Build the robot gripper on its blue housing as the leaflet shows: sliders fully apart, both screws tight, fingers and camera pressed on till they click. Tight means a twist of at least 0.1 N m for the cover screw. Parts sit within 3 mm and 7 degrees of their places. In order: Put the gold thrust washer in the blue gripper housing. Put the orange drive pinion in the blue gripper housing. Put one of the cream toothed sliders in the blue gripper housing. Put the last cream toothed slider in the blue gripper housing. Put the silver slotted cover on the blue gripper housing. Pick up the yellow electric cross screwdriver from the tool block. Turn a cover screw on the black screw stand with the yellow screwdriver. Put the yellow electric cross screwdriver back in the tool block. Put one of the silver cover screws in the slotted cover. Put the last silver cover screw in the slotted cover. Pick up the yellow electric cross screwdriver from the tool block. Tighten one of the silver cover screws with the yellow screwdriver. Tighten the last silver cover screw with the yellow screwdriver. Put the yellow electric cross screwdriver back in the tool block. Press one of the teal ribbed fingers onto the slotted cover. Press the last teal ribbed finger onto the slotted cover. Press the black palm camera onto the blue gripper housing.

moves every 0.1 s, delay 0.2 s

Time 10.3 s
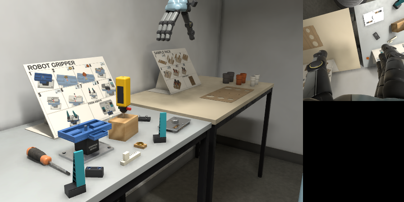C514 R531505569500600500422500438152t500408676i530590678m500590678r470590678e567332532

hold
Ri500503499r500503499
Ri500513494r500513494
Ri500520490r500520490
Ri500528483r500528483
Ri500522485r500522485
Ri500512491r500512491
Ri500506495r500506495
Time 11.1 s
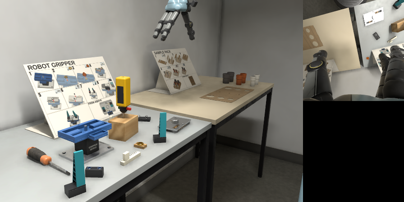C514 R531505569500600500422500438152t500407676i530615665m500590678r470615665e567332532

Ri500503497r500503497
hold
R499501495t500504500m500497500
R496502488500499500500t500507500m500493500
R492505479500497500500t500510500m500490500
R489507470500496500500t500510499m500490499
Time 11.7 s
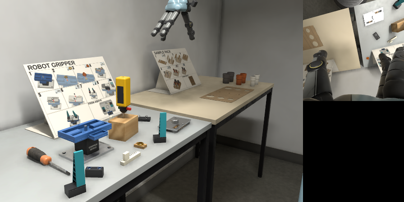C514 R531505569500600500422500438152t500407676i530622660m500590678r470622660e566332532

R488508465500496500500t500510499m500490499
R487508463500495500500t500508500m500490500
R487508463500495500500t500507500m500490500
R487508464500496500500t500506500m500489500
R487508465500496500500t500507500m500489500
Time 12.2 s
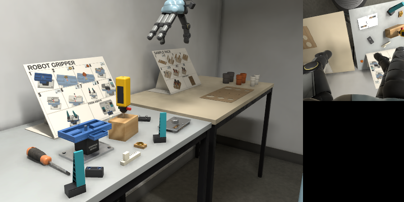C514 R525508553500600500426500433126t500423676i530621660m500573678r470621660e560333525

R487508464500495500500t500507500m500489500
R487507464500495500500t500508500m500489500
R487507464500496500500t500508500m500488500
R487508464499496500500t500509499m500488497
R487508464499495500500t500509500m500488492
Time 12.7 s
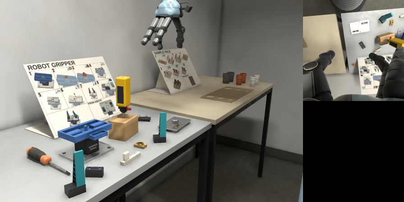C514 R518513535500600500432500427101t500432676i530621660m500557678r470621660e552334514

R486507464500495501500t500509500m500489488
R485507462500496501500t500509500m500490485
R485508461500496500500t500509500m500490490e484507471
R486509462500495500500t500510496m500495494e484508470
R487509463500495500500t500510491m500497499
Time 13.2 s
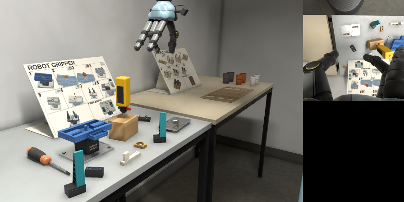C514 R511517515500600500437500422069t500444676i530621660m500537666r470621660e544337503

R487508464500496500500t500511486m500496499
R487508465500496500500t500511485m500497500
R488508465500495500500t500510490
R488508465499495501500t500506498
R489507465499496501500t500501504i500502498m500490497r500502498
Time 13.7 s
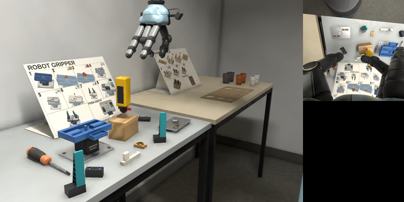C514 R504521496500600500444501417045t500461663i530621660m500530660r470621660e537341488

R489507464500496500500t500495503i500504497m500499500r500504497
R487506462500496500500t500499498
R488506465500496500500t500502497
R490506471500496500500
R492505479
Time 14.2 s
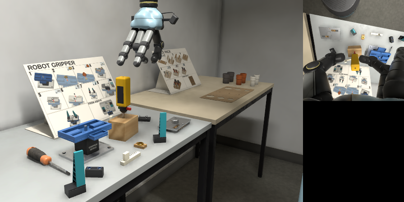C514 R497525477500600500451500413038t500464661i530623659m500526659r470623659e532346474

R493503483500498501500t500503499
R496501489m500501500
R499500496
hold
hold
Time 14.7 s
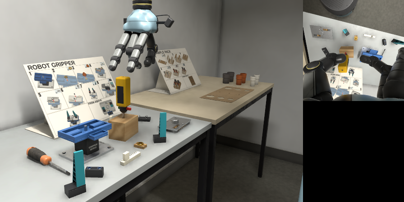C514 R493527466500600501455501411036t500468658i530625657m500528660r470625657e530349465

hold
R500501500
R500508500
R499516500
R499526499
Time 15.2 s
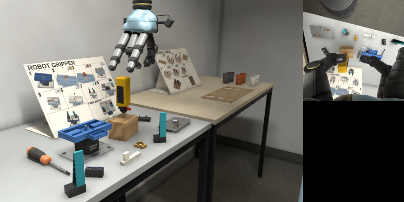C514 R493527466500600500455500411036t500469658i530625657m500529660r470625657e530349465

R499532499
R499536498
R498536498
R498536497
R498535498
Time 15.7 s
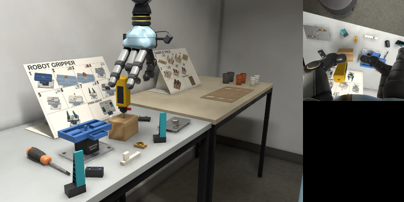C514 R492541465500600500455501411036t500469658i530625657m500529660r470625657e523360465

R498535498
R498535498
R498532498
R498527498
R499520499
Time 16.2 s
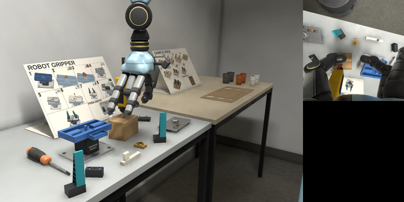C514 R491560464500600500455501411036t500469658i530625657m500529660r470625657e515378464

R499514499
R500508499
hold
hold
hold
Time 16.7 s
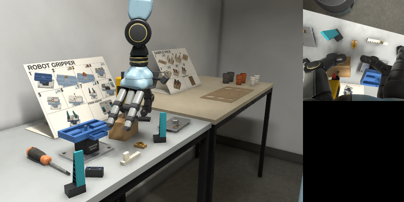C514 R490570463500600500455500411036t500469658i530625657m500529660r470625657e512387464

hold
R501504500t500502500m500498500
R501510500500499500500t500505500m500495500
R500517500
R499521500500499500500t500504500
R500522500t500503498i500498502m500494497r500498502
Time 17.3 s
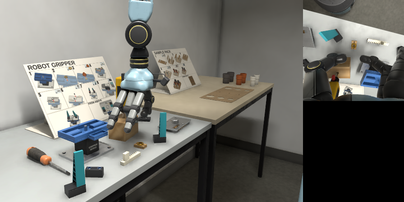C514 R490571463500600500455500411035t500469658i530625657m500528660r470625657e511389464

R500523499499499500500t500499500i500500499m500499500r500500499
R501523499t500499500i500500499m500499500r500500499
R501523499500499500500t500505498i500497503m500492497r500497503
R501520499t500501500i500501499m500502501r500501499
R500516499500499501500
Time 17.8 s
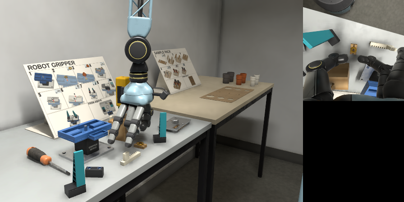C514 R490583463501600500457500410025t500474657i530623658m500522659r470623658e508400465

R501512500500499501500
R500509500i500505496m500502501r500505496
Ri500505496r500505496
hold
hold
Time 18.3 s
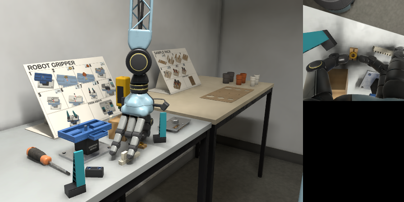C514 R490592463500600500458500409025t500475657i530620661m500523660r470620661e507408464

hold
R501500500
hold
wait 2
Rt500504500m500496500
Rt500505500m500495500
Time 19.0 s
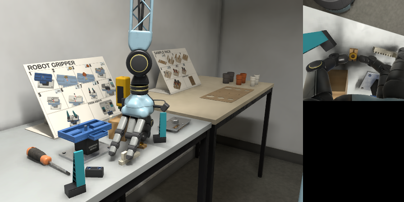C514 R490592462500600500458500409025t500474658i530625657m500523660r470625657e507409464

R500500501m500495500
Rt500504500m500495500
Rm500495500
Rt500503500m500495500
Rt500500499m500498498
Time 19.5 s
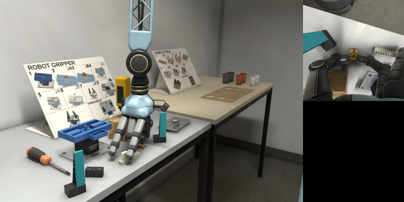C514 R490592463500600500458500409015t500479658i530625657m500518660r470625657e507409464

Rt500502498i500496503m500495497r500496503
Ri500493506m500494496r500493506
R501500500t500504498i500493506m500493497r500493506
Ri500492506r500492506
R501500500i500492506m500494497r500492506
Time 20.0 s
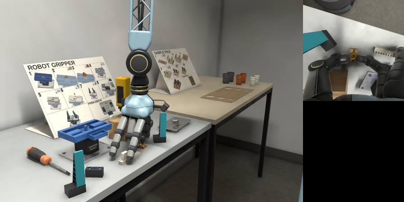C514 R490592463500600500458500409014t500479658i530620661m500517660r470620661e507409464

Ri500492506r500492506
Ri500492505r500492505
Ri500492505r500492505
Ri500493504r500493504
Ri500493504r500493504
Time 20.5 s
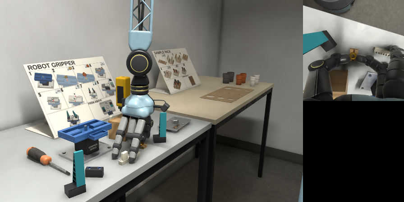C514 R490592463500600500458500409014t500479658i530608670m500517660r470608670e507409464

hold
hold
Ri500496502r500496502
hold
hold
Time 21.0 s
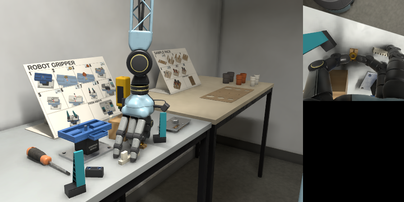C514 R490592462500600500458500409014t500479658i530602673m500516660r470602673e507408464

Ri500496502r500496502
hold
hold
Ri500505497r500505497
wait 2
Ri500505497r500505497
Ri500505497r500505497
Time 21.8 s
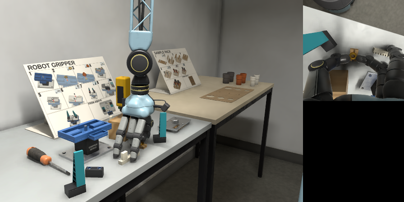C514 R490592463500600500458499409014t500479658i530603672m500517660r470603672e507409465

hold
Ri500504497r500504497
hold
hold
R500498500
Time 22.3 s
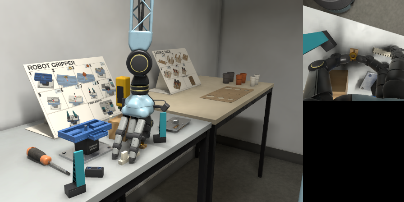C514 R490592463500600500458500409014t500479658i530609668m500517660r470609669e507409464

R500496500
R500494500
R500492500
R501491500
R501490500
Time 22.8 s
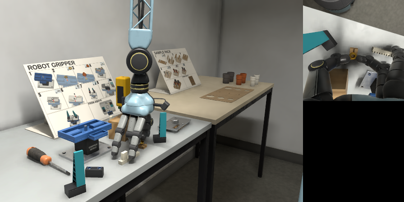C514 R490591462500600500458500409014t500479658i530611667m500517660r470611667e507407464

R500487500
R499482500
R499474500
R499466500
R499463499
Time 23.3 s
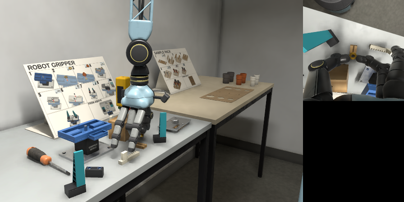C514 R490585462500600500458500409014t500479658i530611667m500517660r470611667e508401464

R499465498e509468496
R490472496500501499500e508476492
R480479493500503499500
R471485491500504500500
R468489490500505500500
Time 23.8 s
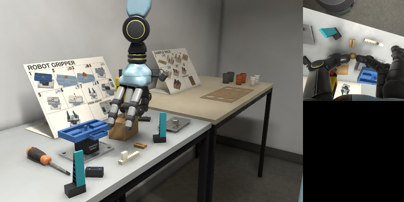C514 R487566461500600500457500410014t500479658i530611667m500516660r470611667e512385462

R465492490500505500500
R464495491500505500500
R464499491500505500500
R465503491500505500500
R465505491500504500500
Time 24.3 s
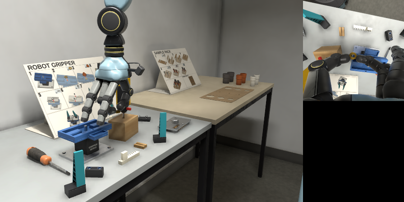C514 R470562456500600500449500414014t500479658i530611667m500516660r470611667e513385457

R465505492500504501500
R469504493500504501500
R474503494500504501500
R480502496500503501500
R486502497500502501500
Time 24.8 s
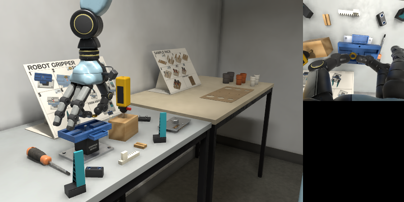C514 R452564452501600500442500418014t500479658i530611667m500516660r470611667e511395453

hold
R498500499
hold
hold
hold
R500501501
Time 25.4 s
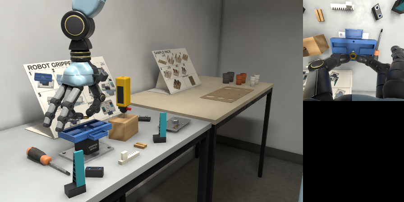C514 R447565451500600500440500420014t500479658i530611667m500516660r470611667e510399452

R500503501
R500507501
R499509501
R500510501
R500508500
R500505500
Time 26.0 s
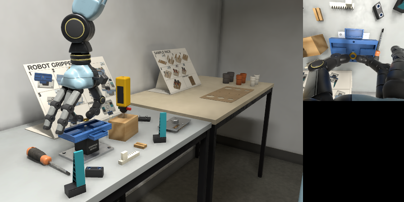C514 R447568451500600500440500420014t500479658i530611667m500516660r470611667e510401452

R500503500
R500502500
hold
hold
hold
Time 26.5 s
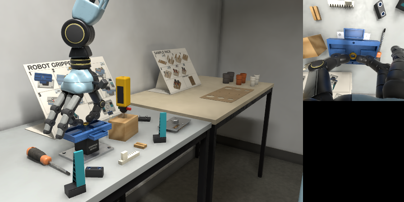C514 R447571451500600500440500420014t500479658i530611667m500516660r470611667e509404452

hold
R501501500
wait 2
R501500500
Re500501497
R500501500
R500501500
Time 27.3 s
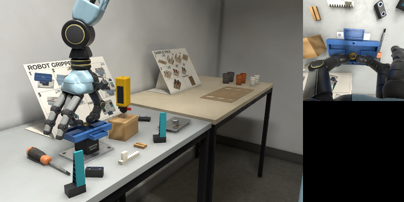C514 R447571451500600500440500420014t500479658i530611667m500516660r470611667e509404452

R501501501
R500501501
R500502500
hold
R501501500
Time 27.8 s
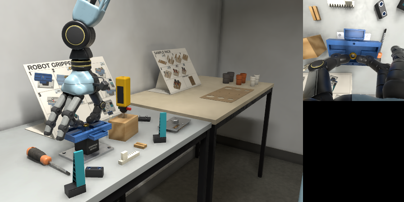C514 R447572451500600500440500420014t500479658i530611667m500516660r470611667e509405452

R501501500
hold
hold
R500500500
hold
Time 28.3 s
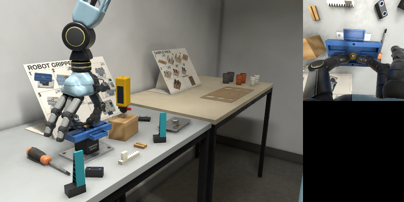C514 R447573451500600500440500420014t500479658i530611667m500517660r470611667e509406452

hold
Rt500502499i500502499m500497498r500502499
Rt500500499i500499500m500499500r500499500
Rt500499500i500499500m500501500r500499500
hold
Rt500498500i500501500m500502500r500501500
Rt500496500i500506496m500505500r500506496
Rt500494500i500510494m500507500r500510493
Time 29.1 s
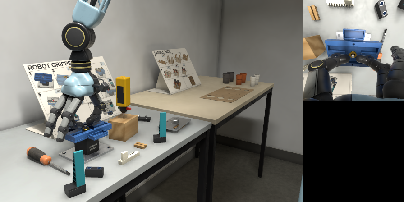C514 R447573451500600500440500420015t500478658i530611667m500517660r470610667e509406452

Rt500496500i500509493r500509493
Rt500498500i500507494r500507495
Ri500504496r500505496
Ri500504497
hold
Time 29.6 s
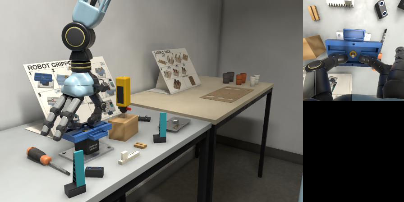C514 R447573451500600500440500420027t500473658i530621660m500524660r470621660e509406452

Rr500501499
hold
hold
R501496500t500497500m500503500
R501491500t500494500m500506500
R501484500
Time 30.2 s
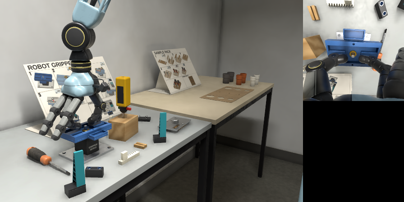C514 R447573451500600500440500420028t500473658i530625657m500524660r470624657e509406452

R501478501500499500500
R502467502500498499500
R502458503500497499500
R502454506500496500500
R504456510500494500500e510462506
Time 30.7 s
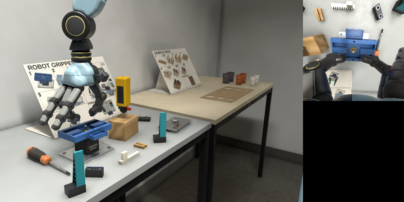C514 R447563451500600500441500419039t500467658i530625657m500530660r470624657e511397452

R509461519500491499500
R514465527500488499500
R515467533500486499500
R515468533500485499500
R515468534500485499500
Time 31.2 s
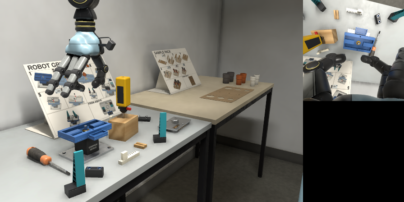C514 R451542459499600500453500412039t500467658i530625657m500530660r470624657e516376459

R515470535500485499500
R514480540500486500500
R514492543500487500500
R514499544500487499500e505494533
R515500543500487499500
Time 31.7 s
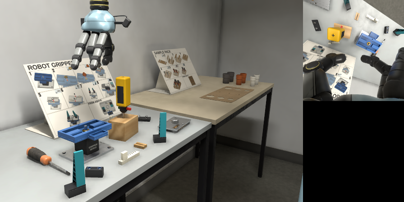C514 R459527477499600500479500402039t500467658i530625657m500530660r470624657e522360475

R515500544500487500500
R516500546500487500500
R515500547500487500500
R515499545500487500500
R516499543500487500500
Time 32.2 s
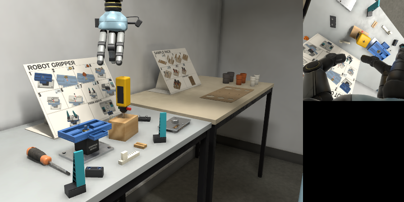C514 R467527500500600500503500400039t500467658i530625657m500530660r470624657e526358494

R517500543500487500500
R516501545500487500500
R515501545500487500500e512502534
R509507546500487500500
R503513545499488501500
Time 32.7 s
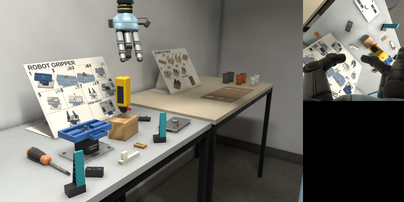C514 R474527521500600500525500403039t500467658i530625657m500530660r470624657e532357515

R499518544499488501500
R498518544499488502500
R498518543499487502500
R498517544499487503500
R499518545499488503500
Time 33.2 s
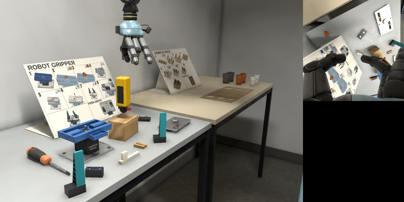C514 R477533546499600498549499413039t500467658i530625657m500530660r470624657e537365535

R499517545499488502500
R498517544499488502500e515530534
R497518544499488502500e515532532
R495521541499488503500e513535529
R492524536499489502500e513541528
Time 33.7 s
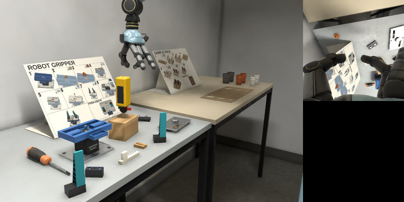C514 R476541567497600496566499425039t500467658i530625657m500530660r470624657e545380555

R487531525499492502500e508547522
R482538515499494502500e498552512
R479541509500495501500e492552502
R479540508501495501500e492552499
R481536508501495501500e497551501
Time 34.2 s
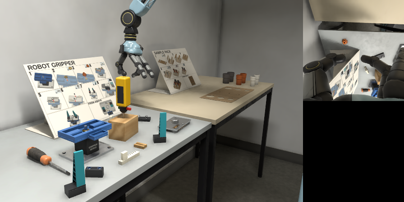C514 R471557586495600491580499440039t500467658i530625657m500530660r470624657e550404567

R484531507500496501500
R488524505500497501500
R491517503
R494508501
R498503500501500501500
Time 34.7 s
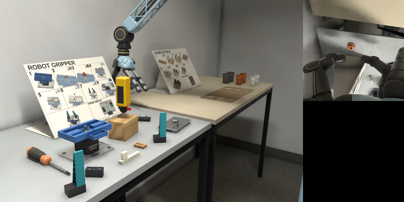C514 R462574590496599490585498447039t500467658i530625657m500530660r470624657e547430566

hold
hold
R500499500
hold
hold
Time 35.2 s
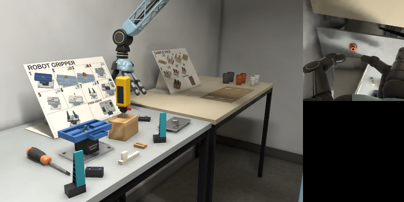C514 R460577590495599491585500448039t500467658i530625657m500530660r470624657e546432565

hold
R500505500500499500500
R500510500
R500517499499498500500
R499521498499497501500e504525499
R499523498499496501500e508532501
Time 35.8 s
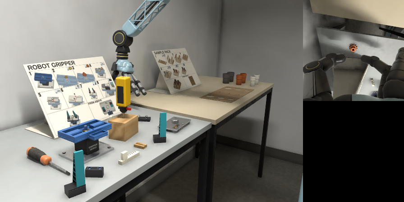C514 R460579590495599491586500448039t500467658i530625657m500530660r470624657e546434565

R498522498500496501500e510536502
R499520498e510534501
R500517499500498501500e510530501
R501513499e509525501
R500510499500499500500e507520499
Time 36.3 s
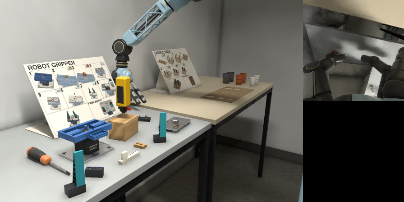C514 R460589589495599489588500453039t500467658i530625657m500530660r470624657e550451565

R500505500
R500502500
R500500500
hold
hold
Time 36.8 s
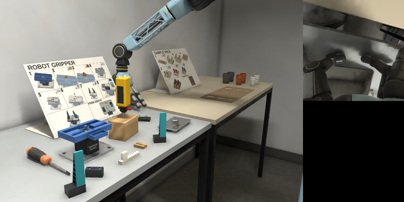C514 R460594589495599489589500455039t500467658i530625657m500530660r470624657e552459564

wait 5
R500498500
R500496500
R500494500
R501493500
R500491500
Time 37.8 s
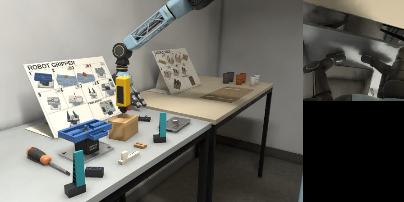C514 R460593589495599489589500455039t500467658i530625657m500530660r470624657e553458565

R500490500
R500490500
R501491500500502500500
R502489501500503500500
R502485503500504500500
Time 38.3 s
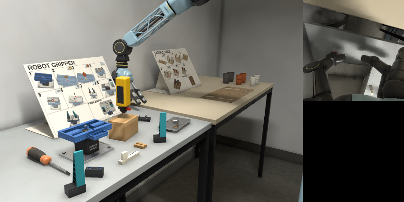C514 R460588589495599489589500455039t500467658i530625657m500530660r470624657e553454567

R503483503500505500500
R503483503500505500500
R502483503500505500500
R501483503500504499500
R502482502500504499500
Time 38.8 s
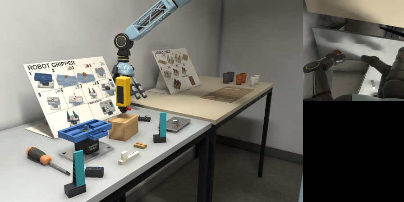C514 R461581590494599490585500447039t500467658i530625657m500530660r470624657e556445571

R502482502500505500500e505484507
R502484502500504500500e506486506
R502488502500503500500e504492505
R501491501500503499500
R501493501
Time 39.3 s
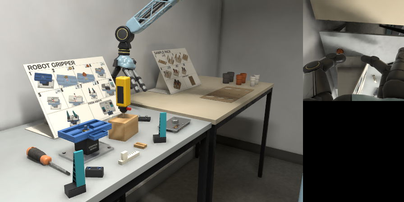C514 R462572592493599491581500441039t500467658i530625657m500530660r470624657e558437574

R501496501500501500500
hold
R500500500
hold
hold
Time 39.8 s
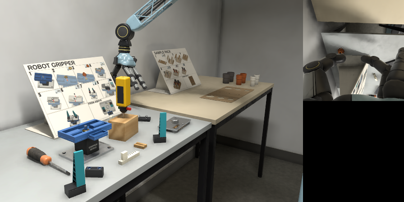C514 R462570592494599492579500439039t500467658i530625657m500530660r470624657e559434575

hold
Rm500501500
Rt500493507i500495504m500507506r500496504
Rt500476518i500485512m500526517r500485512
Rt500454519i500474517m500546518r500474517
Rt500452512i500473516m500550510r500471517
Ri500479510
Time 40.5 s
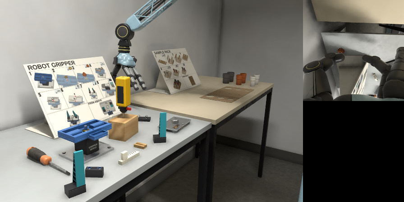C514 R462570592494599492579500439056t500460665i530620661m500540668r470620661e559434575

Rt500481498i500489505
Rt500491498m500504499r500496502
hold
Rt500498499
hold
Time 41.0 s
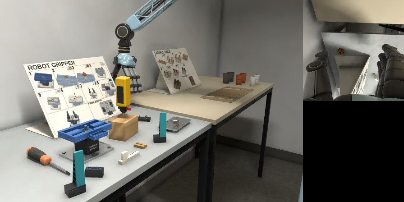C514 R462570592494599492579500439152t500410677i530591678m500590678r470592678e559434575

R500499500e500500501
Re501502502
Re502501502
Re501501502
Re503503503
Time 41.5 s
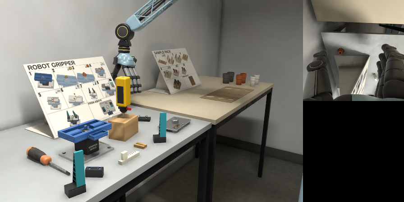C514 R462570592494599492579500439152t500408676i530590678m500590678r470591678e559435576

Re503503503
Re503503503
Re503504503
Re504505503
R500499500e504506503
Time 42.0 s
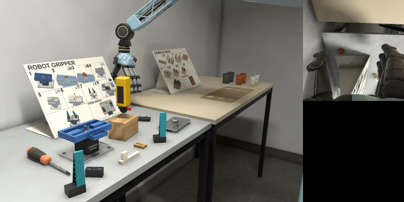C514 R462570592493599492579500439152t500408676i530590678m500590678r470591678e560436577

Re504506502
Re504507502
Re504507502
Re504507502
Re504507501
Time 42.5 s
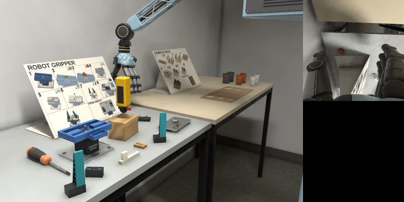C514 R462570592493599492579500439152t500408676i530590678m500590678r470591678e562438578

R500500500e503507501
Re503507501
Re502506500
R500500500
Re502504500
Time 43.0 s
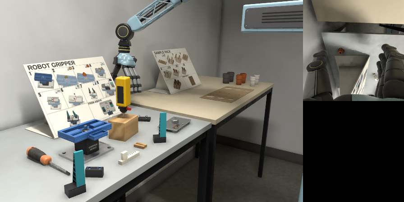C514 R462570592493599492579500439152t500408676i530590678m500590678r470591678e564442579

hold
R501502500e501504500
Re500502500
hold
hold
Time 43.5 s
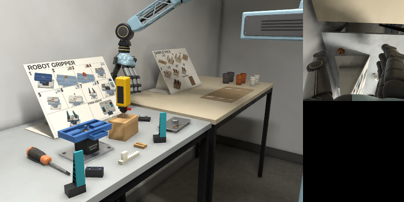C514 R462570592493599492579500439152t500408676i530590678m500590678r470591678e565443579

hold
Rr500499500
Rt500504500i500496500m500496500r500496500
R499501500t500507500i500493500m500493500r500493500
R498503500t500510500i500490500m500490500r500491500
R497504501499500501500t500510500i500490500m500490500r500490500
R498504501t500509500i500490500m500490500r500490500
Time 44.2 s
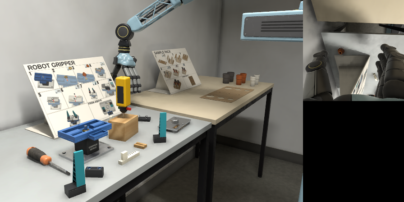C514 R462570592494599492579500439151t500412676i530586679m500586678r470586679e565444579

R498504501499501501500t500507499i500490499m500490499r500490499
R497503500t500506499i500490499m500489499r500490499
R497503501499501501500t500506500i500490500m500489500r500490500
R497503501t500507500i500490500m500489500r500490500
R498504501t500508500i500489500m500489500r500489500
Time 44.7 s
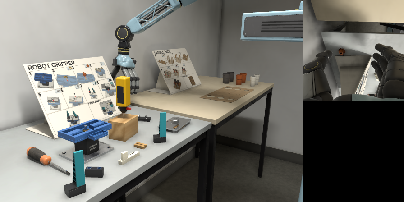C514 R461572592492599490579500438124t500424676i530571678m500571678r470571678e565446579

R497503500499500501500t500509500i500488500m500489500r500488500
R497503500t500510500i500488500m500489500r500488500
R498503501499501501500t500510500i500488500m500489500r500488500
R497503501t500510500i500488500m500488500r500489500
R497504501t500510499i500488500m500488500r500489500
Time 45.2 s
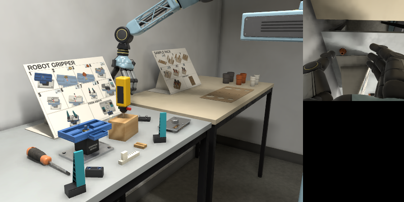C514 R459574593491599489578500438094t500435676i530553678m500553678r470553678e564449579

R497504501499500500500t500510499i500488500m500488500r500489500
R498503501499500501500t500510500i500489500m500490500r500488500
R498503501499501501500t500510500i500495500m500495500r500495500
R498503501t500511500i500496500m500496500r500495500
R497504501t500512500
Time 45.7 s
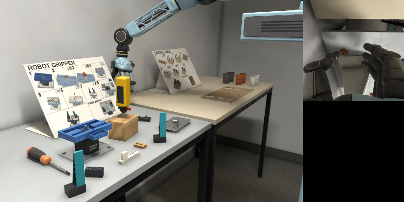C514 R458575593490599487578500437066t500447676i530537678m500537678r470538678e563452579

R497504501499500501500t500512500
R497504501t500502500i500498500m500498500r500498500
R498503502499501501500t500501500i500499500m500499500r500499500
R497503500t500502500i500501500m500501500
R497503501i500499500m500499500
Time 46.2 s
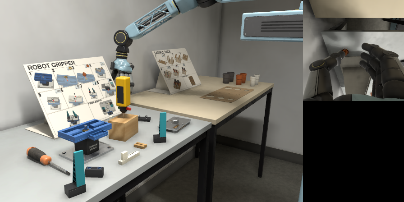C514 R456577594489598486577500436045t500463676i530531678m500531678r470532678e563455579

R497503501499500501500t500507498i500497499m500497499r500497499
R497503501t500502500i500501500m500501500r500501500
R498503501499501501500t500502500i500501500m500501500r500501500
R497503501t500500501
R497503502
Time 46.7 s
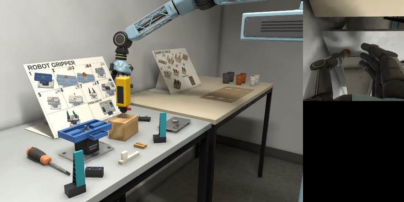C514 R455579594488598485577500436040t500466675i530530678m500530677r470530678e562458578

R497502501500500501500
R498502500
R499502500
R499502501499501500500
R499501501
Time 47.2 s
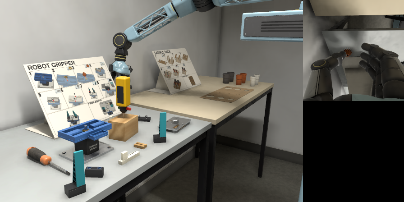C514 R453580595486598484576500435041t500466676i530531678m500531678r470531678e561460578

R498500502
R498500502
R497500502
R497500502
R497500502
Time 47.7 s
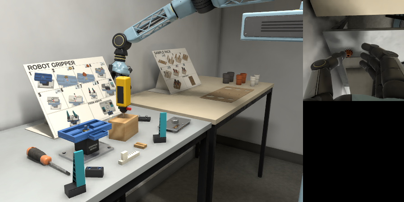C514 R452581595486598483576499435041t500466676i530531678m500531678r470531678e561461577

R497500502
R497500501
R497499501
R497499502
R497499503
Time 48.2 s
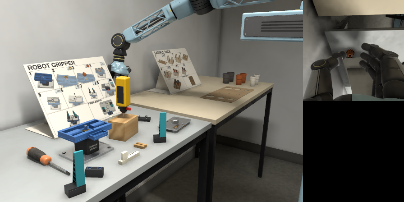C514 R450581596486598483576499435041t500466676i530531678m500531678r470531678e559463576

R497500502
R498500502
R498500502
R498500502
R498501501
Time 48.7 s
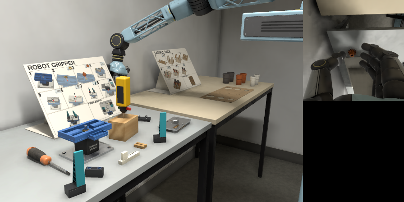C514 R449581597486598483576499435041t500466676i530531678m500531678r470531678e557464575

R498500501
R498500501
hold
R499500500
hold
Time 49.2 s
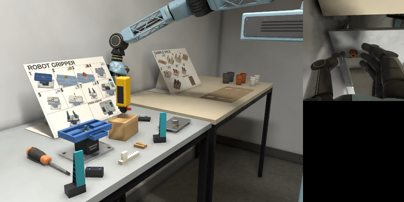C514 R448581598486598483576499435041t500466676i530531678m500531678r470531678e556465574

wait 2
Rt500504500i500497500m500497500r500497500
R500501500t500505500i500496500m500496500r500496500
R499502499t500501500i500500501m500500501r500499500
R499503497t500504499i500499500m500499500r500499500
R498503497t500502500i500499500m500499500r500499500
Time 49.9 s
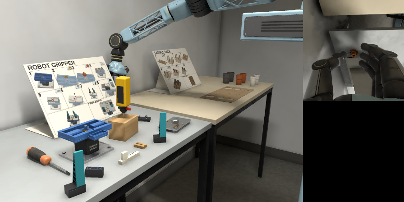C514 R448581598486598483576499435035t500469676i530528678m500528678r470529678e556466574

R498503497r500499500
R498503497t500506498i500496499m500496499r500497499
R498502498t500500501i500499500m500499500r500499500
R498502498t500499500i500499500m500499500
R498503497r500500501
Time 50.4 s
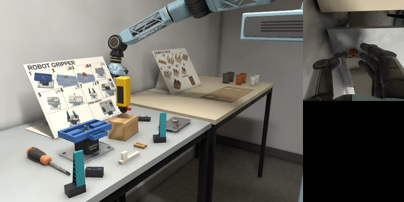C514 R446583597486598483576499435030t500473675i530527678m500527678r470527677e555467573

R498503497
R498503497
R498503497
R498503496
R498503497
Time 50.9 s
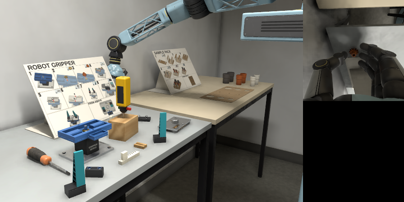C514 R445585595486598483576499435032t500471676i530526678m500527678r470527678e554468572

R498503497
R498503497
R498503497
R499504497
R499505498
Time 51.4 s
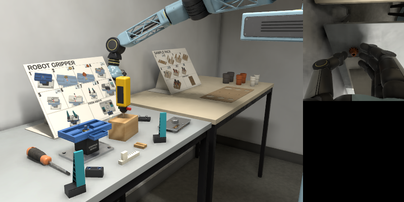C514 R444586594486598483576499435032t500471676i530526678m500527678r470527678e553469571

R499504498
R499503498
R499502498
R499502499
hold
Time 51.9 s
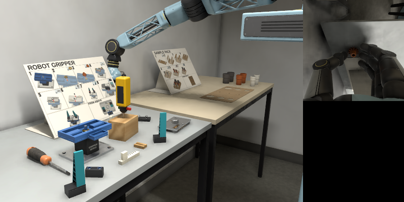C514 R443588592486598483576499435032t500471676i530526678m500526678r470527678e552471570

R500500500
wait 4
Ri500500501
Rr500499499
Rt500504500i500497500m500497500r500495499
Ri500495500m500496500r500495500
R500500500t500504500i500494499m500496500
Rt500504500i500495500m500496500r500496500
Rt500504500i500495500m500496500r500495500
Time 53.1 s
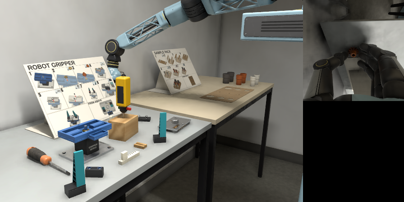C514 R443588592486598483576499435029t500473676i530526678m500525678r470524678e551471570

Rt500504500i500496500m500496500r500495500
Rt500504500i500495500m500496500r500496500
Rt500504500i500495500m500496500r500495500
Rt500499500i500495500m500501500r500495500
Ri500495500r500495500
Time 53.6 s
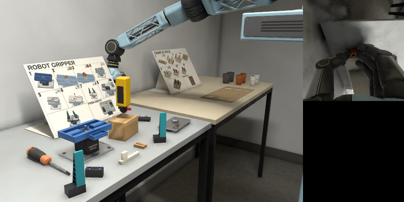C514 R443589592486598483576499435017t500479676i530517678m500519678r470517678e551471570

Ri500495500r500495500
Ri500495500r500495500
Ri500495500r500495500
Rt500503499i500499499m500498499r500499499
Rt500508498i500498499m500496499r500498499
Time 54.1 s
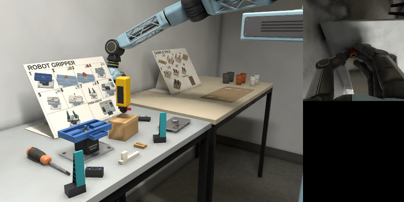C514 R443588592486598483576499435018t500478676i530510678m500520678r470510678e551471570

Rt500512496i500496498m500494498r500497498
Rm500494498
Rm500492498r500497499
Rt500506498m500491497
hold
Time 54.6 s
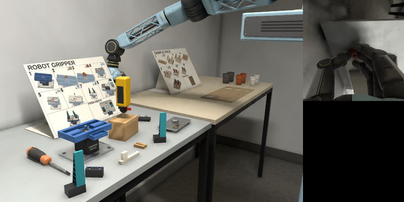C514 R443588592486598483576499435013t500483674i530505676m500520678r470506676e551471570

Rm500490497
Rr500499500
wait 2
R501499500
R501497501
R501495502
R502494503
R503494504
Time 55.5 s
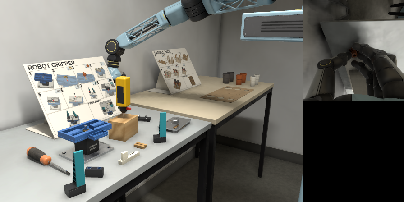C514 R443588592486598483576499435013t500483674i530504676m500520678r470504676e552470570

R504494505
R505493507
R506492508
R506491510
R507489511
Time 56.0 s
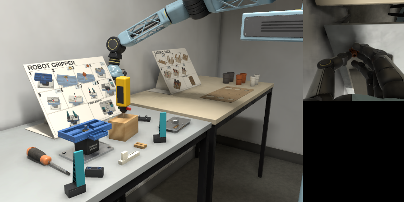C514 R445585594486598483576500435013t500483674i530504676m500520678r470504676e553468572

R510488508501501500500
R514485503501503499500
R520479500501505498500
R524472499502507498500
R525469494502509498500
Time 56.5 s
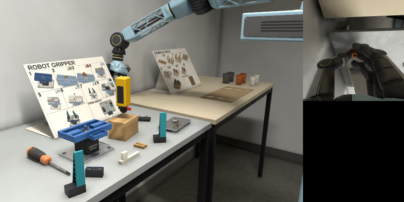C514 R450579599486598485574500433013t500483674i530504676m500520678r470504676e558461576

R522468487501510498500
R516467482500511499500
R512467480500512499500e513459499
R511467477499513499500
R510468476499513498500
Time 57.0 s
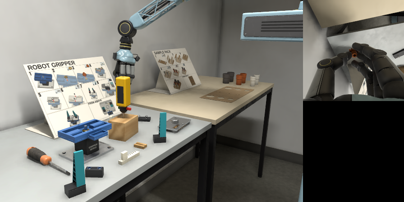C514 R460566595487599490564501423013t500483674i530504676m500520678r470504676e568437580

R511467476500513498500
R511466476500512499500
R512467477500512499500
R511468478499513499500
R511469478499513498500i500499500m500489497
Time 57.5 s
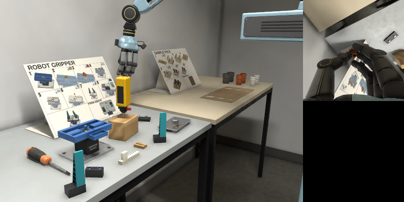C514 R466549583486599494544501410013t500483674i530504676m500520678r470504676e573415575

R511470476500512498500
R507478469500512499500
R502486462500513499500
R499491458499513499500
R498491457499513500500
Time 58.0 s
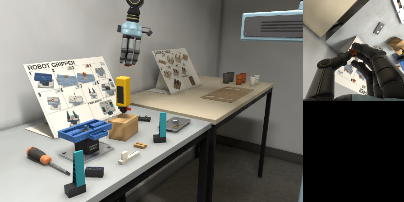C514 R472532569486599498520500402012t500483674i530503676m500519678r470504676e575395565

R499491458500513500500
R499491460500513499500
R498491459500512499500e489482472
R499491460500512500500
R500491459500513500500
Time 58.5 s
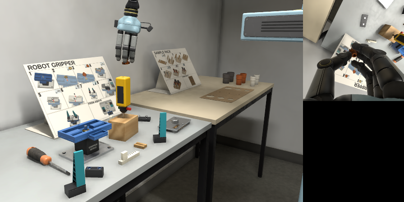C514 R471527550486599500498500400012t500483674i530503676m500519678r470504676e568382549

R499491459500513500500
R495493460500513500500
R493496461500513500500t500506499m500488496r500499500
R491498460500513500500
R490500459500513500500
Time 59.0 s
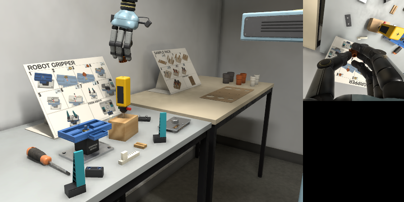C514 R470523527486599504473500404012t500483674i530503676m500519678r470504676e562374533

R489500458500512500500t500508498i500499500
R489500459500512501500
R490500460501513501500
R490501460501513501500t500508497i500498499m500487495r500498499
R489502459501513501500
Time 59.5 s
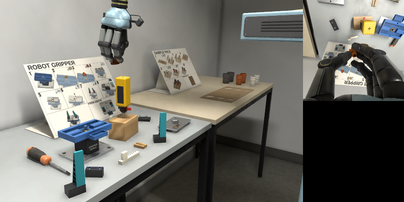C514 R464523505487599507451500413012t500483676i530503676m500519678r470503676e553371516

R490502461500513500500
R490501461500513500500
R489500461500512501500
R489501461501512501500
R489503462501512502500
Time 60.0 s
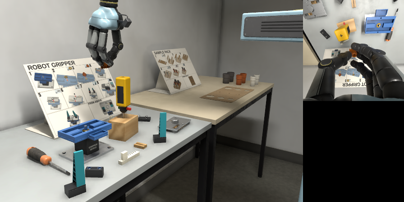C514 R459523485489599511432500427012t500483676i530501675m500519678r470501675e545372498

R490512465500512503500
R491520467499512505500
R492525469498512506500
R491525469498511506500
R491525469498511506500e486516470
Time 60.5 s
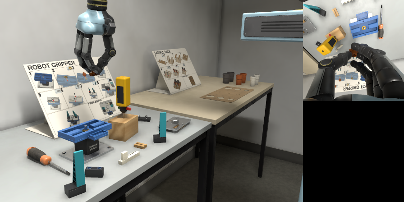C514 R453528466487598514417497444012t500483676i530501675m500519678r470501675e538377482

R491526471498511506500e487517469
R495532482499507504500e486520475
R498537493
R500535500
R501530501
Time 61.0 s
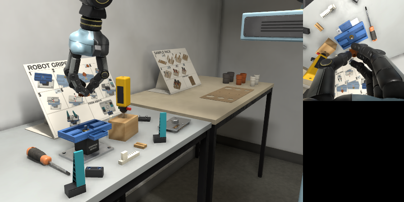C514 R449543451481597514409488461012t500483676i530501675m500519678r470501675e531386467

R501522499
R501516500
R501509501
hold
hold
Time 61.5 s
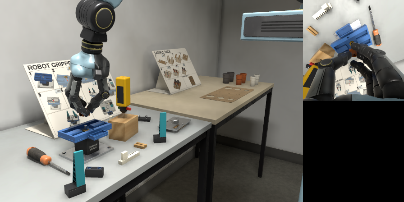C514 R448557451481597514409488461012t500483676i530501675m500519678r470501675e525395463

hold
hold
R500501500
R500503500500501500500
R499506500501501499500
R499508500
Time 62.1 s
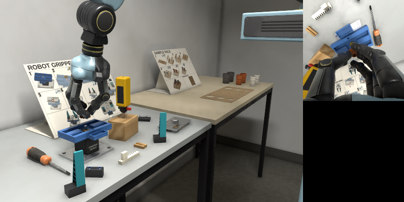C514 R449558451481597514409488461012t500483676i530501675m500519678r470501675e525395462

R499509500501500499500
R500509501
R500508501500501499500
R500506501
R499504501
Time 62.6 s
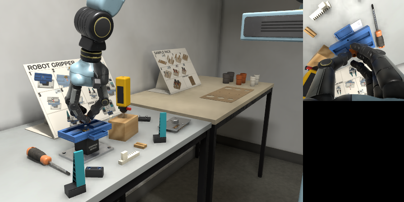C514 R448563451482597516408490461012t500483676i530501675m500519678r470501675e523399461

R500503500501500500500
hold
R500500499
hold
hold
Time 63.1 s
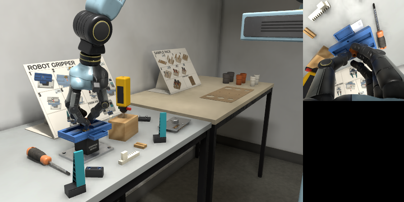C514 R448565451483597516408491462012t500483676i530501675m500519678r470501675e521401461

hold
R501500500
hold
R501501500
R501501500
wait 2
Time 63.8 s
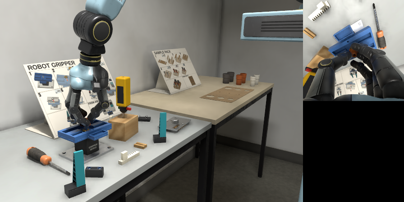C514 R448565451483597516408491462012t500483676i530501675m500519678r470501675e521401460

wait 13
R500500500
R500501500
Rm500486494
R501501501
R501501501
hold
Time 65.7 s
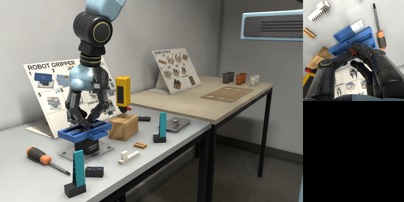C514 R448565451483597516408491462012t500483676i530501675m500519678r470501675e521402460

hold
R500500500
R500501500
hold
R500502500
hold
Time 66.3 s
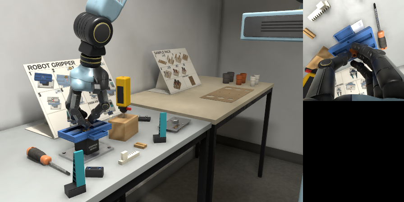C514 R448566451483597516408491462012t500483676i530501675m500519678r470501675e521402460

R500502500
hold
R500501500
R501501500
hold
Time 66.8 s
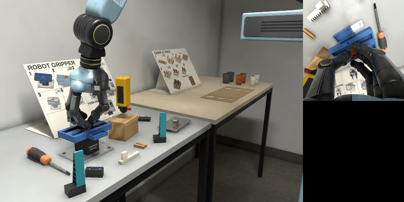C514 R448567451483597516408491462012t500483676i530501675m500519678r470501675e521403460

R500501500
hold
R500501501
hold
hold
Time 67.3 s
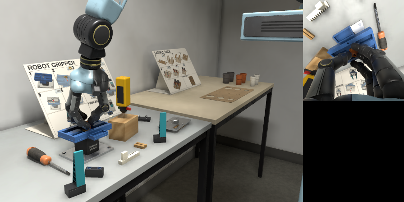C514 R448567451483597516408491462012t500483676i530501675m500519678r470501675e521403460

Rt500504499m500493498
R500500500t500499500m500499500
Rm500501500r500501500
R500500500500500500500i500501500
Rt500499499i500502500m500501499r500502500
Ri500503500r500502500
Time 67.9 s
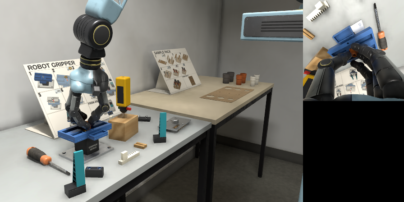C514 R448567451483597516408491462015t500482676i530500675m500520679r470501675e521403460

Rt500495500i500507501m500505500r500506501
Rt500491500i500516502m500508500r500515502
Rt500489500i500521502m500510500r500520502
Rt500491500i500519502m500508500r500519502
Rt500496500m500504500
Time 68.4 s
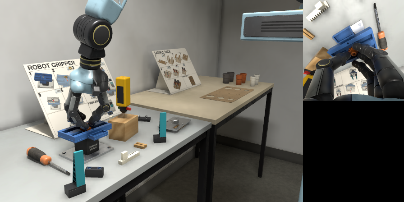C514 R448567451483597516408491462024t500478676i530508675m500525678r470508676e521403460

Ri500506501m500501500
Rm500499500
R501499501m500498500
Rm500497500r500501500
Rm500497500
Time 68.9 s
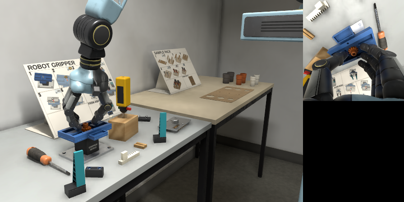C514 R448567451483597516408491462038t500470676i530527678m500531678r470527678e521403460

Rm500497500
hold
Rm500499500
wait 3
R501499500
R501498500
R500497500
R500495500
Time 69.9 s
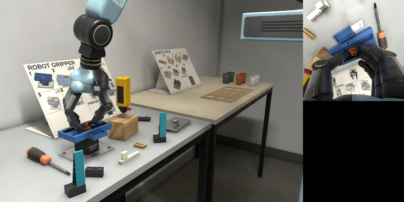C514 R448567451483597516408491462034t500470676i530527678m500527678r470527678e521403460

R500493501
R500491501
R500491500499499499500
R501493499499498498500
R502493500498496497500
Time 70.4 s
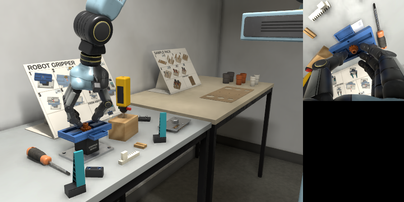C514 R448564451483597516408491462034t500470676i530527678m500527678r470527678e522401461

R503491499496494496500
R503490500495493495500
R502490500496492494500
R502490499496492494500
R503490499495493494500
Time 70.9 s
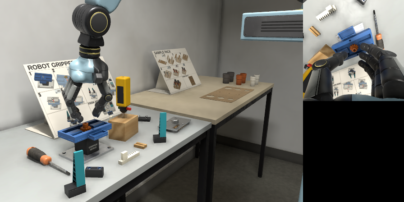C514 R449560451488599510411494455034t500470676i530527678m500527678r470527678e522399471

R504490500495493494500
R503492500496494495500
R502494499497495496500
R502495498498496497500
R501497500498498498500
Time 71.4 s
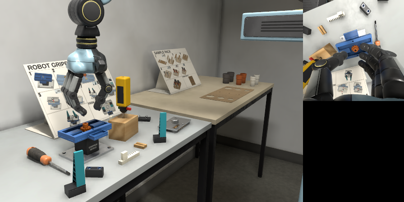C514 R451555450497600502417499444034t500470676i530527678m500527678r470527678e522400484

R501499500499499499500
R500500501
hold
hold
R506502497500498500500t500499500i500502500m500501500r500501500
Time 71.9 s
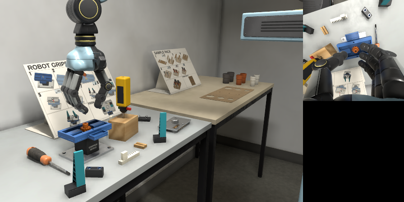C514 R452554450500600500420500440034t500470676i530527678m500527678r470527678e522401488

R512504494500496500500
R518506489500493500500
R521507487500491500500
R525509485500490500500
R525510485500489500500
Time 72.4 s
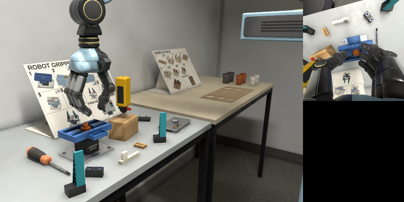C514 R455555447500600500423500436035t500469676i530529678m500528678r470528678e522400487

R525511487500490500500
R523513488500492500500e498502494
R520517489500495500500e496506493
R518521491500497499500e495509489
R517524492500497499500e494510487
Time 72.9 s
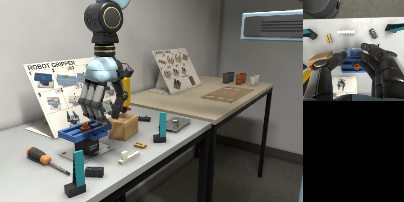C514 R467560441500600500435500424036t500469676i530529678m500528678r470528678e523398482

R516523492500497500500
R514520493
R513517494500498500500
R510513495500498500500
R506509496
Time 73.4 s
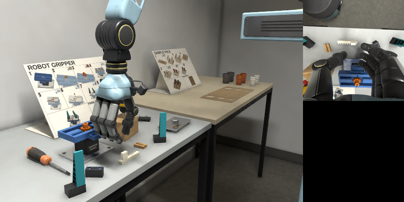C514 R476572436500600500439500420036t500469676i530529678m500528678r470528678e520403475

R503505498
hold
hold
R500499500
hold
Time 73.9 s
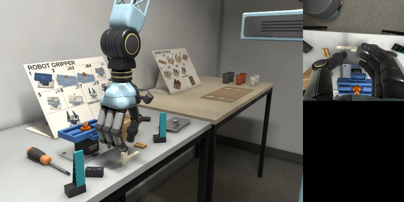C514 R479577434500600500441500419036t500469676i530529678m500528678r470528678e518406472

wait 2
R501502500t500503500i500497500m500497500r500497500
R501504500t500501500i500499500m500499500r500499500
R501507500t500505499i500498500m500497500r500497500
R500509500t500502500i500498500
R500511500t500502500i500499500m500499500
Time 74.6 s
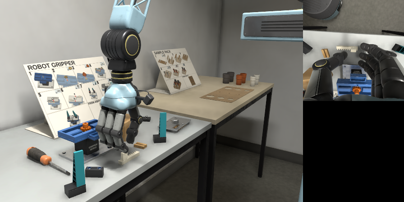C514 R479578434500600500441500419033t500471676i530527678m500527678r470527678e518406472

R500510500t500506498i500497499m500497499r500497499
R500509500t500499500i500501500m500500501r500500501
R501509500500499500500t500503500i500498500m500498500r500498500
R501509500t500498501i500500501m500501500r500501500
R501507500
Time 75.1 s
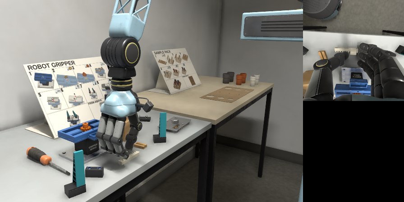C514 R479583434500600500441500419026t500475675i530525677m500524678r470524678e516410470

R501505500r500501500
R500503500
R500502500
hold
hold
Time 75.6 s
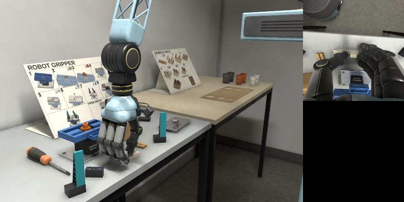C514 R479586434500600500442500419028t500473675i530525678m500525678r470525678e515413469

hold
Rt500503500i500496500m500497500r500497500
Rt500504500i500495500m500496500r500495500
Ri500495500m500496500
Rt500504500i500495500m500496500r500495500
Rt500504500m500496500
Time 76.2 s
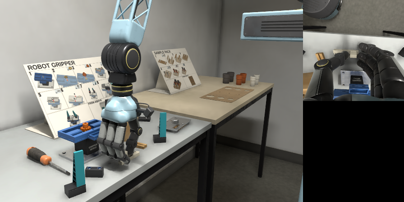C514 R480586434500600500442500419023t500476675i530522678m500523678r470522678e515413469

Rt500501500i500499500m500499500r500499500
Rt500507498i500496499m500497499r500496499
Rt500514494i500493497m500493497r500493497
Rt500518493i500491497m500490497r500491497
Rt500514494
Rt500511496i500496499m500486496
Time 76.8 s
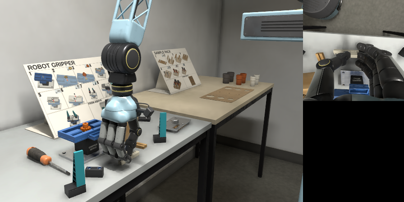C514 R480586434500600500442500419015t500481675i530516677m500520678r470516677e515413469

Rt500508498m500487497
Rt500505499i500500501m500488497r500501501
Rt500503499i500502501m500490497r500502501
Rt500501499i500503501m500491497r500503501
Rt500500501i500504501m500493498r500504501
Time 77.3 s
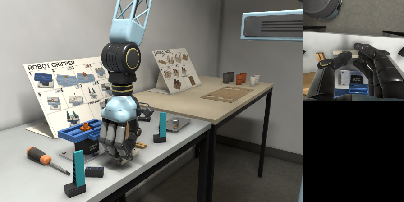C514 R480586434500600500442500419014t500484674i530509675m500522679r470510675e515413469

R500500500t500499500
Rt500504499i500501501m500491498r500501501
Rt500511495i500497499m500489496r500497499
Rt500515494i500495498m500488496r500495498
Ri500495498r500495498
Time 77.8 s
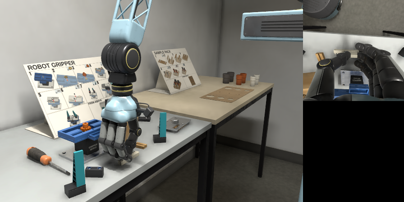C514 R480586434500600500442500419016t500480676i530513677m500520678r470514677e515413469

Rm500486495
Rm500484495r500498500
Ri500498500
Rr500499500
R500499500
R500498500
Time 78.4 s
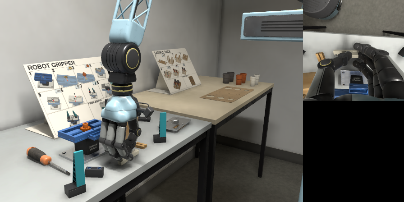C514 R480586434500600500442500419014t500484674i530508675m500522679r470508675e515413469

R500496500m500482494r500499500
R501494500
R500490500
R499487499
R499482498
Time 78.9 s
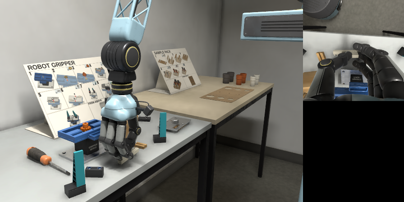C514 R480585434500600500442500419014t500485674i530507675m500522679r470507675e516412470

R499476496
R498470496
R498469497
R498469497
R498470496
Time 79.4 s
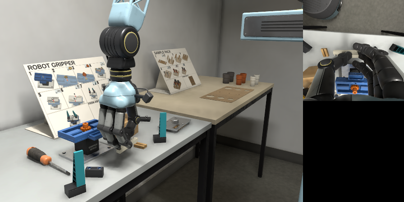C514 R479574432500600500442500419014t500485674i530506675m500522679r470507675e519404472

R492474497499501501500
R482481500497501502500t500511496i500499500m500481493
R474486504496501502500
R472486504495500502500e499504525
R472488504496500503500e499505523
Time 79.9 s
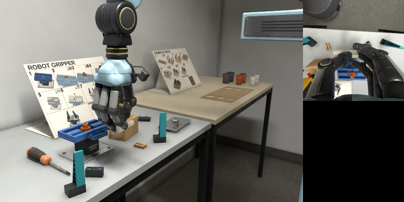C514 R475560431498600499441498419014t500485674i530506675m500522679r470507675e524395476

R473492505497501503500e497508518
R473497508e495511514
R472501511e493514512
R473503510499500500500e492517510
R472504509
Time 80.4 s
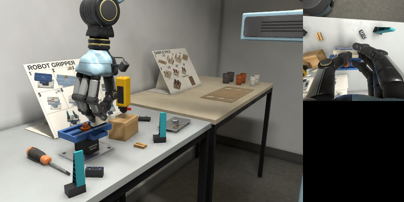C514 R460555434494600493440491420014t500485675i530506675m500522679r470507675e523399486

R475506508m500480493r500499500
R481509506
R488511504500500501500
R493511502
R497508501
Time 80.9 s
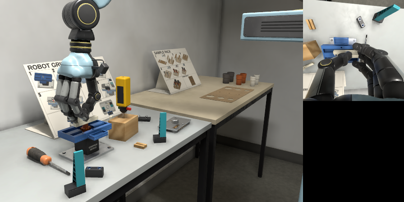C514 R447558438495600492440491420014t500485675i530506675m500522679r470506675e518408490

hold
hold
hold
hold
hold
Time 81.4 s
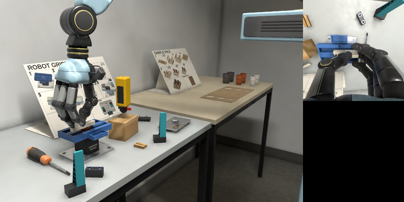C514 R445562439494600492440490420014t500485675i530506675m500522679r470506675e517411490

Rt500510497m500479492
hold
hold
Rt500512496i500499500r500499500
hold
hold
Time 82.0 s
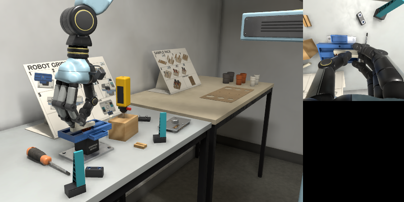C514 R445562439494600492440490420014t500484676i530506675m500521679r470506675e517411490

R500500499
R500501499501500499500
R500502498
R500503498502500499500
R500503499
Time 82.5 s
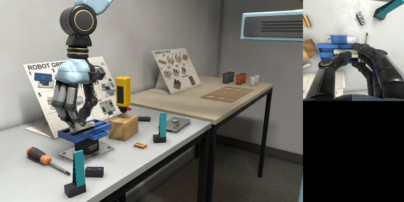C514 R445562438495600493440491420014t500484676i530505675m500521679r470505675e517411489

R500502499
R501502500501500499500
hold
hold
Rt500513495i500499500m500478492r500499500
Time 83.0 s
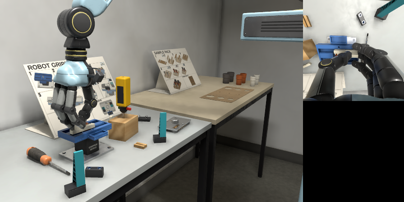C514 R445563438496600495440493420014t500484676i530505675m500521679r470505675e516413487

hold
hold
R500500499
hold
hold
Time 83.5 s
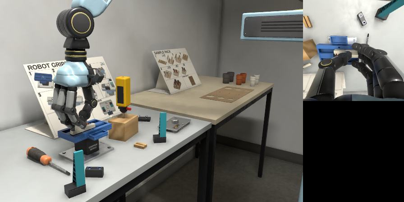C514 R445564438496600495440494420014t500484676i530504675m500521679r470504675e516413487

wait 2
R501499501
R501499501500499500500
hold
R500501500
hold
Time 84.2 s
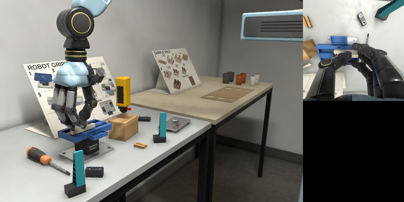C514 R445564438496600495441494420014t500484676i530504675m500521679r470504675e516413487

hold
R501500500
R501501500
hold
R500501501
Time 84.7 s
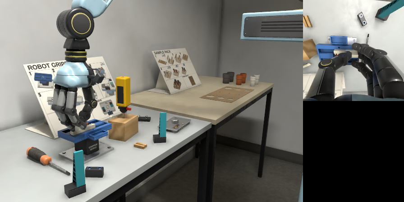C514 R445564438497600495441494420014t500484676i530504675m500521679r470504675e516413487

R500502500
R500500500
hold
hold
hold
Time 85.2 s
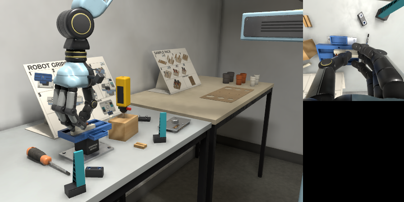C514 R445564438497600495441494420014t500484676i530504675m500521679r470504675e516413487

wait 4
R501499501
hold
R500499501
hold
R499500501t500512496m500477491
hold
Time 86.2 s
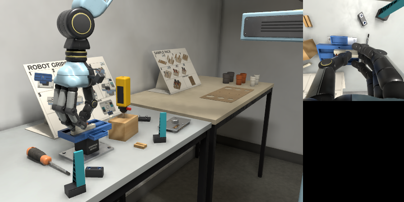C514 R445564438497600495441494420014t500484676i530504675m500521679r470504675e516413487

hold
R501500500
hold
R501501500
R500501500
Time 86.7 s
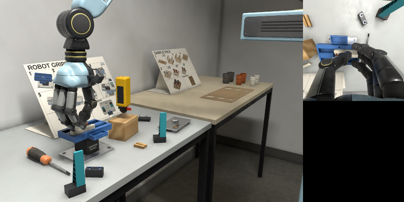C514 R445564438497600495441494420014t500484676i530504675m500521679r470504675e516413487

R500501500
R500501500
hold
R500501499
R500501500
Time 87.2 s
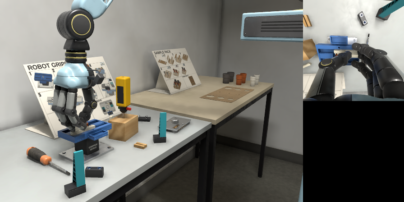C514 R445565438497600495441494420014t500484676i530504675m500521679r470504675e516414487

R501502500
R500502500
R500502500
R500502501
R501502501
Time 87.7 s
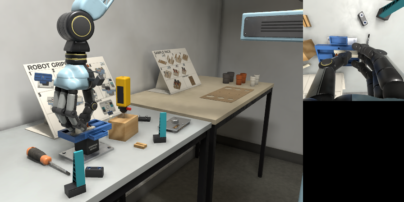C514 R445566438497600495441494420014t500484676i530504675m500521679r470504675e515415487

R501502500
R500502500
hold
R500501500
hold
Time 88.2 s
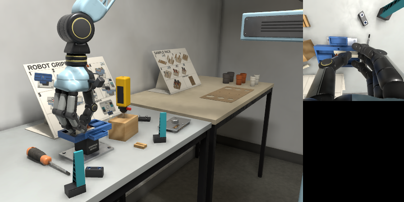C514 R445567438497600495441494420014t500484676i530504675m500521679r470504675e515415487

hold
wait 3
R500501501t500509497m500484494
Rt500503499m500495499
R501501500t500499500m500501500
Ri500501500r500501500
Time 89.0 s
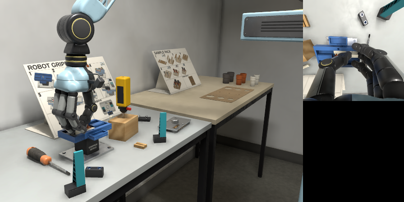C514 R445567438497600495441494420014t500484676i530504675m500521679r470504675e515416486

Rt500499500i500502500r500502500
Rt500499500m500500499
Rt500496500i500504500m500503499r500504500
Rt500492499i500512501m500506499r500511501
Rt500487499i500517502m500509499r500516502
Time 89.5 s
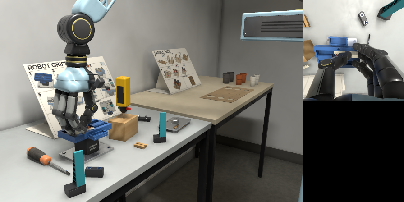C514 R445568438497600495441494420017t500482676i530505675m500523679r470506675e515416486

Rt500485500i500517503r500517503
Rt500487500i500512502m500503500r500512502
Rt500491500r500507501
Rm500498500
Rm500497500
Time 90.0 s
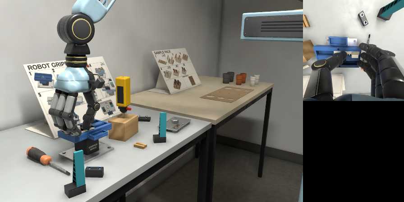C514 R445568438497600495441494420041t500467676i530525678m500532678r470525678e515416486

Rt500499500i500501500m500497500
Rt500501500m500497500
Rt500503500
Rt500504500
Rt500504500
Rt500504500
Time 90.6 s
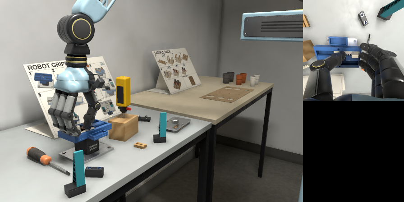C514 R445568438497600495441494420039t500465675i530527678m500528678r470527678e515416486

hold
Rt500503501
R500499501
R500498501t500502501
R499497500t500501500
R500495500t500499500
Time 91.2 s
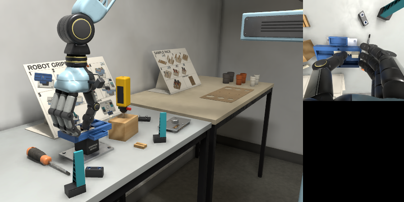C514 R445568438497600495441494420034t500470676i530527678m500528678r470527678e515416486

R500493500
R500491500
R500489500
R501485500
R501483500
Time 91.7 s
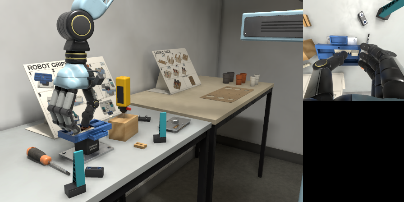C514 R445565438496600495441494420034t500470676i530527678m500528678r470527678e516414487

R501488500
hold
hold
hold
R499494505501499500500
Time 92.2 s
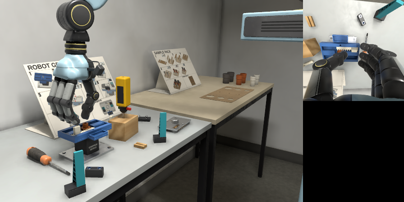C514 R445559438496600495441494419034t500470676i530527678m500528678r470527678e517410487

R498488510502498499500
R496479516503498498500
R496475521503497497500
R496478527502495498500
R497487532501492499500
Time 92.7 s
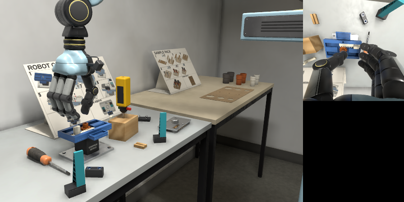C514 R444556441497600497442496418034t500470676i530527678m500528678r470527678e519408489

R496493536501491499500
R496495536501491500500
R497496537500491500500
R498496538500491500500
R497496538500491500500
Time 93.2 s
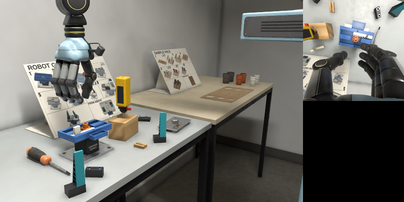C514 R442548458500600500454500411034t500470676i530527678m500528678r470527678e522405499

R496496536500491500500e506504527
R497497536500491500500
R500499538500492500500
R505505536500494500500
R510510533500496500500
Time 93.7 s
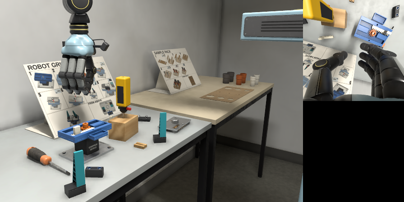C514 R441546476500600500468500405034t500470676i530527678m500528678r470527678e525406513

R513513531500497500500
R514513531500497500500
R515513532
R513513533501498500500
R513514533501497500500
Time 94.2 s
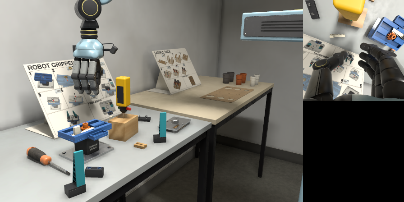C514 R446550495500600499478499403034t500470676i530527678m500528678r470527678e529407524

R512516532500497500500
R511520527
R511525522500499500500
R511530517e499518513
R510530516
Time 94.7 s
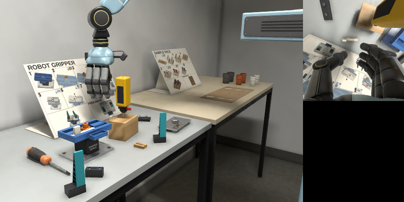C514 R451557510500600500481500402034t500470676i530527678m500528678r470527678e533410534

R509528514
R506524510
R505519507
R503512506
R502505503
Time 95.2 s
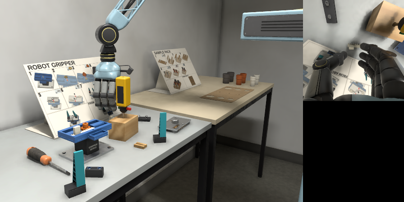C514 R457574519500600500482500402034t500470676i530527678m500528678r470527678e532419539

R501502501
R500500500
hold
hold
hold
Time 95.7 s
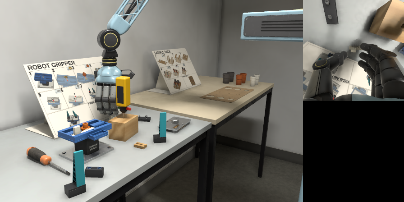C514 R457577521500600500482500402034t500470676i530527678m500528678r470527678e532421539

hold
R500502500t500501499r500501500
R499505500499500500500t500506499i500498500m500498500r500498500
R499507500498500500500t500502500i500499500r500499500
R500508500t500503500i500499500
R500508500498500501500t500508498i500495499m500495499r500495499
R500509500498500501500t500501500i500499500m500499500r500500501
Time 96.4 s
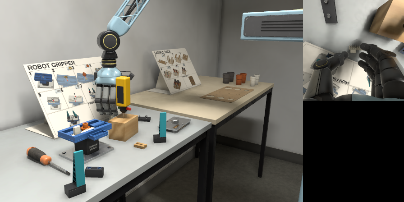C514 R457578520500600499482499402031t500472676i530527678m500527678r470527678e532423540

R500510501498501500500t500498500r500500501
R499509501498501500500t500496501
R499507501498500501500
R500506501498500501500
R501506500
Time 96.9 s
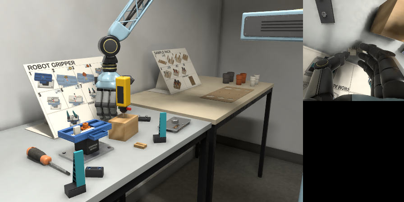C514 R457583521500600495481495402027t500474675i530525678m500524678r470525678e531428543

R500505500499500500500
hold
hold
hold
Rt500503500i500497500m500497500r500495499
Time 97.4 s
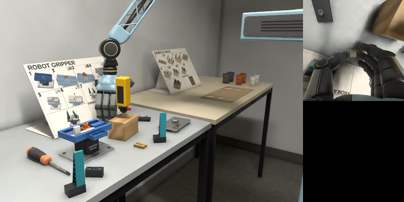C514 R457586521499600493481493402028t500473676i530525678m500525678r470525679e532431544

Rt500505500i500496500m500495500r500494499
Ri500496500
Rt500505500i500496500m500495500r500495500
Rt500505500i500496500m500495500r500496500
Rt500502500i500496500m500495500r500496500
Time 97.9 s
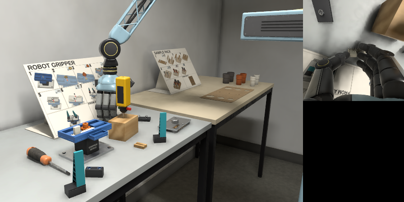C514 R457586521499600493481493402022t500476676i530522678m500522678r470521678e532430544

Rt500499500i500496500m500501500r500495500
Ri500496500m500501499
Ri500496500r500496500
Ri500496500r500495500
Ri500496500
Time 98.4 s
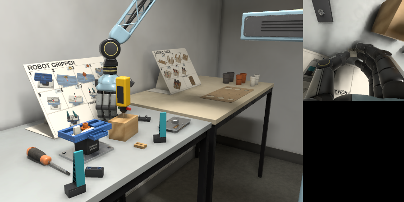C514 R457586521499600493481493402018t500478676i530516678m500520678r470514678e532430545

Ri500496500r500495500
Ri500496500r500496500
Ri500496500
Rt500504499i500499500m500498500
Rt500511496i500497498m500495499r500496498
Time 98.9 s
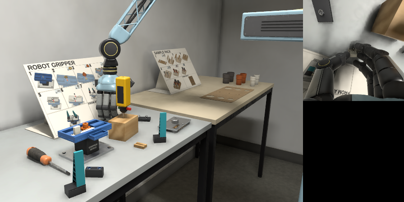C514 R457586521499600493481493402019t500478676i530510678m500520678r470508678e532430544

Rt500517494i500494497m500491498r500493497
Rt500516494i500494497m500490497r500493497
Ri500495498m500488496
Ri500496499m500486495r500497499
Rm500485495
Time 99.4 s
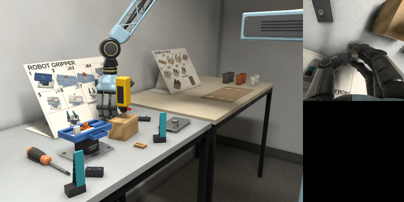C514 R457586521499600493481493402014t500483675i530504675m500521679r470502676e532430545

hold
Rr500499500
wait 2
R500499500
R500497500
R500494500
R500492500m500484495
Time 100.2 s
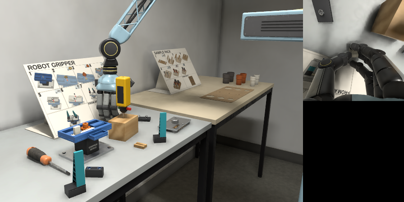C514 R457586521499600493481493402014t500484674i530500674m500522678r470498675e532430545

R500488500
R499484498
R498477497
R497472496t500511496m500482494
R497468496
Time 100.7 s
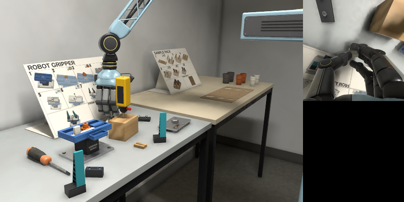C514 R456580520499600493481493402014t500485674i530500674m500522679r470498675e533426544

R497470495
R493475488500501500500
R488480480500502500500e497492490
R486484475500503500500
R487485475500503500500
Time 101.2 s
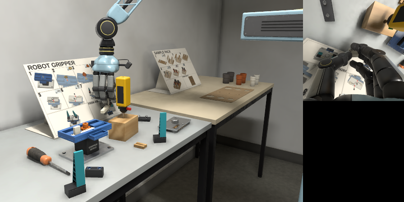C514 R454565516498600493481493402014t500485675i530500674m500522679r470498675e536416542

R487485474500503500500
R487485474500503500500
R486486473499503500500
R487487473499504500500
R490490471500506500500
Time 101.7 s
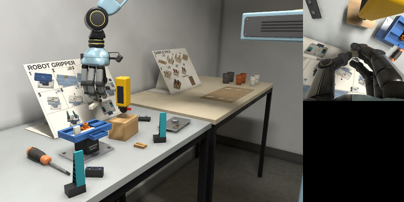C514 R446558503498600494475493403014t500485675i530500674m500522679r470498675e532413534

R494494469500508500500i500499500m500481493r500499500
R495497468500508500500
R495498469500508500500
R495497468500509500500
R496496468500509500500
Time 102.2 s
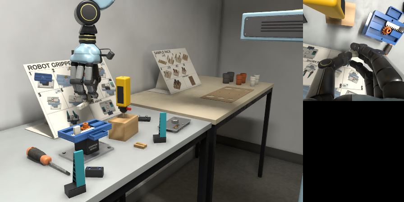C514 R442554487498600493464493407014t500485675i530500674m500522679r470498675e527411524

R504499471500509501500
R512503475499510501500
R519505476499511501500
R520505477499510501500
R518510484499507500500
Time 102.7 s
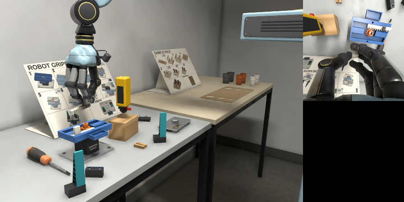C514 R443554473496600494450493414014t500485675i530499674m500522679r470497675e524407512

R513513493
R508514498t500510496m500480492
R505510498e497506501
R503505499e499504502
Re500501502
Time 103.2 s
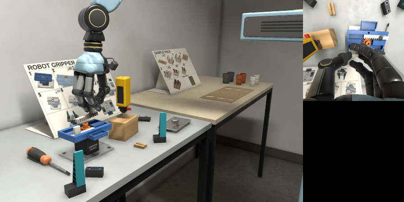C514 R451560466495600493441491420014t500485675i530499674m500522679r470497675e524405506

hold
hold
R501500499500501500500
R501500500
R500500500500500500500
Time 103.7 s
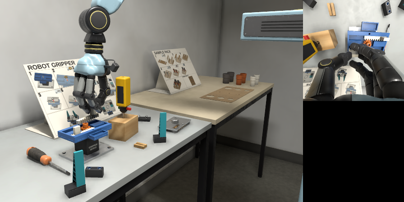C514 R451561466495600493441491420014t500484675i530499674m500522679r470497675e523406507

hold
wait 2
R501500500
R500501500499500501500
R499502501498500501500
R499503502498500501500
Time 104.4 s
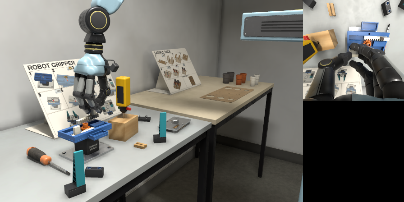C514 R451561466495600493441491420014t500484675i530499674m500522679r470497675e523406507

R500504502497500501500
R500504501
R500503501498500500500
R500502501498499501500t500510497m500479492
R500502501498499501500
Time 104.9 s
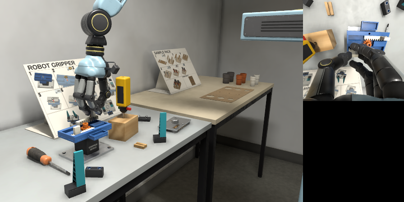C514 R451562466493599489441488420014t500484675i530499674m500522679r470497675e523407510

hold
R500501500
hold
hold
hold
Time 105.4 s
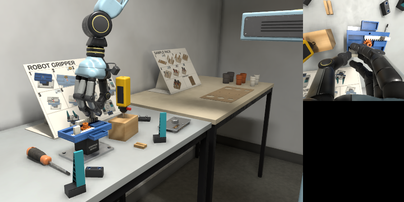C514 R450564466493599487442485420014t500483676i530499674m500521679r470497675e523409512

hold
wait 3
R501499500501501500500
R501499500502501499500
R501499499
R500499499502500499500
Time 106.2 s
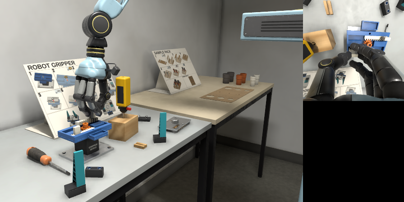C514 R451564467493599487441486420014t500483676i530499674m500521679r470497675e523409512

R501499500503500500500
R501499499
R501499499502501500500
R500500500
R500500499501500499500
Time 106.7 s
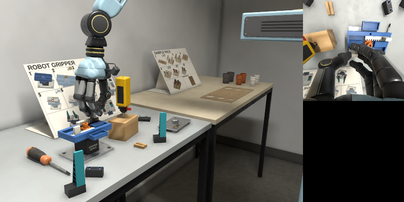C514 R451563466494599491441489420014t500483676i530499674m500521679r470497675e523407508

hold
hold
hold
hold
hold
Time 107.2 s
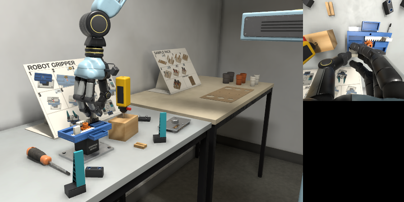C514 R451563466495600493440491420014t500483676i530499674m500521679r470497675e522407506

hold
hold
hold
R500500501
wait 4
R500500500
hold
hold
R500501500
hold
R500501501
R500501501
hold
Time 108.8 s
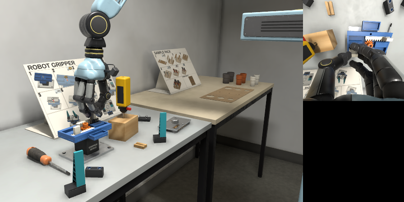C514 R451564466495600493440491420014t500483676i530499674m500521679r470497675e522408506

R500501500
R500502500
R500502500
R500502500
R501502500
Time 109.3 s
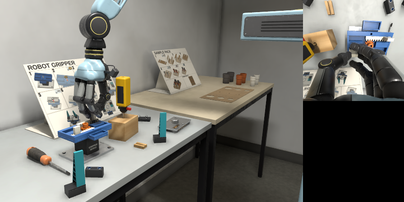C514 R451565466495600493440491420014t500483676i530499674m500521679r470497675e522408506

R501502500
hold
R500501500
R501501500
R501502500
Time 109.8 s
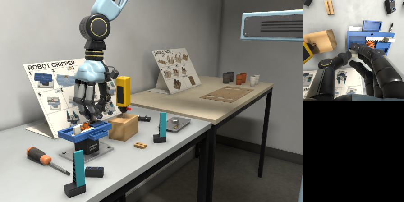C514 R451566466495600493440491420014t500483676i530499674m500521679r470497675e521409506

hold
R500502500
hold
R500501501
hold
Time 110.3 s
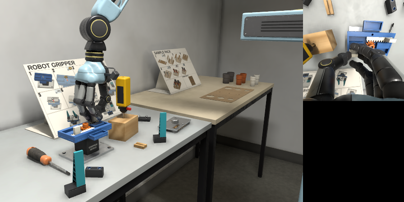C514 R451567466495600493440491420014t500483676i530499674m500521679r470497675e521410506

hold
R500501500
hold
hold
R500500500
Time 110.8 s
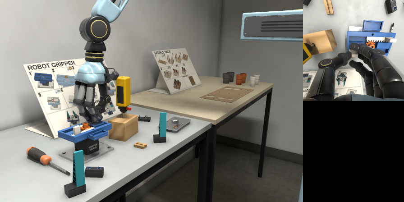C514 R451567466495600493440491420014t500483676i530499674m500521679r470497675e521410506

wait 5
Rt500507498m500487496r500499500
Rt500501500m500498500r500499500
Rt500499500i500501500m500501500r500501500
hold
R500500500t500499499i500502500m500500499r500502500
Ri500502500m500501499r500503500
Rt500496499i500505500m500504499r500505500
Rt500491500i500514502m500507500r500514502
Rt500489500i500521503m500509500r500520503
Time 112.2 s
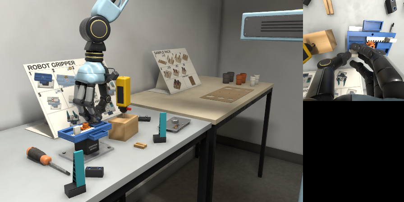C514 R451567466495600493440491420019t500481676i530501674m500524678r470499674e521410506

Rt500490501i500521503m500508500r500521503
Rt500495500m500504500r500516502
Rt500499500i500507501m500501500r500510501
Rm500498500
hold
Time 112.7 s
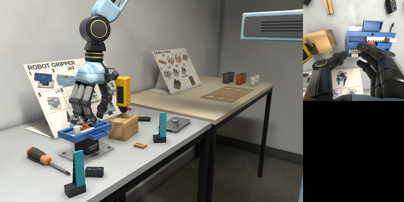C514 R451567466495600493440491420039t500470676i530525678m500533678r470524678e521410506

Ri500501500m500497500
Rm500497500
Rm500497500
Rm500497500
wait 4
R500499500
R500498500
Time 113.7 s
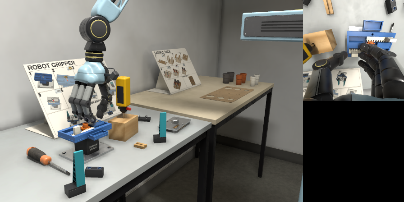C514 R451567466495600493440491420033t500470676i530527678m500527678r470527678e521410506

R500497501
R501496501
R501493500
R500490500
R500487500
R500484501
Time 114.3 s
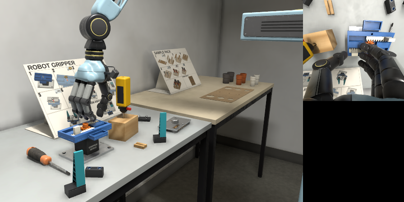C514 R451565466495600493440491420033t500470676i530527678m500527678r470527678e522409506

R500482499
R498480496
R496481493
R497488495
hold
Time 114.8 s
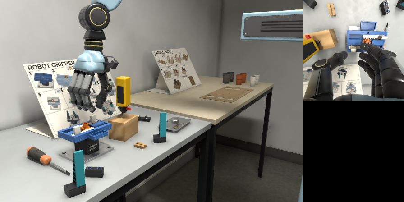C514 R450557466494600493440491420033t500470676i530527678m500527678r470527678e524403506

hold
R501492499501501499500t500499500i500501500m500501500r500501500
R502482497502502499500t500496500i500505500m500504500r500505500
R502470495503504498500t500493500i500508500m500507500r500508500
R502463494504505497500
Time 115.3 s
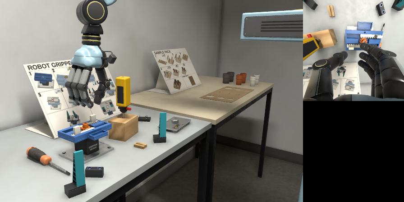C514 R450553464495600493440492421033t500470676i530527678m500527678r470527678e525401506

R504460496504506496500m500504500
R510463498503507496500
R520470505502510498500
R529476511501513499500
R534481515500514500500
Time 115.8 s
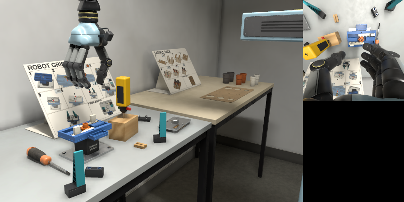C514 R452535462499600499432499426047t500464676i530535678m500534678r470535678e531389500

R536484516500514499500
R535491519500514499500
R533497522500514499500
R532500524500514499500e518485508
R532500524500514499500
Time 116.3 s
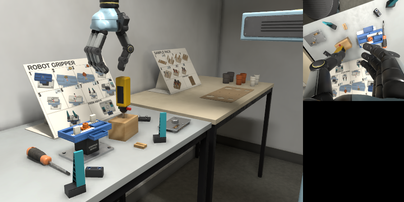C514 R469526470499600500416500445047t500464676i530535678m500534678r470535678e544374499

R532500524500514500500
R533499523500514500500
R534500522500514499500
R534502522500514499500
R532505522500513499500
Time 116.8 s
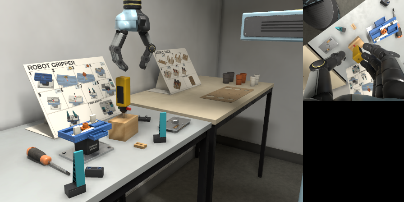C514 R486526482499600500405499468047t500464676i530535678m500534678r470535678e554365502

R531509524500512499500
R528515525500511500500
R527521526500511500500
R526523524500511500500
R525523523500510500500
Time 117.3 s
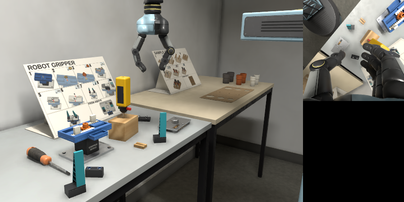C514 R502530494500600500400500491047t500464676i530535678m500534678r470535678e560361504

R526522524500510500500
R527524525500510499500
R522528521501508500500
R517533515501505500500
R511537510
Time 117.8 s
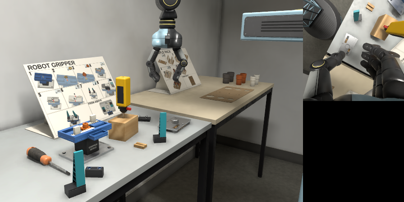C514 R516542507500600499401500510047t500464676i530535678m500534678r470535678e557365509

R507540509
R506540508
R507538507
R507534506
R506530505
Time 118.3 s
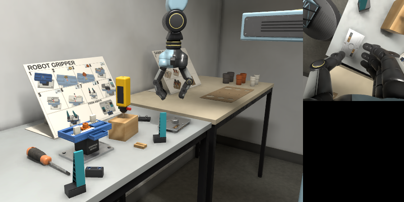C514 R522562513500600500401500515047t500464676i530535678m500534678r470535678e543379511

R504523504
R503516502
R502508501
hold
hold
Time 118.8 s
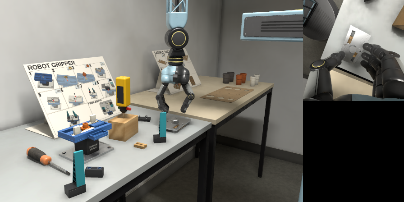C514 R524576515500600500401500515047t500464676i530535678m500534678r470535678e533391511

hold
hold
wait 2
R500500501t500504500i500497500m500496500r500496500
R501502501t500505500i500495500m500495500r500495500
R501504501t500504500
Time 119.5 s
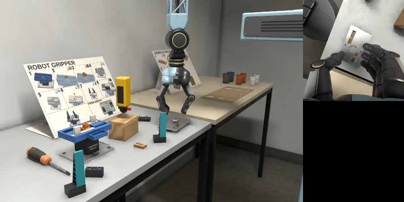C514 R525577515500600500401500515047t500464676i530535678m500534678r470535678e533392511

R501506500t500503500i500499500m500498500r500498500
R501506500t500501500i500499500
R501506500
R500505500
R500505499
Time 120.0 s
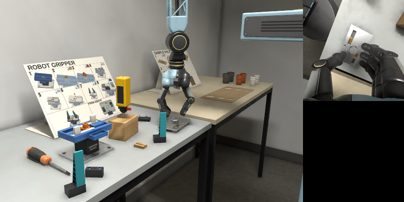C514 R525579516500600500401500515038t500468676i530531678m500530678r470530678e531394511

R500505500
R500506501
R500506501
R500506500
R500505500
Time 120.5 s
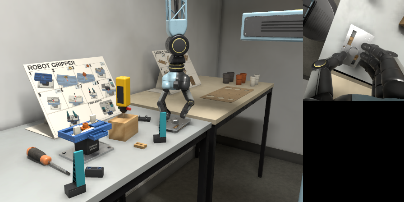C514 R525582516500600500401500515038t500468676i530530678m500530678r470530678e529397511

R500504500
R500503500
R500502500
R501502500
R501502500
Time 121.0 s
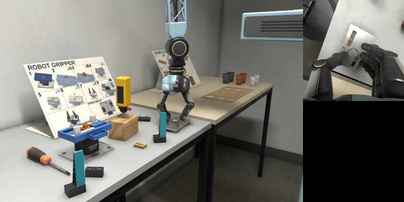C514 R525584515500600500401500515038t500468676i530530678m500530678r470530678e528400510

R501502500
hold
R500501500
R501501500
R501501501
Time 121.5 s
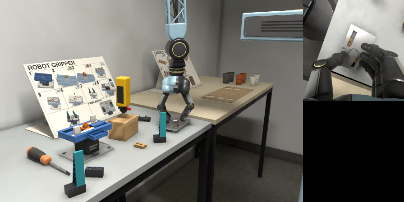C514 R525585515500600500401500515038t500468676i530530678m500530678r470530678e527400510

R500501501
hold
R500501499
R500501499
hold
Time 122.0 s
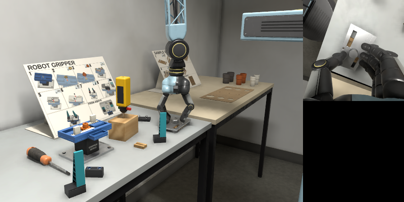C514 R525586516500600500401500515038t500468676i530530678m500530678r470530678e527401510

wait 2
R500500500t500503500i500497500m500496500r500496500
R500501499t500505500i500496500m500495500r500495500
Ri500496500m500495500r500495500
Rt500505500i500496500m500495500r500495500
Rt500505500i500496500m500495500r500495500
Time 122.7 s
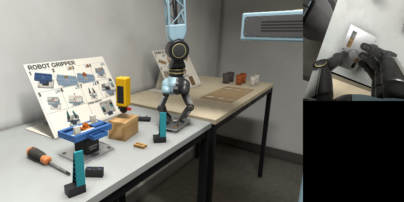C514 R525587515500600500401500515032t500471676i530527678m500526678r470527678e526402510

Rt500500501i500496500m500495500r500495500
Rt500499500i500496500m500500499r500495500
Ri500496501r500495500
Ri500496500r500495500
R500500500i500495500r500495500
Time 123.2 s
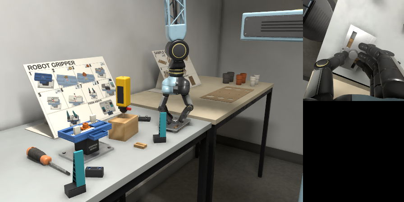C514 R525586515500600500401500515028t500473676i530522678m500524678r470520678e526401510

Ri500494500m500501501r500495500
Ri500495500r500495500
Ri500495500r500494500
Ri500494500r500494500
Ri500495500r500495500
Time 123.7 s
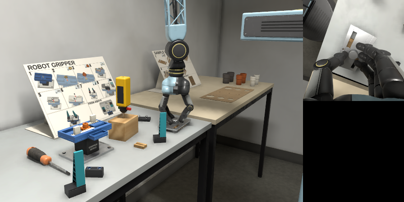C514 R525586515500600500401500515029t500472676i530515678m500525678r470513678e526402510

Ri500494500
Rt500505499i500498499m500496499r500498499
Rt500514495i500495497m500492497r500494497
Rt500522491i500492495m500488496r500490495
Rt500522491i500492496m500487496r500490495
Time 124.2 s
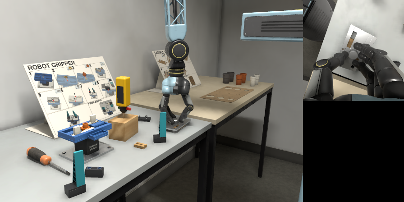C514 R525586515500600500401500515027t500474676i530508678m500524678r470506678e526402510

Ri500493497m500483495r500493497
Rt500516494m500480494
Rm500478493
Rr500499500
Ri500499500r500499500
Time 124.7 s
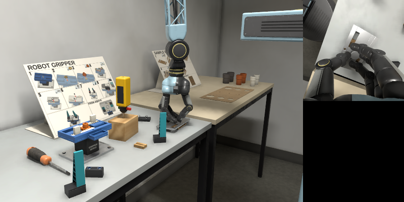C514 R525586515500600500401500515023t500481674i530499673m500527679r470496673e526401510

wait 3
R500500500
R500499500
R500498500
R501498500
R501497500
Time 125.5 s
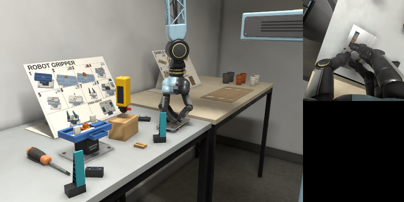C514 R525586515500600500401500515023t500481674i530498673m500527679r470495673e527401510

R501495500t500515494i500499500m500476492r500499500
R500494500
R501494501
R500493501
R500494501
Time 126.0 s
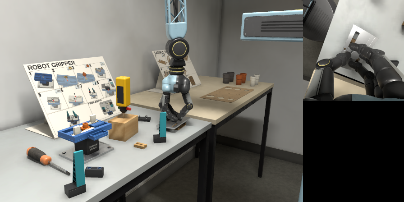C514 R525584515500600500401500515023t500481674i530497673m500528679r470494673e528400510

R500495500
hold
hold
hold
R500494499
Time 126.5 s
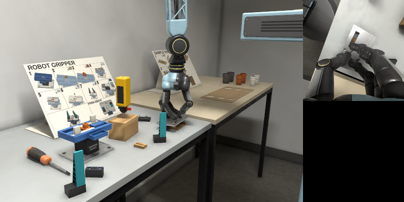C514 R525582515500600500401500515023t500481674i530497673m500528679r470494673e529397510

R499487498
R499480497
R499476497
R499473496
R498472496
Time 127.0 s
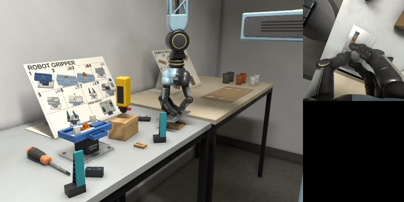C514 R525578515500600500401500515023t500481674i530497673m500528679r470494673e532393510

R499472496
R499473495
R497477490
R495483485t500514495m500475491
R492488480
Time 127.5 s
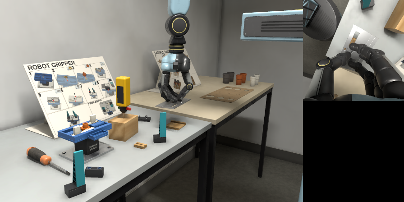C514 R524562512500600501401500515023t500481674i530497673m500528679r470494673e541380509

R491491477
R491492476
R491493475
R490493475
R489492475
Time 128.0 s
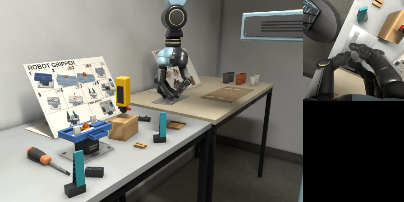C514 R519557501500600500401500515023t500481675i530497673m500527679r470494673e544374501

R489491475
R489490476e503495489
R490491476
R490493476
R489496477500501501500
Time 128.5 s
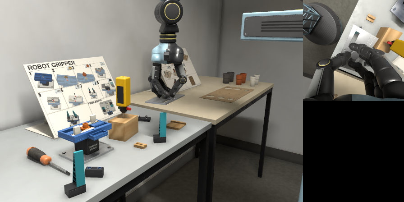C514 R514553488500600501401500515023t500481675i530497673m500527679r470494673e544372492

R486498478500502502500
R484499479500502502500
R483498479500502502500
R484498478500502502500t500515494i500499500m500474491r500499500
R485498478500502502500
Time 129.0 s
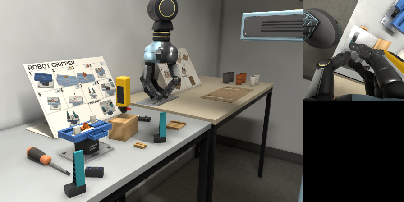C514 R507551477498600501401498517023t500481675i530497673m500527679r470494673e543372483

R485499478501502502500
R484499478501502502500
R482499478501502502500
R481499480500502502500
R479499483
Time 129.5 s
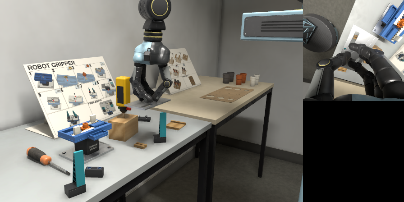C514 R498551465495600502402495521023t500481675i530496673m500527679r470493673e541373473

R478500485500500501500
R477500486
R477500485
R478499486
R478500487
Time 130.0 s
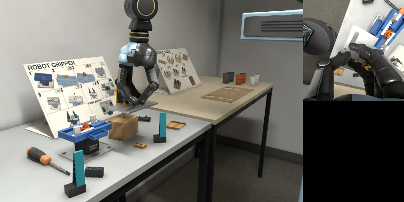C514 R486551456494600502403493522023t500481675i530496673m500527679r470493673e538376467

R477500488
R475500488
R476500489
R476501492t500515495m500473490
R475501496
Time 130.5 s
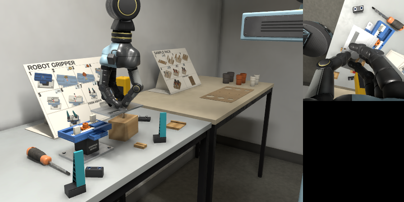C514 R474551449494600502403493522023t500481675i530496673m500527679r470493673e534381464

R475502500
R474503501
R473503502t500517493i500499500r500499500
R473503502
R474502503
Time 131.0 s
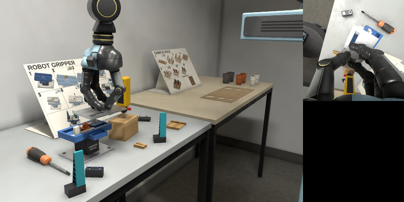C514 R462552448494600502403493522023t500480676i530496673m500526679r470493673e529388464

R480506504
R486510504
R492511504
R494507503
R497503502
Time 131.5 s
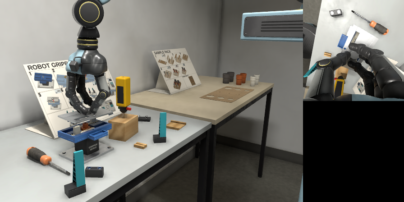C514 R450557450494600502403494522023t500480676i530495673m500526679r470492673e524396467

hold
hold
hold
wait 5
R500500500500500499500
R500500501
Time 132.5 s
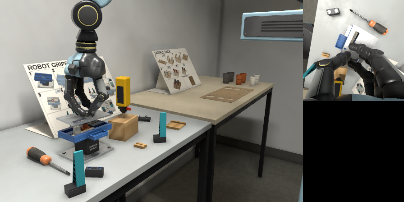C514 R449558450493600502403493522023t500480676i530495673m500526679r470492673e523398467

R500501501500500498500
R500501501499500498500
R499502501499500498500
R499502501499500497500
R500502500
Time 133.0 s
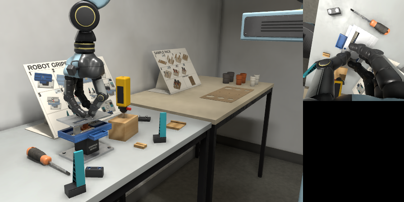C514 R449559451496600502403496522023t500480676i530495673m500526679r470492673e522399468

R500502501500500498500
hold
R500500500500500499500
hold
hold
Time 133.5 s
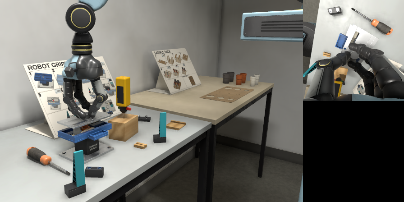C514 R448560451500600501402500522023t500480676i530495673m500526679r470492673e520402470

hold
Rt500517494m500473490r500499500
hold
hold
hold
Rt500517493i500499500m500472489
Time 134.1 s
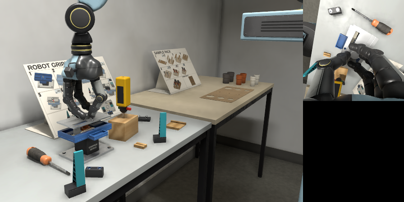C514 R448560451500600501402500522023t500480676i530495673m500526679r470491673e520402470

R500500501t500516492i500499500m500491499r500503500
R500501501499500499500i500500499
Rt500494504i500512506m500507505r500515506
Rt500497504i500512505m500503503
Rm500499502r500511504
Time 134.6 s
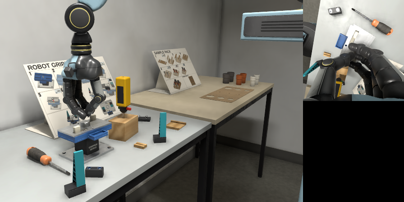C514 R448560451501600500402501522000t500492672i530494672m500511675r470494673e520402470

R500498500t500495502i500511501m500500501r500511501
R500492501500502500500t500492501i500512501m500503500r500512500
R501484501500505501500t500489500i500513500m500508500r500513500
R502476501500508501500t500488500i500513500m500510500r500512500
R503473502500510501500t500488500i500512500m500511500r500512500
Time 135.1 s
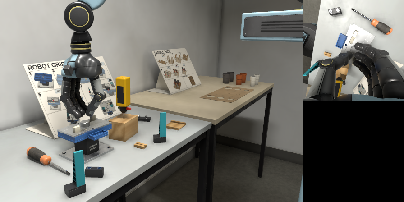C514 R448558451501600500403501524007t500484676i530513678m500514678r470513678e520402471

R503475505500513500500t500488500i500512500m500512500r500512500
R505479507500515500500t500488500i500512500m500512500r500512500
R505481507500516500500t500488500i500512500m500512500r500512500
R504481507500516500500t500488500i500512500m500512500r500512500
R504480507500516499500t500491500
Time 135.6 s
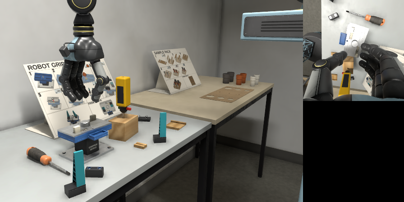C514 R450546453499600500411499545040t500467676i530531678m500531678r470531678e526392470

R505480508500516499500
R506479508500516500500t500497500
R507481509500516500500
R508485511500516500500
R509490513500516500500
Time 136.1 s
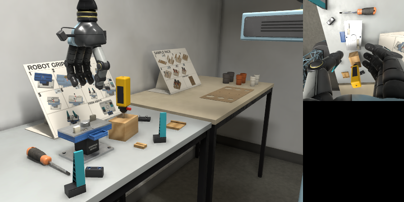C514 R452537457500600500425500567060t500457676i530541678m500541678r470541678e532384468

R509492514500516500500
R510493514500516499500
R510492513500516499500
R510493514500516500500
R510493514500516500500
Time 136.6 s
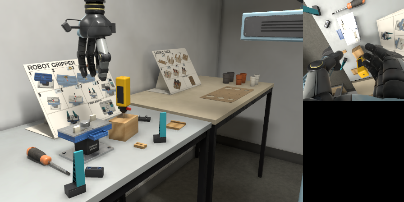C514 R457531464500600500451500587061t500457676i530541678m500541678r470541678e537378468

R509492516500516500500
R509492515500516500500
R509492515500516500500
R510492515500516499500
R510493516500516499500
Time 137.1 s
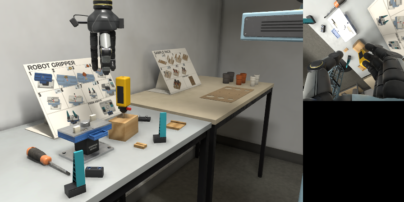C514 R462527472499600500478500598061t500457676i530541678m500541678r470541678e541373468

R510498516500516500500
R511501516501516500500
R512502516501516500500
R512501516500516500500
R512501516500516500500
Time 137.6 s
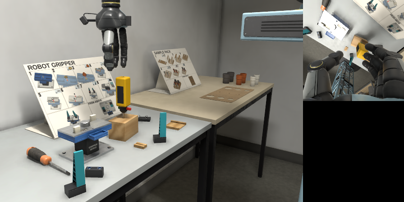C514 R467525480500600500508500600061t500457676i530541678m500541678r470541678e544370468

R512502516500515500500
R512504516500515499500
R509508514500513499500
R504518508500508500500
R501528503
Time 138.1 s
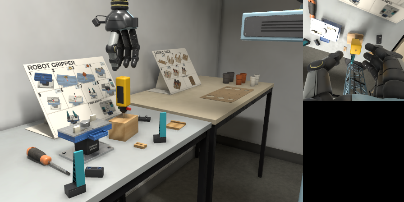C514 R474527488500600500535500594061t500457676i530541678m500541678r470541678e546369469

R501532501
R501531501
R501527500
R500522499
R500516499
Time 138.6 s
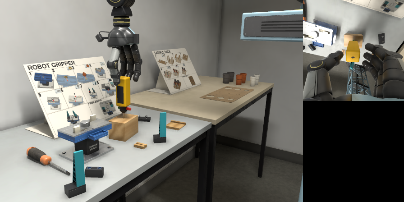C514 R474540490500600500540500592061t500457676i530541678m500541678r470541678e538376470

R500511500
hold
hold
R500500500
hold
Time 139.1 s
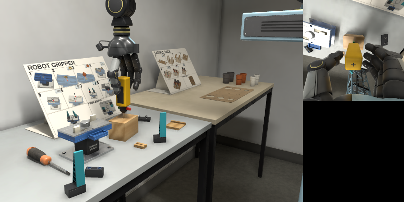C514 R474548489500600500539500592061t500457676i530541678m500541678r470541678e534381471

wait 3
R500502501t500503500i500498500m500498500r500498500
R500505501t500505500i500495500m500495500r500495500
R500509500
R500511500t500501500i500500501m500499500r500499500
R500511500t500508498i500497499m500496499r500496499
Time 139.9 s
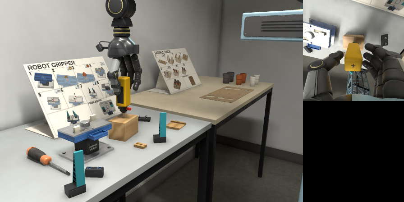C514 R474549489500600500539500592057t500459676i530540678m500540678r470540678e533382471

R500510500t500502500i500499500m500498500r500499500
R500507500t500505499i500497500m500498500r500498500
R500505500t500498501i500499501r500500501
hold
R501501500
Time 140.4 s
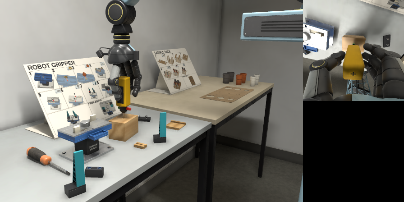C514 R474554489500600500540500592048t500464675i530536678m500535678r470536678e531385472

Rt500499500
hold
Rt500502500i500497500m500499501r500498500
Rt500505500i500494500m500495500r500494500
hold
Rt500505500i500494500m500494500r500494500
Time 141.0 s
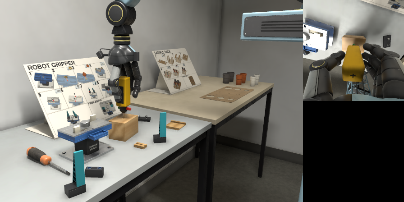C514 R474555489500600500540500592049t500463676i530535679m500535678r470536678e530386472

Rt500505500i500494500m500495500r500494500
Rt500502500i500494500m500499500r500494500
Rt500500499i500494500r500494500
Ri500494500r500494500
Ri500494500r500494500
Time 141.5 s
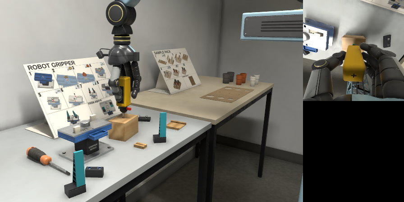C514 R474555489500600500540500592039t500468676i530526678m500530679r470527678e530386472

Ri500494500r500494500
Rt500500501i500494500r500494500
Ri500494499r500493499
Ri500493499r500493499
Rt500501500i500494500r500493499
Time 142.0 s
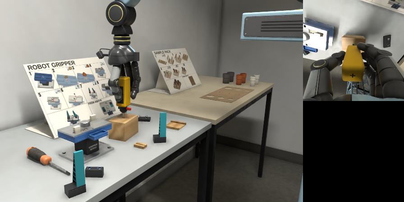C514 R474555489500600500539500592041t500466676i530518679m500530678r470520679e530386472

Rt500501499i500495500r500493499
Ri500495500r500492499
Ri500495499r500492499
Rr500493499
Rt500507498i500496498m500497499r500496498
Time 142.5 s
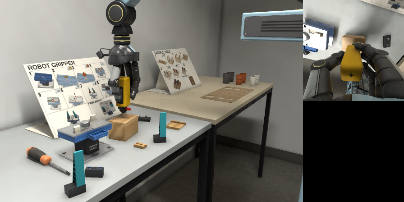C514 R474555489500600500540500592042t500465676i530511679m500530678r470515679e530386472

Rt500519495i500491496m500491498r500491496
Rt500529490i500486493m500485496r500487493
Rt500530488i500486493m500484495r500486493
R500499500t500528489i500489496m500478494r500488495
Ri500492498m500476493r500493498
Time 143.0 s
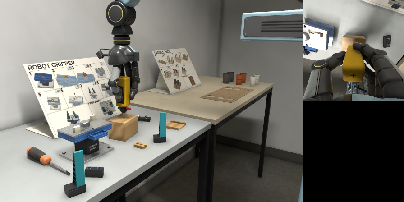C514 R474555489500600500540500592036t500470675i530504676m500530678r470506676e530386472

Ri500493498
hold
hold
hold
hold
hold
hold
Ri500494498m500475492r500495498
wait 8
R501498500
Ri500495498m500475491r500496499
hold
hold
R500496500
R500494500
R500491500
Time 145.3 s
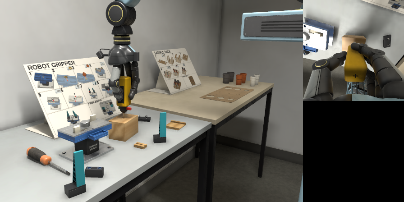C514 R474555489500600500540500592035t500472675i530501676m500531678r470503676e530386472

R500489500
R500487500
R500484500
R501481500i500496498m500474490r500496499
R501478500
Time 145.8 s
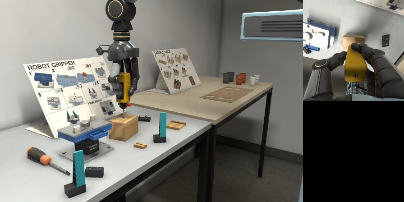C514 R474551489500600500539500592035t500472675i530501676m500531678r470503676e532383471

R501478501
R501479501
R501479501
R501479500
R500479500
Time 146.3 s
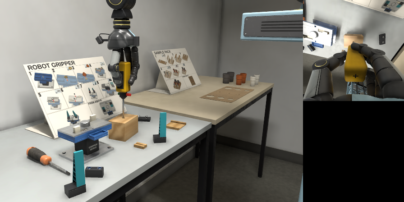C514 R474542489500600500540500592035t500472675i530501676m500531678r470503676e538376470

R501483501
R502488506
R505494513i500497499m500473490r500497499
R507496522
R510496528
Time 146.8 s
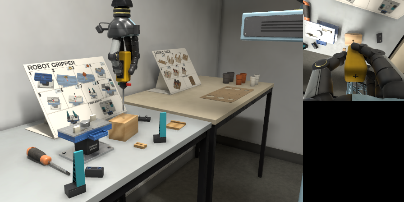C514 R474532490500600500539500592035t500472675i530501675m500531678r470503676e543371470

R513496532
R514497532
R515501532
R515506531
R516508531
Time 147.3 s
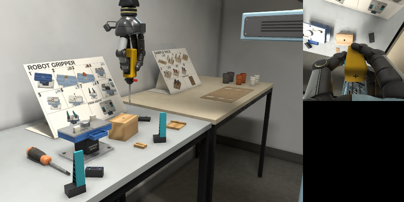C514 R480531504500600500540500592035t500472675i530501676m500531678r470504676e545369478

R516508531
R516507531
R515507530
R513512527
R511517522i500498500
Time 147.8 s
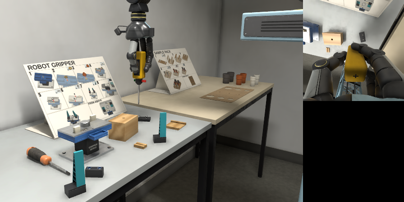C514 R488535520500600500539500592035t500472675i530501676m500531678r470504676e546370489

R509519518
R507517516
R506512512
R505509508
R503504504t500526489i500496499m500472489r500498500
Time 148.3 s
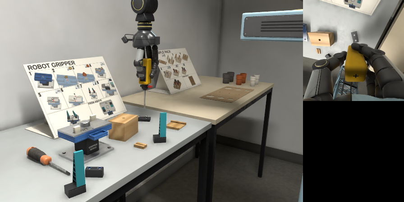C514 R493542531500600500539500592035t500472675i530502676m500531678r470504676e543375499

hold
hold
hold
hold
hold
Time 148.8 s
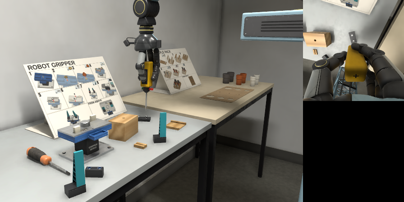C514 R495546534500600500540500592035t500472675i530502677m500531678r470504677e542376501

R501499500
hold
hold
R500499500
hold
hold
R500499500
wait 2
R500501499
R500502499501500499500
R500504499
R499504498501500499500
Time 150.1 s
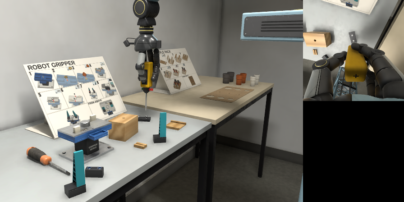C514 R495547534500600500540500592035t500472675i530502677m500531678r470504677e542376501

R499504499501500499500i500497498m500471488
R499504499501500499500
R499503498501500499500
R500501499
hold
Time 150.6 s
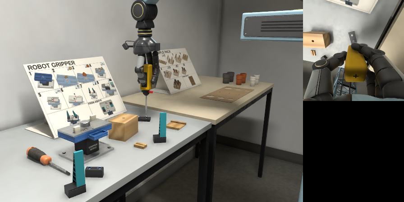C514 R494549533502600502539498592035t500472675i530501676m500531678r470504677e539379499

Ri500498500
R500499500
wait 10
R501498500
hold
hold
hold
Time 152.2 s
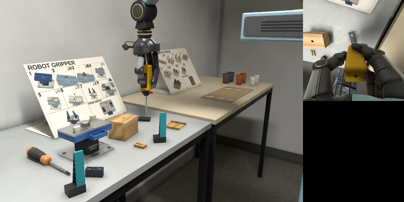C514 R494550533502600502539497592035t500472675i530502677m500531678r470504677e538379498

Rr500499500
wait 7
Ri500490494m500480495r500489494
R500499500
R500500500
hold
R500501500
hold
R501500500
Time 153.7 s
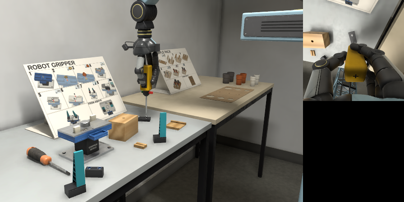C514 R494550533502600502539497592035t500472675i530498674m500531678r470503675e538380498

R501500500
R501501500
hold
R500500500
R500500500
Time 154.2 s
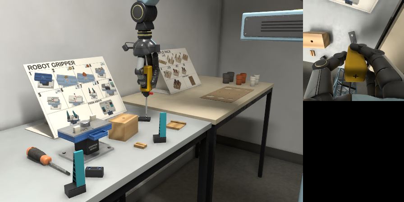C514 R494551533502600502539497592035t500472675i530498674m500531678r470503675e538380498

R500501500
hold
R501500500
R501500500
hold
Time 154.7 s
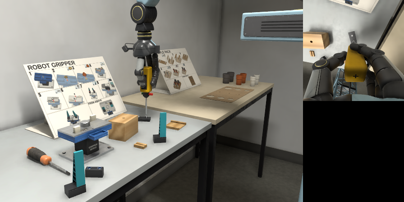C514 R494551533502600502539497592035t500472675i530498674m500531678r470503675e537381498

R500501501
hold
R501500500
R500499500
hold
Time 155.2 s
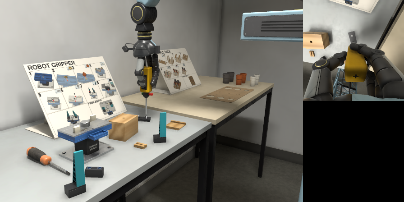C514 R494552533502600502539497592035t500472674i530498674m500531678r470503675e537381498

hold
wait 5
R500500500
hold
hold
R501500500
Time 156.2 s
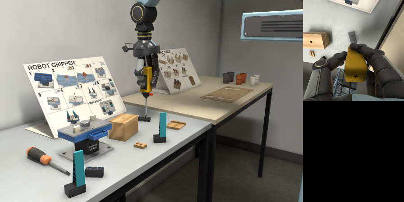C514 R494552533502600502539497592035t500472674i530498674m500531678r470503675e537381498

hold
hold
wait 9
R500498500
R500497500
R500497500
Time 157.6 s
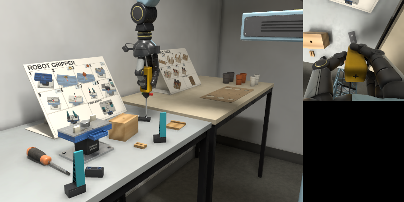C514 R494552533502600502539497592035t500472674i530498674m500531678r470503675e537381498

R500496500
hold
hold
hold
hold
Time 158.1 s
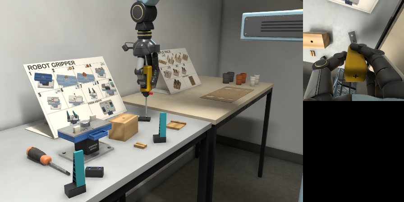C514 R494551533502600502539497592035t500472674i530498674m500531678r470503675e538380498

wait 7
R499499500500500499500
hold
R497499500500500498500
hold
hold
hold
hold
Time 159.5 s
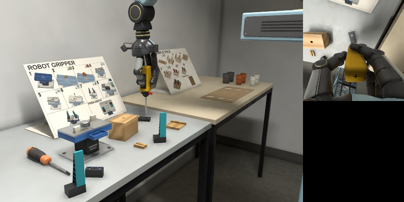C514 R493551533505600502539496592035t500472674i530498674m500531678r470503675e536381497

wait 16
R500499500
R500500500
hold
R500500500
R500500500
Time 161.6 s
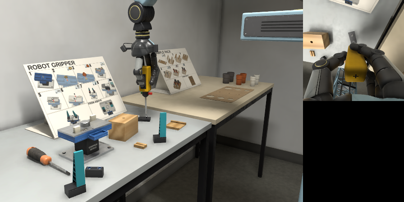C514 R493551533505600502539496592035t500472674i530498674m500531678r470503675e536381497

R500501500
hold
R501500500
R501501500
hold
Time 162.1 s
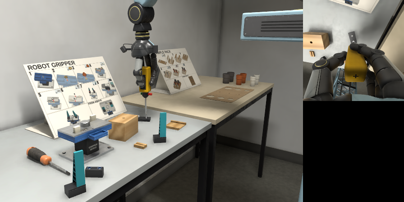C514 R493552533505600502539496592035t500472674i530498674m500531678r470503675e536382497

R500500500
hold
R500499500
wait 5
R500500500
hold
hold
R501501500
hold
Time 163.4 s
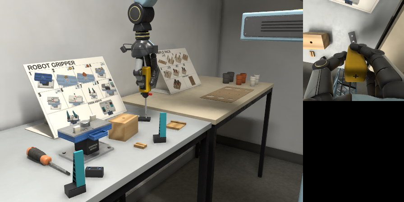C514 R493552533505600502539496592035t500472674i530498674m500531678r470503675e536382497

hold
R500500500
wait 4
R500501501
hold
R500500500
hold
hold
R501501500
hold
R500500500
R500500500
hold
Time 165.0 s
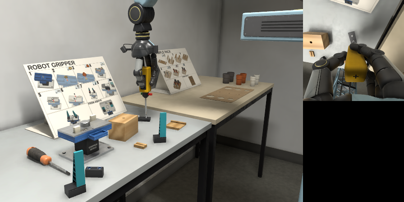C514 R493552533505600502539496592035t500473674i530498674m500531678r470503675e536382497

hold
hold
hold
R500501500
hold
hold
R500500500
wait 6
R501501500
hold
hold
R500500501
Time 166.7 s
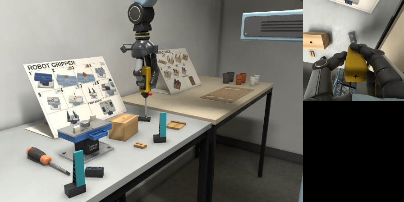C514 R493552533505600502539496592035t500473674i530498674m500531678r470503675e536382497

hold
hold
R500501500
hold
R500500500
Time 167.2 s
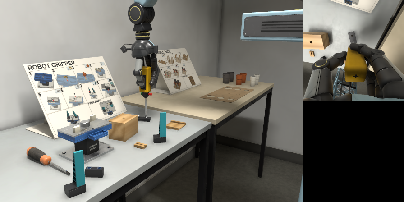C514 R493552533505600502539496592035t500473674i530498674m500531678r470503675e536382497

hold
hold
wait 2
R500501500
hold
hold
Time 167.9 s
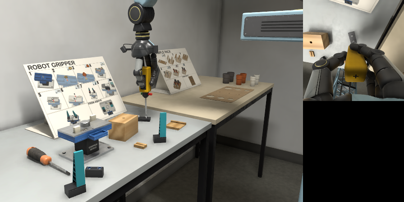C514 R493552533505600502539496592035t500473674i530498674m500531678r470503675e536382497

R500500500
hold
hold
hold
R501501500
hold
R500500500
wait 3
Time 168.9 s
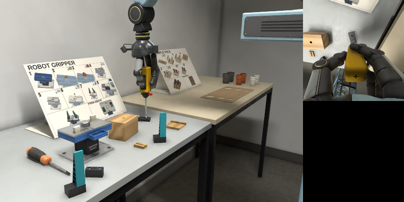C514 R493552533505600502539496592035t500473674i530497674m500531678r470503675e536382497

hold
hold
R501501500
hold
R500500500
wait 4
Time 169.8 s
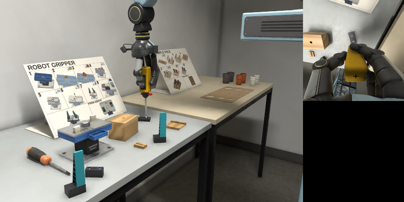C514 R493552533505600502539496592035t500473674i530498674m500531678r470503675e536382497

R500501500
hold
hold
R501500500
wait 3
R500501500
hold
R500500500
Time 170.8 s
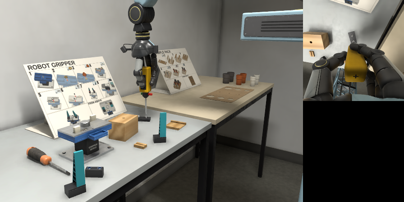C514 R493552533505600502539496592035t500473674i530497674m500531678r470503675e536382497

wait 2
R500500500500502500500
R500500500500504500500
R500500501500506500500
R500500501500507500500
R500500501500508500500
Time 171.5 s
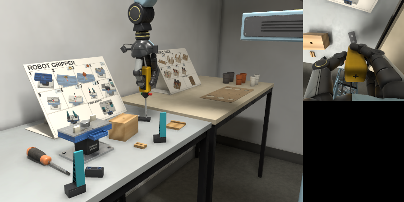C514 R493552533505600502542496591035t500473674i530497674m500531678r470503675e536382496

R502500500500508501500
R502500500500507501500
R500500499501507500500
R499500499501507500500
R499500500500507500500
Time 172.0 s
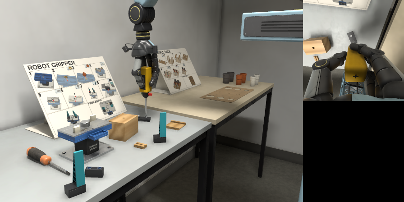C514 R493552533504600501554497584035t500473674i530497674m500531678r470503675e535382496

R501500501500507500500
R500500501500507500500
R500500500500507500500
R500500501500507500500
R500500501500507500500
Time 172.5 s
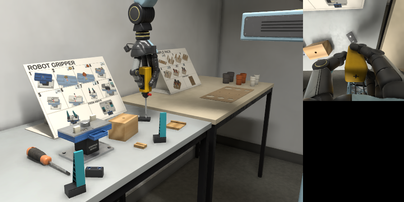C514 R493552533505600501563496578035t500473674i530497674m500531678r470503675e535383493

R502500499501507501500
R502500498501507501500
R500500500500507500500
R499500501500507500500
R499500501500507500500
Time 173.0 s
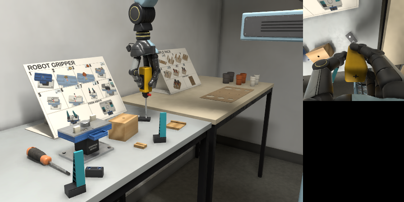C514 R493552533504600502572496569035t500473674i530497674m500531678r470503675e534383492

R500500500500507500500
R500500501500508500500
R500500501500508500500
R500500500500507500500
R500500498501507500500
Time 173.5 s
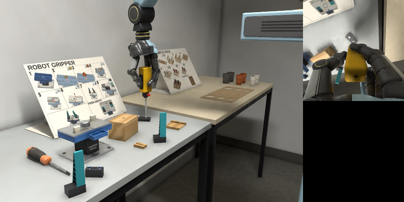C514 R493552533504600501582496557035t500473674i530497674m500531678r470503675e533384490

R502500498501507501500
R502500500500507501500
R500500501500507500500
R499500501500507500500
R499500500500507500500
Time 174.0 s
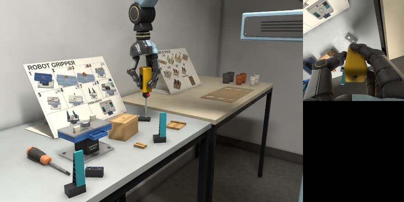C514 R493552533504600501589496546035t500473674i530497673m500531678r470503675e533384489

R500500500500507500500
R500500501500507500500
R502500500500507501500
R502500500500507501500
R500500501500507500500
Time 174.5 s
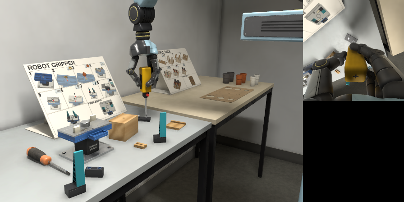C514 R493552533504600500594496534035t500473674i530497674m500531678r470503675e532385487

R499500500500507500500
R499500498501507500500
R501500499501507500500
R500500501500507500500
R500500501500508500500
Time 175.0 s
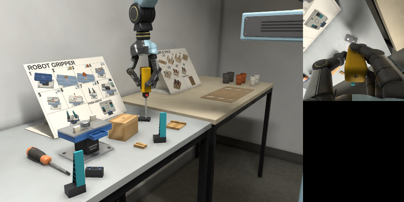C514 R493552533503600500597497523035t500473674i530497673m500531678r470503675e532385485

R500500501500508500500
R500500499500507500500
R500500500500507500500
R502500501500507501500
R502500501500505501500
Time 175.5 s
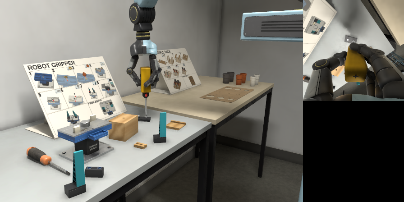C514 R493552533504600500600496509035t500473674i530497673m500531678r470503675e531386483

R500500500500503500500
R499500500
hold
hold
hold
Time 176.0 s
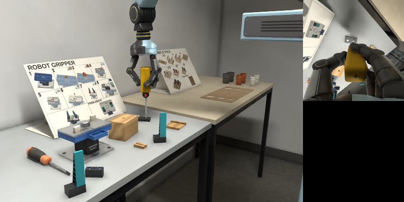C514 R493552533503600500600497501035t500473674i530497673m500531678r470503675e531386483

R500501500
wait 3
R500502500
hold
R501501500
hold
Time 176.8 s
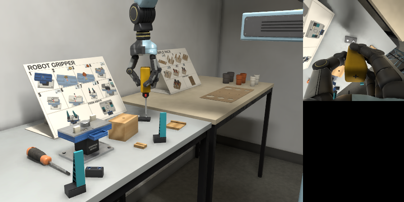C514 R493552533503600500600497501035t500473674i530497673m500531678r470503675e530386483

hold
hold
R500502500
hold
R500501500
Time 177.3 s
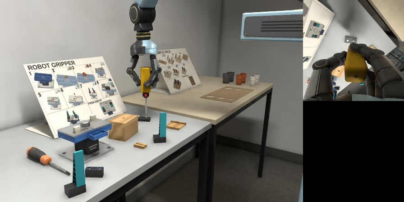C514 R493552533503600500600497501035t500473674i530497673m500531678r470503675e531386483

hold
hold
hold
hold
hold
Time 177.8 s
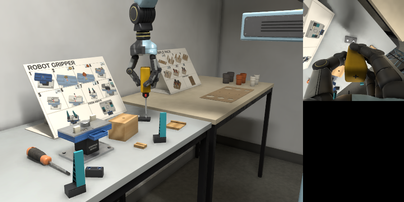C514 R493552533503600500600497501035t500473674i530497673m500531678r470503675e530386482

hold
R500500500
R500499500
hold
hold
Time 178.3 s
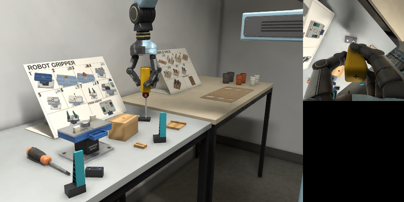C514 R493552533503600500600497501035t500473674i530497673m500531678r470503675e530386482

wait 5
R501499500
hold
hold
hold
hold
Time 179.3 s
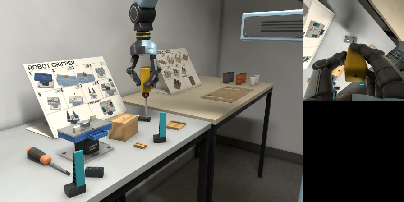C514 R493552533503600500600497501035t500473674i530497673m500531678r470503675e531386482

hold
hold
R500500500
hold
hold
hold
R500499500
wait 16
R501498500
hold
R500497500
R500497500
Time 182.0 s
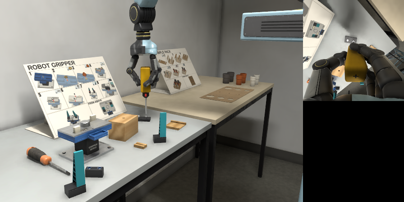C514 R493551533503600500600497501035t500473674i530497673m500531678r470503675e531386482

R500496500
hold
R500497500
R500497500
R500496500
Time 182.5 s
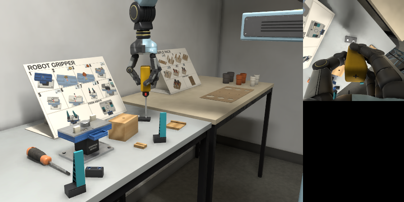C514 R493550533503600500600497501035t500473674i530497673m500531678r470503675e531385482

hold
R500497500
R500497500
R500496500
hold
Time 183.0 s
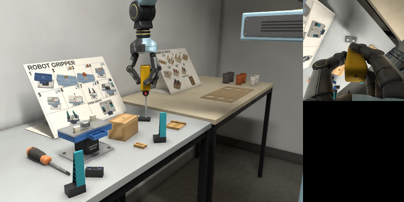C514 R493549533503600500600497501035t500473674i530497673m500531678r470503675e531385482

R500497500
R500497500
R500496500
hold
R501497500
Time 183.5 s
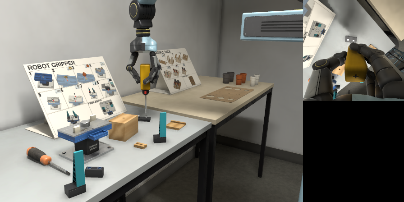C514 R493548533503600500600497501035t500473674i530497673m500531678r470503675e532384481

R500497500
R500496500
hold
R501497500
hold
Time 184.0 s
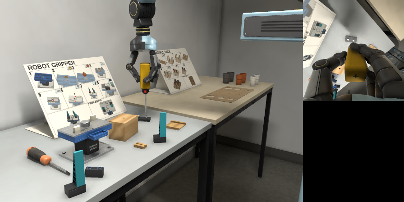C514 R493547533503600500600497501035t500473674i530497673m500531678r470503675e532383481

hold
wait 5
R500498500
hold
hold
hold
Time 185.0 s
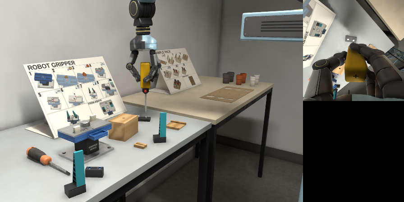C514 R493547533503600500600497501035t500473674i530497673m500531678r470503675e533383481

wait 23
R501498500
R501496500
R500495500
R500494500
R500495500
R501495500
R500495500
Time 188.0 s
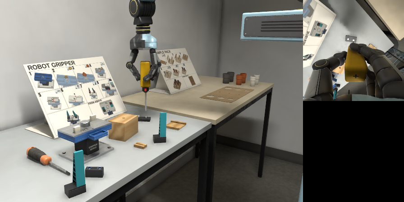C514 R493545533503600500600497501035t500473674i530497673m500531678r470503675e533382480

R500495500
R500495500
R500495500
R500495500
R500495500
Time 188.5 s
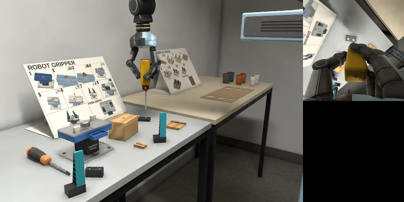C514 R493543533503600500600497501035t500473674i530497673m500531678r470503675e534381480

R500496499
hold
R501498500
hold
hold
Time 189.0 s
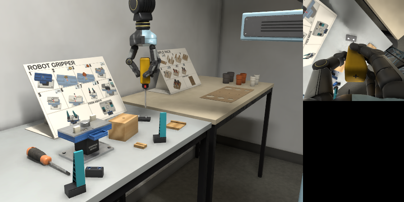C514 R493542532503600500600497501035t500473674i530497673m500531678r470503675e535380479

hold
hold
hold
R500499500
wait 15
R501500500
R501501500
R501502500
R500502500
R500502500
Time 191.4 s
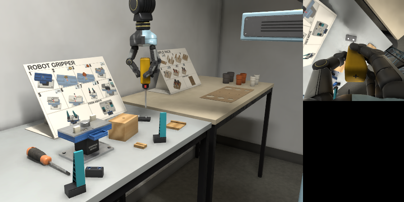C514 R493542532503600500600497501035t500473674i530497673m500531678r470503675e535380479

R500502501
R500502501
R500502500
R500502500
R500502500
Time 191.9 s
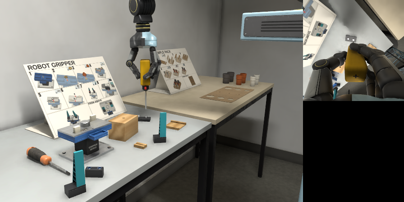C514 R493544533503600500600497501035t500473674i530497673m500531678r470503675e534381480

R501502500
R501502500
R501502500
R501503500
R501503501
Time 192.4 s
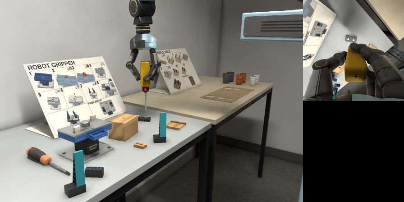C514 R493546533503600500600497501035t500473674i530497673m500531678r470503675e533382480

R501503501
R500502500
R500502500
R500502500
R501503501
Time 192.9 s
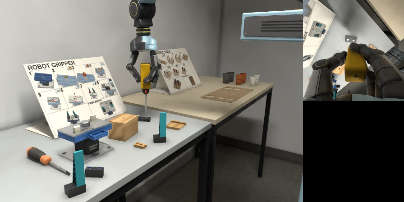C514 R493548533503600500600497501035t500473674i530497673m500531678r470503675e532383481

R501503500
R500502500
R500502500
R500502500
R500502500
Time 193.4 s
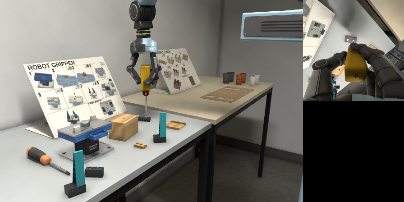C514 R493550533503600500600497501035t500473674i530497673m500531678r470503675e531385482

hold
hold
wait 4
R501500500
hold
R501500500
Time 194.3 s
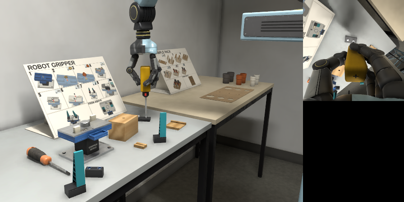C514 R493551533503600500600497501035t500473674i530497673m500531678r470503675e531385482

R500500500
R500501500
hold
R501500500
R500499500
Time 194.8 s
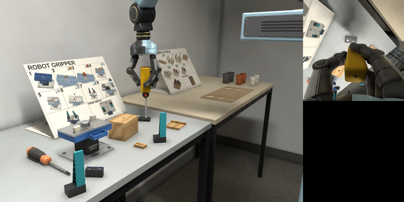C514 R493552533503600500600497501035t500473674i530497673m500531678r470503675e531386482

hold
R500499500
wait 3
R500498500
R500497500
R500497500
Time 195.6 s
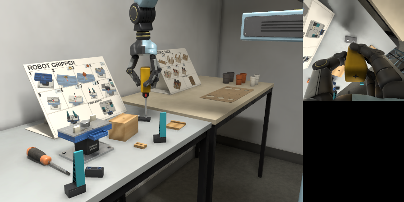C514 R493552533503600500600497501035t500473674i530497673m500531678r470503675e531386482

R501497500
hold
hold
R501499500
hold
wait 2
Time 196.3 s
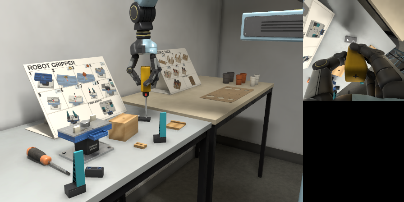C514 R493551533503600500600497501035t500473674i530497673m500531678r470503675e531385482

hold
R501499500
hold
R501500500
hold
R501501500
hold
R500501500
hold
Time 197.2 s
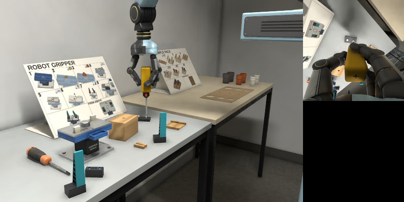C514 R494552533503600500600497501035t500473674i530497673m500531678r470503675e531386482

hold
hold
hold
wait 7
R501498500
hold
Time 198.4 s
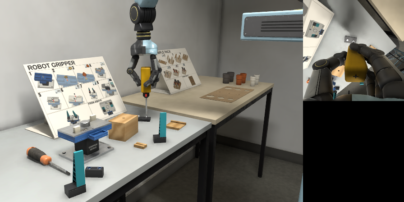C514 R493552533503600500600497501035t500473674i530497673m500531678r470503675e531386482

R500498500
R499498500
hold
R499498500
R499499500
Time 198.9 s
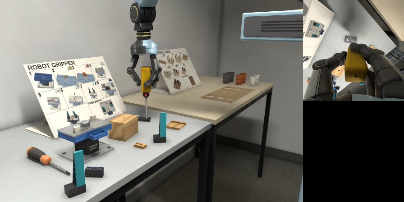C514 R493551533503600500600497501035t500473674i530497673m500531678r470503675e531386482

hold
hold
hold
hold
hold
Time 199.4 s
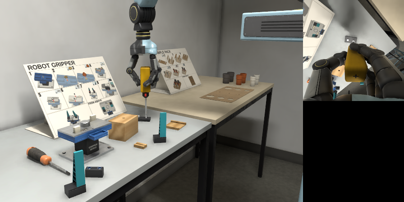C514 R493551533503600500600497501035t500473674i530497673m500531678r470503675e531386482

R501500500
R501501500
hold
R500501500
hold
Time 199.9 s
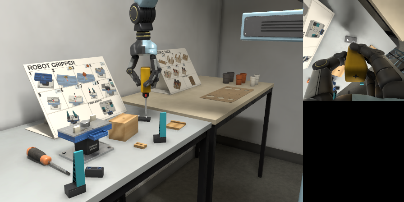C514 R493552533503600500600497501035t500473674i530497673m500531678r470503675e531386482

R500500500
hold
hold
R501500500
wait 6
R500499500
R500498500
hold
R500497500
hold
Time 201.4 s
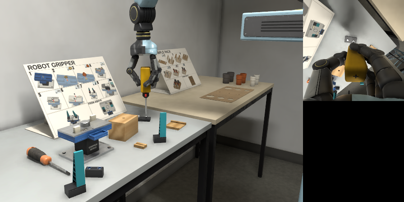C514 R493551532503600500600497501035t500473674i530497673m500531678r470503675e531386482

hold
R499499500
hold
hold
hold
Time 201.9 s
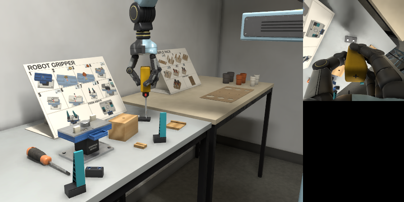C514 R493551532503600500600497501035t500473674i530497673m500531678r470503675e531386482

hold
hold
R501500501
hold
R501501501
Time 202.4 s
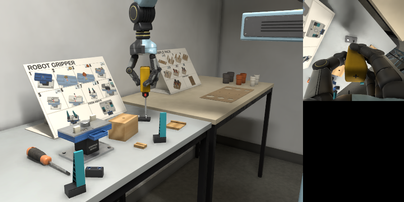C514 R493551532503600500600497501035t500473674i530497673m500531678r470503675e531386482

R500501500
hold
R500500500
hold
hold
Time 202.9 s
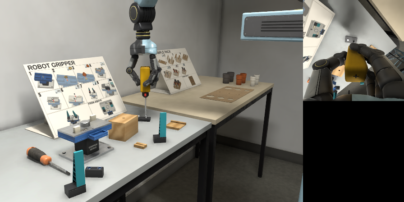C514 R493551533503600500600497501035t500473674i530497673m500531678r470503675e531386482

hold
hold
hold
hold
hold
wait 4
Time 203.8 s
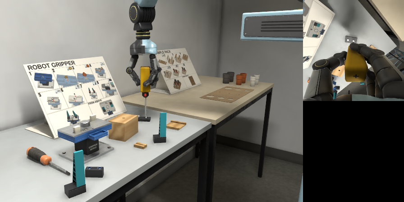C514 R493551533503600500600497501035t500473674i530497673m500531678r470503675e531386482

hold
R501499500
hold
R500499501
hold
R500498501
R500498501
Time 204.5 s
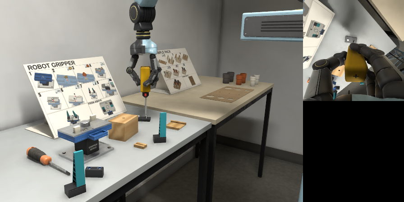C514 R493551533503600500600497501035t500473674i530497673m500531678r470503675e531386482

hold
hold
hold
hold
R500500500
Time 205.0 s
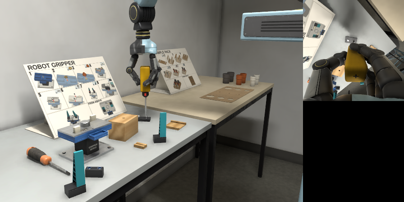C514 R493551533503600500600497501035t500473674i530497673m500531678r470503675e531386482

R500501500
hold
R501501500
hold
R501500500
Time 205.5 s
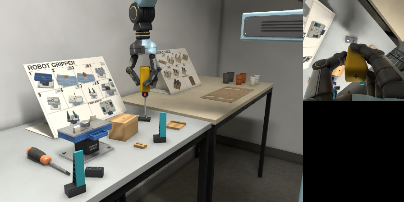C514 R493551533503600500600497501035t500473674i530497673m500531678r470503675e531386482

hold
hold
hold
hold
hold
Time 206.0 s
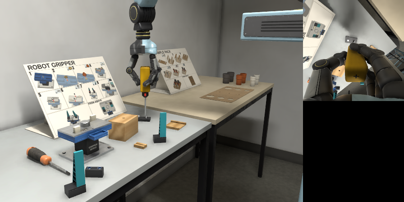C514 R493551533503600500600497501035t500473674i530497673m500531678r470503675e531386483

hold
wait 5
R500499500
hold
R501499500
hold
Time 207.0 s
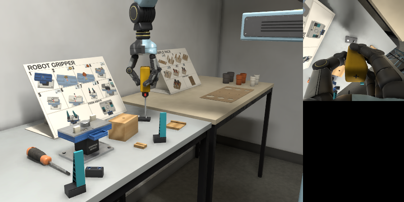C514 R493551533503600500600497501035t500473674i530497673m500531678r470503675e531386483

R501498501
R501498501
hold
R501499500
hold
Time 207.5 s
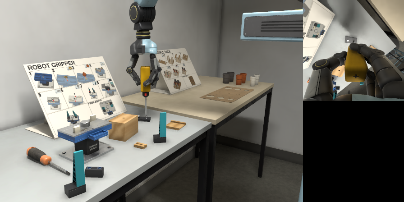C514 R493551533503600500600497501035t500473674i530497673m500531678r470503675e531386483

hold
hold
R500500500
hold
R500500500
R501500500
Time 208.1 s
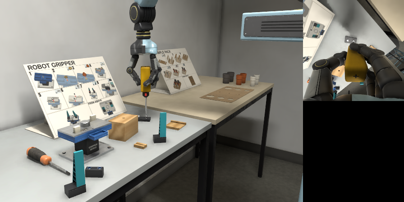C514 R493551533503600500600497501035t500473674i530497673m500531678r470503675e531386483

R501501500
hold
R500501500
hold
R500500500
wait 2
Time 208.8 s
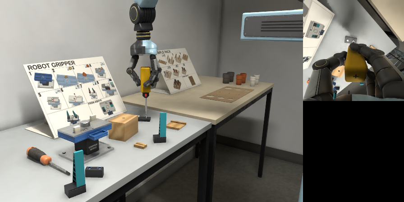C514 R493552533503600500600497501035t500473674i530497673m500531678r470503675e531386483

hold
hold
hold
hold
R500499500
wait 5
R501500500
R501501500
hold
R500501500
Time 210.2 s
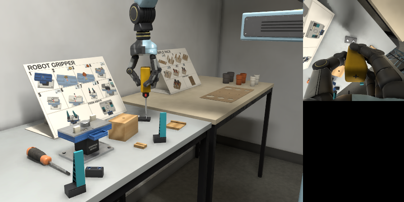C514 R493552533503600500600497501035t500473674i530497673m500531678r470503675e531386483

hold
R500502500
hold
hold
R500501500
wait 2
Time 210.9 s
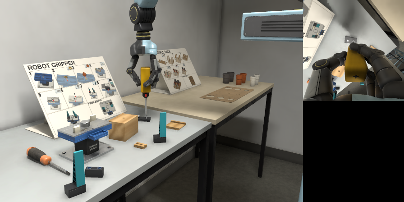C514 R493552533503600500600497501035t500473674i530497673m500531678r470503675e530386483

R501501501
hold
hold
R500502500
hold
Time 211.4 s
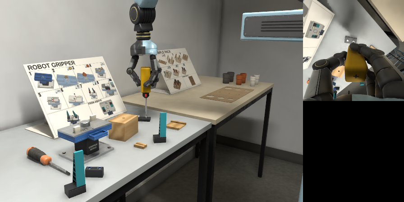C514 R493552533503600500600497501035t500473674i530497673m500531678r470503675e530386483

hold
hold
R500501500
R500500500
hold
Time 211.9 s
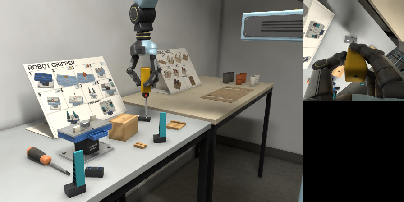C514 R493552533503600500600497501035t500473674i530497673m500531678r470503675e530386483

R501499500
hold
hold
hold
hold
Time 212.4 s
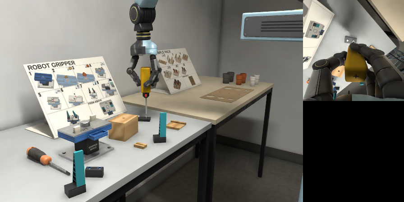C514 R493552533503600500600497501035t500473674i530497673m500531678r470503675e531386483

hold
hold
hold
hold
hold
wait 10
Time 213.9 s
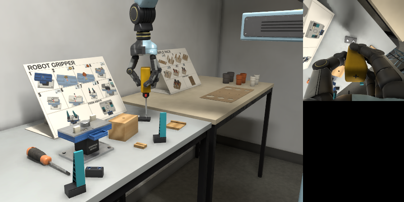C514 R493552533503600500600497501035t500473674i530497673m500531678r470503675e530386483

hold
hold
R500498500
hold
hold
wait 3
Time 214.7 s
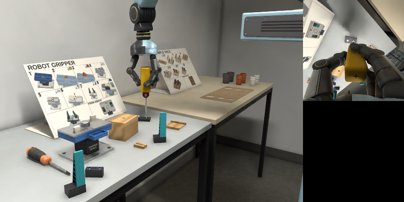C514 R493552533503600500600497501035t500473674i530497673m500531678r470503675e531386483

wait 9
R500497500
hold
R501496500
R501497500
R500497500
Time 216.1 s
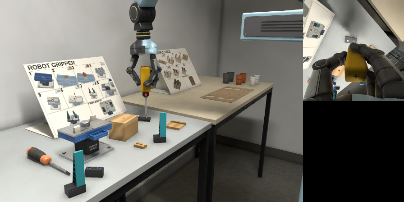C514 R493551533503600500600497501035t500473674i530497673m500531678r470503675e531386483

R500497500
R500497500
R500497500
R500496500
hold
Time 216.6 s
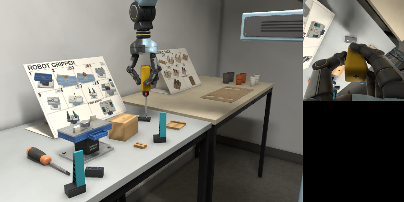C514 R493550533503600500600497501035t500473674i530497673m500531678r470503675e531385482

R500497500
R500497500
R500496500
hold
R500497500
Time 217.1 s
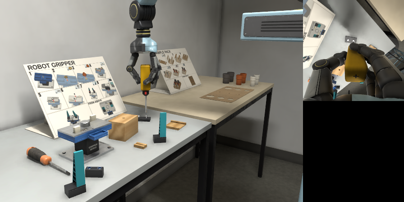C514 R493549533503600500600497501035t500473674i530497673m500531678r470503675e532384482

R500497500
R500496500
hold
R501497500
R501497500
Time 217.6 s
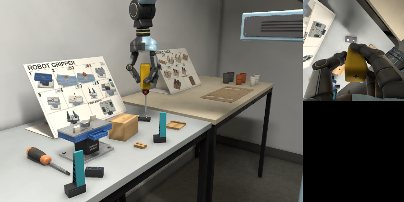C514 R493548533503600500600497501035t500473674i530497673m500531678r470503675e532384481

R500496500
hold
R500498500
hold
hold
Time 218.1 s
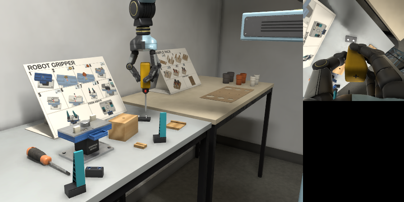C514 R493547533503600500600497501035t500473674i530497673m500531678r470503675e533383481

hold
hold
hold
hold
hold
hold
R501498500
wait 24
R500498500
R500496500
R500495500
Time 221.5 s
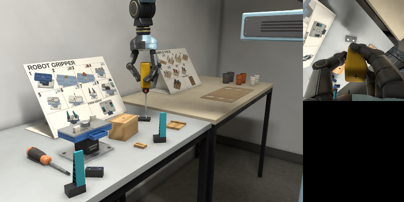C514 R493547533503600500600497501035t500473674i530497673m500531678r470503675e533383481

R500495500
R500495500
R500495500
R500495500
R500495500
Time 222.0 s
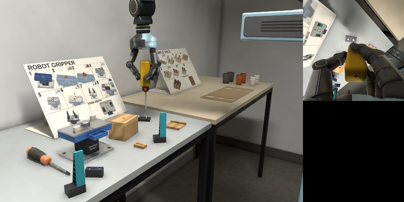C514 R493545533503600500600497501035t500473674i530497673m500531678r470503675e533382480

R500495501
R500495500
R500495500
R500495500
R501496500
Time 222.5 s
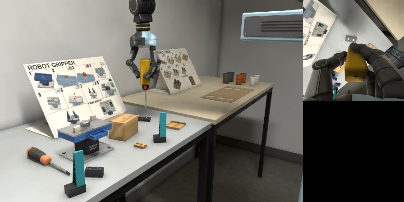C514 R493543533503600500600497501035t500473674i530497673m500531678r470503675e534381480

hold
hold
hold
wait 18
R500499500500496500500
R500500499500492500500
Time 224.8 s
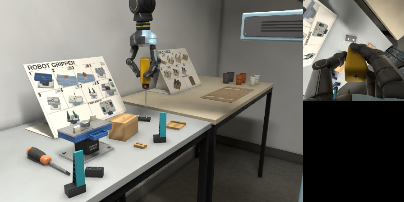C514 R493542533503600500600497501035t500473674i530497673m500531678r470503675e535380479

R501501500500487500500
R501501500500484500500
R501501500500482500500
R501502500499481500500
R502503501499481500500
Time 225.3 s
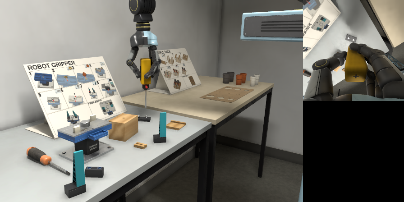C514 R493543533503600501598497521035t500473674i530497673m500531678r470503675e535380482

R501502500500482500500
R501502499500482500500
R501502500499481500500
R501502502499481500500
R501501501500482500500
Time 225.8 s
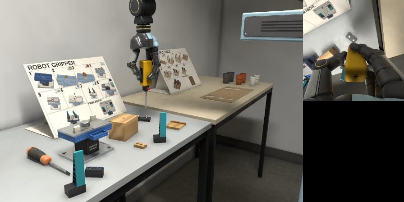C514 R493545533503600501587497550035t500473674i530497673m500531678r470503675e537379487

R501501499500482500500
R501502498500482500500
R501502500500482500500
R500502501499482500500
R500502501499481500500
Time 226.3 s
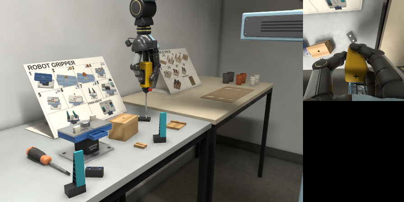C514 R494546533503600502565497576035t500473674i530497673m500531678r470503675e538379492

R501502500500481500500
R501502499500482500500
R501501498500482500500
R501502502499482500500
R501502502499482500500
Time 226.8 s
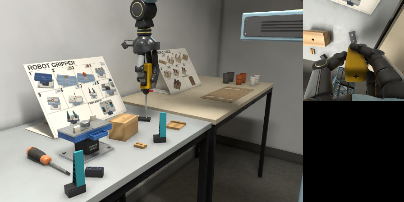C514 R494548533503600502533497594035t500473674i530497673m500531678r470503675e539379497

R501502501500484500500
R501501499500486500500
R501500499500489500500
R500500500500493500500
R500500500500496500500
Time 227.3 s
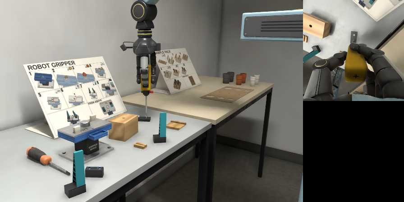C514 R494550533502600502504497600035t500473674i530497673m500531678r470503675e540379502

hold
hold
R501498500
hold
hold
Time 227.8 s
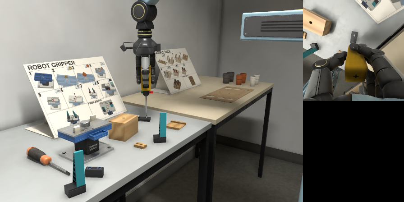C514 R494550533502600502499498600035t500473674i530497673m500531678r470503675e540379502

hold
R500500501
hold
R500501500
R500501500
R501501500
R501501500
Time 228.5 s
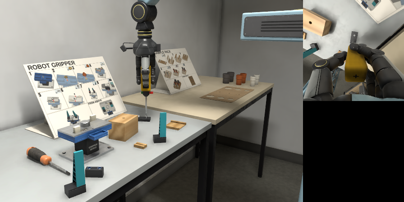C514 R494550533502600502499498600035t500473674i530497673m500531678r470503675e540379503

hold
R501500500
R500500500
hold
R500500500
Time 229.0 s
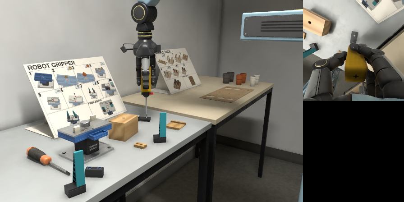C514 R494551533502600502499498600035t500473674i530497673m500531678r470503675e539380503

hold
R501500500
R501500500
hold
hold
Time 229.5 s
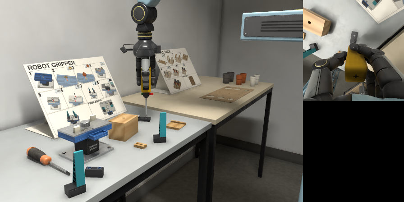C514 R494552533502600502499498600035t500473674i530497673m500531678r470503675e539380503

R500500500
hold
R500501500
R500499500
hold
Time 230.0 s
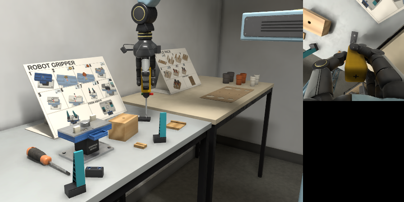C514 R494552533502600503499498600035t500473674i530497673m500531678r470503675e539380503

hold
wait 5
R501498500
R501497500
hold
R500496500
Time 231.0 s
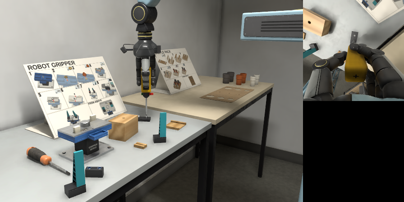C514 R494552533502600502499498600035t500473674i530497673m500531678r470503675e539380503

R500496500
R500495500
R500496500
R500495501
R500495500
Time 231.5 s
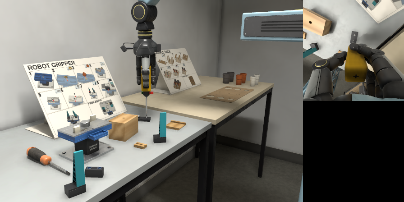C514 R494550533502600502499498600035t500473674i530497673m500531678r470503675e540379503

R500495500
R501495500
R501495500
R500495500
R500495500
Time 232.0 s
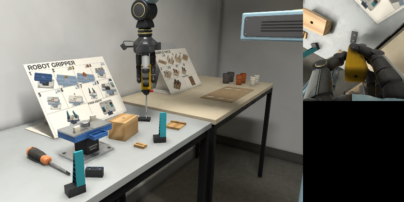C514 R494548533502600502499498600035t500473674i530497673m500531678r470503675e541378502

R499496501
R500496500
R500497500
hold
hold
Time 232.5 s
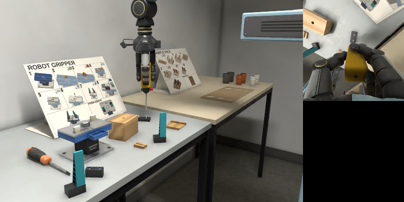C514 R494547533502600502499498600035t500473674i530497673m500531678r470503675e542377502

hold
R501501500
R501503500
R501505500
R500505499
R500505499
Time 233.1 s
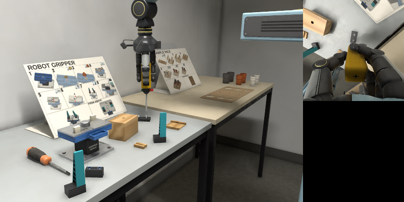C514 R494547533502600502499498600035t500473674i530497673m500531678r470503675e541377502

R500504500
R500503500
R500502500
R500502500
R501501501
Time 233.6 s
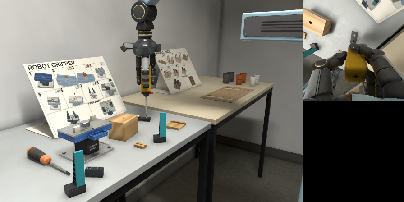C514 R494551533502600502499498600035t500473674i530497673m500531678r470503675e540379502

R501501501
R501501500
hold
hold
hold
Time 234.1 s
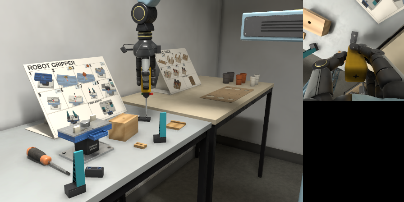C514 R494552533502600502499498600035t500473674i530497673m500531678r470503675e539380503

hold
R501500500
R501502500
hold
R500502500
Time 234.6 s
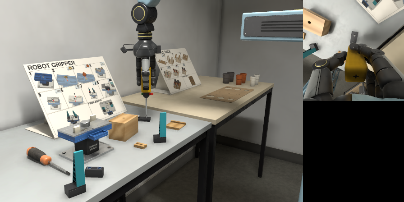C514 R494552533502600503499498600035t500473674i530497673m500531678r470503675e539380503

hold
hold
hold
hold
hold
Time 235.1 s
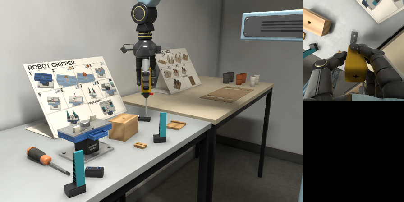C514 R494552533502600503499497600035t500473674i530497673m500531678r470503675e539380503

R501501500
hold
hold
hold
R500502500
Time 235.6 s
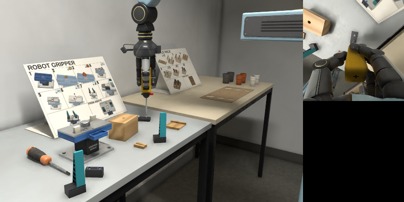C514 R494552533502600503499497600035t500473674i530497673m500531678r470503675e539380503

hold
hold
hold
hold
hold
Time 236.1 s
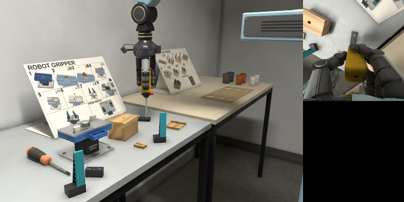C514 R494552533502600503499497600035t500473674i530497673m500531678r470503675e539380503

hold
hold
hold
hold
hold
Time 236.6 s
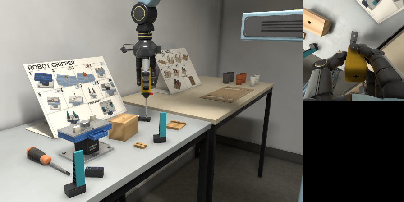C514 R494552533502600503499497600035t500473674i530497673m500531678r470503675e539380503

hold
hold
hold
hold
hold
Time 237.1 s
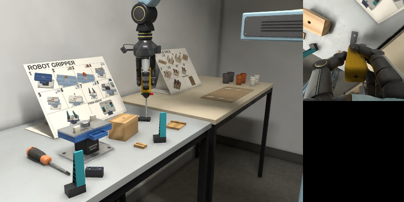C514 R494552533502600503499497600035t500473674i530497673m500531678r470503675e539380503

hold
hold
hold
hold
hold
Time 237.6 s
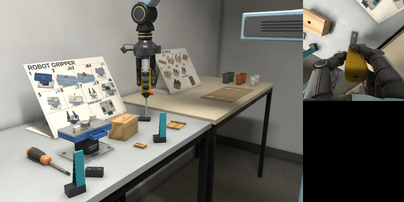C514 R494552533502600503499497600035t500473674i530497673m500531678r470503675e539380503

hold
hold
hold
hold
hold
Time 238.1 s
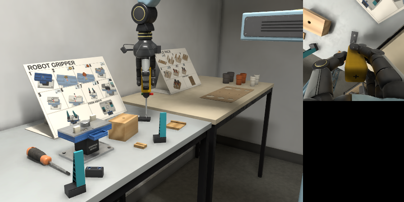C514 R494552533502600503499497600035t500473674i530497673m500531678r470503675e539380503

hold
hold
hold
hold
hold
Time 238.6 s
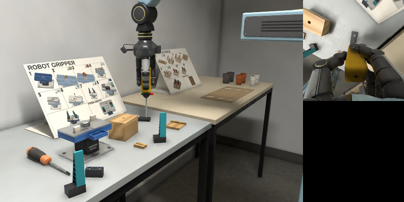C514 R494552533502600503499497600035t500473674i530497673m500531678r470503675e539380503

hold
hold
hold
hold
hold
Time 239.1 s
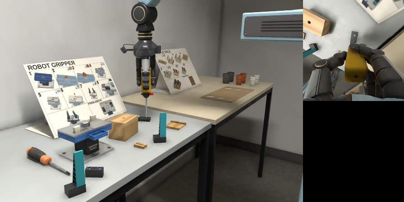C514 R494552533502600503499497600035t500473674i530497673m500531678r470503675e539380503

hold
hold
hold
hold
hold
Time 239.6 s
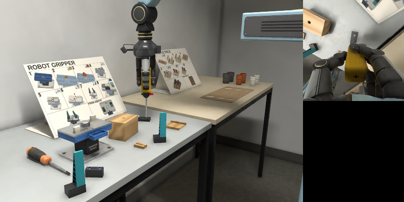C514 R494552533502600503499497600035t500473674i530497673m500531678r470503675e539380503

hold
hold
hold
hold
hold
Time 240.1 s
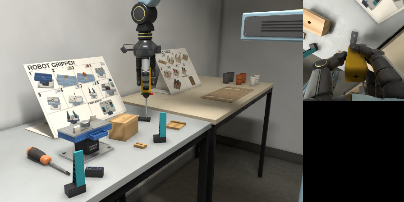C514 R494552533502600503499497600035t500473674i530497673m500531678r470503675e539380503

R500501501
R500500501
R500499500
hold
R501498500
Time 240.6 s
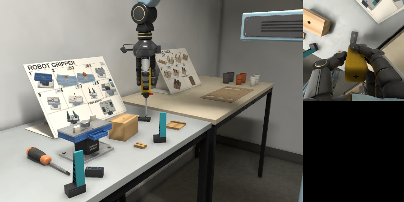C514 R494552533502600502499498600035t500473674i530497673m500531678r470503675e539380503

hold
R500497501
hold
R500497500
hold
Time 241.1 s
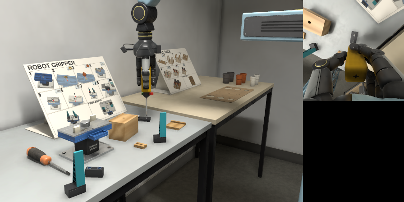C514 R494551533502600502499498600035t500473674i530497673m500531678r470503675e539380503

hold
R500497500
hold
R501497500
hold
hold
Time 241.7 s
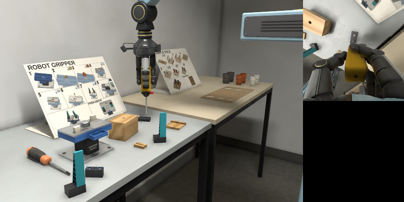C514 R494551533502600502499498600035t500473674i530497673m500531678r470503675e540379503

hold
R499491500
R498482498
R496475493500501501500
R492472486500503500500
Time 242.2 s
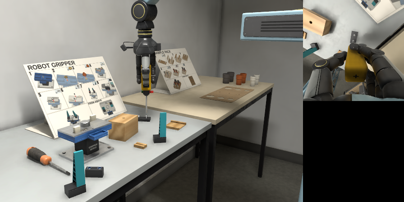C514 R494548533502600502499498600035t500473674i530497673m500531678r470503675e540379502

R489472480500505500500
R488473477500505500500
R488474476500505500500
R487474476500505500500
R486476474500505500500
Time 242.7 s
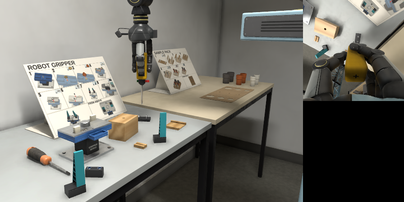C514 R489535524501600502506498600035t500473674i530497673m500531678r470503675e546371493

R484478474500505499500
R483485471500505499500
R483493469500504500500
R483498467500504500500
R483498468500504500500
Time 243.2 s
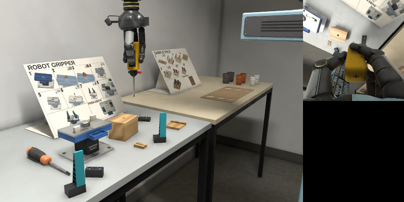C514 R482525512502600502514498599035t500473674i530497673m500531678r470503675e548366482

R482497467500503500500
R482497466500503500500
R483496467499503501500
R484497467499504501500
R481497467500504500500
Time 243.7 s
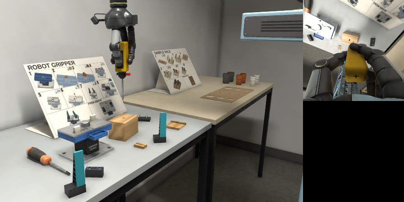C514 R472524493503600502521497598035t500473674i530497673m500531678r470503675e545369471

R482498465500503500500
R482498466500503500500
R483497468500504500500
R482497468500504500500
R481498467500503501500
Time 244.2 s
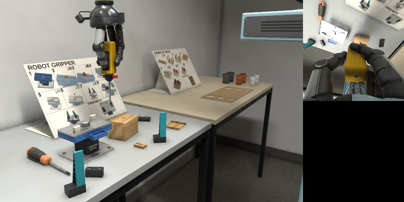C514 R462523475503600502528498596035t500473674i530497673m500531678r470503675e543372461

R482499467500503501500
R483498468500504501500
R482497469499504500500
R482497469499504500500
R481496466500503500500
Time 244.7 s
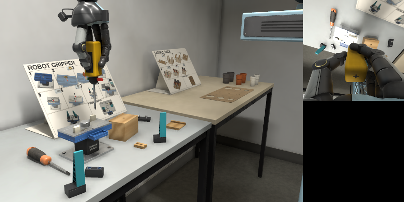C514 R453523459502600502534497594035t500473674i530497673m500531678r470503675e540378451

R484497466500503501500
R484499466500502501500
R484501469
R483502468
R483503469
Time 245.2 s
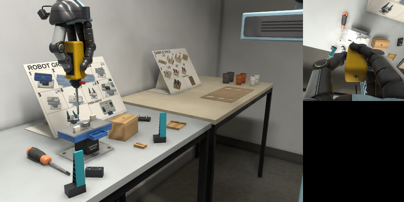C514 R443522441502600502539498592035t500473674i530497673m500531678r470503675e536385442

R488512479
R494521490
R499526499
R501525502
R503519503
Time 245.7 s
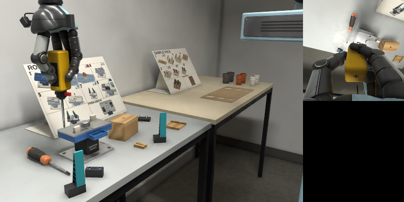C514 R437529430502600502539498592035t500473674i530497673m500531678r470503675e532394436

R503513502
R502506501
hold
hold
hold
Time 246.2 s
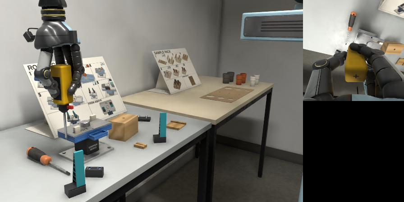C514 R438537431502600501539498592035t500473674i530497673m500531678r470503675e529399436

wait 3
R501498501
R502498502
R503498502
R503498502
R503498502
R503499502
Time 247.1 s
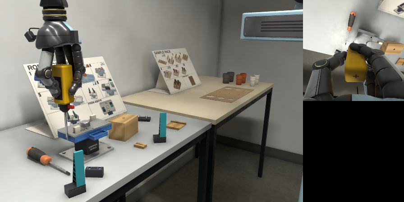C514 R438537432502600501539498592035t500473674i530497673m500531678r470503675e529398436

R503499502
hold
R502499501
R502499501
R501498501500500499500
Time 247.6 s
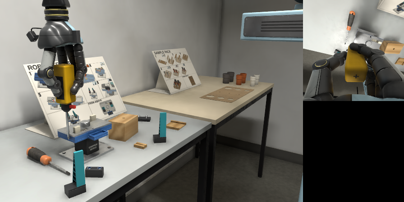C514 R439537432502600501539498592035t500473674i530497673m500531678r470503675e530397436

hold
R501498502
R502499502
hold
hold
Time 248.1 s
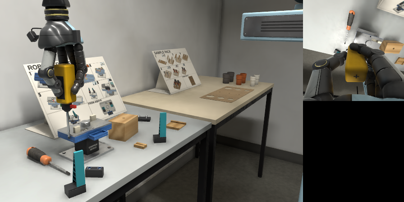C514 R440537433502600501539498592035t500473674i530497673m500531678r470503675e530397437

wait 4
R500499499
R499498497
R498492497
R498484498
R499473500
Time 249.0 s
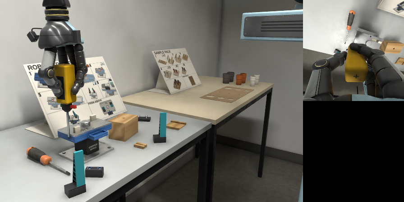C514 R440537432502600501539498592035t500473674i530497673m500532678r470503675e530397437

R501468502
R506472509
R512482517
R515489526
R517493531
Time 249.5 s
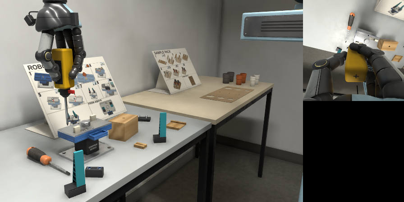C514 R440525433502600501539498592035t500473674i530497673m500532678r470503675e533391438

R519495532
R520496532
R520497531
R519499532
R519501532
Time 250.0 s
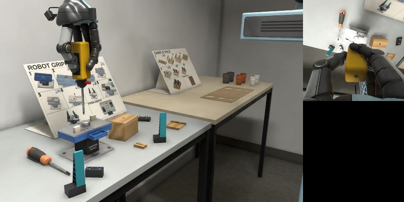C514 R448522446502600501539498592035t500473674i530497673m500532678r470503675e538381445

R519501532
R519500531
R519500531
R518501530
R518504530
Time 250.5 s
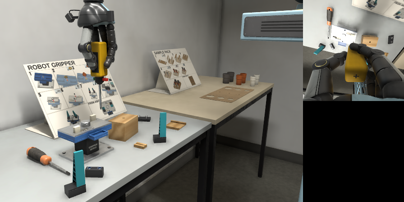C514 R459523464502600501539498592035t500473674i530497673m500532678r470503675e541375453

R518508529
R518512528
R518514528
R517514527
R513515522
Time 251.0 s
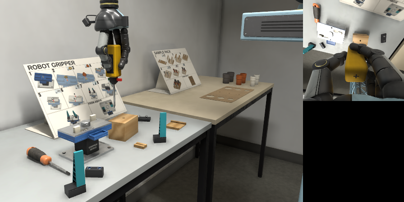C514 R468527480502600501539498592035t500473674i530497673m500532678r470503675e543372461

R508515515
R504514506
R501511502
R500506500
hold
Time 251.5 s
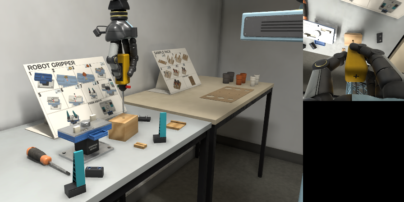C514 R473535489503600501539498592035t500473674i530497673m500532678r470503675e540375467

hold
hold
hold
hold
hold
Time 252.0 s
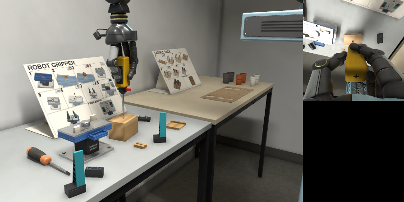C514 R473537489503600501539498592035t500473674i530497673m500532678r470503675e539376467

R500500499
hold
R500502498
R501503499
R501504499
R501504500
R500505500
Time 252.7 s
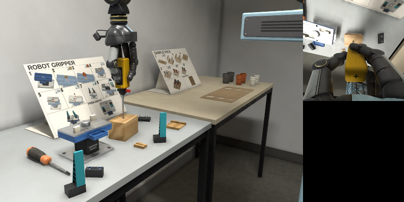C514 R473538489503600501539498592035t500473674i530497673m500532678r470503675e538377467

R500505500
R500505500
R501504500
R501504500
R500505500
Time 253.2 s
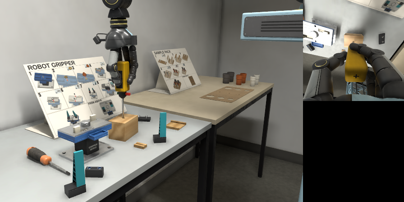C514 R473541489503600501539498592035t500473674i530497673m500532678r470503675e536378467

R500505500
R500505500
R501505500
R501505500
R501504500
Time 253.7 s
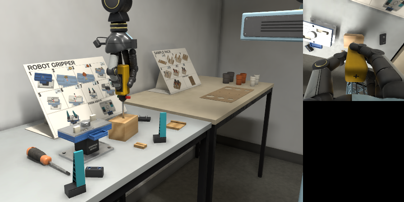C514 R473544488503600501539498592035t500473674i530497673m500532678r470503675e535380467

R500504500
R500504501
R500505501
R501504500
R501504500
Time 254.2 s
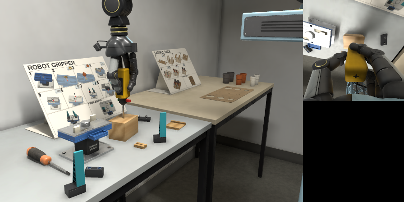C514 R473548488503600501539498592035t500473674i530497673m500532678r470503675e533382468

R500505500
R500505500
R500505500
R500504501
R500505501
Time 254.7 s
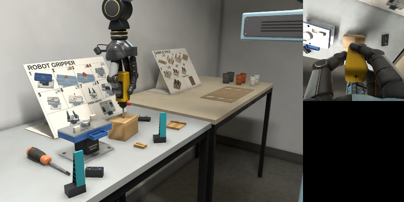C514 R473551488503600501539498592035t500473674i530497673m500532678r470503675e531384468

R500505500
R500504499
R500502499
R501501500
R501501500
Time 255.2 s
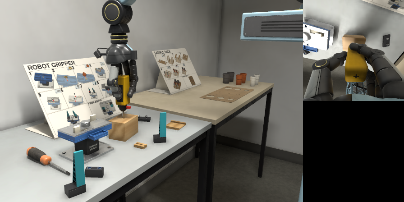C514 R473554488503600501539498592035t500473674i530497673m500532678r470503675e530387468

R500501500
hold
R500500500
hold
R500500500
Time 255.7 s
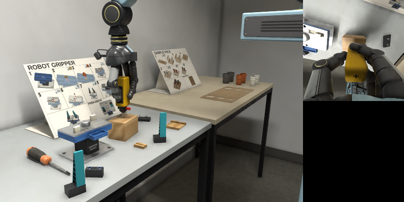C514 R473555488503600501539498592035t500473674i530497673m500532678r470503675e529387468

R500499500
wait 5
R501500500t500516495i500497499m500487497r500494497
Rt500503500i500499500m500498500r500499500
Rt500499500i500501500m500501500r500501500
hold
Rt500500499i500501500m500501500r500501500
Rt500499500i500502500r500501500
Rt500496500i500505500m500504500r500505500
Rt500490500i500516502m500508499r500515501
Rt500487501i500522503m500512499r500518501
Rt500489501i500531503m500512499r500526501
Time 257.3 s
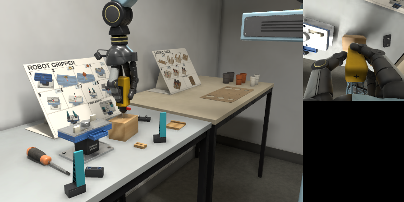C514 R473555488503600501539498592040t500470675i530498673m500534678r470504676e529387468

Rt500494501i500538503m500508500r500529501
Rt500498500i500537501r500531500
Rt500501500i500530500m500499500r500525500
Rt500502500m500497500r500517500
Rt500503500i500494501m500494500r500496501
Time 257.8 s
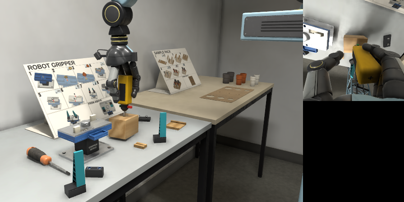C514 R473555488503600501539498592070t500458676i530539677m500551678r470537676e529387468

Rt500503500i500484502m500494500r500486502
Rt500503500i500483501m500494500r500485501
Ri500490501m500495500
Rt500500501i500498501m500498501r500498501
Rt500488504i500519504m500509503r500519504
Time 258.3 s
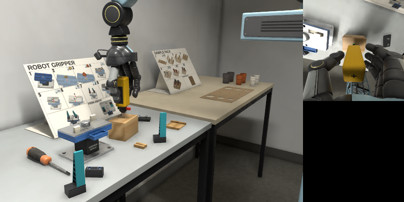C514 R473555488503600501539498592060t500461676i530540678m500544678r470540678e529387468

Rt500469506i500551499m500527504r500547501
Rt500457502i500570487m500535501r500565491
Rt500460498i500559481m500535498r500565477
Rm500525496
Rt500484495i500517489
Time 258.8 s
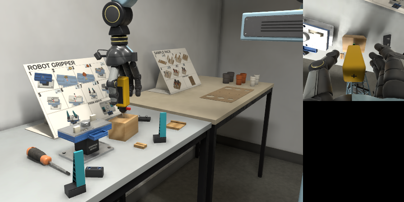C514 R473555488503600501539498592106t500436682i530583679m500566682r470580680e529387468

Rt500491496i500510493r500509493
Rt500495497i500508494r500505496
R500498500t500500499m500497500
R501493500t500505500i500502498m500494500
R501486501500499501500t500508500m500491500
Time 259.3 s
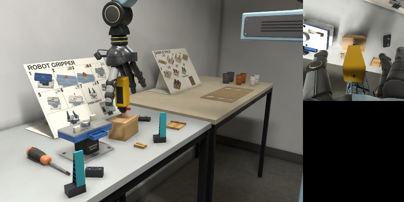C514 R473555488503600501539498592152t500409676i530623659m500591678r470624658e529387468

R501480501t500510500m500490500
R501476501500498501500t500510499m500490499
R501475500t500509499m500490499
R501475500499498500500t500507500m500490500
R500474500499498500500t500506500m500490500
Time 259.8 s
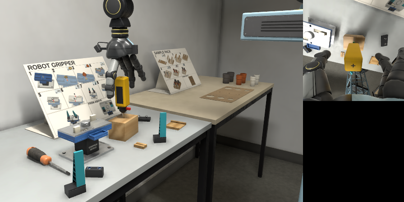C514 R473547489501600501537498593134t500420676i530625657m500577679r470624657e534382468

R500474500500498501500t500507500m500489500
R500474500500498501500t500507500m500488500
R501475501500498500500t500508500m500488500
R502478505499498500500t500508500m500489500
R505484509t500509500m500489499
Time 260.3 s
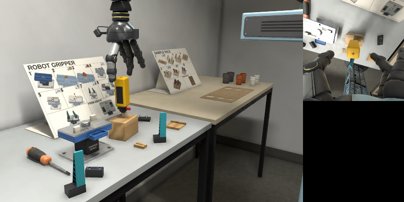C514 R474534488500600501534499594107t500430676i530625657m500561678r470625657e541373468

R508489516t500509500m500489494
R511494521t500509500m500488489
R511496524t500509500m500489485
R511497524t500509500m500490488
R511498524t500509498m500490493
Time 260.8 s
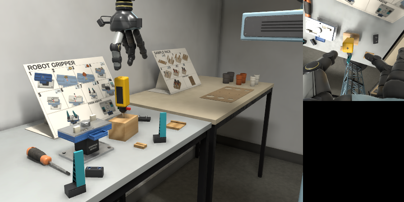C514 R476526493499600500533500595081t500440676i530625657m500544674r470625657e547367472

R511500523t500510492m500490497
R510503522t500511487m500494499
R511506522t500511484m500495500
R511507523t500510488m500496500
R511507524t500509493
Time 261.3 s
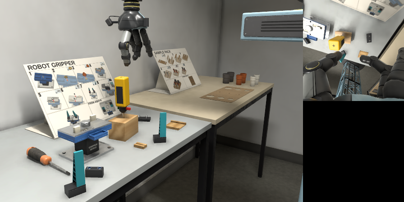C514 R482526507499600500532501595047t500456670i530625657m500527660r470625657e549366479

R511507523t500507498
R510508521t500506500
R508512519t500505501
R507516516t500502501m500499500
R506519513t500502500i500496503m500496499r500496503
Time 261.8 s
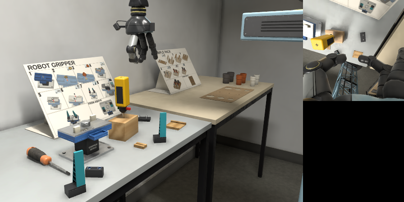C514 R488530518500600500532500595030t500470657i530625657m500523660r470625657e548367487

R506521511i500500501m500499500r500500499
R506522510r500501499
R505522511t500503500m500502500
R505522512
R504522512i500501499m500501500
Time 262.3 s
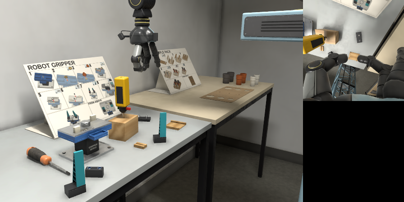C514 R491539525500600500532500595025t500472658i530623658m500521660r470622658e544373494

R504522511
R503522511
R503523508
R503524506
R502525503
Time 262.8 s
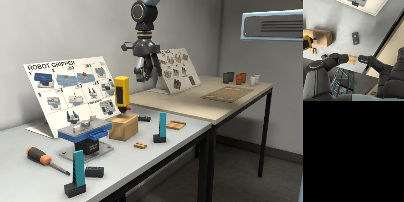C514 R493552531500600500532500595024t500475658i530624657m500522660r470625657e538380501

R501525501
R500525502
R501525502
R501525502
R501525501
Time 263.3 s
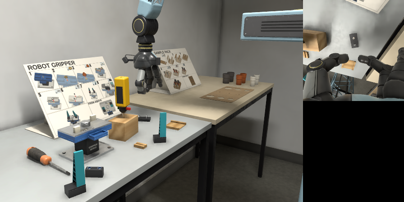C514 R494565533500600500532500595024t500475658i530625657m500522660r470625657e532390506

R502525501
R501523502
R502520502
R502517502
R501513501
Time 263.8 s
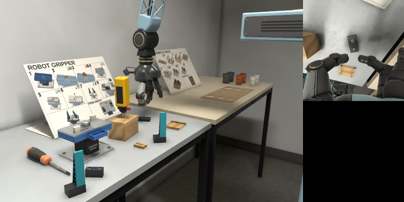C514 R494578534500600500533500595024t500475658i530625657m500522660r470625657e527400511

R501509500
hold
hold
hold
hold
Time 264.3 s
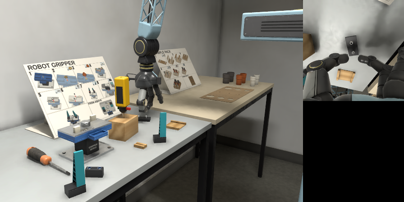C514 R495584534500600500533500595024t500475658i530625657m500522660r470625657e525405513

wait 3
R500501500t500502500m500498500
R499503500t500501500m500499500
R499504500t500502499i500496503m500497499r500496503
R499505500t500502500i500500501m500498500r500500501
R500505500t500500499m500499500
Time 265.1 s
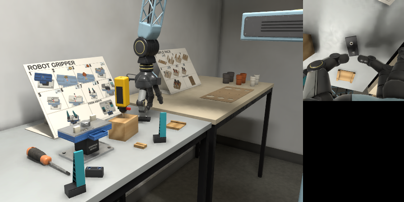C514 R494585534500600500533500595022t500476658i530624657m500521660r470625657e525406513

R500506500t500502499i500498502m500497499r500498502
R500506500t500502500i500501500m500499500r500501499
R500506500t500500501r500501500
R501506500t500502500i500496503m500497500r500496503
R501505500t500501501i500501499m500500501r500501499
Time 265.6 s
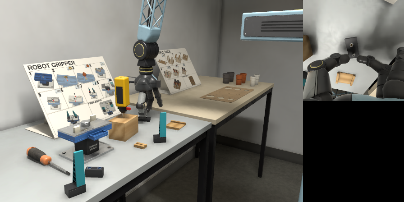C514 R494588534500600500533500595017t500478657i530623658m500519659r470623658e524408514

R501505500t500501500i500501500m500498500r500501500
R500504500t500501500i500503497m500501501r500503497
R500504499
R500503499
R501502500
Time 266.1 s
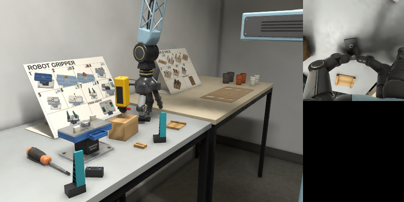C514 R494590534500600500533500595015t500479658i530624658m500517660r470624658e523411514

R501502501
hold
R500501500
R499501500
R500501500
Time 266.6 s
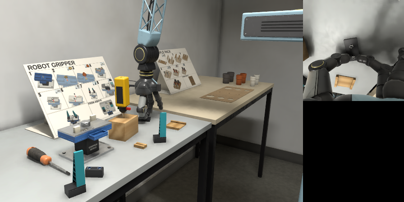C514 R494592534500600500533500595015t500479658i530624656m500518660r470624657e523412515

hold
hold
R500500500
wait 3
Rt500503500m500497500
Rt500505500m500495500
hold
Rt500501500i500500501m500498499r500500501
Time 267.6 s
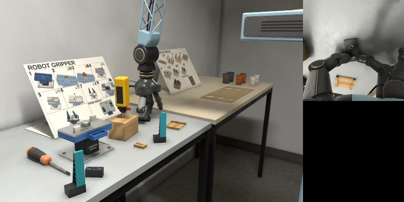C514 R494592534500600500533500595015t500480658i530624656m500518660r470624657e523412515

Rt500501499i500498502m500496498r500498502
Ri500493506r500494506
Rt500502499i500491508r500493506
Ri500495504r500492506
Rt500503499i500499501r500493505
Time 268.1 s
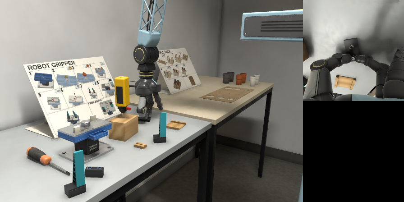C514 R494592534500600500533500595007t500483658i530623658m500513660r470623658e523412515

Rr500493505
Ri500499501r500492505
Rm500497499r500493505
Rr500494503
hold
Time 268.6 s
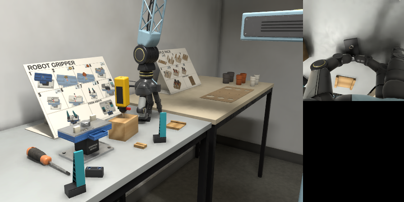C514 R494592534500600500533500595006t500483658i530615665m500513660r470611667e523412515

hold
hold
R500499500
R500498500
R500497500
R500496500
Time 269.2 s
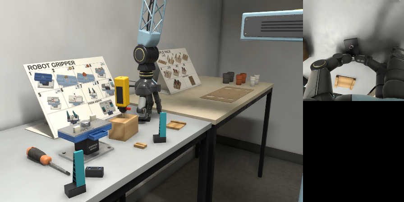C514 R494592534500600500533500595006t500484658i530614666m500513660r470605671e523412515

R500496500
R501495500
R501495500
R501495500
R501496500m500497499
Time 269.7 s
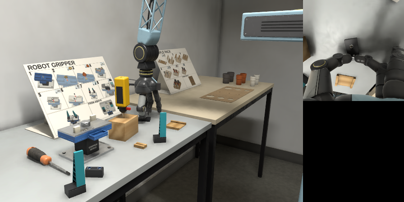C514 R494590534499600500533500595006t500484658i530614666m500513660r470605670e523411514

R501496500m500498500r500501500
Rt500501500i500501499m500499500r500503499
Ri500502498r500505498
Ri500504497r500506496
Ri500502498m500501501r500506496
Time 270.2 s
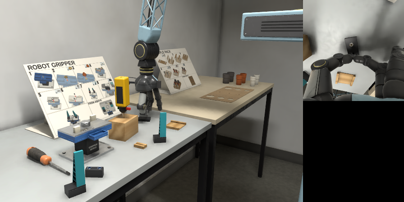C514 R495588534500600500533500595001t500485657i530614666m500510659r470607670e524409514

Ri500501499r500506495
Ri500502498r500506496
Rr500505496
Ri500503498r500504497
Ri500502498
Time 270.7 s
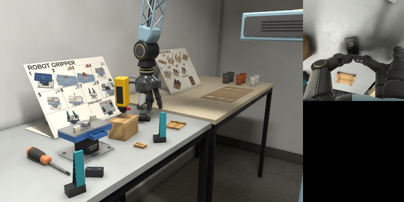C514 R495588534500600500533500595002t500485657i530617664m500511660r470616664e524409514

Rr500502498
Ri500502498
Rr500502499
hold
R500500500
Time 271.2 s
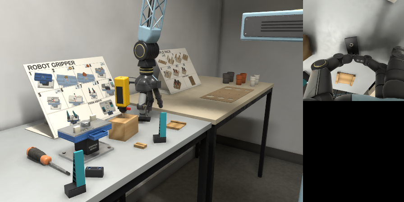C514 R494588534500600500533500595002t500485658i530616664m500511660r470620661e524409514

R499500499
R498501498r500501499
R498502498
hold
Rr500499500
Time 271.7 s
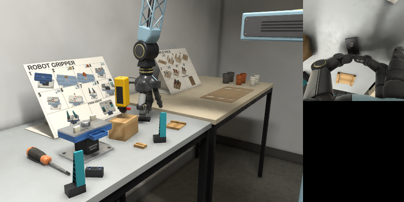C514 R494588534500600500533500595003t500485658i530619662m500511660r470621660e524409513

Rr500499500
hold
hold
Rr500501500
hold
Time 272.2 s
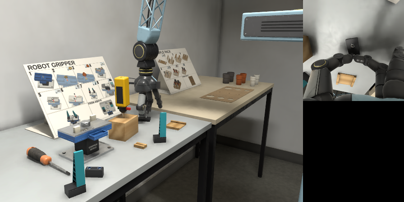C514 R494589533500600500533500595003t500485658i530619662m500511660r470621660e524409513

hold
R500499500
R500497500
R499492501r500501499
R499486501
R497480501499499500500r500500499
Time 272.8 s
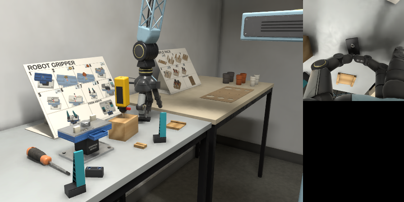C514 R494589533500600500533500595003t500485658i530619662m500511660r470622659e524409513

R495477501r500499500
R489477500498499500500
R483481496497498499500
R479483494496498499500
R478484493496498500500e503496502
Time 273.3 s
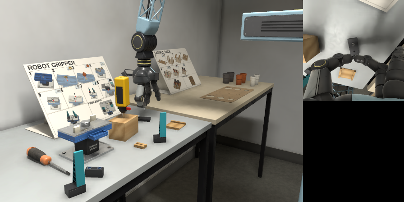C514 R491579534499600498532502595003t500485658i530619662m500511660r470621659e527402512

R478484493496498500500e504495504
R479484494496498500500e503496502
R478483493496498500500
R477483492496498500500
R478485491496498500500
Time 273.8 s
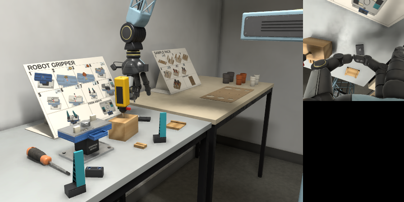C514 R481571530500600492528507596003t500485658i530619662m500511660r470621659e528399511

R480488488496499500500
R481491484497499500500
R482493481498499500500
R481495480498499500500
R481496481498499500500
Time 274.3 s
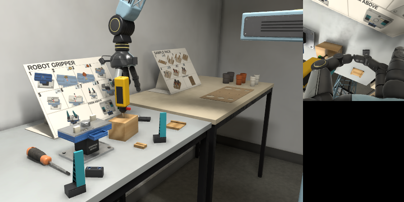C514 R469563524501599485525514596003t500485658i530619662m500511660r470621659e528398509

R480497481498499500500
R480496481498499500500
R481497479498499500500
R483498478498499501500
R485499477498499501500
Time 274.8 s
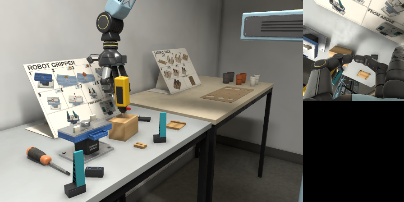C514 R459561514501598482524517596003t500485658i530619662m500511660r470621659e525401504

R487498476498499500500
R487499474498499500500
R486499475498499500500
R487499476498499500500
R488499477498499500500
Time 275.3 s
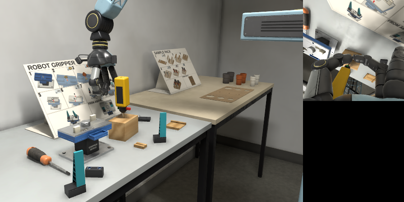C514 R450560501502598479522520595003t500485658i530619662m500511660r470621659e522404499

R489499476498499500500
R490499475
R492499473498500501500
R495500472
R496501472499499500500
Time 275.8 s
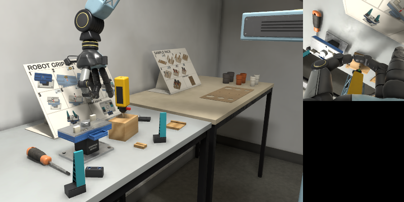C514 R444559489502597476520523595003t500485658i530619662m500511660r470621659e520407493

R495501472499499500500
R494500472
R495500473499500500500
R496501473
R497503474499500500500
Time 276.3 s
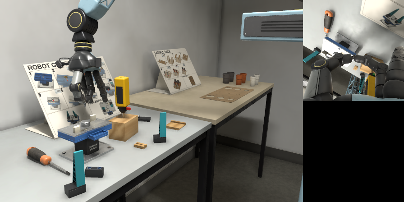C514 R441560474502597474520525595003t500485658i530619662m500511660r470621659e518408486

R498505474
R500509476
R501512481
R501514489
R500513496
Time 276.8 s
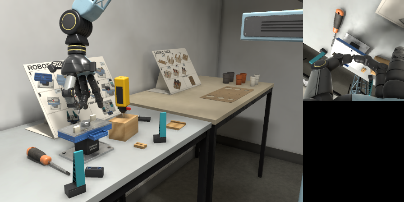C514 R439562460503596473520526595003t500485658i530619662m500511660r470621659e516410479

R500510499
R500505500
hold
hold
hold
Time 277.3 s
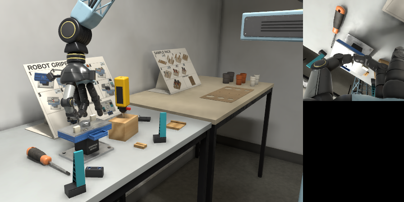C514 R439568457503596473520526595003t500485658i530619662m500511660r470621659e515415477

R500500500
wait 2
R501500499
R502501499
R501501499
R501501499
hold
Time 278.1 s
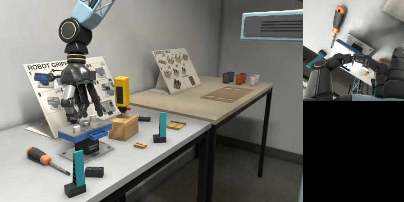C514 R440568457502596473520526595003t500485658i530619662m500511660r470621659e515415477

hold
R500500500
hold
hold
hold
R500499501
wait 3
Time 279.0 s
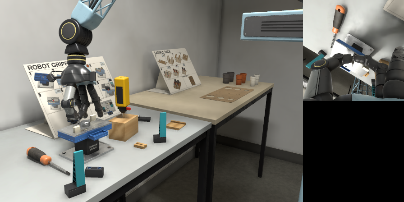C514 R440569457502596473520526595003t500485658i530619662m500511660r470621659e515415477

R500501500
R501501501
R501501501
hold
R500501500
hold
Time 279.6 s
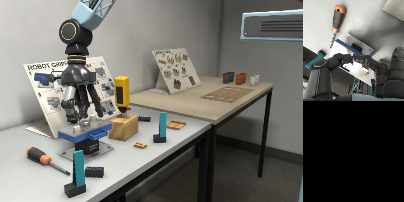C514 R440569457502596473520526595003t500485658i530619662m500511660r470621659e514415478

hold
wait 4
R500500500
R500501500
hold
R501501500
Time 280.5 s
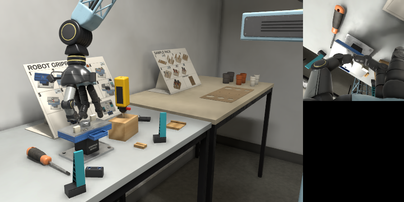C514 R440569457502596473520526595003t500485658i530619662m500511660r470621659e514415478

hold
hold
hold
Ri500502498
Rt500499500i500501500
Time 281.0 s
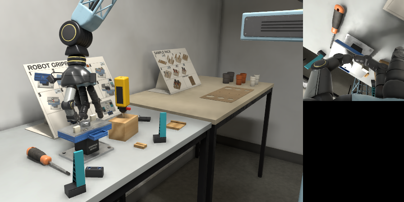C514 R440570457502596473520526595003t500485658i530619662m500511660r470621659e514416478

Rm500501500
Ri500501499
Rt500498500m500502500
Rt500497500i500501499m500504500r500501500
Rt500494500i500503497m500507500r500502499
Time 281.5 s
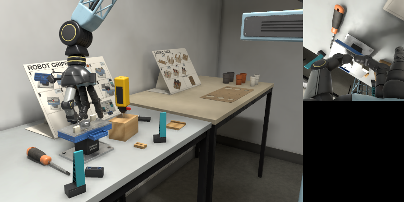C514 R440570457502596473520526595004t500484658i530619662m500512660r470621659e514416478

Rt500492500i500504497m500509500r500502499
Ri500504497r500501499
hold
Ri500501499m500502500
Rr500504497
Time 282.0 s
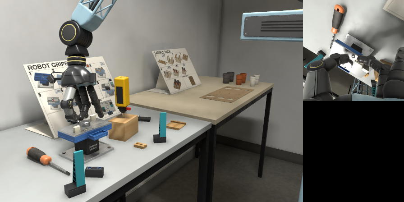C514 R440570457502596473520526595021t500476658i530624658m500521660r470624658e514416478

hold
R500500500i500502498r500503497
R500499500
Ri500503497
R500498500
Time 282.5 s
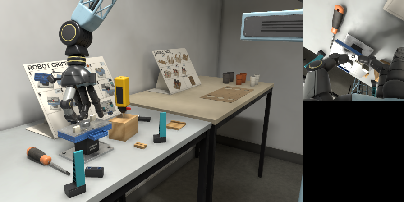C514 R440570457502596473520526595024t500475658i530622659m500522660r470625657e514416478

R500497499
R500496500
R500495500
R500494501
R501493500
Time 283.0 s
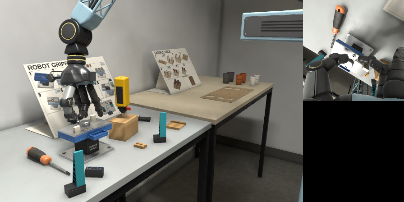C514 R440569457502596473520526595024t500475658i530622659m500522660r470625657e514415477

R501492500
R501490500
R500492501
hold
R500499500
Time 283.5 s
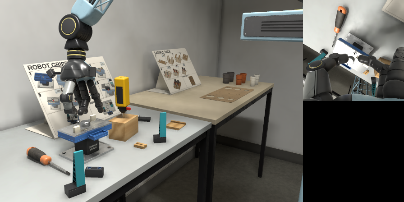C514 R440565457502596473520526595024t500475658i530622659m500522660r470625657e516412477

hold
hold
R500496508501500500500t500503500i500503497m500497500
R499492517t500502500i500501499m500497499r500497502
R499488528502501500500t500501500i500503497m500499500r500500501
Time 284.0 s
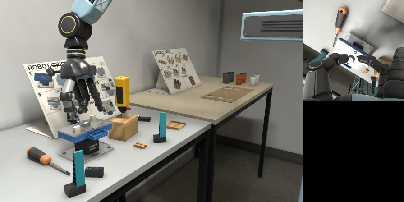C514 R440564457502596473520526595024t500475658i530622659m500522660r470625657e516411477

R501487536503501500500i500503497m500499500
R504490539503501500500t500501500i500501499m500498500r500498502
R506495539503502500500t500499500i500504497m500500501r500501499
R508499541504502500500t500501499i500502498m500498499r500498502
R508500542504502500500t500501500i500504496m500501500r500502498
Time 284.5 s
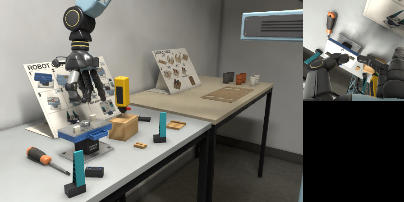C514 R440559473502597477521522595019t500477658i530620661m500519660r470623658e518407482

R511500541503502500500
R515501541504502500500
R517501539504502500500
R519502536504501500500
R520503536504501500500
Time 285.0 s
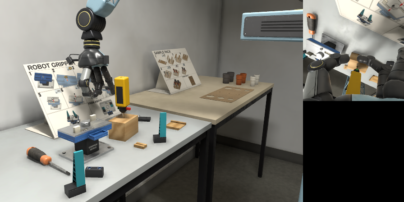C514 R446559495501599484525516596019t500478658i530624657m500520660r470624657e520404489

R522503537504502500500
R525504534504503500500
R527506530504502500500
R530509528504502500500
R531511528505502500500
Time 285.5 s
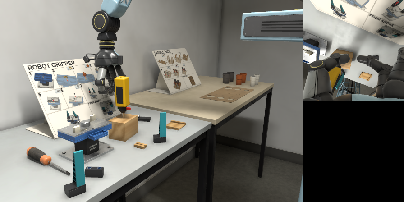C514 R458561513500599490528510596019t500478658i530625657m500520660r470625657e523400496

R531513527505502500500
R530515524504502500500
R528519521503502500500
R527523519
R526527517502501499500
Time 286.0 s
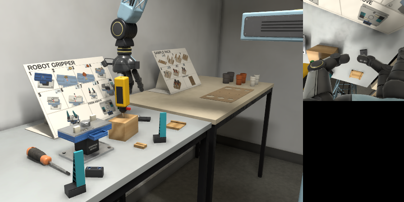C514 R473568527499600497531503595019t500478658i530625657m500520660r470625657e526398501

R526529516502501499500
R518529511
R511528506
R505523502
R502517501
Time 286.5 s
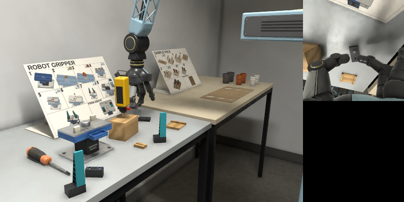C514 R485582535500600499532501595019t500478658i530625657m500520660r470625657e524406509

R501508501501500501500
hold
hold
hold
hold
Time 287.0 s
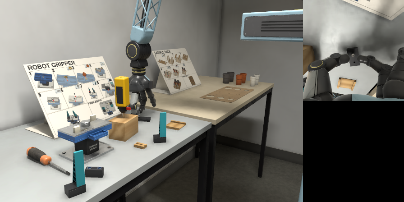C514 R486588535499600500532500595019t500478658i530625657m500520660r470625657e522411512

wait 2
R500501500
R500502500t500501499i500497503m500498499r500497503
R501504500t500501500i500501500m500499500r500500501
R501505499i500500501
R501505499t500501500i500497502m500499500r500496503
R500505500t500501500i500496504m500498500r500494505
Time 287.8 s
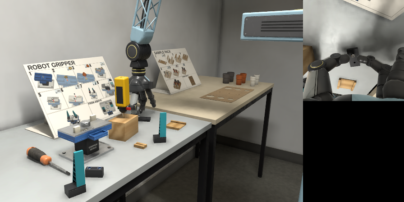C514 R486589535499600500532500595018t500478657i530624658m500519659r470624658e522412512

R500504500t500500501i500502498m500500501r500501499
R501503500t500501500i500500501m500498500r500501499
R501502500i500503497m500500501r500504496
R500502500t500501500
Ri500502498m500501500
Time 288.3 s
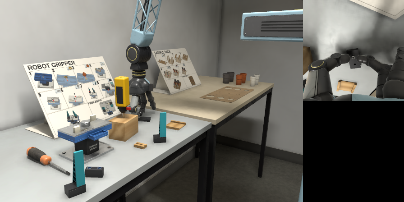C514 R486591535499600500532500595016t500479658i530623659m500518660r470621660e521414512

hold
R501500500r500501500
hold
hold
hold
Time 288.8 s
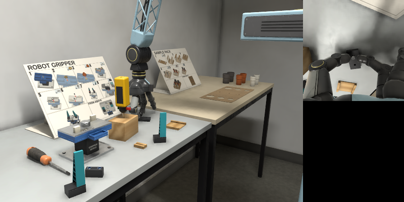C514 R486592535499600500532500595015t500479658i530625657m500518660r470626656e521415512

Rt500503500m500497500
Rt500505500m500495500
Rt500502500m500498500
Ri500497502m500498499r500498501
Rt500501499i500495504r500497503
Rr500497503
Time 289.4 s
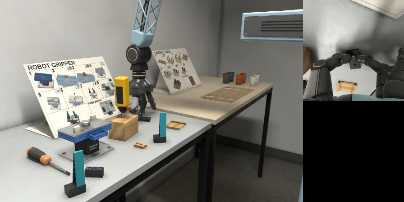C514 R486592535499600500532500595009t500483658i530624657m500515660r470625657e521415512

Rr500494505
Ri500497503m500499500r500497502
Rr500499501
Ri500496503
Rm500498499
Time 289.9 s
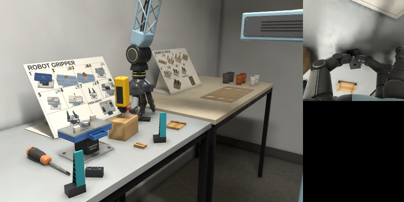C514 R486592535499600500532500595008t500483657i530619661m500515660r470615665e521415512

Ri500498502
hold
hold
R500499500
R500498500i500500499
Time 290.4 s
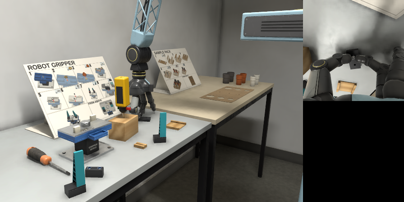C514 R486592535499600500532500595008t500483657i530616664m500514659r470620662e521415512

R500498500i500501499
R500498500t500501500i500500499
R500497500
R500497500i500499501
R500497500
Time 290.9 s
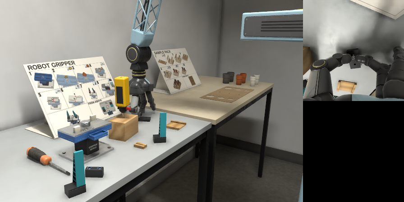C514 R486591535499600500532500595008t500483657i530616664m500514659r470620662e521414512

hold
R500497501
hold
R500498500
hold
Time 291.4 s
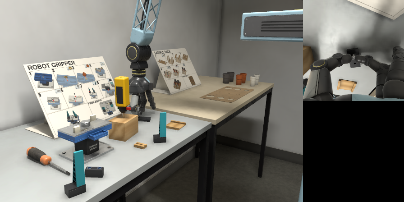C514 R486590535499600500532500595008t500483658i530615665m500514659r470620662e521413512

hold
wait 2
R500498500
R500496500
R500491500
R499486499
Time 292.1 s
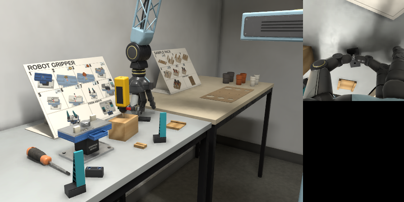C514 R486590535499600500532500595008t500483658i530615665m500514659r470620662e522413512

R498479499499500500500
R496475498
R490474495499500499500
R485476490498499499500e505486491
R481477487e504488492
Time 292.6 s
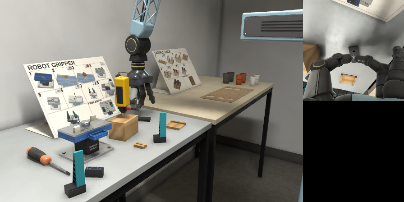C514 R485581535499600500532501595008t500483658i530615665m500514659r470620662e524406510

R482478489498500500500e503489491
R481478489498500500500e502490490
R481480488498499499500
R481483486498499499500
R481486484498500500500
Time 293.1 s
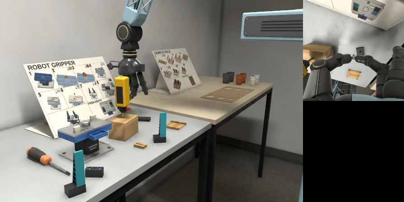C514 R476569529500600497532503595008t500483658i530615665m500514659r470620662e526399505

R480490481
R479493480499500500500
R479495479499500500500
R479495479499499500500
R479495479499499500500
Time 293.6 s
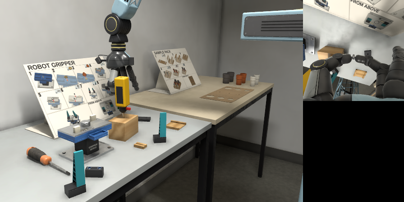C514 R466563520500600494532505595008t500483658i530615665m500514659r470620662e525398498

R480495478
R482497476499500500500
R484499474
R484500474499500501500
R485499473
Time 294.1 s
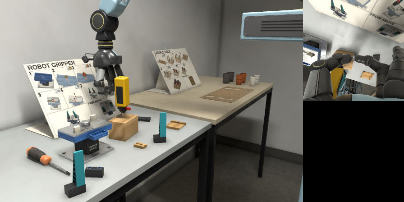C514 R455560509501600493531507595008t500483658i530615665m500514659r470620662e522400490

R485498473499500500500
R484498473499500500500
R483500474
R485500475499500500500
R488499474
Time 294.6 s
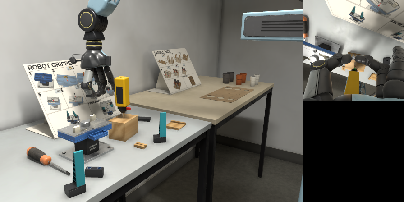C514 R447560495501600491531508595008t500483658i530615665m500514659r470620662e520403482

R490498472499500501500
R492498470
R493498470499500500500
R493499470
R493500471
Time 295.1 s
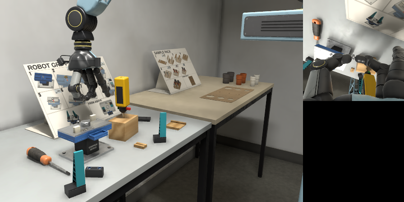C514 R440559480500600490531509595008t500483658i530615665m500514659r470620662e518406474

R493501470
R494501470
R501501471
R510500473
R516499474
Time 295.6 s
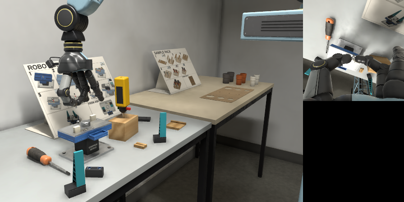C514 R436560464501599490531510595008t500483658i530615665m500514659r470620662e517409465

R518499475
R520502477
R523504481
R526505485
R526507489
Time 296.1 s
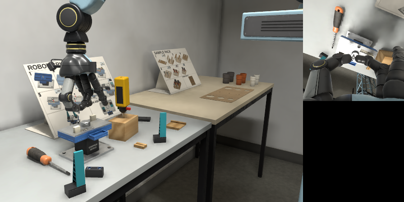C514 R444560451500599490531510595008t500483658i530615665m500514659r470620662e520404457

R519511493
R511514497
R504514499
R501511500
R500506500
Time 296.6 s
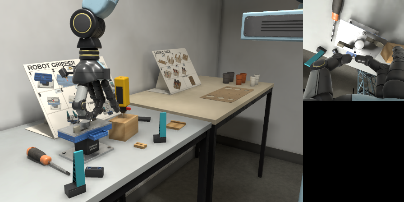C514 R454565446500599489531510595008t500483658i530615665m500514659r470620662e522402454

hold
hold
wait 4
R501501501
R501502502
R502503502
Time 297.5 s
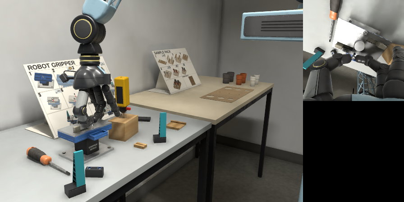C514 R454568445501599489531510595008t500483658i530615665m500514659r470620662e521405454

R502503501
R501502501
R501501501
hold
hold
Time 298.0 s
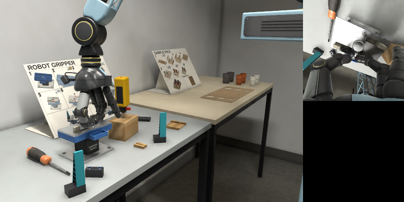C514 R455569446501599489531510595008t500483658i530615665m500514659r470620662e520405455

hold
hold
hold
R500500500
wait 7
R499500500
hold
R500500500
R501500500
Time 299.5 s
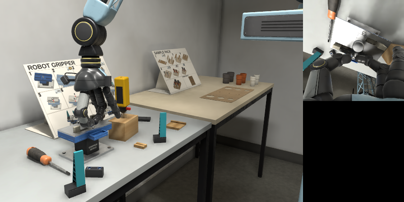C514 R455570446501599489531510595008t500483658i530615665m500514659r470620662e520406455

R501501500
hold
R500501500
R500501500
hold
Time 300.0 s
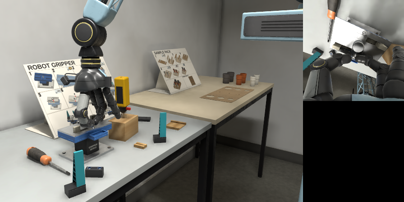C514 R455570446501599489531510595008t500483658i530615665m500514659r470620662e520406455

hold
R500500500
hold
hold
hold
R501500500
R501501500
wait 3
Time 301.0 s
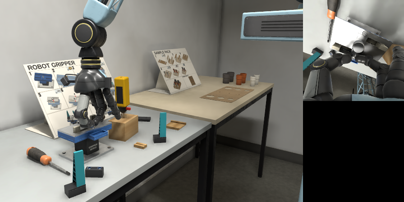C514 R455571446501599489531510595008t500483658i530615665m500514659r470620662e520406455

Rm500499500
Rt500499500m500499500
Rm500501500
hold
Rt500499500m500502500
Rt500498500m500502500
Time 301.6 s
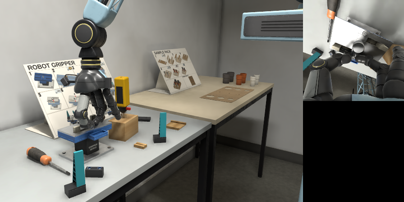C514 R455571446501599489531510595009t500482658i530615665m500515660r470620662e520406455

Rt500495500i500504497m500506500r500502498
Rt500494500i500507495m500506500r500504497
Ri500507494r500504496
Ri500505495r500504496
Ri500504497r500503497
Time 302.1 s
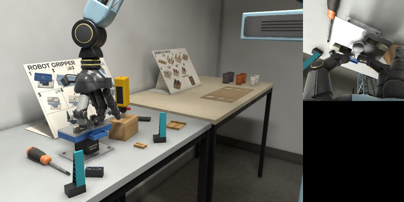C514 R455571446501599489531510595019t500478658i530620661m500521660r470621660e520406455

hold
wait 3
R500498501
R500497500
R500495500
R501494500
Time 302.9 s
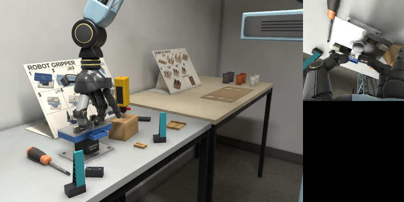C514 R455571446501599489531510595022t500476658i530625657m500522660r470624657e520406455

R501492500
R500490500
R500488500
R500485500
R500482500502502500500
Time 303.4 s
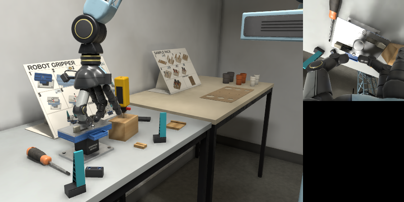C514 R455568446500599489531510595023t500476658i530625657m500522660r470624657e521404455

R499480500504504500500
R500482498505504500500
R500487499504503500500
R500493500
hold
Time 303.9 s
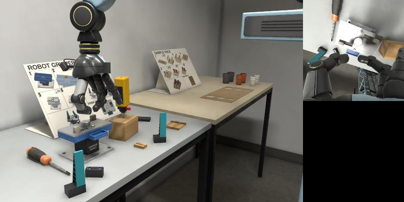C514 R455559446500600494535506594023t500476658i530625657m500522660r470624657e525398449

hold
hold
Rt500497503i500499501m500503503r500499501
Rt500483514i500491507m500517513r500491507
Rt500461521i500480514m500542520r500479515
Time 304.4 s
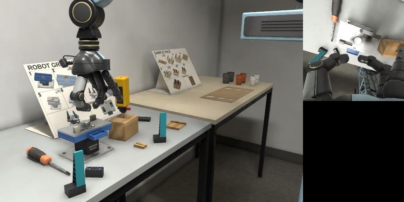C514 R455557446500600495536504593023t500476658i530624657m500522660r470624657e526397447

Rt500445516i500471518m500555515r500471518
Rt500447505i500475514m500549505r500475514
Rt500468499
Rt500482496m500513497
Rt500493498m500505499
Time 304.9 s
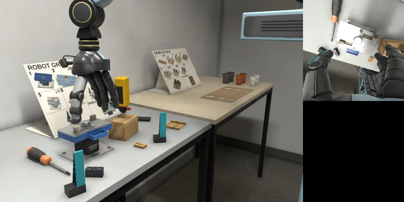C514 R454557446500600495536504593141t500418679i530595676m500583680r470595676e526397447

hold
R501497500t500502499i500496500m500496500r500496500
R501492501501500500500t500507500i500492500m500492500r500492500
R501485501502501500500t500509500i500490500m500490500r500490500
R501478501t500510500i500490500m500490500r500490500
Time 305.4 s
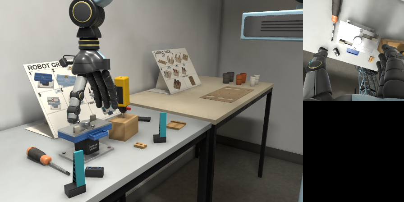C514 R455556446500600495536504593152t500410676i530588678m500587679r470588678e527397447

R501474501502502500500t500509500i500490500m500490500r500490500
R501474502502502500500t500508500i500490500m500490500r500490500
R501475502502502499500t500507500i500490500m500490500r500489500
R501475504t500506500i500489500m500490500r500489500
R502476507501501500500t500507500i500489500m500489500r500489500
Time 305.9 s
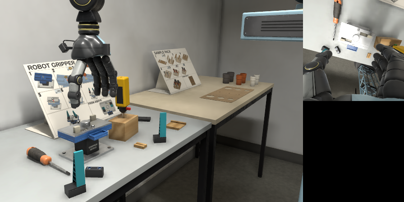C514 R455545447500600499539501592124t500424677i530572678m500571679r470572678e532390444

R505478512t500507499i500489500m500489500r500489500
R506481515t500508499i500489500m500489500r500489500
R506482516t500509499i500489500m500489500r500488500
R507481515t500509500i500488500m500489500r500488500
R508480515t500510500i500488500m500489500r500488500
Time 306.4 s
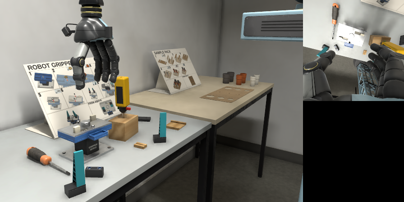C514 R457533452500600500540500592098t500434676i530555678m500555679r470555678e537382446

R509484517t500510500i500495500m500495500r500495500
R509492521t500511500i500495500m500495500r500496500
R511498523t500510500r500498500
R512500524t500511500
R512499524t500506499i500495499m500495499r500495499
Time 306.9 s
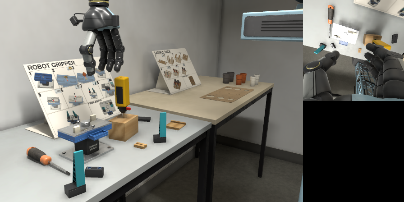C514 R461526461500600500540500592073t500447676i530543678m500544679r470543678e542375451

R512499524t500501500i500499500m500499500r500499500
R511499523t500501500
R511499524t500502500
R511499524i500501500m500501500
R511500525
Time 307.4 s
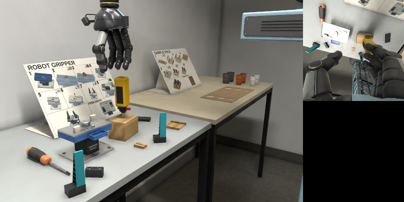C514 R467526473500600500540500592063t500454676i530541678m500541678r470541678e544371458

R510501523
R510503523
R509508520
R507514517
R505521511
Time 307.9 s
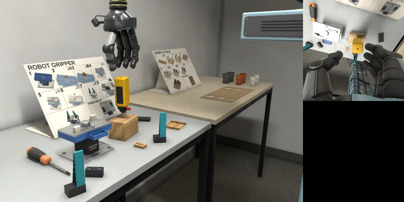C514 R473527486500600500540500592062t500456676i530541678m500542678r470541678e545369465

R503524505
R502526500
R501525498
R500524499
R501520500
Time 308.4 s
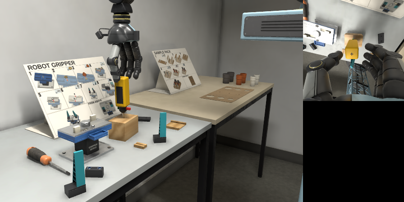C514 R474538489500600500540500592062t500456676i530541678m500542678r470541678e540374468

R501516501
R501511500
R500507500
hold
hold
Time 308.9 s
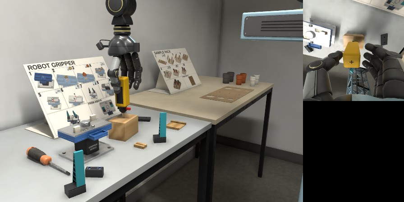C514 R475547489500600500540500592062t500456676i530541678m500542678r470541678e534381469

hold
hold
hold
R501500500
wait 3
R499503500t500503500i500496500m500496500r500496500
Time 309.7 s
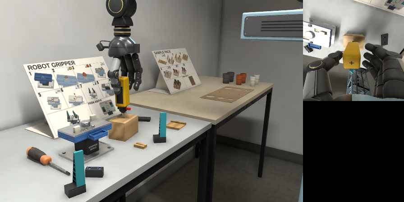C514 R475548489500600500540500592062t500456676i530541678m500542678r470541678e534381469

R499506499500499500500t500505500i500495500m500495500r500495500
R498509499i500495500m500495500
R498510500501499499500t500501500i500499500m500499500r500499500
R498510500501499499500t500507499i500496499m500496499r500496499
R498509500t500501500i500499500m500498500r500499500
R499507501500499500500t500503500i500498500m500497500r500498500
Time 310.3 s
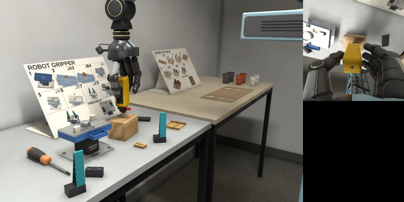C514 R474551489501600500539500592054t500459676i530537678m500537679r470537678e532384469

R500505501t500500501i500501500m500501500r500501500
Rm500501500
R500501500m500501500
hold
hold
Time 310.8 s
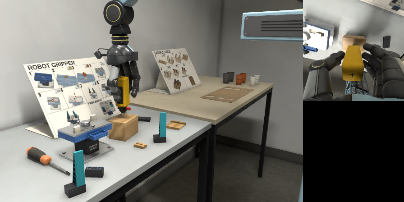C514 R473554489501600501537499593050t500462676i530536678m500536678r470536678e530387469

Rt500504500i500497500m500496500r500497500
Rt500506500i500495500m500495500r500496500
Rm500495500r500496500
Rt500506500i500495500m500495500r500496500
Rt500506500i500495500m500495500r500496500
Rt500501499m500500499r500496500
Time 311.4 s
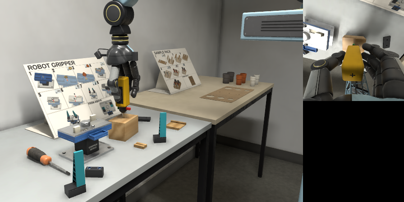C514 R473555489501600501537499593042t500466676i530532678m500532678r470533678e530387469

Ri500495500m500500499r500496500
Rt500500499i500496500r500496500
Ri500496500r500496500
Ri500496500m500500501r500496500
Ri500496500r500496500
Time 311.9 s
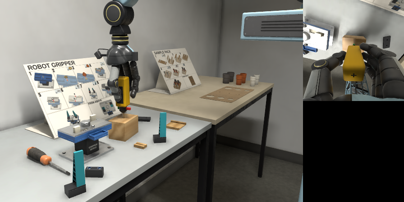C514 R473555489501600501537499593040t500468676i530526678m500532678r470527678e530387469

Ri500496500r500496500
Ri500496500m500500499r500496500
Ri500495500r500495500
Ri500495500r500495500
Ri500495500r500495500
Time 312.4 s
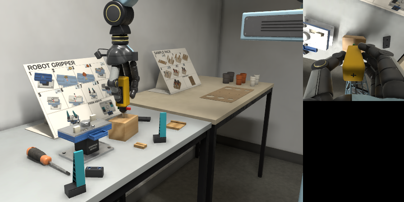C514 R473555489501600501537499593041t500468676i530521678m500532679r470522678e530387469

Rt500501500i500495500r500494500
Ri500494500r500494500
Rt500501500i500494500r500493499
Ri500494499r500493499
Rt500501500i500493499r500493499
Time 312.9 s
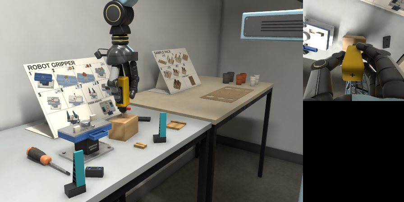C514 R473555489501600501537499593042t500467676i530515679m500532678r470519679e530387469

Rr500493499
Rr500493499
Rt500507498i500497498m500498500r500496498
Rt500518494i500492496m500492498r500491495
Rt500529489i500486493m500486497r500486493
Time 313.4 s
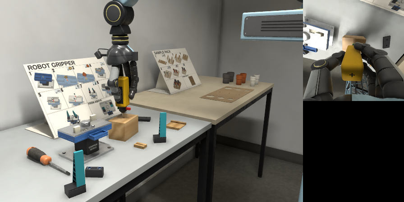C514 R473555489501600501537499593042t500466676i530509679m500532678r470512679e530387469

Rt500529488i500486493m500485496r500485493
Rt500527489i500489495m500480494r500488495
Ri500492497m500479494r500491497
Ri500493498r500492497
Ri500494498m500478494
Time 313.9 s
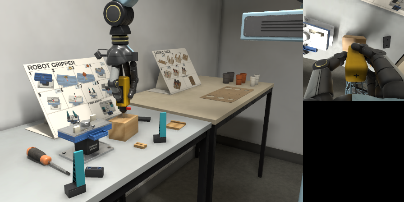C514 R473555489501600501537499593035t500473674i530501675m500532678r470505676e530387469

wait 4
R500498500
hold
hold
hold
R500496501
R500494501i500495498m500477493r500493497
R501491501
R501489500
R501486500
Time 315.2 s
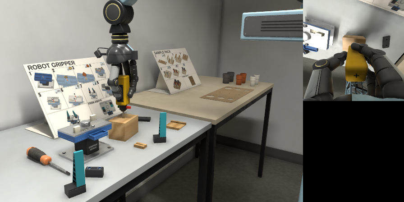C514 R473553489501600501537499593035t500473674i530501675m500532678r470505676e530386469

R501484500
R500482501
R500481501
R499479501i500496499r500494498
R500477500
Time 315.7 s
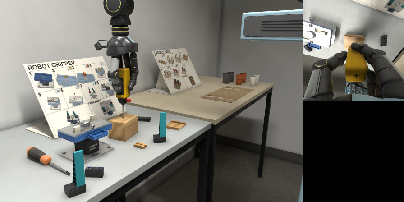C514 R473546489501600501537499593035t500473674i530501675m500532678r470505676e534381468

R500476499
R500475499
R498478498500499500500
R496480497500498500500
R492478494500496500500
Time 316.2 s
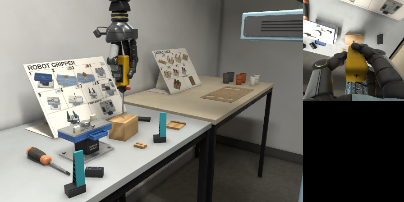C514 R473534489501600501537499593035t500474674i530502676m500532678r470505676e540375467

R488474489500494500500
R483480482500492500500
R478490477500490500500
R475495475501489500500m500476492
R475495475501489500500
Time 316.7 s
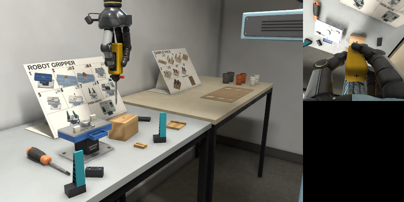C514 R468524484500600501529499596035t500474674i530502676m500532678r470505676e544370465

R477494475500488500500
R476496475500489501500
R475498476500489501500
R475499475500489500500
R475498474500489500500
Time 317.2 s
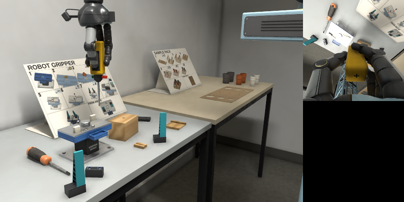C514 R454523470500600502507498600035t500474674i530502676m500532678r470505676e540375460

R476500475500490501500
R480503480500492501500
R487507486500495501500i500496498m500476491r500495498
R492509491
R496508495
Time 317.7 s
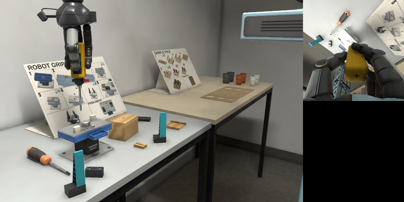C514 R442524458500600502490498599035t500474674i530502676m500532678r470505676e534383455

R499504498i500497499
hold
hold
hold
hold
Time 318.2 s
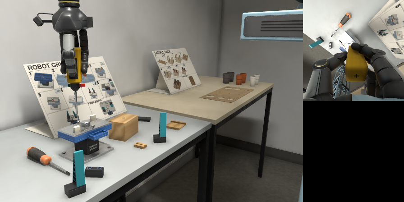C514 R440527456499600502489498599035t500474674i530502676m500532677r470505676e532386454

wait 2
R501500499500500499500
R501502499
R501503499
R501503499
R501503499500500499500m500475491r500496499
R501503499
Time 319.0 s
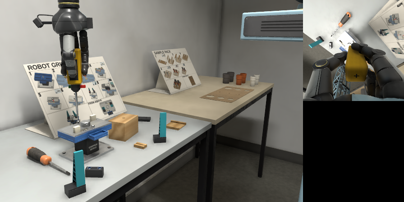C514 R440528456500600502489498599035t500474674i530502676m500532677r470505676e531387454

hold
hold
Ri500498500r500495499
hold
hold
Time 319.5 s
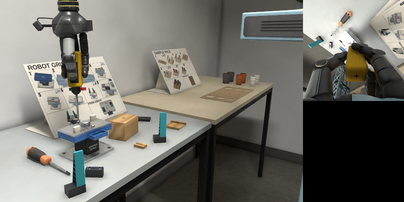C514 R440530455501600502489498599035t500474674i530502676m500532677r470506676e530388454

hold
hold
hold
R500498500
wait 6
Rm500474490
hold
hold
hold
R500498501
hold
hold
hold
hold
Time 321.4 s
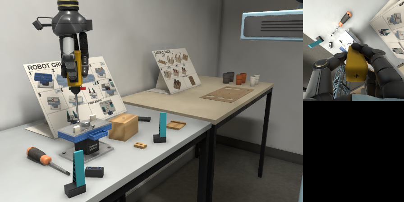C514 R440529455501600502489498599035t500474674i530502676m500533677r470506677e530388454

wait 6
Ri500490494m500482496r500489494
R501500500
hold
R501500500
R500500500
R500501500
hold
R501500500
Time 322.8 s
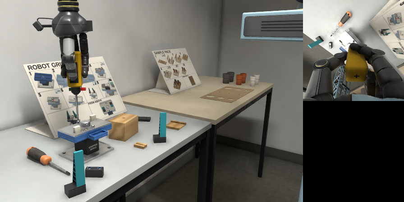C514 R440530455501600502489498599035t500474674i530498673m500533678r470505676e530389454

R501500501
R501501501
hold
R501501500
hold
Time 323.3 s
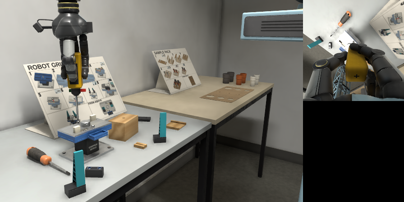C514 R440531456501600502489498599035t500474674i530498673m500533678r470505676e530389454

R500501500
R500501500
hold
R500499500
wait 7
R501500500
hold
hold
hold
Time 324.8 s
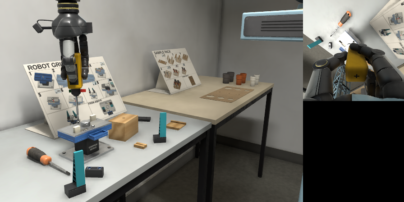C514 R440531455501600502489498599035t500474674i530498673m500533678r470505676e530389454

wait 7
R500499501
hold
hold
R500500500
hold
hold
R500499500
R500498500
R500497500
R501496500
R501495500
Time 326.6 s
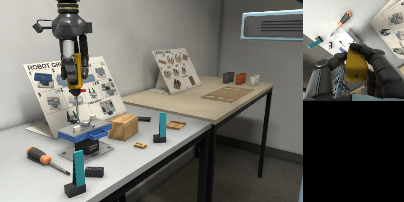C514 R440531455501600502489498599035t500474674i530498673m500533678r470505676e530390454

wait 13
R501499500
hold
hold
hold
hold
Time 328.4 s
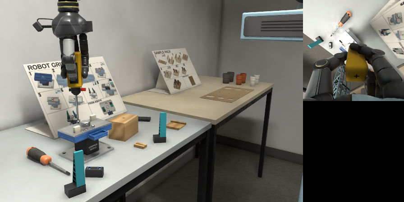C514 R440530455501600502489498599035t500474674i530498673m500533678r470505676e530389454

hold
hold
hold
R499498501500500499500
hold
R498499501500500499500
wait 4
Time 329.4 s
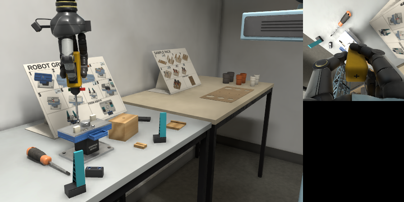C514 R439530455503600502489498599035t500474674i530498673m500533678r470505676e529390454

hold
hold
hold
R501499500
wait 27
R500499500
R500500500
R501500500
R501500500
R501500500
R500501500
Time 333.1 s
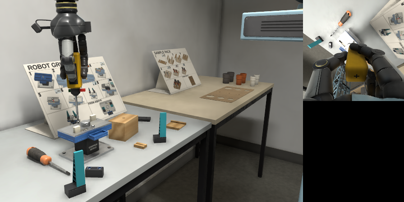C514 R440531455503600502489498599035t500474674i530498673m500533678r470505676e529390454

R500501500
hold
R501499500
hold
R500499500
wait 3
R500501501
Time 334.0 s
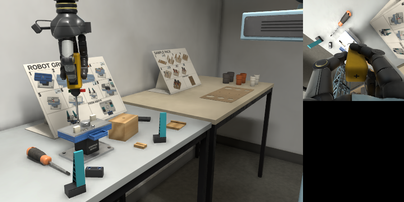C514 R439531455503600502489498599035t500474674i530498673m500533678r470505676e529390454

R500502501
R501502500
hold
R501503500
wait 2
R500499500
hold
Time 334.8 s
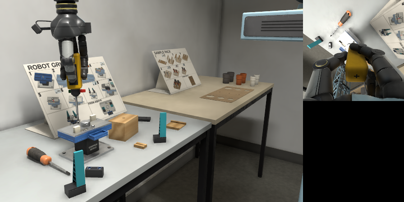C514 R440531455503600502489498599035t500474674i530497673m500533678r470505675e529391454

hold
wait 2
R500500501
R501502501
hold
R501503500
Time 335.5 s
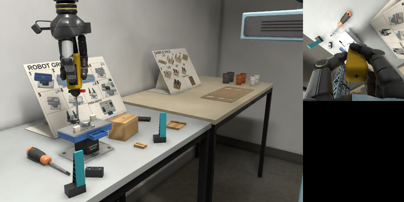C514 R439531455503600502489498599035t500474674i530498673m500533678r470505675e529391454

hold
R500504500
hold
hold
hold
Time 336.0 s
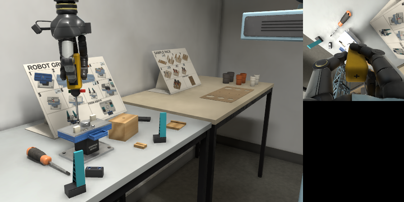C514 R439532455503600502489498599035t500474674i530498673m500533678r470504675e529391454

hold
hold
hold
R501504500
hold
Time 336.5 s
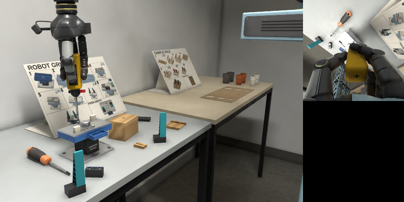C514 R439532455503600502489498599035t500474674i530498673m500533678r470504675e529391454

hold
hold
hold
R501504500
hold
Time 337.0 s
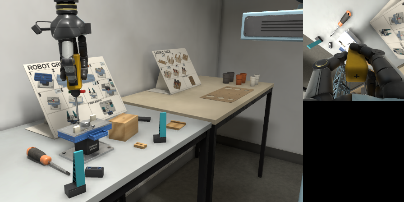C514 R440532455503600502489498599035t500474674i530497673m500533678r470504675e529391454

hold
hold
R501504500
hold
hold
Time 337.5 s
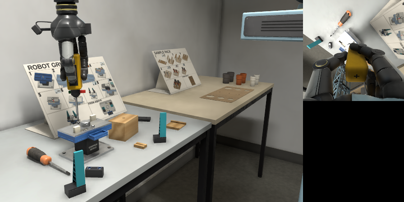C514 R440532455503600502489498599035t500474674i530497673m500533678r470504675e529391454

hold
R501504501
hold
R501504500
hold
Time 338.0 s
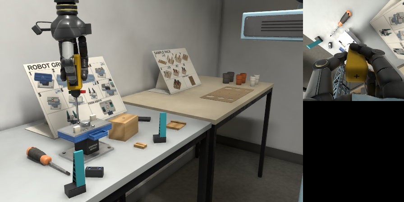C514 R440532455502600502489498599035t500474674i530497673m500533678r470505675e529391454

R501504500
hold
hold
hold
R500504500
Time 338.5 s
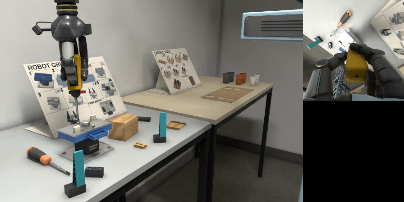C514 R440532455502600502489498599035t500474674i530497673m500533678r470504675e529391454

hold
hold
R501504500
hold
hold
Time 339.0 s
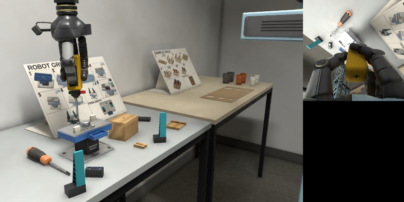C514 R440533455503600502489498599035t500474674i530497673m500533678r470504675e528391454

R501504501
hold
R501504500
hold
R500504500
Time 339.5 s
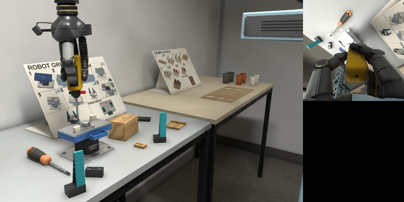C514 R440533455502600502489498599035t500474674i530497673m500533678r470505675e528391454

hold
hold
R501504500
hold
hold
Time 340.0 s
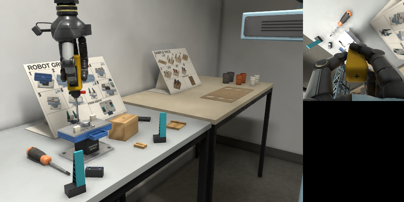C514 R440533455503600502488498599035t500474674i530497673m500533678r470504675e528391454

hold
R500504501
hold
R500499500500500500500
hold
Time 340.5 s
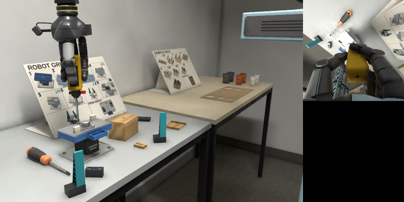C514 R440533455503600502487498599035t500475674i530497673m500534678r470504675e528391454

hold
hold
hold
R500499500500500500500
hold
R500498500
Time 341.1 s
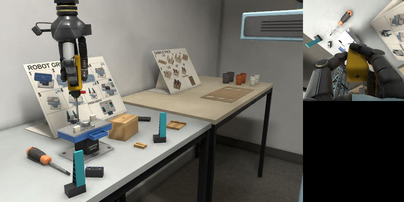C514 R440533455503600502486498599035t500475674i530497673m500534678r470504675e528391454

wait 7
R501497500
R501496500
R501494501
R501492501
R500488501
R500485501
R502482499
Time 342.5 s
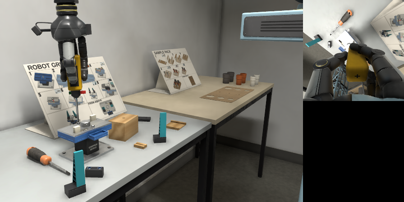C514 R440533455503600502485498599036t500475674i530498673m500534678r470503675e529391454

R506480497
R513491493
R513495490
R516496488
R518497488
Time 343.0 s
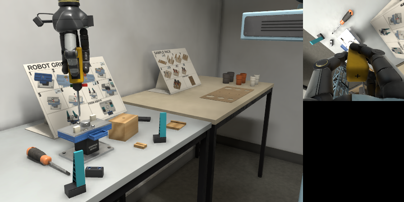C514 R442526454502600502486498599035t500475674i530498673m500534678r470502675e532386454

R517499488
R516501488
R515501489
R513501491
R509503494
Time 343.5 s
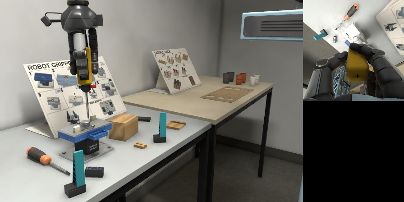C514 R450526448503600502486498599035t500475674i530498673m500534678r470502675e536382450

R506503496
hold
R502499499
hold
R500499500
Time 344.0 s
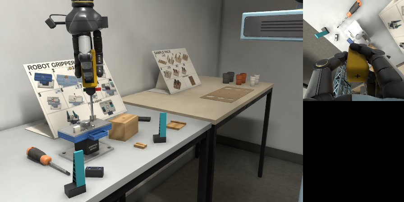C514 R454528445503600502486498599035t500475674i530498673m500534678r470502675e538380448

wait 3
R500501501
R500503501
R500503501
R500501501
R500500501
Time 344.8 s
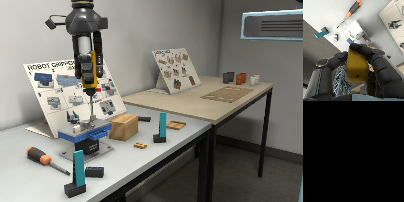C514 R454529445503600502486498599035t500475674i530498673m500534678r470502675e537381448

hold
hold
hold
hold
hold
hold
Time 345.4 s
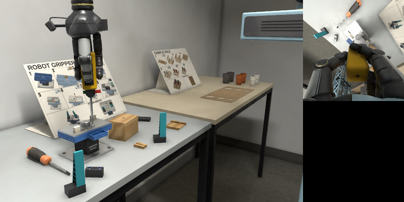C514 R454530445503600502486498599035t500475674i530498673m500534678r470502675e537382448

hold
hold
R501498500
hold
R501497500
hold
hold
hold
Rt500525489i500493498m500479495r500492497
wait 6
R500499500
R500500500
hold
R501500501
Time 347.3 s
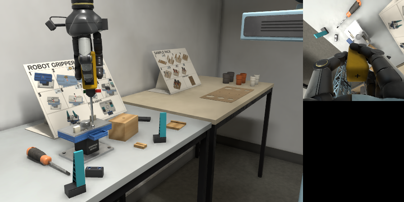C514 R454529445503600502486498599035t500475674i530498674m500534678r470502675e537381448

R501500501
R501501500
hold
R500500500
R500500501
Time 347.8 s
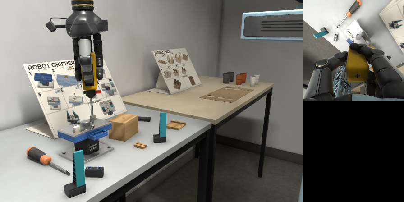C514 R454530445503600502486498599035t500475674i530498674m500534678r470502675e537382448

hold
R501500500
R501501500
hold
R500501500
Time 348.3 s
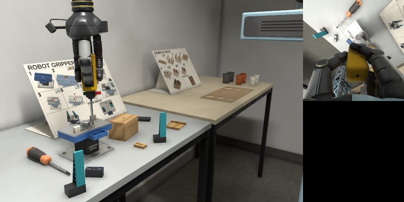C514 R454531445503600502486498599035t500475674i530498674m500534678r470502675e536382448

hold
R501500500
R500499500
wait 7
R500500501
hold
hold
R501500500
hold
hold
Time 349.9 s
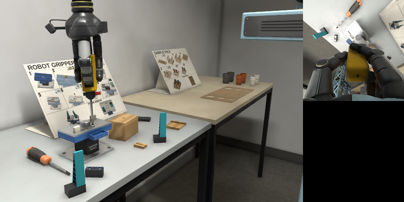C514 R454531445503600502486498599035t500475674i530498674m500534678r470502675e536383448

hold
hold
hold
R500499500
hold
R500500500
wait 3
R500498500
hold
R500497500
R500496500
R500496501
hold
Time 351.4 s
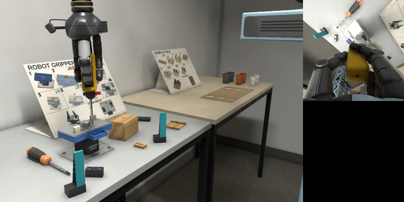C514 R454531445503600502486498599035t500475674i530498674m500534678r470502675e536382448

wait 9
R501498500
hold
R502499500
hold
hold
R500498500
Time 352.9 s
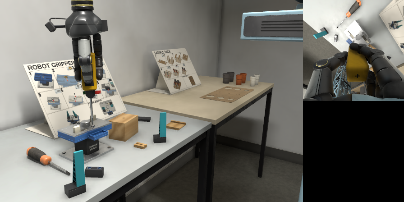C514 R454530445503600502486498599035t500475674i530498674m500534678r470502675e537382448

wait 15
R499499501500500499500
hold
hold
hold
hold
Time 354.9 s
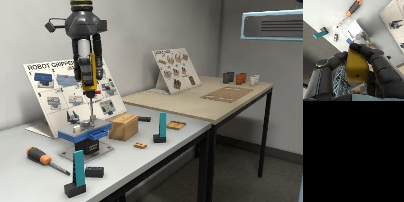C514 R454530445504600502486498599035t500475674i530498674m500534678r470502675e536383448

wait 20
R500498500
hold
hold
hold
hold
hold
hold
hold
R501500500
hold
R500501500
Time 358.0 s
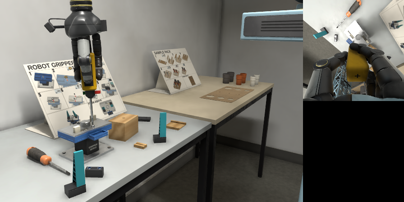C514 R453530445504600502486498599035t500475674i530498674m500534678r470502675e536383449

hold
R501501500
hold
R501500500
R500499500
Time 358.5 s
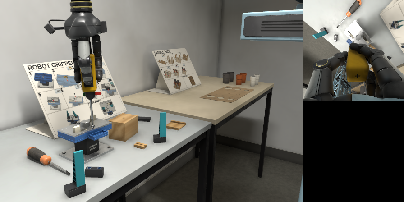C514 R454531445504600502486498599035t500475674i530498674m500534678r470502675e536383448

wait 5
R500501501
R501502501
R501503500
hold
hold
hold
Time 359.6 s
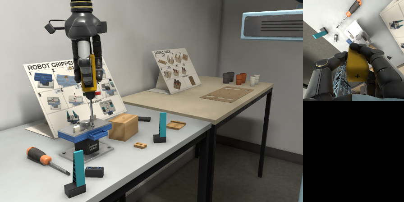C514 R453531445504600502486498599035t500475674i530498674m500534678r470502675e536383448

hold
hold
hold
hold
hold
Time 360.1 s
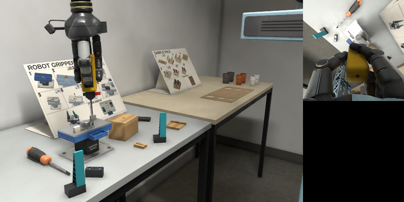C514 R453531445504600502486498599035t500475674i530498674m500534678r470502675e536383448

R501503501
hold
hold
R500503500
hold
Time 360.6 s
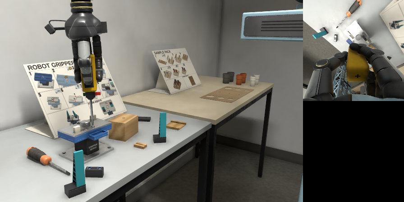C514 R454531445504600502486498599035t500475674i530498674m500534678r470502675e536383448

hold
hold
hold
R500499500
hold
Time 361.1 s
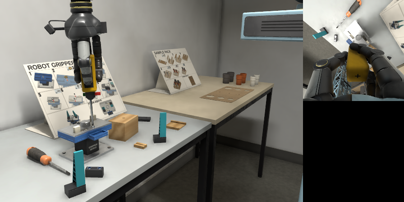C514 R453531445504600502486498599035t500475674i530498674m500534678r470502675e535383448

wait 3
R500500500
R500502500
R501503501
R501503501
hold
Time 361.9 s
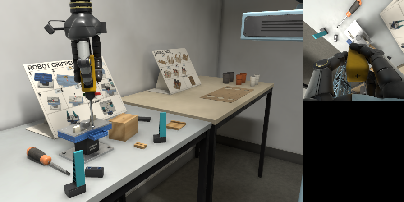C514 R453531445504600502486498599035t500475674i530498674m500534678r470502675e535384448

R500504500
hold
hold
R501503500
hold
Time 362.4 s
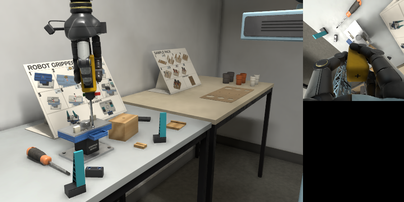C514 R453532445504600502486498599035t500475674i530498674m500534678r470502675e535384448

R501504500
hold
hold
hold
hold
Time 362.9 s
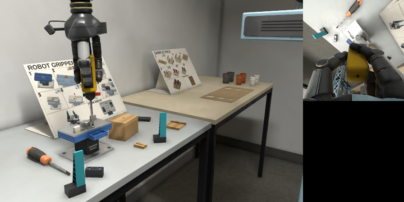C514 R453532445504600502486498599035t500475674i530498674m500534678r470502675e535384448

hold
R501504500
hold
hold
hold
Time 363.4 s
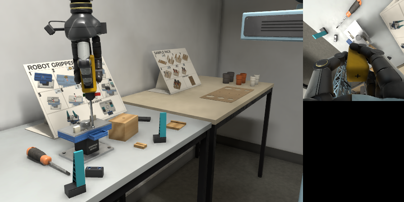C514 R453532445504600502486498599035t500475674i530498674m500534678r470502675e535384448

R501504500
hold
hold
hold
R501504501
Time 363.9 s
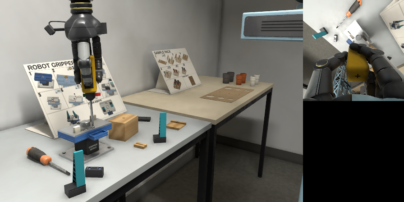C514 R453532445504600502486498599035t500475674i530498674m500534678r470502675e535384448

hold
hold
R501504500
hold
hold
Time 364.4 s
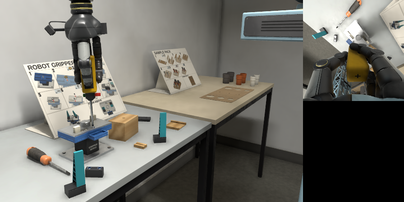C514 R453532445504600502486498599035t500475674i530498674m500534678r470502675e535384448

R501504500
hold
hold
R501504500
hold
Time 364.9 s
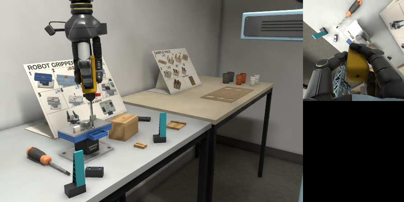C514 R453532445504600502486498599035t500475674i530498674m500534678r470502675e535384448

hold
hold
R501504500
hold
hold
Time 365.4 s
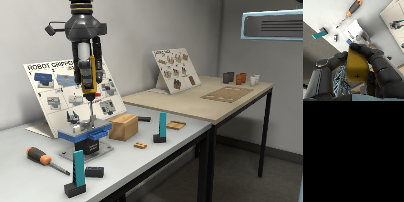C514 R453532445504600502486498599035t500475674i530497674m500534678r470502675e535384448

R501504501
hold
hold
hold
hold
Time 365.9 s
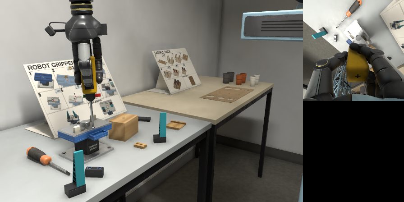C514 R454533445504600502485498599035t500475674i530497674m500534678r470502675e535384448

hold
R501503500
hold
R501504500
hold
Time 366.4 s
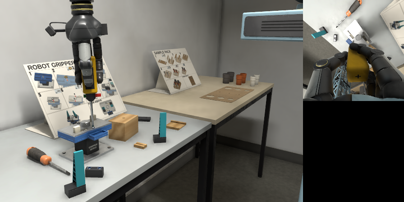C514 R454533445504600502484498599035t500475674i530497674m500534678r470503675e535384448

R501503500
R501504501
R500499500500500500500
hold
hold
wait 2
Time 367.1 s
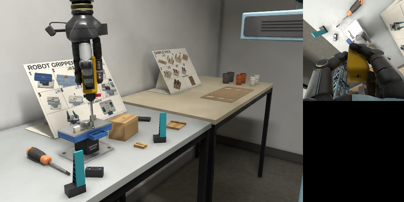C514 R454533445504600502482498598035t500475674i530497674m500534678r470503675e535384449

R500499500500500500500
R500498500
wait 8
R500497501
R500496501
R500493500
R500491500
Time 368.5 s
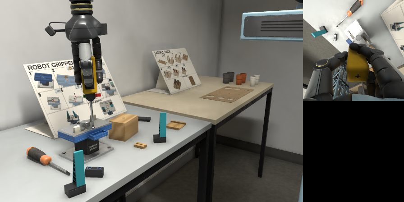C514 R454533445504600502482499598035t500475674i530497674m500534678r470502675e535384449

R500487500
R500482500t500526489r500490496
R500477500
R503483502500501500500
R503491507500503500500
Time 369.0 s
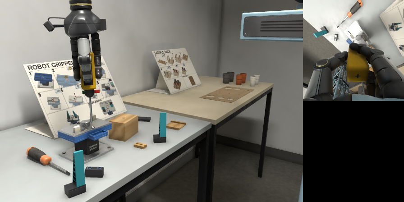C514 R453530445504600502482499598035t500475674i530497674m500534678r470502675e536382449

R505494511501505500500
R510492518501507500500
R512491524500509500500
R512495528500511500500
R513499529500512500500
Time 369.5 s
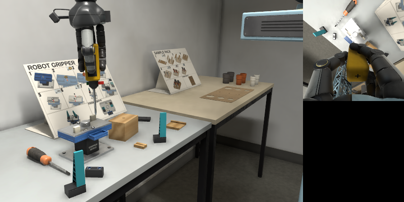C514 R456523451503600502490498599035t500475674i530497674m500534678r470502675e540378451

R513500527501512500500
R512500527501512500500
R513500528501512500500
R512500529501511500500
R514503527501510501500
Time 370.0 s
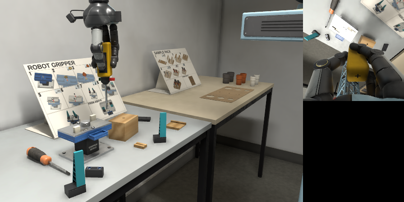C514 R462523464503600502510498600035t500475674i530497674m500534678r470502675e543373455

R513506527500510500500
R512510526500509500500
R510512524501508500500
R510513522501508500500
R510513521501508500500
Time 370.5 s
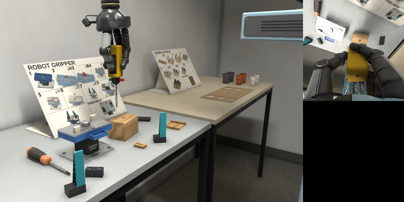C514 R468526478503600502528497596035t500475674i530497674m500534678r470502675e543372460

R509514519500506500500
R506514512500504501500
R504512506
R502510501
R501505500
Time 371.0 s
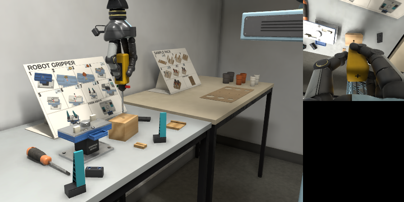C514 R473535488503600502540497592035t500475674i530497674m500534678r470502675e540375464

hold
hold
R500498500
hold
hold
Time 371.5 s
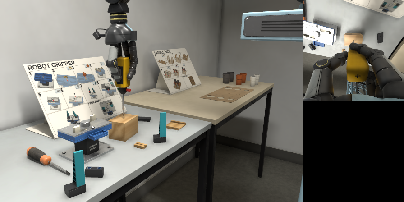C514 R473537488503600502540497592035t500475674i530497674m500534678r470502675e539376465

hold
R501499500
R501500500
R501502500
R501503500
R501504500
R501504500
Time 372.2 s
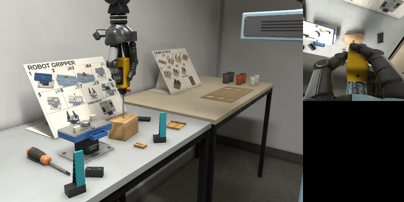C514 R473538488503600502540497592035t500475674i530497674m500534678r470502675e538376465

R501505500
R500505500
R500505500
R500504500
R501504500
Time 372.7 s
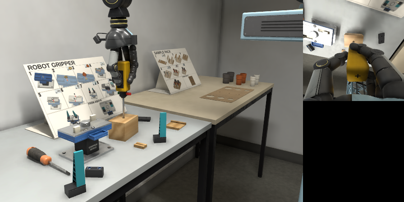C514 R473541488503600502540497592035t500475674i530497674m500534678r470502675e537378465

R501504500
R501504500
R501504500
R500505501
R500505501
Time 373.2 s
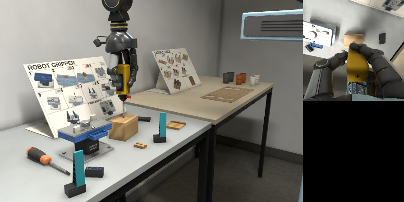C514 R473544488503600502540497592035t500475674i530497674m500534678r470502675e535380465

R500504501
R501504500
R501504500
R501505500
R500505500
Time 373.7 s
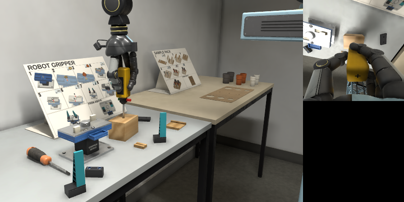C514 R473546488503600502540497592035t500475674i530497674m500534678r470502675e534382465

R500505500
R500505500
R500505500
R500505499
R500505499
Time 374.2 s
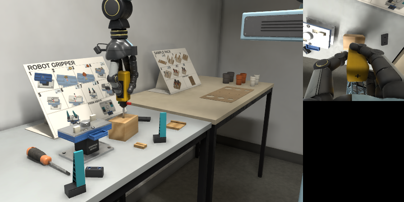C514 R473550488503600502540497592035t500475674i530497674m500534678r470502675e532384466

R500505500
R500504500
R500503500
R501502500
R501502500
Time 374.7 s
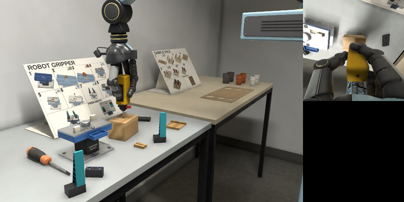C514 R473553488503600502540497592035t500475674i530497674m500534678r470502675e530386466

hold
R500501501
hold
R501500500
hold
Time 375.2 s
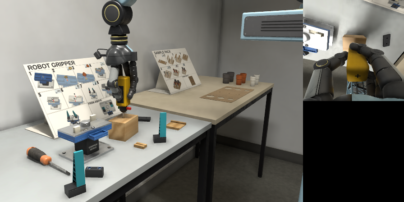C514 R473555488503600502540497592035t500475674i530497674m500534678r470502675e530387466

hold
R500499500
hold
R500500501t500514495i500497498m500489498r500496498
Rt500500501i500499500m500499500r500499500
Rt500499500i500501500m500501500r500501500
hold
Rt500500499i500501500m500501500r500501500
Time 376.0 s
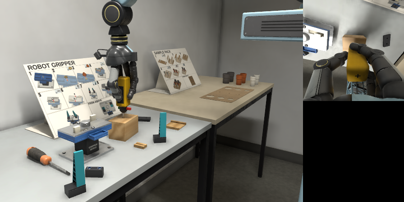C514 R473555488503600502540497592037t500475675i530498674m500535679r470502676e529387466

Rt500499499i500502500m500501500r500502500
Rt500495500i500507501m500505500r500507501
Rt500489501i500516502m500508500r500516502
Rt500487501i500526502m500512499r500522501
Rt500486501i500535502m500511499r500531501
Rt500487501i500541501m500511499r500538500
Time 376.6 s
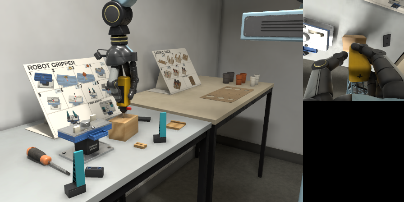C514 R473555488503600502540497592045t500471674i530501674m500539679r470505675e529387466

Rt500489500i500539500m500510499r500538499
Rt500494500i500538498r500534498
Ri500527498m500496501r500523498
Rt500501500i500516499m500494501r500512499
Ri500490503m500494501r500489503
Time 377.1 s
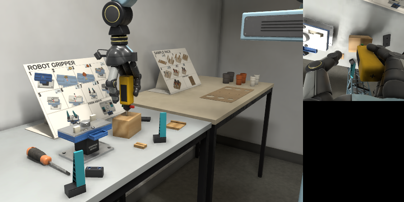C514 R473555488503600502540497592087t500452676i530551675m500563677r470552675e529387466

Rt500502500i500480503m500494500r500481503
Rt500503500i500480503m500493500r500482503
Ri500488501m500493500r500489501
Ri500493501m500493501r500494501
Ri500495500r500495500
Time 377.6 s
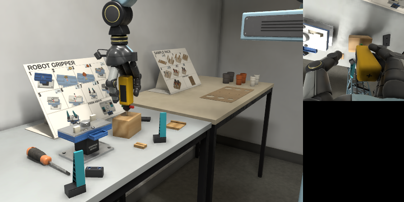C514 R473555488503600502540497592081t500454676i530549677m500558678r470548677e529387466

Ri500496500m500495500r500496500
Ri500496500m500496500r500496500
hold
hold
hold
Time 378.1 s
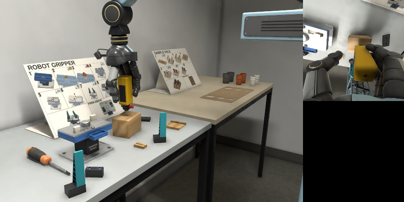C514 R473555488503600503540496592075t500455676i530542678m500553678r470542678e529387466

Ri500499500m500498500
Rr500499500
hold
Ri500499500m500499500
Ri500500499
R500498499i500501500
R501494500r500499500
R501485500m500499500r500499500
R501476501r500501500
R501469501
R501466501
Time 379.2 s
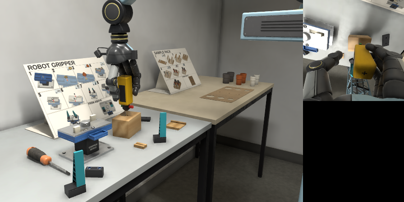C514 R474552488503600502540497592075t500455676i530543678m500554678r470541678e531385466

R500464500m500500501
R499465501
R499473500
Rm500499500
R500498501m500499499
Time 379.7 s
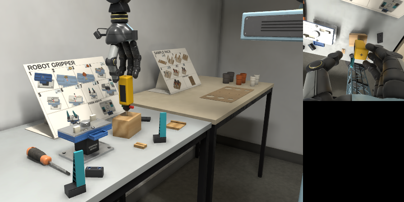C514 R474535489502600502540497592076t500455676i530543678m500555679r470543678e540375465

Rm500498499
hold
Rm500498500
R500496499t500503500i500497500m500497500r500497500
R500489498t500505500i500495500m500494500r500495500
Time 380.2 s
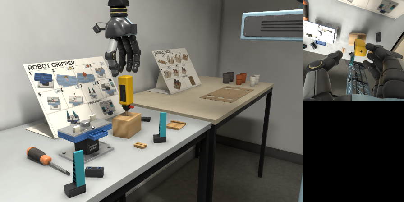C514 R473532489503600502540497592074t500455676i530543678m500552678r470543678e541373464

R505485496500497500500i500495500m500491500r500495500
R513488493499491500500t500505500i500495500m500489500r500495500
R520493491499486500500t500505500i500496500m500489500r500496500
R522495492499484501500t500503500i500498500m500499500
R524498491499484501500t500512497i500493498m500497499r500493498
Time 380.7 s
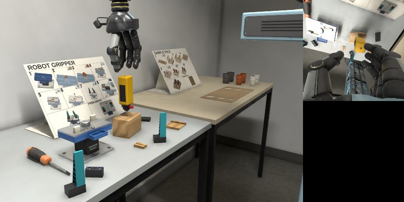C514 R476527487502600502535497594060t500460676i530538678m500544678r470538678e545369464

R526504490499485500500t500501500i500499500m500498500r500499500
R527511488499485500500t500502500i500498500r500499500
R528516488499486500500t500496502i500502501m500496501r500502501
R529519488499486501500t500497501m500497500
R530519489499486501500
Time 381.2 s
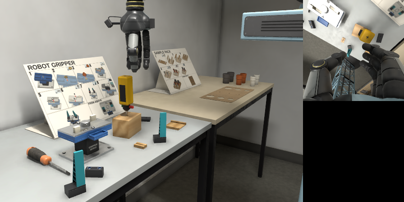C514 R488528482501600501507499600048t500466675i530533678m500538678r470533678e552363467

R526522490499489500500r500501500
R517529493499494500500
R509536496
R506537497
R506536496
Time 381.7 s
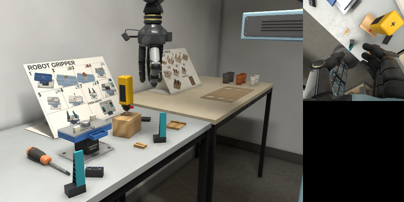C514 R501540476499600500486500599048t500463676i530534678m500535678r470534678e549365470

R507536496
R505537498
R502537498
R500536499
R500536500
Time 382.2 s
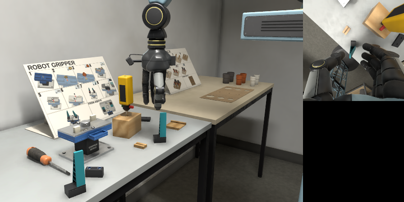C514 R504559475500600500486500599048t500463676i530534678m500535678r470535678e536379471

R500534501
R501530500
R501524500
R501518500
R501512500
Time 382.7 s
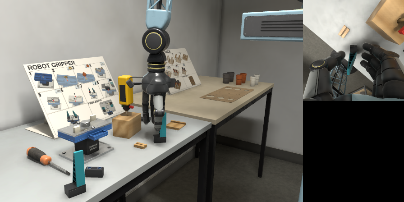C514 R504576474500600500486500599048t500463676i530534678m500535678r470535678e524394473

R501505500
hold
hold
hold
hold
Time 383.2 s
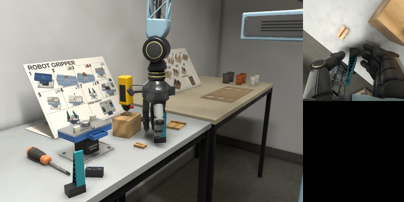C514 R504583474500600499486500599048t500463676i530534678m500535678r470535678e522399474

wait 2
R500501500t500503500i500497500m500497500r500497500
R500503500501500499500t500505499
R500505500t500501500i500499500m500499500r500499500
R499506500t500503500i500498500m500499500r500498500
R499506501t500500501i500499500m500499500r500499500
R500506501t500501500
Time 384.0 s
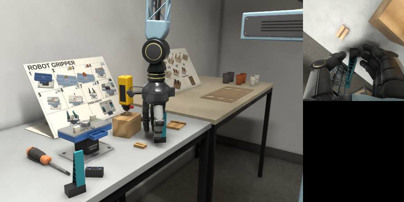C514 R504585474501600500486500599043t500466676i530532678m500533678r470532678e521401472

R500506500t500499500
R500505499i500501500
R500505500
R500504500
R500503500
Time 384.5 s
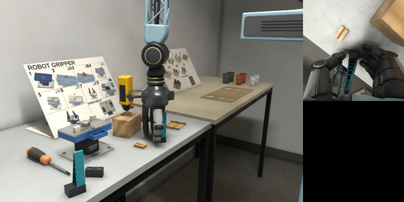C514 R504588474501600500486500599042t500466676i530531678m500532678r470532678e519404473

R500502500
R500502500
hold
hold
hold
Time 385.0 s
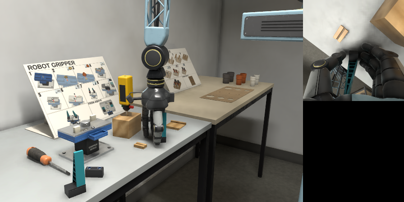C514 R504589474501600500486500599042t500466676i530532678m500532678r470532678e519405473

Rt500516500m500492502
Rt500518500m500490501
Rt500518499m500489500
Rt500516498m500487498
Rt500521495m500485496
Rt500522494
Rt500520493m500482495
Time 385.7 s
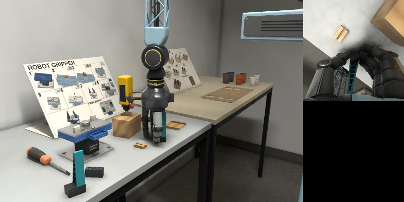C514 R504589474500600500486500599023t500480677i530532678m500527680r470532678e519405473

Rt500517494m500479494
Rt500515494m500476493
hold
hold
R501499500
R501497500
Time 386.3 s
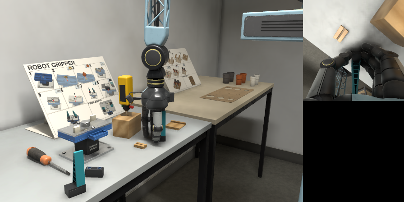C514 R504589474500600501486500599021t500486677i530532678m500531681r470532678e519405472

R500494500
R500490500
R500487500
R500483499
R499477497
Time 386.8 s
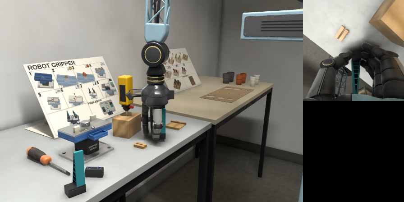C514 R504586474500600500486500599021t500486677i530532678m500531681r470532678e520403472

R498471495
R492471492500503500500
R487474490500506500500
R482477487501509500500
R480478484501510500500
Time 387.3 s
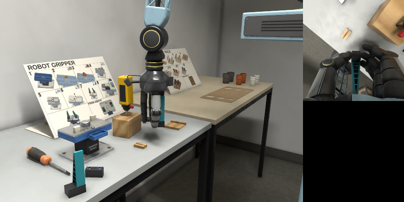C514 R502573472500600500489500599021t500486677i530532678m500531681r470532678e526392469

R480479484500510500500e511489479
R480479486500510500500e510491482
R477483489501511499500e507495480
R473487487501512500500e503501478
R470491488501513500500
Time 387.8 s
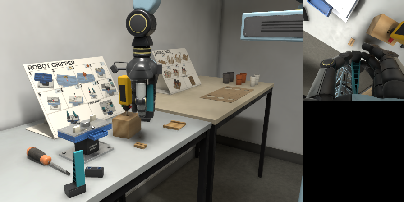C514 R492563465500600501505499600021t500486677i530532678m500531681r470532678e532385458

R469492491500513500500
R470491491500513500500
R470492491501513500500
R470492492501513501500
R469494494500512501500
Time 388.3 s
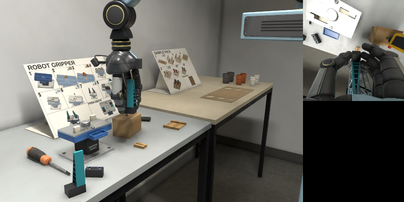C514 R476557459501600501531498595021t500486677i530532678m500531681r470532678e532387448

R469496501500511500500
R468498507501511500500
R468498508501511501500
R469499509500510501500
R475503510500507500500
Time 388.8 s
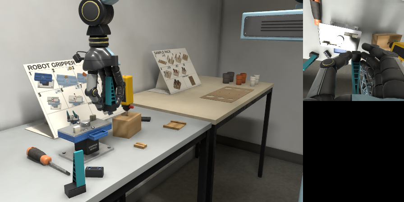C514 R459555459502600503550497586021t500486677i530532678m500531681r470532678e529394442

R481507511500504500500
R489510508500502501500
R494508506
R498505503
hold
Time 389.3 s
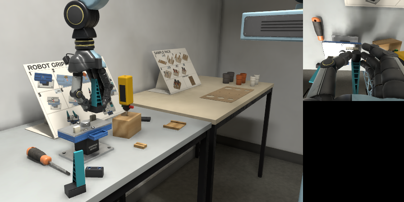C514 R449558463502600502558497581021t500486677i530532678m500531681r470532678e524403443

hold
hold
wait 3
R501501500500500499500
R501502500501500499500
R501503499501500499500
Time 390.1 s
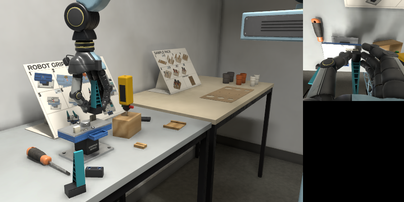C514 R448559464501600502558497581021t500486677i530532678m500531681r470532678e523404444

R501503499502499499500
R501503499502499499500
R500503499502499499500
R500503500
R501502500501500499500
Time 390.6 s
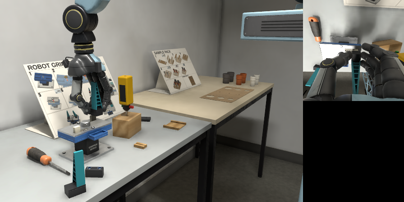C514 R449560463503600505558494582021t500486677i530532678m500531681r470532678e523406441

hold
hold
hold
hold
hold
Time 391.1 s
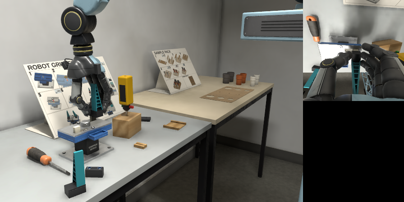C514 R449561463504600506557492582021t500486677i530532678m500531681r470532678e523407440

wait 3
R500500501500499500500
hold
R500501501
R500501500
hold
R500500500
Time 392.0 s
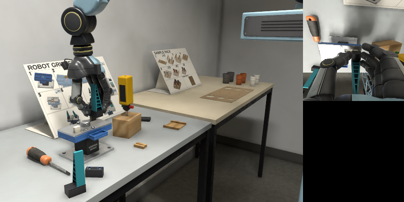C514 R449562463504600506556492582021t500486677i530532678m500531681r470532678e523408440

R500501500
hold
hold
R501500500
R501501500
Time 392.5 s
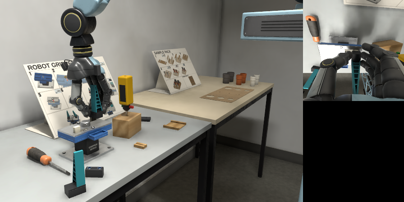C514 R449562463504600506557492582021t500486677i530532678m500531681r470532678e522408440

R500502500
hold
R500502501
R501502501
R501502500
R500502500
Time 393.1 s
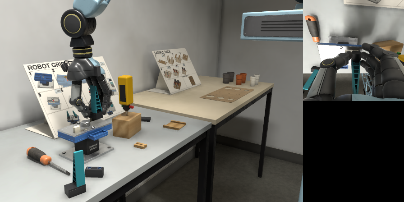C514 R449563463504600506557492582021t500486677i530532678m500531681r470532678e522409440

R500502500
R501503501
hold
R501502500
hold
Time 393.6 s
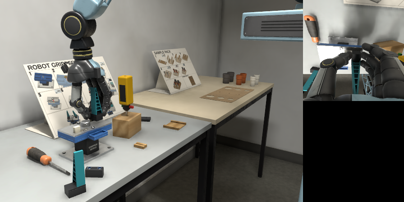C514 R449564463504600506557492582021t500486677i530532678m500531681r470532678e522410440

R500502500
hold
R501501500
hold
R501501500
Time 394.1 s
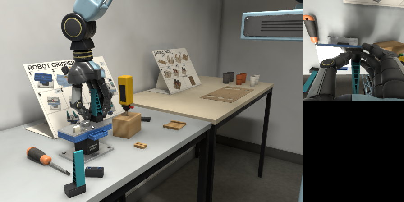C514 R449565463504600506557492582021t500486677i530532678m500531681r470532678e521411440

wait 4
R501502501
R501503501
hold
R501503500
R501503500
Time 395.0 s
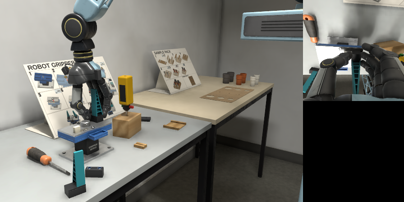C514 R449566463504600506557492582021t500486677i530532678m500531681r470532678e521411440

R501504501
hold
hold
R501505500
hold
R501505500
R501506500
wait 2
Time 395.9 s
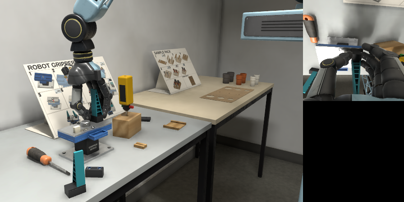C514 R449566463504600507557492582021t500487677i530532678m500531681r470532678e521411440

R501505500
R501503500
R501502500
R501500500
R501499500
R500499500
R500498501
hold
R501498501
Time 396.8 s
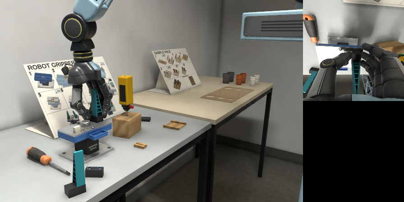C514 R449566463504600507556492582021t500486677i530532678m500531681r470532678e521411440

R501498500
R500498500
hold
hold
hold
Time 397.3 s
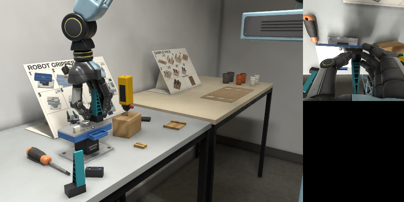C514 R449565463504600506557492582022t500486677i530532678m500531681r470532678e521410440

hold
R500499500
R500500500
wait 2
Rt500510496i500503500m500482495r500502500
Rt500486499i500507500m500507500r500507500
Rt500489497m500511500r500511500
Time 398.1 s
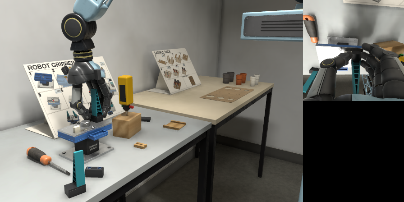C514 R449566463504600506557492582022t500486677i530532678m500531681r470533678e521411440

Rt500490496m500513500r500504500
Rt500491499m500507500
Rt500497501m500499498
Rt500500502
Rm500497498
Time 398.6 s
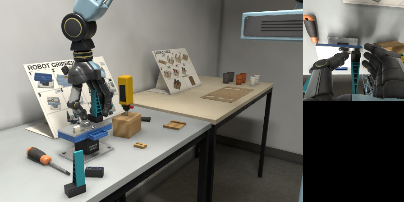C514 R449565463504600506557492582044t500475674i530539678m500542681r470540679e521411440

hold
Rm500500499
Rt500501500
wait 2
R501500501
R502500502
R503500503
R503500503
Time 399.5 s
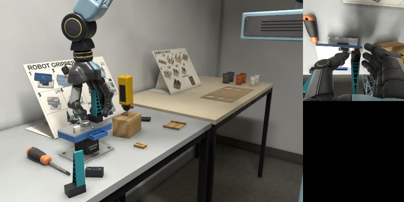C514 R449566463504600506557492582040t500475676i530539678m500539678r470539679e521411440

R502499502
R501499502
hold
R501500501
R501500501
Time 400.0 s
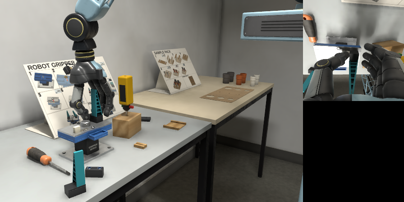C514 R450565464504600506557492582040t500475676i530539678m500539678r470539679e521410441

hold
R501500501
R501500501
hold
hold
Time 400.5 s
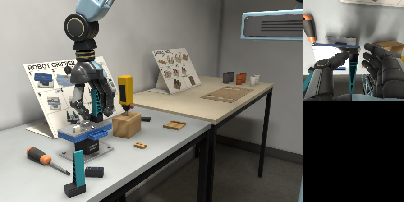C514 R450566465504600506557492582040t500475676i530539678m500539678r470539679e521410441

Rt500500501
Rt500501501
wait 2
Rt500502499
hold
Rt500502498
Rt500501498
Rt500500498
R500499500
R499498499
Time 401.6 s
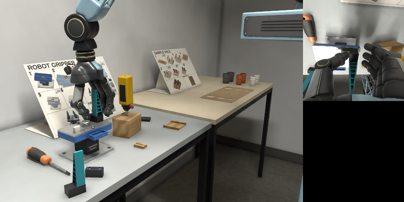C514 R450566465504600506557492582039t500476675i530539678m500539678r470539679e521410441

R499496498t500500501
R499493497
R499486498
R499476498
R500468499
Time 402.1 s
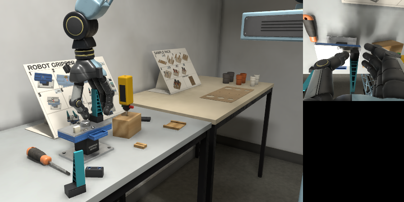C514 R450564464504600506557492582040t500475675i530539678m500539678r470539679e522409441

R500463500
R500461501
R499461501
R499464500
R499468500
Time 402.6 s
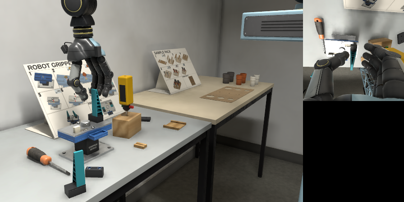C514 R449546464504600506557493582040t500475676i530539678m500539678r470539679e528398440

R500478499
R500490500
hold
hold
hold
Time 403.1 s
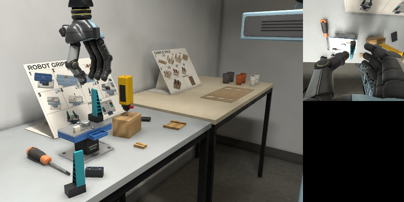C514 R449535464504600506557492582040t500475676i530539678m500539678r470539679e532390440

R501499494499497500500t500488501i500496500m500496500r500495500
R501499486499493500500r500496500
R501499477499489500500t500489500
R501500472499486500500
R501500469499484500500
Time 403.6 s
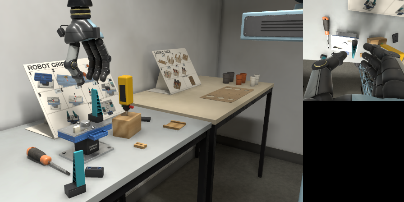C514 R449535460504600506551493586045t500467676i530536678m500536678r470535679e533390440

R501500469499484500500t500499500
R501499469499484500500
R501500470499484500500
R501502470499485500500
R502504471499485500500
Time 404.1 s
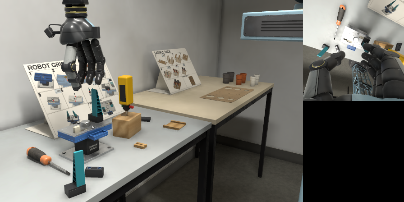C514 R449534444502600505525494597048t500463676i530535678m500535678r470535679e535389436

R502506472499484500500
R502506472498484500500
R501507471498485500500
R501507471499485500500
R501508470499484500500
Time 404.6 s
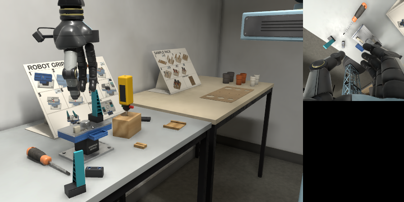C514 R450537429501600504496496600048t500463676i530535678m500535678r470535679e535391433

R501507471499484501500
R500506471498485501500
R501506471498485500500
R501507472499484500500
R500508473499485500500
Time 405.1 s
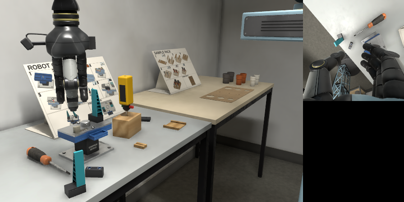C514 R450541415500600502471498596048t500463676i530535678m500535678r470535679e534394429

R501513474499487500500
R501519475499488500500
R501524476499489500500
R501526478499491500500
R501529483499493501500
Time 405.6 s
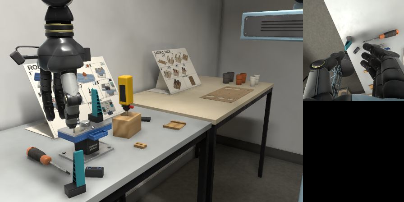C514 R450548399500600501446499584048t500463676i530535678m500535678r470535679e532400426

R501531490499496501500
R501533496
R501534500
R501535501
R500534501
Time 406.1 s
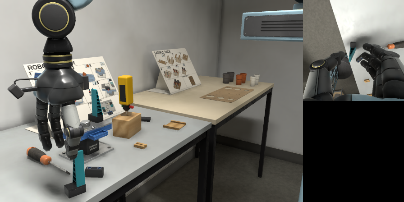C514 R450564393500600500439500579048t500463676i530535678m500535678r470535679e528412422

R500531500
R500526500
R501520500
R501514500
R501508500
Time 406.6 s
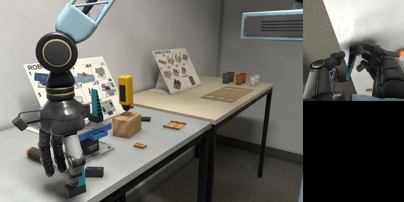C514 R450580393500600500439500579048t500463676i530535678m500535678r470535679e524425420

hold
hold
R500499500500499500500
hold
hold
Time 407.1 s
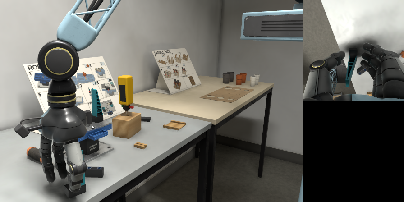C514 R450583393500600500439500579048t500463676i530535678m500535678r470535679e523428420

hold
R500502500t500504500i500496500m500496500r500495500
R500506500t500505500i500495500m500495500r500494500
R500508500t500505500i500495500m500495500
R501508500t500504499i500498499m500498499r500497499
R501507500t500512497i500494498m500494498r500494498
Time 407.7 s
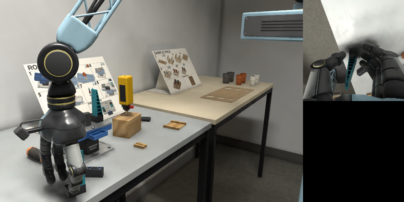C514 R450585393500600500438500579042t500466676i530531678m500531678r470531679e523429420

R501506500t500502500i500499500m500499500r500498500
R501504500t500506499i500496500m500497500r500496500
R501503500t500496501i500502501m500502501r500503501
Rt500496501
hold
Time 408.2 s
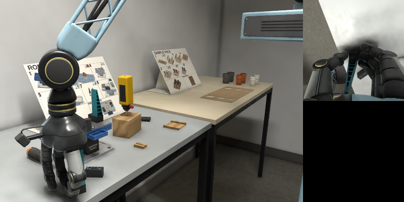C514 R450588393500600500438500579031t500473675i530527678m500527677r470526678e522432420

hold
hold
Rt500511500m500490500
Rt500517499
Rt500518499m500489500
Rt500518498m500488499
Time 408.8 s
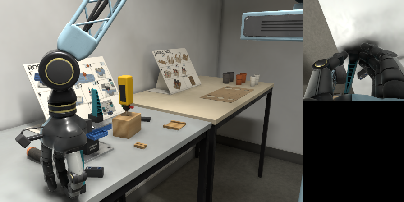C514 R450589393500600500438500579028t500473676i530529678m500525678r470529678e522432420

R501500500t500519496m500486497
Rt500522494
Rt500525490
Rt500527487
Rt500529484
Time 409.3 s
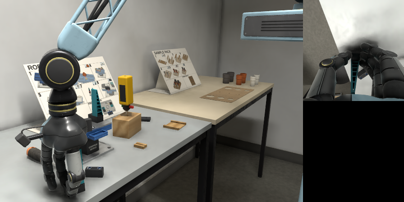C514 R451588393500600500438500579022t500484677i530529678m500530681r470531679e522432419

hold
hold
Rt500499500
Rt500497501
R500499500t500496501
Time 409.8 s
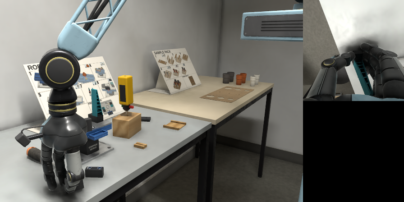C514 R451588393500600500438500579020t500493673i530529678m500537682r470537680e522432419

R501496500t500503499r500495499
R501491500t500511496r500498500
R500487500t500519493
R499486500499497500500
R500488501500493500500
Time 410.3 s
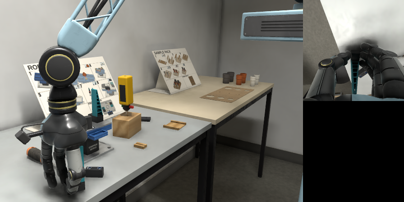C514 R451586393500600500438500579022t500483677i530529678m500529681r470530679e523430420

R499486503500488501500t500508497
R499482504500485502500t500512494
R499480505499484501500t500516492
R498480504499484501500t500521489
R498481505500484501500t500524487
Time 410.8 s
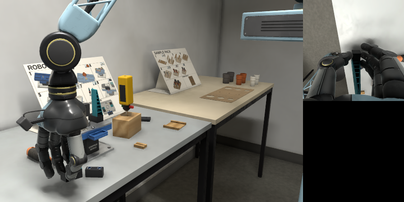C514 R450578394498600499425499566022t500486676i530529678m500531682r470532679e523423422

R498481505500484501500t500525487
R499482508500484501500
R499485511500484501500
R499487513500484502500
R500489514499484501500
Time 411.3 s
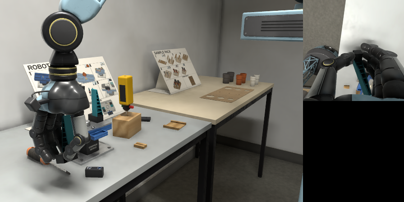C514 R449569397496600498409497541020t500493673i530529678m500537683r470536680e523415429

R501489515499484501500
R501490517500484501500
R500490515500484501500
R500490515500484501500
R500491516499484501500
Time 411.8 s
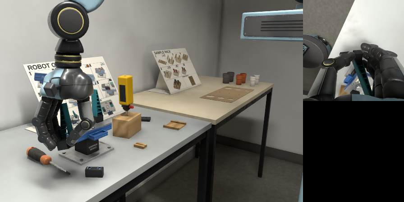C514 R449563404494600496401495513020t500493673i530529678m500537683r470537680e523408439

R500490517499484501500
R500490516499484502500
R500490514500484502500
R501491515500484501500
R500490515500484501500
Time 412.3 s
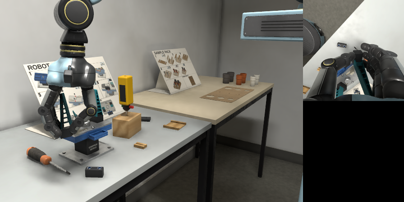C514 R449558411493600493401492486020t500493673i530529678m500537683r470537680e522403451

R500490516499484501500
R500491515499484501500
R499495516500484501500
R497498517500484501500
R497501517499484501500
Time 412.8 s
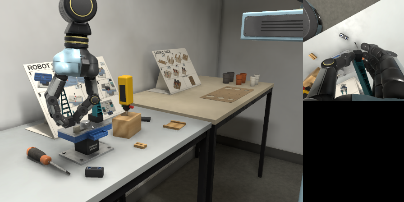C514 R449553420493599490411489456020t500493673i530529678m500537683r470537680e522399463

R496502519499484502500
R496503519499484502500
R496503517500484502500
R495504518500484501500
R496503517499485501500
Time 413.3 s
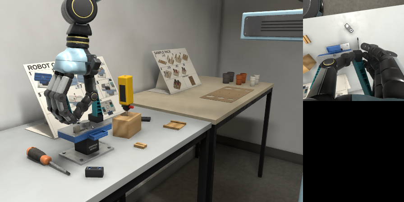C514 R447554429493599488428487432020t500493673i530529678m500537683r470537680e521401476

R498506518499490501500
R500508516500494501500
R501508511
R501506507
R501503505
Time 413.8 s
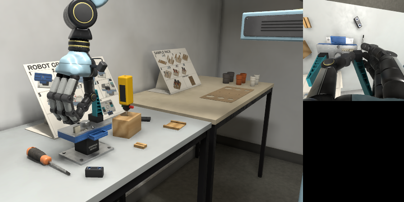C514 R446558437494599486443485419020t500493673i530529678m500537683r470537680e519405486

R501501503
hold
R501500501
hold
hold
hold
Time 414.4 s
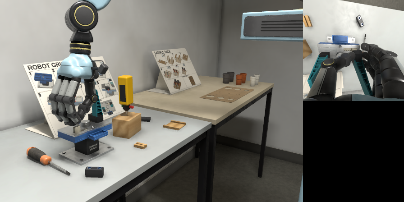C514 R446559439494599486443485419020t500493673i530529678m500537683r470537680e519406488

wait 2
R500500500500500501500
R501500500500499502500
R501500501501499503500
R502501501501499504500
R502501501501499505500
R502501501501499506500
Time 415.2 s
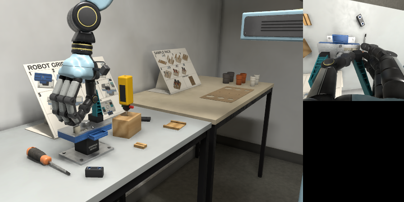C514 R446559439492599487444484418020t500493673i530529678m500537683r470537680e519405487

R503501502501500506500
R503501501501500505500
R502501501501499504500
R501500501501499503500
R501501501
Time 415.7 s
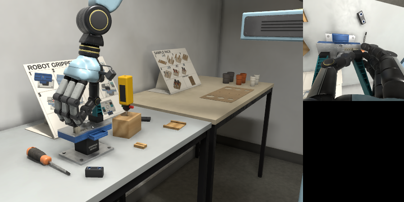C514 R447560440482598488447480417020t500493673i530529678m500537683r470537680e521401482

R500500500500500501500
R500500500500500501500
hold
hold
hold
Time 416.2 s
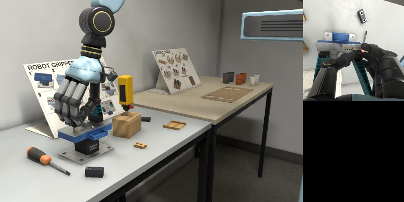C514 R447560440480597489448480417020t500493673i530529678m500537683r470537680e522400480

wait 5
R501500500
R501501500
hold
R500501501
R500501501
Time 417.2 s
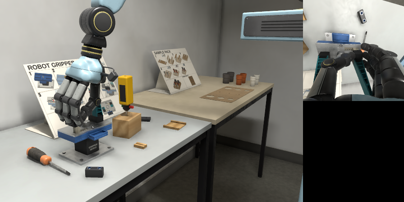C514 R447561440480597489448480417020t500493673i530529678m500537683r470537680e522400479

hold
R501501500
hold
R501501500
R500501500
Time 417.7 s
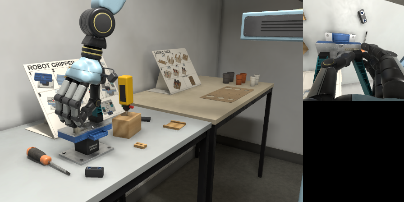C514 R447561440480597489448480417020t500493673i530529678m500537683r470537680e521400479

R500501500
R500501500
hold
R500501500
R500501501
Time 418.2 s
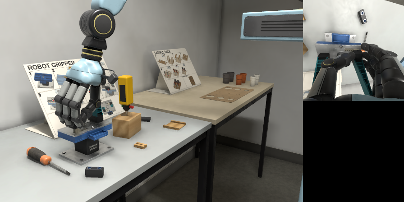C514 R447562440480597489448480417020t500494673i530529678m500537683r470537680e521401479

R501501501
R501501501
R500501500
hold
hold
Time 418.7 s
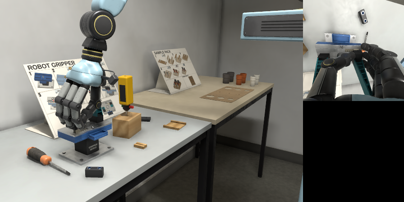C514 R447563440480597489448480417020t500494673i530529678m500537683r470537680e521401479

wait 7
R500500500
R501501500
R501502501
hold
R501501500
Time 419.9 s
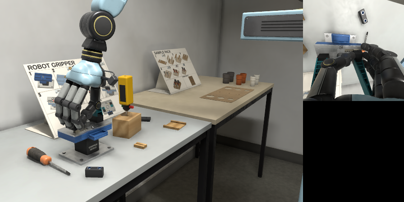C514 R447563440480597489448480417020t500494673i530529678m500537683r470537680e521401479

hold
R501501500
R500502500
hold
R500501500
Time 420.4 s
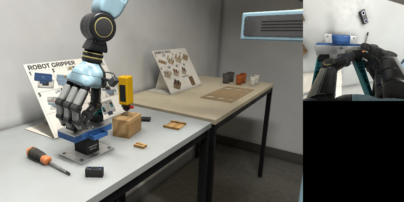C514 R448564440480597489448480417020t500494673i530529678m500537683r470537680e520402479

hold
R501501500
hold
R501502500
hold
R501502500
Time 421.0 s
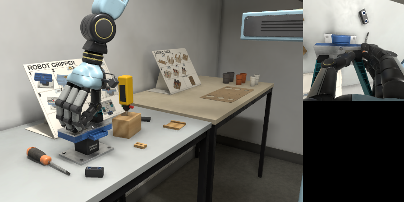C514 R447565440480597489448479417020t500494673i530529678m500538683r470537680e520402478

hold
hold
Rt500497502
Rt500495503
Rt500494503
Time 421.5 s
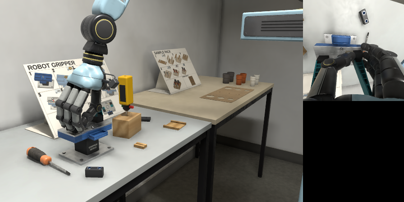C514 R448565440479597489448479417020t500494673i530529678m500538683r470537680e520403478

Rt500499501
R500500500500500500500t500504499
Rt500509497
hold
R501500501
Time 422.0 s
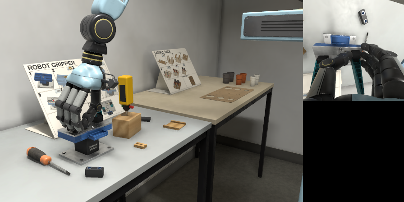C514 R447565440479597489448479417022t500485676i530529678m500531682r470531679e520403478

Rt500508496
Rt500512494
Rt500517491
Rt500521489
R499499500t500524487
R499498499501500499500t500525487
R499498498
R499497498501500499500
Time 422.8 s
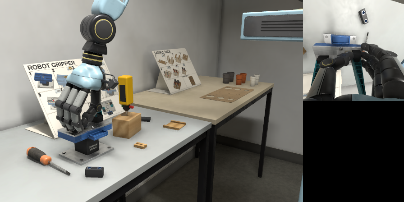C514 R447565440480597489448479417021t500489674i530529678m500534682r470533679e520403478

R500497498501500499500
R499497498502500499500
R499497498
R499496498
R499496498501500500500
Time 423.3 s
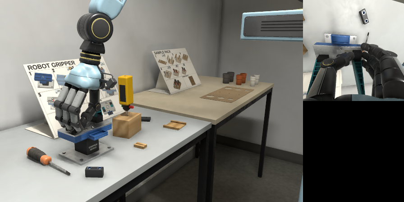C514 R447565440481598491448482417021t500490674i530529678m500535682r470534679e520403477

R500496498501500499500
hold
hold
hold
hold
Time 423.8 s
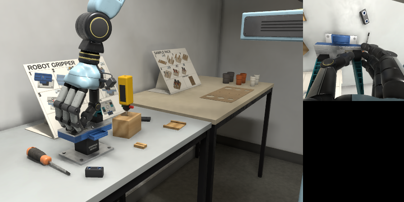C514 R447565440483598492448484416021t500491674i530529678m500535682r470534679e520403476

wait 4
Rt500502500i500513500m500510500r500512500
Rm500515500r500514500
Rt500504499i500513500m500515500r500515500
Rt500506498r500506500
Rt500508497m500499500r500499500
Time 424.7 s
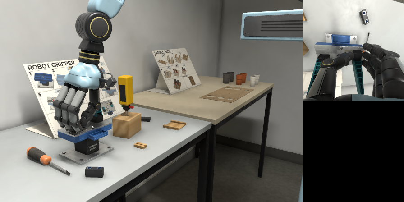C514 R447565440483598492448484416028t500489675i530538678m500541682r470542680e520403476

Rt500510496m500495500r500496500
R499498498t500510495m500494500
Rt500511494
hold
hold
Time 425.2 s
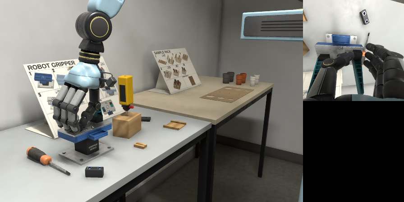C514 R447565440483598493447484416031t500490675i530544678m500545682r470545680e520403476

Rm500499500
Rt500509495
Rt500508496
R499497498500498501500
R499497498500497501500t500507497
R500497499499495501500
R500496499499493501500t500506498
R501496500498492501500t500505498
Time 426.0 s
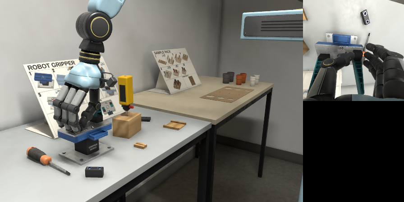C514 R447565440483598493449485415028t500491674i530544678m500543683r470545680e520403476

R501497499498492501500t500504499
R501499500498494501500t500502500
R500499500498496501500t500499501
R500499500498498501500t500496502
R501500501498500501500t500494502
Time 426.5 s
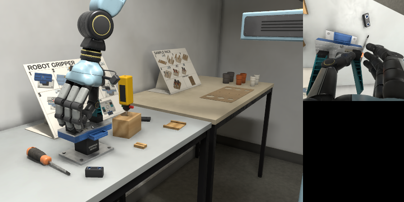C514 R448563440482598488460482410026t500494674i530544678m500543683r470545680e520403483

Rt500493501
Rt500495500
Rt500501499m500501499
Rt500504499
Rt500505499m500501499
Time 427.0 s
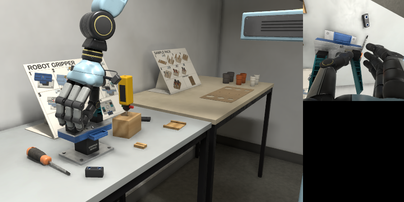C514 R448563440481597486462479410032t500488676i530544678m500543683r470545680e520403485

Rm500501499r500501499
Rm500502498
Rm500502498
Rm500502498
Rr500501500
hold
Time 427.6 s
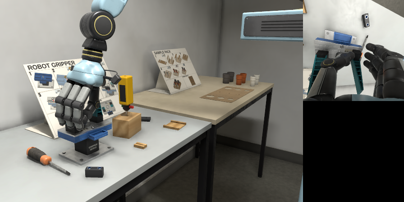C514 R448563440481597485462479410030t500491674i530544678m500545680r470545679e520403485

hold
R501499501
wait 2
R502499499
R505498496
R509497493
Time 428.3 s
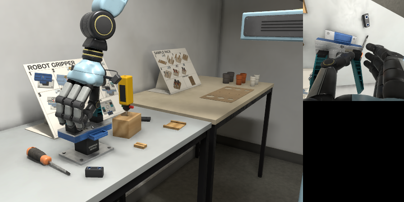C514 R448563440481597485462479410031t500492674i530544678m500546679r470546679e520403486

R515496488
R518495485m500500499
R516494485500501500500
R513495487500503499500
R512495486501505499500
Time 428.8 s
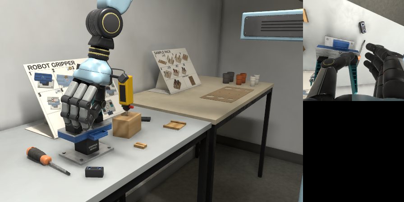C514 R453561436481597485462479410031t500492674i530544678m500546679r470546679e522399481

R513494483501507499500
R513494481501508499500
R510495485502508499500
R507497489502507499500
R504498491501505500500
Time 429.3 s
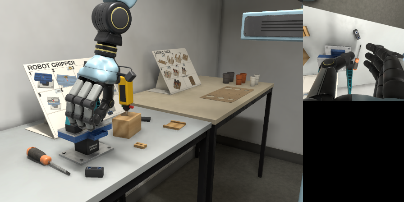C514 R461559427481597489451480415031t500492674i530544678m500546678r470546679e525393468

R502499496501503500500
hold
hold
hold
Rt500496502i500505501m500503501r500505500
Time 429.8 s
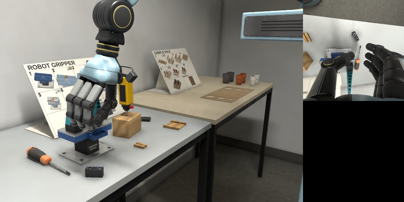C514 R462558424481598492446482418031t500492674i530544678m500546678r470546679e527391460

Rt500476508i500519501m500513503r500525501
Rt500445510i500554495m500529503r500553494
Rt500430503i500563486m500536500r500560486
Rt500439495i500550484m500531497r500546484
Rt500461492i500527486r500525487
Rt500477493i500513491r500514490
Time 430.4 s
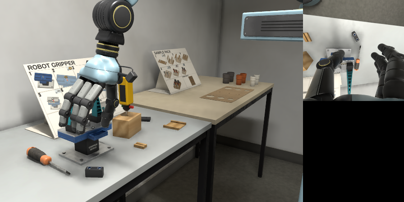C514 R462558424481598492446482418101t500448685i530592676m500573682r470594675e527391460

Ri500510492r500509492
Rt500495498
R500500500500501500500t500503499m500497500
R500500499500504500500t500507500m500493500
R500501497501507500500t500509499m500491500
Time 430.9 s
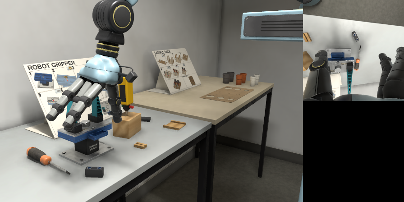C514 R462558424481598492446482418152t500407676i530622659m500590678r470622659e527391460

R501502495501509499500t500510499m500490499
R501503495502511499500t500509499m500490499
R500502496502511499500t500508499m500490499
R500502495502511499500t500507500m500490500
R500502495502511499500t500507500m500489500
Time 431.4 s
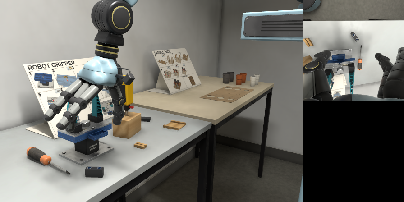C514 R462559423481598495437484424136t500419676i530624657m500578678r470625657e528392453

R499503495502512499500t500507500m500489500
R499503495502512499500t500507500m500489500
R500503495502511499500t500508499m500489500
R500503495502511499500t500508499m500488500
R500503495503511499500t500509500m500488500
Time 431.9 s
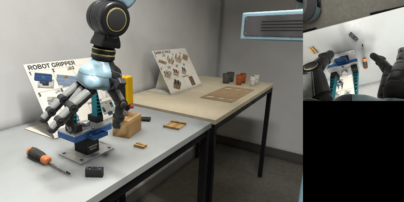C514 R462560420483599502421488440106t500430676i530624657m500560678r470625657e530394442

R500503495503511499500t500509500m500488500
R500503494502511499500t500509500m500495500
R500503495502512499500t500509500m500496500
R500503495502511500500t500509500m500498500
R500503495502511500500t500510500
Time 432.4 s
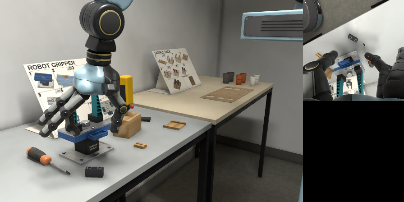C514 R461562418486599509410492457078t500442676i530624657m500544678r470625657e531397433

R500503495502511499500t500501500
R499503496502512499500t500507499i500498502m500486498r500497503
R499504495502511499500t500501500i500501499m500499500r500500501
R499504494502511499500t500505500
R500506496502510499500i500501499r500501499
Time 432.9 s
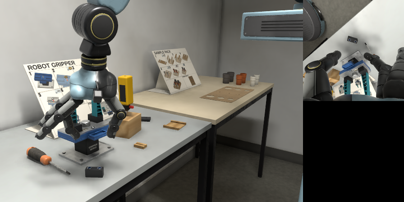C514 R461564415490598515403494477065t500451676i530624657m500540678r470624657e532401426

R500512498501509499500
R501515500501508499500
R499516501501508500500r500503497
R500516501501507500500
R500515500501505500500
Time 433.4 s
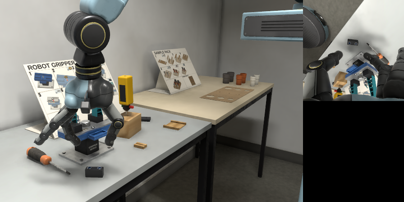C514 R461569414496598519400497495062t500455676i530625657m500541678r470622659e531408421

R501515500501503500500
R501516500
R500516500
R500513500
R500510500
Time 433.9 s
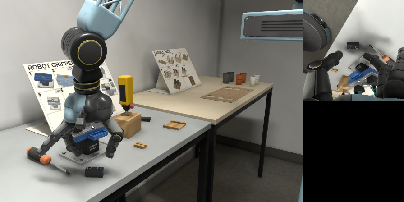C514 R461577414498598521400497503062t500456676i530625657m500541678r470622659e529416418

R501508500
hold
R500501501
hold
hold
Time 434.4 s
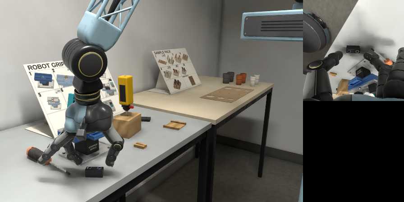C514 R461582414498598521400497503062t500456676i530625657m500541678r470622659e527420417

hold
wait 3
R500504500500500499500t500503500m500497500r500502498
R500507500i500499501m500495500
R501510501t500513498i500495504m500480496r500499500
R501510501t500502500i500501500m500499500r500503497
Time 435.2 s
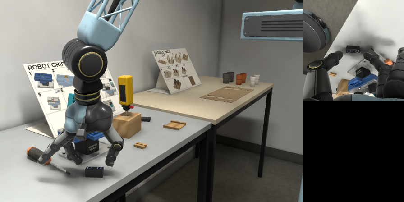C514 R461583414498598521400497503061t500456676i530625657m500541678r470622659e527421417

R502510501r500505496
R501508501t500497501m500510502r500505496
R500506500r500505496
R500504500
Rr500501499
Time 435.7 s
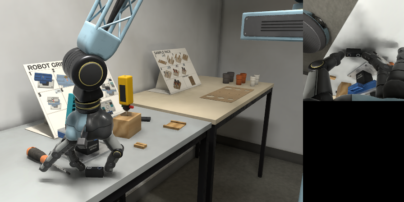C514 R461588414498598521400498503053t500460676i530624657m500537678r470623658e526425417

hold
hold
Rt500502500m500498500
Rt500505500m500495500
Rt500505500
Rt500501500m500499500
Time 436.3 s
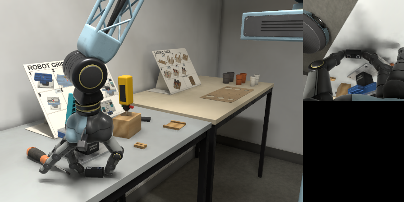C514 R461589414498598521400498503054t500461676i530625657m500538678r470625657e525426417

Rt500508498i500498502m500489497r500498502
Rt500516496i500493506m500476493r500494505
Rt500522494m500469490r500493506
Rt500519494i500492506m500473491r500493506
Rt500516495i500492506m500477493r500492506
Rt500513497i500492506m500482495r500492506
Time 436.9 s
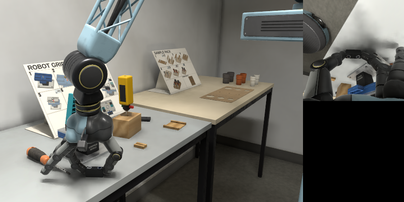C514 R461589414498598521400498503042t500466675i530620661m500531677r470620661e525426417

Rt500510498i500492505m500485497r500492506
Rt500509498i500492505m500487497r500492505
Rt500507498i500492505m500489497
Rt500506499i500492505m500490498r500497502
Ri500492504m500491498r500495502
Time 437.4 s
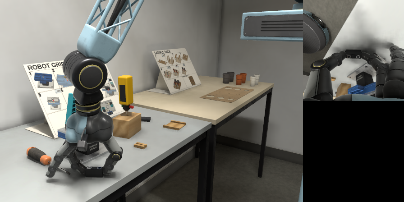C514 R461589414498598521400498503042t500466676i530608669m500532678r470609669e525426417

R500499500t500505499i500494503m500492498
R500497500i500496502r500497501
R500495500t500505499m500493499r500496502
R500491500i500501500
R500489500500499500500r500498501
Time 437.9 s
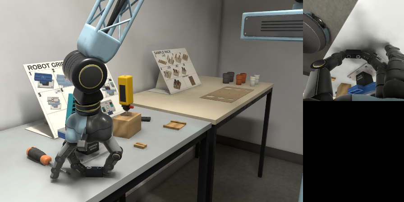C514 R461589414498598521400498503043t500466676i530598675m500532678r470601673e525425417

R501489500500497500500
R501491501500494500500t500504499i500502498m500493498r500502499
R502489502500490500500i500503498m500494498r500504498
R502486502500487499500i500505497m500495499r500505497
R503484502500486499500i500505497m500494499r500505497
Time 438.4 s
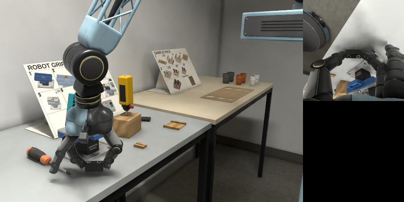C514 R461584414497598521400497499044t500466676i530599675m500533678r470599674e527421417

R502484503500487500500t500506499i500502499m500491498r500501499
R503485503500487500500i500497502m500490498r500496502
R503485503500486500500i500494503r500494503
R501486505500486500500t500505499i500494503m500491498r500494503
R501487508500487500500i500497501m500493498r500498501
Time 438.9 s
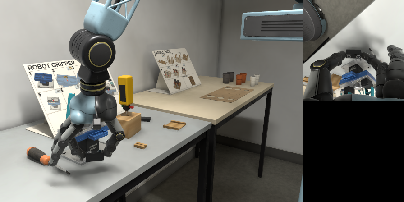C514 R462577415493598520403498475043t500466676i530603672m500533678r470603672e528412421

R500488511500487500500t500504499i500502499m500494498r500502499
R500489512500486499500i500505497m500495499r500505498
R500489512500486499500i500507497m500494499r500506497
R500489512500486500500t500505499i500504498m500491498r500503498
R501489512500487500500t500506499i500498501m500490498r500498501
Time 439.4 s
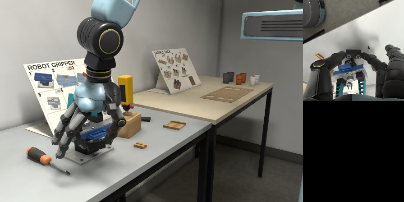C514 R463571419488598517412498453044t500466676i530599674m500533678r470599674e529404427

R501489511500487500500i500495503r500494503
R500489512500486500500t500505499i500494503m500491498
R500490513500486500500i500497502m500493498r500497502
R498493517500490500500t500504499i500500499m500494499r500501499
R497499523500493500500i500504498r500505498
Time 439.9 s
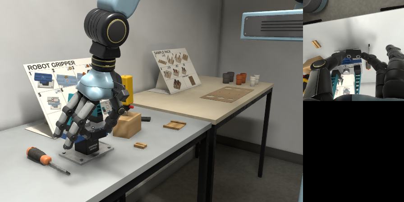C514 R463565425485598514426498433043t500466676i530601674m500532678r470600674e530398435

R496501526500494500500t500503499i500506497m500494499r500506497
R497502525500494500500i500506497r500506497
R497503521i500505497m500494499r500504497
R497506516499498500500t500504499i500503498m500493498
R497507512t500505499i500500499m500492498r500500499
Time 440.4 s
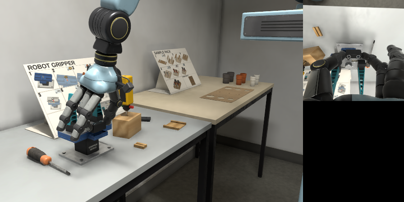C514 R461563435482598511438498421044t500465676i530603672m500533678r470603672e528395445

R498507509500500500500i500497502r500498502
Rt500506499i500495503m500492498r500496503
Ri500495503r500495503
Ri500495502
Rt500505499r500497501
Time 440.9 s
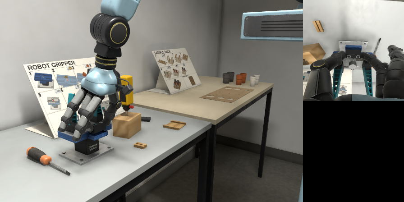C514 R460567442482598510441498420043t500465676i530604672m500532678r470605672e526397449

hold
Rt500504499i500502500m500493498r500501500
Ri500503499r500502499
Ri500503499r500502499
Rt500505499i500501499m500492498
Rt500506499i500498501m500490498r500498501
Rt500507499i500496502r500496502
Ri500495502r500495503
Rt500506499i500495502m500491498r500496502
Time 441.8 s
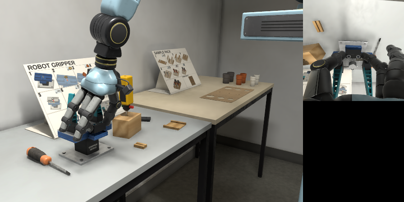C514 R460567442482598511441498420043t500465676i530601673m500532678r470601673e526397449

R501500500t500505499i500498501m500492498
R501501500t500504499i500503499m500494499r500502499
R501502500t500503499i500506497m500495499r500506497
R500502500i500508496r500509495
R500502500i500509495m500496499r500509495
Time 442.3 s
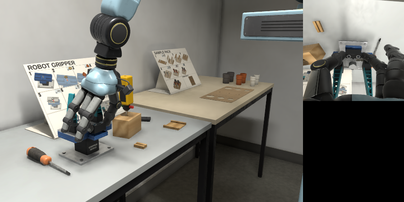C514 R460567442482598511441498420043t500466676i530597675m500532678r470596676e526397449

R500502500i500507496m500495499r500508496
Rt500505499i500503498m500493498r500503498
R500501500i500498501m500491498r500497501
Rt500506499i500494503r500496502
Ri500493504r500493504
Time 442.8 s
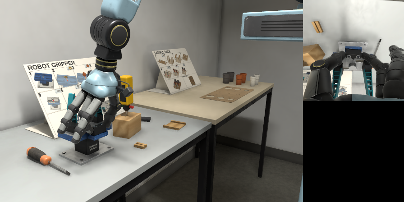C514 R460568442482598511441498420044t500465676i530607670m500533678r470608669e525398448

R501501500i500493504r500493504
hold
R500502500t500505499i500499501m500493498r500498501
Rt500504499i500502499m500493499r500502499
R500502500i500504498m500494499r500504498
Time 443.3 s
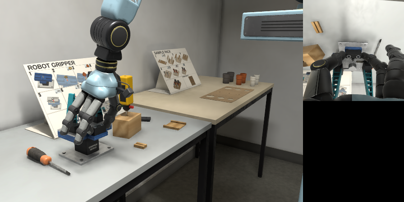C514 R460569442482598511441498420043t500466676i530599674m500532678r470599674e525399448

R500502500i500504498r500504498
Ri500503498r500503498
R501501500i500502498r500502499
hold
R501501500i500502499r500502499
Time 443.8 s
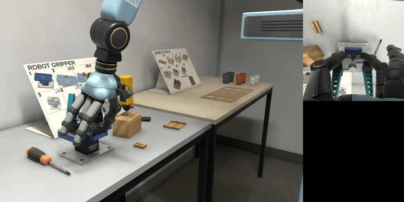C514 R460570442482598511441498420044t500465676i530603672m500532678r470603672e525400448

hold
hold
R500500500
hold
hold
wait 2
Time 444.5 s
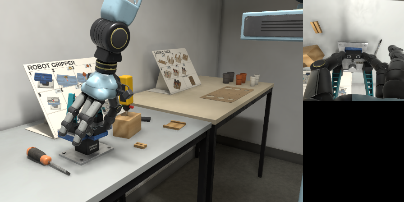C514 R460570442482598511441498420044t500465676i530605671m500532678r470605671e525400448

hold
Rt500506499m500491498
Rt500509498i500497502m500486496r500497501
Rt500510498i500494503m500484496r500494503
Ri500493504r500493504
Ri500494503m500485496r500494503
Ri500495502r500495502
R501501500
R501502500
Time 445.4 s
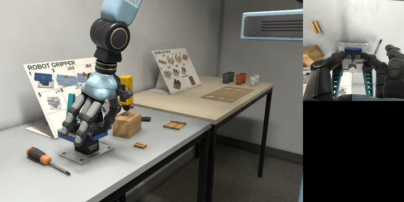C514 R460570442482598511441498420042t500465676i530599675m500531678r470598675e525400448

hold
hold
R501502500
hold
hold
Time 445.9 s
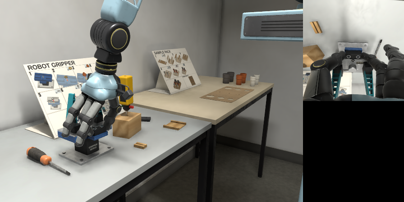C514 R460570442482598511441498420042t500466676i530595676m500532677r470595676e525400447

hold
R501502500
R501503500
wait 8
R501502500
R501501500
R501500500
hold
R501499500
R501498500
hold
R501498500
R501497500
R500497500
hold
hold
hold
hold
hold
hold
hold
Rt500505499m500493499
R501498500t500501500m500500501
R501499500t500499500m500501500
hold
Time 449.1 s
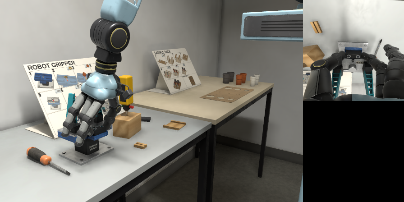C514 R460570442482598511441498420043t500465676i530595676m500532678r470595676e525400448

Rt500499500m500500499
R501501500t500499500i500502499m500501500r500502499
R501500500t500495500i500504498m500505500r500504498
R501499500t500490499i500514492m500509500r500516492
R501495500t500489499i500517490m500511500r500520488
R502492500t500489500i500521487m500511500r500516490
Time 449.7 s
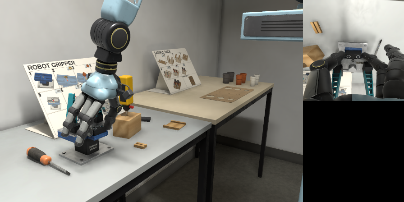C514 R460570442482598510441498420051t500461676i530598674m500536678r470598674e525400448

R503487498t500489500i500515490m500511500r500514490
R505485497t500489500i500510492m500512500r500509493
R507484496t500488500i500505495m500512500r500507494
R510485495t500488500m500512500
R514481494t500488500i500502498m500512500
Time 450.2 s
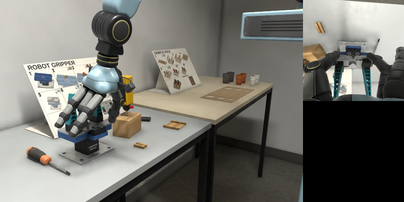C514 R462564441482598510441498420084t500445676i530622659m500553678r470621660e527395448

R519476494t500488500m500512500
R522473495t500487500i500501500m500511500
R524475497t500486500m500511500r500501500
R525477499t500488500m500511500
R526478499t500488499m500511499
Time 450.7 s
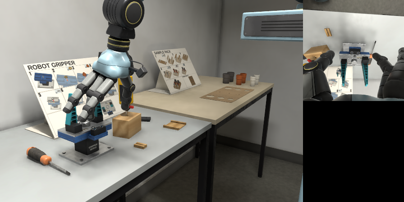C514 R469554438482598510441497419116t500430676i530625657m500569679r470624657e535385446

R523481499t500491500m500511499
R520484499t500489500m500511500
R514488498
R511490499m500503500
Rt500498500
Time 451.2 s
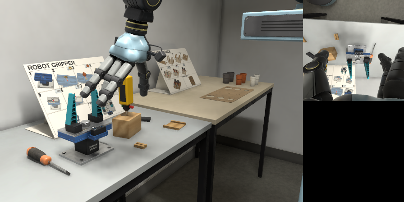C514 R482543437482598510441497419152t500411676i530625657m500590678r470625657e545373445

hold
R500500500
hold
hold
hold
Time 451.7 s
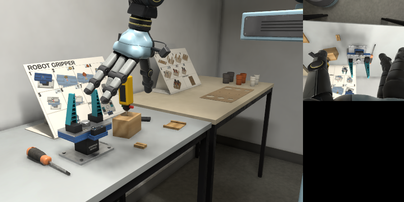C514 R484541437482598511441498420152t500407676i530625657m500590678r470625657e548371446

hold
hold
hold
hold
hold
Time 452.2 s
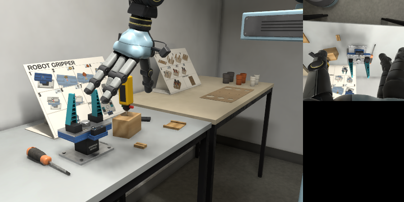C514 R484541437482598511441498420152t500407676i530625657m500590678r470625657e548371446

hold
hold
hold
hold
hold
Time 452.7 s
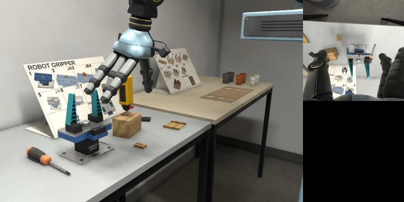C514 R484541437482598511441498420152t500407676i530625657m500590678r470625657e548371446

done
